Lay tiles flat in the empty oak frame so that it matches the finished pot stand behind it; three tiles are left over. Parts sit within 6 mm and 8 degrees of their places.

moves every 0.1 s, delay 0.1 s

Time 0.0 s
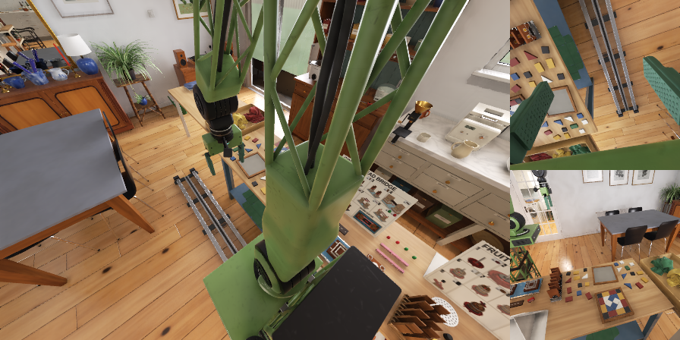C549 R476617352500600499417500444104e517464292 E463549

hold
B500500496
B500500487
B500500474
B500500461
B500500450
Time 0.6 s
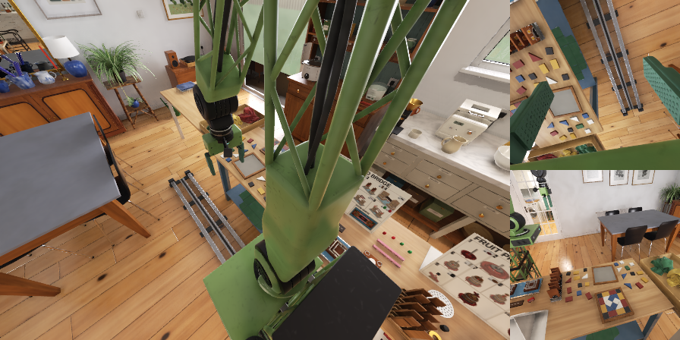C549 R476617352500600499417500445104e517464292 E463549

B500500440
B500500433
B500500428
B500500425
B500500424
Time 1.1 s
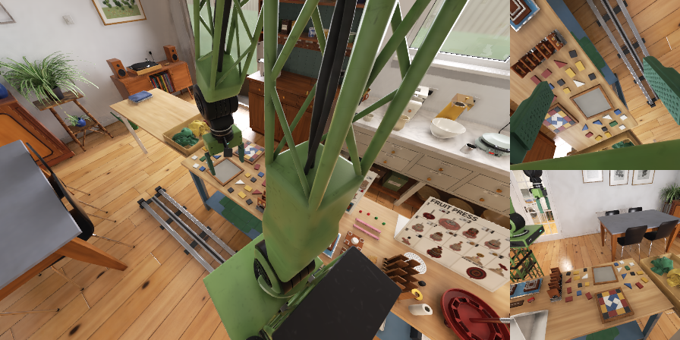C549 R476617352500600499417499445104e517464292 E463549

B500500426
B500500431
B500500437
B500500446
B500500456
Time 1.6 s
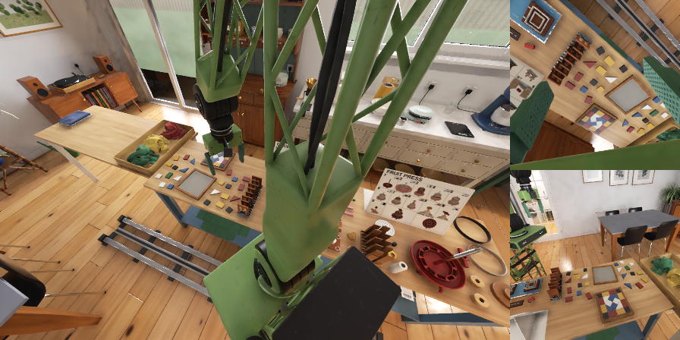C549 R476617352500600499417499444104e516464291 E463549

B500500468
B500500481
hold
hold
B500500500
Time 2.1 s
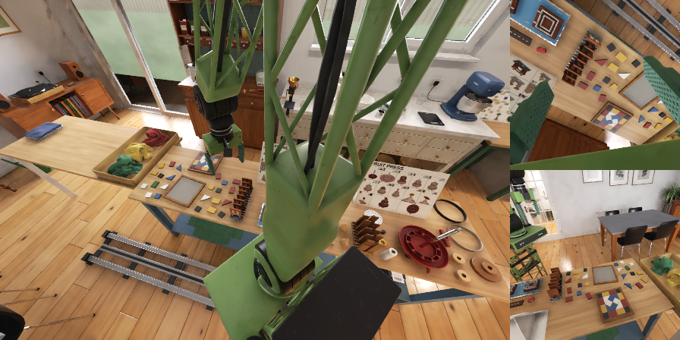C549 R476617352500600499417500445104e517464292 E463549

E512501
E538504
E571507
E596510
E603511
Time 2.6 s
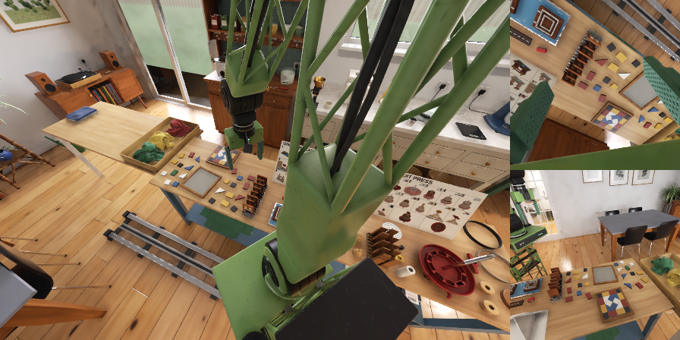C550 R499617355500600499408500460104e528464288 E473550

E590509
E559506
hold
hold
hold
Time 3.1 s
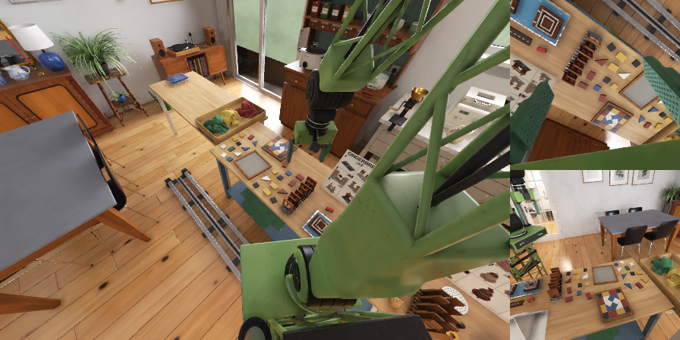C552 R545616348500600499400500497104e547463275 E495552

hold
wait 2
R498502503
R496505508500501500500
R494510518499502501500
R491514525499503501500
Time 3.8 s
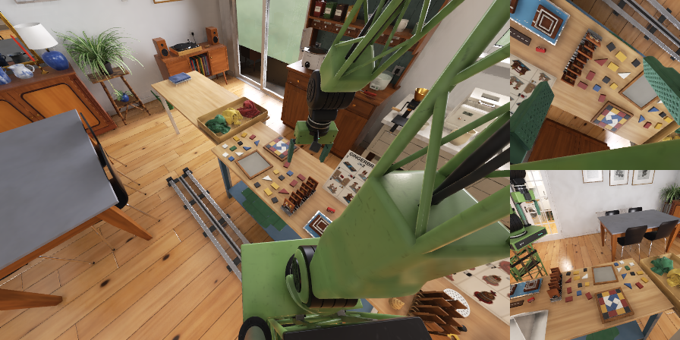C552 R545618350500600499400500498104e547464281 E495552

R488519531499504501500
R486522533499505501500
R485523535498506501500
R485522536498506502500
R485523536499506502500
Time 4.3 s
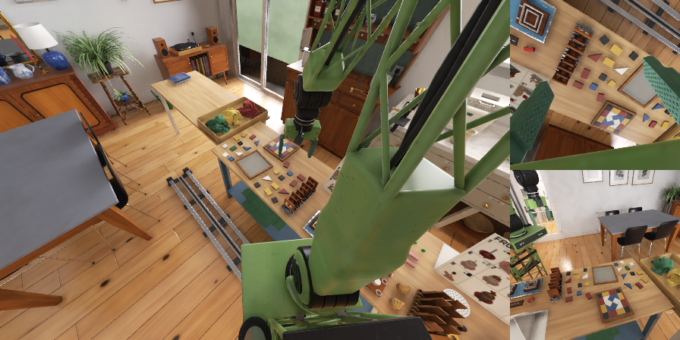C552 R538627366498600496400498506104e545468304 E495552

R485524536499507502500
R485524535498507501500
R486524535498507501500
R486524535498507502500
R486524535498508502500
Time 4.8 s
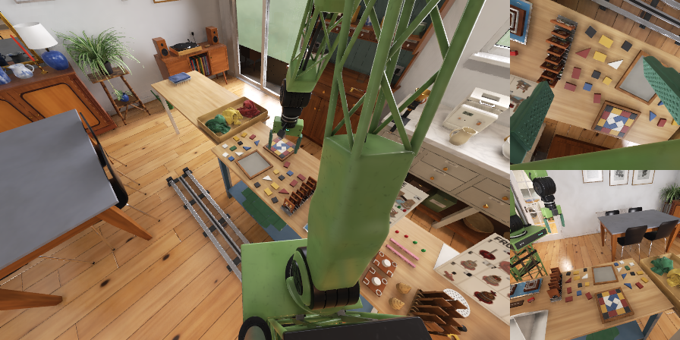C552 R530641387494599492402496520104e540479337 E495552

R485525534499508502500
R484525532499508502500
R485526532498508502500
R485527533498507502500
R484527532498508502500
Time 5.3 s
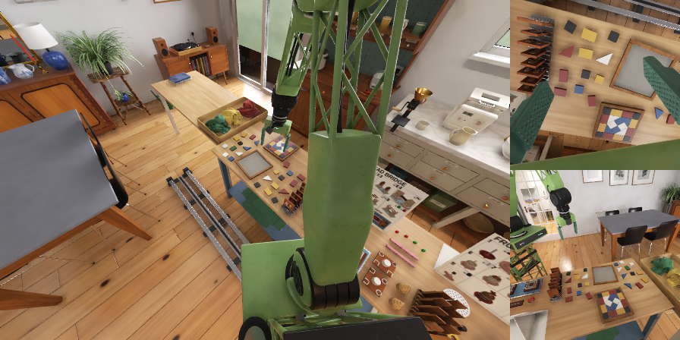C552 R521655406489599489407494535104e535492360 E495552

R483527530498508502500
R481528529498507502500
R480529529499507502500
R481529530499508502500
R483529531498507502500
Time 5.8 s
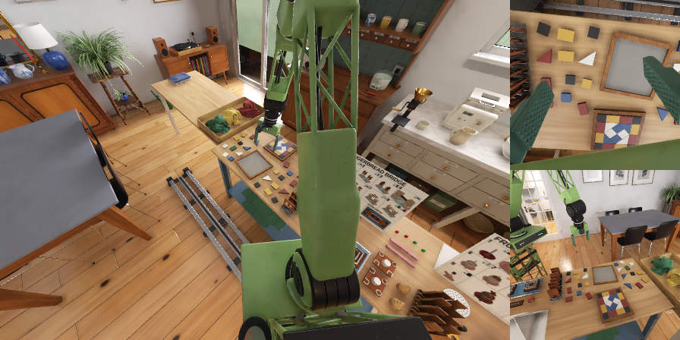C552 R513669420485598487412493547104e531504375 E495552

R485531531498507501500
R485532530499507501500
R484532528499506502500
R484531528499505502500
R484529525499505501500
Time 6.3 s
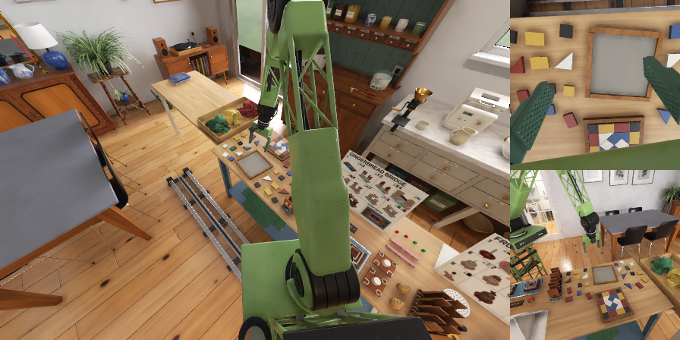C552 R504686437481597485419493558104e526522392 E495552

R484526521499505501500
R486521517500504501500
R489516514500502501500
R493511509500501501500
R496507505500501500500
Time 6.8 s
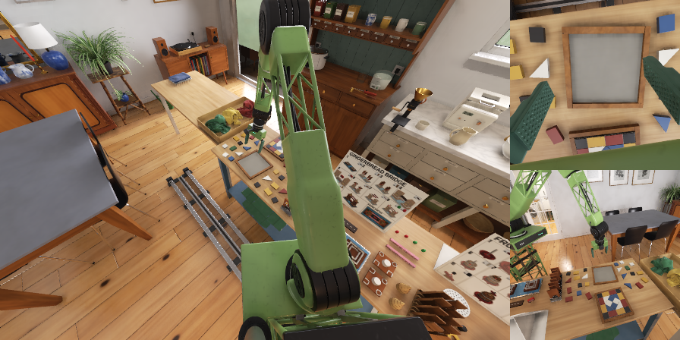C552 R496699449478596485424493564104e521537403 E495552

hold
hold
R500500500
hold
hold
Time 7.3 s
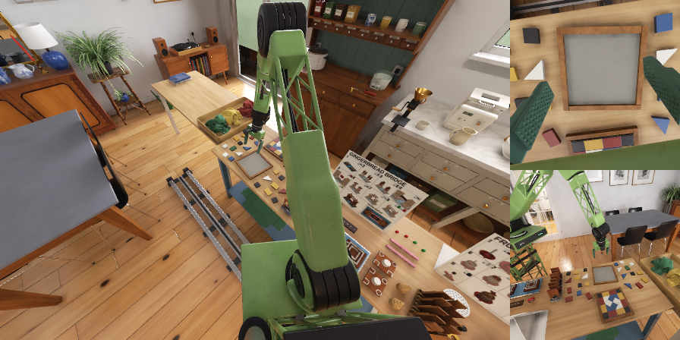C552 R495701449478596485424493565104e520538404 E495552

R503501499500502500500
R506503497500504500500
R510505494500508499500
R514506491500512498500
R517508490499515497500
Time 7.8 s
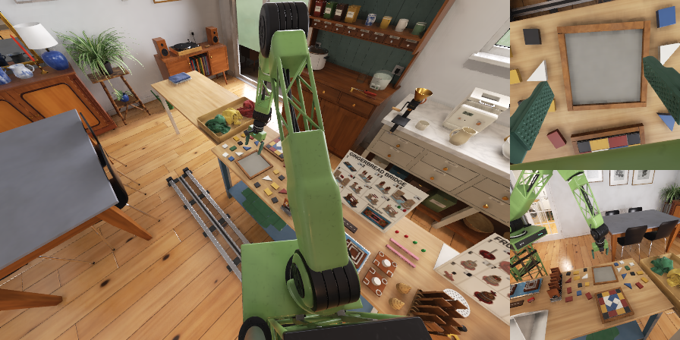C552 R497702448477596486429493570104e522538404 E495552

R518509490499516497500
R518509491499517497500
R518507491499518497500
R518507492499517497500
R517508492499517497500
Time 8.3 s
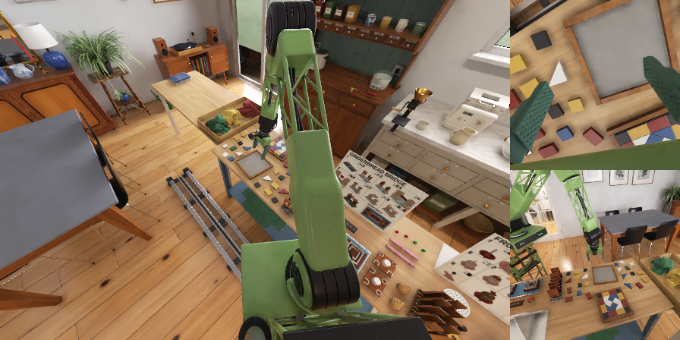C552 R507706443479597492453498588104e527537405 E495552

R515508492500517496500
R514507492500517496500
R514506494499517497500
R515506494499517497500
R515505493499517497500
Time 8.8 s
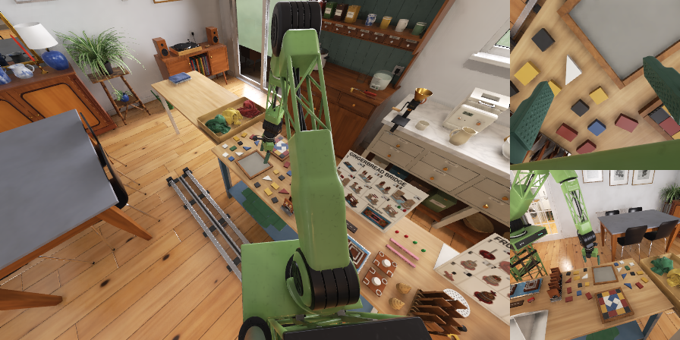C552 R516710440483598496484501599104e531538405 E495552

R514504492499517497500
R515505493499517497500
R515507494500517496500
R516507493500518496500
R516507492499518497500
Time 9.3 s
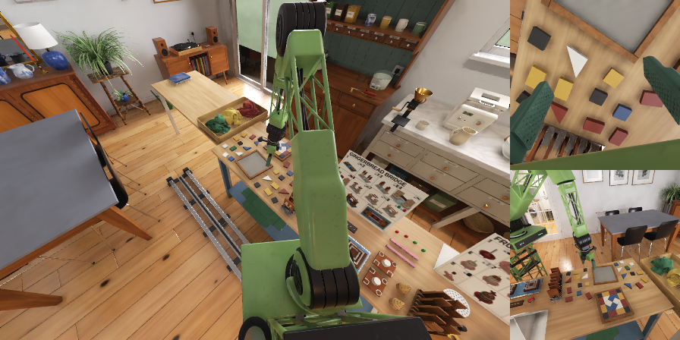C552 R525713436488599500517502599104e534538406 E495552

R517507492499517497500
R516507492499517497500
R517507491500517497500
R519508490499517497500
R519509490499516497500
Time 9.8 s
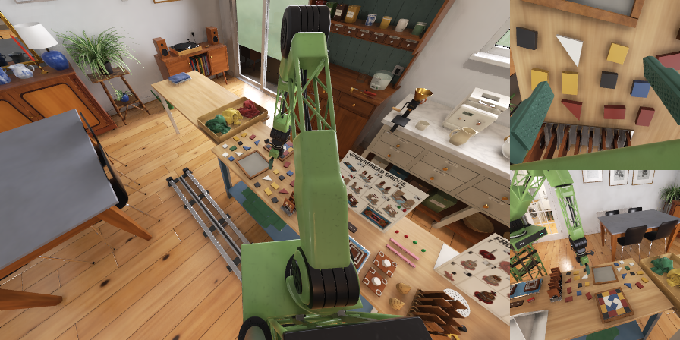C552 R534717432494600502548501588104e538540408 E495552

R518509490499514497500
R515507490500512497500
R513506492500509498500
R509504494499506499500
R506502496499504499500
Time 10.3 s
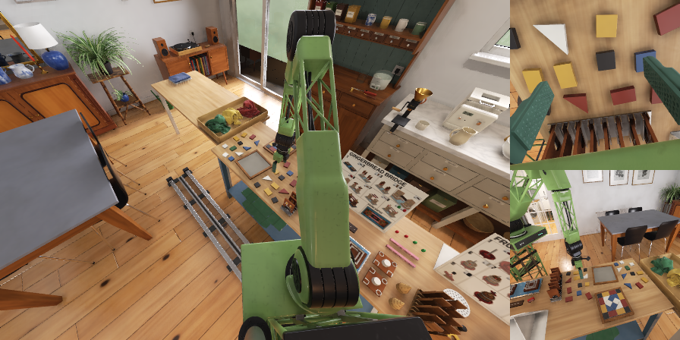C552 R544721426499600502569500572104e544543410 E495552

hold
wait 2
R500500500500500500500
R499500500
R499500501 B499499500
R498500503 B498498500
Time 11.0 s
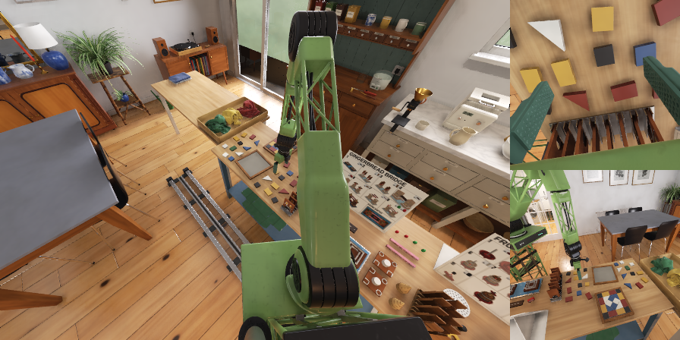C552 R545721426499600502571500571104e545543410 E495552

R498500503 B497498500
R496500503 B496497500
R495500504 B495496500
R496500506 B494496500
R495499506 B494495500
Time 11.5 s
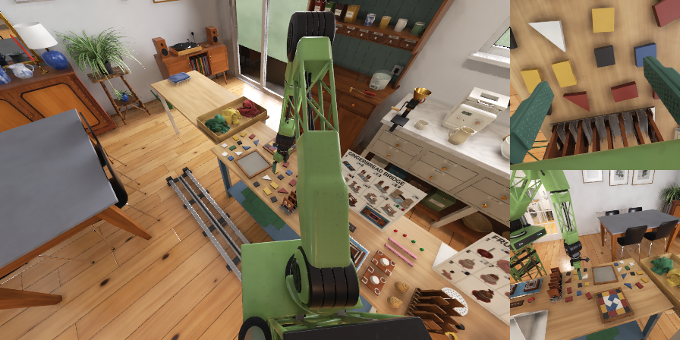C552 R543722427498600502571500571104e543544410 E495552

R494500507 B493494500
R494500508 B492494499
R492499508 B491494499
R492500509 B491494500
R491501509 B491492500
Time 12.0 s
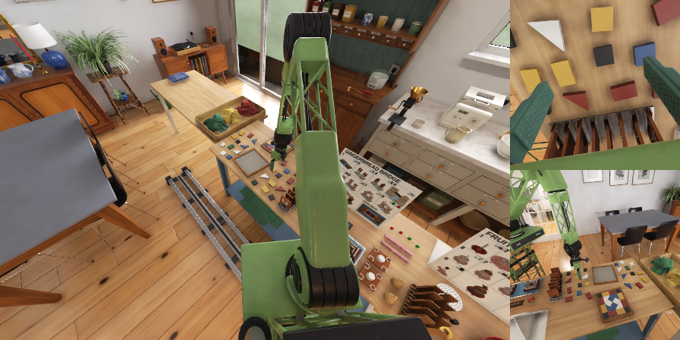C552 R539721432499600502571500571104e540544410 E495552

R491500510 B490492500
R491500510 B488492500
R490499510 B488491500
R491500512 B488491500
R490501512 B488491499
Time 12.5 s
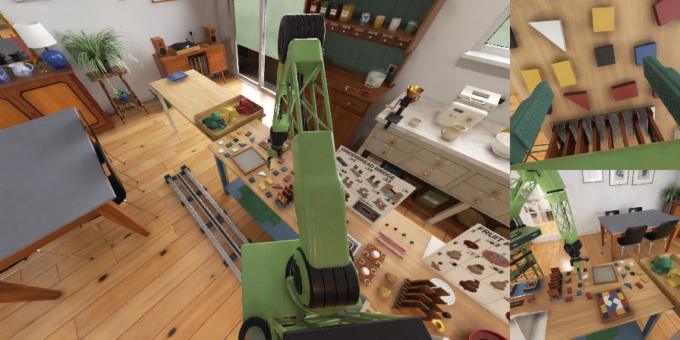C552 R534721437499600502571500570104e536545410 E495552

R488500512 B488490500
R489500512 B487490500
R489500512 B486490500
R488500512 B487490500
R489501513 B487489500
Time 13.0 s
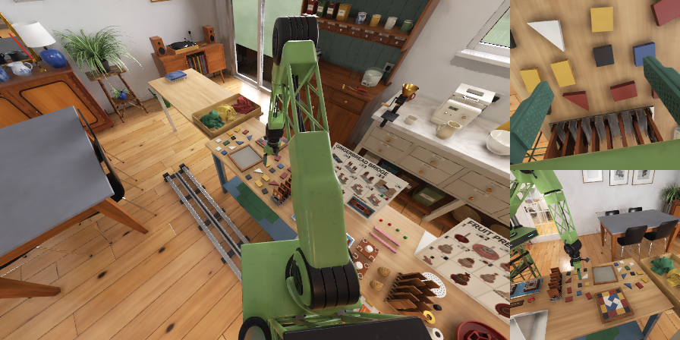C552 R528721444499600502571500571104e531547411 E495552

R488500514 B486489499
R488499512 B486490499
R488499513 B487490500
R489501513 B487490500
R489500513 B486490500
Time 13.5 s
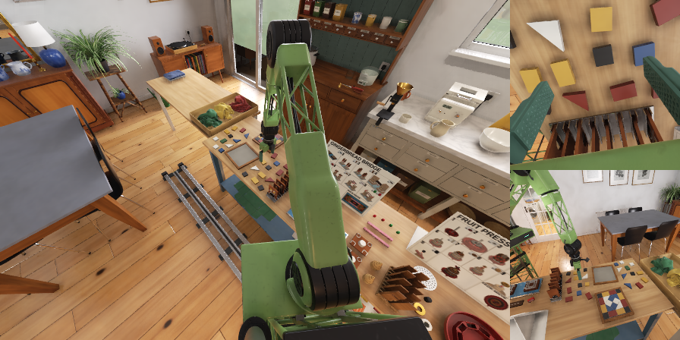C552 R522722451499600501571500570104e527549411 E495552

R489499512 B486490500
R489500512 B487490500
R489501512 B488490499
R489500511 B488490499
R490500511 B488491500
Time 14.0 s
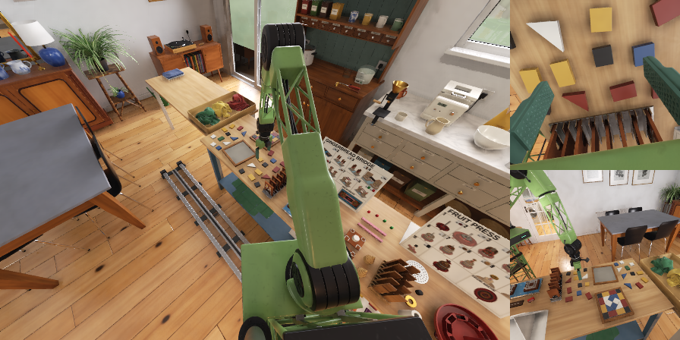C552 R516721457499600502571500570104e523551413 E495552

R491500511 B488492500
R490500511 B489492500
R491500509 B490491500
R492500509 B491492500
R492500509 B491493500
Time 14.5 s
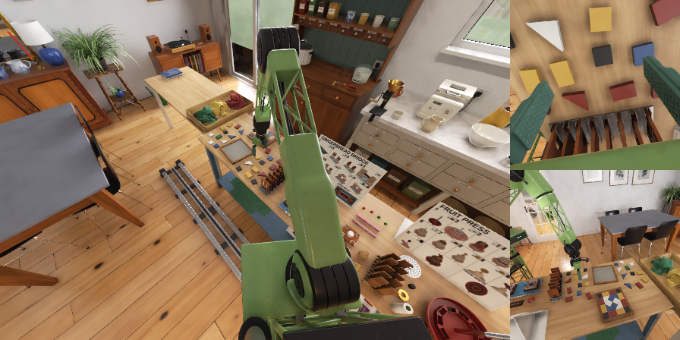C552 R511721462499600501571500570104e520553413 E495552

R493500508 B491494500
R494500507 B492494500
R494500506 B493494499
R495501506 B494496499
R495500505 B495496500
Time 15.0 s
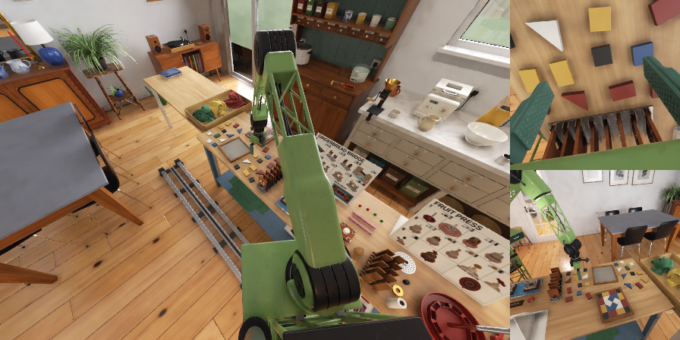C552 R507721467499600502571500571104e517555414 E495552

R496500505 B496496500
R498501504 B496497500
R497500502 B497498500
B498499500
hold
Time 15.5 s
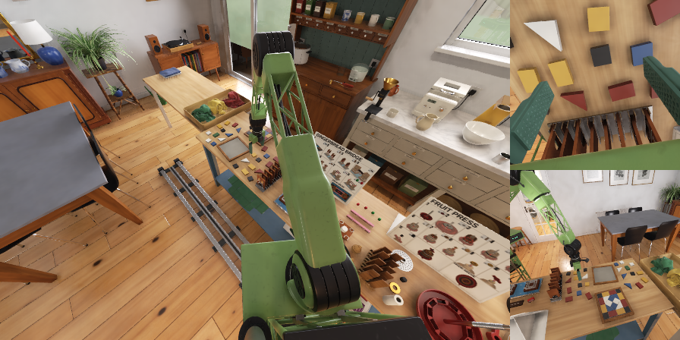C552 R505721469499600502571500571104e516556414 E495552

R498500499 B500499501
R502500499 B500499504
R510500501500501500500 B499500508
R519500503500502500500 B500501512
R525500505500503500500 B500500516
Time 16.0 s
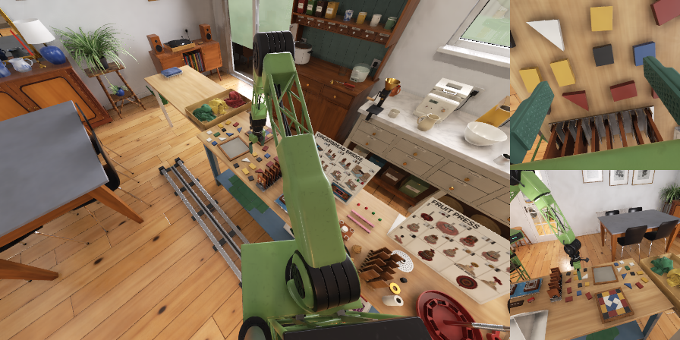C552 R507721469499600502571500570104e517556414 E495552

R528501505500504500500 B500500518
R529500504500504500500 B500500520
R530499504500504500500 B500500520
R528500504500504500500 B500500519
R525500502500503500500 B500500517
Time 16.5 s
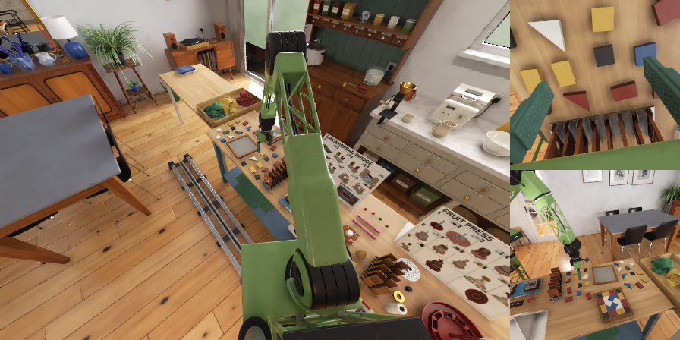C552 R523722471499600502576500565104e529556416 E495552

R520500502500502500500 B500500514
R514500502 B500500509
R507500501500501500500 B500500504
R502500500
hold
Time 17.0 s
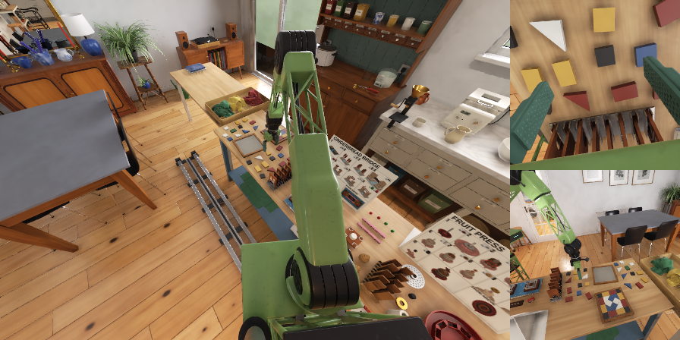C552 R531721472499600502578500562104e535556417 E495552

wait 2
R500500500
hold
R500499500e500500499
Re500501497
Re500502496
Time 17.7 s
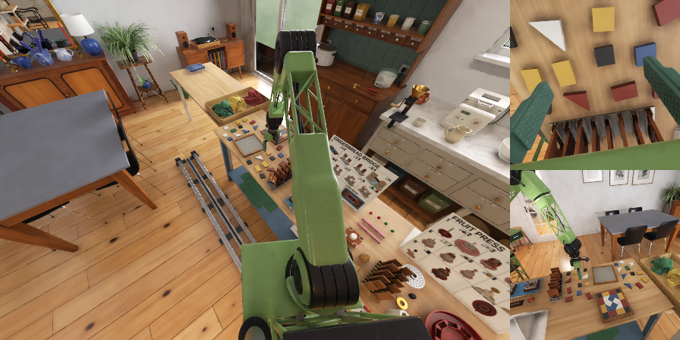C552 R531720472499600502578500562104e535555416 E495552

Re500503495
Re501503493
Re501503492
Re501504492
Re501505492
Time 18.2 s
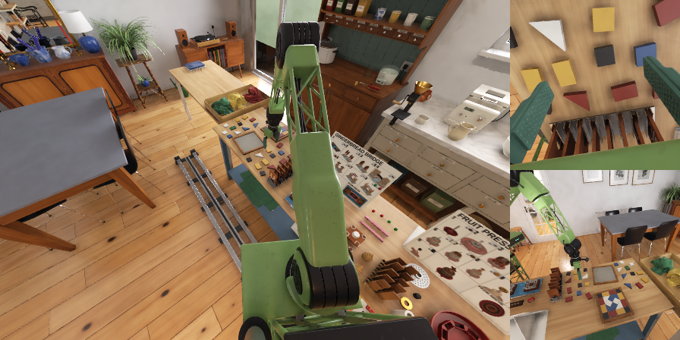C552 R531712472499600502578500562104e536548413 E495552

Re501505491
Re501505491
Re501506491
Re501506490
Re501507490
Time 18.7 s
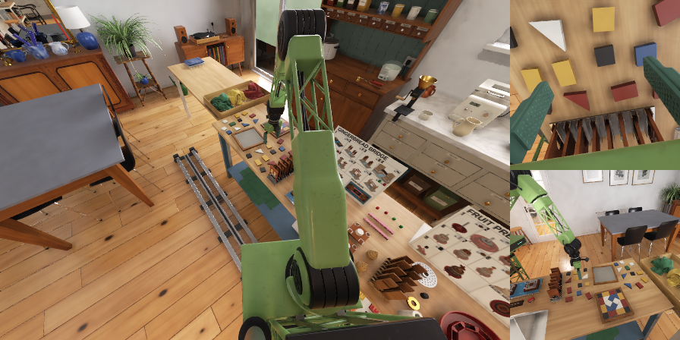C552 R531701472499600502578500562104e536540408 E495552

Re501507490
Re501506491
R500500500e501505493
Re500505494
R500501500e500504495
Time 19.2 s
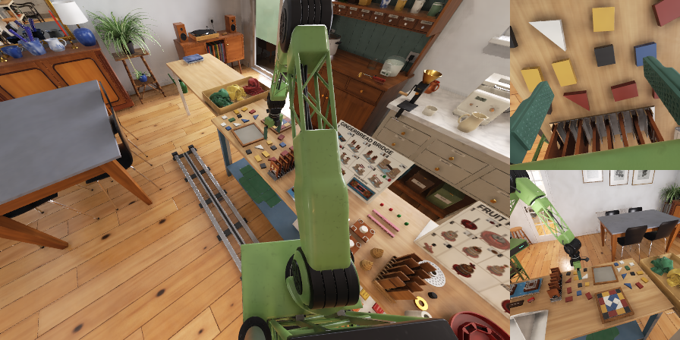C552 R531691472499600502578500562104e536534403 E495552

hold
Re500502498
hold
R500501500
hold
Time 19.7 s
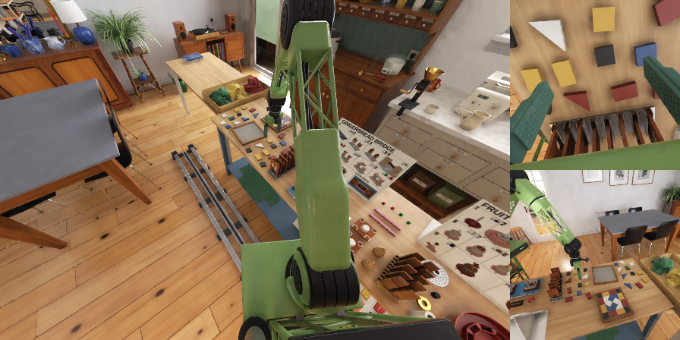C552 R531689472499600502578500562104e536532402 E495552

hold
R501504499500500500494
R503508499500501500477
R505515499
R507522498500502500470
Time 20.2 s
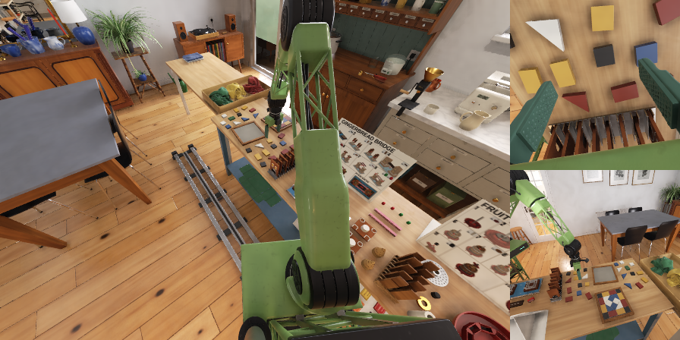C552 R532691472499600502579500561087e537533403 E495552

R508526498500503500500
R508527499499503499474
R507528500499503499500
R505528500
R503527500
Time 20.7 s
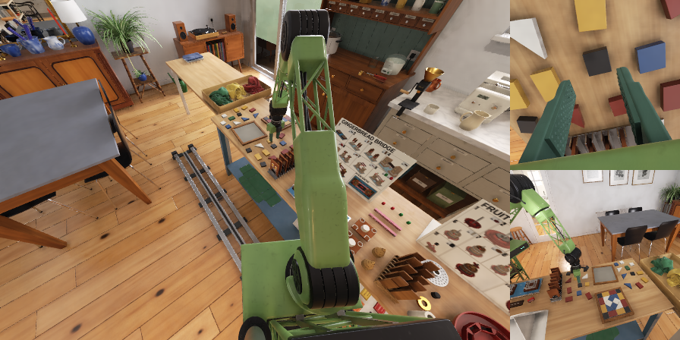C552 R536705471500600501582500558047e539542409 E495552

R501524500
R501520500
R501515500
R500510500
R500506499
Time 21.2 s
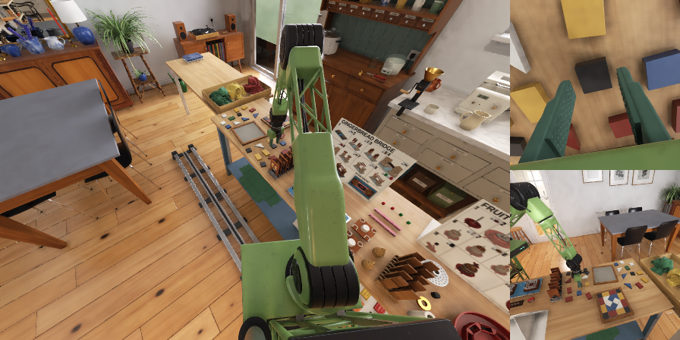C552 R537716471500600501582500557047e539551415 E495552

R500503499
R500501500
hold
hold
R500498500
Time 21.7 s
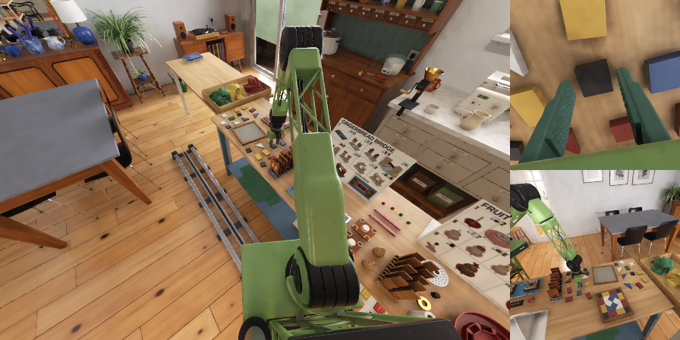C552 R537718471500600501582500557047e539553415 E495552

R501497499500500500483
hold
hold
hold
hold
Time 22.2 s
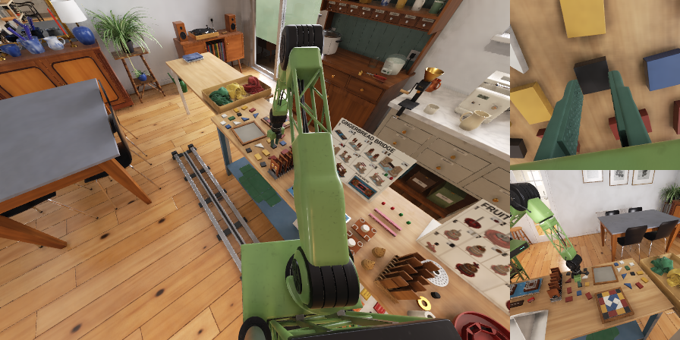C552 R537717471500600501582500557030e539552415 E495552

hold
hold
hold
R500500500500500500514
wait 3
R499501500
R499502500
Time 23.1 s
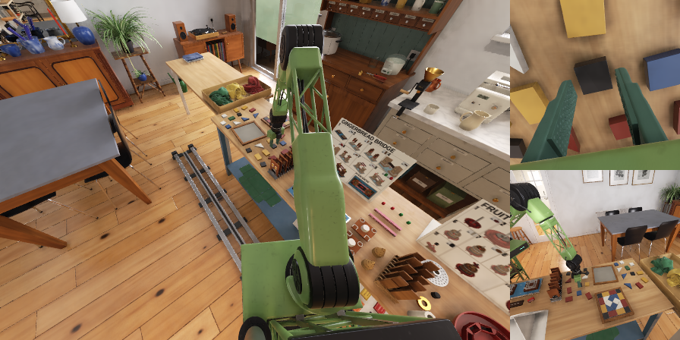C552 R537717471500600501582500557044e539552415 E495552

R499504500
R500506500
R501506500
R501504500
R500502500
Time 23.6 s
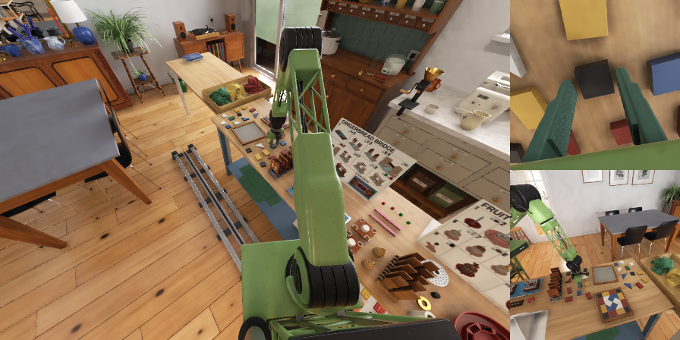C552 R537719471500600501582500557044e539554416 E495552

R500501500500500500486
hold
hold
hold
hold
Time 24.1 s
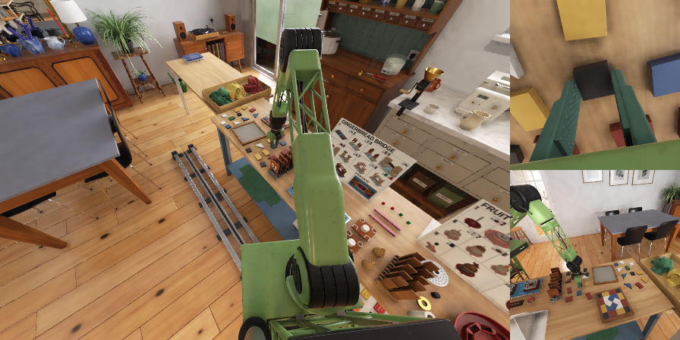C552 R537720471500600501582500557034e539554416 E495552

hold
R500500500500500500494
hold
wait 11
R500496501
R499491501
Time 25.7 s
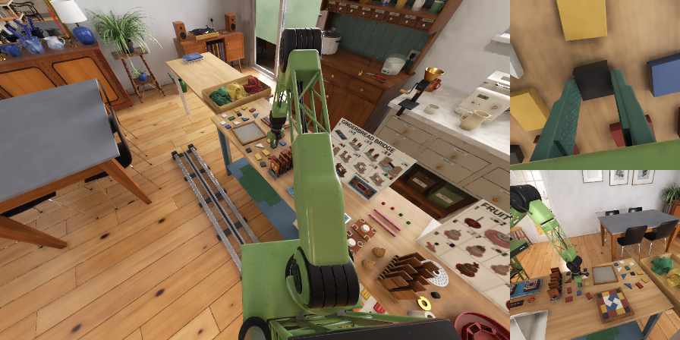C552 R537720471500600501582500557034e539554416 E495552

R499482501500501500500
R498476502
R493475510500501500500
R487480519500502500500
R483489525500503500500
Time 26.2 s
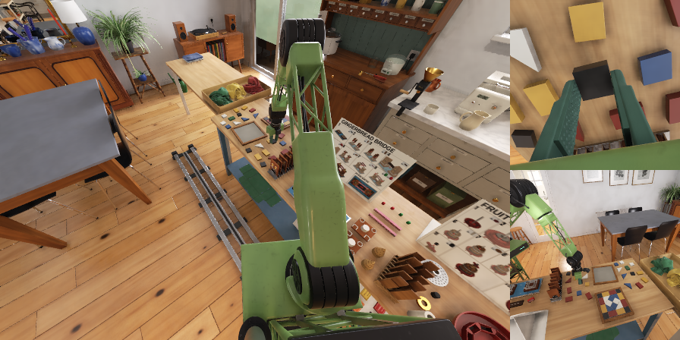C552 R534708475500600501583500556034e537547412 E495552

R482496528500503500500
R481500530500503500500
R480501531501503500500
R479500530501503500500
R479500529501503500500
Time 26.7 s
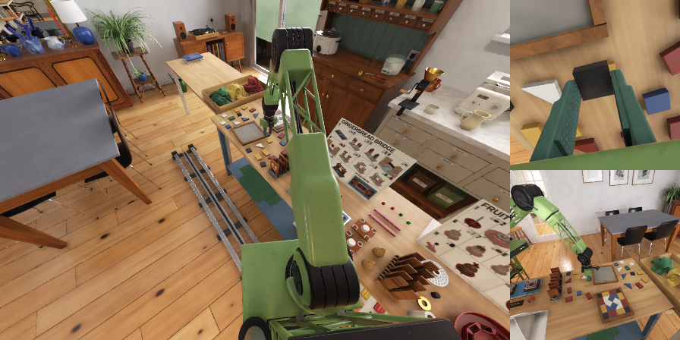C552 R524707490500600501586500551034e532554415 E495552

R480504526
R483509523500502500500
R489514515
R495516508
R499512503
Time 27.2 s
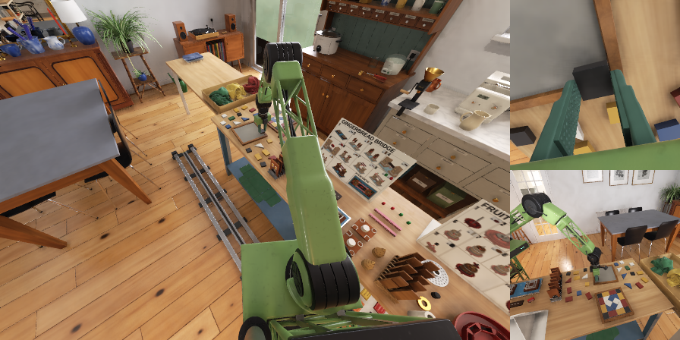C552 R516712501500600501588499548034e526564420 E495552

R500508500
hold
hold
hold
R501501500
R501502499500499500500
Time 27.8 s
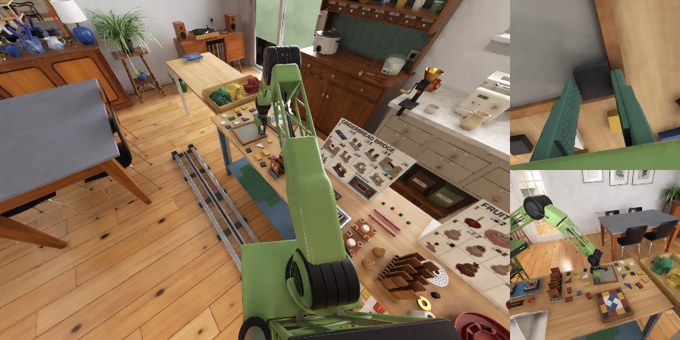C552 R516714501500600501588499548034e526567421 E495552

R501503498
R500503499
R500503500
R500503499
R500502499
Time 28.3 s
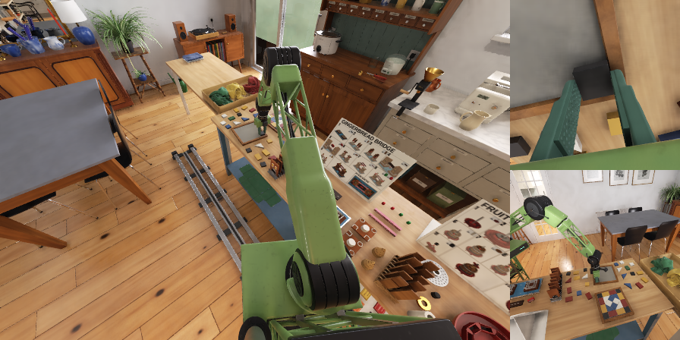C552 R516716501500600501587499549034e526568422 E495552

R500502499
R500502499
R500502499
R500502500
hold
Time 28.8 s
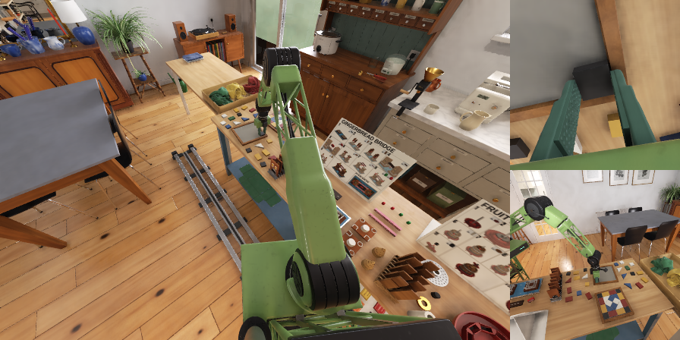C552 R516717501500600501587499549034e526569422 E495552

hold
hold
R500500500500500500515
R500500500500500500506
hold
hold
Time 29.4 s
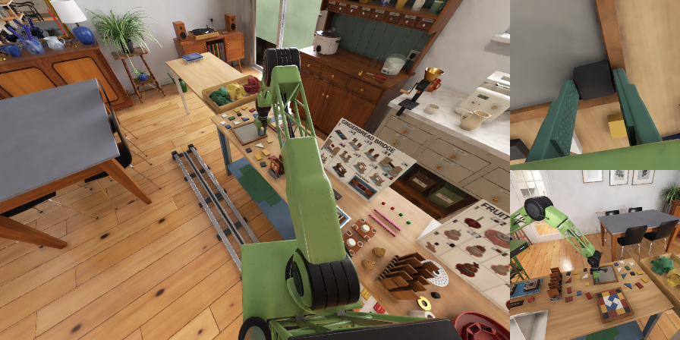C552 R516717501500600501587499549042e526569422 E495552

hold
R500498500
R500495500500500500506
R500492500
R500490500
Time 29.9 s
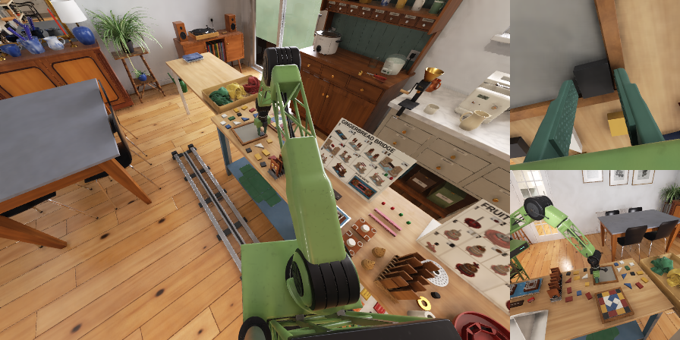C552 R516716501500600501587499549045e526568422 E495552

R500490499
R499493499
R499496500
hold
hold
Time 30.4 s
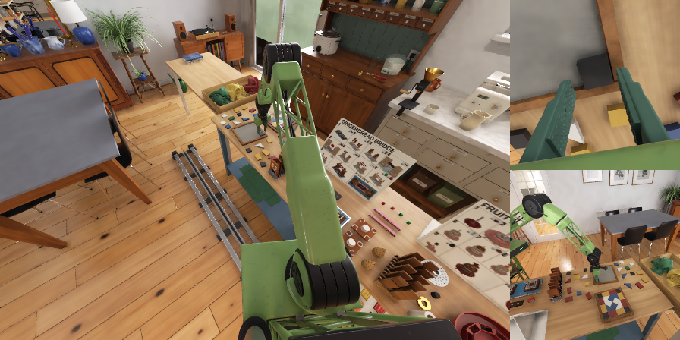C552 R516712501500600501587499549046e526565420 E495552

R500500500
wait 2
R504499498
R509498495
R518496490500499500500
R526494486500498500500
R533494482500498500500
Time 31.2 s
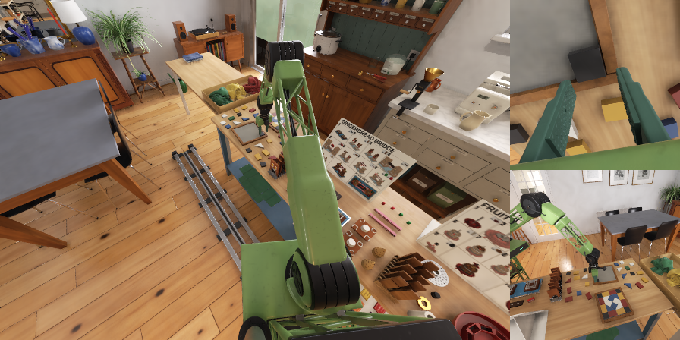C552 R520711498500600501587499549046e528563419 E495552

R536495480500498500500
R538498479500498500500
R538499478500497500500
R537501477500497500500
R537502478499497500500
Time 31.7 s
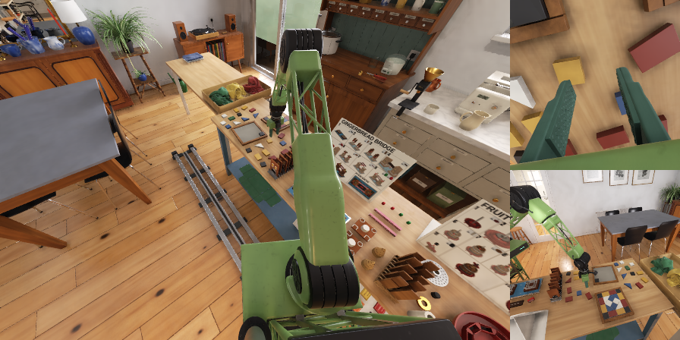C552 R539709488500600502585499553046e541554416 E495552

R537500478499498500500
R537500479500498500500
R535499478500497500500
R534500479
R531502481500499500500
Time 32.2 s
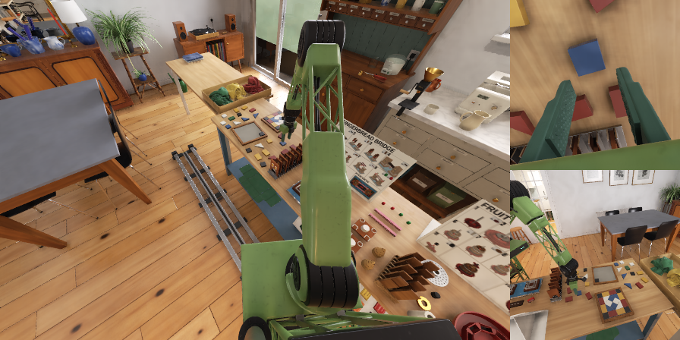C552 R559710476499600502582500557046e555548413 E495552

R528507483500499500500
R519514488
R510518494
R503518498
R501514499
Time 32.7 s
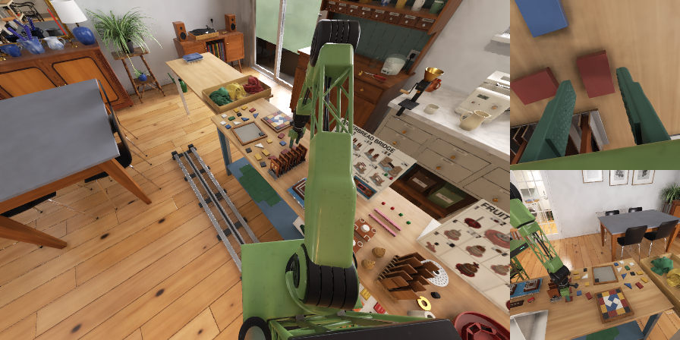C552 R571716468499600502581500559046e565551413 E495552

R500510499
R500507500
hold
hold
hold
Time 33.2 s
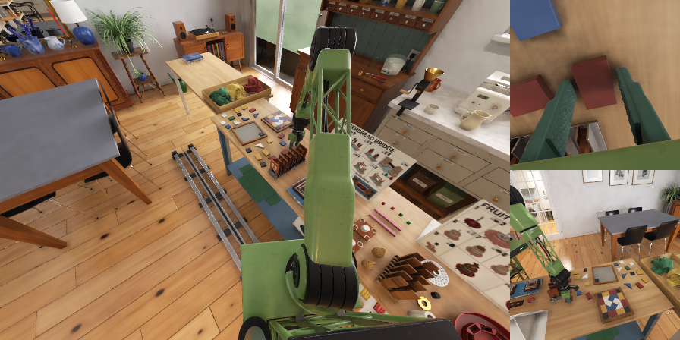C552 R571720468499600502581500559046e565553415 E495552

R500501500
R501501500500500500484
hold
R500500500
hold
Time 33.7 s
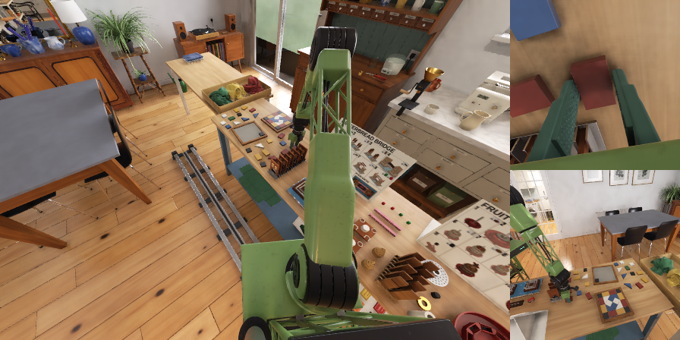C552 R572720468499600502581500559034e565553415 E495552

hold
hold
R500500500500500500494
hold
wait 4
R500496499
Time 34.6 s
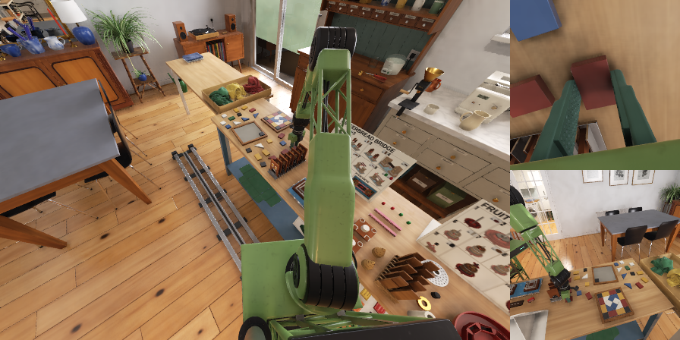C552 R572720468499600502581500559034e565553415 E495552

R500490499
R499480501
R497473504
R486475511
R475482519499501500500
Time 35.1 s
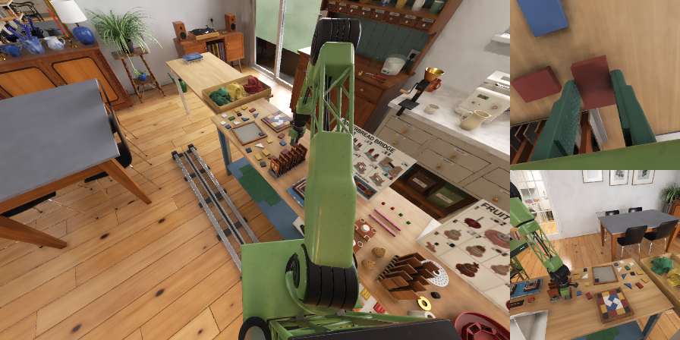C552 R569709470499600502581500558034e562546411 E495552

R468493523499502500500
R467499525500502500500
R465500524501502500500
R463499523501502500500
R464499523500502500500
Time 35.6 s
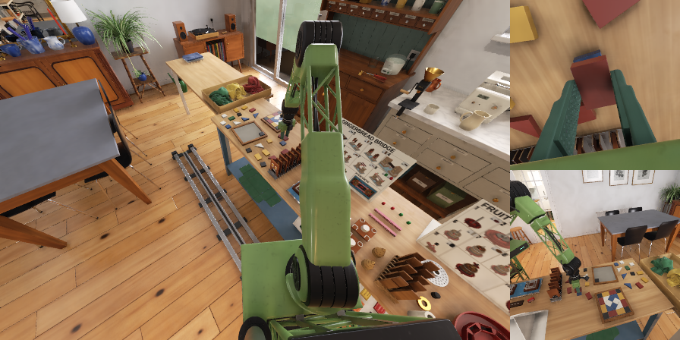C552 R553708481500600501583500556034e552549413 E495552

R465500524500502500500
R466501525500503500500
R466499524
R468499524500502500500
R468500523501502500500
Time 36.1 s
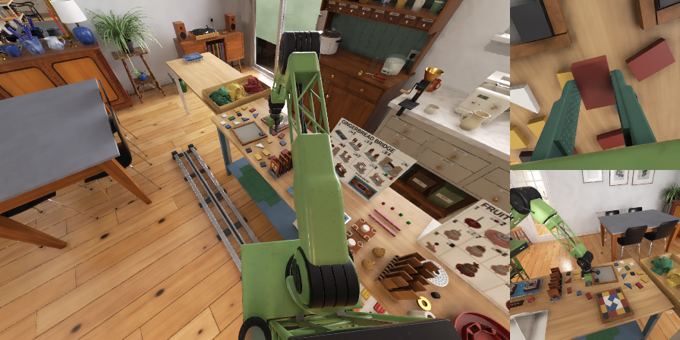C552 R534707494500600501585500552034e539556417 E495552

R468500524501502500500
R468501524500502500500
R469502522
R471502519501501501500
R477505515501501501500
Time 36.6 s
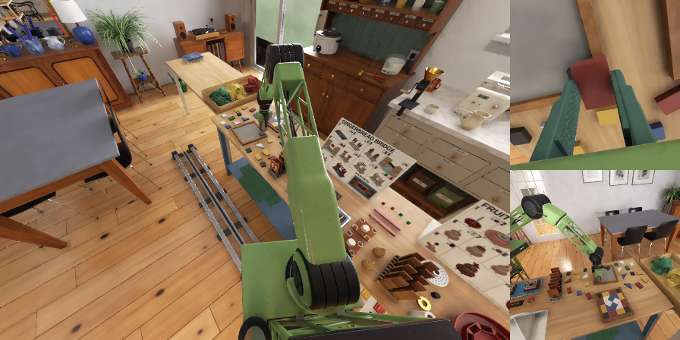C552 R517708507500600501587500549034e528566421 E495552

R483510513
R489512508
R494512504
R499508502
R500505501
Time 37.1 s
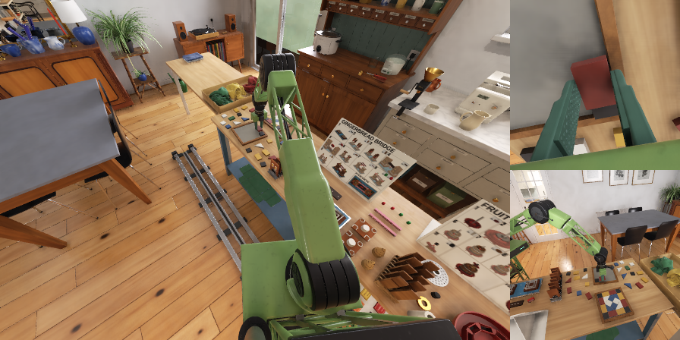C552 R510713512499600501587500549034e523575424 E495552

R500502500
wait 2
R500500499
R500501499
hold
R500501499
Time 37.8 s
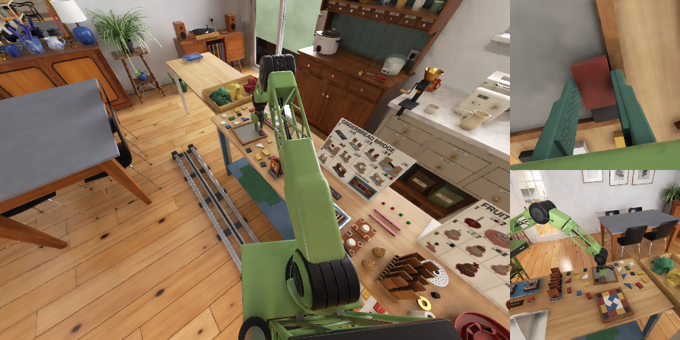C552 R510714512499600501587500549034e523575424 E495552

R500502499
R500504500
R500505500
R500504500
R501503500
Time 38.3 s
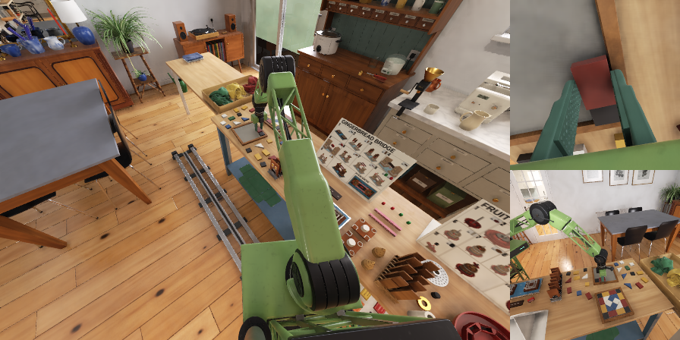C552 R510716511499600501587500549034e523576424 E495552

R501503500
R500503500
hold
R500501500
hold
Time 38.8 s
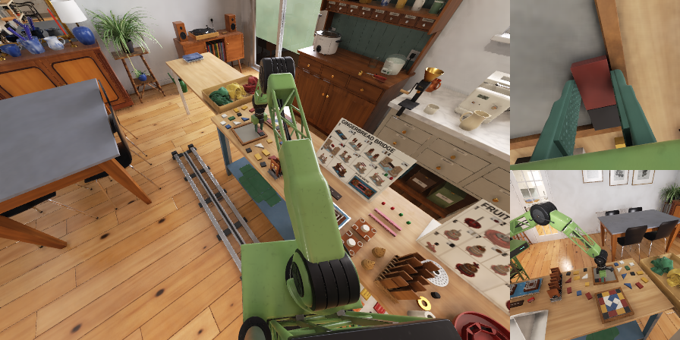C552 R510717511499600501587500549034e523577425 E495552

R500500500
hold
hold
R500500500500500500514
R500500500500500500506
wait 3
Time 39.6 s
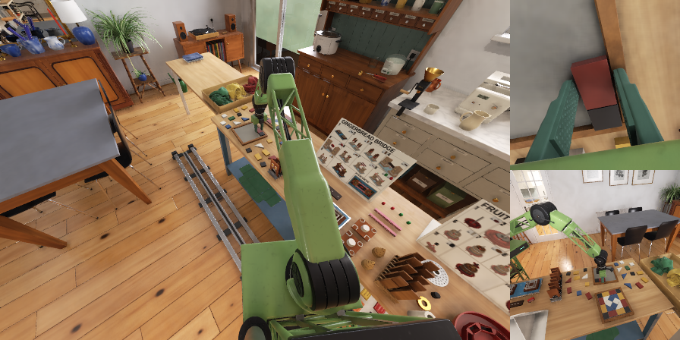C552 R510717511499600501587500549040e523577425 E495552

R500498500
R500495500500500500523
R501492500
R501491500
R501491499
R500493499
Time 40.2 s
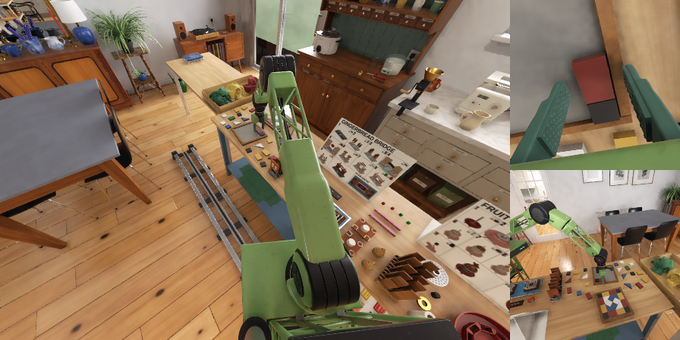C552 R511714511499600502587500549063e523574424 E495552

R500496500
R499498501
hold
hold
hold
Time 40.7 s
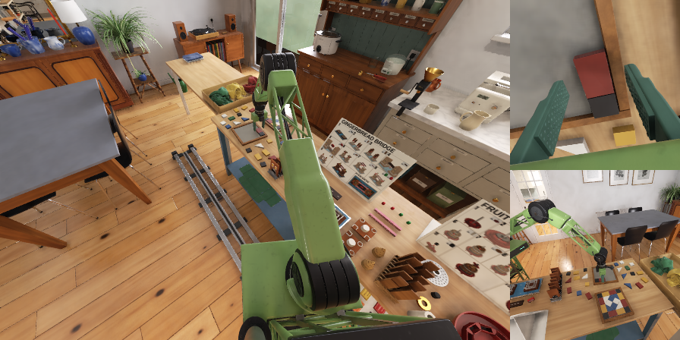C552 R510712511499600501587500549063e523574423 E495552

R503499496500499500500
R507498491
R513495484500499500500
R518494476500498500500
R524494470500497500500
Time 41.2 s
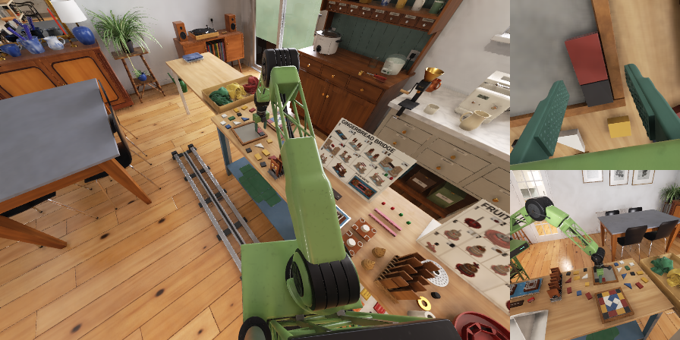C552 R516711505499600502586500551063e526567421 E495552

R527495468500496500500
R528497466499496500500
R527499466499495500500
R527500466500495500500
R529500466500495499500
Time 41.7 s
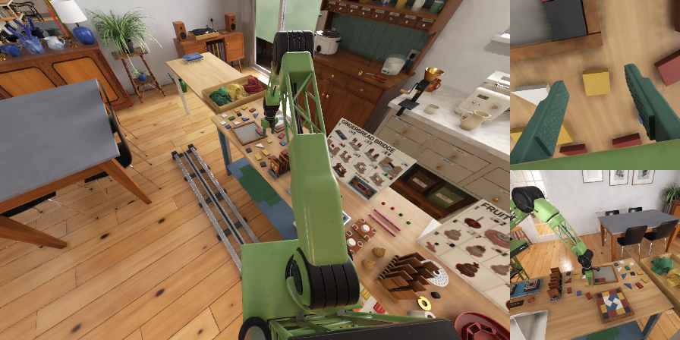C552 R529709488499600502582500557063e533556417 E495552

R530500466499495499500
R530500466499496500500
R529501465500496500500
R527500464500496500500
R525502467499497500500
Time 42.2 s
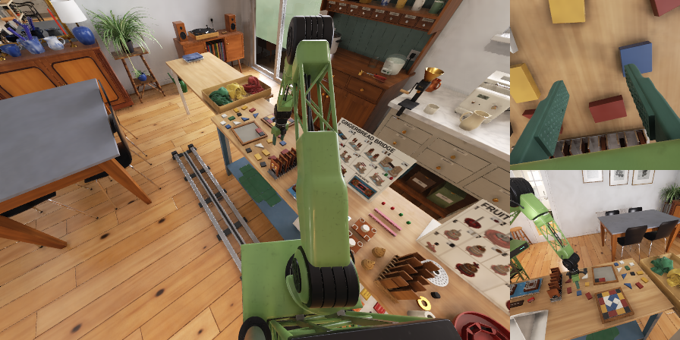C552 R544709470500600502577499564063e544546412 E495552

R523504472499498500500
R517510479
R511515486
R506518493
R503515497
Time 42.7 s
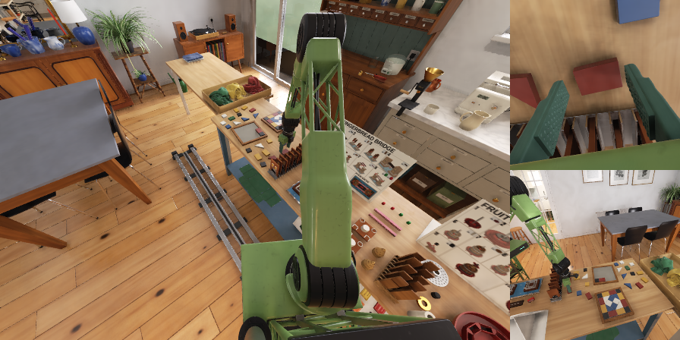C552 R554715458499600501575500566063e552544410 E495552

R501511499
R500507500
R500503501
hold
R500500500
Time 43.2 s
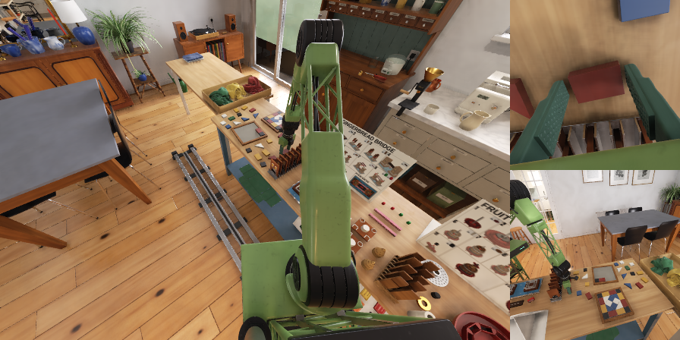C552 R554719458499600501575500566063e552548413 E495552

hold
R500500500500500500484
hold
hold
hold
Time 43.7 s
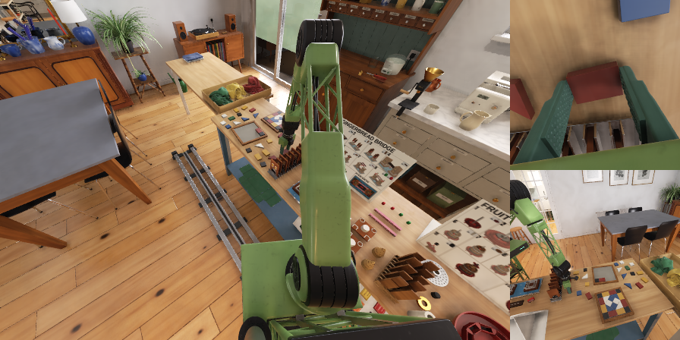C552 R554719458499600501575500566052e552548413 E495552

hold
R500500500500500500494
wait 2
R500495500
R500488500
R498480501
R494475503500501500500
R481478509500502500500
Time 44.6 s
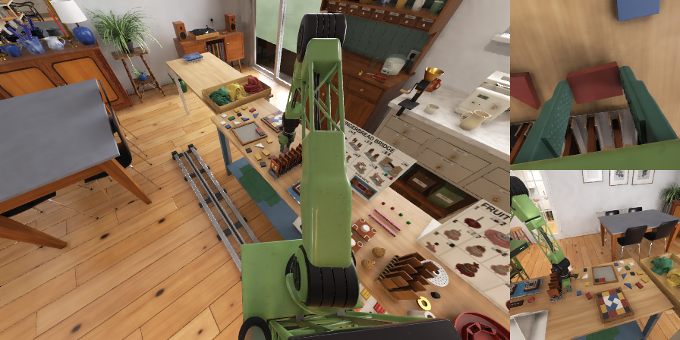C552 R554713458499600501575500566052e552545411 E495552

R469485514500503500500
R464494517500503500500
R464498519500503500500
R462499521500504500500
R460499523500504500500
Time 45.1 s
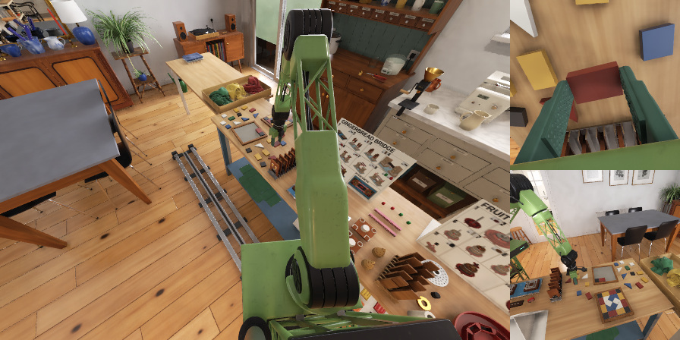C552 R537707466500600501579500561052e541542409 E495552

R461498523500504500500
R462498522500504500500
R462501521501505500500
R462502521501504500500
R462502520500504501500
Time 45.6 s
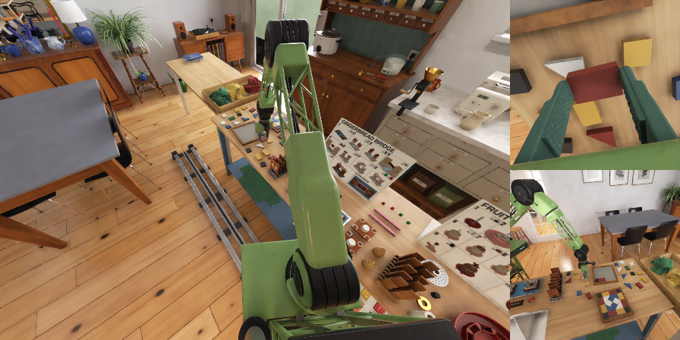C552 R514707479500600501584499554052e523550412 E495552

R463502520500504501500
R467502519500503500500
R472502518501502500500
R477505514501502500500
R481510509
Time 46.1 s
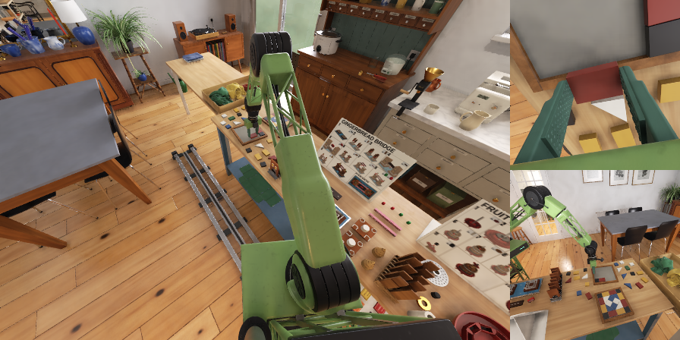C552 R498708488500600501587499550052e514556414 E495552

R488512505
R494512502
R498510500
R498506500
R499502500
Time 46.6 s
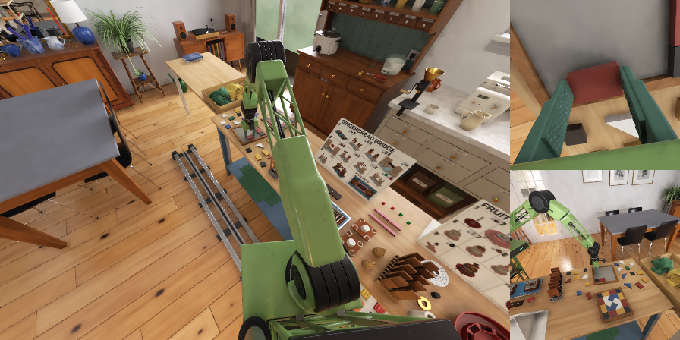C552 R493714490500600501587499549052e510563416 E495552

hold
hold
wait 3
R501500499
hold
R501501500
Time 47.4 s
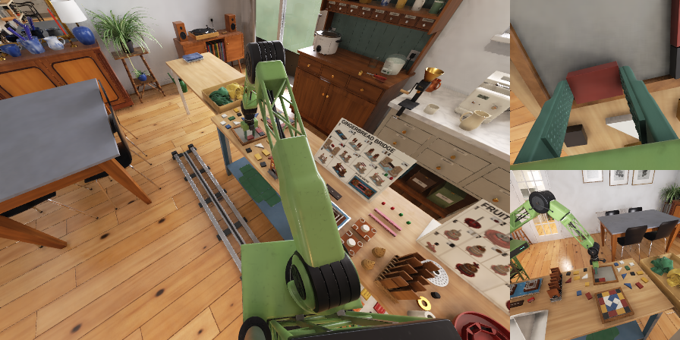C552 R493714490500600502587499549052e510563416 E495552

hold
R500502500
R500502500
R500503500
hold
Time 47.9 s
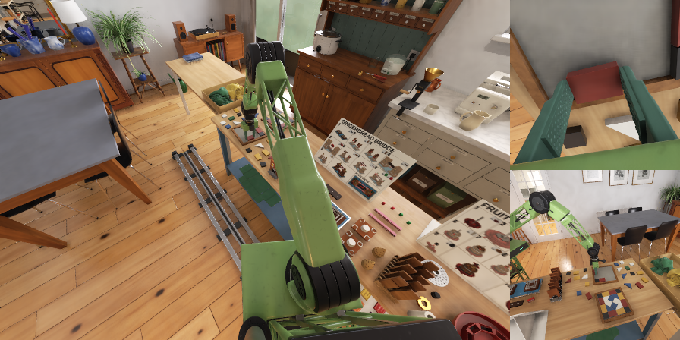C552 R494715490500600502587499549052e510563416 E495552

R499502499
hold
hold
hold
hold
hold
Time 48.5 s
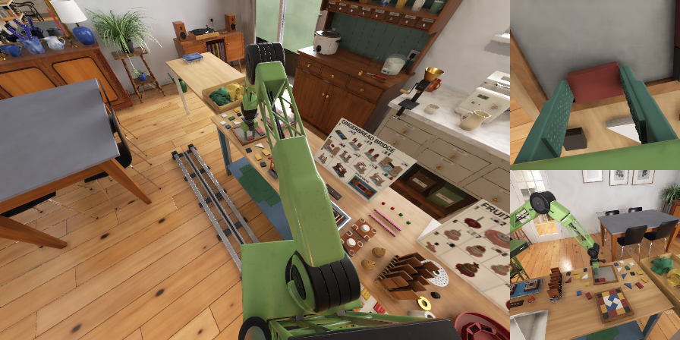C552 R493716490500600502587499549052e510564417 E495552

R501500500
hold
R501501500
R500501500500500500515
R500500500500500500506
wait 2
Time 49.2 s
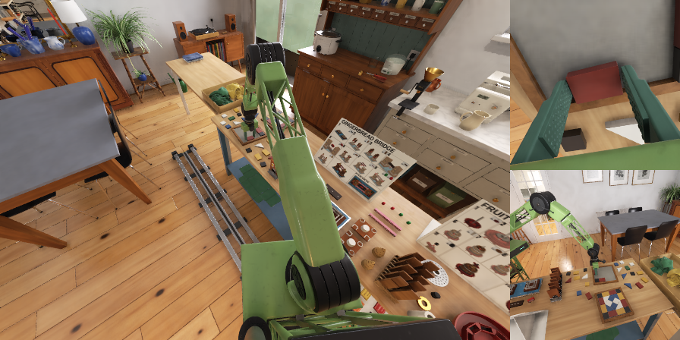C552 R494716490500600502587499549058e510564417 E495552

hold
R500499500
R501497500
R501494500
R501491500500500500488
R500490500
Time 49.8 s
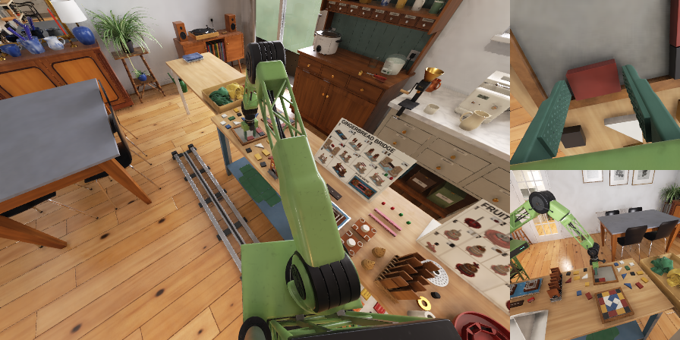C552 R494714490500600502587499549058e511562416 E495552

R499491500
R499494500
R500497500
hold
hold
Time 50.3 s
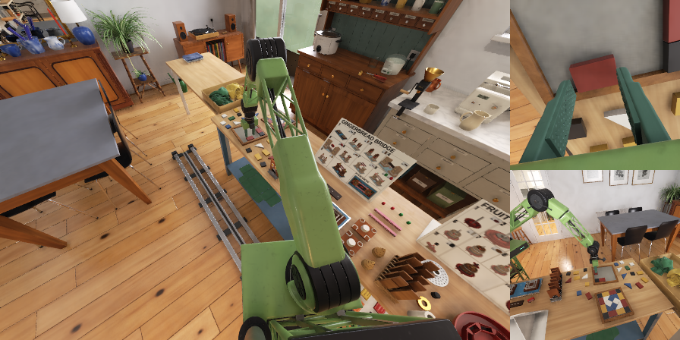C552 R494711490500600502587499549046e511560415 E495552

R500500500
hold
R500499499500500500504
R502499496
R504499491
R507497482500501500500
R509496474
R512496466500501500500
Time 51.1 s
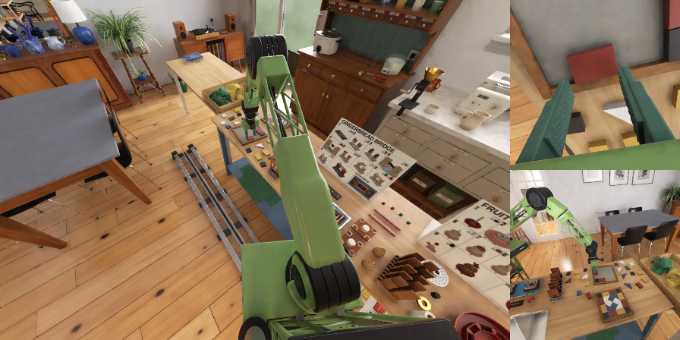C552 R495710486500600502587499549050e511557413 E495552

R514498460499502500500
R515499460
R516500462500501500500
R516501461500502500500
R516500459499502500500
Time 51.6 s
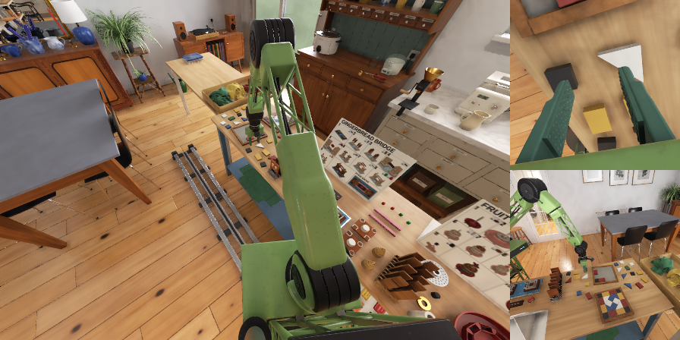C552 R503709466500600502589499547050e515546408 E495552

R516500459499502500500
R516501461
R515502461500501500500
R514502462500501500500
R513503464499501500500
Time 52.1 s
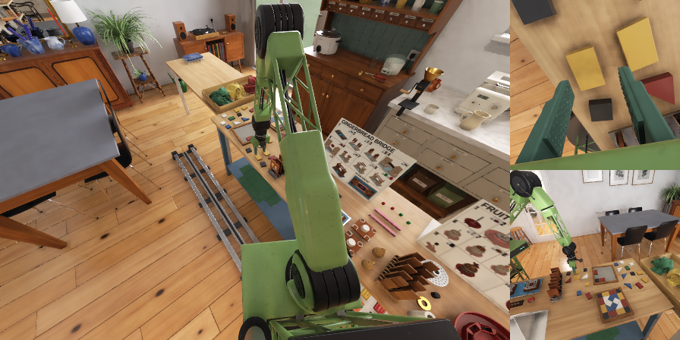C552 R512710442499600502590499544050e519537403 E495552

R511507469499501500500
R507513479
R504517487
R502518494
R502515498
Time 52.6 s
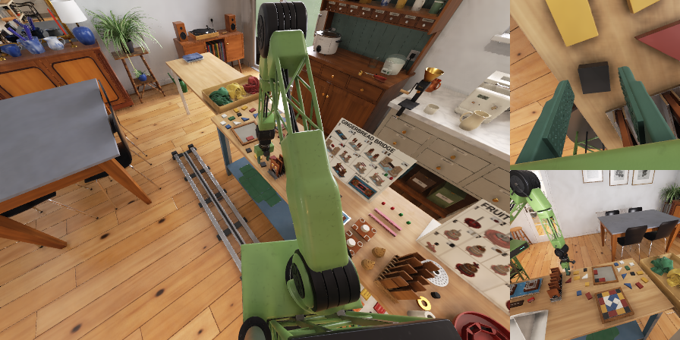C552 R517716429499600502590500543050e520540405 E495552

R501509500
R500506500
hold
hold
hold
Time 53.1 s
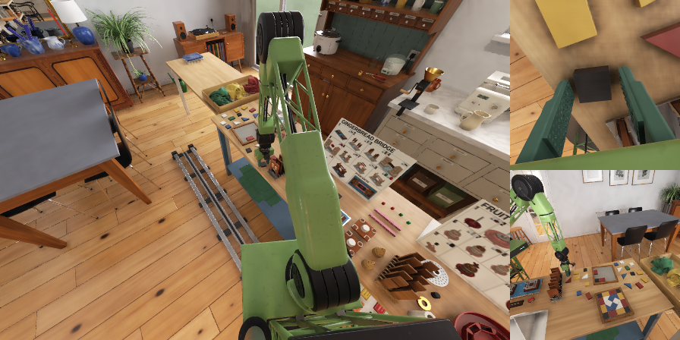C552 R517720429499600501590500543050e520543407 E495552

hold
R499499500500500500480
hold
hold
hold
hold
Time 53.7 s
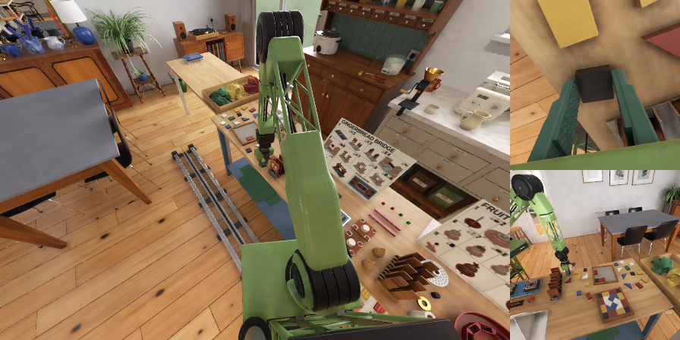C552 R516720429499600502590500543035e520543407 E495552

hold
R500500500500500500493
R500500500500500500504
hold
hold
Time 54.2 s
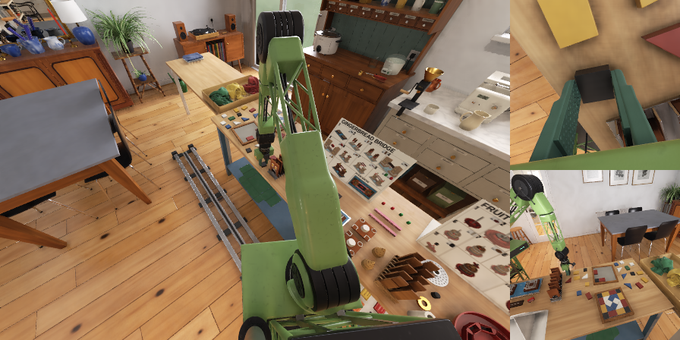C552 R516720429499600502590500543035e520543407 E495552

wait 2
R500496500
R500490500
R499480501500499500500
R498474505500497500500
R496475518500492500500
R495482531499488499500
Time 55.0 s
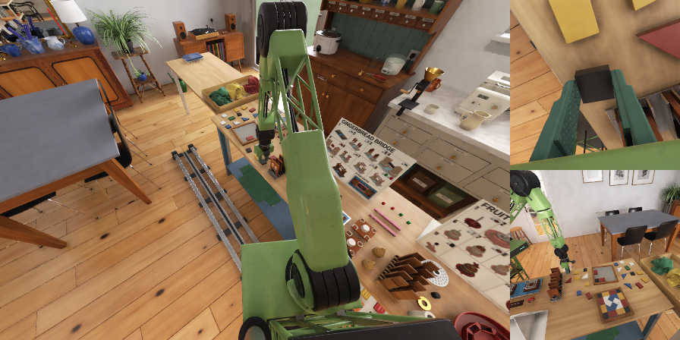C552 R516711431499600502589500546035e521535402 E495552

R494491538499486499500
R494497539500485500500
R495501539501483501500
R495502539501483501500
R494501537501483500500
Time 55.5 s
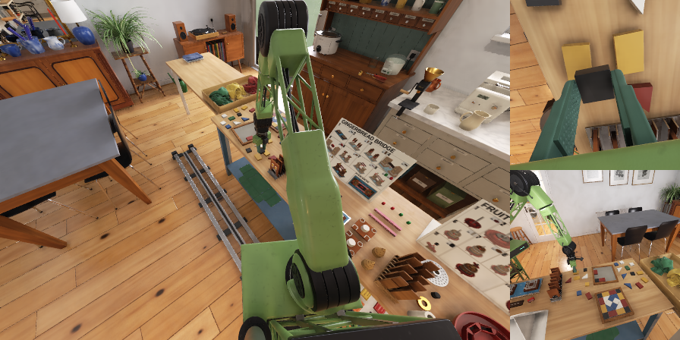C552 R513707450499600501574500567035e521538404 E495552

R493499535501483500500
R493499533500483500500
R494500533500483500500
R494500533501483500500
R495498533501484500500
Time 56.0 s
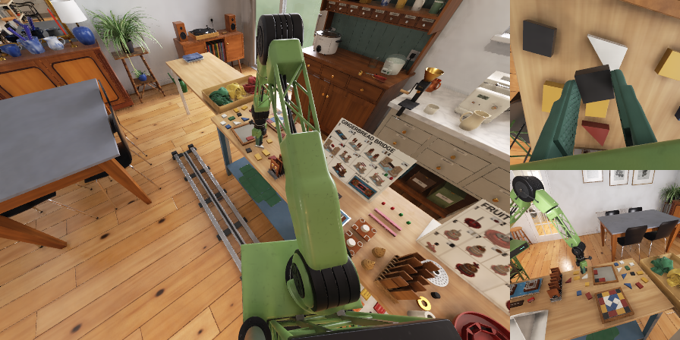C552 R509707471499600501546500589035e520547409 E495552

R495500532500484500500
R494501531500483500500
R494501531500483500500
R494500532501483500500
R494501534501483500500
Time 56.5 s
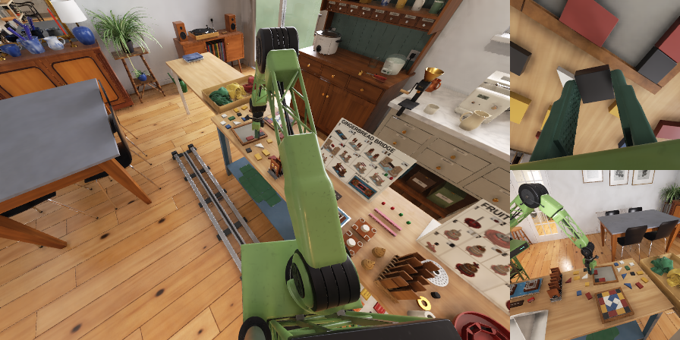C552 R506707486499600500520500598035e519554414 E495552

R494502534500483500500
R495501535500483500500
R495500535501483501500
R495499536501483501500
R495500537500484500500
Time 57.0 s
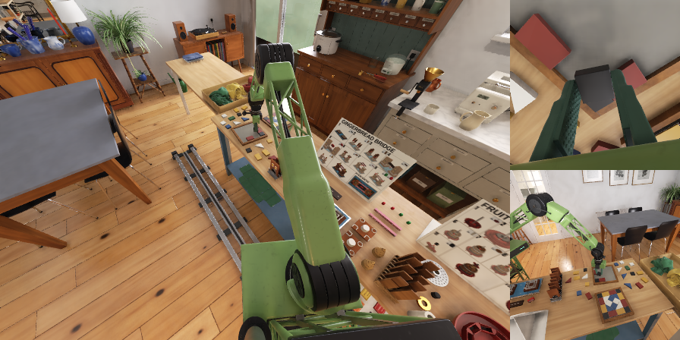C552 R502707505499600500487500599035e518566420 E495552

R495500539501484500500
R494500539501485500500
R492500536501487500500
R491502531501489500500
R494507524500491500500
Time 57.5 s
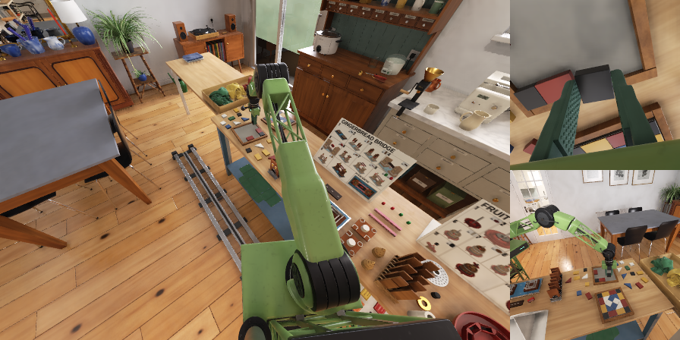C552 R499707525499600499460500591035e518585426 E495552

R497513519500494500500
R498516512
R498514505
R499510501
R500506500
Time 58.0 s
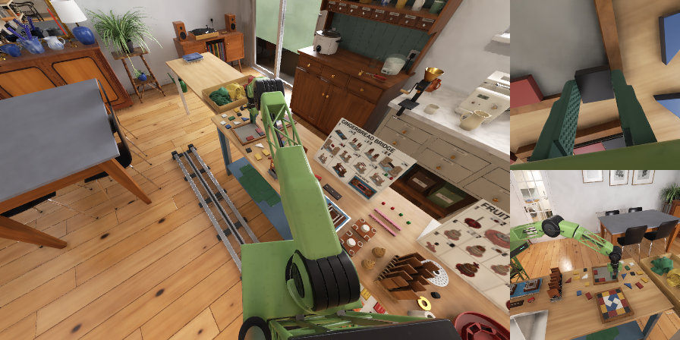C552 R496713534499600499451500587035e516600430 E495552

hold
R500501500
hold
hold
R500500499500499500500
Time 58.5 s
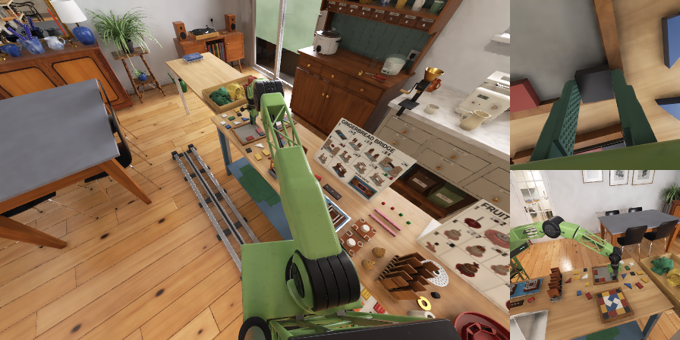C552 R496715534499600500451500587035e516601431 E495552

R500500499500497500500
R500501498500496500500
R500501498500497500500
R500501499
R499502500
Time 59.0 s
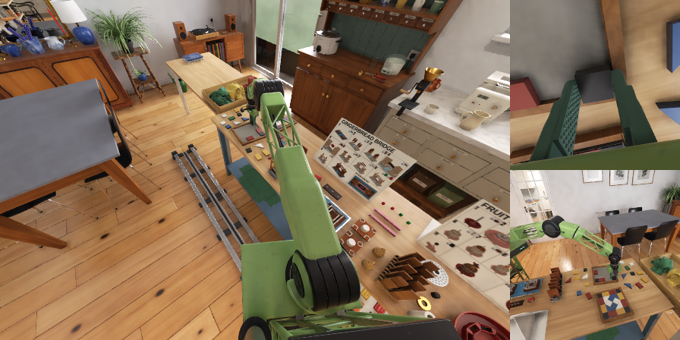C552 R496715533499600500447500585035e516600430 E495552

R499503500
R500503500
R501503500
R501503500
R501503500
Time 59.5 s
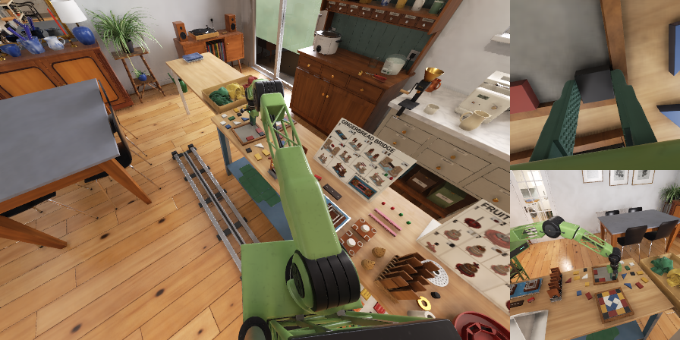C552 R496717533499600500447500585035e516601431 E495552

hold
hold
R500500500
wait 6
R500500501
hold
R500500501
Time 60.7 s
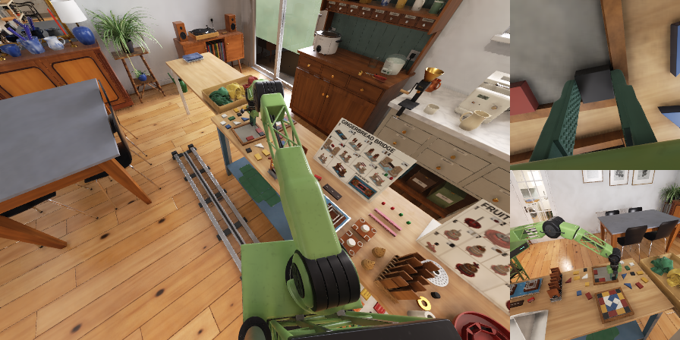C552 R496717533499600499447500585035e516602431 E495552

R500500501
hold
hold
hold
R500500501500500500514
R500500501500500500506
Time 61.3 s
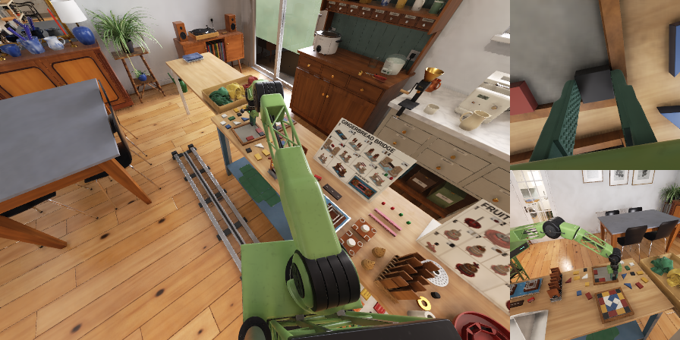C552 R496717533499600499447500585035e516603431 E495552

hold
hold
R500499500
R500497500
R500494500
R500491500
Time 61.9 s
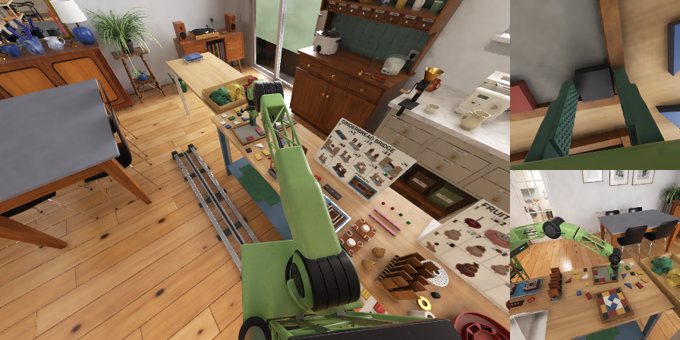C552 R496717534499600499447500585041e516602431 E495552

R500491500500500500505
R500491499
R500493499
R500495500
hold
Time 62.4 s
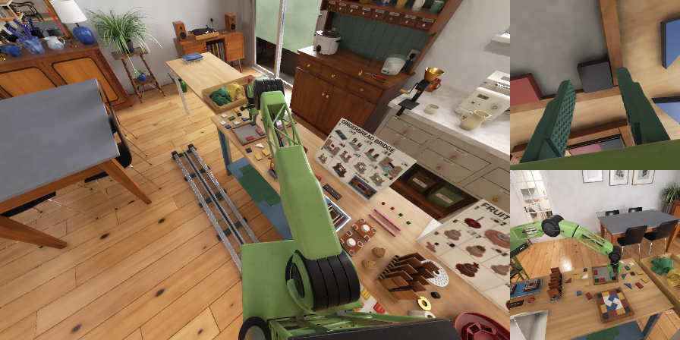C552 R496712533499600499447500585046e516599430 E495552

hold
hold
R500500495
R499499489
R498496480
R497496472500501500500
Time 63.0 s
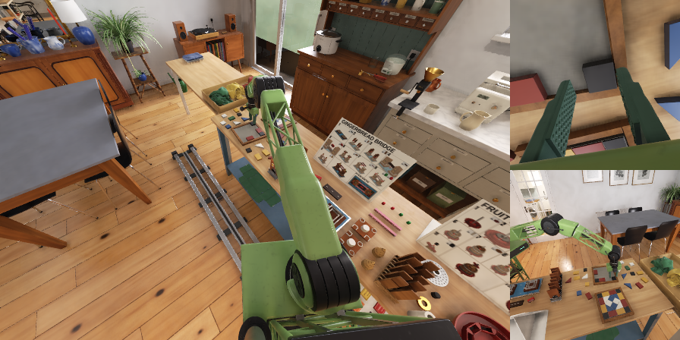C552 R496712531499600500447500585046e516595429 E495552

R496495465
R495495460500502500500
R496497458
R497498458499502500500
R497499459499502500500
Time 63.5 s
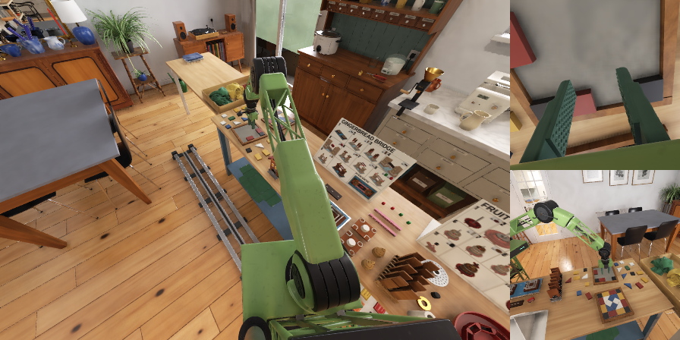C552 R494710512499600500449499586046e514574422 E495552

R497499458500502500500
R496500458500502500500
R496500459499502500500
R496500460499502500500
R496499459
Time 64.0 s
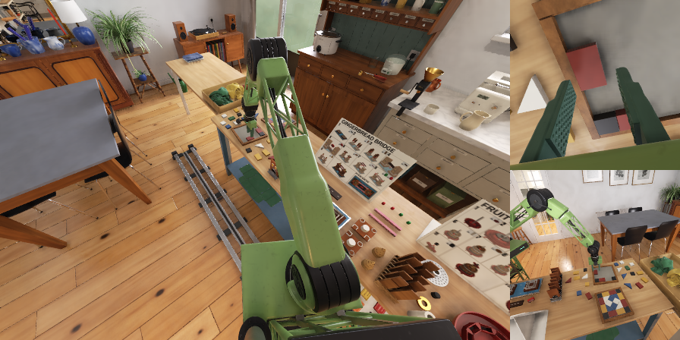C552 R492710490498600500453499588046e511559414 E495552

R497498459499502500500
R497500460
R497504464
R497508469500501500500
R498514478
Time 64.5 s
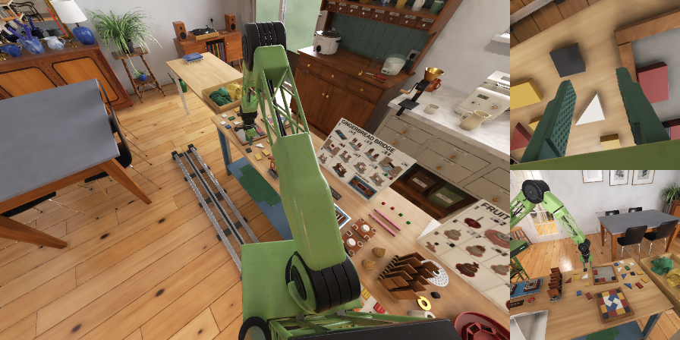C552 R490710468498600500455499589046e508549408 E495552

R499518486
R500519494
R501515498
R501511500
R500507500
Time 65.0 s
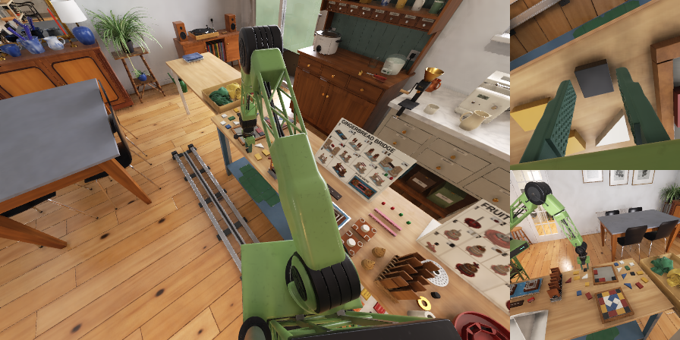C552 R490718461498600500456499590046e506552409 E495552

hold
R500500500
hold
hold
R500499501
R500499502500500500484
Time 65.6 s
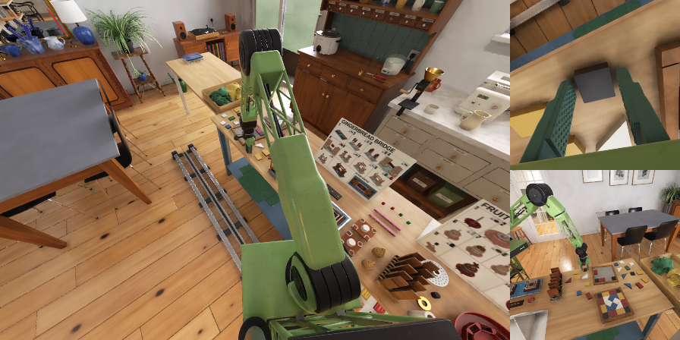C552 R490720461498600500456499590046e506553410 E495552

R500499501
hold
hold
hold
R500500500500500500494
hold
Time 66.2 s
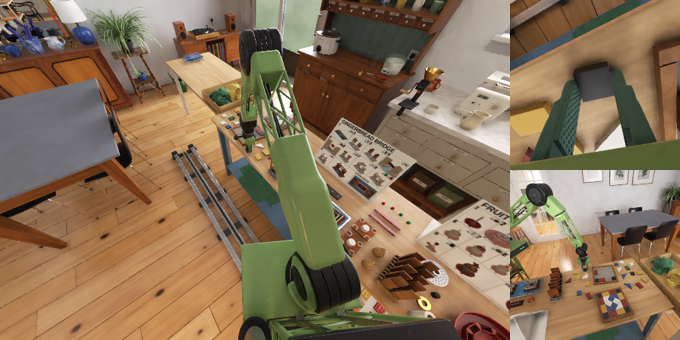C552 R490720462498600500456499590034e506553410 E495552

hold
R500495500
R500490501
R498482505
R496477510
R493481520499498500500
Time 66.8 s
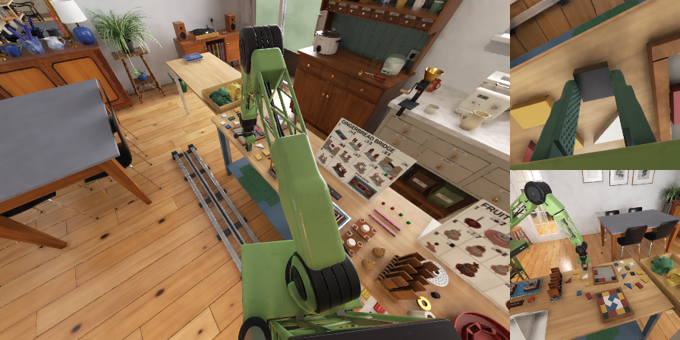C552 R490715463498600500456499590034e506550408 E495552

R490490531500497500500
R488497534500498500500
R488498530500498500500
R491501525
R493504522501499500500
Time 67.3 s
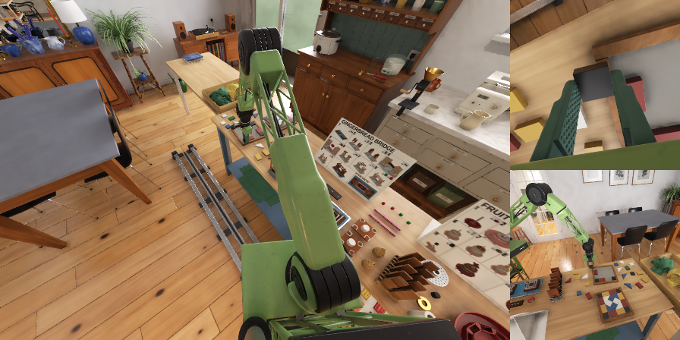C552 R484710478498600499452500588034e505555411 E495552

R495506516
R496507511
R498507506
R499505502
R500503501
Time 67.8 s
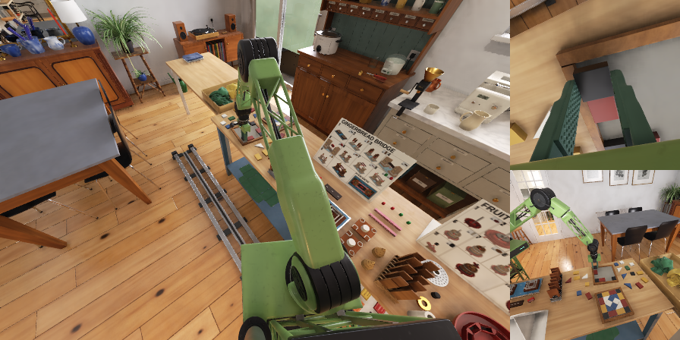C552 R482713485499600500452500587034e504560413 E495552

hold
hold
hold
R500499499
R500500498
R501500498500499500500
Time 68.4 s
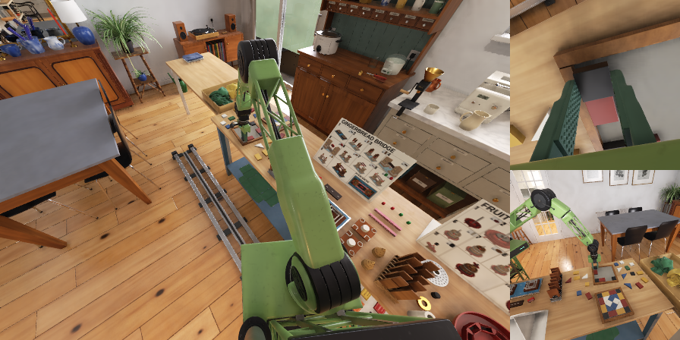C552 R482714485498600500452499588034e504561413 E495552

R501502498
R501502499
R500503499
R500504499
R500505499
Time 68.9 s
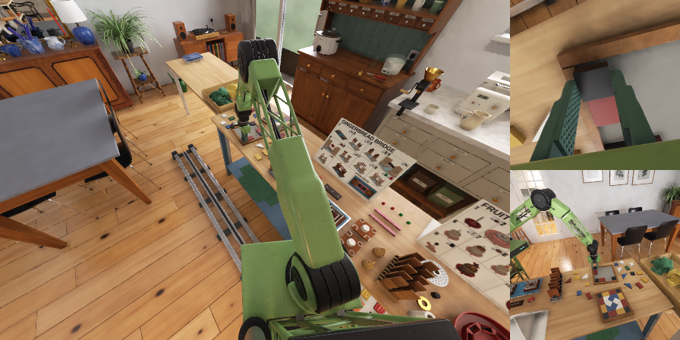C552 R482714484498600500451499587034e504561413 E495552

R501504500
R501504500
R500504500
R500500500
hold
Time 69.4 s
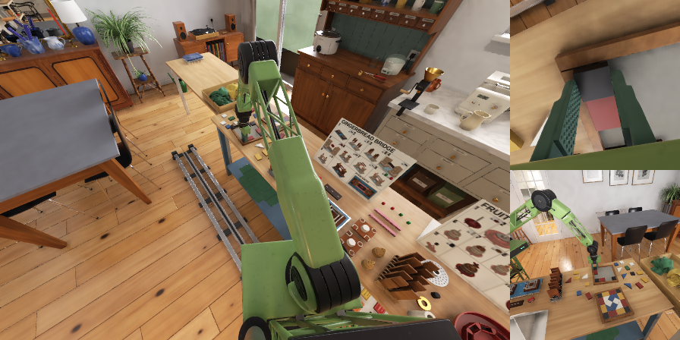C552 R482716484498600500451499587034e504562414 E495552

hold
hold
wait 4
R499500500
R499500501
hold
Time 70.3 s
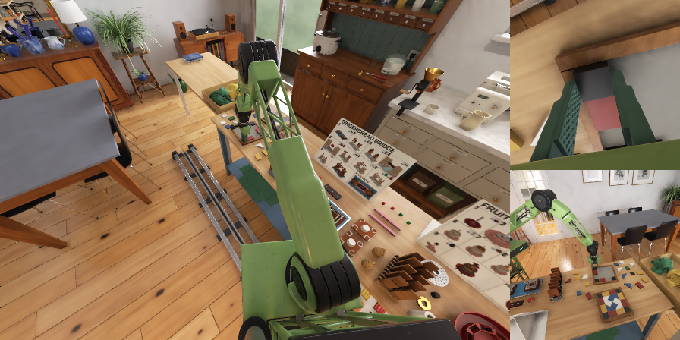C552 R482716484498600500451499587034e503562414 E495552

R500501501
R500501500
R500502500
R500502499
hold
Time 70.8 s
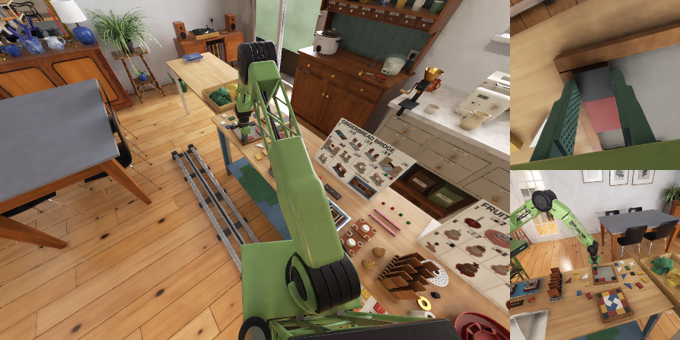C552 R482717484498600500451499587034e503563414 E495552

hold
R500501500
hold
hold
hold
R500500500500500500514
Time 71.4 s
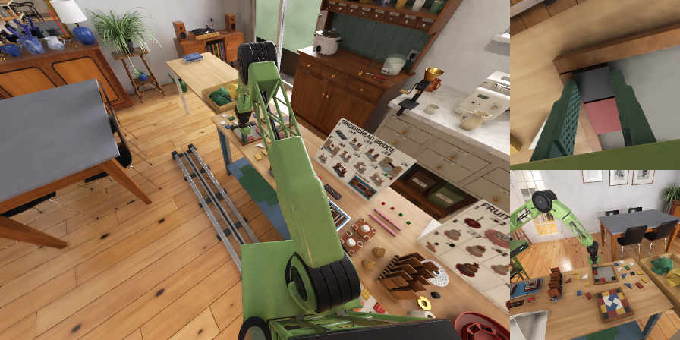C552 R482717484498600500451499587034e503563414 E495552

R500500500500500500506
hold
hold
hold
R500498500
R500496500
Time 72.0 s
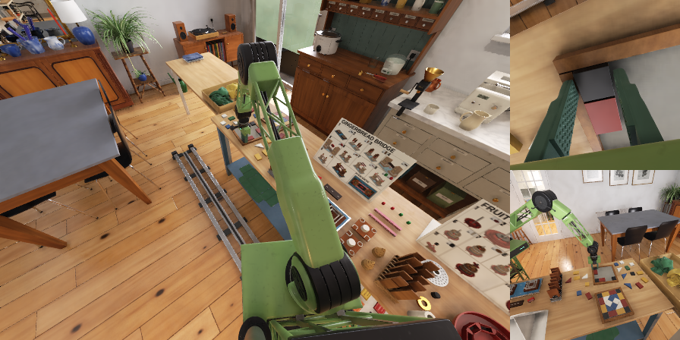C552 R482717484499600500451499587040e503563414 E495552

R500493500
R501491500500500500505
R501491500
R501492501
R500495501
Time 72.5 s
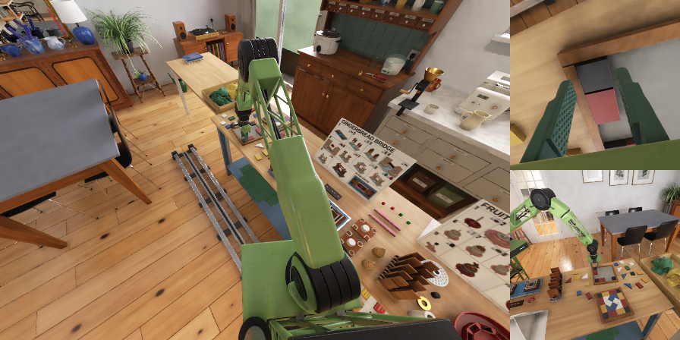C552 R482713484498600500451499587045e504560413 E495552

R500496500
hold
hold
hold
R502500500
R505499501
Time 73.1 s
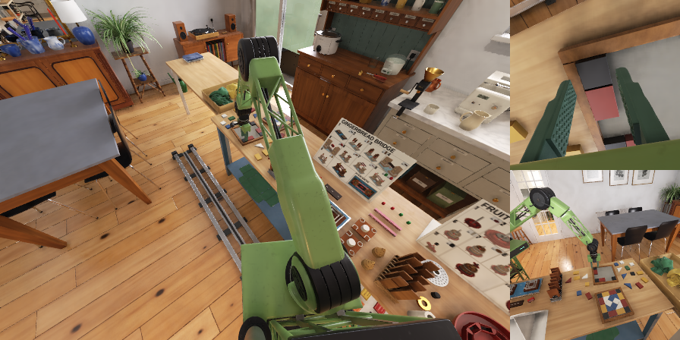C552 R483712484499600500451499587045e504559413 E495552

R511499503500498500500
R519498505500496500500
R530498507500495500500
R538498508500494500500
R543499510500493500500
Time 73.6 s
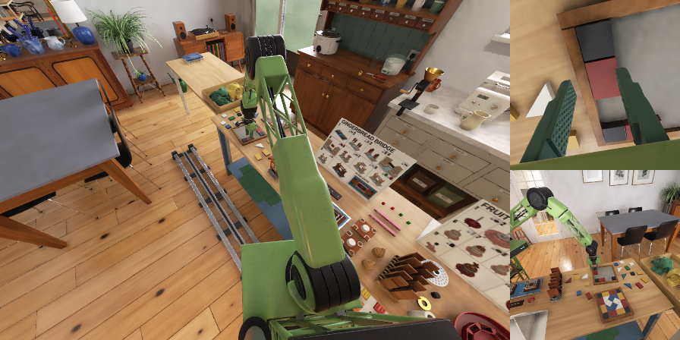C552 R495711487498600500445499583045e513558415 E495552

R545499510500492500500
R546500511500492500500
R546500511500492500500
R545500510500492500500
R544499509500492499500
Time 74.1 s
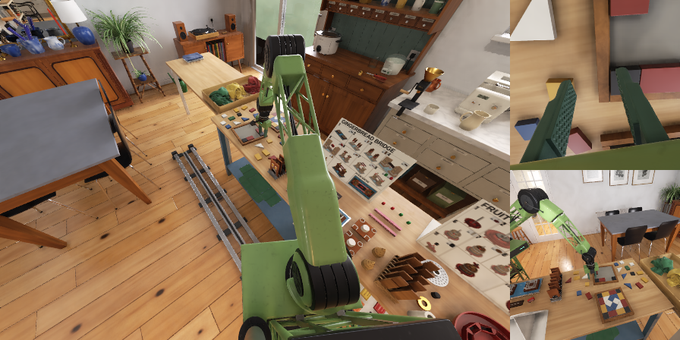C552 R517711492498600500434499575045e527559417 E495552

R544500509500493499500
R543502509500493500500
R541502510500493500500
R538502510500494500500
R532501507500495500500
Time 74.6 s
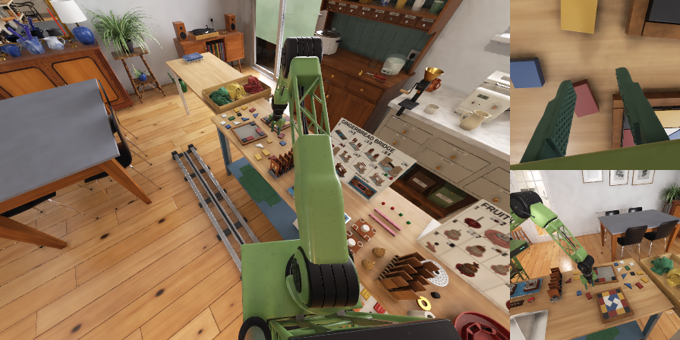C552 R540711497499600499424499565045e542561420 E495552

R526502505500496500500
R518505504500497499500
R511511503500498499500
R506514501
R503514500
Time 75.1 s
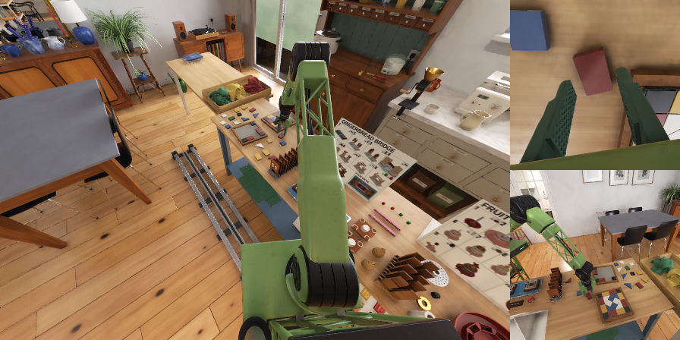C552 R551714500499600499420500560045e551564421 E495552

R501513499
R499510499500499500500
R499505500
R500503500
R500501500
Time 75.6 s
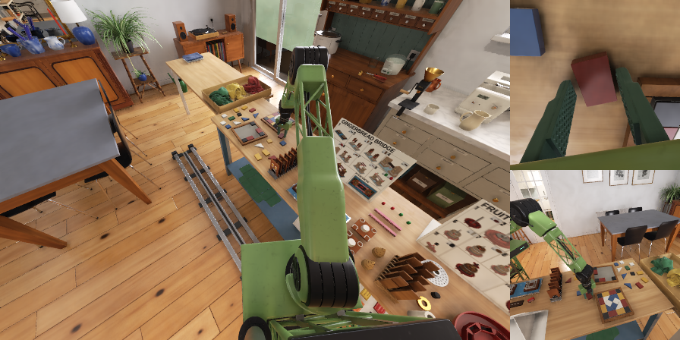C552 R551720499499600499420500560045e551569423 E495552

hold
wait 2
R500501500
R499501500500500500485
hold
hold
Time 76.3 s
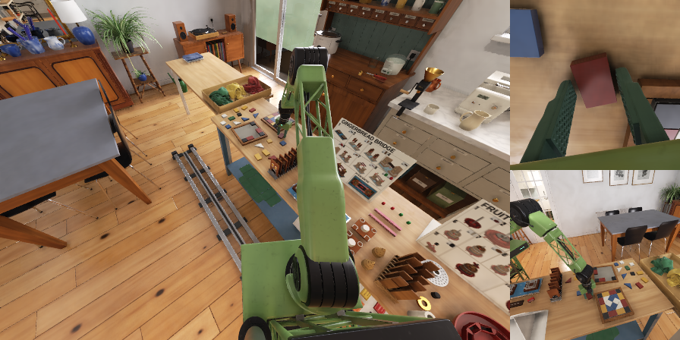C552 R551720499499600499420500560042e551569423 E495552

hold
hold
hold
R500500500500500500494
hold
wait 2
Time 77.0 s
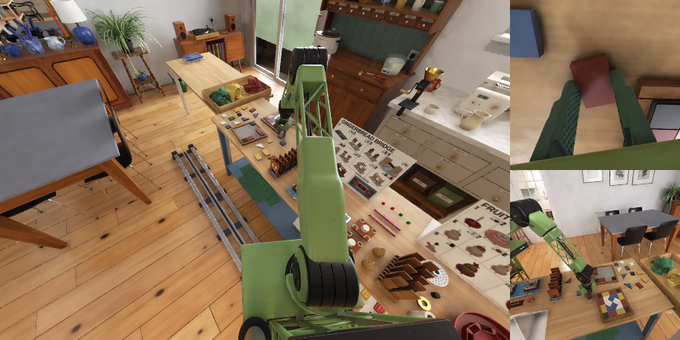C552 R551720499499600499420500560034e551569423 E495552

hold
R500498500
R500494500
R499487499
R497480499500501500500
R491479503500502500500
R484484507500503500500
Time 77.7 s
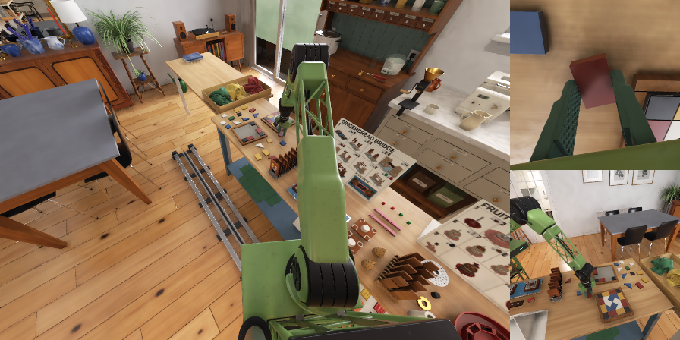C552 R550713499499600499420500561034e549564421 E495552

R475492512500504500500
R467496515500506500500
R462498518500507500500
R460499519500507500500
R460500520501507500500
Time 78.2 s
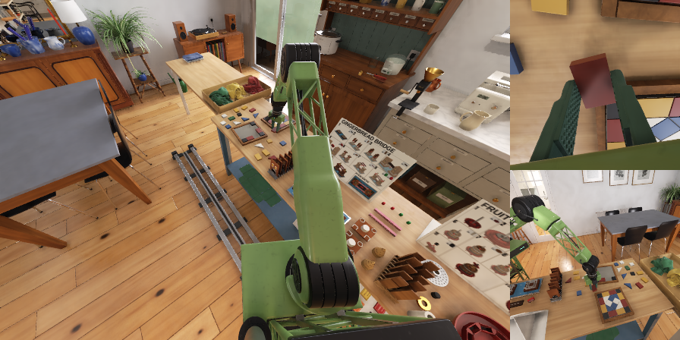C552 R536710506499600499426500567034e541566422 E495552

R460502520501507501500
R460502518500507501500
R460501518500507500500
R458499518500507500500
R457500519500507500500
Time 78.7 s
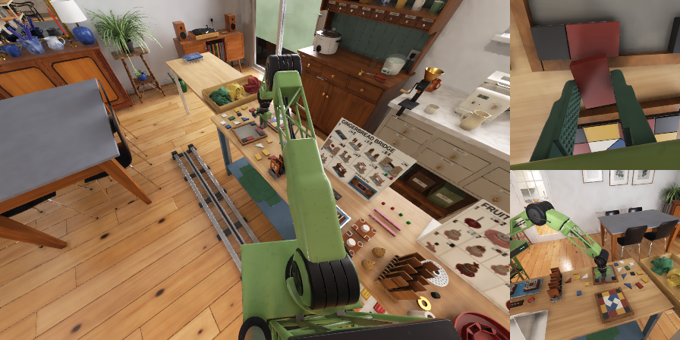C552 R512710517499600499437500577034e524579426 E495552

R459501518501507500500
R463502516501507500500
R469502513501506500500
R475504510500504500500
R481504508500503501500
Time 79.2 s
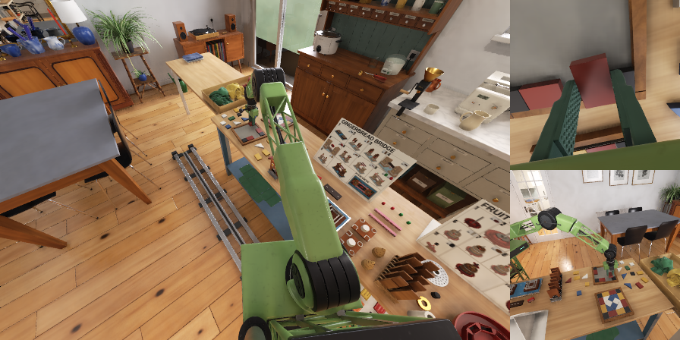C552 R492711526499600500447500585034e513591427 E495552

R486505506500503501500
R492505504
R495504502
hold
R500502500
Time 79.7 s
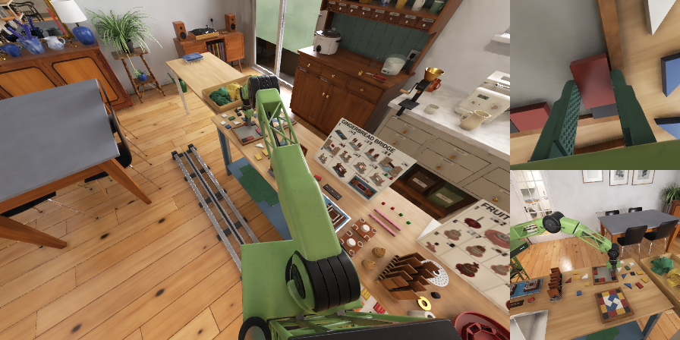C552 R487713528498600499449500586034e511595428 E495552

hold
hold
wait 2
R500500499500501500500
R500500499500502500500
R500500500
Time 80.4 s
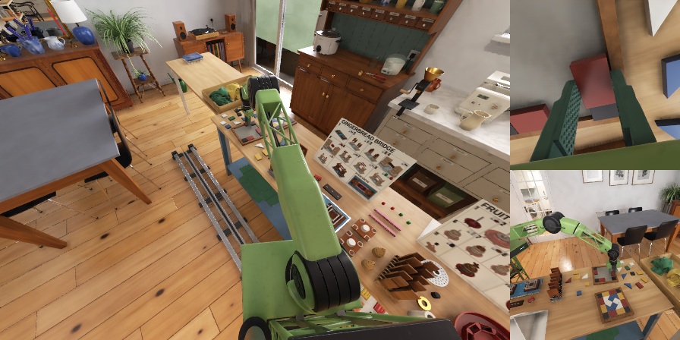C552 R487714528498600499450500587034e511595428 E495552

R500501501
R500503500
R499504500
R499504500
R500504500
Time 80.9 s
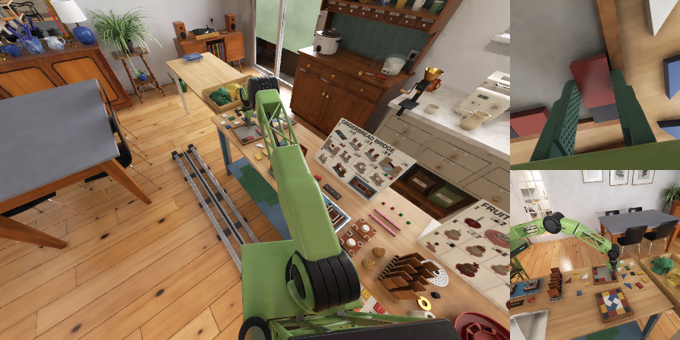C552 R487715528498600499451500587034e510597428 E495552

R500504500
R500504500
hold
R500501500
hold
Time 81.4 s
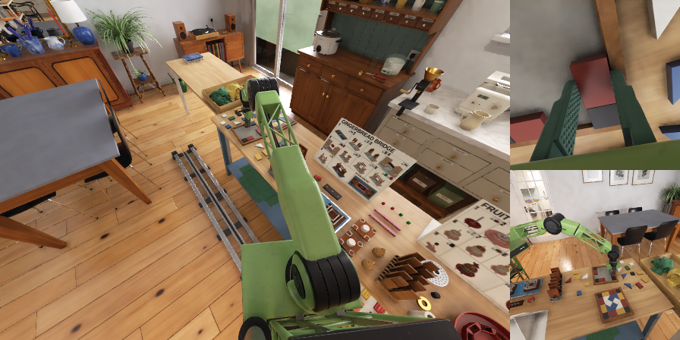C552 R487717528498600499451500587034e510598428 E495552

R500501501
hold
hold
hold
R500500501501500500515
R500500501501500500506
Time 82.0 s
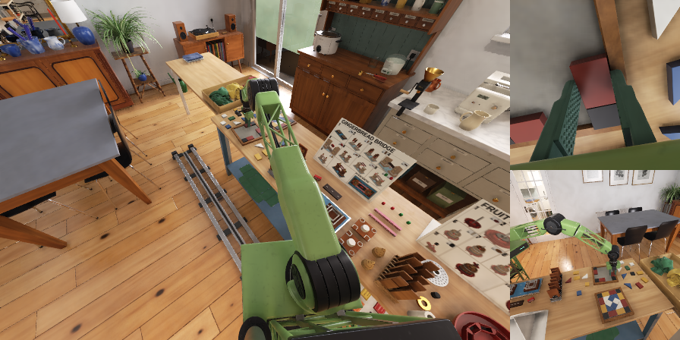C552 R487717528498600499451500587034e510598429 E495552

R500500500500500500500
hold
R500499500
R500497500
R500495500
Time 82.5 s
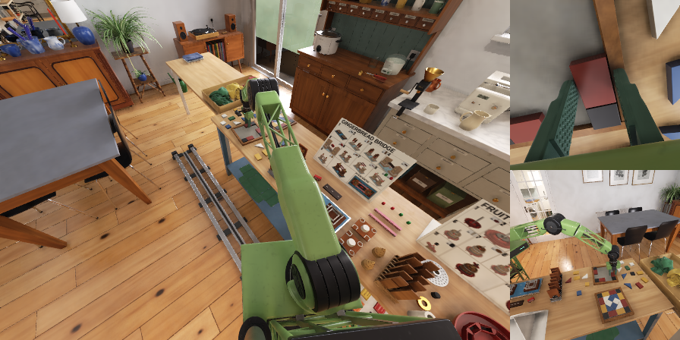C552 R487717529498600500451500587040e510598429 E495552

R500493499
R500491499500500500506
R500491500
R500493501
R500495500
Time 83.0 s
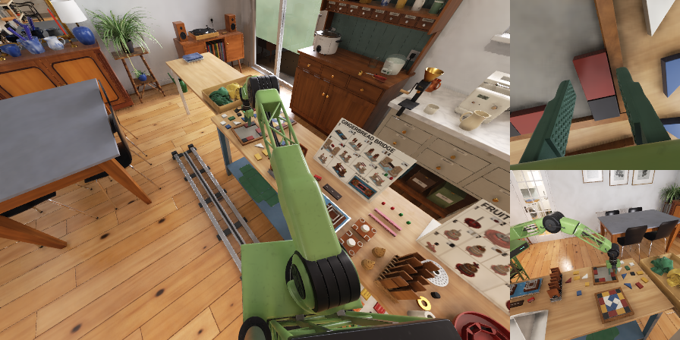C552 R487713528498600500451499587046e510595428 E495552

R500496499
hold
hold
hold
R500499499500501500500
R501499497500502500500
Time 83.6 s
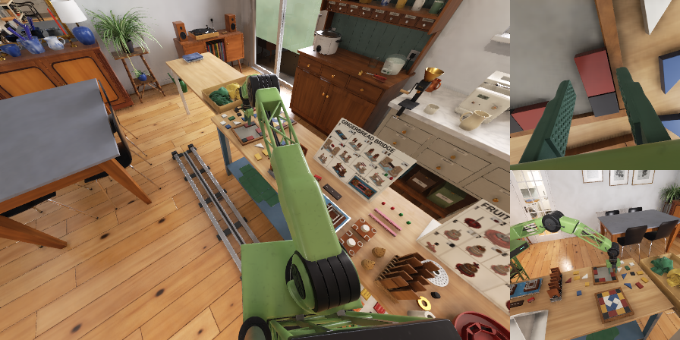C552 R487712528498600500451500587046e510594428 E495552

R504498493500504500500
R506498487500508500500
R510498479500512500500
R512499474500514500500
R514498471500516500500
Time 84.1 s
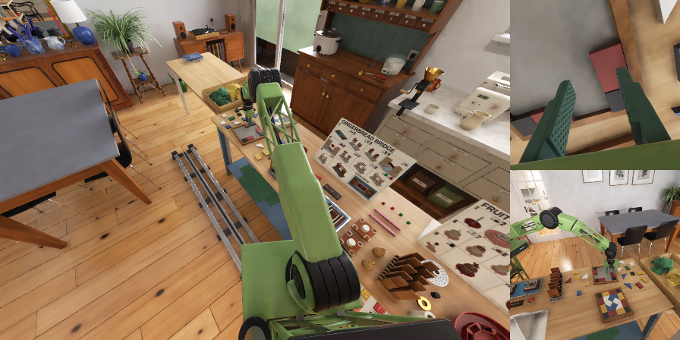C552 R490711522498600500462499592046e512586426 E495552

R513499470499517500500
R513499470499517500500
R513499470500517500500
R513500470500517500500
R513501470499517500500
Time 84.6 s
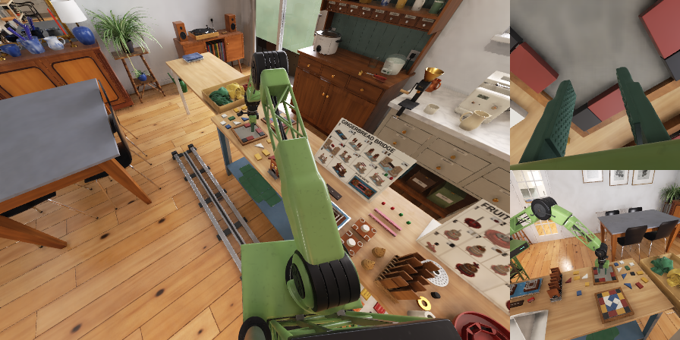C552 R497710507498600501493499600046e515570420 E495552

R513501470499518500500
R514500469500518499500
R514499469500517499500
R513499470499517500500
R513498470499517500500
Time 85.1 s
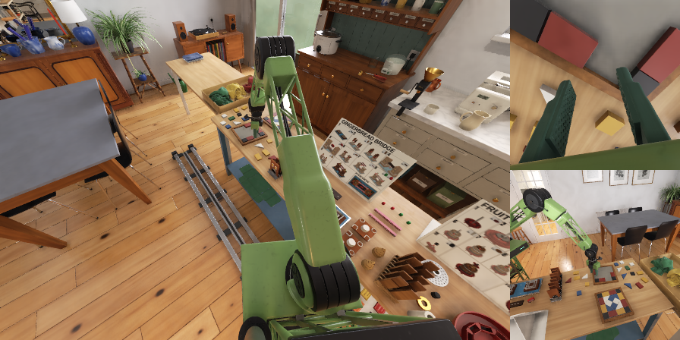C552 R505711490499600502526499597046e519558416 E495552

R513498469499517500500
R513500469500517500500
R514501470500517500500
R515500470499517500500
R515499471499516500500
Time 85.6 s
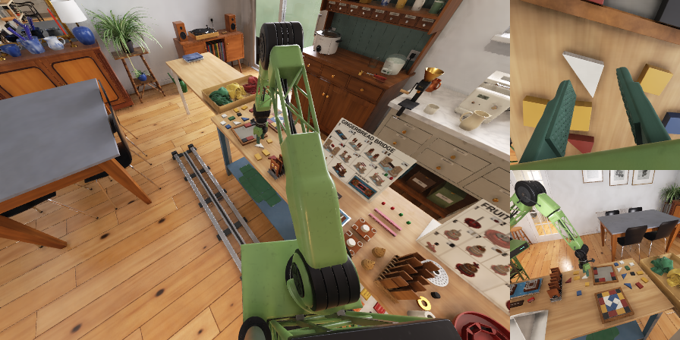C552 R513710472499600502558499582046e523547411 E495552

R514499473500515500500
R512500475500514500500
R510502480499512500500
R508504484499509500500
R506509489500506500500
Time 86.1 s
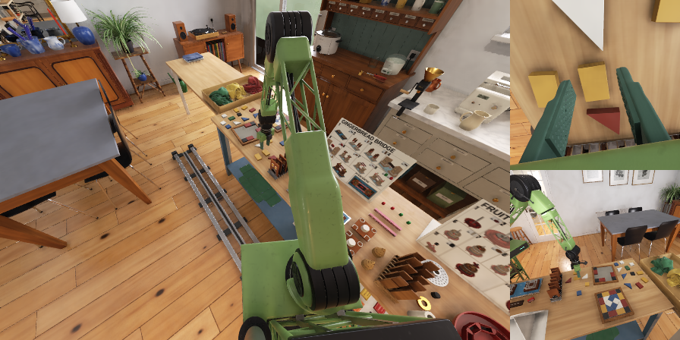C552 R520711459499600501577500564046e527543408 E495552

R504512492500504500500
R502515495
R501515497500501500500
R500513499
R500510500
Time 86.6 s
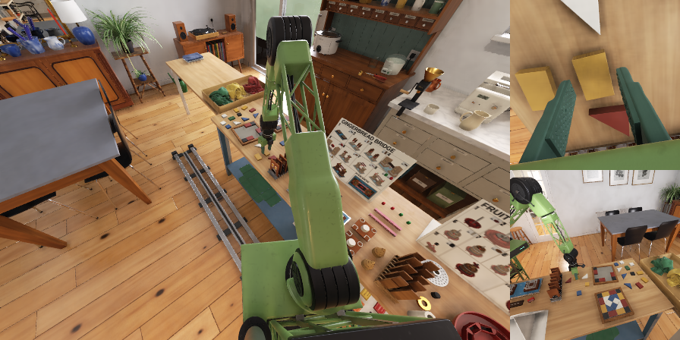C552 R522718455499600502581500559046e527547411 E495552

R500506501
R500503501
hold
hold
hold
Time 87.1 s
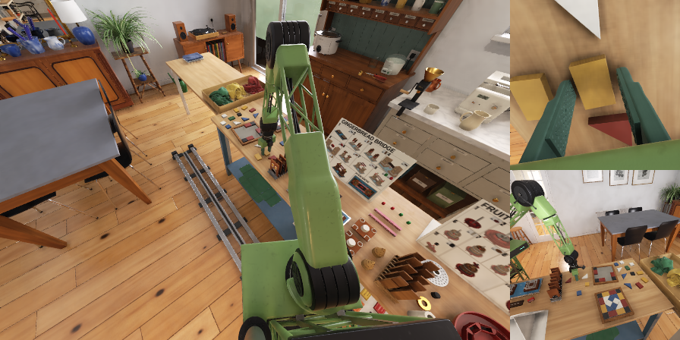C552 R522720455499600502580500559046e527549412 E495552

R500499499
R500499499500500500484
hold
hold
hold
hold
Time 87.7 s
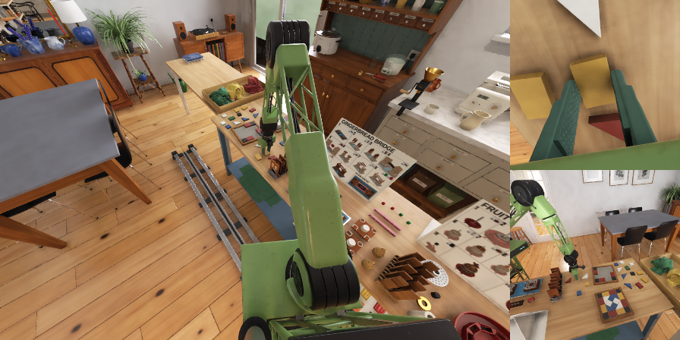C552 R522720455499600502580500559034e527549412 E495552

hold
R500500500500500500494
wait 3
R500497500
R500494500
R499487501
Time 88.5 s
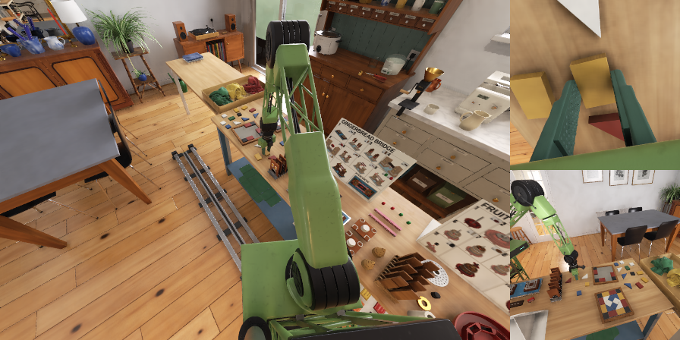C552 R522719455499600502580500559034e527548412 E495552

R499481503
R498480509
R496484516500501500500
R493491526499502500500
R491496534500502500500
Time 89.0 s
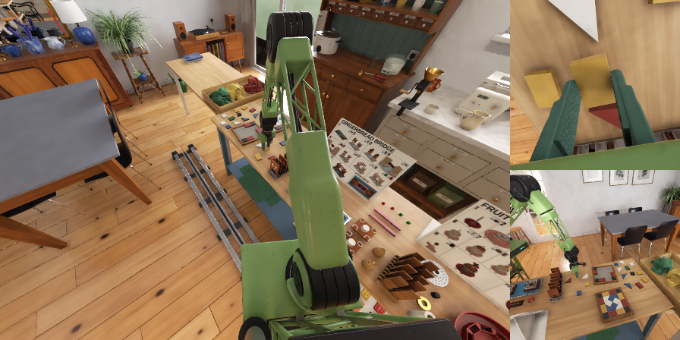C552 R520710460499600501581500559034e527544409 E495552

R490499541500502500500
R489498544500502500500
R488499545501503500500
R487500544501503500500
R488501543
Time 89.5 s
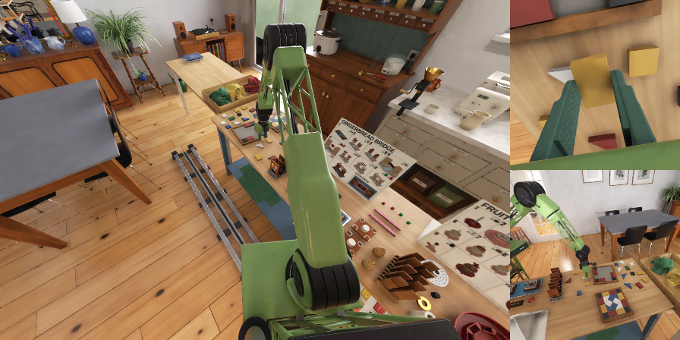C552 R515709481499600501583500555034e525552413 E495552

R489502543501502500500
R489502542501503500500
R488501542
R489501542500502500500
R490502540500502500500
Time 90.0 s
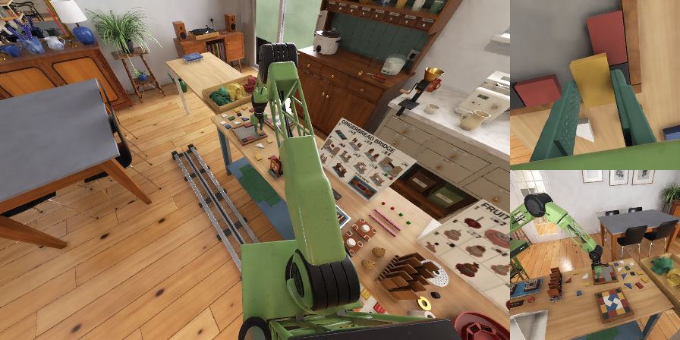C552 R508710506500600501586500552034e521571422 E495552

R492503534501502500500
R494504528
R495505521501501500500
R496506515
R497505509
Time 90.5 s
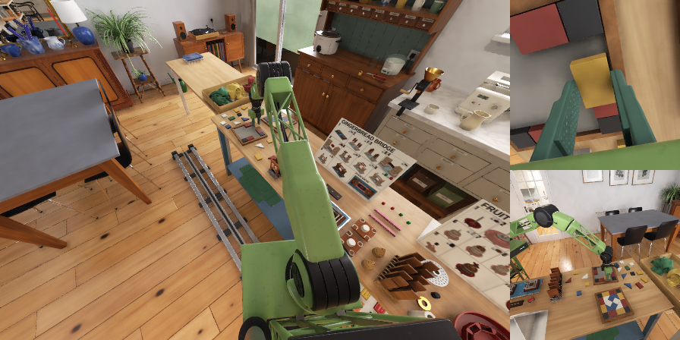C552 R505712522500600501587499549034e519585427 E495552

R499504504
R500503500500501500500
R500502499
hold
hold
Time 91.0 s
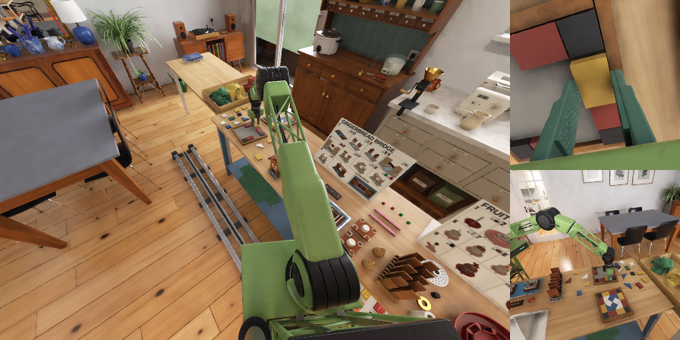C552 R504714523500600501588499548034e519586427 E495552

hold
R499500500500499500500
hold
R500501499
R500502499
R500502499
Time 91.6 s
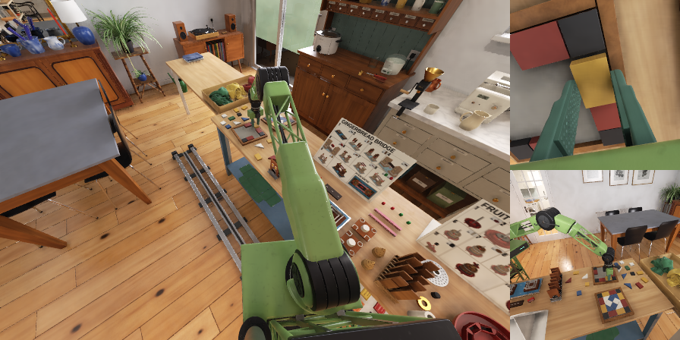C552 R504714523500600501587499549034e519586427 E495552

R499503500
R500504500
R500505500
R500503500
R500502500
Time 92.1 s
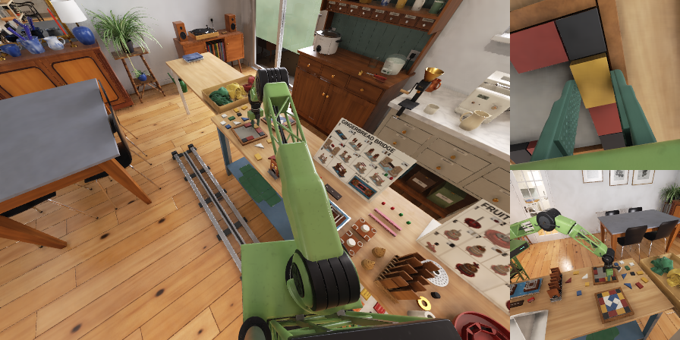C552 R504716523500600501587499549034e519588428 E495552

hold
R500501500
R500501500
hold
hold
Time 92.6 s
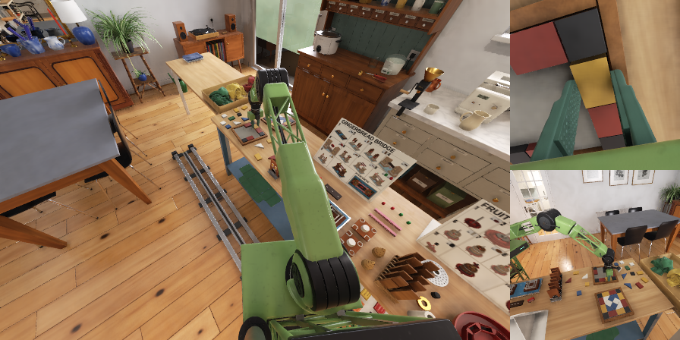C552 R504717523500600501587499549034e519588428 E495552

R500500500
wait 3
R501500500
hold
R501500501
R500500500500500500514
R500501500500500500506
R500500500
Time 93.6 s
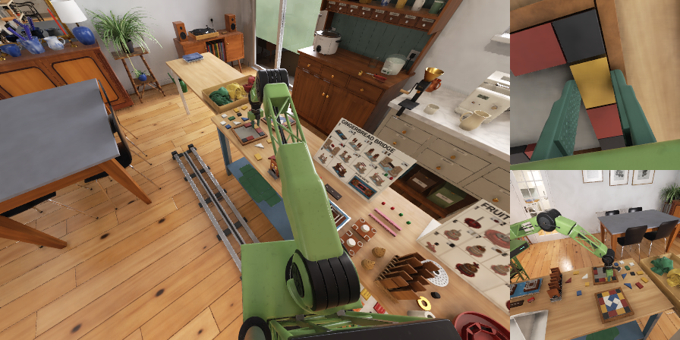C552 R504717523500600501587499549040e519589428 E495552

hold
hold
R500498500
R500497501
R500493500
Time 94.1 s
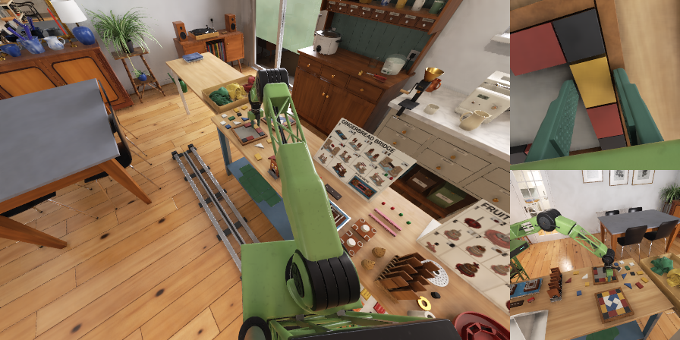C552 R504717523500600501587499549040e519589428 E495552

R500491499500500500506
R500489499
R500491500
R501495500
R501497500
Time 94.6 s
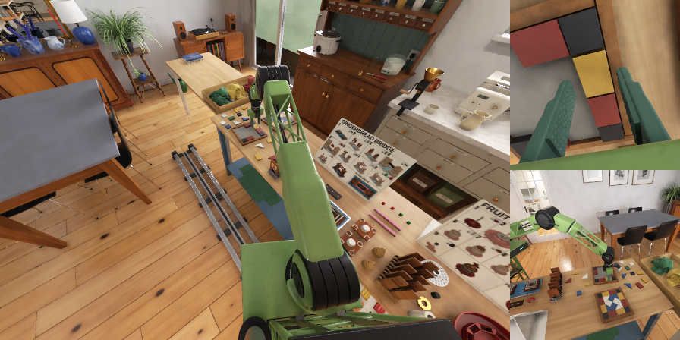C552 R504712523500600501587499549046e519585427 E495552

hold
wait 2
R500500499
R500500495
R500498487
R501496477
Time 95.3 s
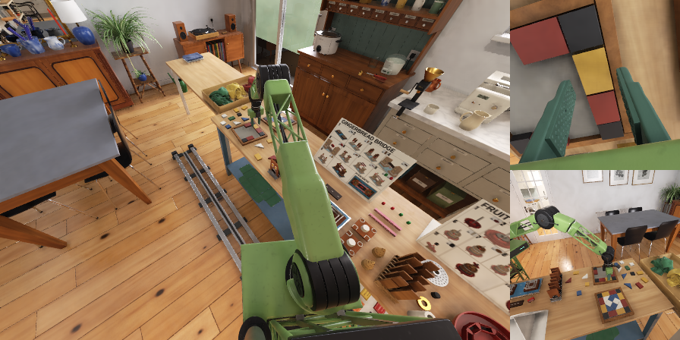C552 R504712522500600501587499549046e520584426 E495552

R503496466
R504499457
R503499452
R502499449
R502499449
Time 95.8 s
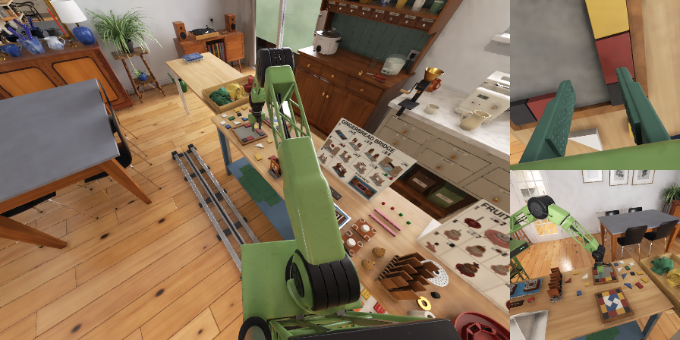C552 R506711500500600502587499549046e519563418 E495552

R502500448
R501499448
R501498449
R502498451
R503498452
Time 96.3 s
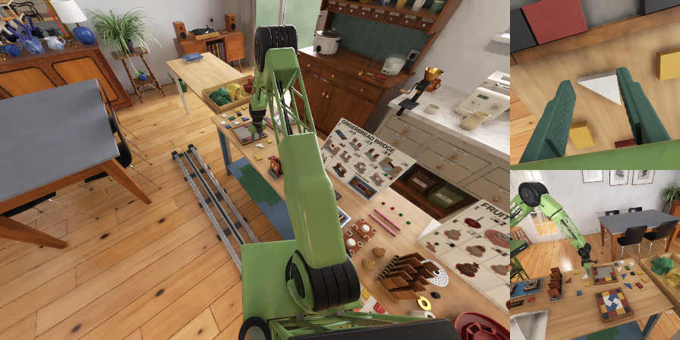C552 R506710475500600502587499549046e518550411 E495552

R503499456
R503500461
R503502467
R502504472
R501509480
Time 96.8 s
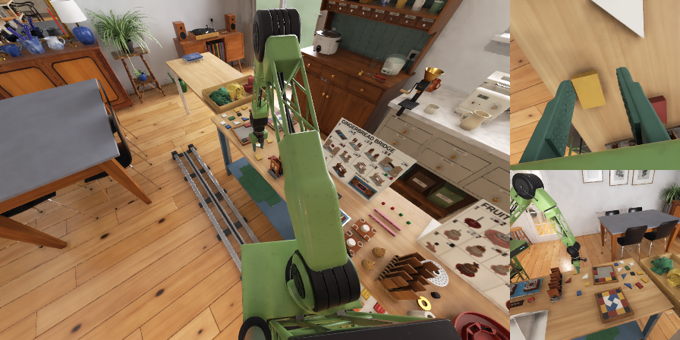C552 R508710451500600502587499549046e517541405 E495552

R500513487
R500515493
R500515496
R500513498
R500509500
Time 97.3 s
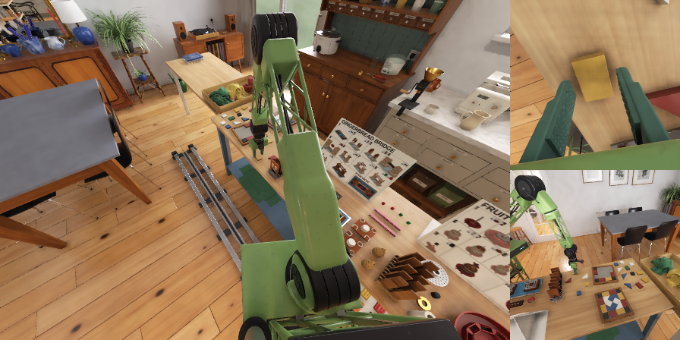C552 R508717446500600501587499549046e515544407 E495552

R500505500
R500503500
hold
hold
hold
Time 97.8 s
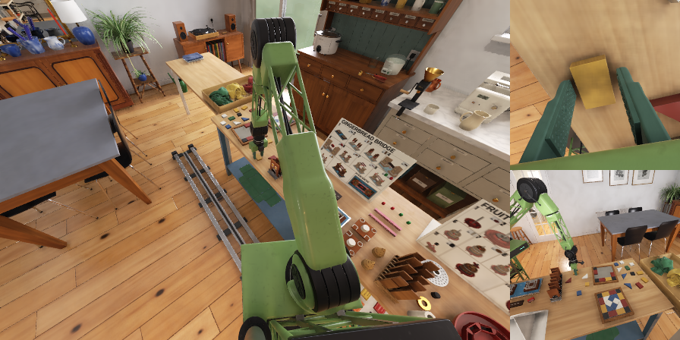C552 R508720445500600501587499549046e515547408 E495552

R500500500500500500484
hold
hold
hold
hold
R500500500500500500494
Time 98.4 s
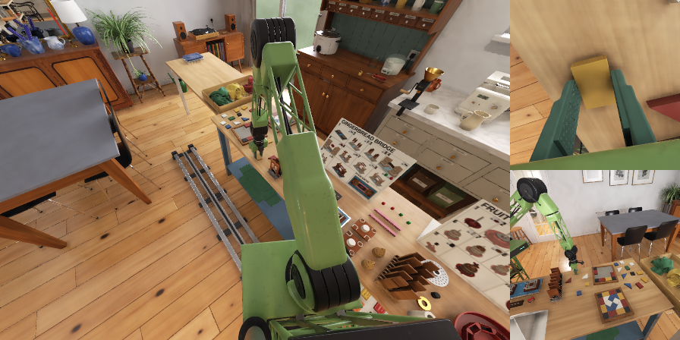C552 R508720445500600501587499549034e515547408 E495552

hold
hold
R500498500
R500494499
R500486500
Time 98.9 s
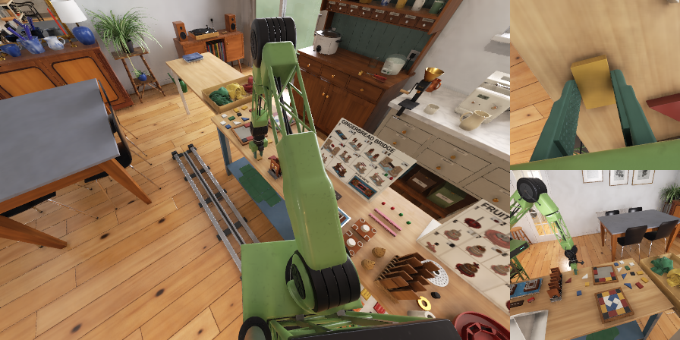C552 R508719445500600501587499549034e515546408 E495552

R500481501500499500500
R500481504500497500500
R500485507500494500500
R499492512500490500500
R498497515500487500500
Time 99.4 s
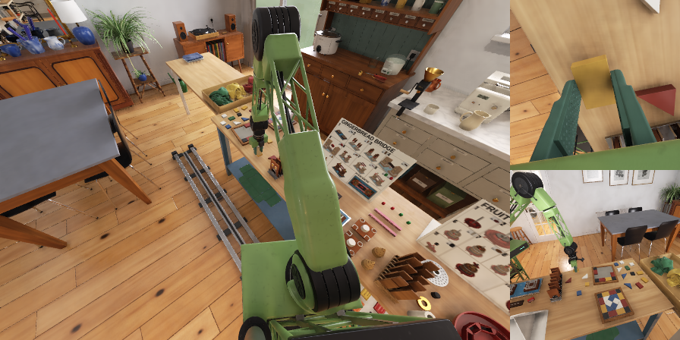C552 R508711448500600502584499555034e516540405 E495552

R499499518500485500500
R500499520500483500500
R500499521500483500500
R499500520500483500500
R499499519500483500500
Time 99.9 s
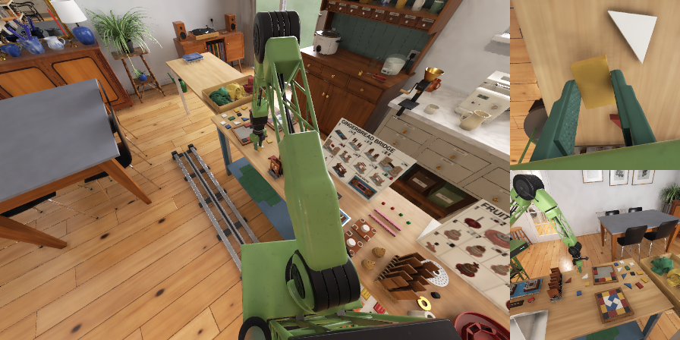C552 R507710459500600501561500579034e517543407 E495552

R499499519501483500500
R498500519501483501500
R498500519500483500500
R499500519500483500500
R500500519500483500500
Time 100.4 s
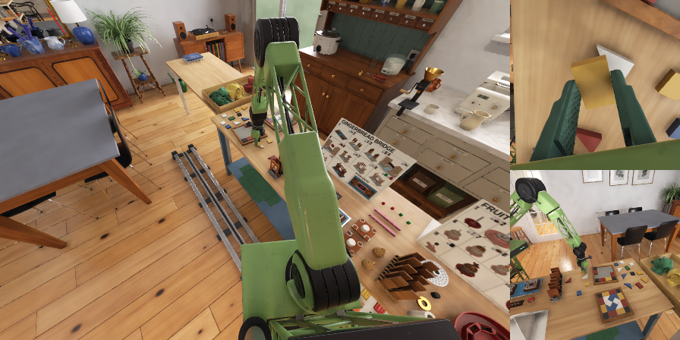C552 R506710470499600501532499595034e518547410 E495552

R500500519500484500500
R499499520500484500500
R498499519500483500500
R499500519501483500500
R499501519501483500500
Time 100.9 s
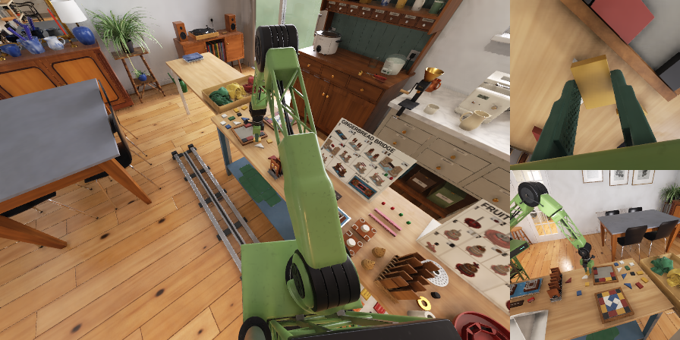C552 R505710480499600500501500600034e518552413 E495552

R499500519500483500500
R499500519500483500500
R499500519500484500500
R499501518500484500500
R499501516500485500500
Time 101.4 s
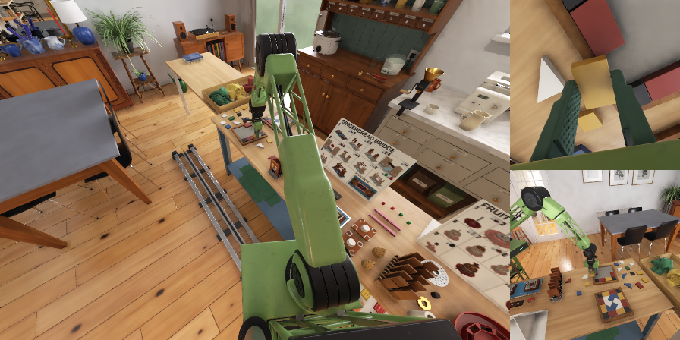C552 R504710489499600500473500596034e519557415 E495552

R499501513501488500500
R499502510501490500500
R500505508500492500500
R500506506500494500500
R500506504
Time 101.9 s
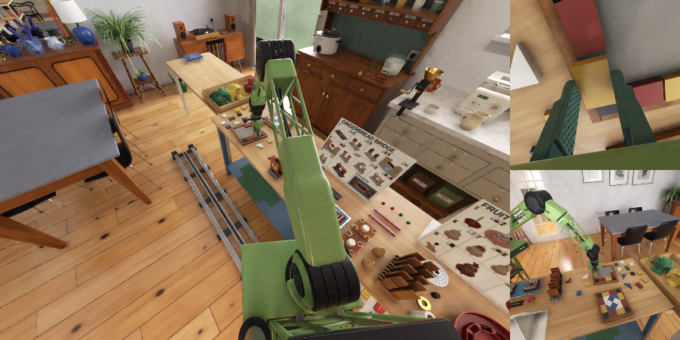C552 R504712495499600500454500589034e519562418 E495552

R500503502500498500500
R500502501
R500501501
hold
hold
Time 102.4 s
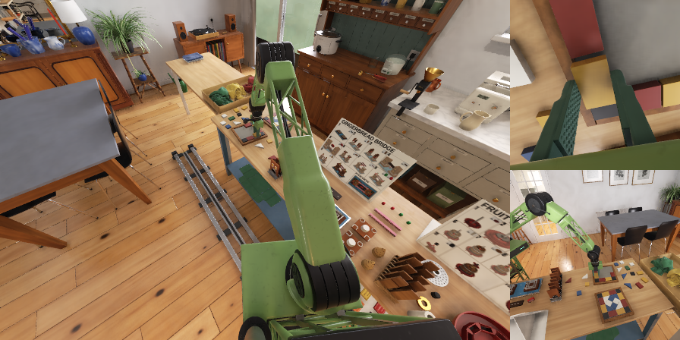C552 R504713496499600500452500588034e519564419 E495552

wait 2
R500501500
hold
R499501501
R499502500
R500504499
R500504499
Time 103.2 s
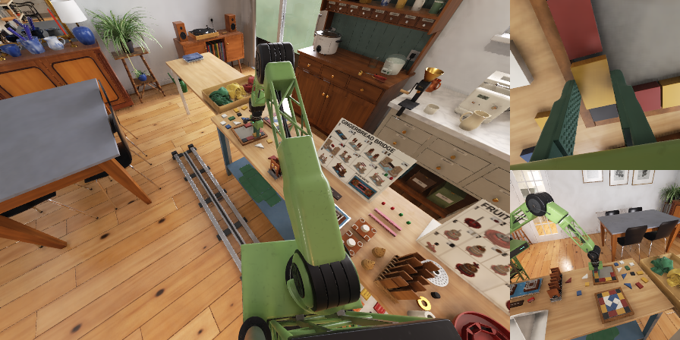C552 R504714496499600500452500588034e519565419 E495552

R500504500
R500504501
R500504500
R500503500
hold
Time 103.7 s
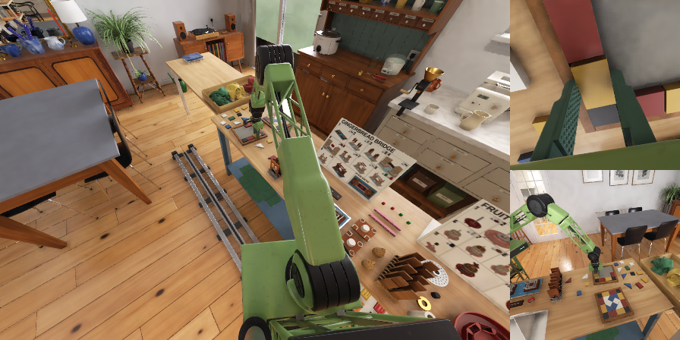C552 R504716496499600500452500588034e519566420 E495552

R500501500
R500501499
hold
R500500500
hold
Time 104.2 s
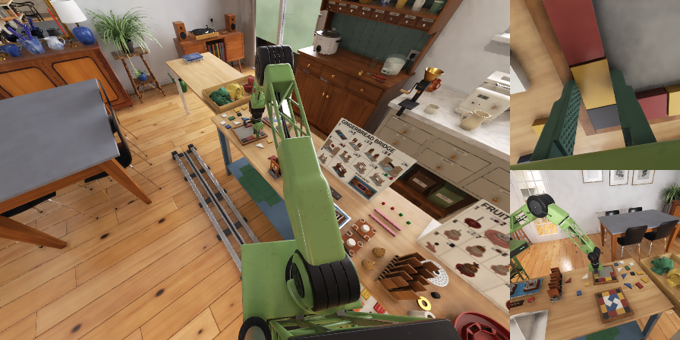C552 R504717496499600500452500588034e518567420 E495552

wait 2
R500500499
hold
R500500499500500500515
R501500500500500500506
hold
R500500500
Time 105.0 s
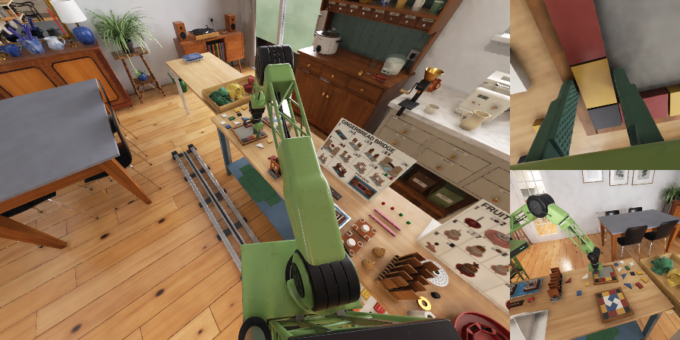C552 R504717496499600500452500588040e519567420 E495552

hold
R499498500
R500496500
R499493500
R499492500500500500508
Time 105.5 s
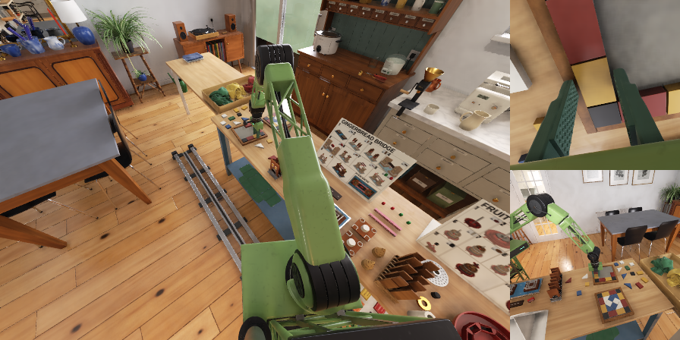C552 R504716496499600500452500588040e519566420 E495552

R499491500
R500492500
R500494500
R500496500
hold
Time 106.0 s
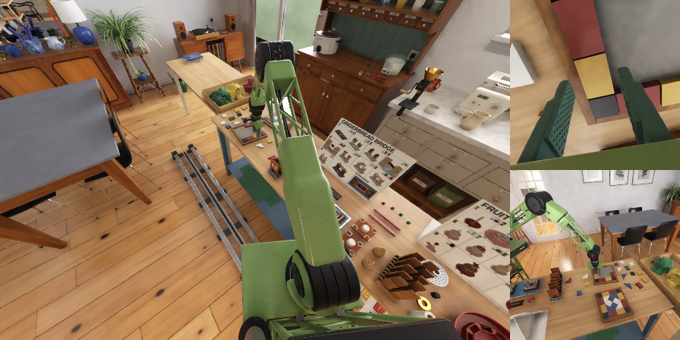C552 R503712496499600500452500588048e519563418 E495552

hold
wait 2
R501500499500502500500
R502499495500505500500
R503497492500508500500
R504497488500512500500
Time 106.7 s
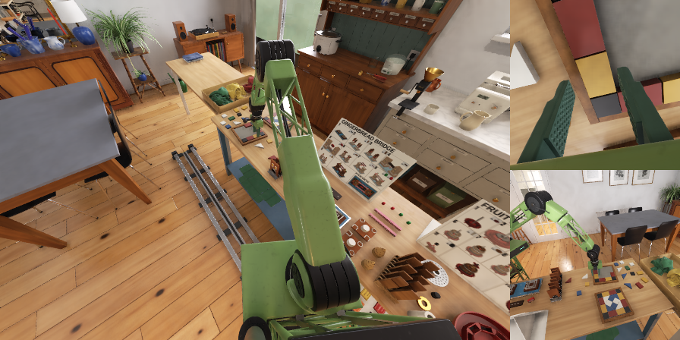C552 R504711495499600500455500589048e519562418 E495552

R505499486500515500500
R505500485500516500500
R505500484500517500500
R504500483500518500500
R504500483499518500500
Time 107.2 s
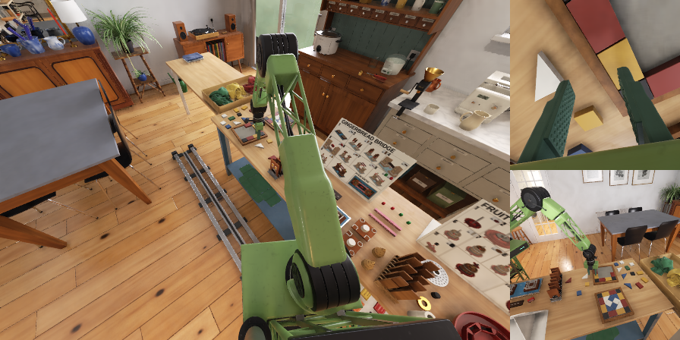C552 R507711488499600501481499598048e520557415 E495552

R504500483499517500500
R504501484500517500500
R504500485500516500500
R504500486500514500500
R503501488500512500500
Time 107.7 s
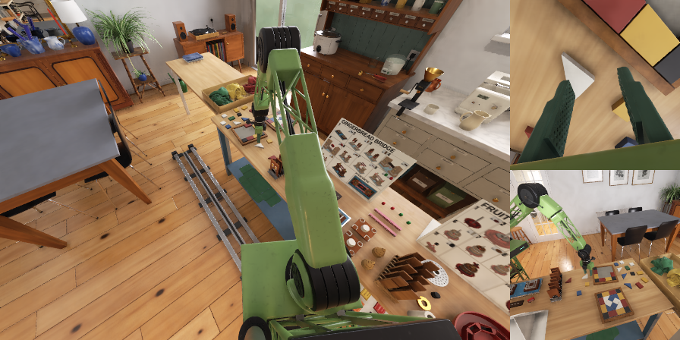C552 R510711478499600501516499599048e521551412 E495552

R502503491500510500500
R502508493500507500500
R502511495500504500500
R501513498
R501514500499501500500
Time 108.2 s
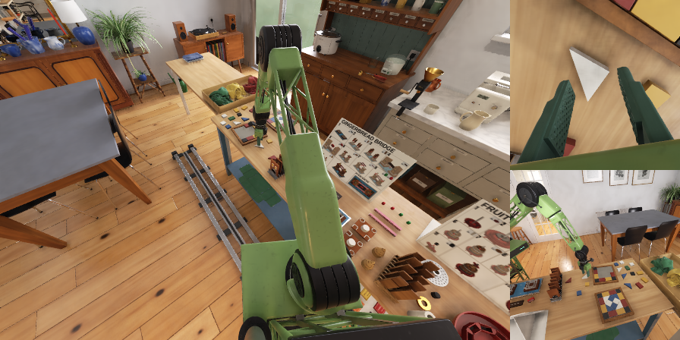C552 R511714474499600501529499596048e521553413 E495552

R501512501
R500509500
R500505500
R500503500
hold
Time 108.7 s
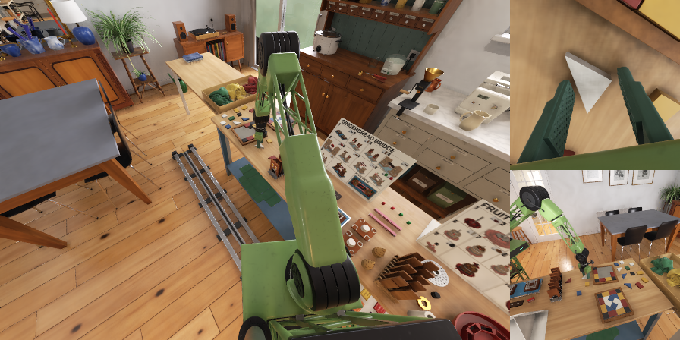C552 R511719474499600500530500595048e521556415 E495552

hold
hold
R500500500500500500484
hold
hold
hold
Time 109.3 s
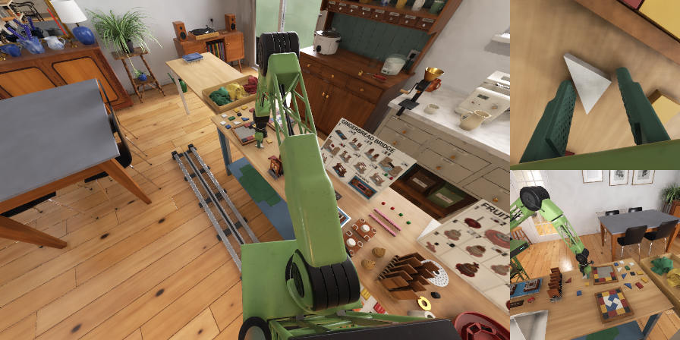C552 R511720474499600500530500595041e521556415 E495552

hold
hold
R500500500501500500494
hold
R500501500500500500500
hold
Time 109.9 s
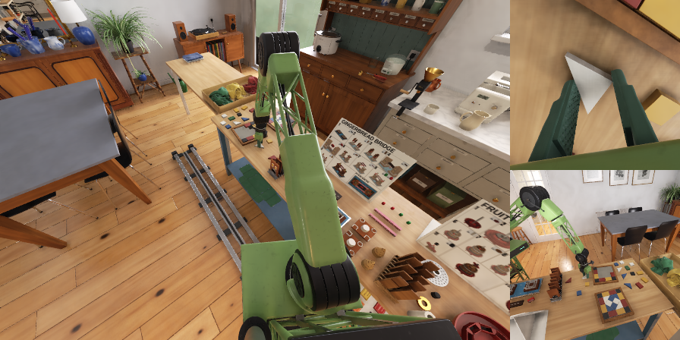C552 R511720474499600501530499595036e521556415 E495552

hold
R500498500
R499495500
R499488501
R499482503
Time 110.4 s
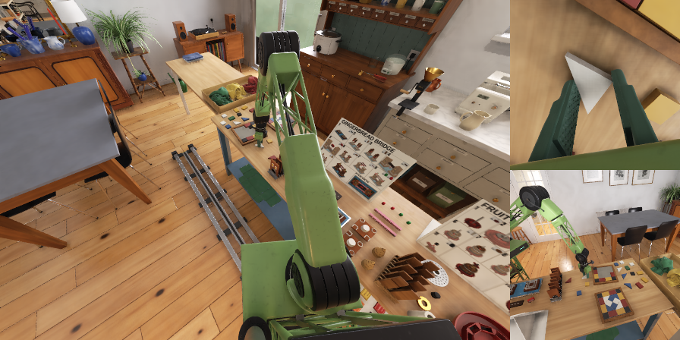C552 R511719474499600501530499595036e521556415 E495552

R497481508
R494484516
R492490527
R489495536500499500500
R486498541
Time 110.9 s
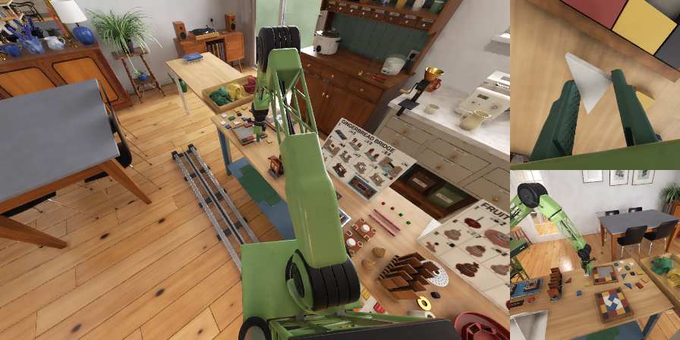C552 R509710481499600501530500595036e521553414 E495552

R484499542
R484500544501499500500
R485502544
R487502541
R488501537500499500500
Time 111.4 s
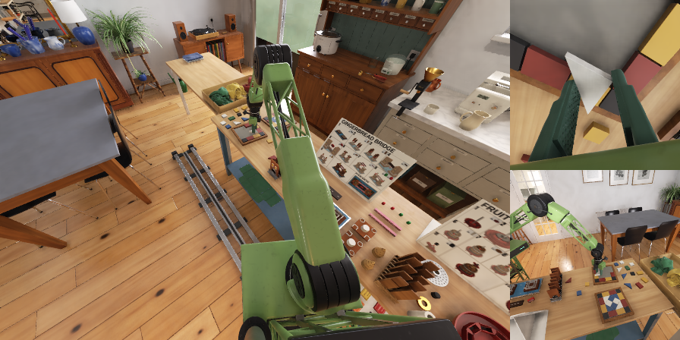C552 R500710504499600500528500596036e517568420 E495552

R489501532
R491503528
R494505521
R496506514
R498505509
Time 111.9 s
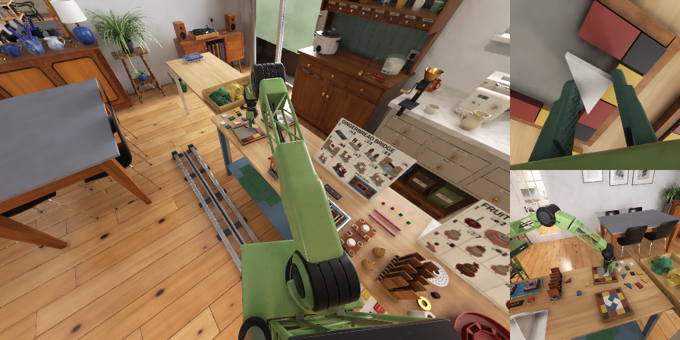C552 R495711521499600500527500596036e514584425 E495552

R499503505
R500503502
hold
hold
hold
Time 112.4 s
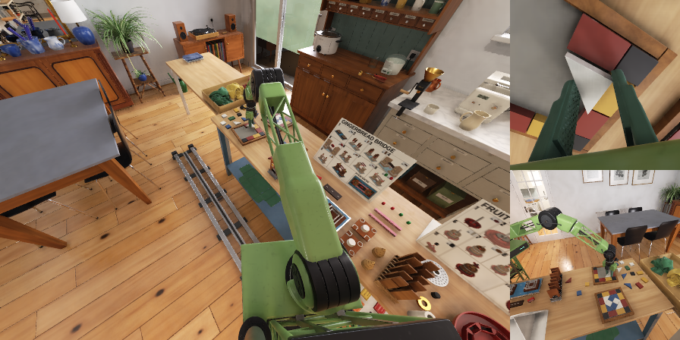C552 R495713523499600500527500596036e514587427 E495552

hold
R499500500500499500500
R499500499
R499501499
R500501500
R500503501
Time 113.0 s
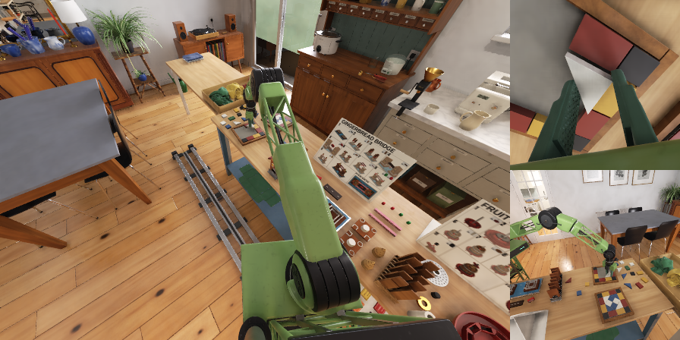C552 R494713523499600500527500596036e514587427 E495552

R500503500
R500503500
R500502500
R499503500
R499503500
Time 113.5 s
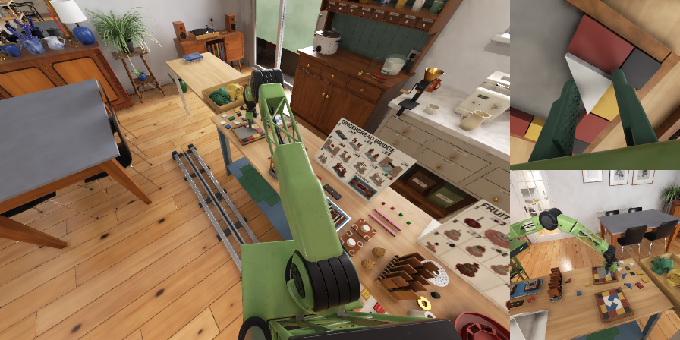C552 R494715523499600500527500596036e514589427 E495552

hold
hold
R501500501
hold
R500501500
hold
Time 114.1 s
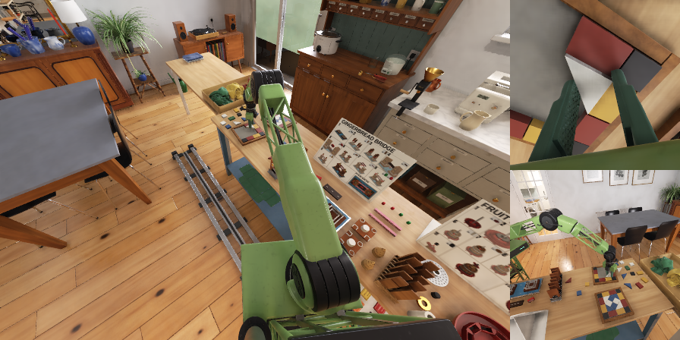C552 R494716523499600500527500596036e514589427 E495552

hold
hold
R500500500500500500514
R500500500500500500505
hold
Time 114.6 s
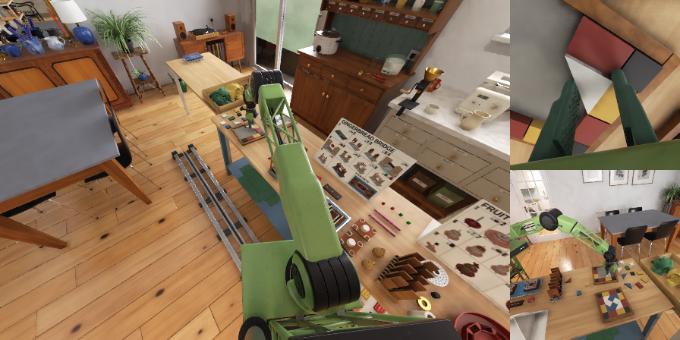C552 R494716523499600500527500596043e514589427 E495552

hold
hold
hold
R500499500
R500498500
R500496500
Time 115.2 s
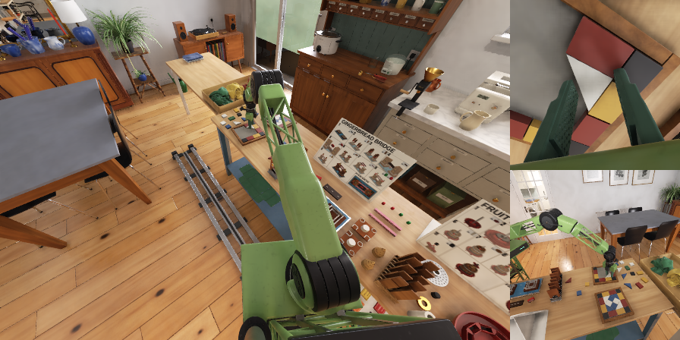C552 R494716523499600500527500596041e514589427 E495552

R501494500
R501493500500500500507
R501492500
R500494500
R499496500
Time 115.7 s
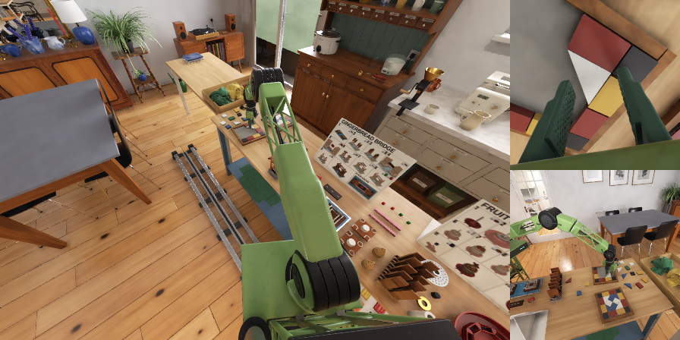C552 R495712523499600501527500596048e514587426 E495552

R499498500
hold
hold
hold
B500500496
B500500485
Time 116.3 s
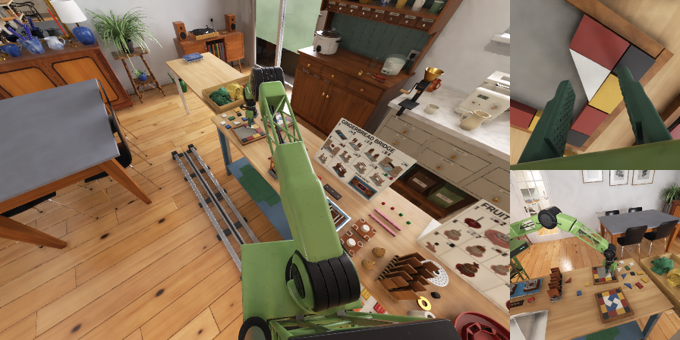C552 R494711523499600500527500596048e514586426 E495552

B500500476
B500500476
B501501488
B506504498
B515510502
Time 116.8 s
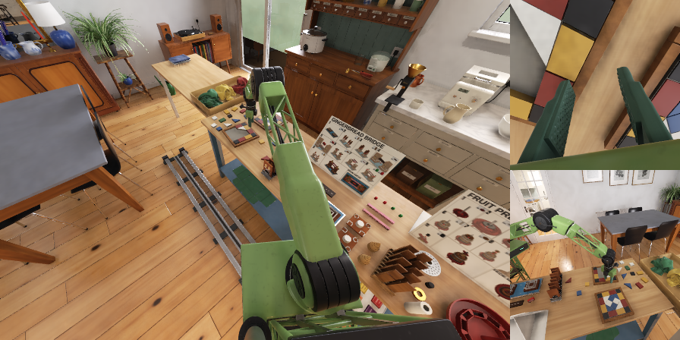C552 R494711523499600500527500596048e514586426 E495552

B526517500
R500501501500500500500 B535523499
R500501501 B542529500
B548533500
B552535500
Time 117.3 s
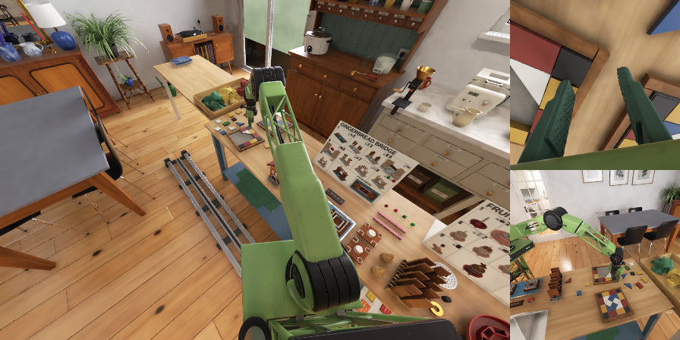C552 R494711524499600501527500596048e514586426 E495552

B554536499
B553536499
B550534500
B545530500
B538526500
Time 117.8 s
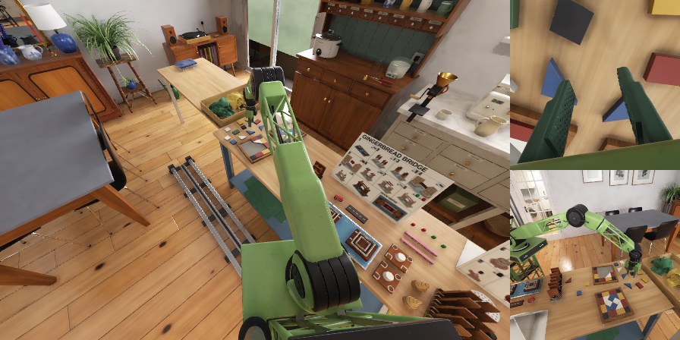C552 R494711523499600501527500596048e512586428 E495552

B531521500
B522515500
B511508500
hold
hold
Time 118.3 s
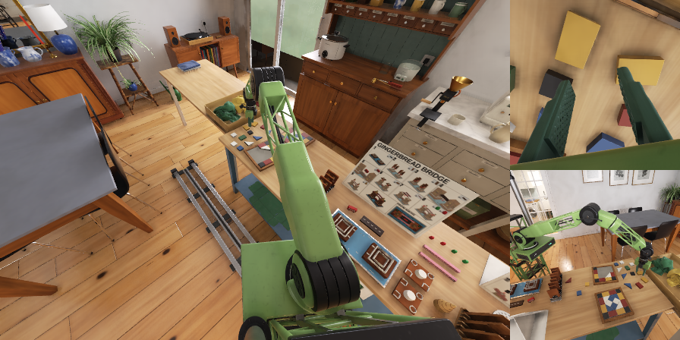C552 R494711523499600500527500596048e514586426 E495552

hold
hold
hold
hold
R500500500500499500497
R500500499500498500500
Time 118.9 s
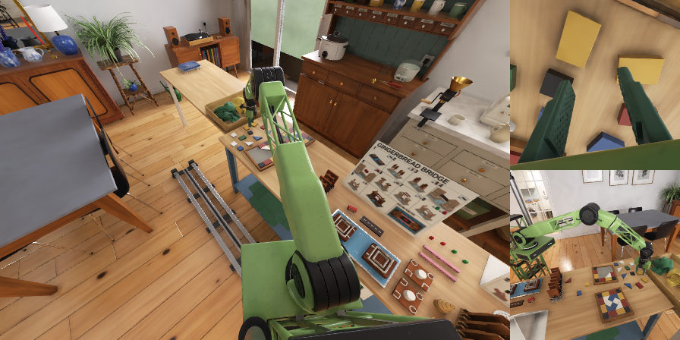C552 R494711523499600501526500596048e514586426 E495552

R500499497500495500500
R499499495500492500500
R499499493500488500500
R499499492500485500500
R499498491500483500500
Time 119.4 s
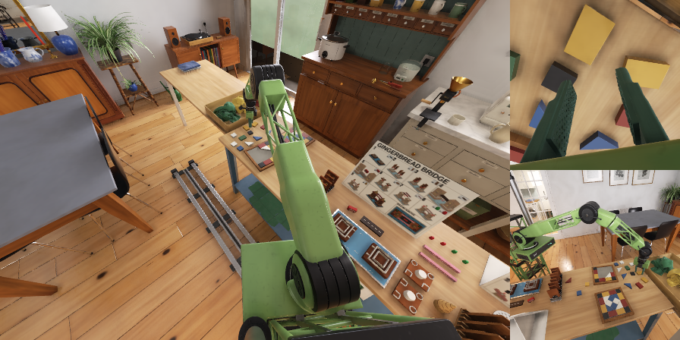C552 R494711520499600501508500600045e514583425 E495552

R499499490500482500500
R498500489500482500500
R498501489500482500500
R498500488500482500500
R498500488500482500500
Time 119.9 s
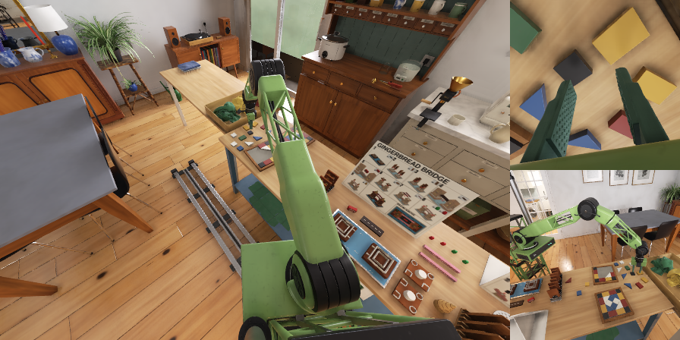C552 R493711515499600500478499597045e513579424 E495552

R499499490500484500500
R500500491499486500500
R500501493499488500500
R499503494500490500500
R500507496500493500500
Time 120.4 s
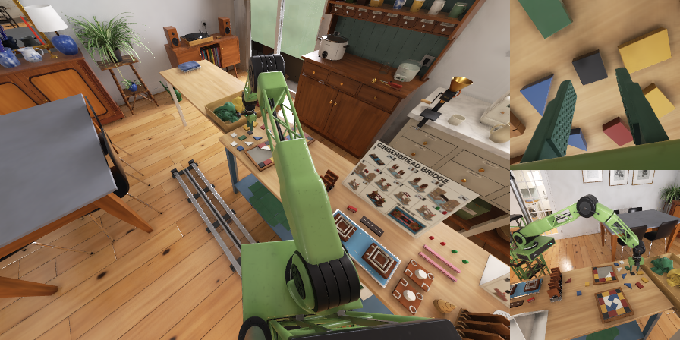C552 R492711510499600500451499587045e512574422 E495552

R501511497500495500500
R501514498
R500514498500499500500
R499512499
R499509500
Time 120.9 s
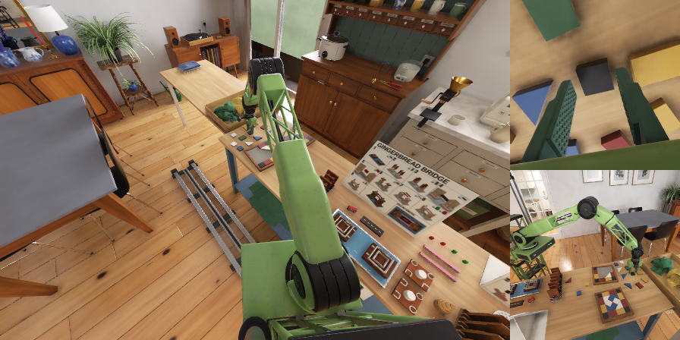C552 R492718509499600500446500584045e512578423 E495552

R500504501
R501502501
hold
R500501500
hold
hold
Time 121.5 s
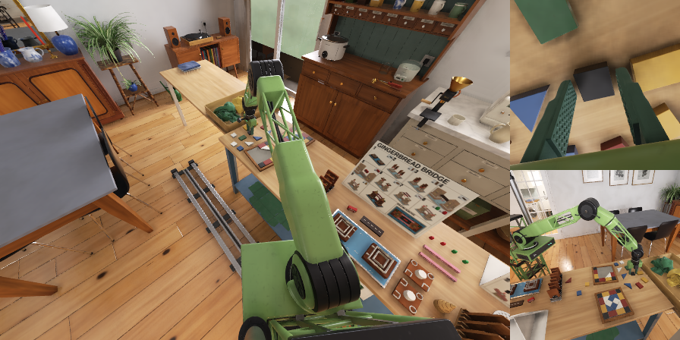C552 R492719509499600500446500584045e512579423 E495552

R500501500
R500502500500500500485
hold
hold
hold
hold
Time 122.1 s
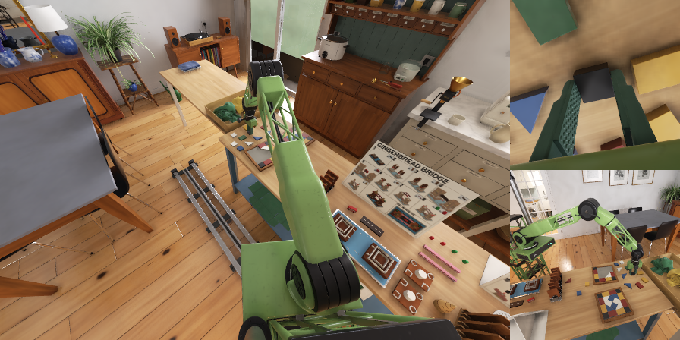C552 R492720509499600500446500584034e512580424 E495552

hold
R500500500500500500494
hold
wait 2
R499498500
R499494499
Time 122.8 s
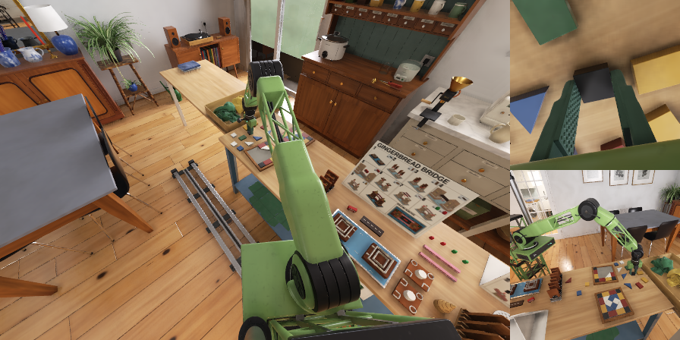C552 R492720509499600500446500584034e512580423 E495552

R499486499
R499480497
R499480490
R499484482
R499490471
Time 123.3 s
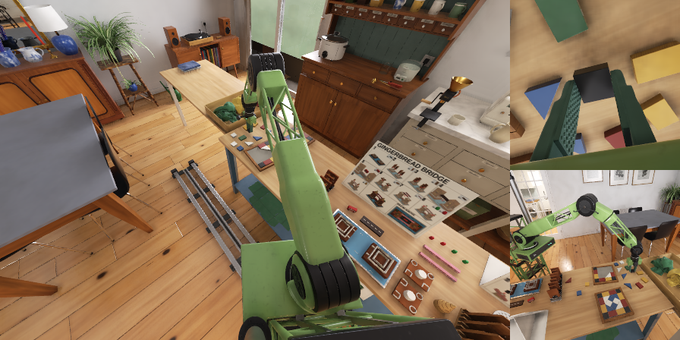C552 R491711504499600500446499584034e511570420 E495552

R500495463
R501499457
R502501455
R501500454
R500499455
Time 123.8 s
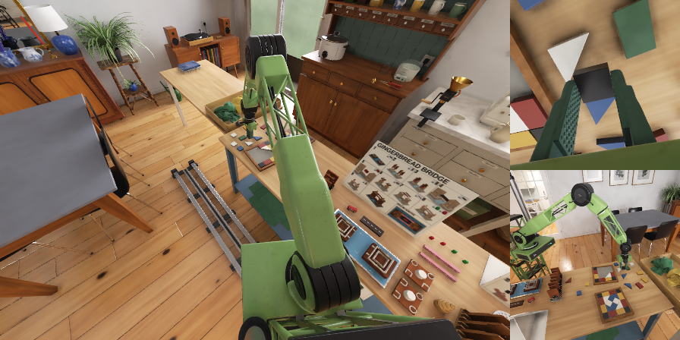C552 R491710482499600500446499584034e510555412 E495552

R500499456
R502500459
R502501465
R500503471
R499506478
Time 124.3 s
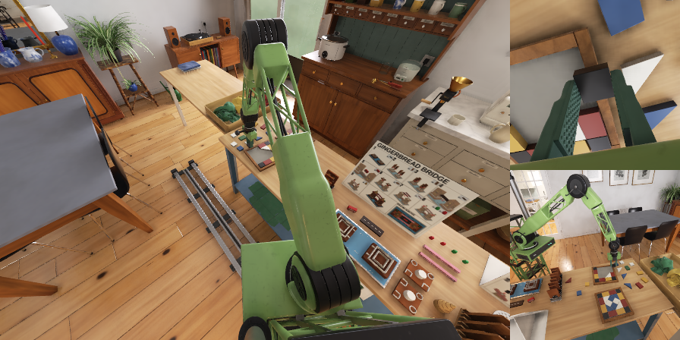C552 R492711461499600500446499584034e508546406 E495552

R500508485
R501508491
R501506495
R501504498
hold
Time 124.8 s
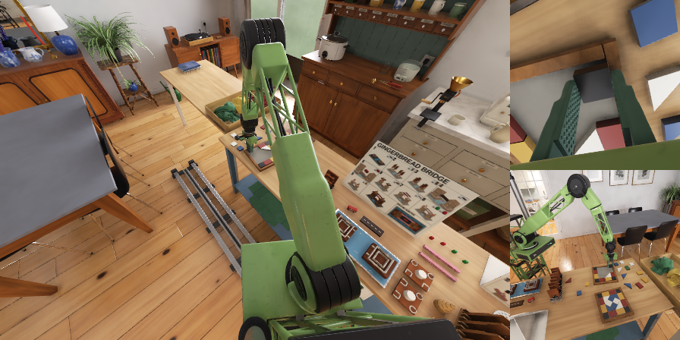C552 R492714457499600500446500584034e507547406 E495552

R500501500
hold
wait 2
R500500500500499500500
R500500499
R500500498500499500500
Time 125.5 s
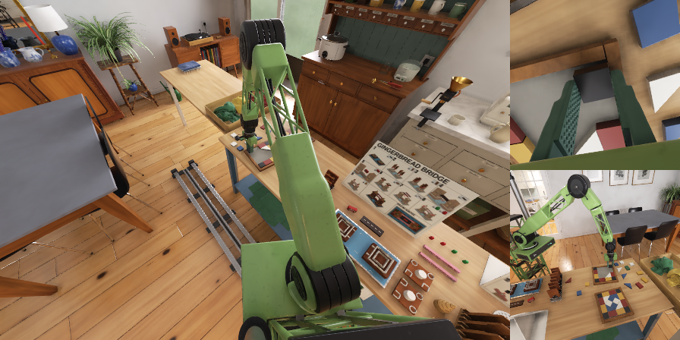C552 R492715456499600500446500584034e507547407 E495552

R500500499
R500502500
R500503500
R500503500
R500503500
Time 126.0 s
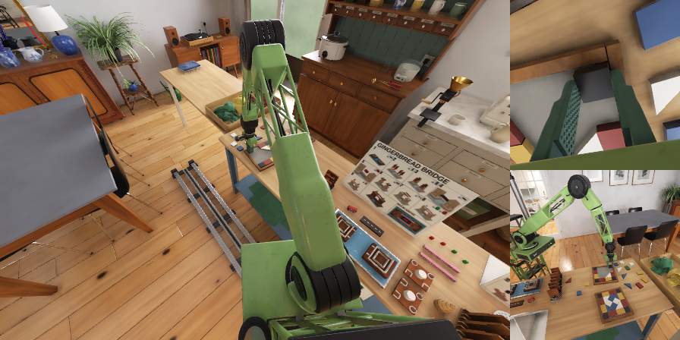C552 R492716456499600500445500584034e507548407 E495552

R500503500
R500502500
R500502500
R500502500
hold
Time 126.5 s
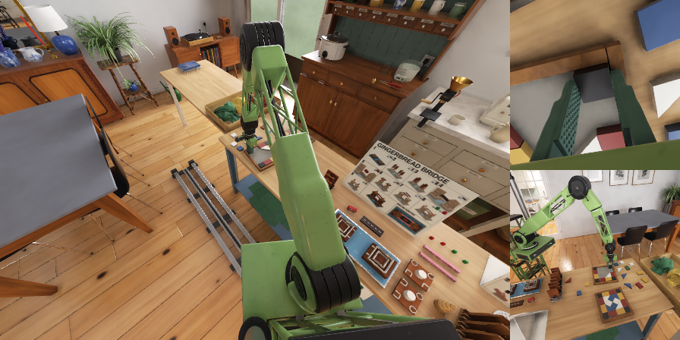C552 R492717456499600500445500584034e507549408 E495552

R499501500
hold
hold
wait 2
R499500500500500500515
R499500500500500500506
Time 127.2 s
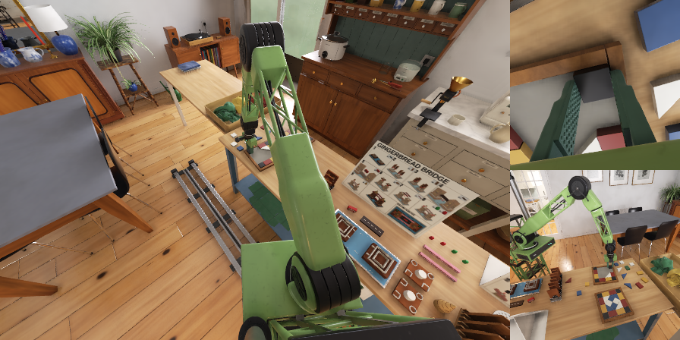C552 R492717456499600500445500584034e506549408 E495552

hold
hold
hold
R501498500
R501495500
R500492500
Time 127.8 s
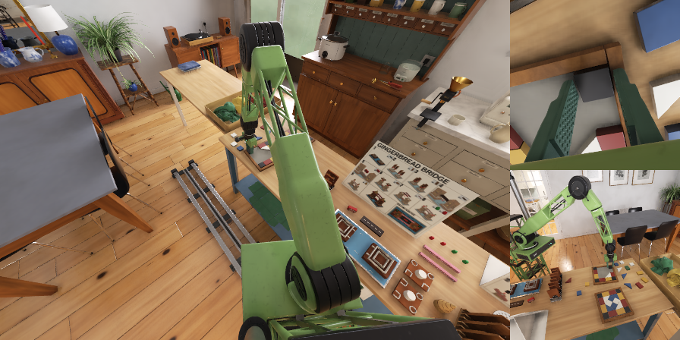C552 R492716456499600500445500584040e507548407 E495552

R500491500500500500506
R500491499
R500493499
R500495500
hold
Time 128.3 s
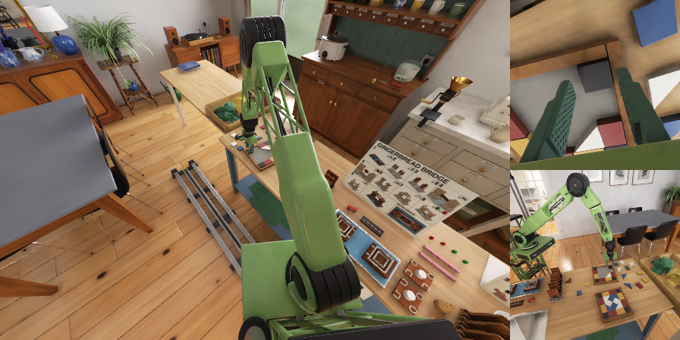C552 R492712456499600500445500584046e507545406 E495552

R500499500
hold
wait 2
R500500502
R501499505500499500500
R502499512500498500500
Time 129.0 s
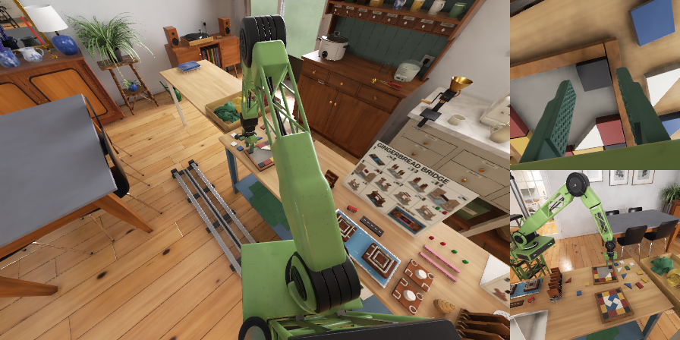C552 R492712457499600500445500583046e507545406 E495552

R503498521500497500500
R504498531500495500500
R505499538500494500500
R505499544500493500500
R505500547500493500500
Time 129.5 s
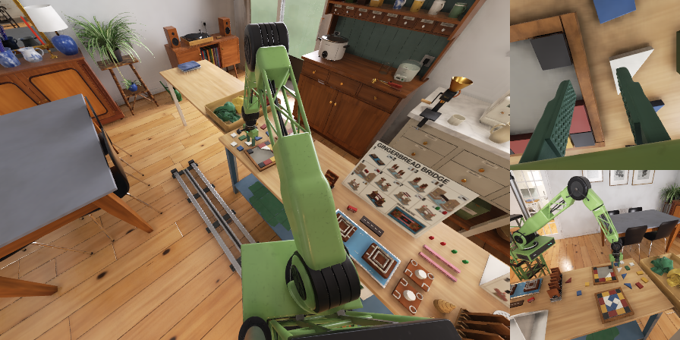C552 R494711474499600499437500578046e511552410 E495552

R505501545500493500500
R504501543501493500500
R503501543501493500500
R503501545501493500500
R504501546501493500500
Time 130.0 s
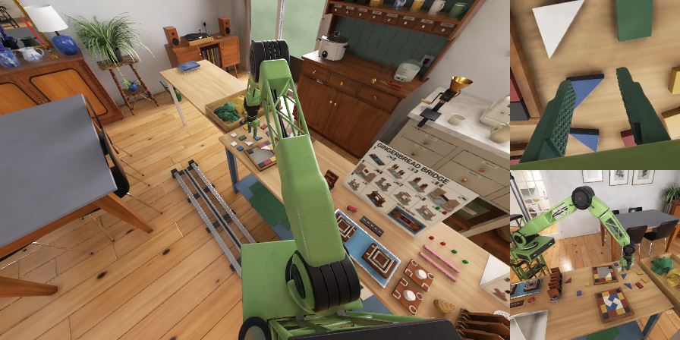C552 R496711498499600499427500569046e514565418 E495552

R505499546501493500500
R505499544500493500500
R505501542500493500500
R505501540501494500500
R504501537501494500500
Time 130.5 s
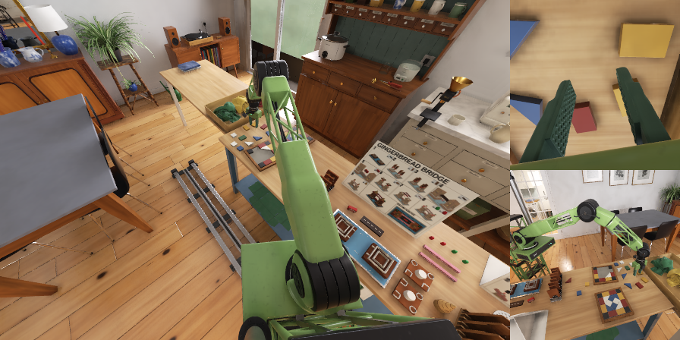C552 R499711520499600499420500559046e517580425 E495552

R503503531501495501500
R501505524501496501500
R501508516
R500511511500498500500
R501514506
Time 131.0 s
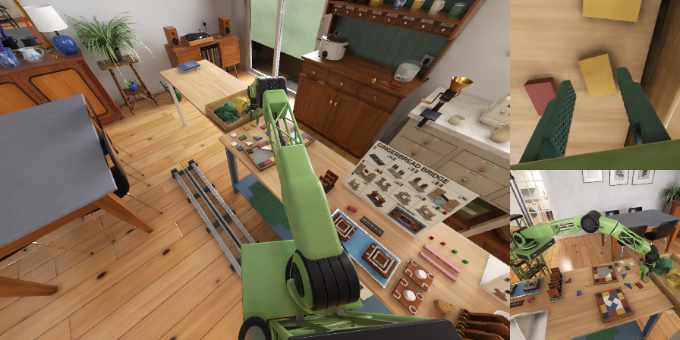C552 R500713533499600499416499554046e519597430 E495552

R501514503
R501512501
R500509501
R500505501
hold
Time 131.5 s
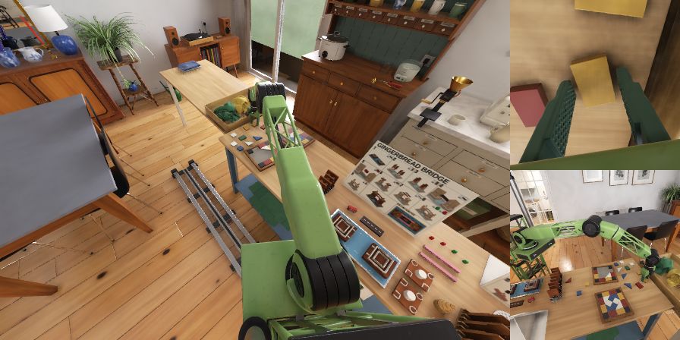C552 R500720534499600499415500553046e519605432 E495552

hold
hold
R500500500500500500484
hold
hold
hold
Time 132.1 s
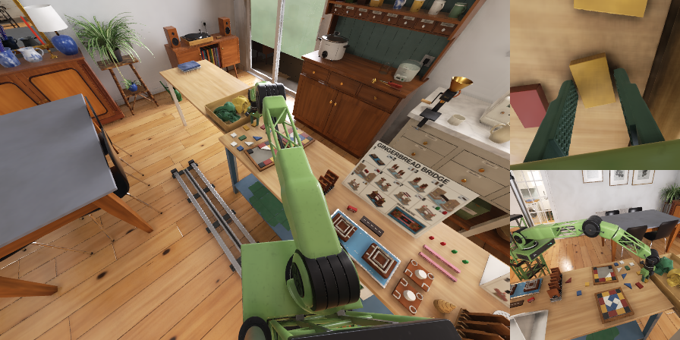C552 R500720534499600499415500553035e519605432 E495552

hold
R500500500500500500494
hold
hold
R500498500
R500494500
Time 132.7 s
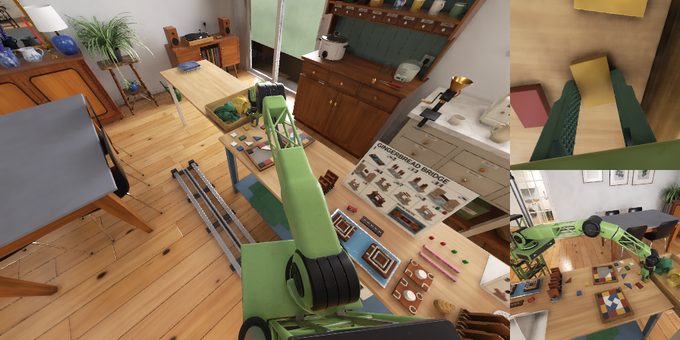C552 R500720534499600499415500553034e519605432 E495552

R500486499
R500479498
R500479491500502500500
R500486483500504499500
R500491473500505499500
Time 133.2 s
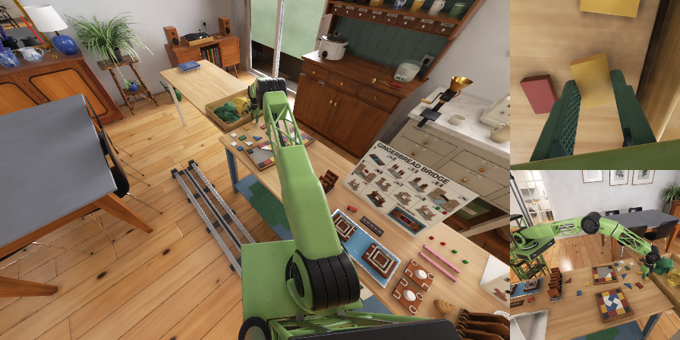C552 R500713533499600499416499554034e519598430 E495552

R500496465500506500500
R501498458500507500500
R501498454499508500500
R501498452499508500500
R501499452499508500500
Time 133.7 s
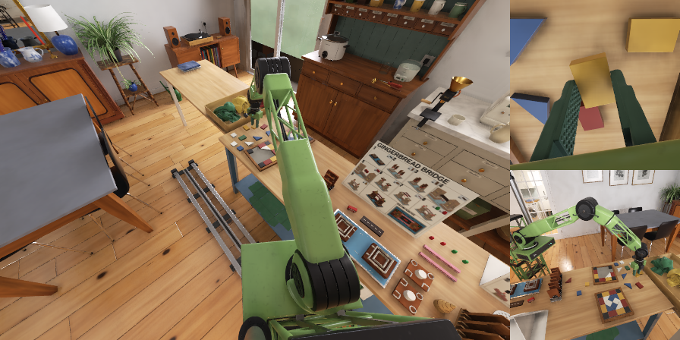C552 R501710511499600500424499565034e518571421 E495552

R502500452499509500500
R502501452499509500500
R502501453500508500500
R501500454500508500500
R501499457499508500500
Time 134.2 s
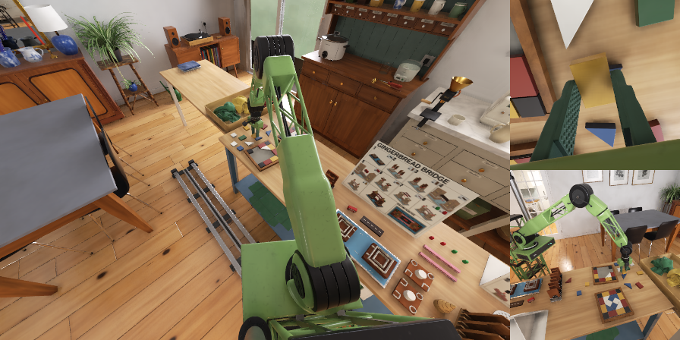C552 R502711485499600500435499576034e517554413 E495552

R502500460499507500500
R501501466499506500500
R501503471499505500500
R500505478499504500500
R499506483500503500500
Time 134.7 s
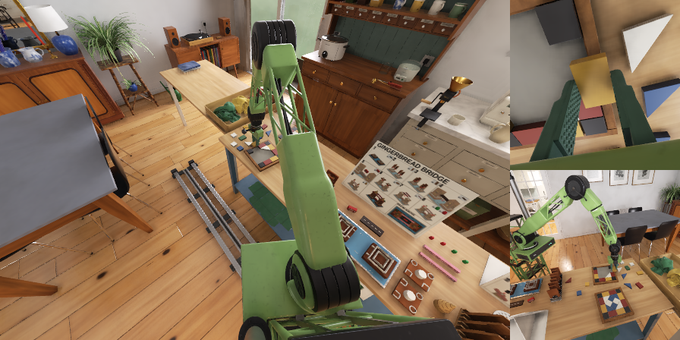C552 R502711466499600500444500583034e516547409 E495552

R499505490
R500504495
hold
hold
R500500500
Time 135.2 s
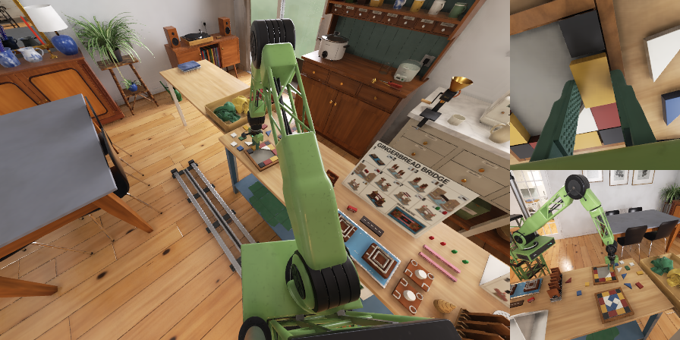C552 R502714462499600500446499584034e515547409 E495552

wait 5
R500501500
hold
R500502500
R501502500
R501504500
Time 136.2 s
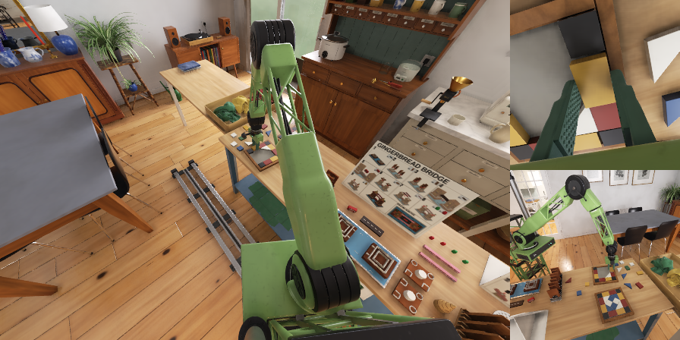C552 R502714462499600500446500584034e515548409 E495552

R500504500
R500504500
R500504500
R500503501
R500502501
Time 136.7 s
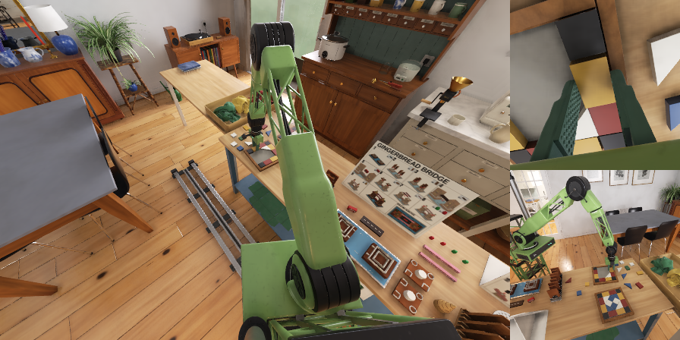C552 R502716462499600500446500584034e515550410 E495552

R500502500
hold
R499501501
hold
hold
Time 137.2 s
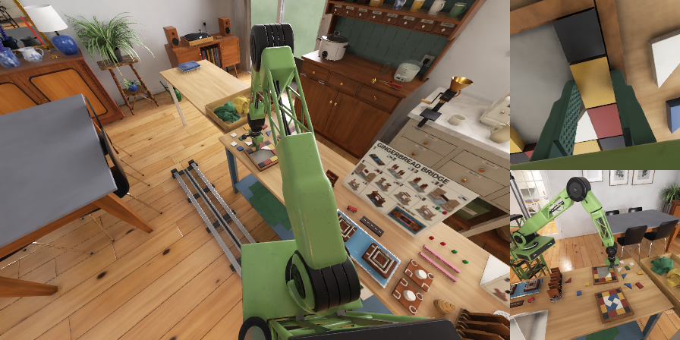C552 R502717463499600500446500584034e514551411 E495552

R499500500
hold
hold
hold
R500500501500501500514
R500500501500501500506
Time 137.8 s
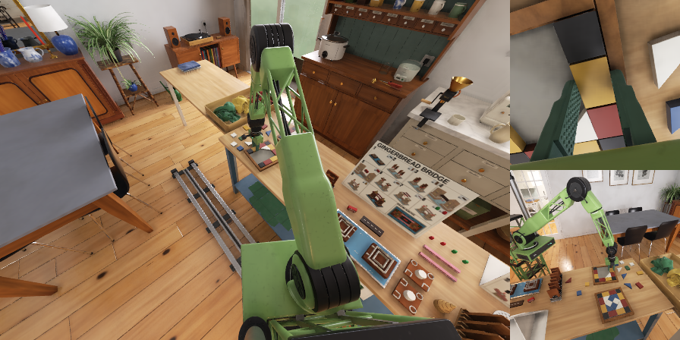C552 R502717462499600500446500584034e514551411 E495552

hold
hold
R500499500
R500498499
R500495499
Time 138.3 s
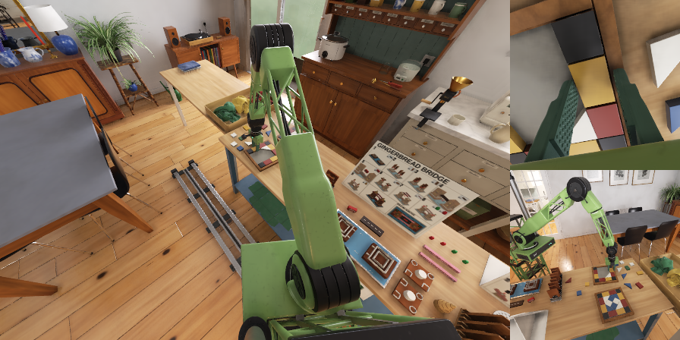C552 R502717462499600500447500585040e514550410 E495552

R501492500
R501491500500500500506
R501491500
R500492500
R500494501
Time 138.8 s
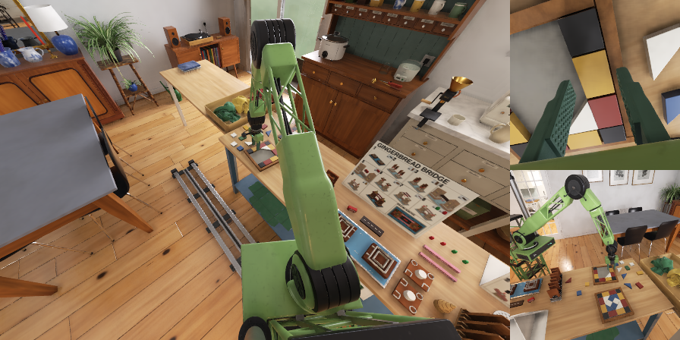C552 R502713462499600500447500585046e515547409 E495552

hold
R499500500
hold
R500500500
hold
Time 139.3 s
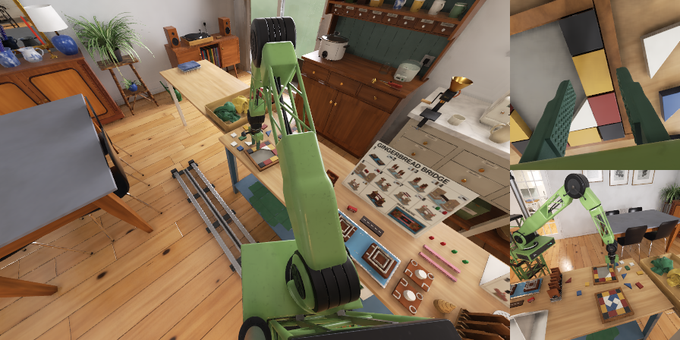C552 R502712463499600500447500585046e515546408 E495552

hold
R500500502
R501500505500499500500
R503498512500498500500
R506497521500497500500
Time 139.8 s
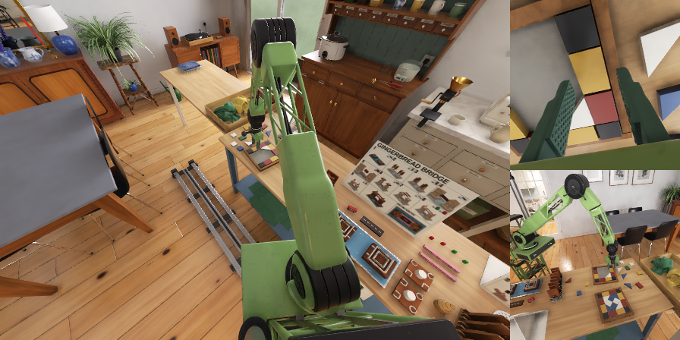C552 R503711465499600500445500584046e516547409 E495552

R508497531500495500500
R510498540500494500500
R510499546500493500500
R510501548500493500500
R511501550501493500500
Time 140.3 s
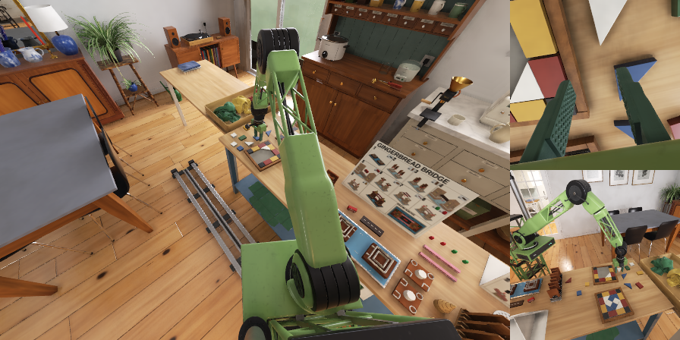C552 R507710484499600499437500578046e520554414 E495552

R513501551501493500500
R514501551501493500500
R513503548500493500500
R511502544500493500500
R509501540501494500500
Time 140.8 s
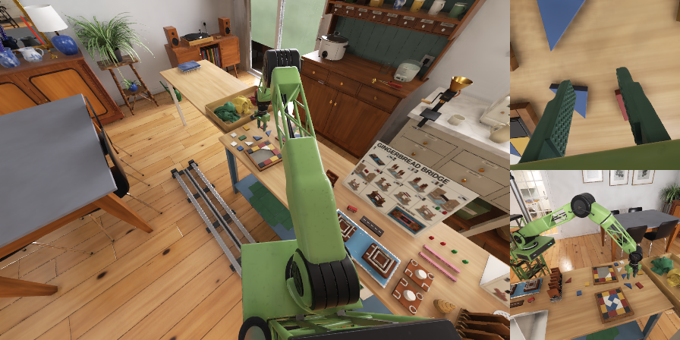C552 R514711511499600498428501569046e526570423 E495552

R508500534501495500500
R507502527501496500500
R505507519
R503512512501498500500
R502515507
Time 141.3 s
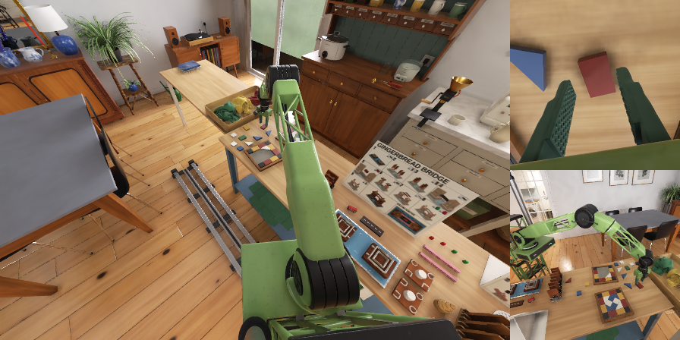C552 R518713525499600499423500563046e529585428 E495552

R501516503
R501513502
R500509501
R500506500
R500502499
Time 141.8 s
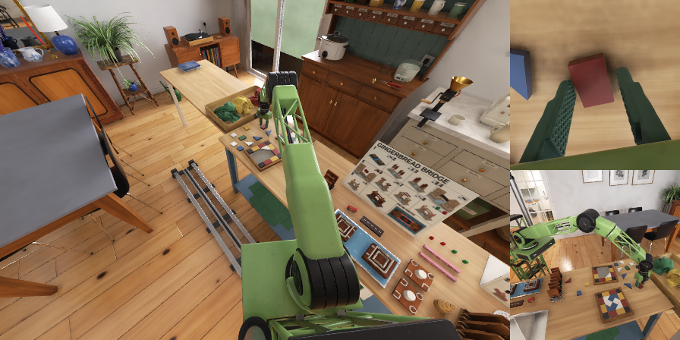C552 R518720527499600499422500563046e530592430 E495552

hold
hold
hold
R500500500500500500484
hold
hold
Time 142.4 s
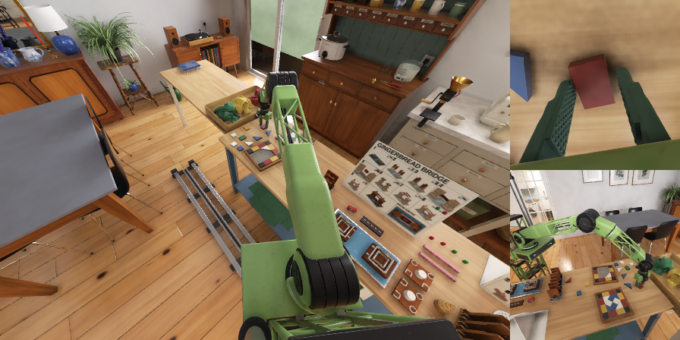C552 R518720527499600500422500563038e530592430 E495552

hold
hold
hold
R500500500500500500494
hold
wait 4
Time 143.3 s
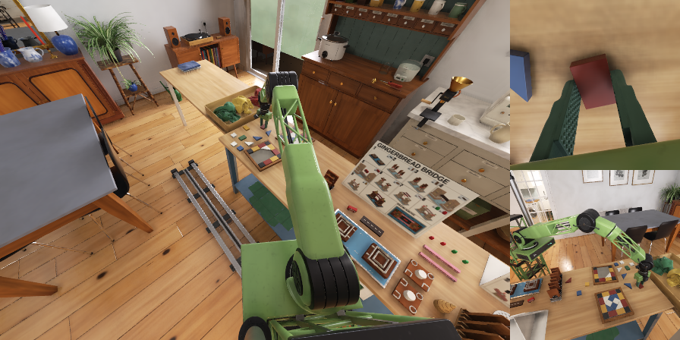C552 R518720527499600500422500563034e530592430 E495552

hold
R500497500
R500493500
R500486499
R500482497500499500500
R498481492500496500500
R495483485500493500500
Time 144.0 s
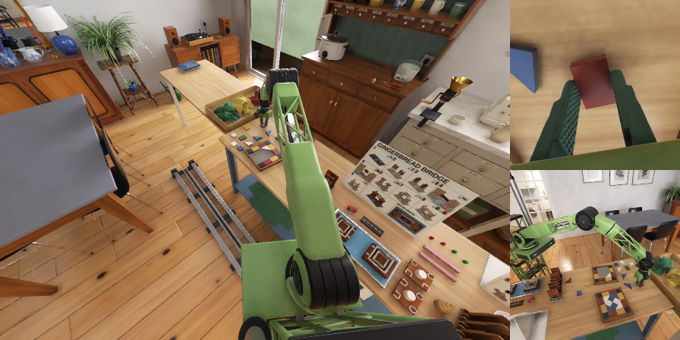C552 R518715526499600500422500562034e530588429 E495552

R493490475499490500500
R493496468499486500500
R491500463499484500500
R490499460500482500500
R490500459500482500500
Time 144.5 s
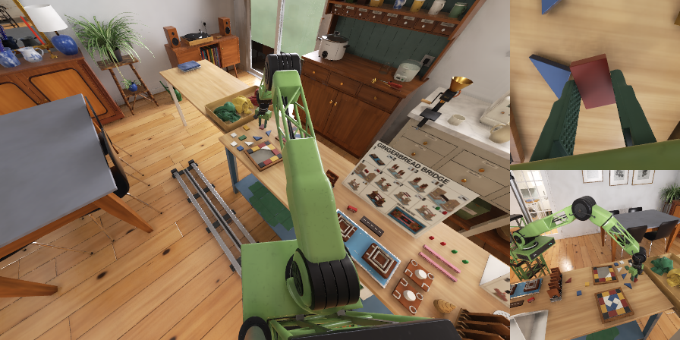C552 R514711512499600499410500544034e527573424 E495552

R491500459499482500500
R491499460499482500500
R490498460499482500500
R491498460499482500500
R492500460499482500500
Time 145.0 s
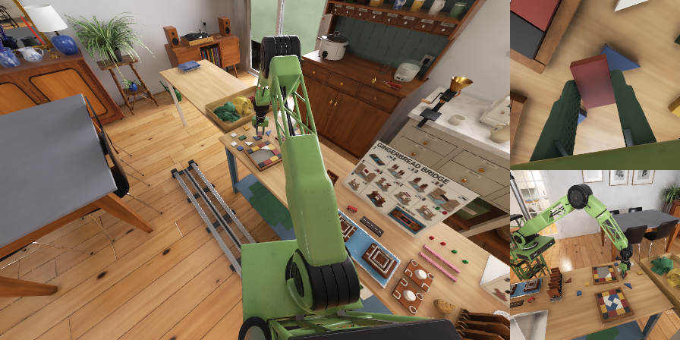C552 R509710489500600499401500511034e522558416 E495552

R491500458500482500500
R488499457500482500500
R488498458499482500500
R489499461499483500500
R490499464499484500500
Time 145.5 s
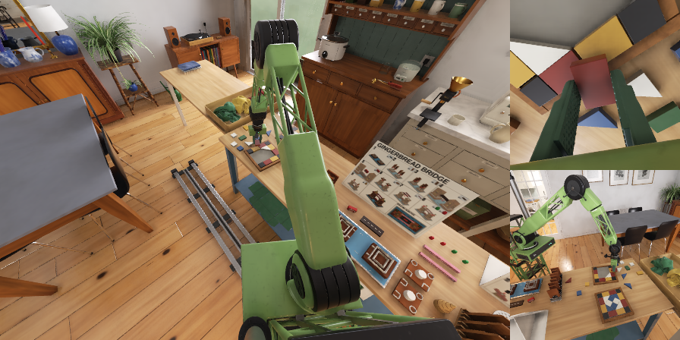C552 R503710464500600499404500473034e516545408 E495552

R490500466499484500500
R492501470500486500500
R493503475500489500500
R495505481500492500500
R497507486499494500500
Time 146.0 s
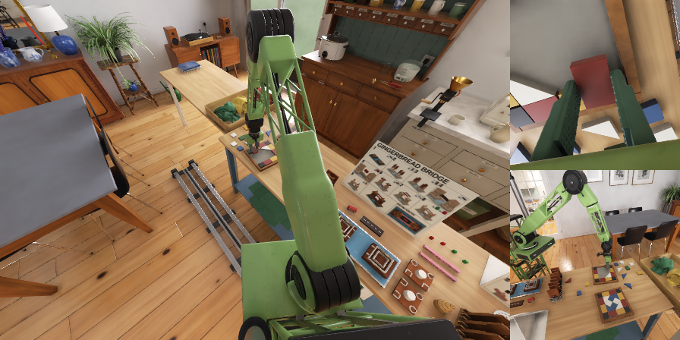C552 R499710449500600499413500451034e512541404 E495552

R499506491
R499505496500498500500
R500503499
R500502500
hold
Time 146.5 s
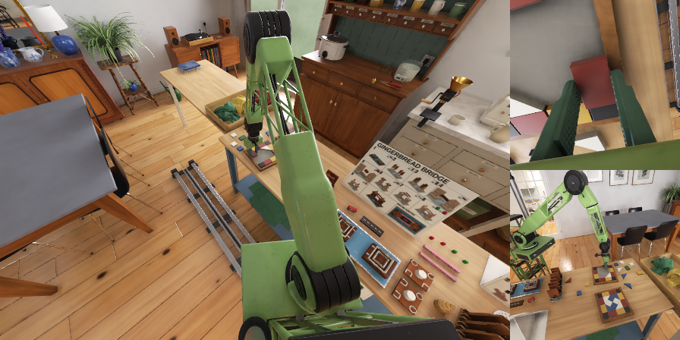C552 R498713444500600499416500445034e510542404 E495552

hold
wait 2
R500500501
R501501501
hold
R500501500
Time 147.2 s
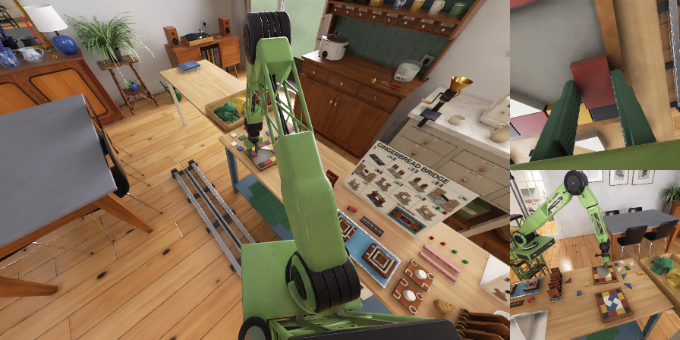C552 R498714445500600499416500446034e510543405 E495552

R499502500
R499503501
R500504501
R501504500
R501504500
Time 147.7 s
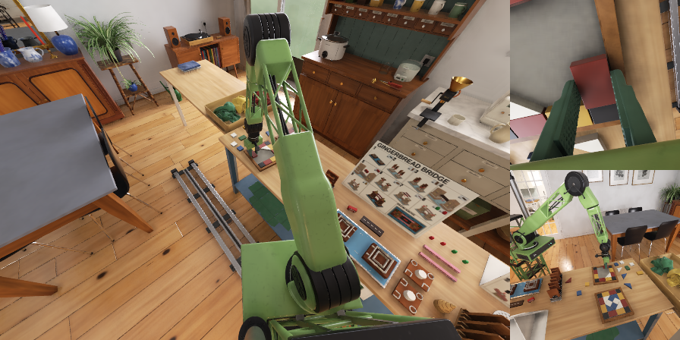C552 R498716445500600499416500446034e510544406 E495552

R500503500
R500502500
R499502500
hold
R500501500
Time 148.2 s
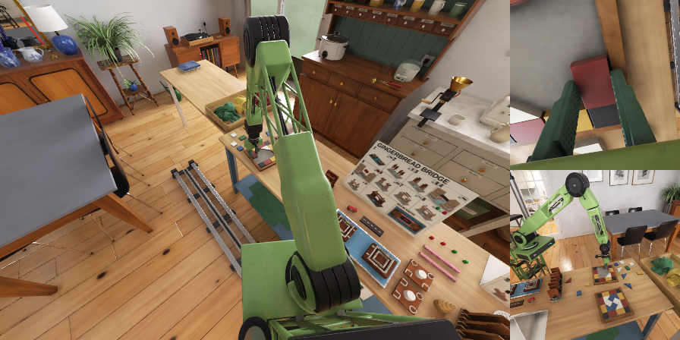C552 R498717445500600499416500446034e510545406 E495552

hold
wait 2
R500501499
hold
hold
R499500500500500500514
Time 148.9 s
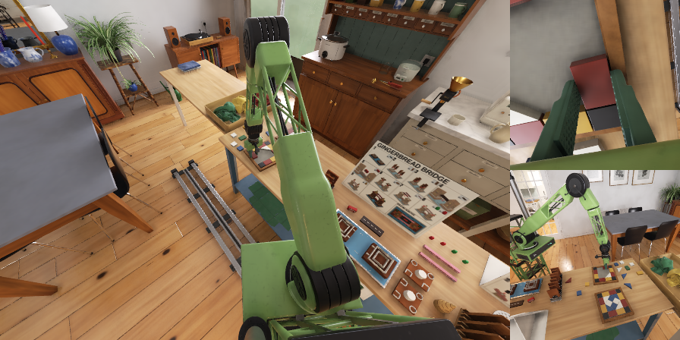C552 R498718445500600499416500446034e510546407 E495552

R499500500500500500506
hold
hold
hold
R500498500
R501496501
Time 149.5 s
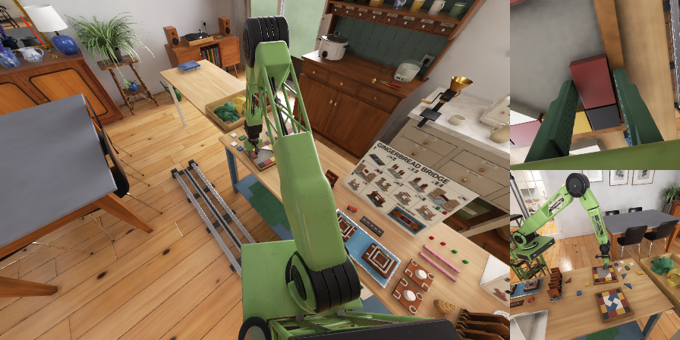C552 R498717445500600499416500446040e510545406 E495552

R501493501
R500492500500500500506
R500491499
R500491500
R500494500
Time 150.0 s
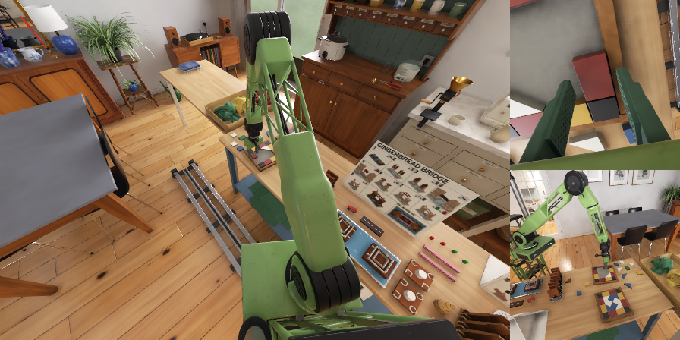C552 R498713445500600499416500445046e510543405 E495552

R500497499
hold
hold
hold
R500500502
R499499505
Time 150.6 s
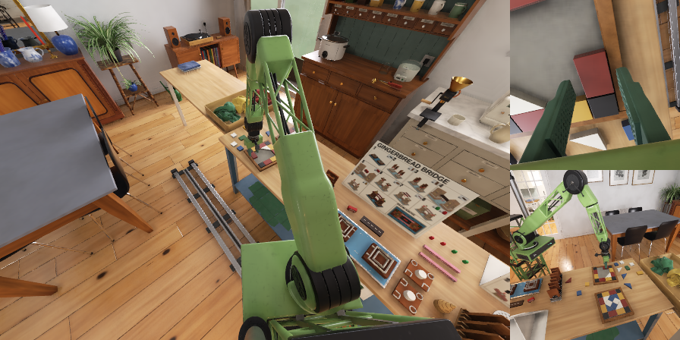C552 R498712445500600499416500446046e510541404 E495552

R498498513500499500500
R496497523
R494498535500499500500
R492498544
R490499549500499500500
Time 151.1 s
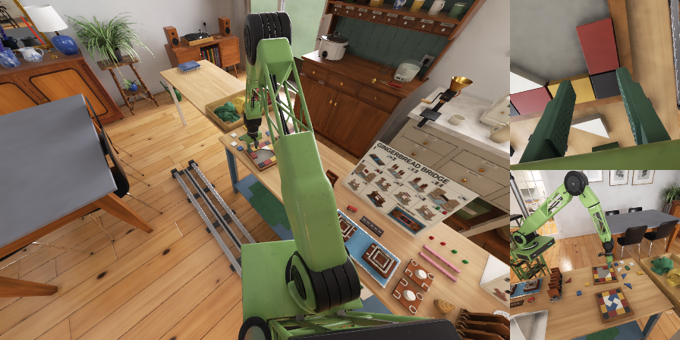C552 R496711457500600499417500444046e510546407 E495552

R489500550
R489501550501499500500
R490501549501498500500
R491501549
R492501550
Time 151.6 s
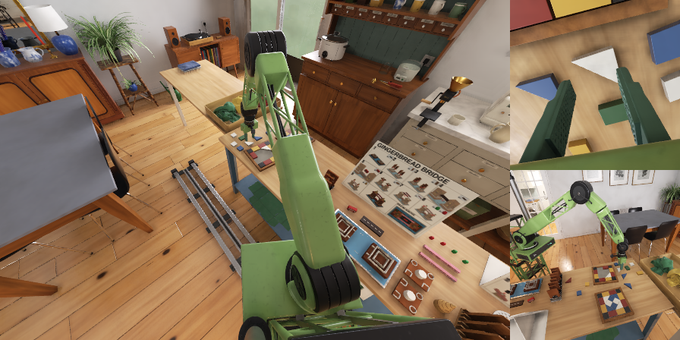C552 R491711484501600498418500442046e509560415 E495552

R491500550501499500500
R489500548
R489501544501499500500
R491501540
R493502534501499501500
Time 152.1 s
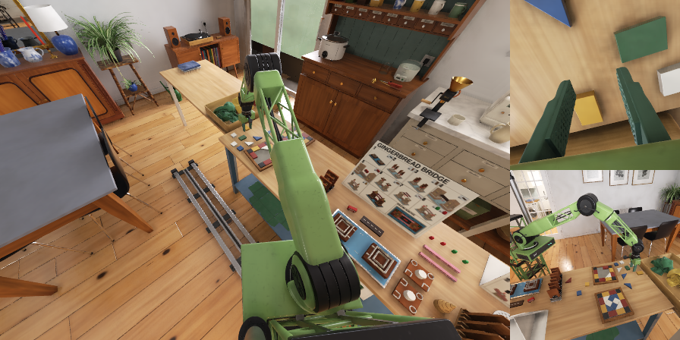C552 R486711509501600498419500441046e508579422 E495552

R494504527
R496508519500499500500
R497511514
R498515508
R500514504
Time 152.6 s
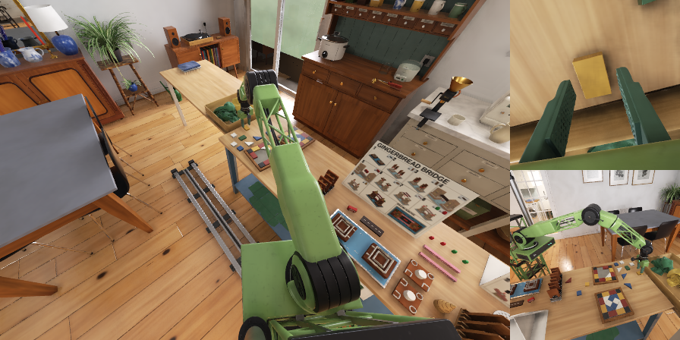C552 R483714520501600498420499440046e508590426 E495552

R500512501
R500509501
R499505500
hold
R500501499
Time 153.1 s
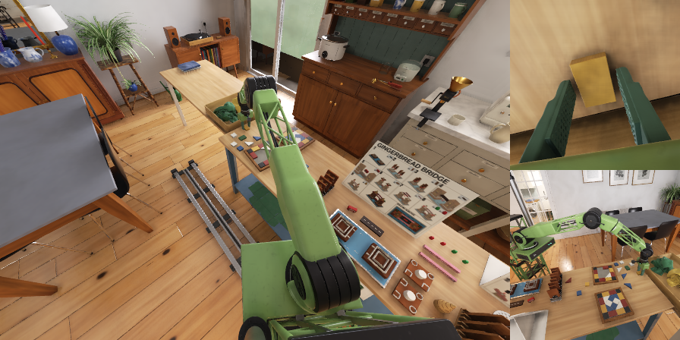C552 R483720521500600498420499440046e507595427 E495552

hold
hold
hold
R500500500500500500484
hold
hold
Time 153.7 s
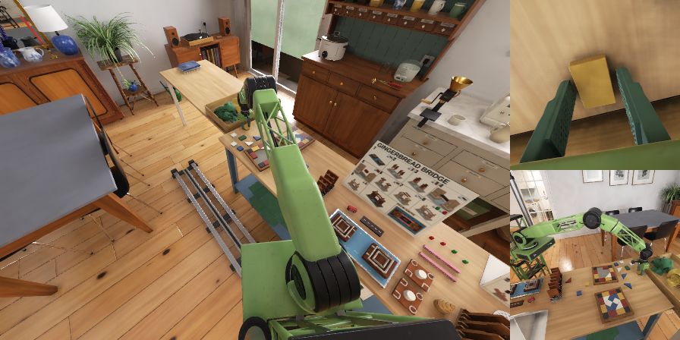C552 R483720521500600499420499440046e507595427 E495552

hold
hold
hold
R500500500500500500494
hold
hold
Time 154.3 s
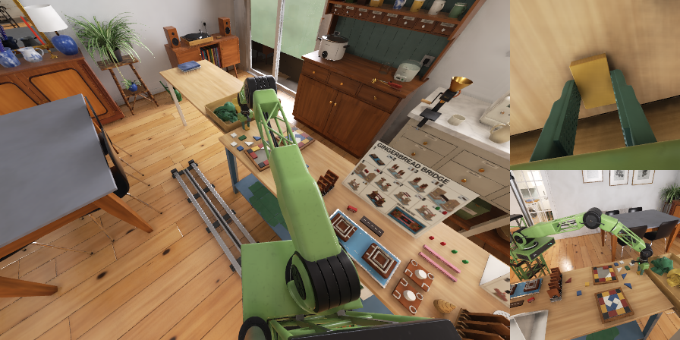C552 R483720521500600498420499440034e507595427 E495552

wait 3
R500497500
R500494500
R500486500
R501480498
R502479492
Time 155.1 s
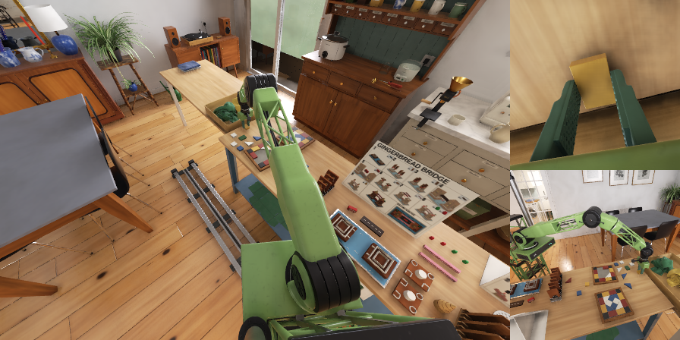C552 R483716521500600499420500440034e508593427 E495552

R504484484
R506492474500501500500
R509497464
R510499458
R511499455499501500500
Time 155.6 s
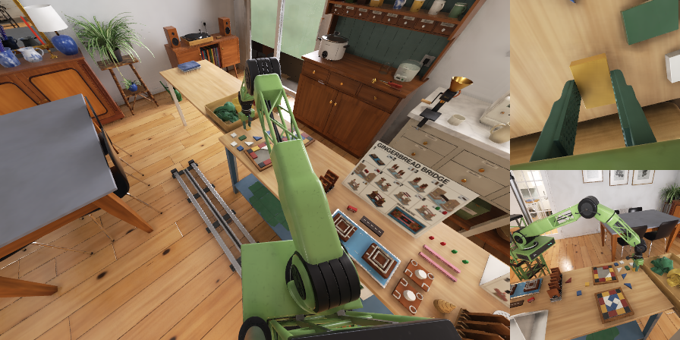C552 R487711506500600499419500441034e509573420 E495552

R511498455
R511498455499501500500
R511498455
R511499455500501500500
R511500456
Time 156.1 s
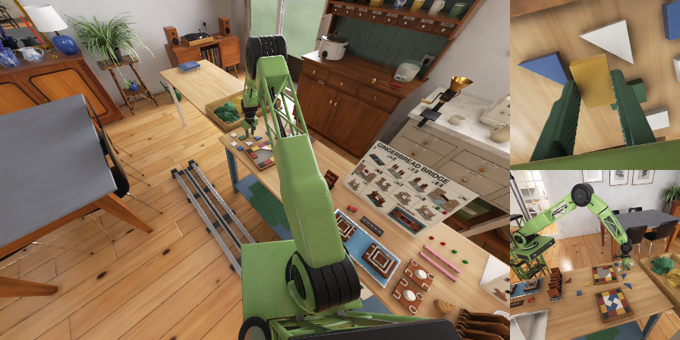C552 R493710481500600499418500442034e511555413 E495552

R511500458499501500500
R512499459499502499500
R512499458
R511499456499501500500
R511500456
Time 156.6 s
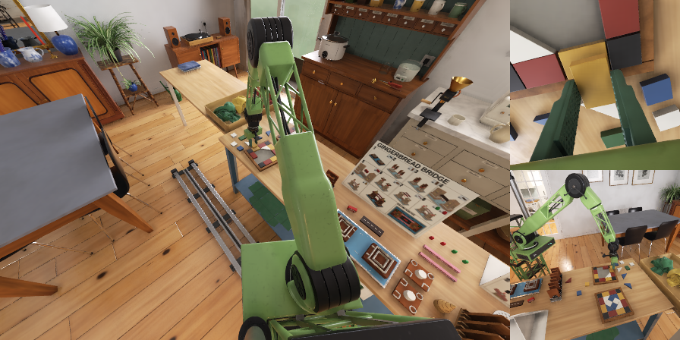C552 R499710458500600499417500444034e513544406 E495552

R510500459500501500500
R509500463500501500500
R508502467499501500500
R508503471
R506505478
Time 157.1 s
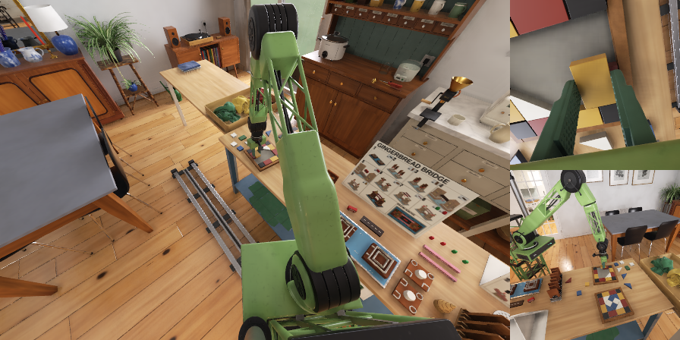C552 R504711440500600499416500446034e514539403 E495552

R504506485
R502506491
R500504495500501500500
R500503497
R500502499
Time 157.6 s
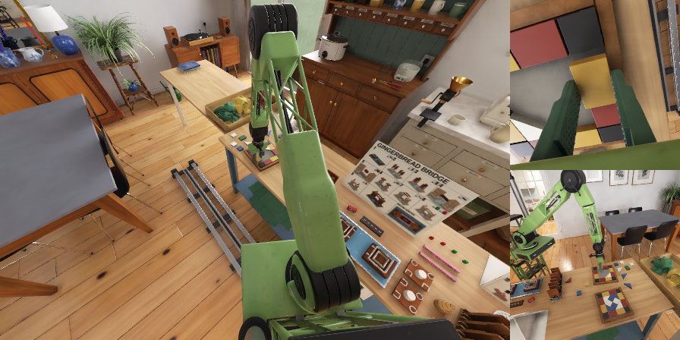C552 R505713434500600499416499446034e514539403 E495552

hold
R500500500
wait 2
R500500500500499500500
R501501500
R502501500
hold
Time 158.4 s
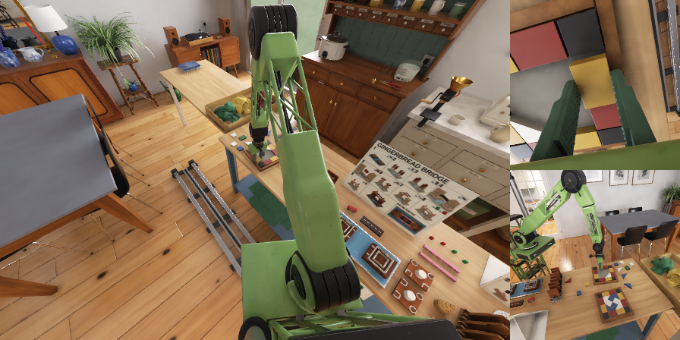C552 R505714433500600499416499446034e514539403 E495552

R500501500
R500503500
R500504500
R500504499
R500504499
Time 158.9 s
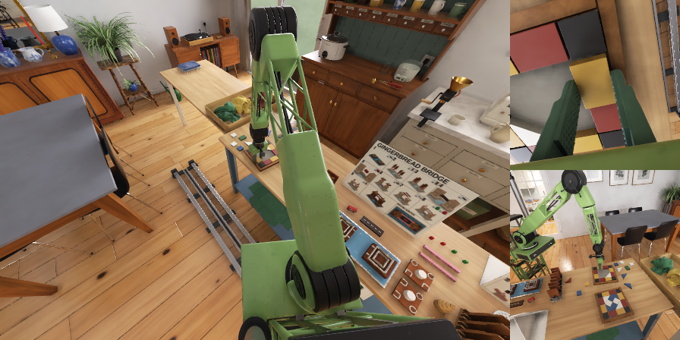C552 R506715433500600499416499446034e514540404 E495552

R501504500
R501503500
R501502500
R500502500
hold
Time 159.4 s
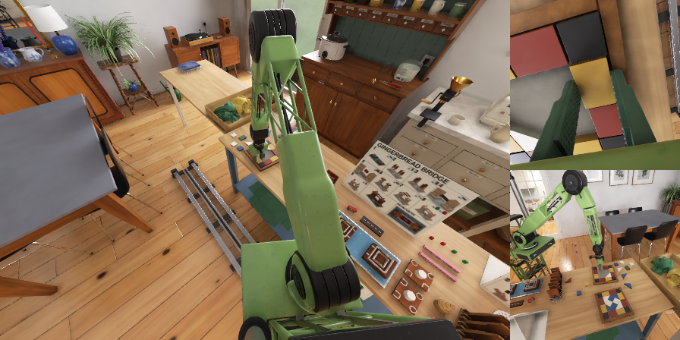C552 R506717433500600499416499446034e514542405 E495552

hold
R499500500
hold
hold
hold
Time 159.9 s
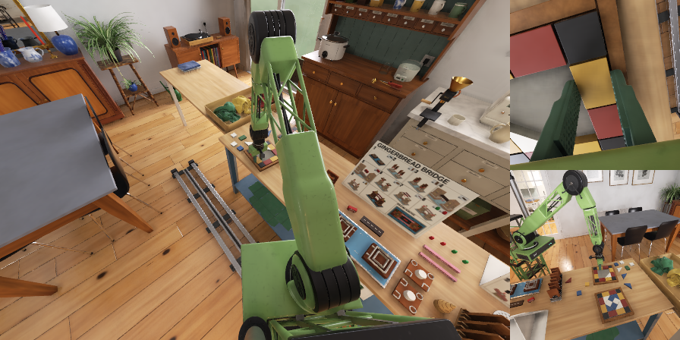C552 R506717433500600499416499446034e514542405 E495552

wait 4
R500500499500500500515
R500500499500500500505
hold
hold
hold
R500498500
R500496500
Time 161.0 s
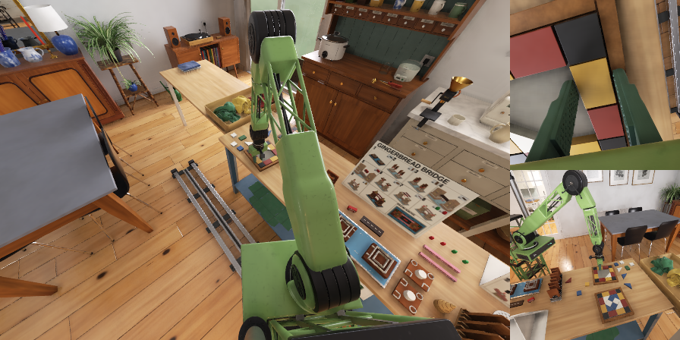C552 R506717433500600499416499446039e514542405 E495552

R500494500
R500492500500500500509
R500491500
R500492500
R500495500
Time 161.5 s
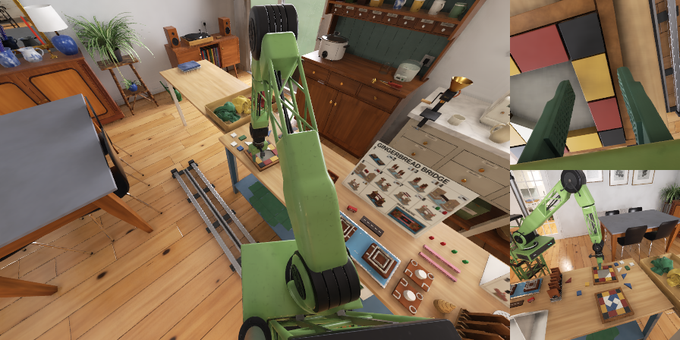C552 R506713433500600499416499446048e514538403 E495552

hold
R500499500
hold
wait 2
R500500502
R501499505500501500500
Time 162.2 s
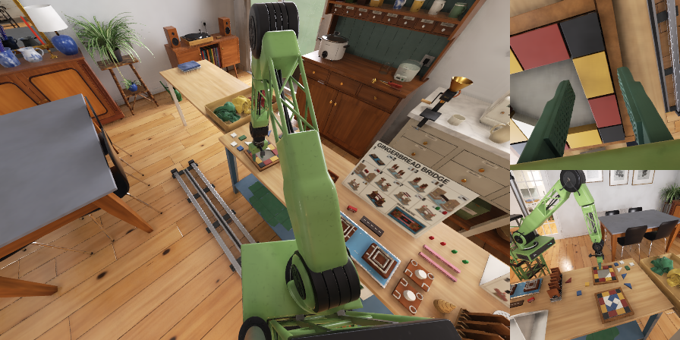C552 R506712433500600499416499446048e514538402 E495552

R504497513500504500500
R506495522500508500500
R508496533500512500500
R510497541500515500500
R511497547500516500500
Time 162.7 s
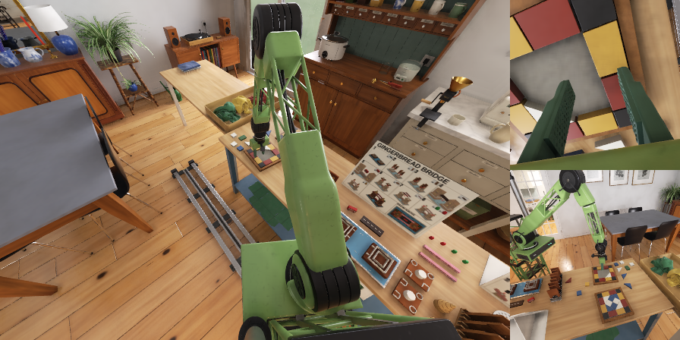C552 R508711443500600499410499455048e518539404 E495552

R511498549501517500500
R513500549501517500500
R514502548500517500500
R515501547500517500500
R515501547501517500500
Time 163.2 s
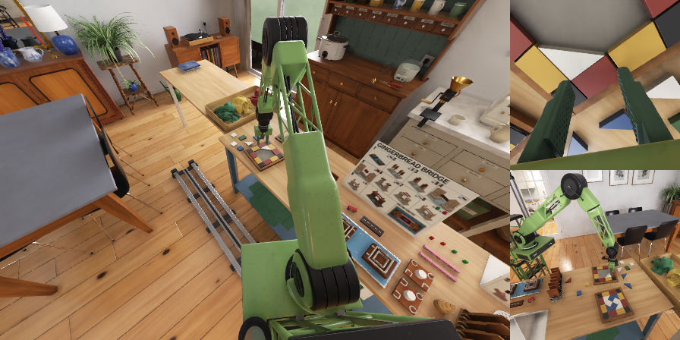C552 R514710469500600498401499486048e525547411 E495552

R513500548501517500500
R512500547501516500500
R511500543501515500500
R510501538500514500500
R509503532500512500500
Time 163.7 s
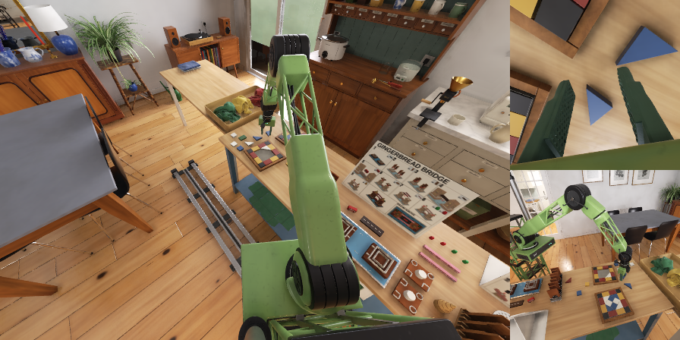C552 R522710496499600499402499519048e532562420 E495552

R509506526501509500500
R506508518501506500500
R503511512501504500500
R502513508
R501514504500501500500
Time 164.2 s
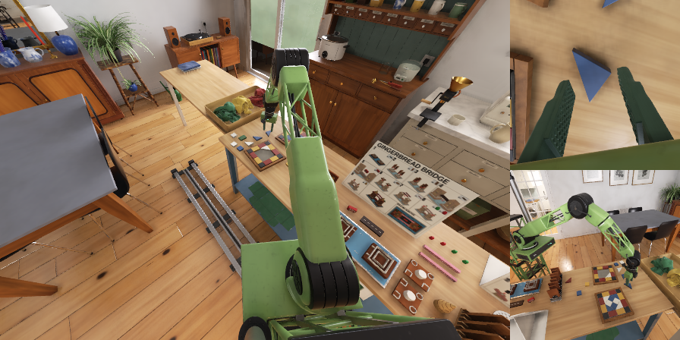C552 R525714507499600499405499532048e534570423 E495552

R500512502
R499509500
R500505499
R500504499
hold
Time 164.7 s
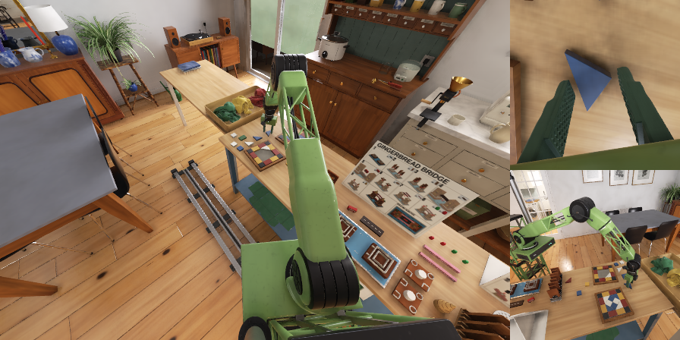C552 R525719508499600499406499533048e534575425 E495552

hold
hold
R500500500500500500484
hold
hold
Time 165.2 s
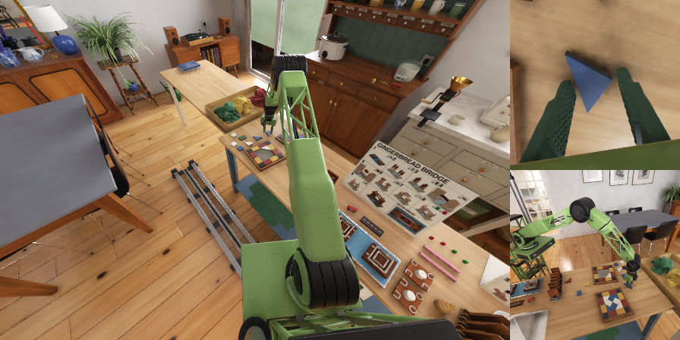C552 R525719508499600499406499533041e534575425 E495552

hold
hold
R500500500500500500494
hold
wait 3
R500497500
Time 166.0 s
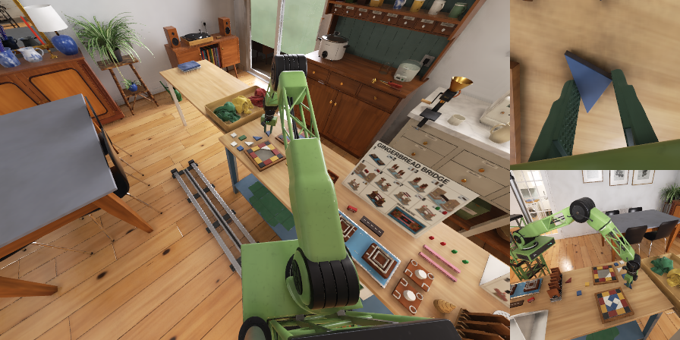C552 R525720508499600499406499533036e534575425 E495552

R500494500
R499487500
R498481498
R496480493
R494484486500499500500
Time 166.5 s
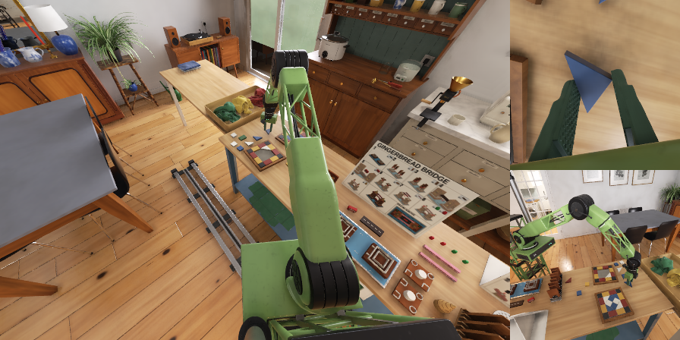C552 R524712507499600499406499533036e533569423 E495552

R490491476500498499500
R486495468500498500500
R483499463499498500500
R483501461499497500500
R482500459500497500500
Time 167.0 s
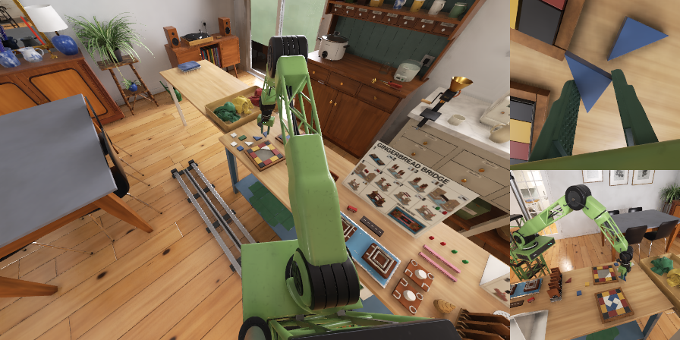C552 R518710492499600499404500529036e529559418 E495552

R483498459500497500500
R483499459499497500500
R482501460499497500500
R484500462
R487499464499498500500
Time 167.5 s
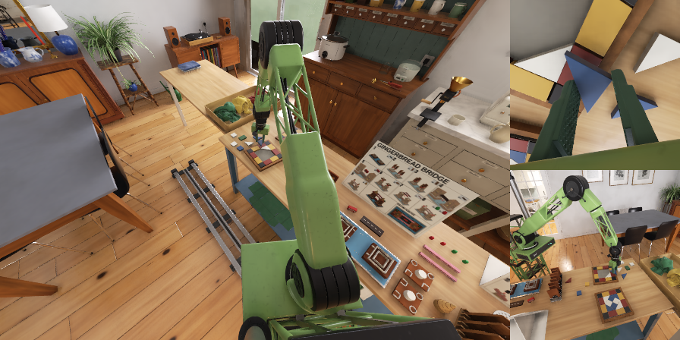C552 R509710470499600499403500524036e521549411 E495552

R489501468499498500500
R490503474500498500500
R493505481
R496506486500499500500
R498506492
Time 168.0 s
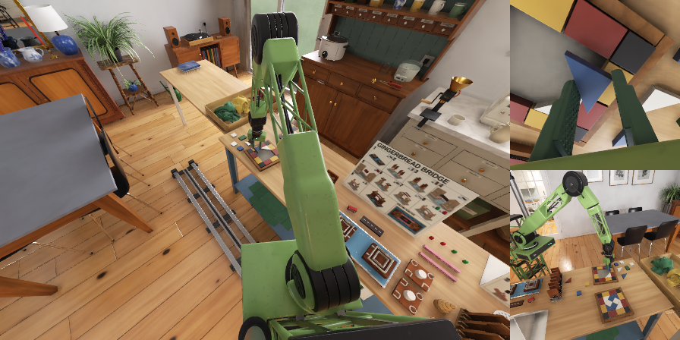C552 R503711455500600499402500521036e516543407 E495552

R499504496
R500502499
hold
R500500500
hold
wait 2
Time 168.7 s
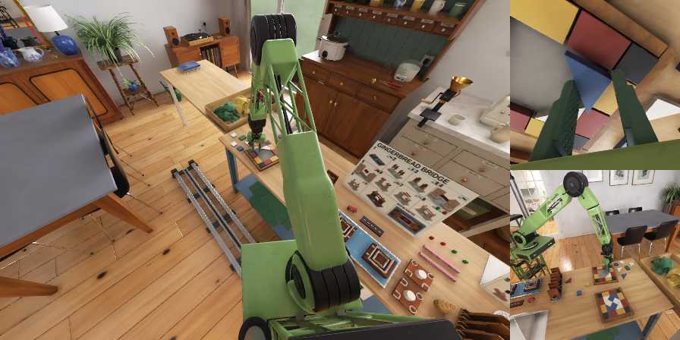C552 R503713454500600499402500521036e515544407 E495552

R500500499500499500500
R500501499
hold
R500502500
R500502500
R500502500
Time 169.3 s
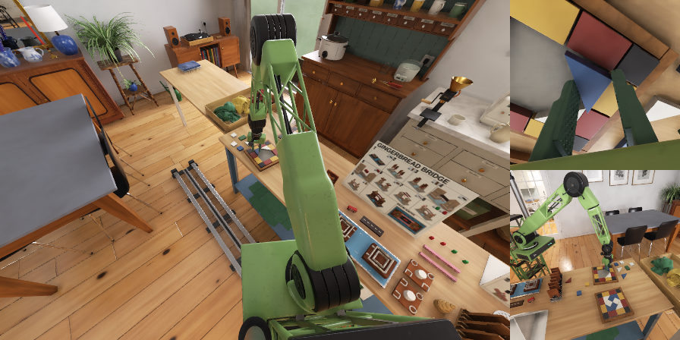C552 R503714453500600499402500520036e515545407 E495552

R500502500
R500503500
hold
R500502500
hold
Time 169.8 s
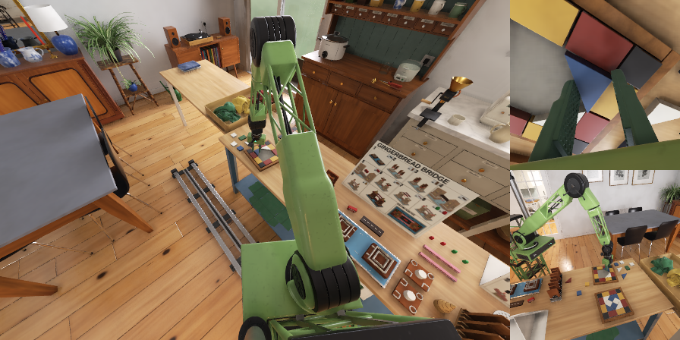C552 R503715453500600499402500520036e515546408 E495552

R500502499
hold
hold
hold
R500501501
hold
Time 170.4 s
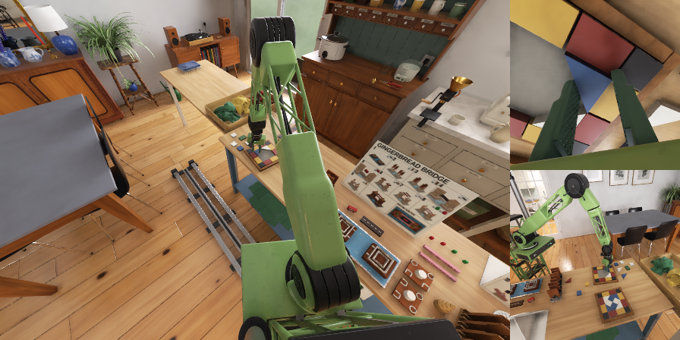C552 R503716453500600499402500520036e514546408 E495552

hold
hold
R500500500500500500514
R500500500500500500505
hold
hold
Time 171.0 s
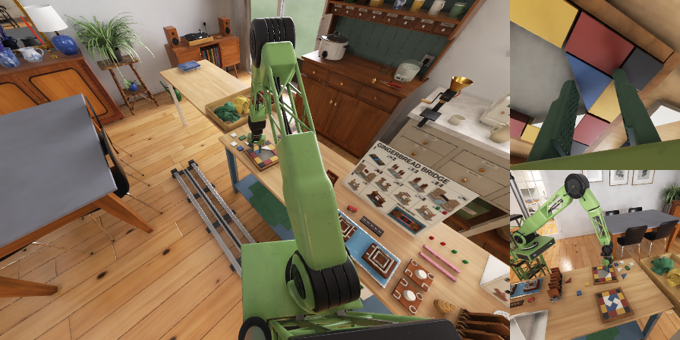C552 R503716453500600499402500520041e514546408 E495552

hold
R500499500
R500497500
R500495500
R500493500500500500507
R500493500
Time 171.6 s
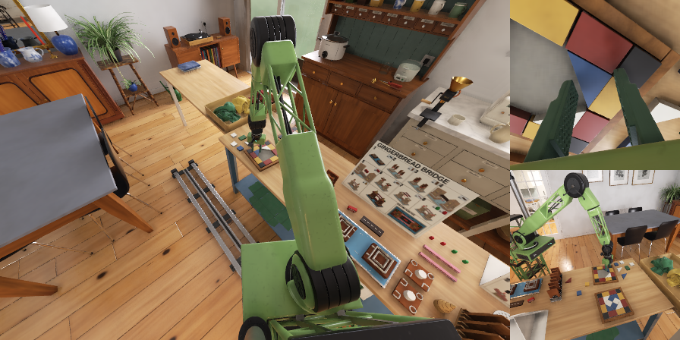C552 R503714453500600499402500520041e515545408 E495552

R500493500
R500495500
R500496501
hold
hold
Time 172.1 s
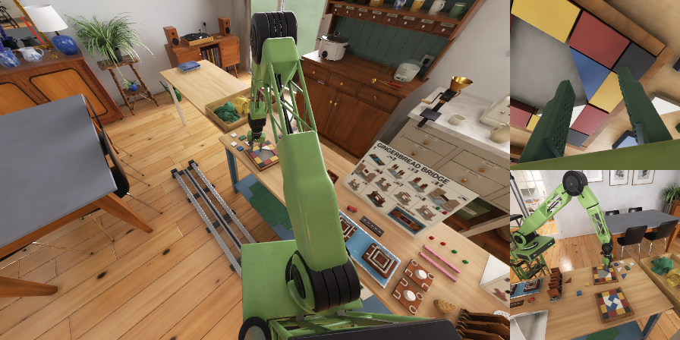C552 R503711454500600499402500520048e515543406 E495552

hold
R499500500
R499499501500502500500
R498499503500505500500
R497499504500508500500
R496499505500511500500
R496499506500515500500
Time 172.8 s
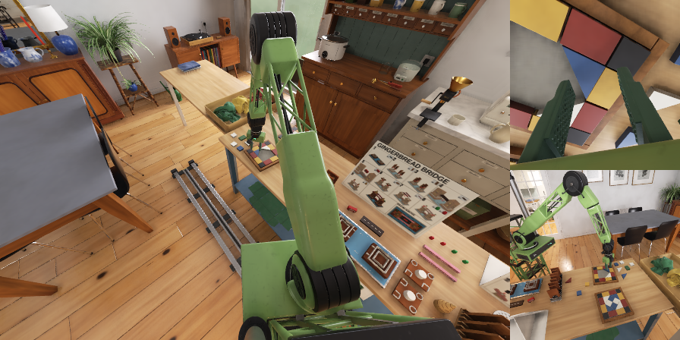C552 R502711455499600499405500531048e514543406 E495552

R495500508500517500500
R494500509500517500500
R494500510500517500500
R494500509500518500500
R494500510500518500500
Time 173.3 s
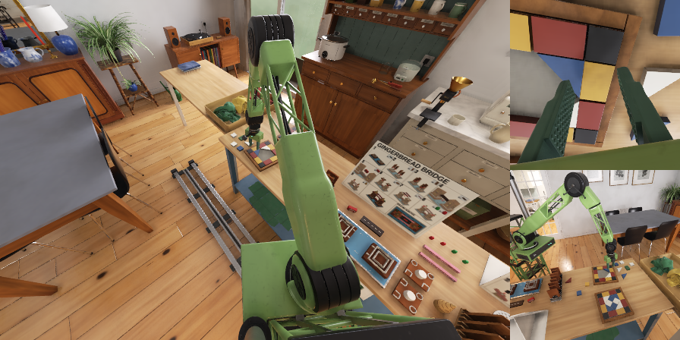C552 R499711460499600499418500557048e513545407 E495552

R494500509500517500500
R495500509500517500500
R494500510500518500500
R494500510500518500500
R494500509500517500500
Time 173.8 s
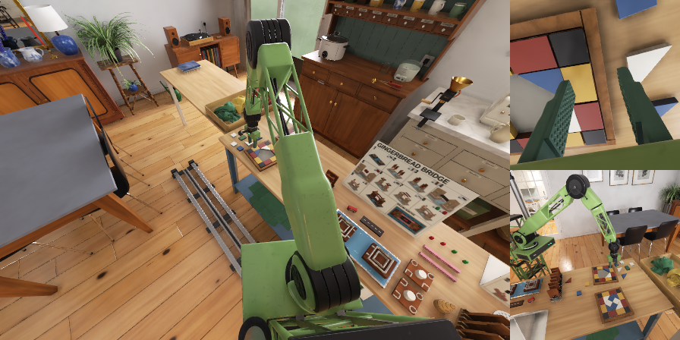C552 R496711466499600499445500583048e511548408 E495552

R495499509500517500500
R495499510501518500500
R495500510501518500500
R495501509500517500500
R495501509500517500500
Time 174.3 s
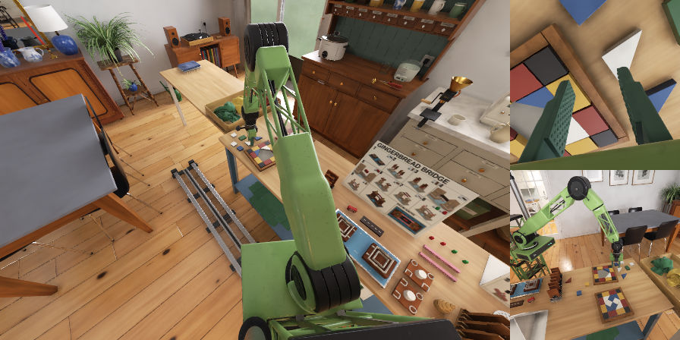C552 R494711471499600500472500596048e510549409 E495552

R494500509500517500500
R495499508500516500500
R496500508500514500500
R497502507500512500500
R497504505500509500500
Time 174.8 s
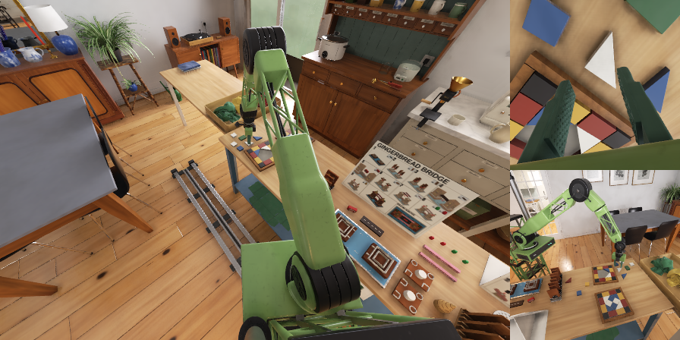C552 R491711476499600500503500600048e508553411 E495552

R498507504501506500500
R499511502501504500500
R499514501500503500500
R499515500
R500512500
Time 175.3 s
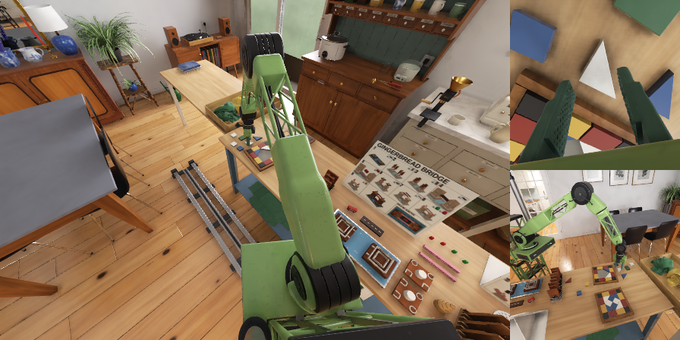C552 R491716477499600500511500599048e508556412 E495552

R500508500
R500505500
hold
R500501500
hold
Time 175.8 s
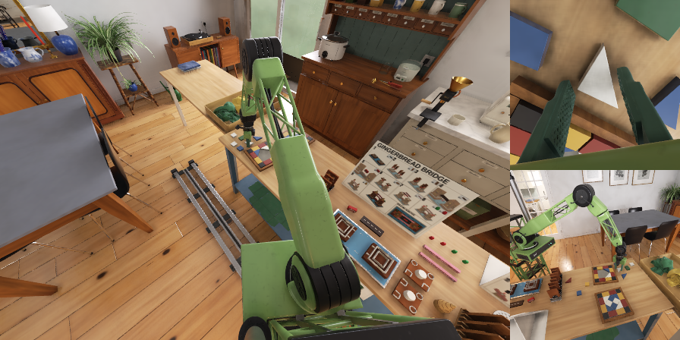C552 R491720477499600500510500599048e507560414 E495552

hold
hold
hold
R501500499
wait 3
R499501500
R499501501500500500484
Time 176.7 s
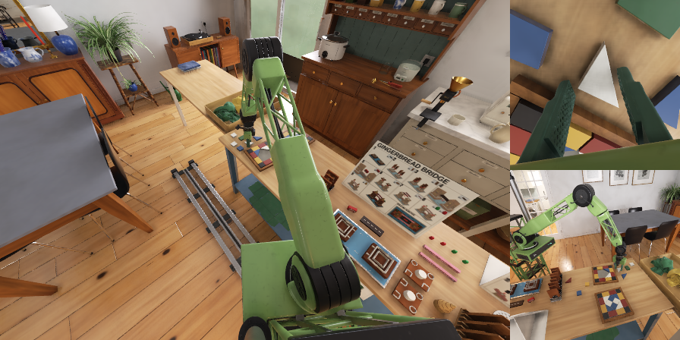C552 R491720477499600500510500599048e507560414 E495552

hold
R500500500
hold
hold
hold
R499500500500500500494
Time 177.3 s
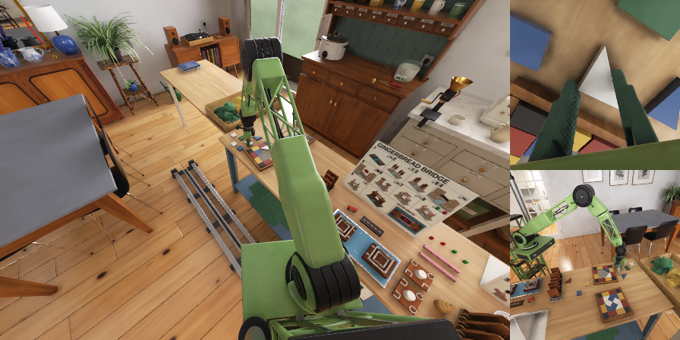C552 R491720477499600500510500599036e507560414 E495552

hold
R500500500
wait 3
R500498500
R500495500
R501487499
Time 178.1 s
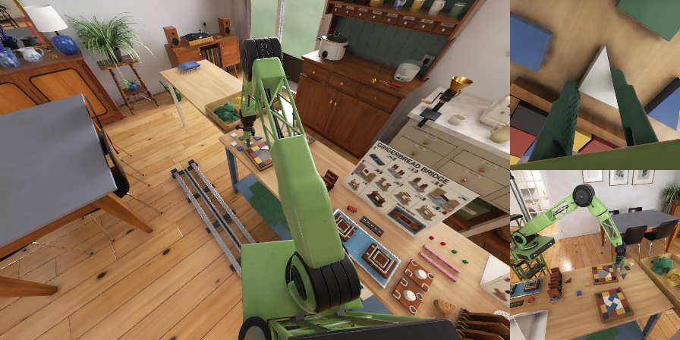C552 R491720477499600500510500599036e507560414 E495552

R502480498
R504479493
R508484486500501500500
R514492479500502500500
R519496472500503500500
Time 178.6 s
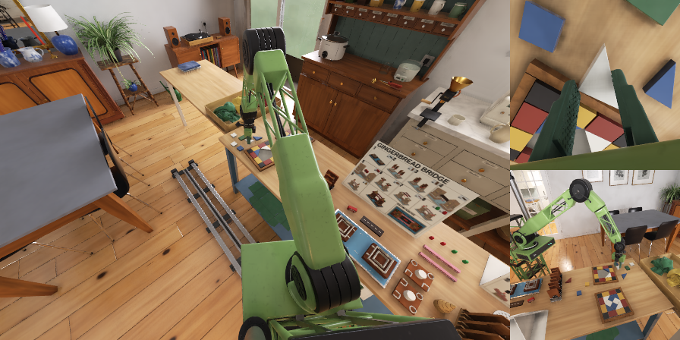C552 R493711474499600501511499599036e509552410 E495552

R522500467499503500500
R522500464499503500500
R521500463500503500500
R521500464500503500500
R520499466499503500500
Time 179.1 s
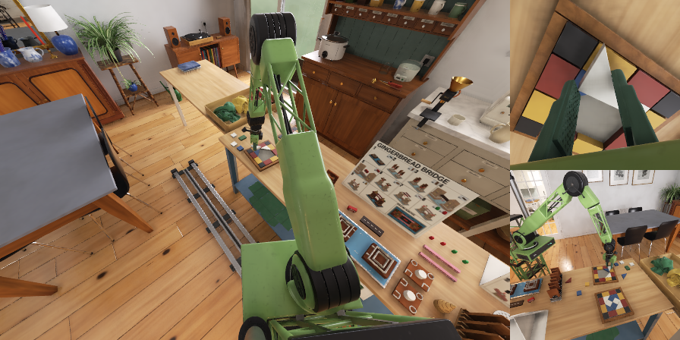C552 R504711456499600501517499599036e515543406 E495552

R519500468499502500500
R515501472500502500500
R513502476500502500500
R510505482
R507506488
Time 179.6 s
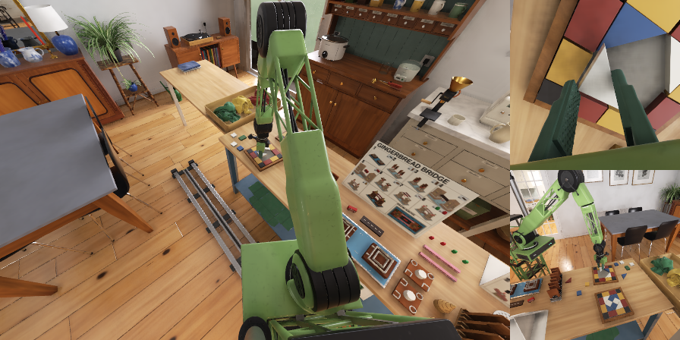C552 R513711440499600501521499598036e520537403 E495552

R504505494
R502503497500501500500
R501502499
hold
hold
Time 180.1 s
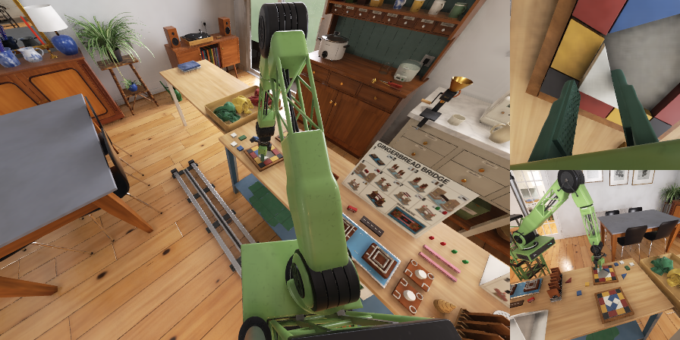C552 R515713436499600501522500598036e521538404 E495552

hold
R500500501
R500501503500499500500
hold
R499501501
R499501500
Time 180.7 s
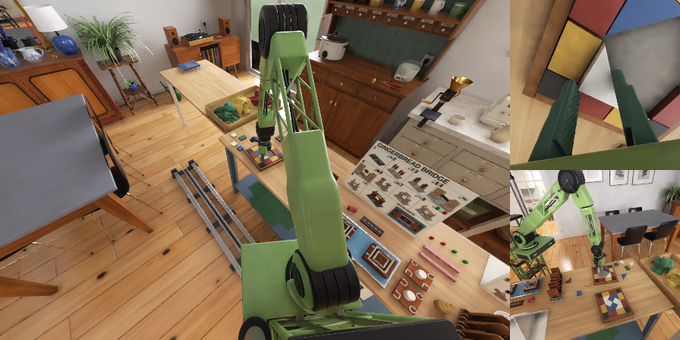C552 R515714437499600501521500598036e521539405 E495552

R499502500
R500503500
hold
R501502500
R500502500
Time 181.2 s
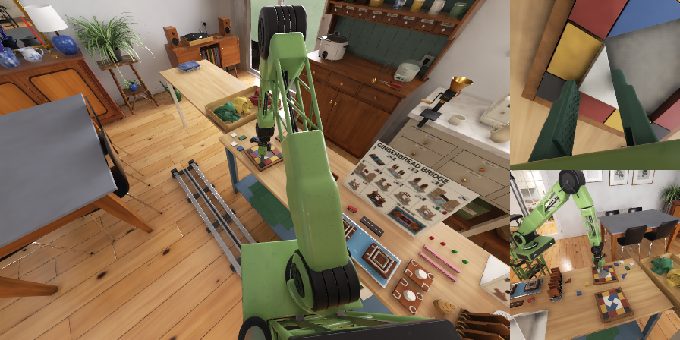C552 R515715437499600501521500598036e521540405 E495552

R500502500
R500501500
R501501499
R500501499
hold
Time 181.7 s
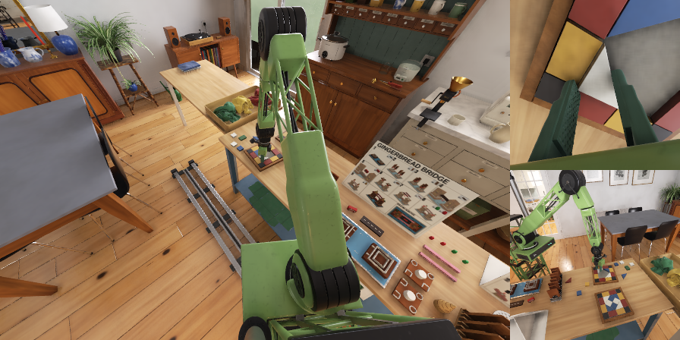C552 R515716437499600501521500598036e521540406 E495552

hold
R500501500
hold
hold
hold
R500500500500500500515
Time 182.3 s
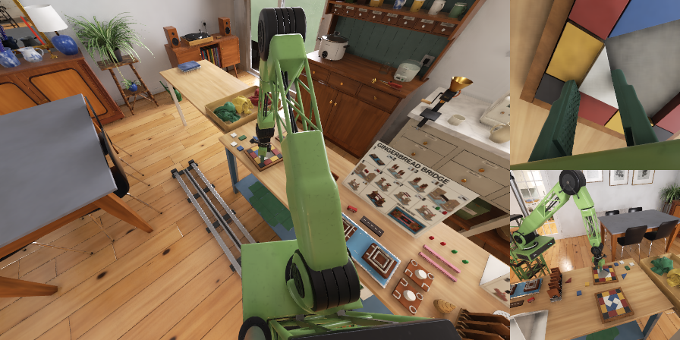C552 R515716437499600501521500598036e521541406 E495552

R500500500500500500504
hold
hold
R500499500
R500498500
R500496500
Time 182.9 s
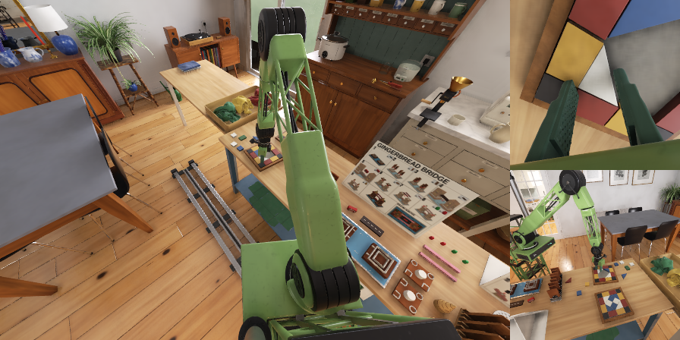C552 R515716437499600501521500598040e521541406 E495552

R500494500
R500492500500500500508
R500492500
R500493500
R500496500
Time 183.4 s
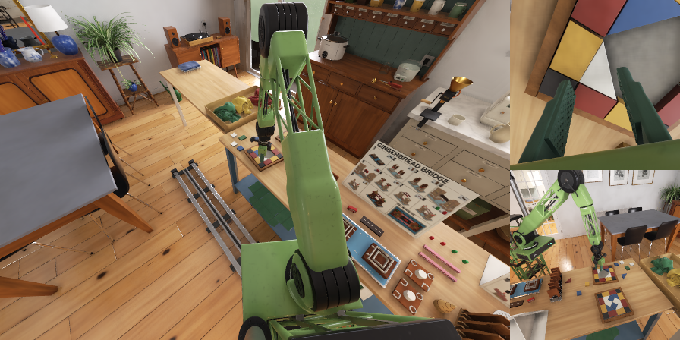C552 R515712437499600501521500598048e521538404 E495552

hold
R499500500
hold
R500500500
hold
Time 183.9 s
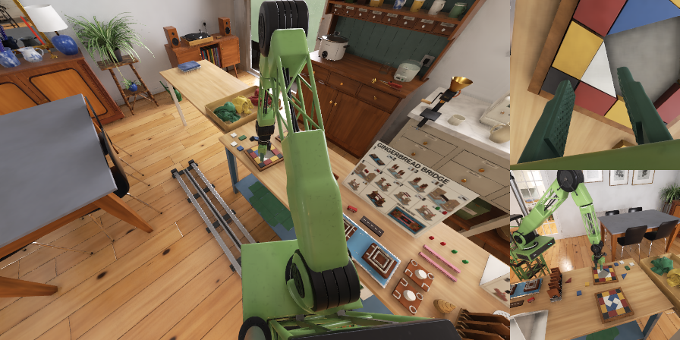C552 R515711437499600501521500598048e521537403 E495552

R500500501
R500499503
R499499509
R498499518
R496500528500499500500
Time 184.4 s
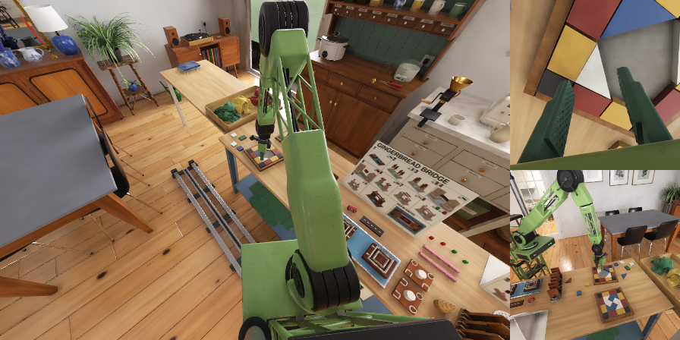C552 R514711441499600501521500598048e521538404 E495552

R494499539500498500500
R492499546500498500500
R491499548500498500500
R492500548
R493500549501498500500
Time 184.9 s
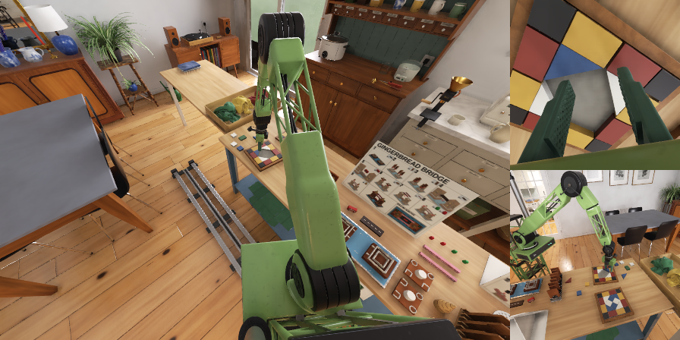C552 R511711462499600500518500598048e521544408 E495552

R494499547
R495499543501499500500
R495500537501499500500
R495504530500499500500
R495507523500499500500
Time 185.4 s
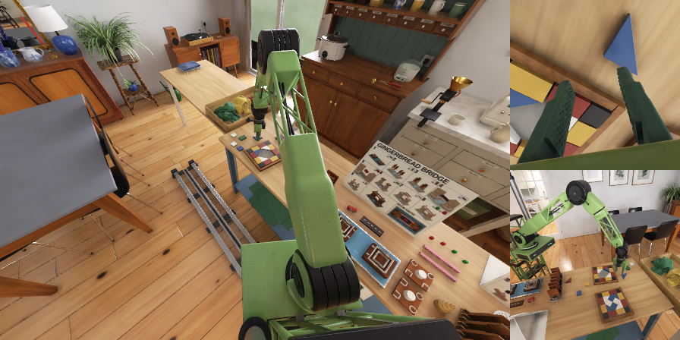C552 R508710485499600500516500599048e520554414 E495552

R496511516
R498513510
R499515505
R499514502
R499510501
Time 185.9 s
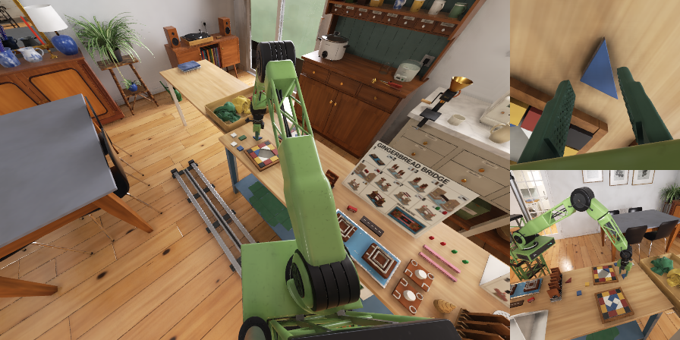C552 R506717491499600500515500599048e519563418 E495552

R499507500
R500504501
hold
R500500500
hold
hold
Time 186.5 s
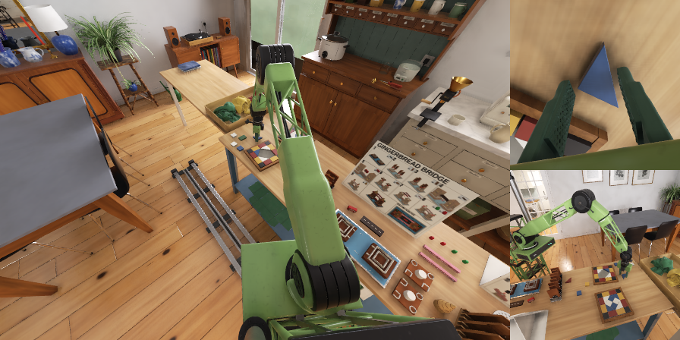C552 R506720492499600500515500599048e519566420 E495552

hold
R500500500500499500484
hold
hold
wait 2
R500500500500501500494
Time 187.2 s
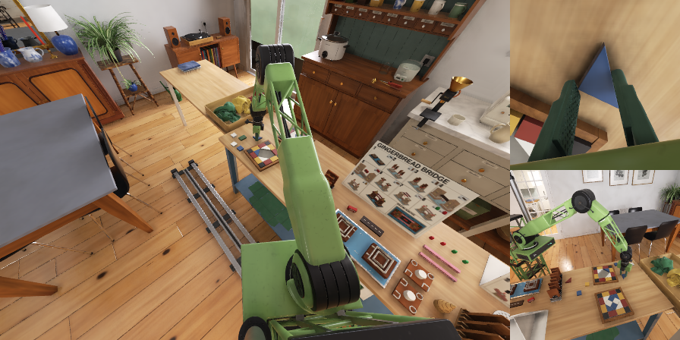C552 R506720492499600500514500599036e519566420 E495552

hold
hold
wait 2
R500498501
R500494501
R500487500500499500500
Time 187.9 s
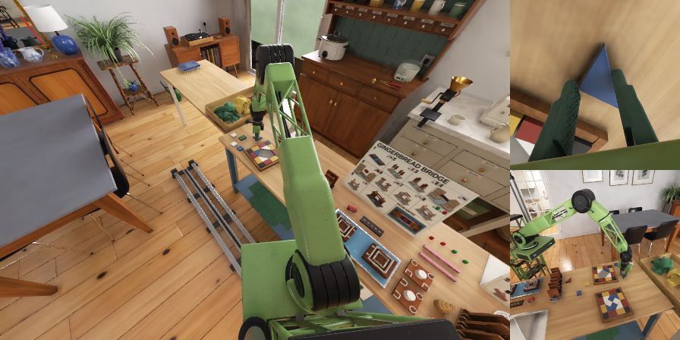C552 R506719492499600500515500599036e519566419 E495552

R500481499
R502480497500497500500
R504484494500493500500
R507491490500489500500
R509496486500486500500
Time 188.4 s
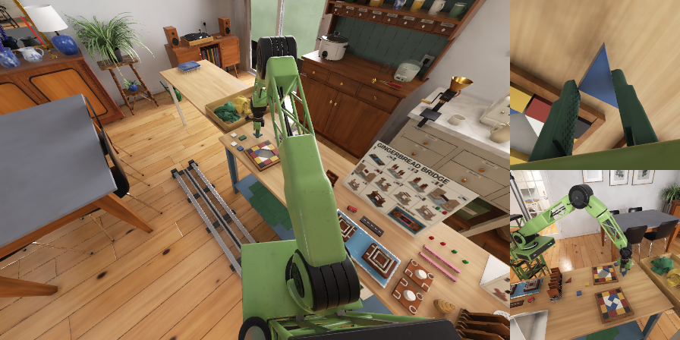C552 R507711490499600501507500600036e521557416 E495552

R510498483500484500500
R510500482500483500500
R511501481499483500500
R512500481499483500500
R512499481500482500500
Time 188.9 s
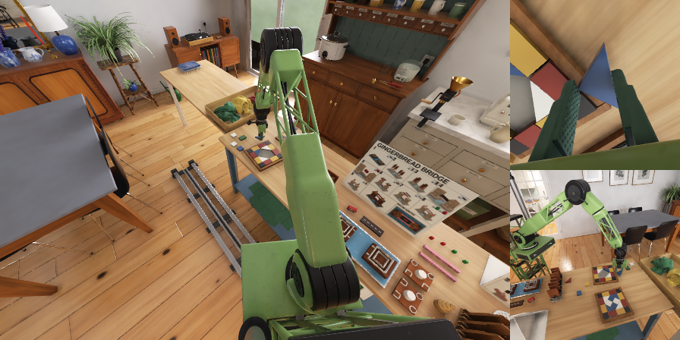C552 R512710481499600500479500598036e523553414 E495552

R511500482500482500500
R511501482500482500500
R511501482500482500500
R511500482500483500500
R510499482499483500500
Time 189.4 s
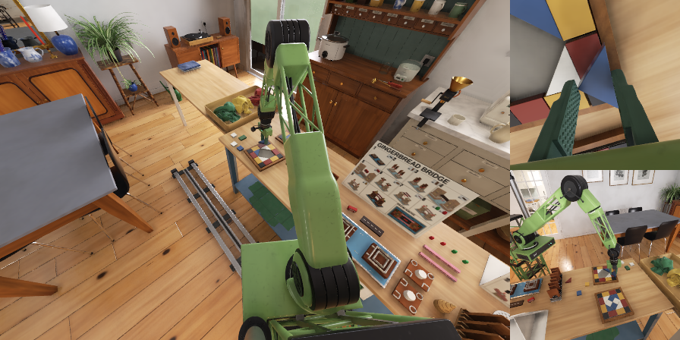C552 R518710470499600500445499583036e528547411 E495552

R511499482499482500500
R512500481500482500500
R512500482500482500500
R511499483500482500500
R511498482500483499500
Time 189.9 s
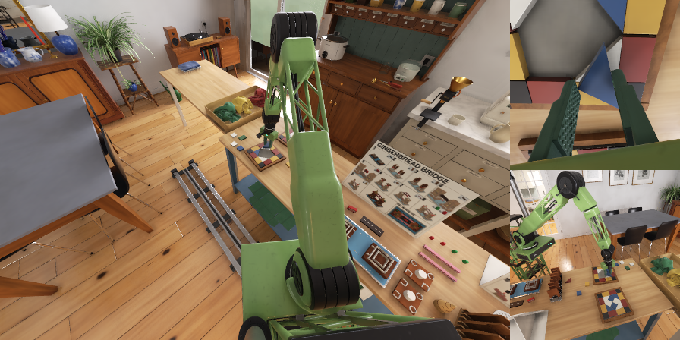C552 R523710461499600499422499563036e531543409 E495552

R511498481500483499500
R510500482499484500500
R509501484499485500500
R508502486500487500500
R507503488500489500500
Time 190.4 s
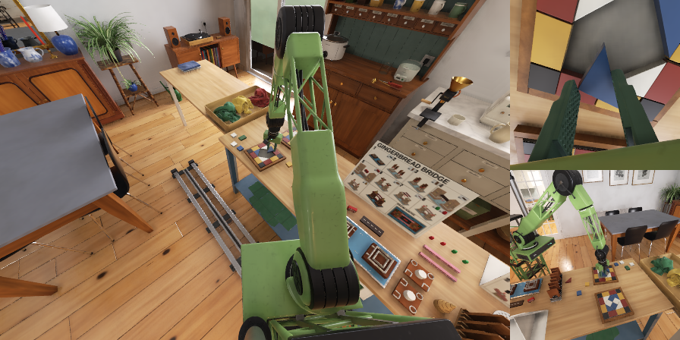C552 R529710450499600499406500534036e535539407 E495552

R505505491500492500500
R503506494500494500500
R501505496500496500500
R501505498
R501503499
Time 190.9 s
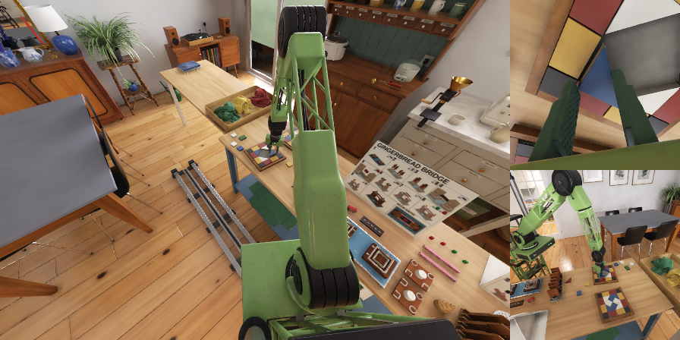C552 R531713446500600499402500522036e536540408 E495552

hold
hold
hold
R499501501500499500500
hold
R498501501500499500500
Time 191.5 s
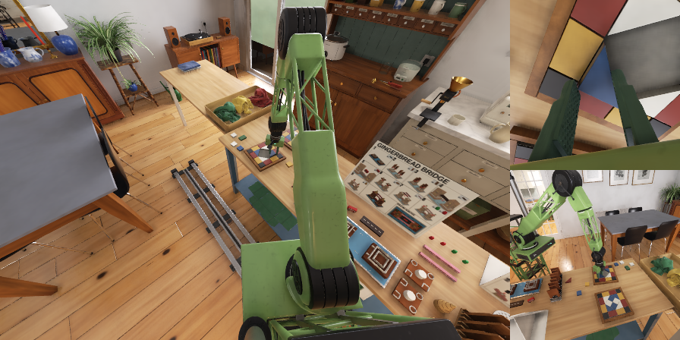C552 R531713446499600499402500521036e536541408 E495552

R499501500
R500502500
hold
R500502500
R500503500
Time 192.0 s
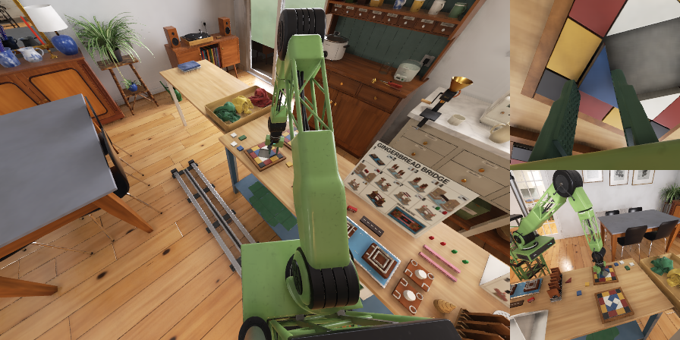C552 R531714446499600499402500520036e535542408 E495552

R500503500
R500503500
hold
hold
R501500500
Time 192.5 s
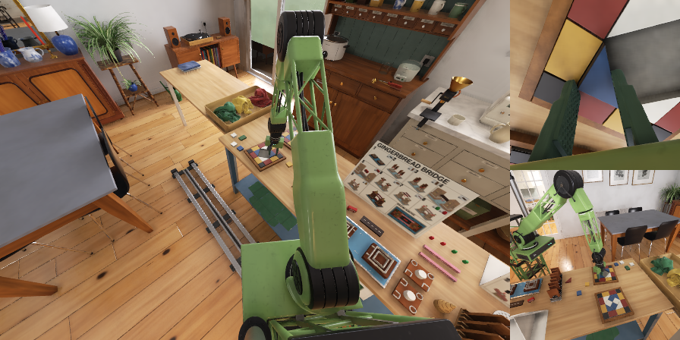C552 R531716446500600499402500520036e535543409 E495552

hold
R501501500
hold
hold
R500499500
hold
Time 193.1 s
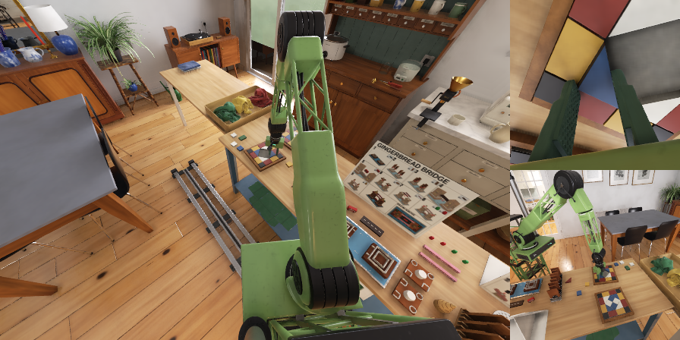C552 R531716446499600499402500520036e536543409 E495552

hold
hold
R500500500500500500515
R500500500500500500505
hold
hold
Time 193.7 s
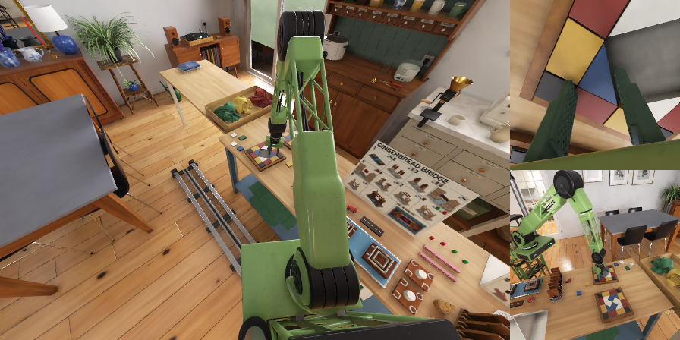C552 R531716447500600499402500520045e536543409 E495552

hold
hold
R500499500
R500498500
R500496500
R501494500
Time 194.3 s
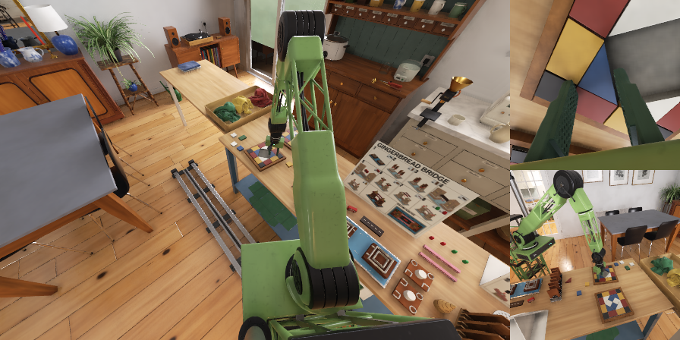C552 R531715446500600499402500520041e536543409 E495552

R501493499500500500507
R500493499
R499494500
R500496500
R500498500
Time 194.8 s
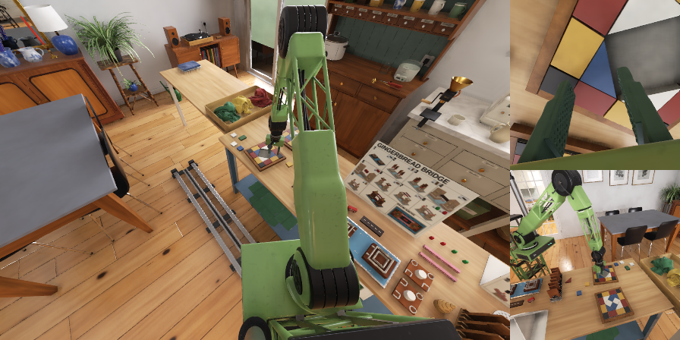C552 R531712446500600499402500520048e536539407 E495552

R500499500
hold
hold
R501499499
R504499498500502500500
R512498495500505500500
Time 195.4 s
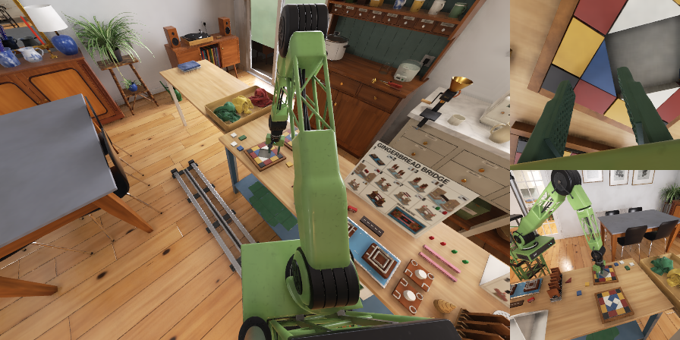C552 R532711446500600499402500521048e536539407 E495552

R521498491500507500500
R531499486500511500500
R539501482500514500500
R544501480500516500500
R545500481500517500500
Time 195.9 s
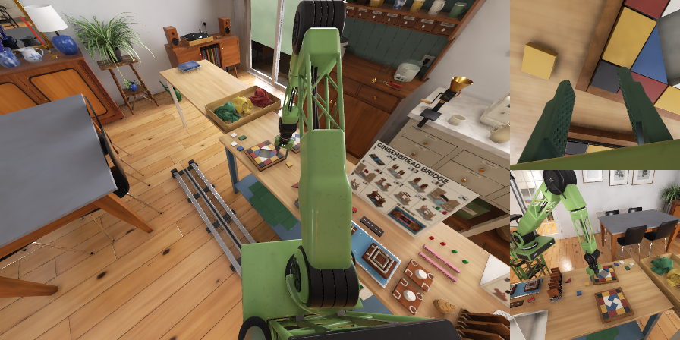C552 R547711439499600499408500539048e546537406 E495552

R545500480500517500500
R544501480500516500500
R541500481500515500500
R537500484499514500500
R531501486499512500500
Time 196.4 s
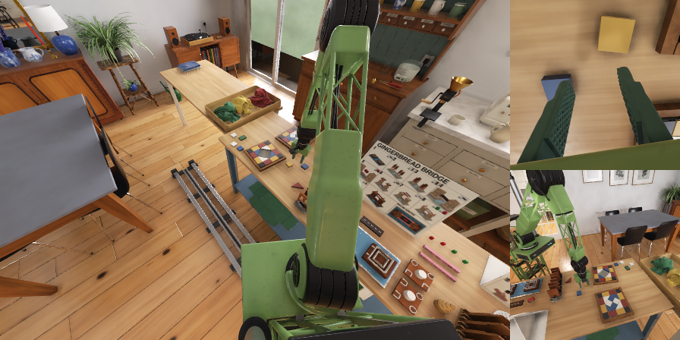C552 R571711429499600500424499565048e567535403 E495552

R525504488500509500500
R518507491500506499500
R512511495500504499500
R506514498500502500500
R504515499
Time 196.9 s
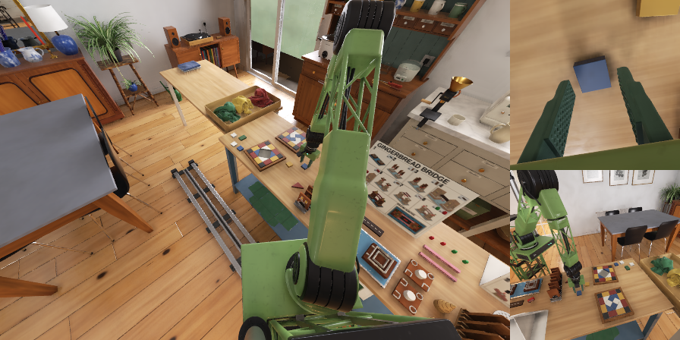C552 R581715425499600500433500575048e578537403 E495552

R502512501
R500508501
R499504501
hold
R500501500
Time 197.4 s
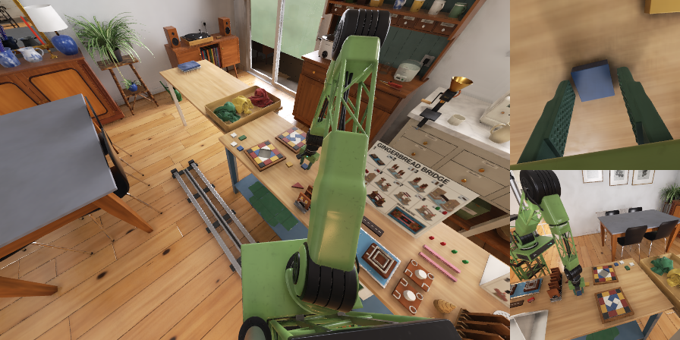C552 R582719425499600500434499575048e579542406 E495552

hold
hold
hold
R500499499
R500499499500501500484
R501499499
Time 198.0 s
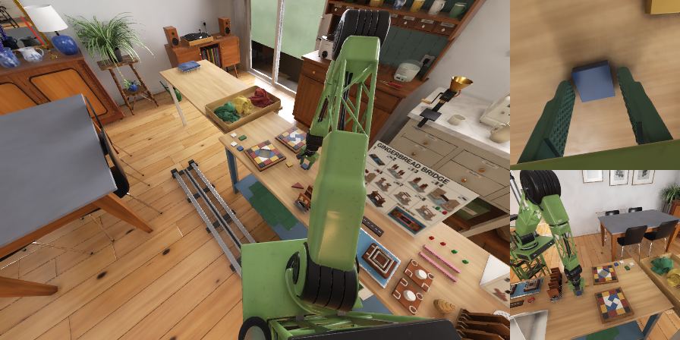C552 R582719425499600500434499575046e579542406 E495552

hold
R500500500
hold
R500500500500500500494
hold
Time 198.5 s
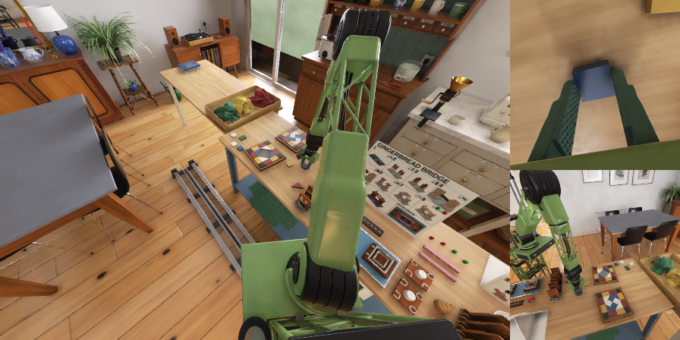C552 R582719425499600500434499575036e579542406 E495552

hold
hold
R500498500
R500495500
R499487499500499500500
R497481500
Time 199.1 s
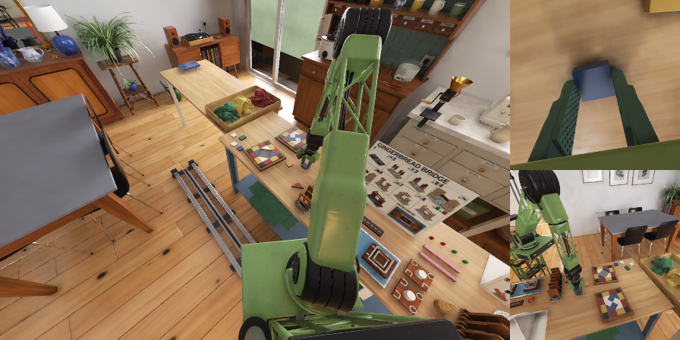C552 R582718424499600500434499575036e579541405 E495552

R491481504500497500500
R484485508500495500500
R474493512500492500500
R465497516500489500500
R459499520500487500500
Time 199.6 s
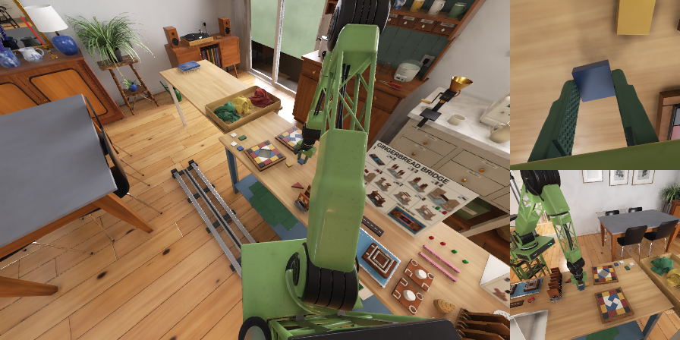C552 R573710428499600500427499568036e572534402 E495552

R456498521500487500500
R455498523500487500500
R456501524500486500500
R458501523500486500500
R459500521500486501500
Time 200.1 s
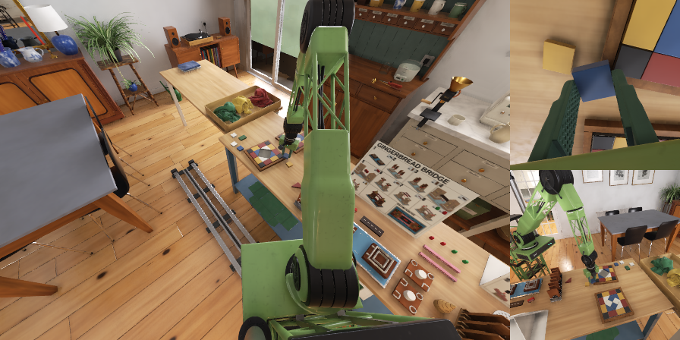C552 R549710440500600499412500548036e552536405 E495552

R459500519500487501500
R461502519501488500500
R467502518501490500500
R473502516500492500500
R480504513500494500500
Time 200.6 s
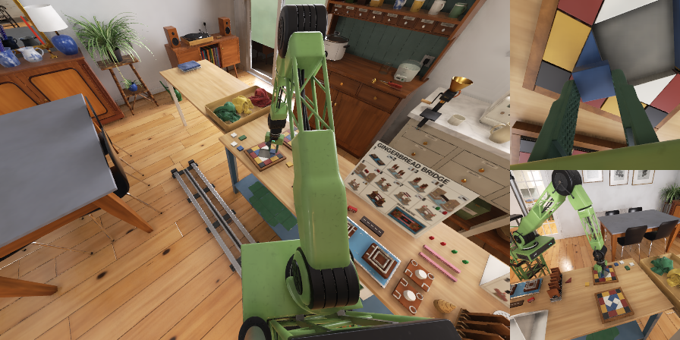C552 R529711450500600499404500527036e535539407 E495552

R485506509500495500500
R492505505
R495504503500499501500
R497503502
R499502501
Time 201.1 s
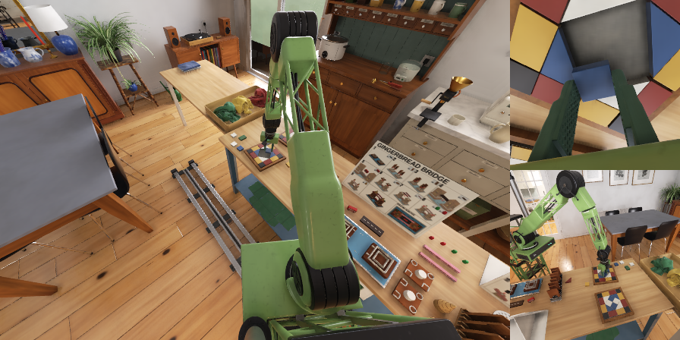C552 R523714454499600499402499521036e530543409 E495552

hold
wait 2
R500500499500499500500
R499500498
R499501499
hold
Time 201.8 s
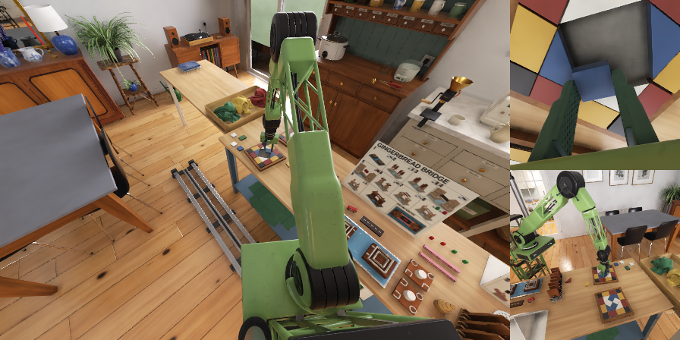C552 R523714453499600499402499520036e530544409 E495552

R501502501
R500502500
R500503500
R500503500
hold
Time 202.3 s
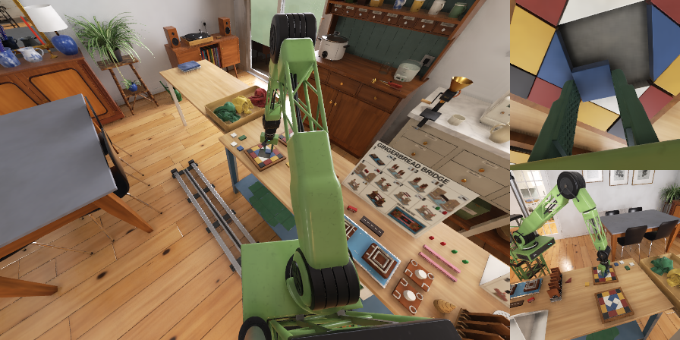C552 R523715453499600499402499520036e530544410 E495552

R500501500
R500501500
hold
hold
R500500500
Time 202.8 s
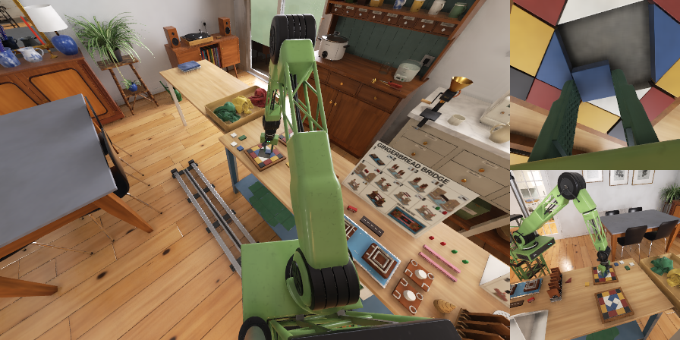C552 R523716453499600499402499520036e530545410 E495552

hold
hold
hold
R500500500500500500515
R500500500500500500505
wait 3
R500498501
R500496501
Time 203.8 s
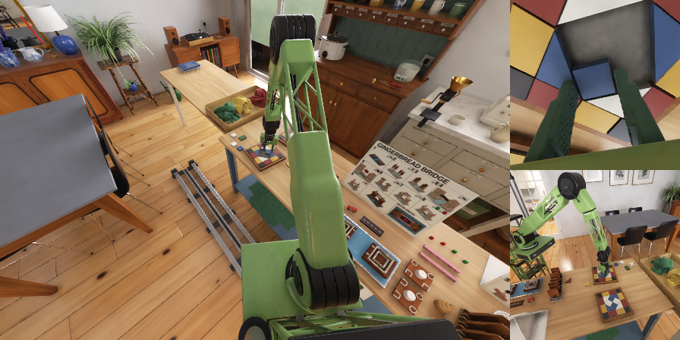C552 R523716453499600499402499520041e530545410 E495552

R500494500
R500493499500500500507
R500492500
R500494500
R500496500
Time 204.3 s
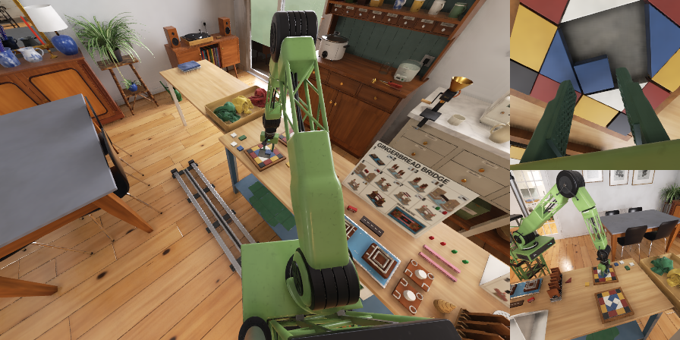C552 R523712454499600499402499520048e530543409 E495552

hold
hold
hold
R500500500500499500500
R498499501500498500500
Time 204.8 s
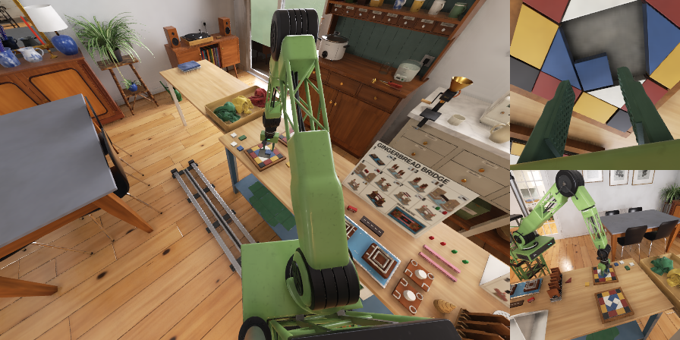C552 R523711454499600499402499520048e530542408 E495552

R492499502500495500500
R486499503500492499500
R478499506500488499500
R472499508500485500500
R469499508500484500500
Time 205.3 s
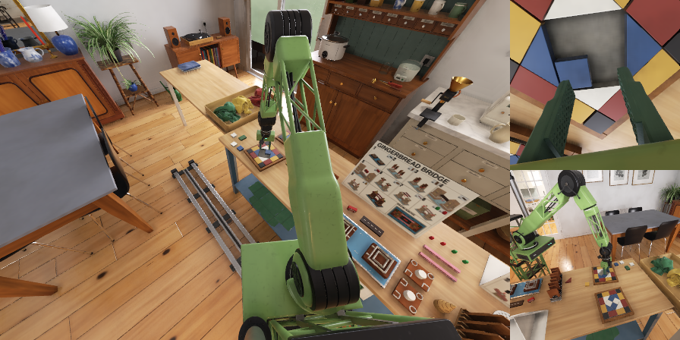C552 R514711456500600499400500502048e523543408 E495552

R468498508500483500500
R467498507500482501500
R467499506500482501500
R467500506500482500500
R467500508501482500500
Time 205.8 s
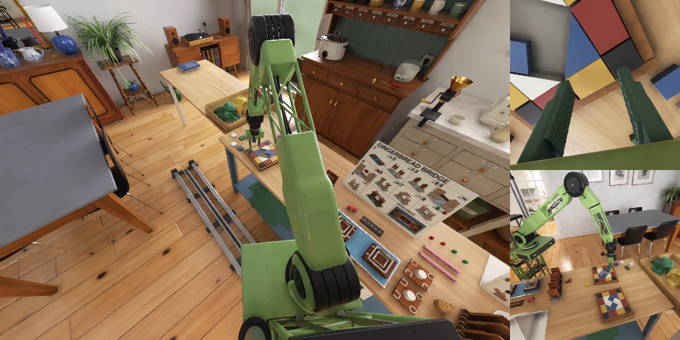C552 R498710459500600498404500472048e514544407 E495552

R467500508500483500500
R468500507500484500500
R471501506500484500500
R475501506500485501500
R479502505500488501500
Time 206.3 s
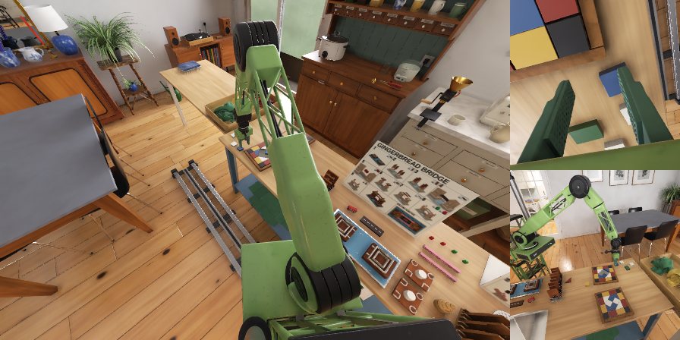C552 R480710463500600498419499441048e500549406 E495552

R483503504500491500500
R488508503500494500500
R492512502501496500500
R496514501501498500500
R499512500500499500500
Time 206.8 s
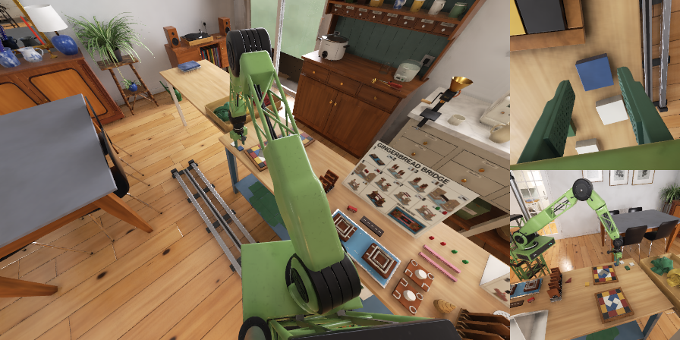C552 R474715464501600499426500433048e496554407 E495552

R501510500
R502509500
R501506500
R500503500
hold
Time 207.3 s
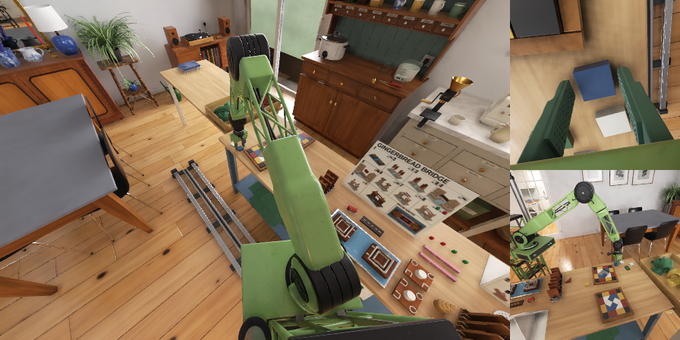C552 R475719464501600499426500433048e496556409 E495552

R500500500
hold
hold
R500501500
R500502500500500500484
R500502500
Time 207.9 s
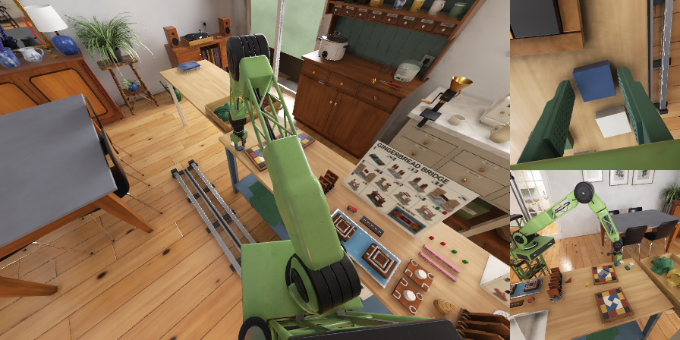C552 R475719464501600499426500433048e496557409 E495552

hold
hold
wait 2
R500500500500500500494
hold
hold
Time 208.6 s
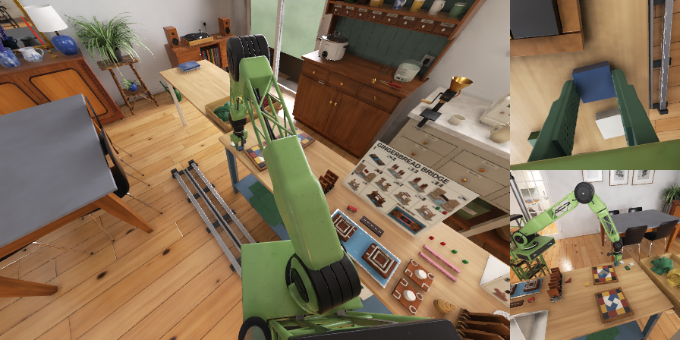C552 R475720464501600499426500433036e496557409 E495552

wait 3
R500498500
R500494499
R501487499500499500500
R504481499
R508481497500497500500
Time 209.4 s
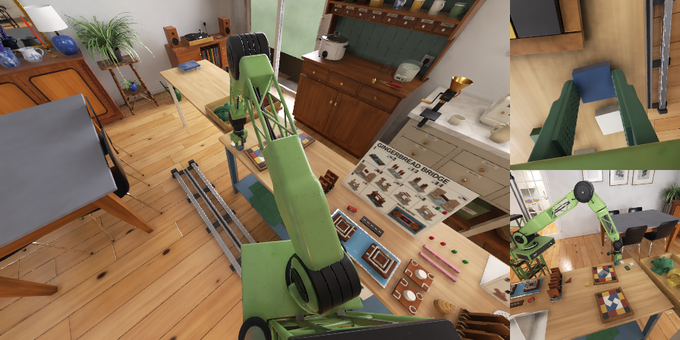C552 R475716464501600499427500432036e497553407 E495552

R512483493500494500500
R519490489500491500500
R526497486500488500500
R530500485499486500500
R531499484499485500500
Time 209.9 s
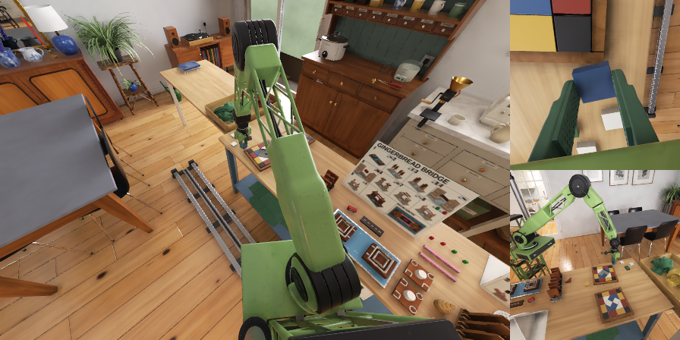C552 R484710459501600499436500423036e502547405 E495552

R532499483500484500500
R533499483500484500500
R531501484500486500500
R529503486500487499500
R525504488500488499500
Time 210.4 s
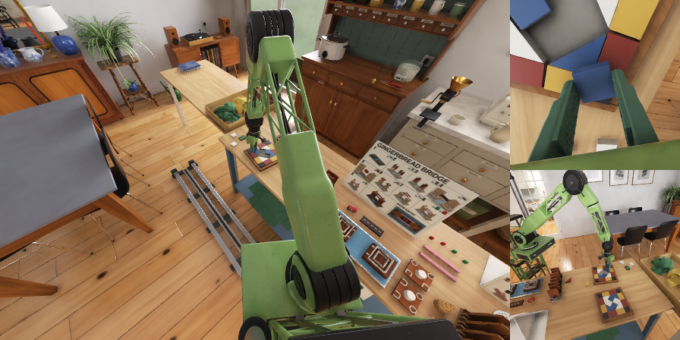C552 R501710450500600499461500408036e513541405 E495552

R522503490499490500500
R517504492499493500500
R511505494500495500500
R506505495500497500500
R504503497
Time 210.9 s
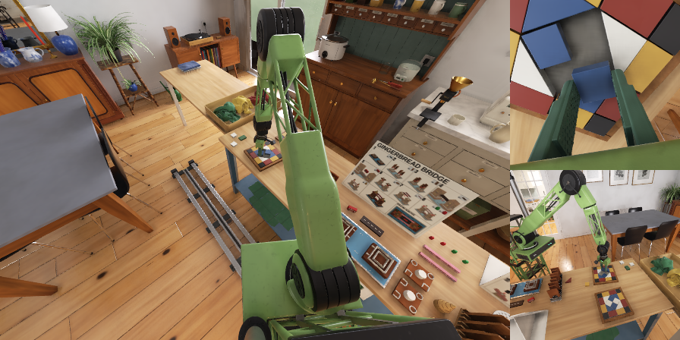C552 R512712445501600499477499403036e520541406 E495552

R501502499500499500500
hold
hold
hold
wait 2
R499500501
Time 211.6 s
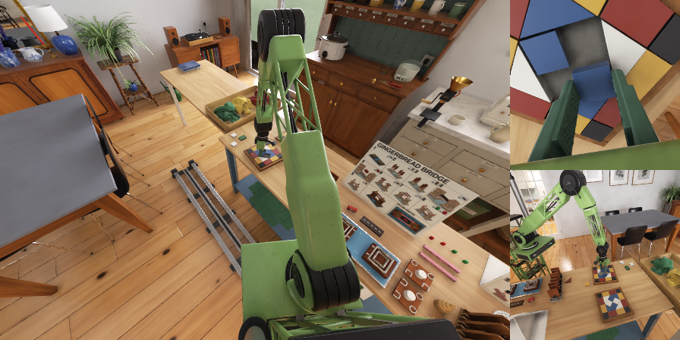C552 R513713444501600499479499402036e520541406 E495552

hold
R500501501
R501502501
R501503501
R500503500
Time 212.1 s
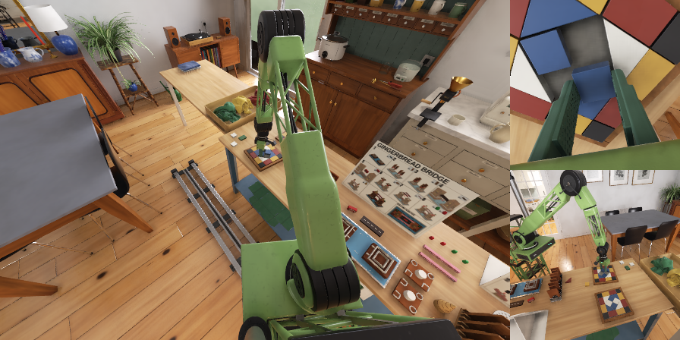C552 R513714445501600499479499402036e520542407 E495552

R500503499
R500503499
hold
R499501500
R499501499
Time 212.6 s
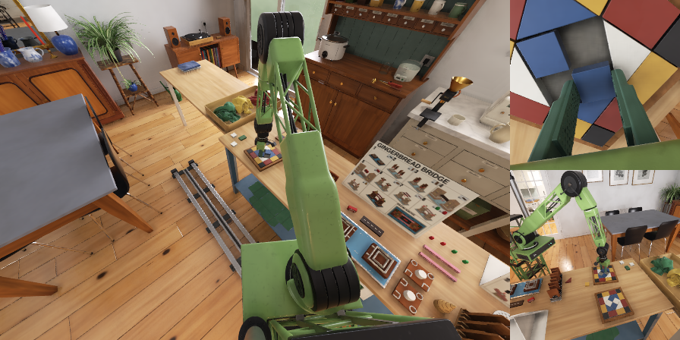C552 R513715445501600499479499402036e520543407 E495552

hold
R500501500
hold
hold
hold
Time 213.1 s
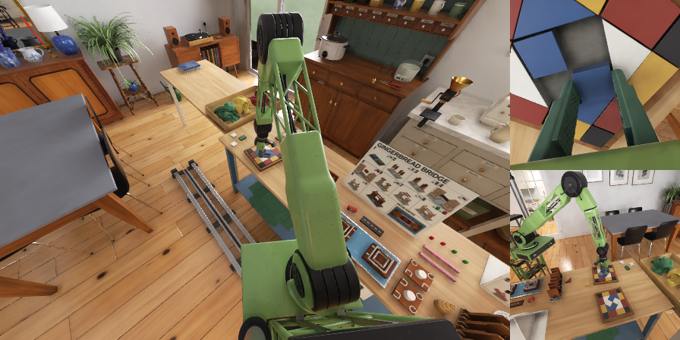C552 R512716444501600499479499402036e520544408 E495552

R499499500
R499499500500500500515
R500499500500500500504
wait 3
R500499500
R500497500
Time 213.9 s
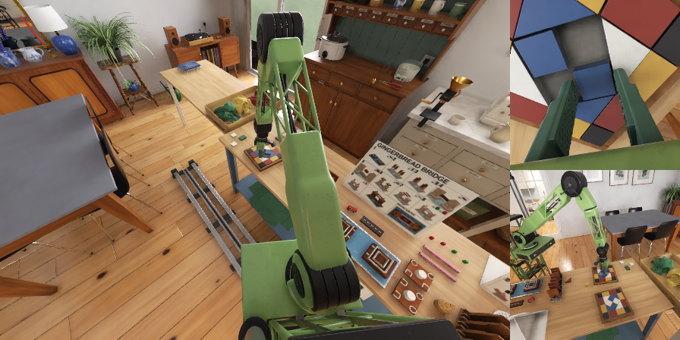C552 R512716444501600499479499402040e520543407 E495552

R500494500
R500492500500500500508
R500493500
R501494500
R501496500
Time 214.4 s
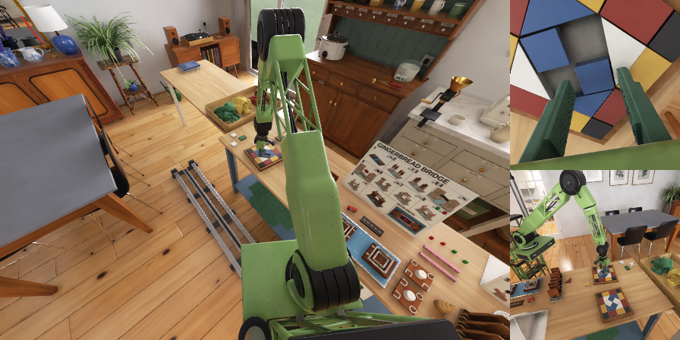C552 R512712444501600499479499402048e520540406 E495552

R500497500
hold
R500499500
hold
hold
R498500501
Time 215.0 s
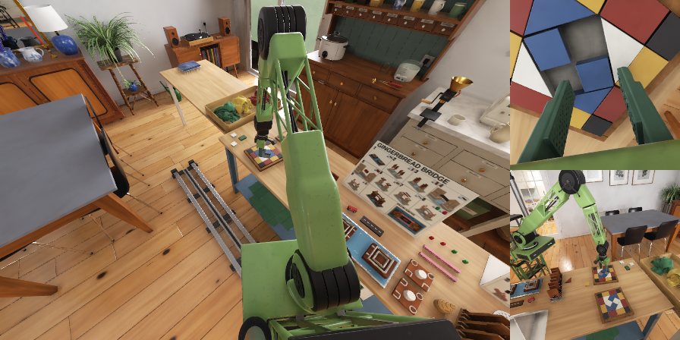C552 R512711444501600499479499402048e520540405 E495552

R496500503500501500500
R490499506500503500500
R484498510500506500500
R476499515500508500500
R470500520500510500500
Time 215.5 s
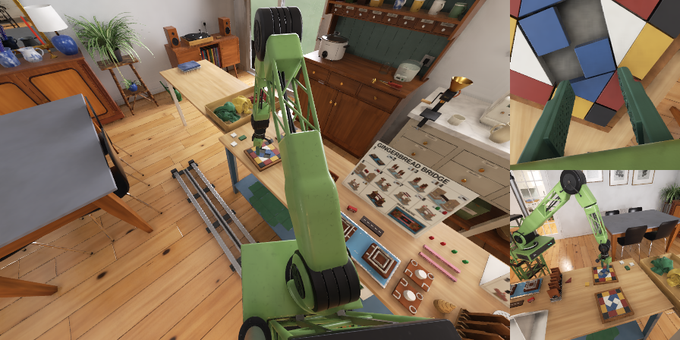C552 R505711449501600499471499404048e516541405 E495552

R464501522500511500500
R461501523500511500500
R461500522501512500500
R462500522501512500500
R463500522500511500500
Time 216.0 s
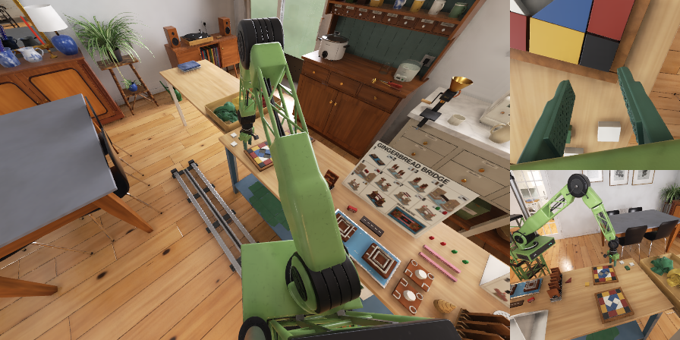C552 R487711460501600499453500412048e505546406 E495552

R465500522500511500500
R467499520500511500500
R470500518501509501500
R474502516501507501500
R480502513500506500500
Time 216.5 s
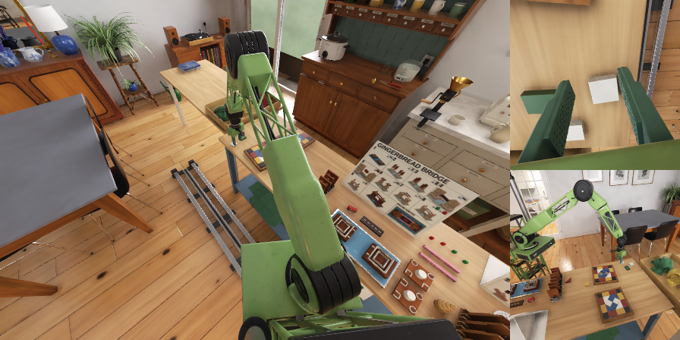C552 R469711471501600499437500423048e495554407 E495552

R486507509500505500500
R492513505
R496515503501502500500
R498515501
R499513500500500500500
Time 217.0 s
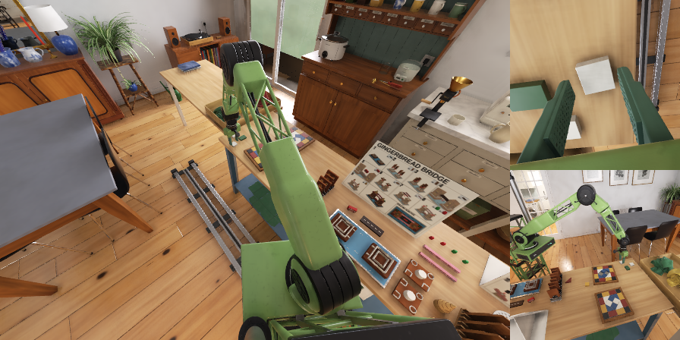C552 R463716474501600499431500427048e490561409 E495552

R500509500
R500505500
hold
hold
hold
R500500501500500500484
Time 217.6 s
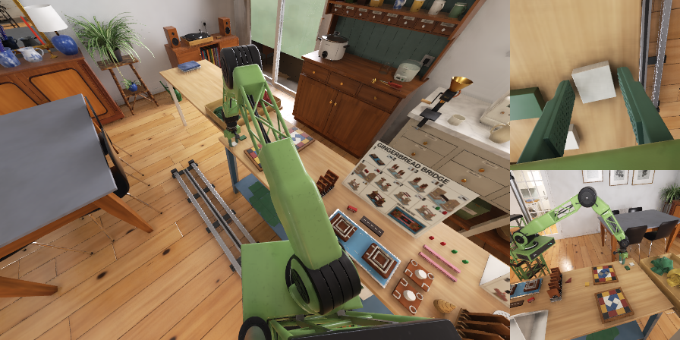C552 R463720474501600499432500427048e489564410 E495552

hold
hold
hold
hold
R500500500500500500494
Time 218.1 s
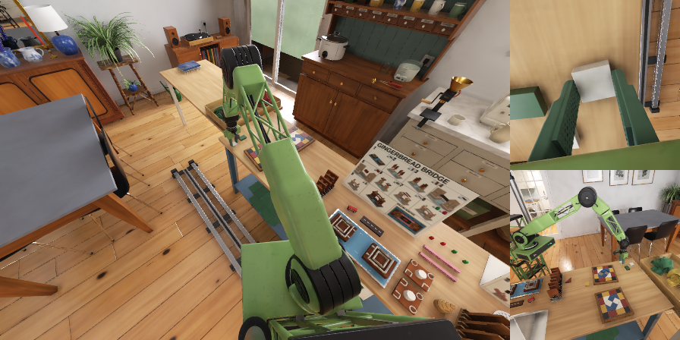C552 R463720475501600499432500427036e489564410 E495552

hold
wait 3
R500498500
R501494500
R502487498
R503482497
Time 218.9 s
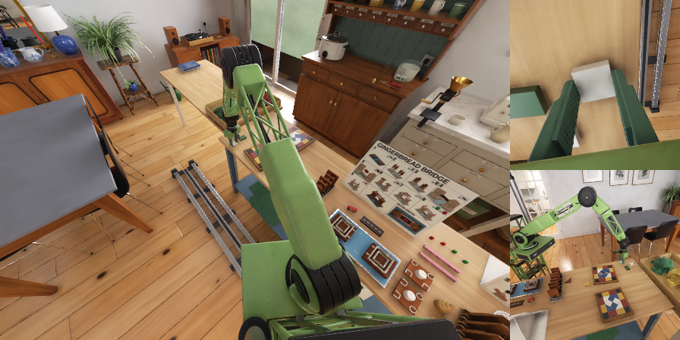C552 R463719475501600499432500427036e490564410 E495552

R508481495500498500500
R516485492500495500500
R526491486500493500500
R533496481499491500500
R540499478499489500500
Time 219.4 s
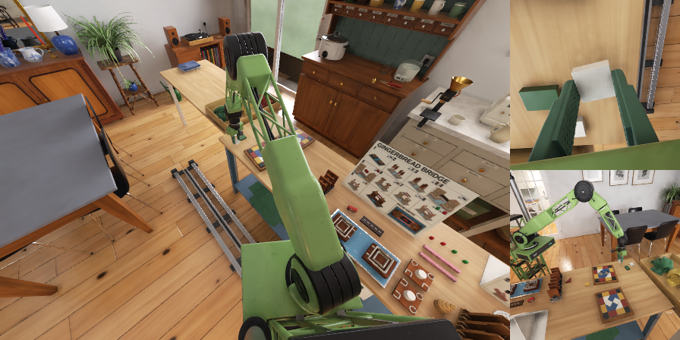C552 R470711471501600500436500423036e495554407 E495552

R543499478500489500500
R543499476500489500500
R542500476499489500500
R543500476499488500500
R544501477500488499500
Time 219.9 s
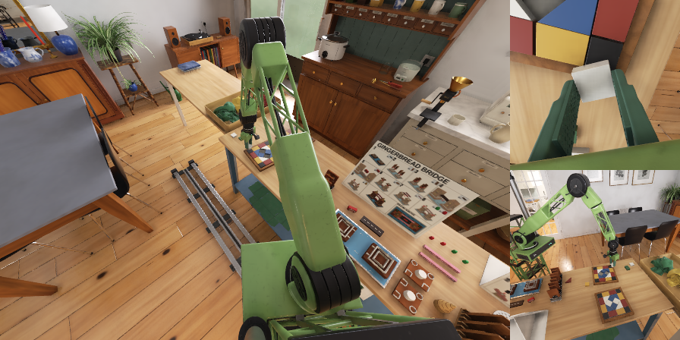C552 R493710458500600499454500411036e508545406 E495552

R542501480500489499500
R538501481500490500500
R533502483499492500500
R527502485499493500500
R519504488500494500500
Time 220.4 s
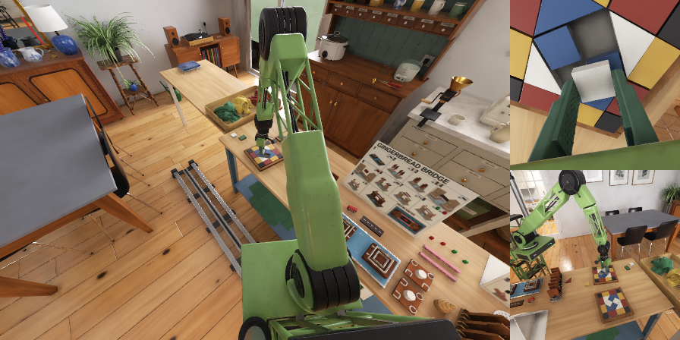C552 R514711447501600499472500404036e522540406 E495552

R514505491500496499500
R509505495
R505504497500499500500
hold
hold
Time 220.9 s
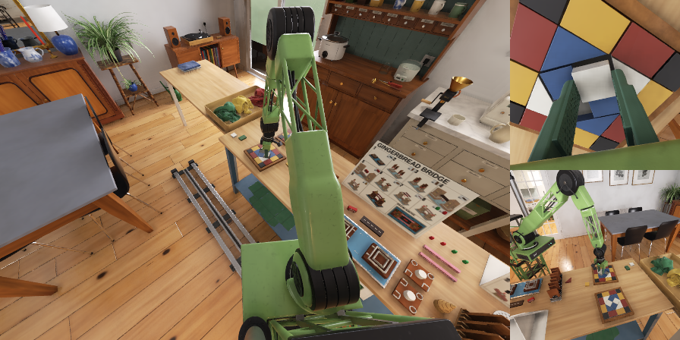C552 R522713443501600499479500402036e527541407 E495552

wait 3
R499500500
hold
R500500499
R501501499
hold
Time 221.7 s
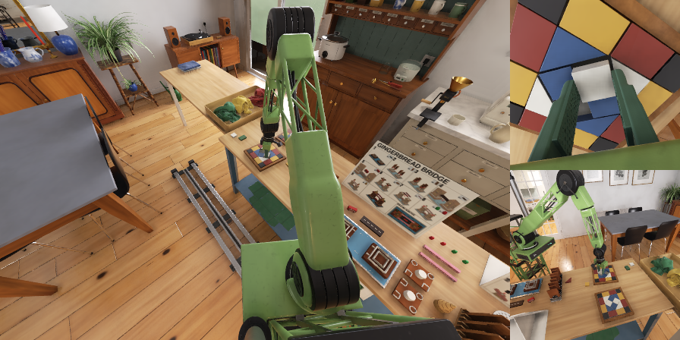C552 R522714442501600499479500402036e527541407 E495552

R500502500
R499503500
R499504500
R500504500
R500503500
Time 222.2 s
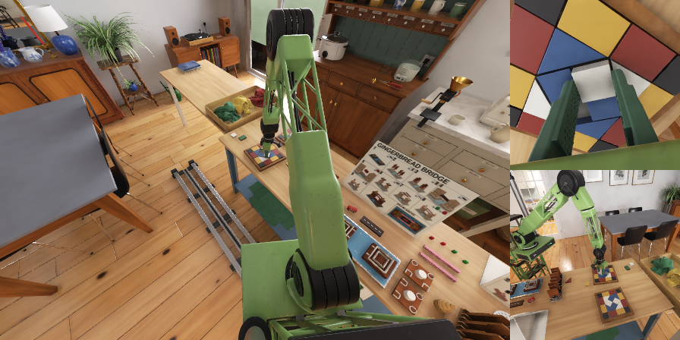C552 R521715442501600499479500402036e527542408 E495552

hold
R500501499
hold
R501500500
hold
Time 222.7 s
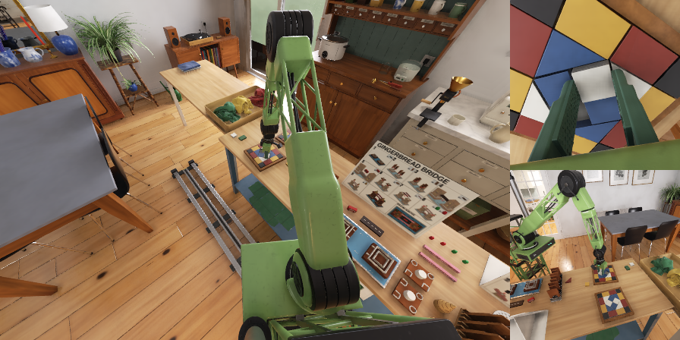C552 R522716442501600499479500402036e527543408 E495552

hold
hold
R499500500500500500514
R499500500500500500504
R500500500
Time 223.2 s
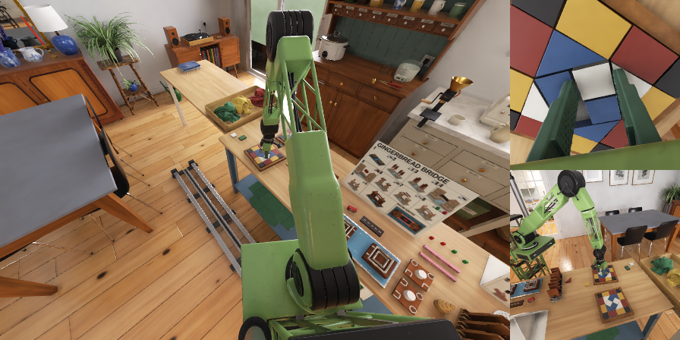C552 R521716442501600499479500402043e527543408 E495552

hold
hold
hold
R500499500
R500498500
R500495500
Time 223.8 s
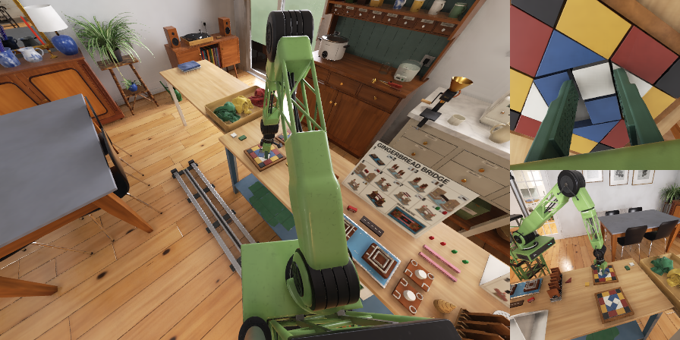C552 R522716442501600499479500402040e527542408 E495552

R500493500
R500492500500500500509
R499493500
R499494500
R500496500
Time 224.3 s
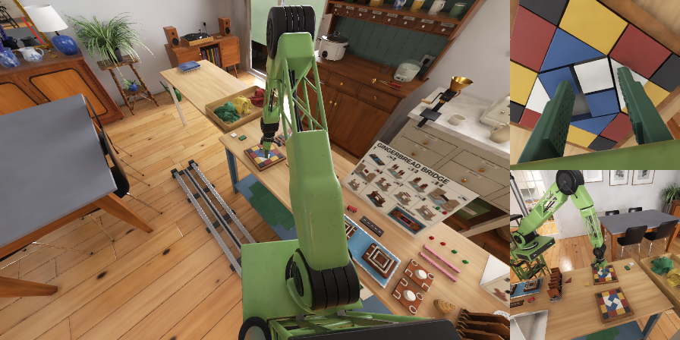C552 R521712442501600499479500402049e527540406 E495552

hold
hold
hold
R499499502
R497499504
R491499509500502500500
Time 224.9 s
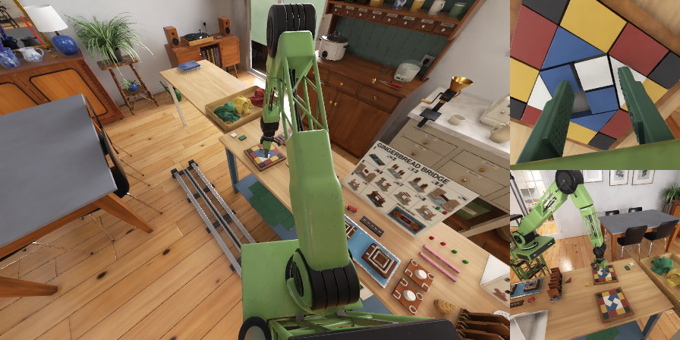C552 R521711442501600499479500402049e527539406 E495552

R484498515500505500500
R477498523500507500500
R472499528500509500500
R469500531500510500500
R467500532500510500500
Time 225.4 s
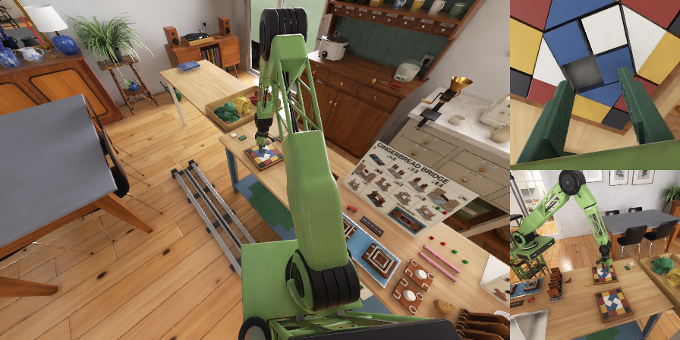C552 R512710452501600499469499405049e521542407 E495552

R466501533501510500500
R465501533501510500500
R466500532500510500500
R466499532500510500500
R466501532501510501500
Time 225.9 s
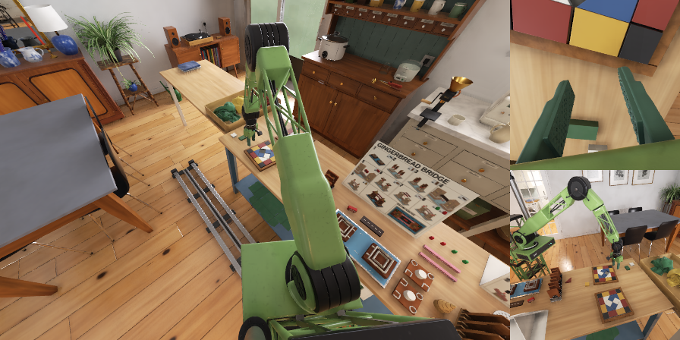C552 R493710470501600499452499413049e509551409 E495552

R464502533501510501500
R464502532500510500500
R465501531500510500500
R468500528501509500500
R472499525501508500500
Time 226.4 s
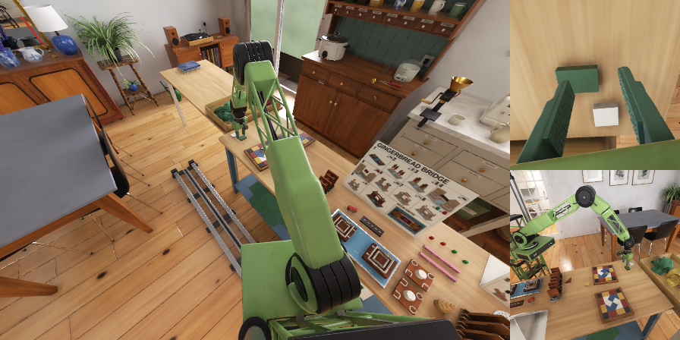C552 R474711487501600498436499423049e499564413 E495552

R477501521501507500500
R481503517501506501500
R486506512500504501500
R491511508500502500500
R496514505
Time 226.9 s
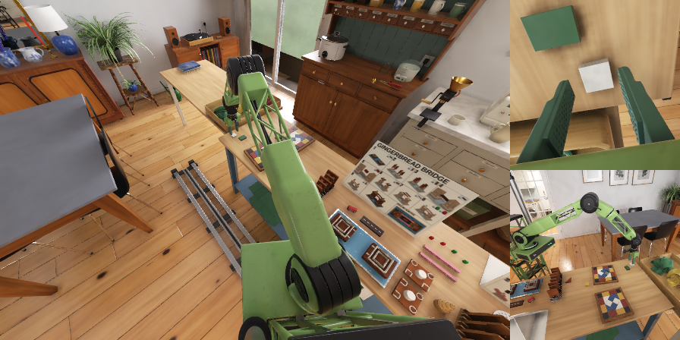C552 R461712498501600498427499432049e492576416 E495552

R498515502
R500512501
R500508500
R501505500
hold
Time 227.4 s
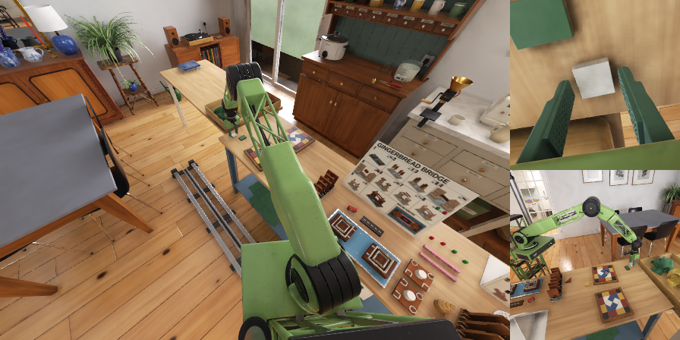C552 R460718499501600499426500432049e491580418 E495552

hold
hold
R500501499
R500502499500501500483
hold
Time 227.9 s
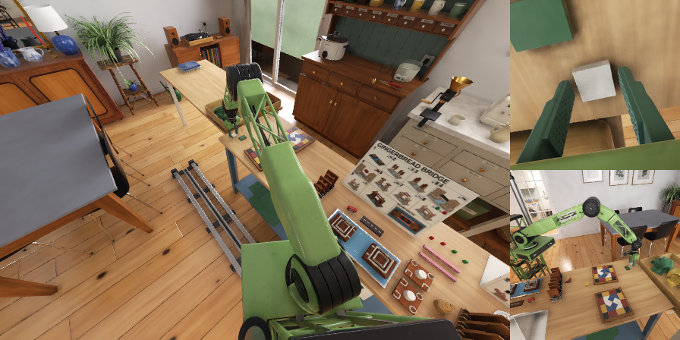C552 R461719499501600499426500432049e491580418 E495552

hold
hold
hold
R500500500500500500494
hold
hold
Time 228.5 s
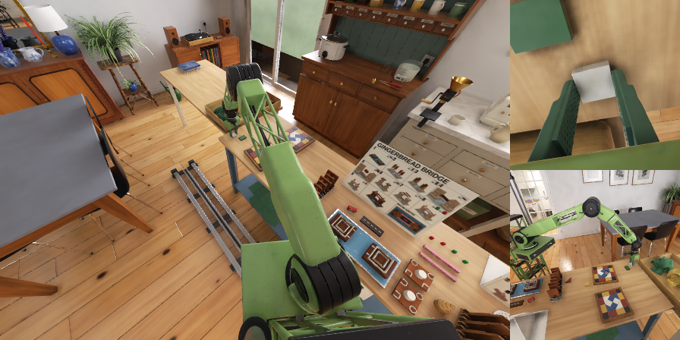C552 R461720499501600499426500433036e491581418 E495552

R500497500
R500494500
R500487499
R501482498500499500500
R506480494500497500500
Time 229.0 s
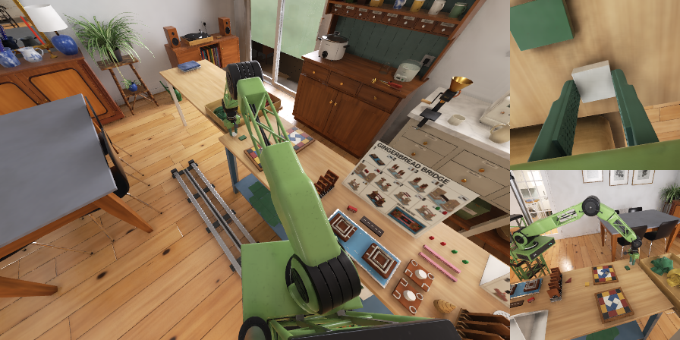C552 R461715499501600499426500432036e492577417 E495552

R513484489500496500500
R522491482500494500500
R528495477500491500500
R531498474499489500500
R532498474499489500500
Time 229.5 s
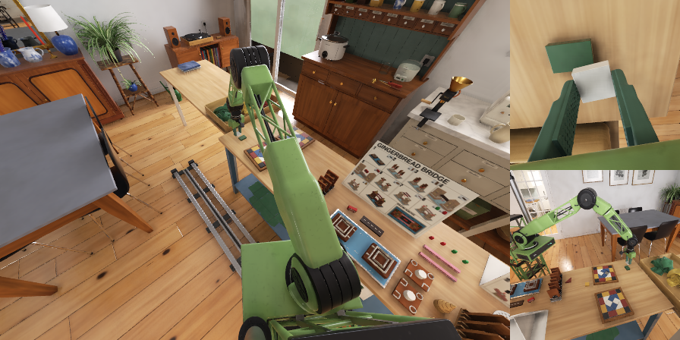C552 R471710490501600500435500424036e497566414 E495552

R534500473500489500500
R535500473500489500500
R535500471499489500500
R535499470499488499500
R534500470500488499500
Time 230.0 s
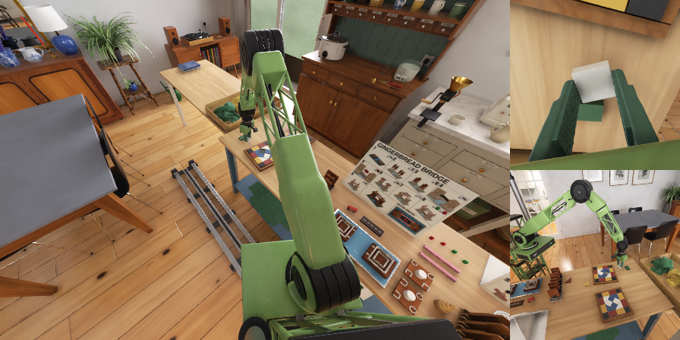C552 R490710475500600499452500412036e507554411 E495552

R533502472500489500500
R533503475499490500500
R530501478499490500500
R526501480500492500500
R521502482500493500500
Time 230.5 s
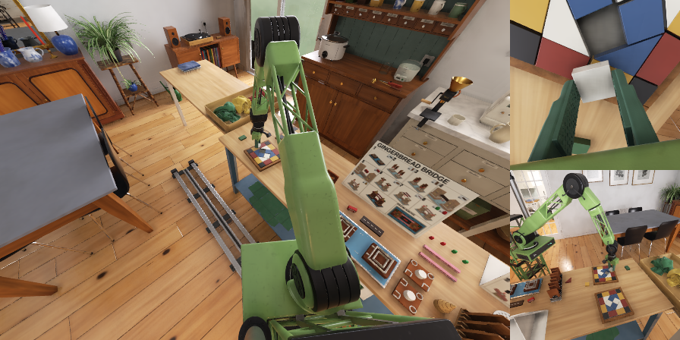C552 R507711461501600499471500404036e518546409 E495552

R516504486500495499500
R512505490500496499500
R507505494
R504503497499499500500
R501502499
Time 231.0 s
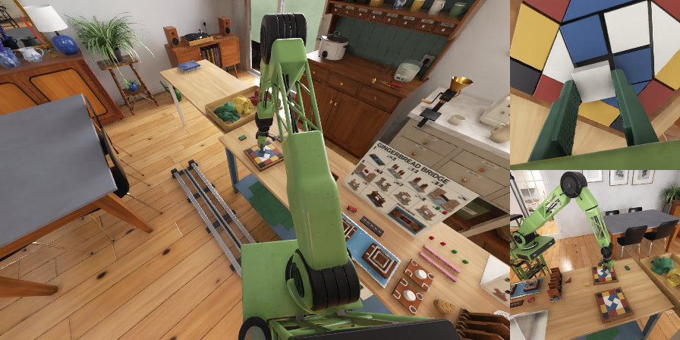C552 R515713455501600500478500402036e522544409 E495552

R500501499
hold
hold
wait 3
R500501499501499500500
hold
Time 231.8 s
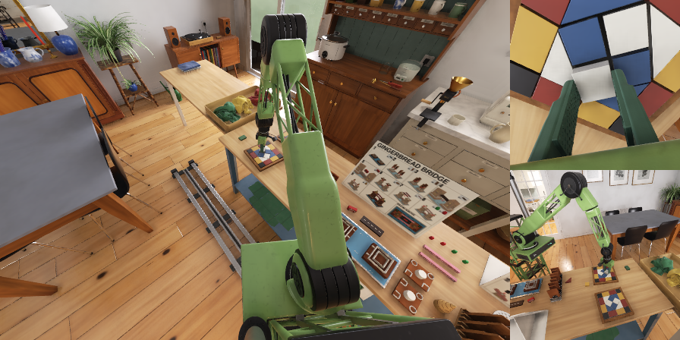C552 R515713454501600499479499402036e523545409 E495552

R499501500
R499501500
R500502500
R500502500
R500503500
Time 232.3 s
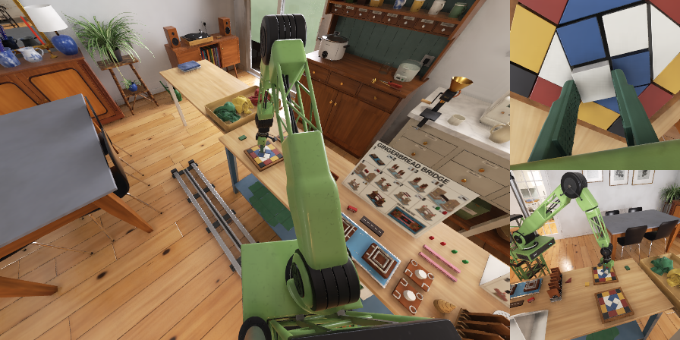C552 R514714454501600500479500402036e522545409 E495552

hold
R500502500
R500502500
R500502500
R500501500
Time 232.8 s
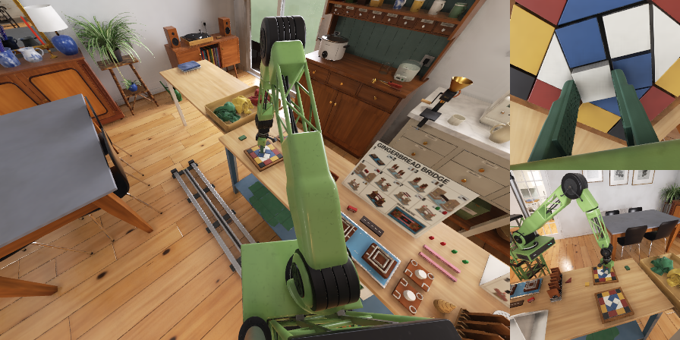C552 R514715454501600500479500402036e522546410 E495552

R500501500
hold
hold
R500499500
hold
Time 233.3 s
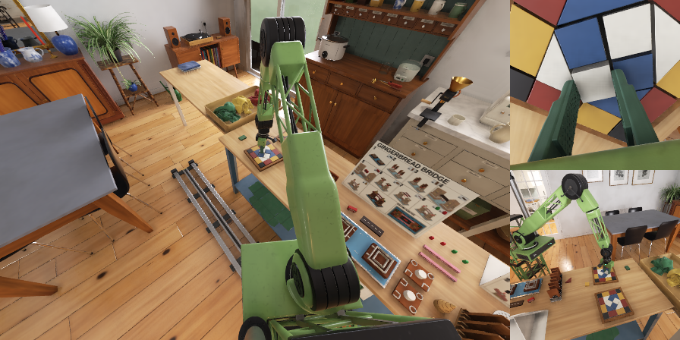C552 R514716454501600500479500402036e522546410 E495552

hold
hold
R500500500500500500515
R500500500500500500505
hold
hold
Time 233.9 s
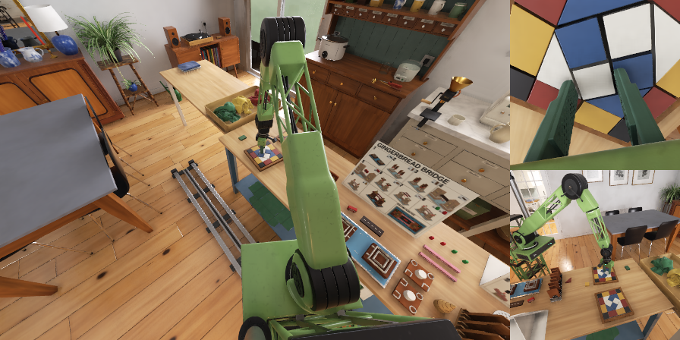C552 R514716454501600500479500402041e522546410 E495552

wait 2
R500498500
R500496500
R500492500
R500489500
R501484500500500500540
R503480498500500500540
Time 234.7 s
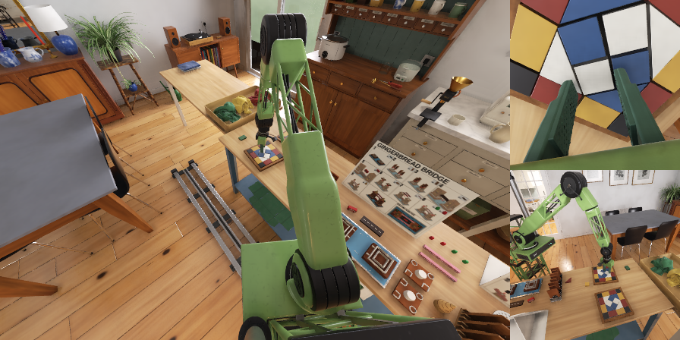C552 R515712454501600500479500402041e523542407 E495552

R506475495500500500540
R510472492499500500540
R514469489499500500540
R517467487500500500529
R519466484
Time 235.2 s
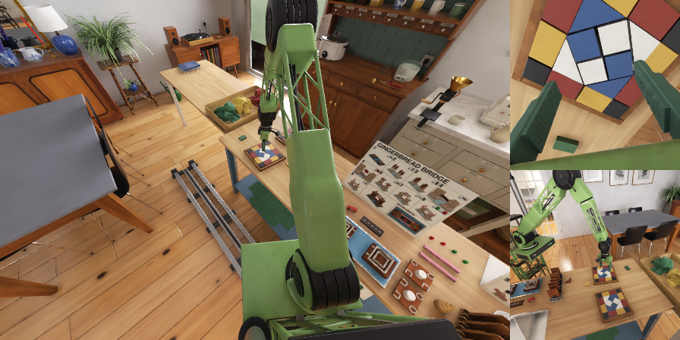C552 R520697450501600500479500402097e528529398 E495552

R522465481
R523465480
R524464481
R523464482
R524464483
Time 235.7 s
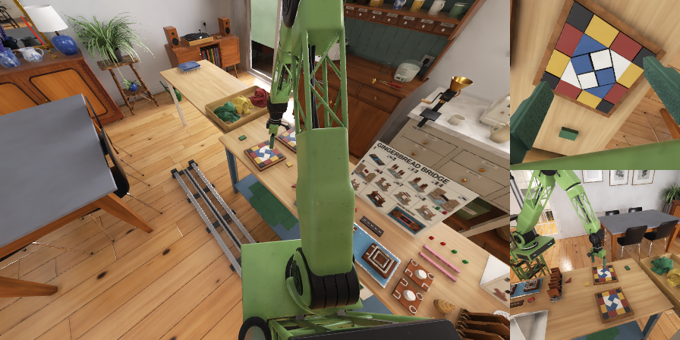C552 R530680441501600500479500402104e536515387 E495552

R523466484
R522469486
R519474488
R515478491
R511483493
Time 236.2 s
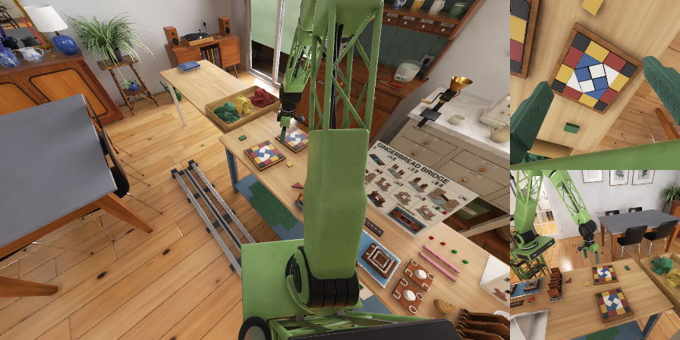C552 R542662433501600500479500402104e544501372 E495552

R507488495
R504493497
hold
R501499500
hold
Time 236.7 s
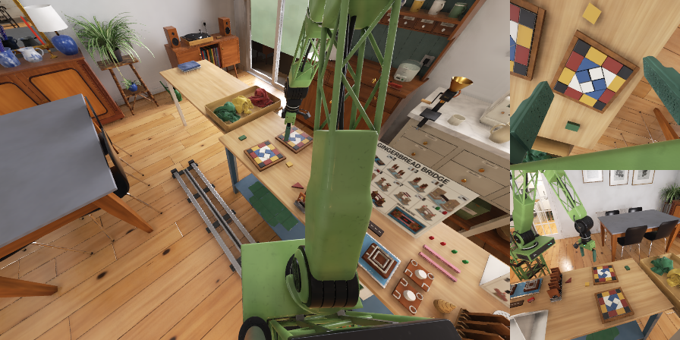C552 R546656431501600500479500402104e547497367 E495552

hold
hold
hold
hold
hold
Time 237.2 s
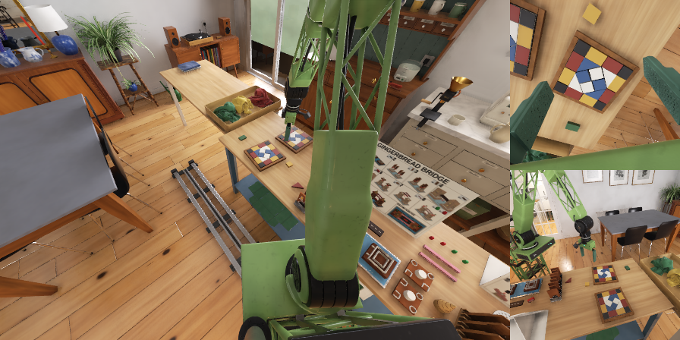C552 R546656431501600500479500402104e547497367 E495552

hold
hold
hold
hold
hold
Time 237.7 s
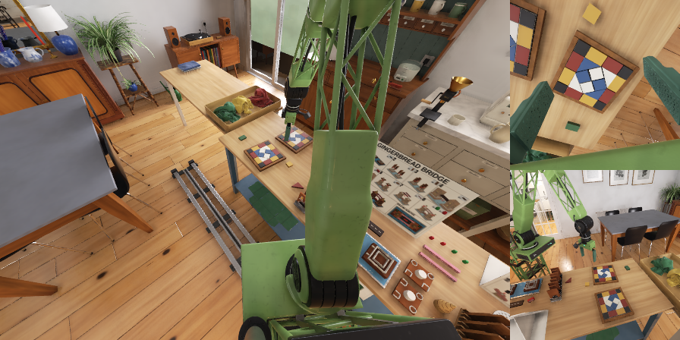C552 R546656431501600500479500402104e547497367 E495552

done
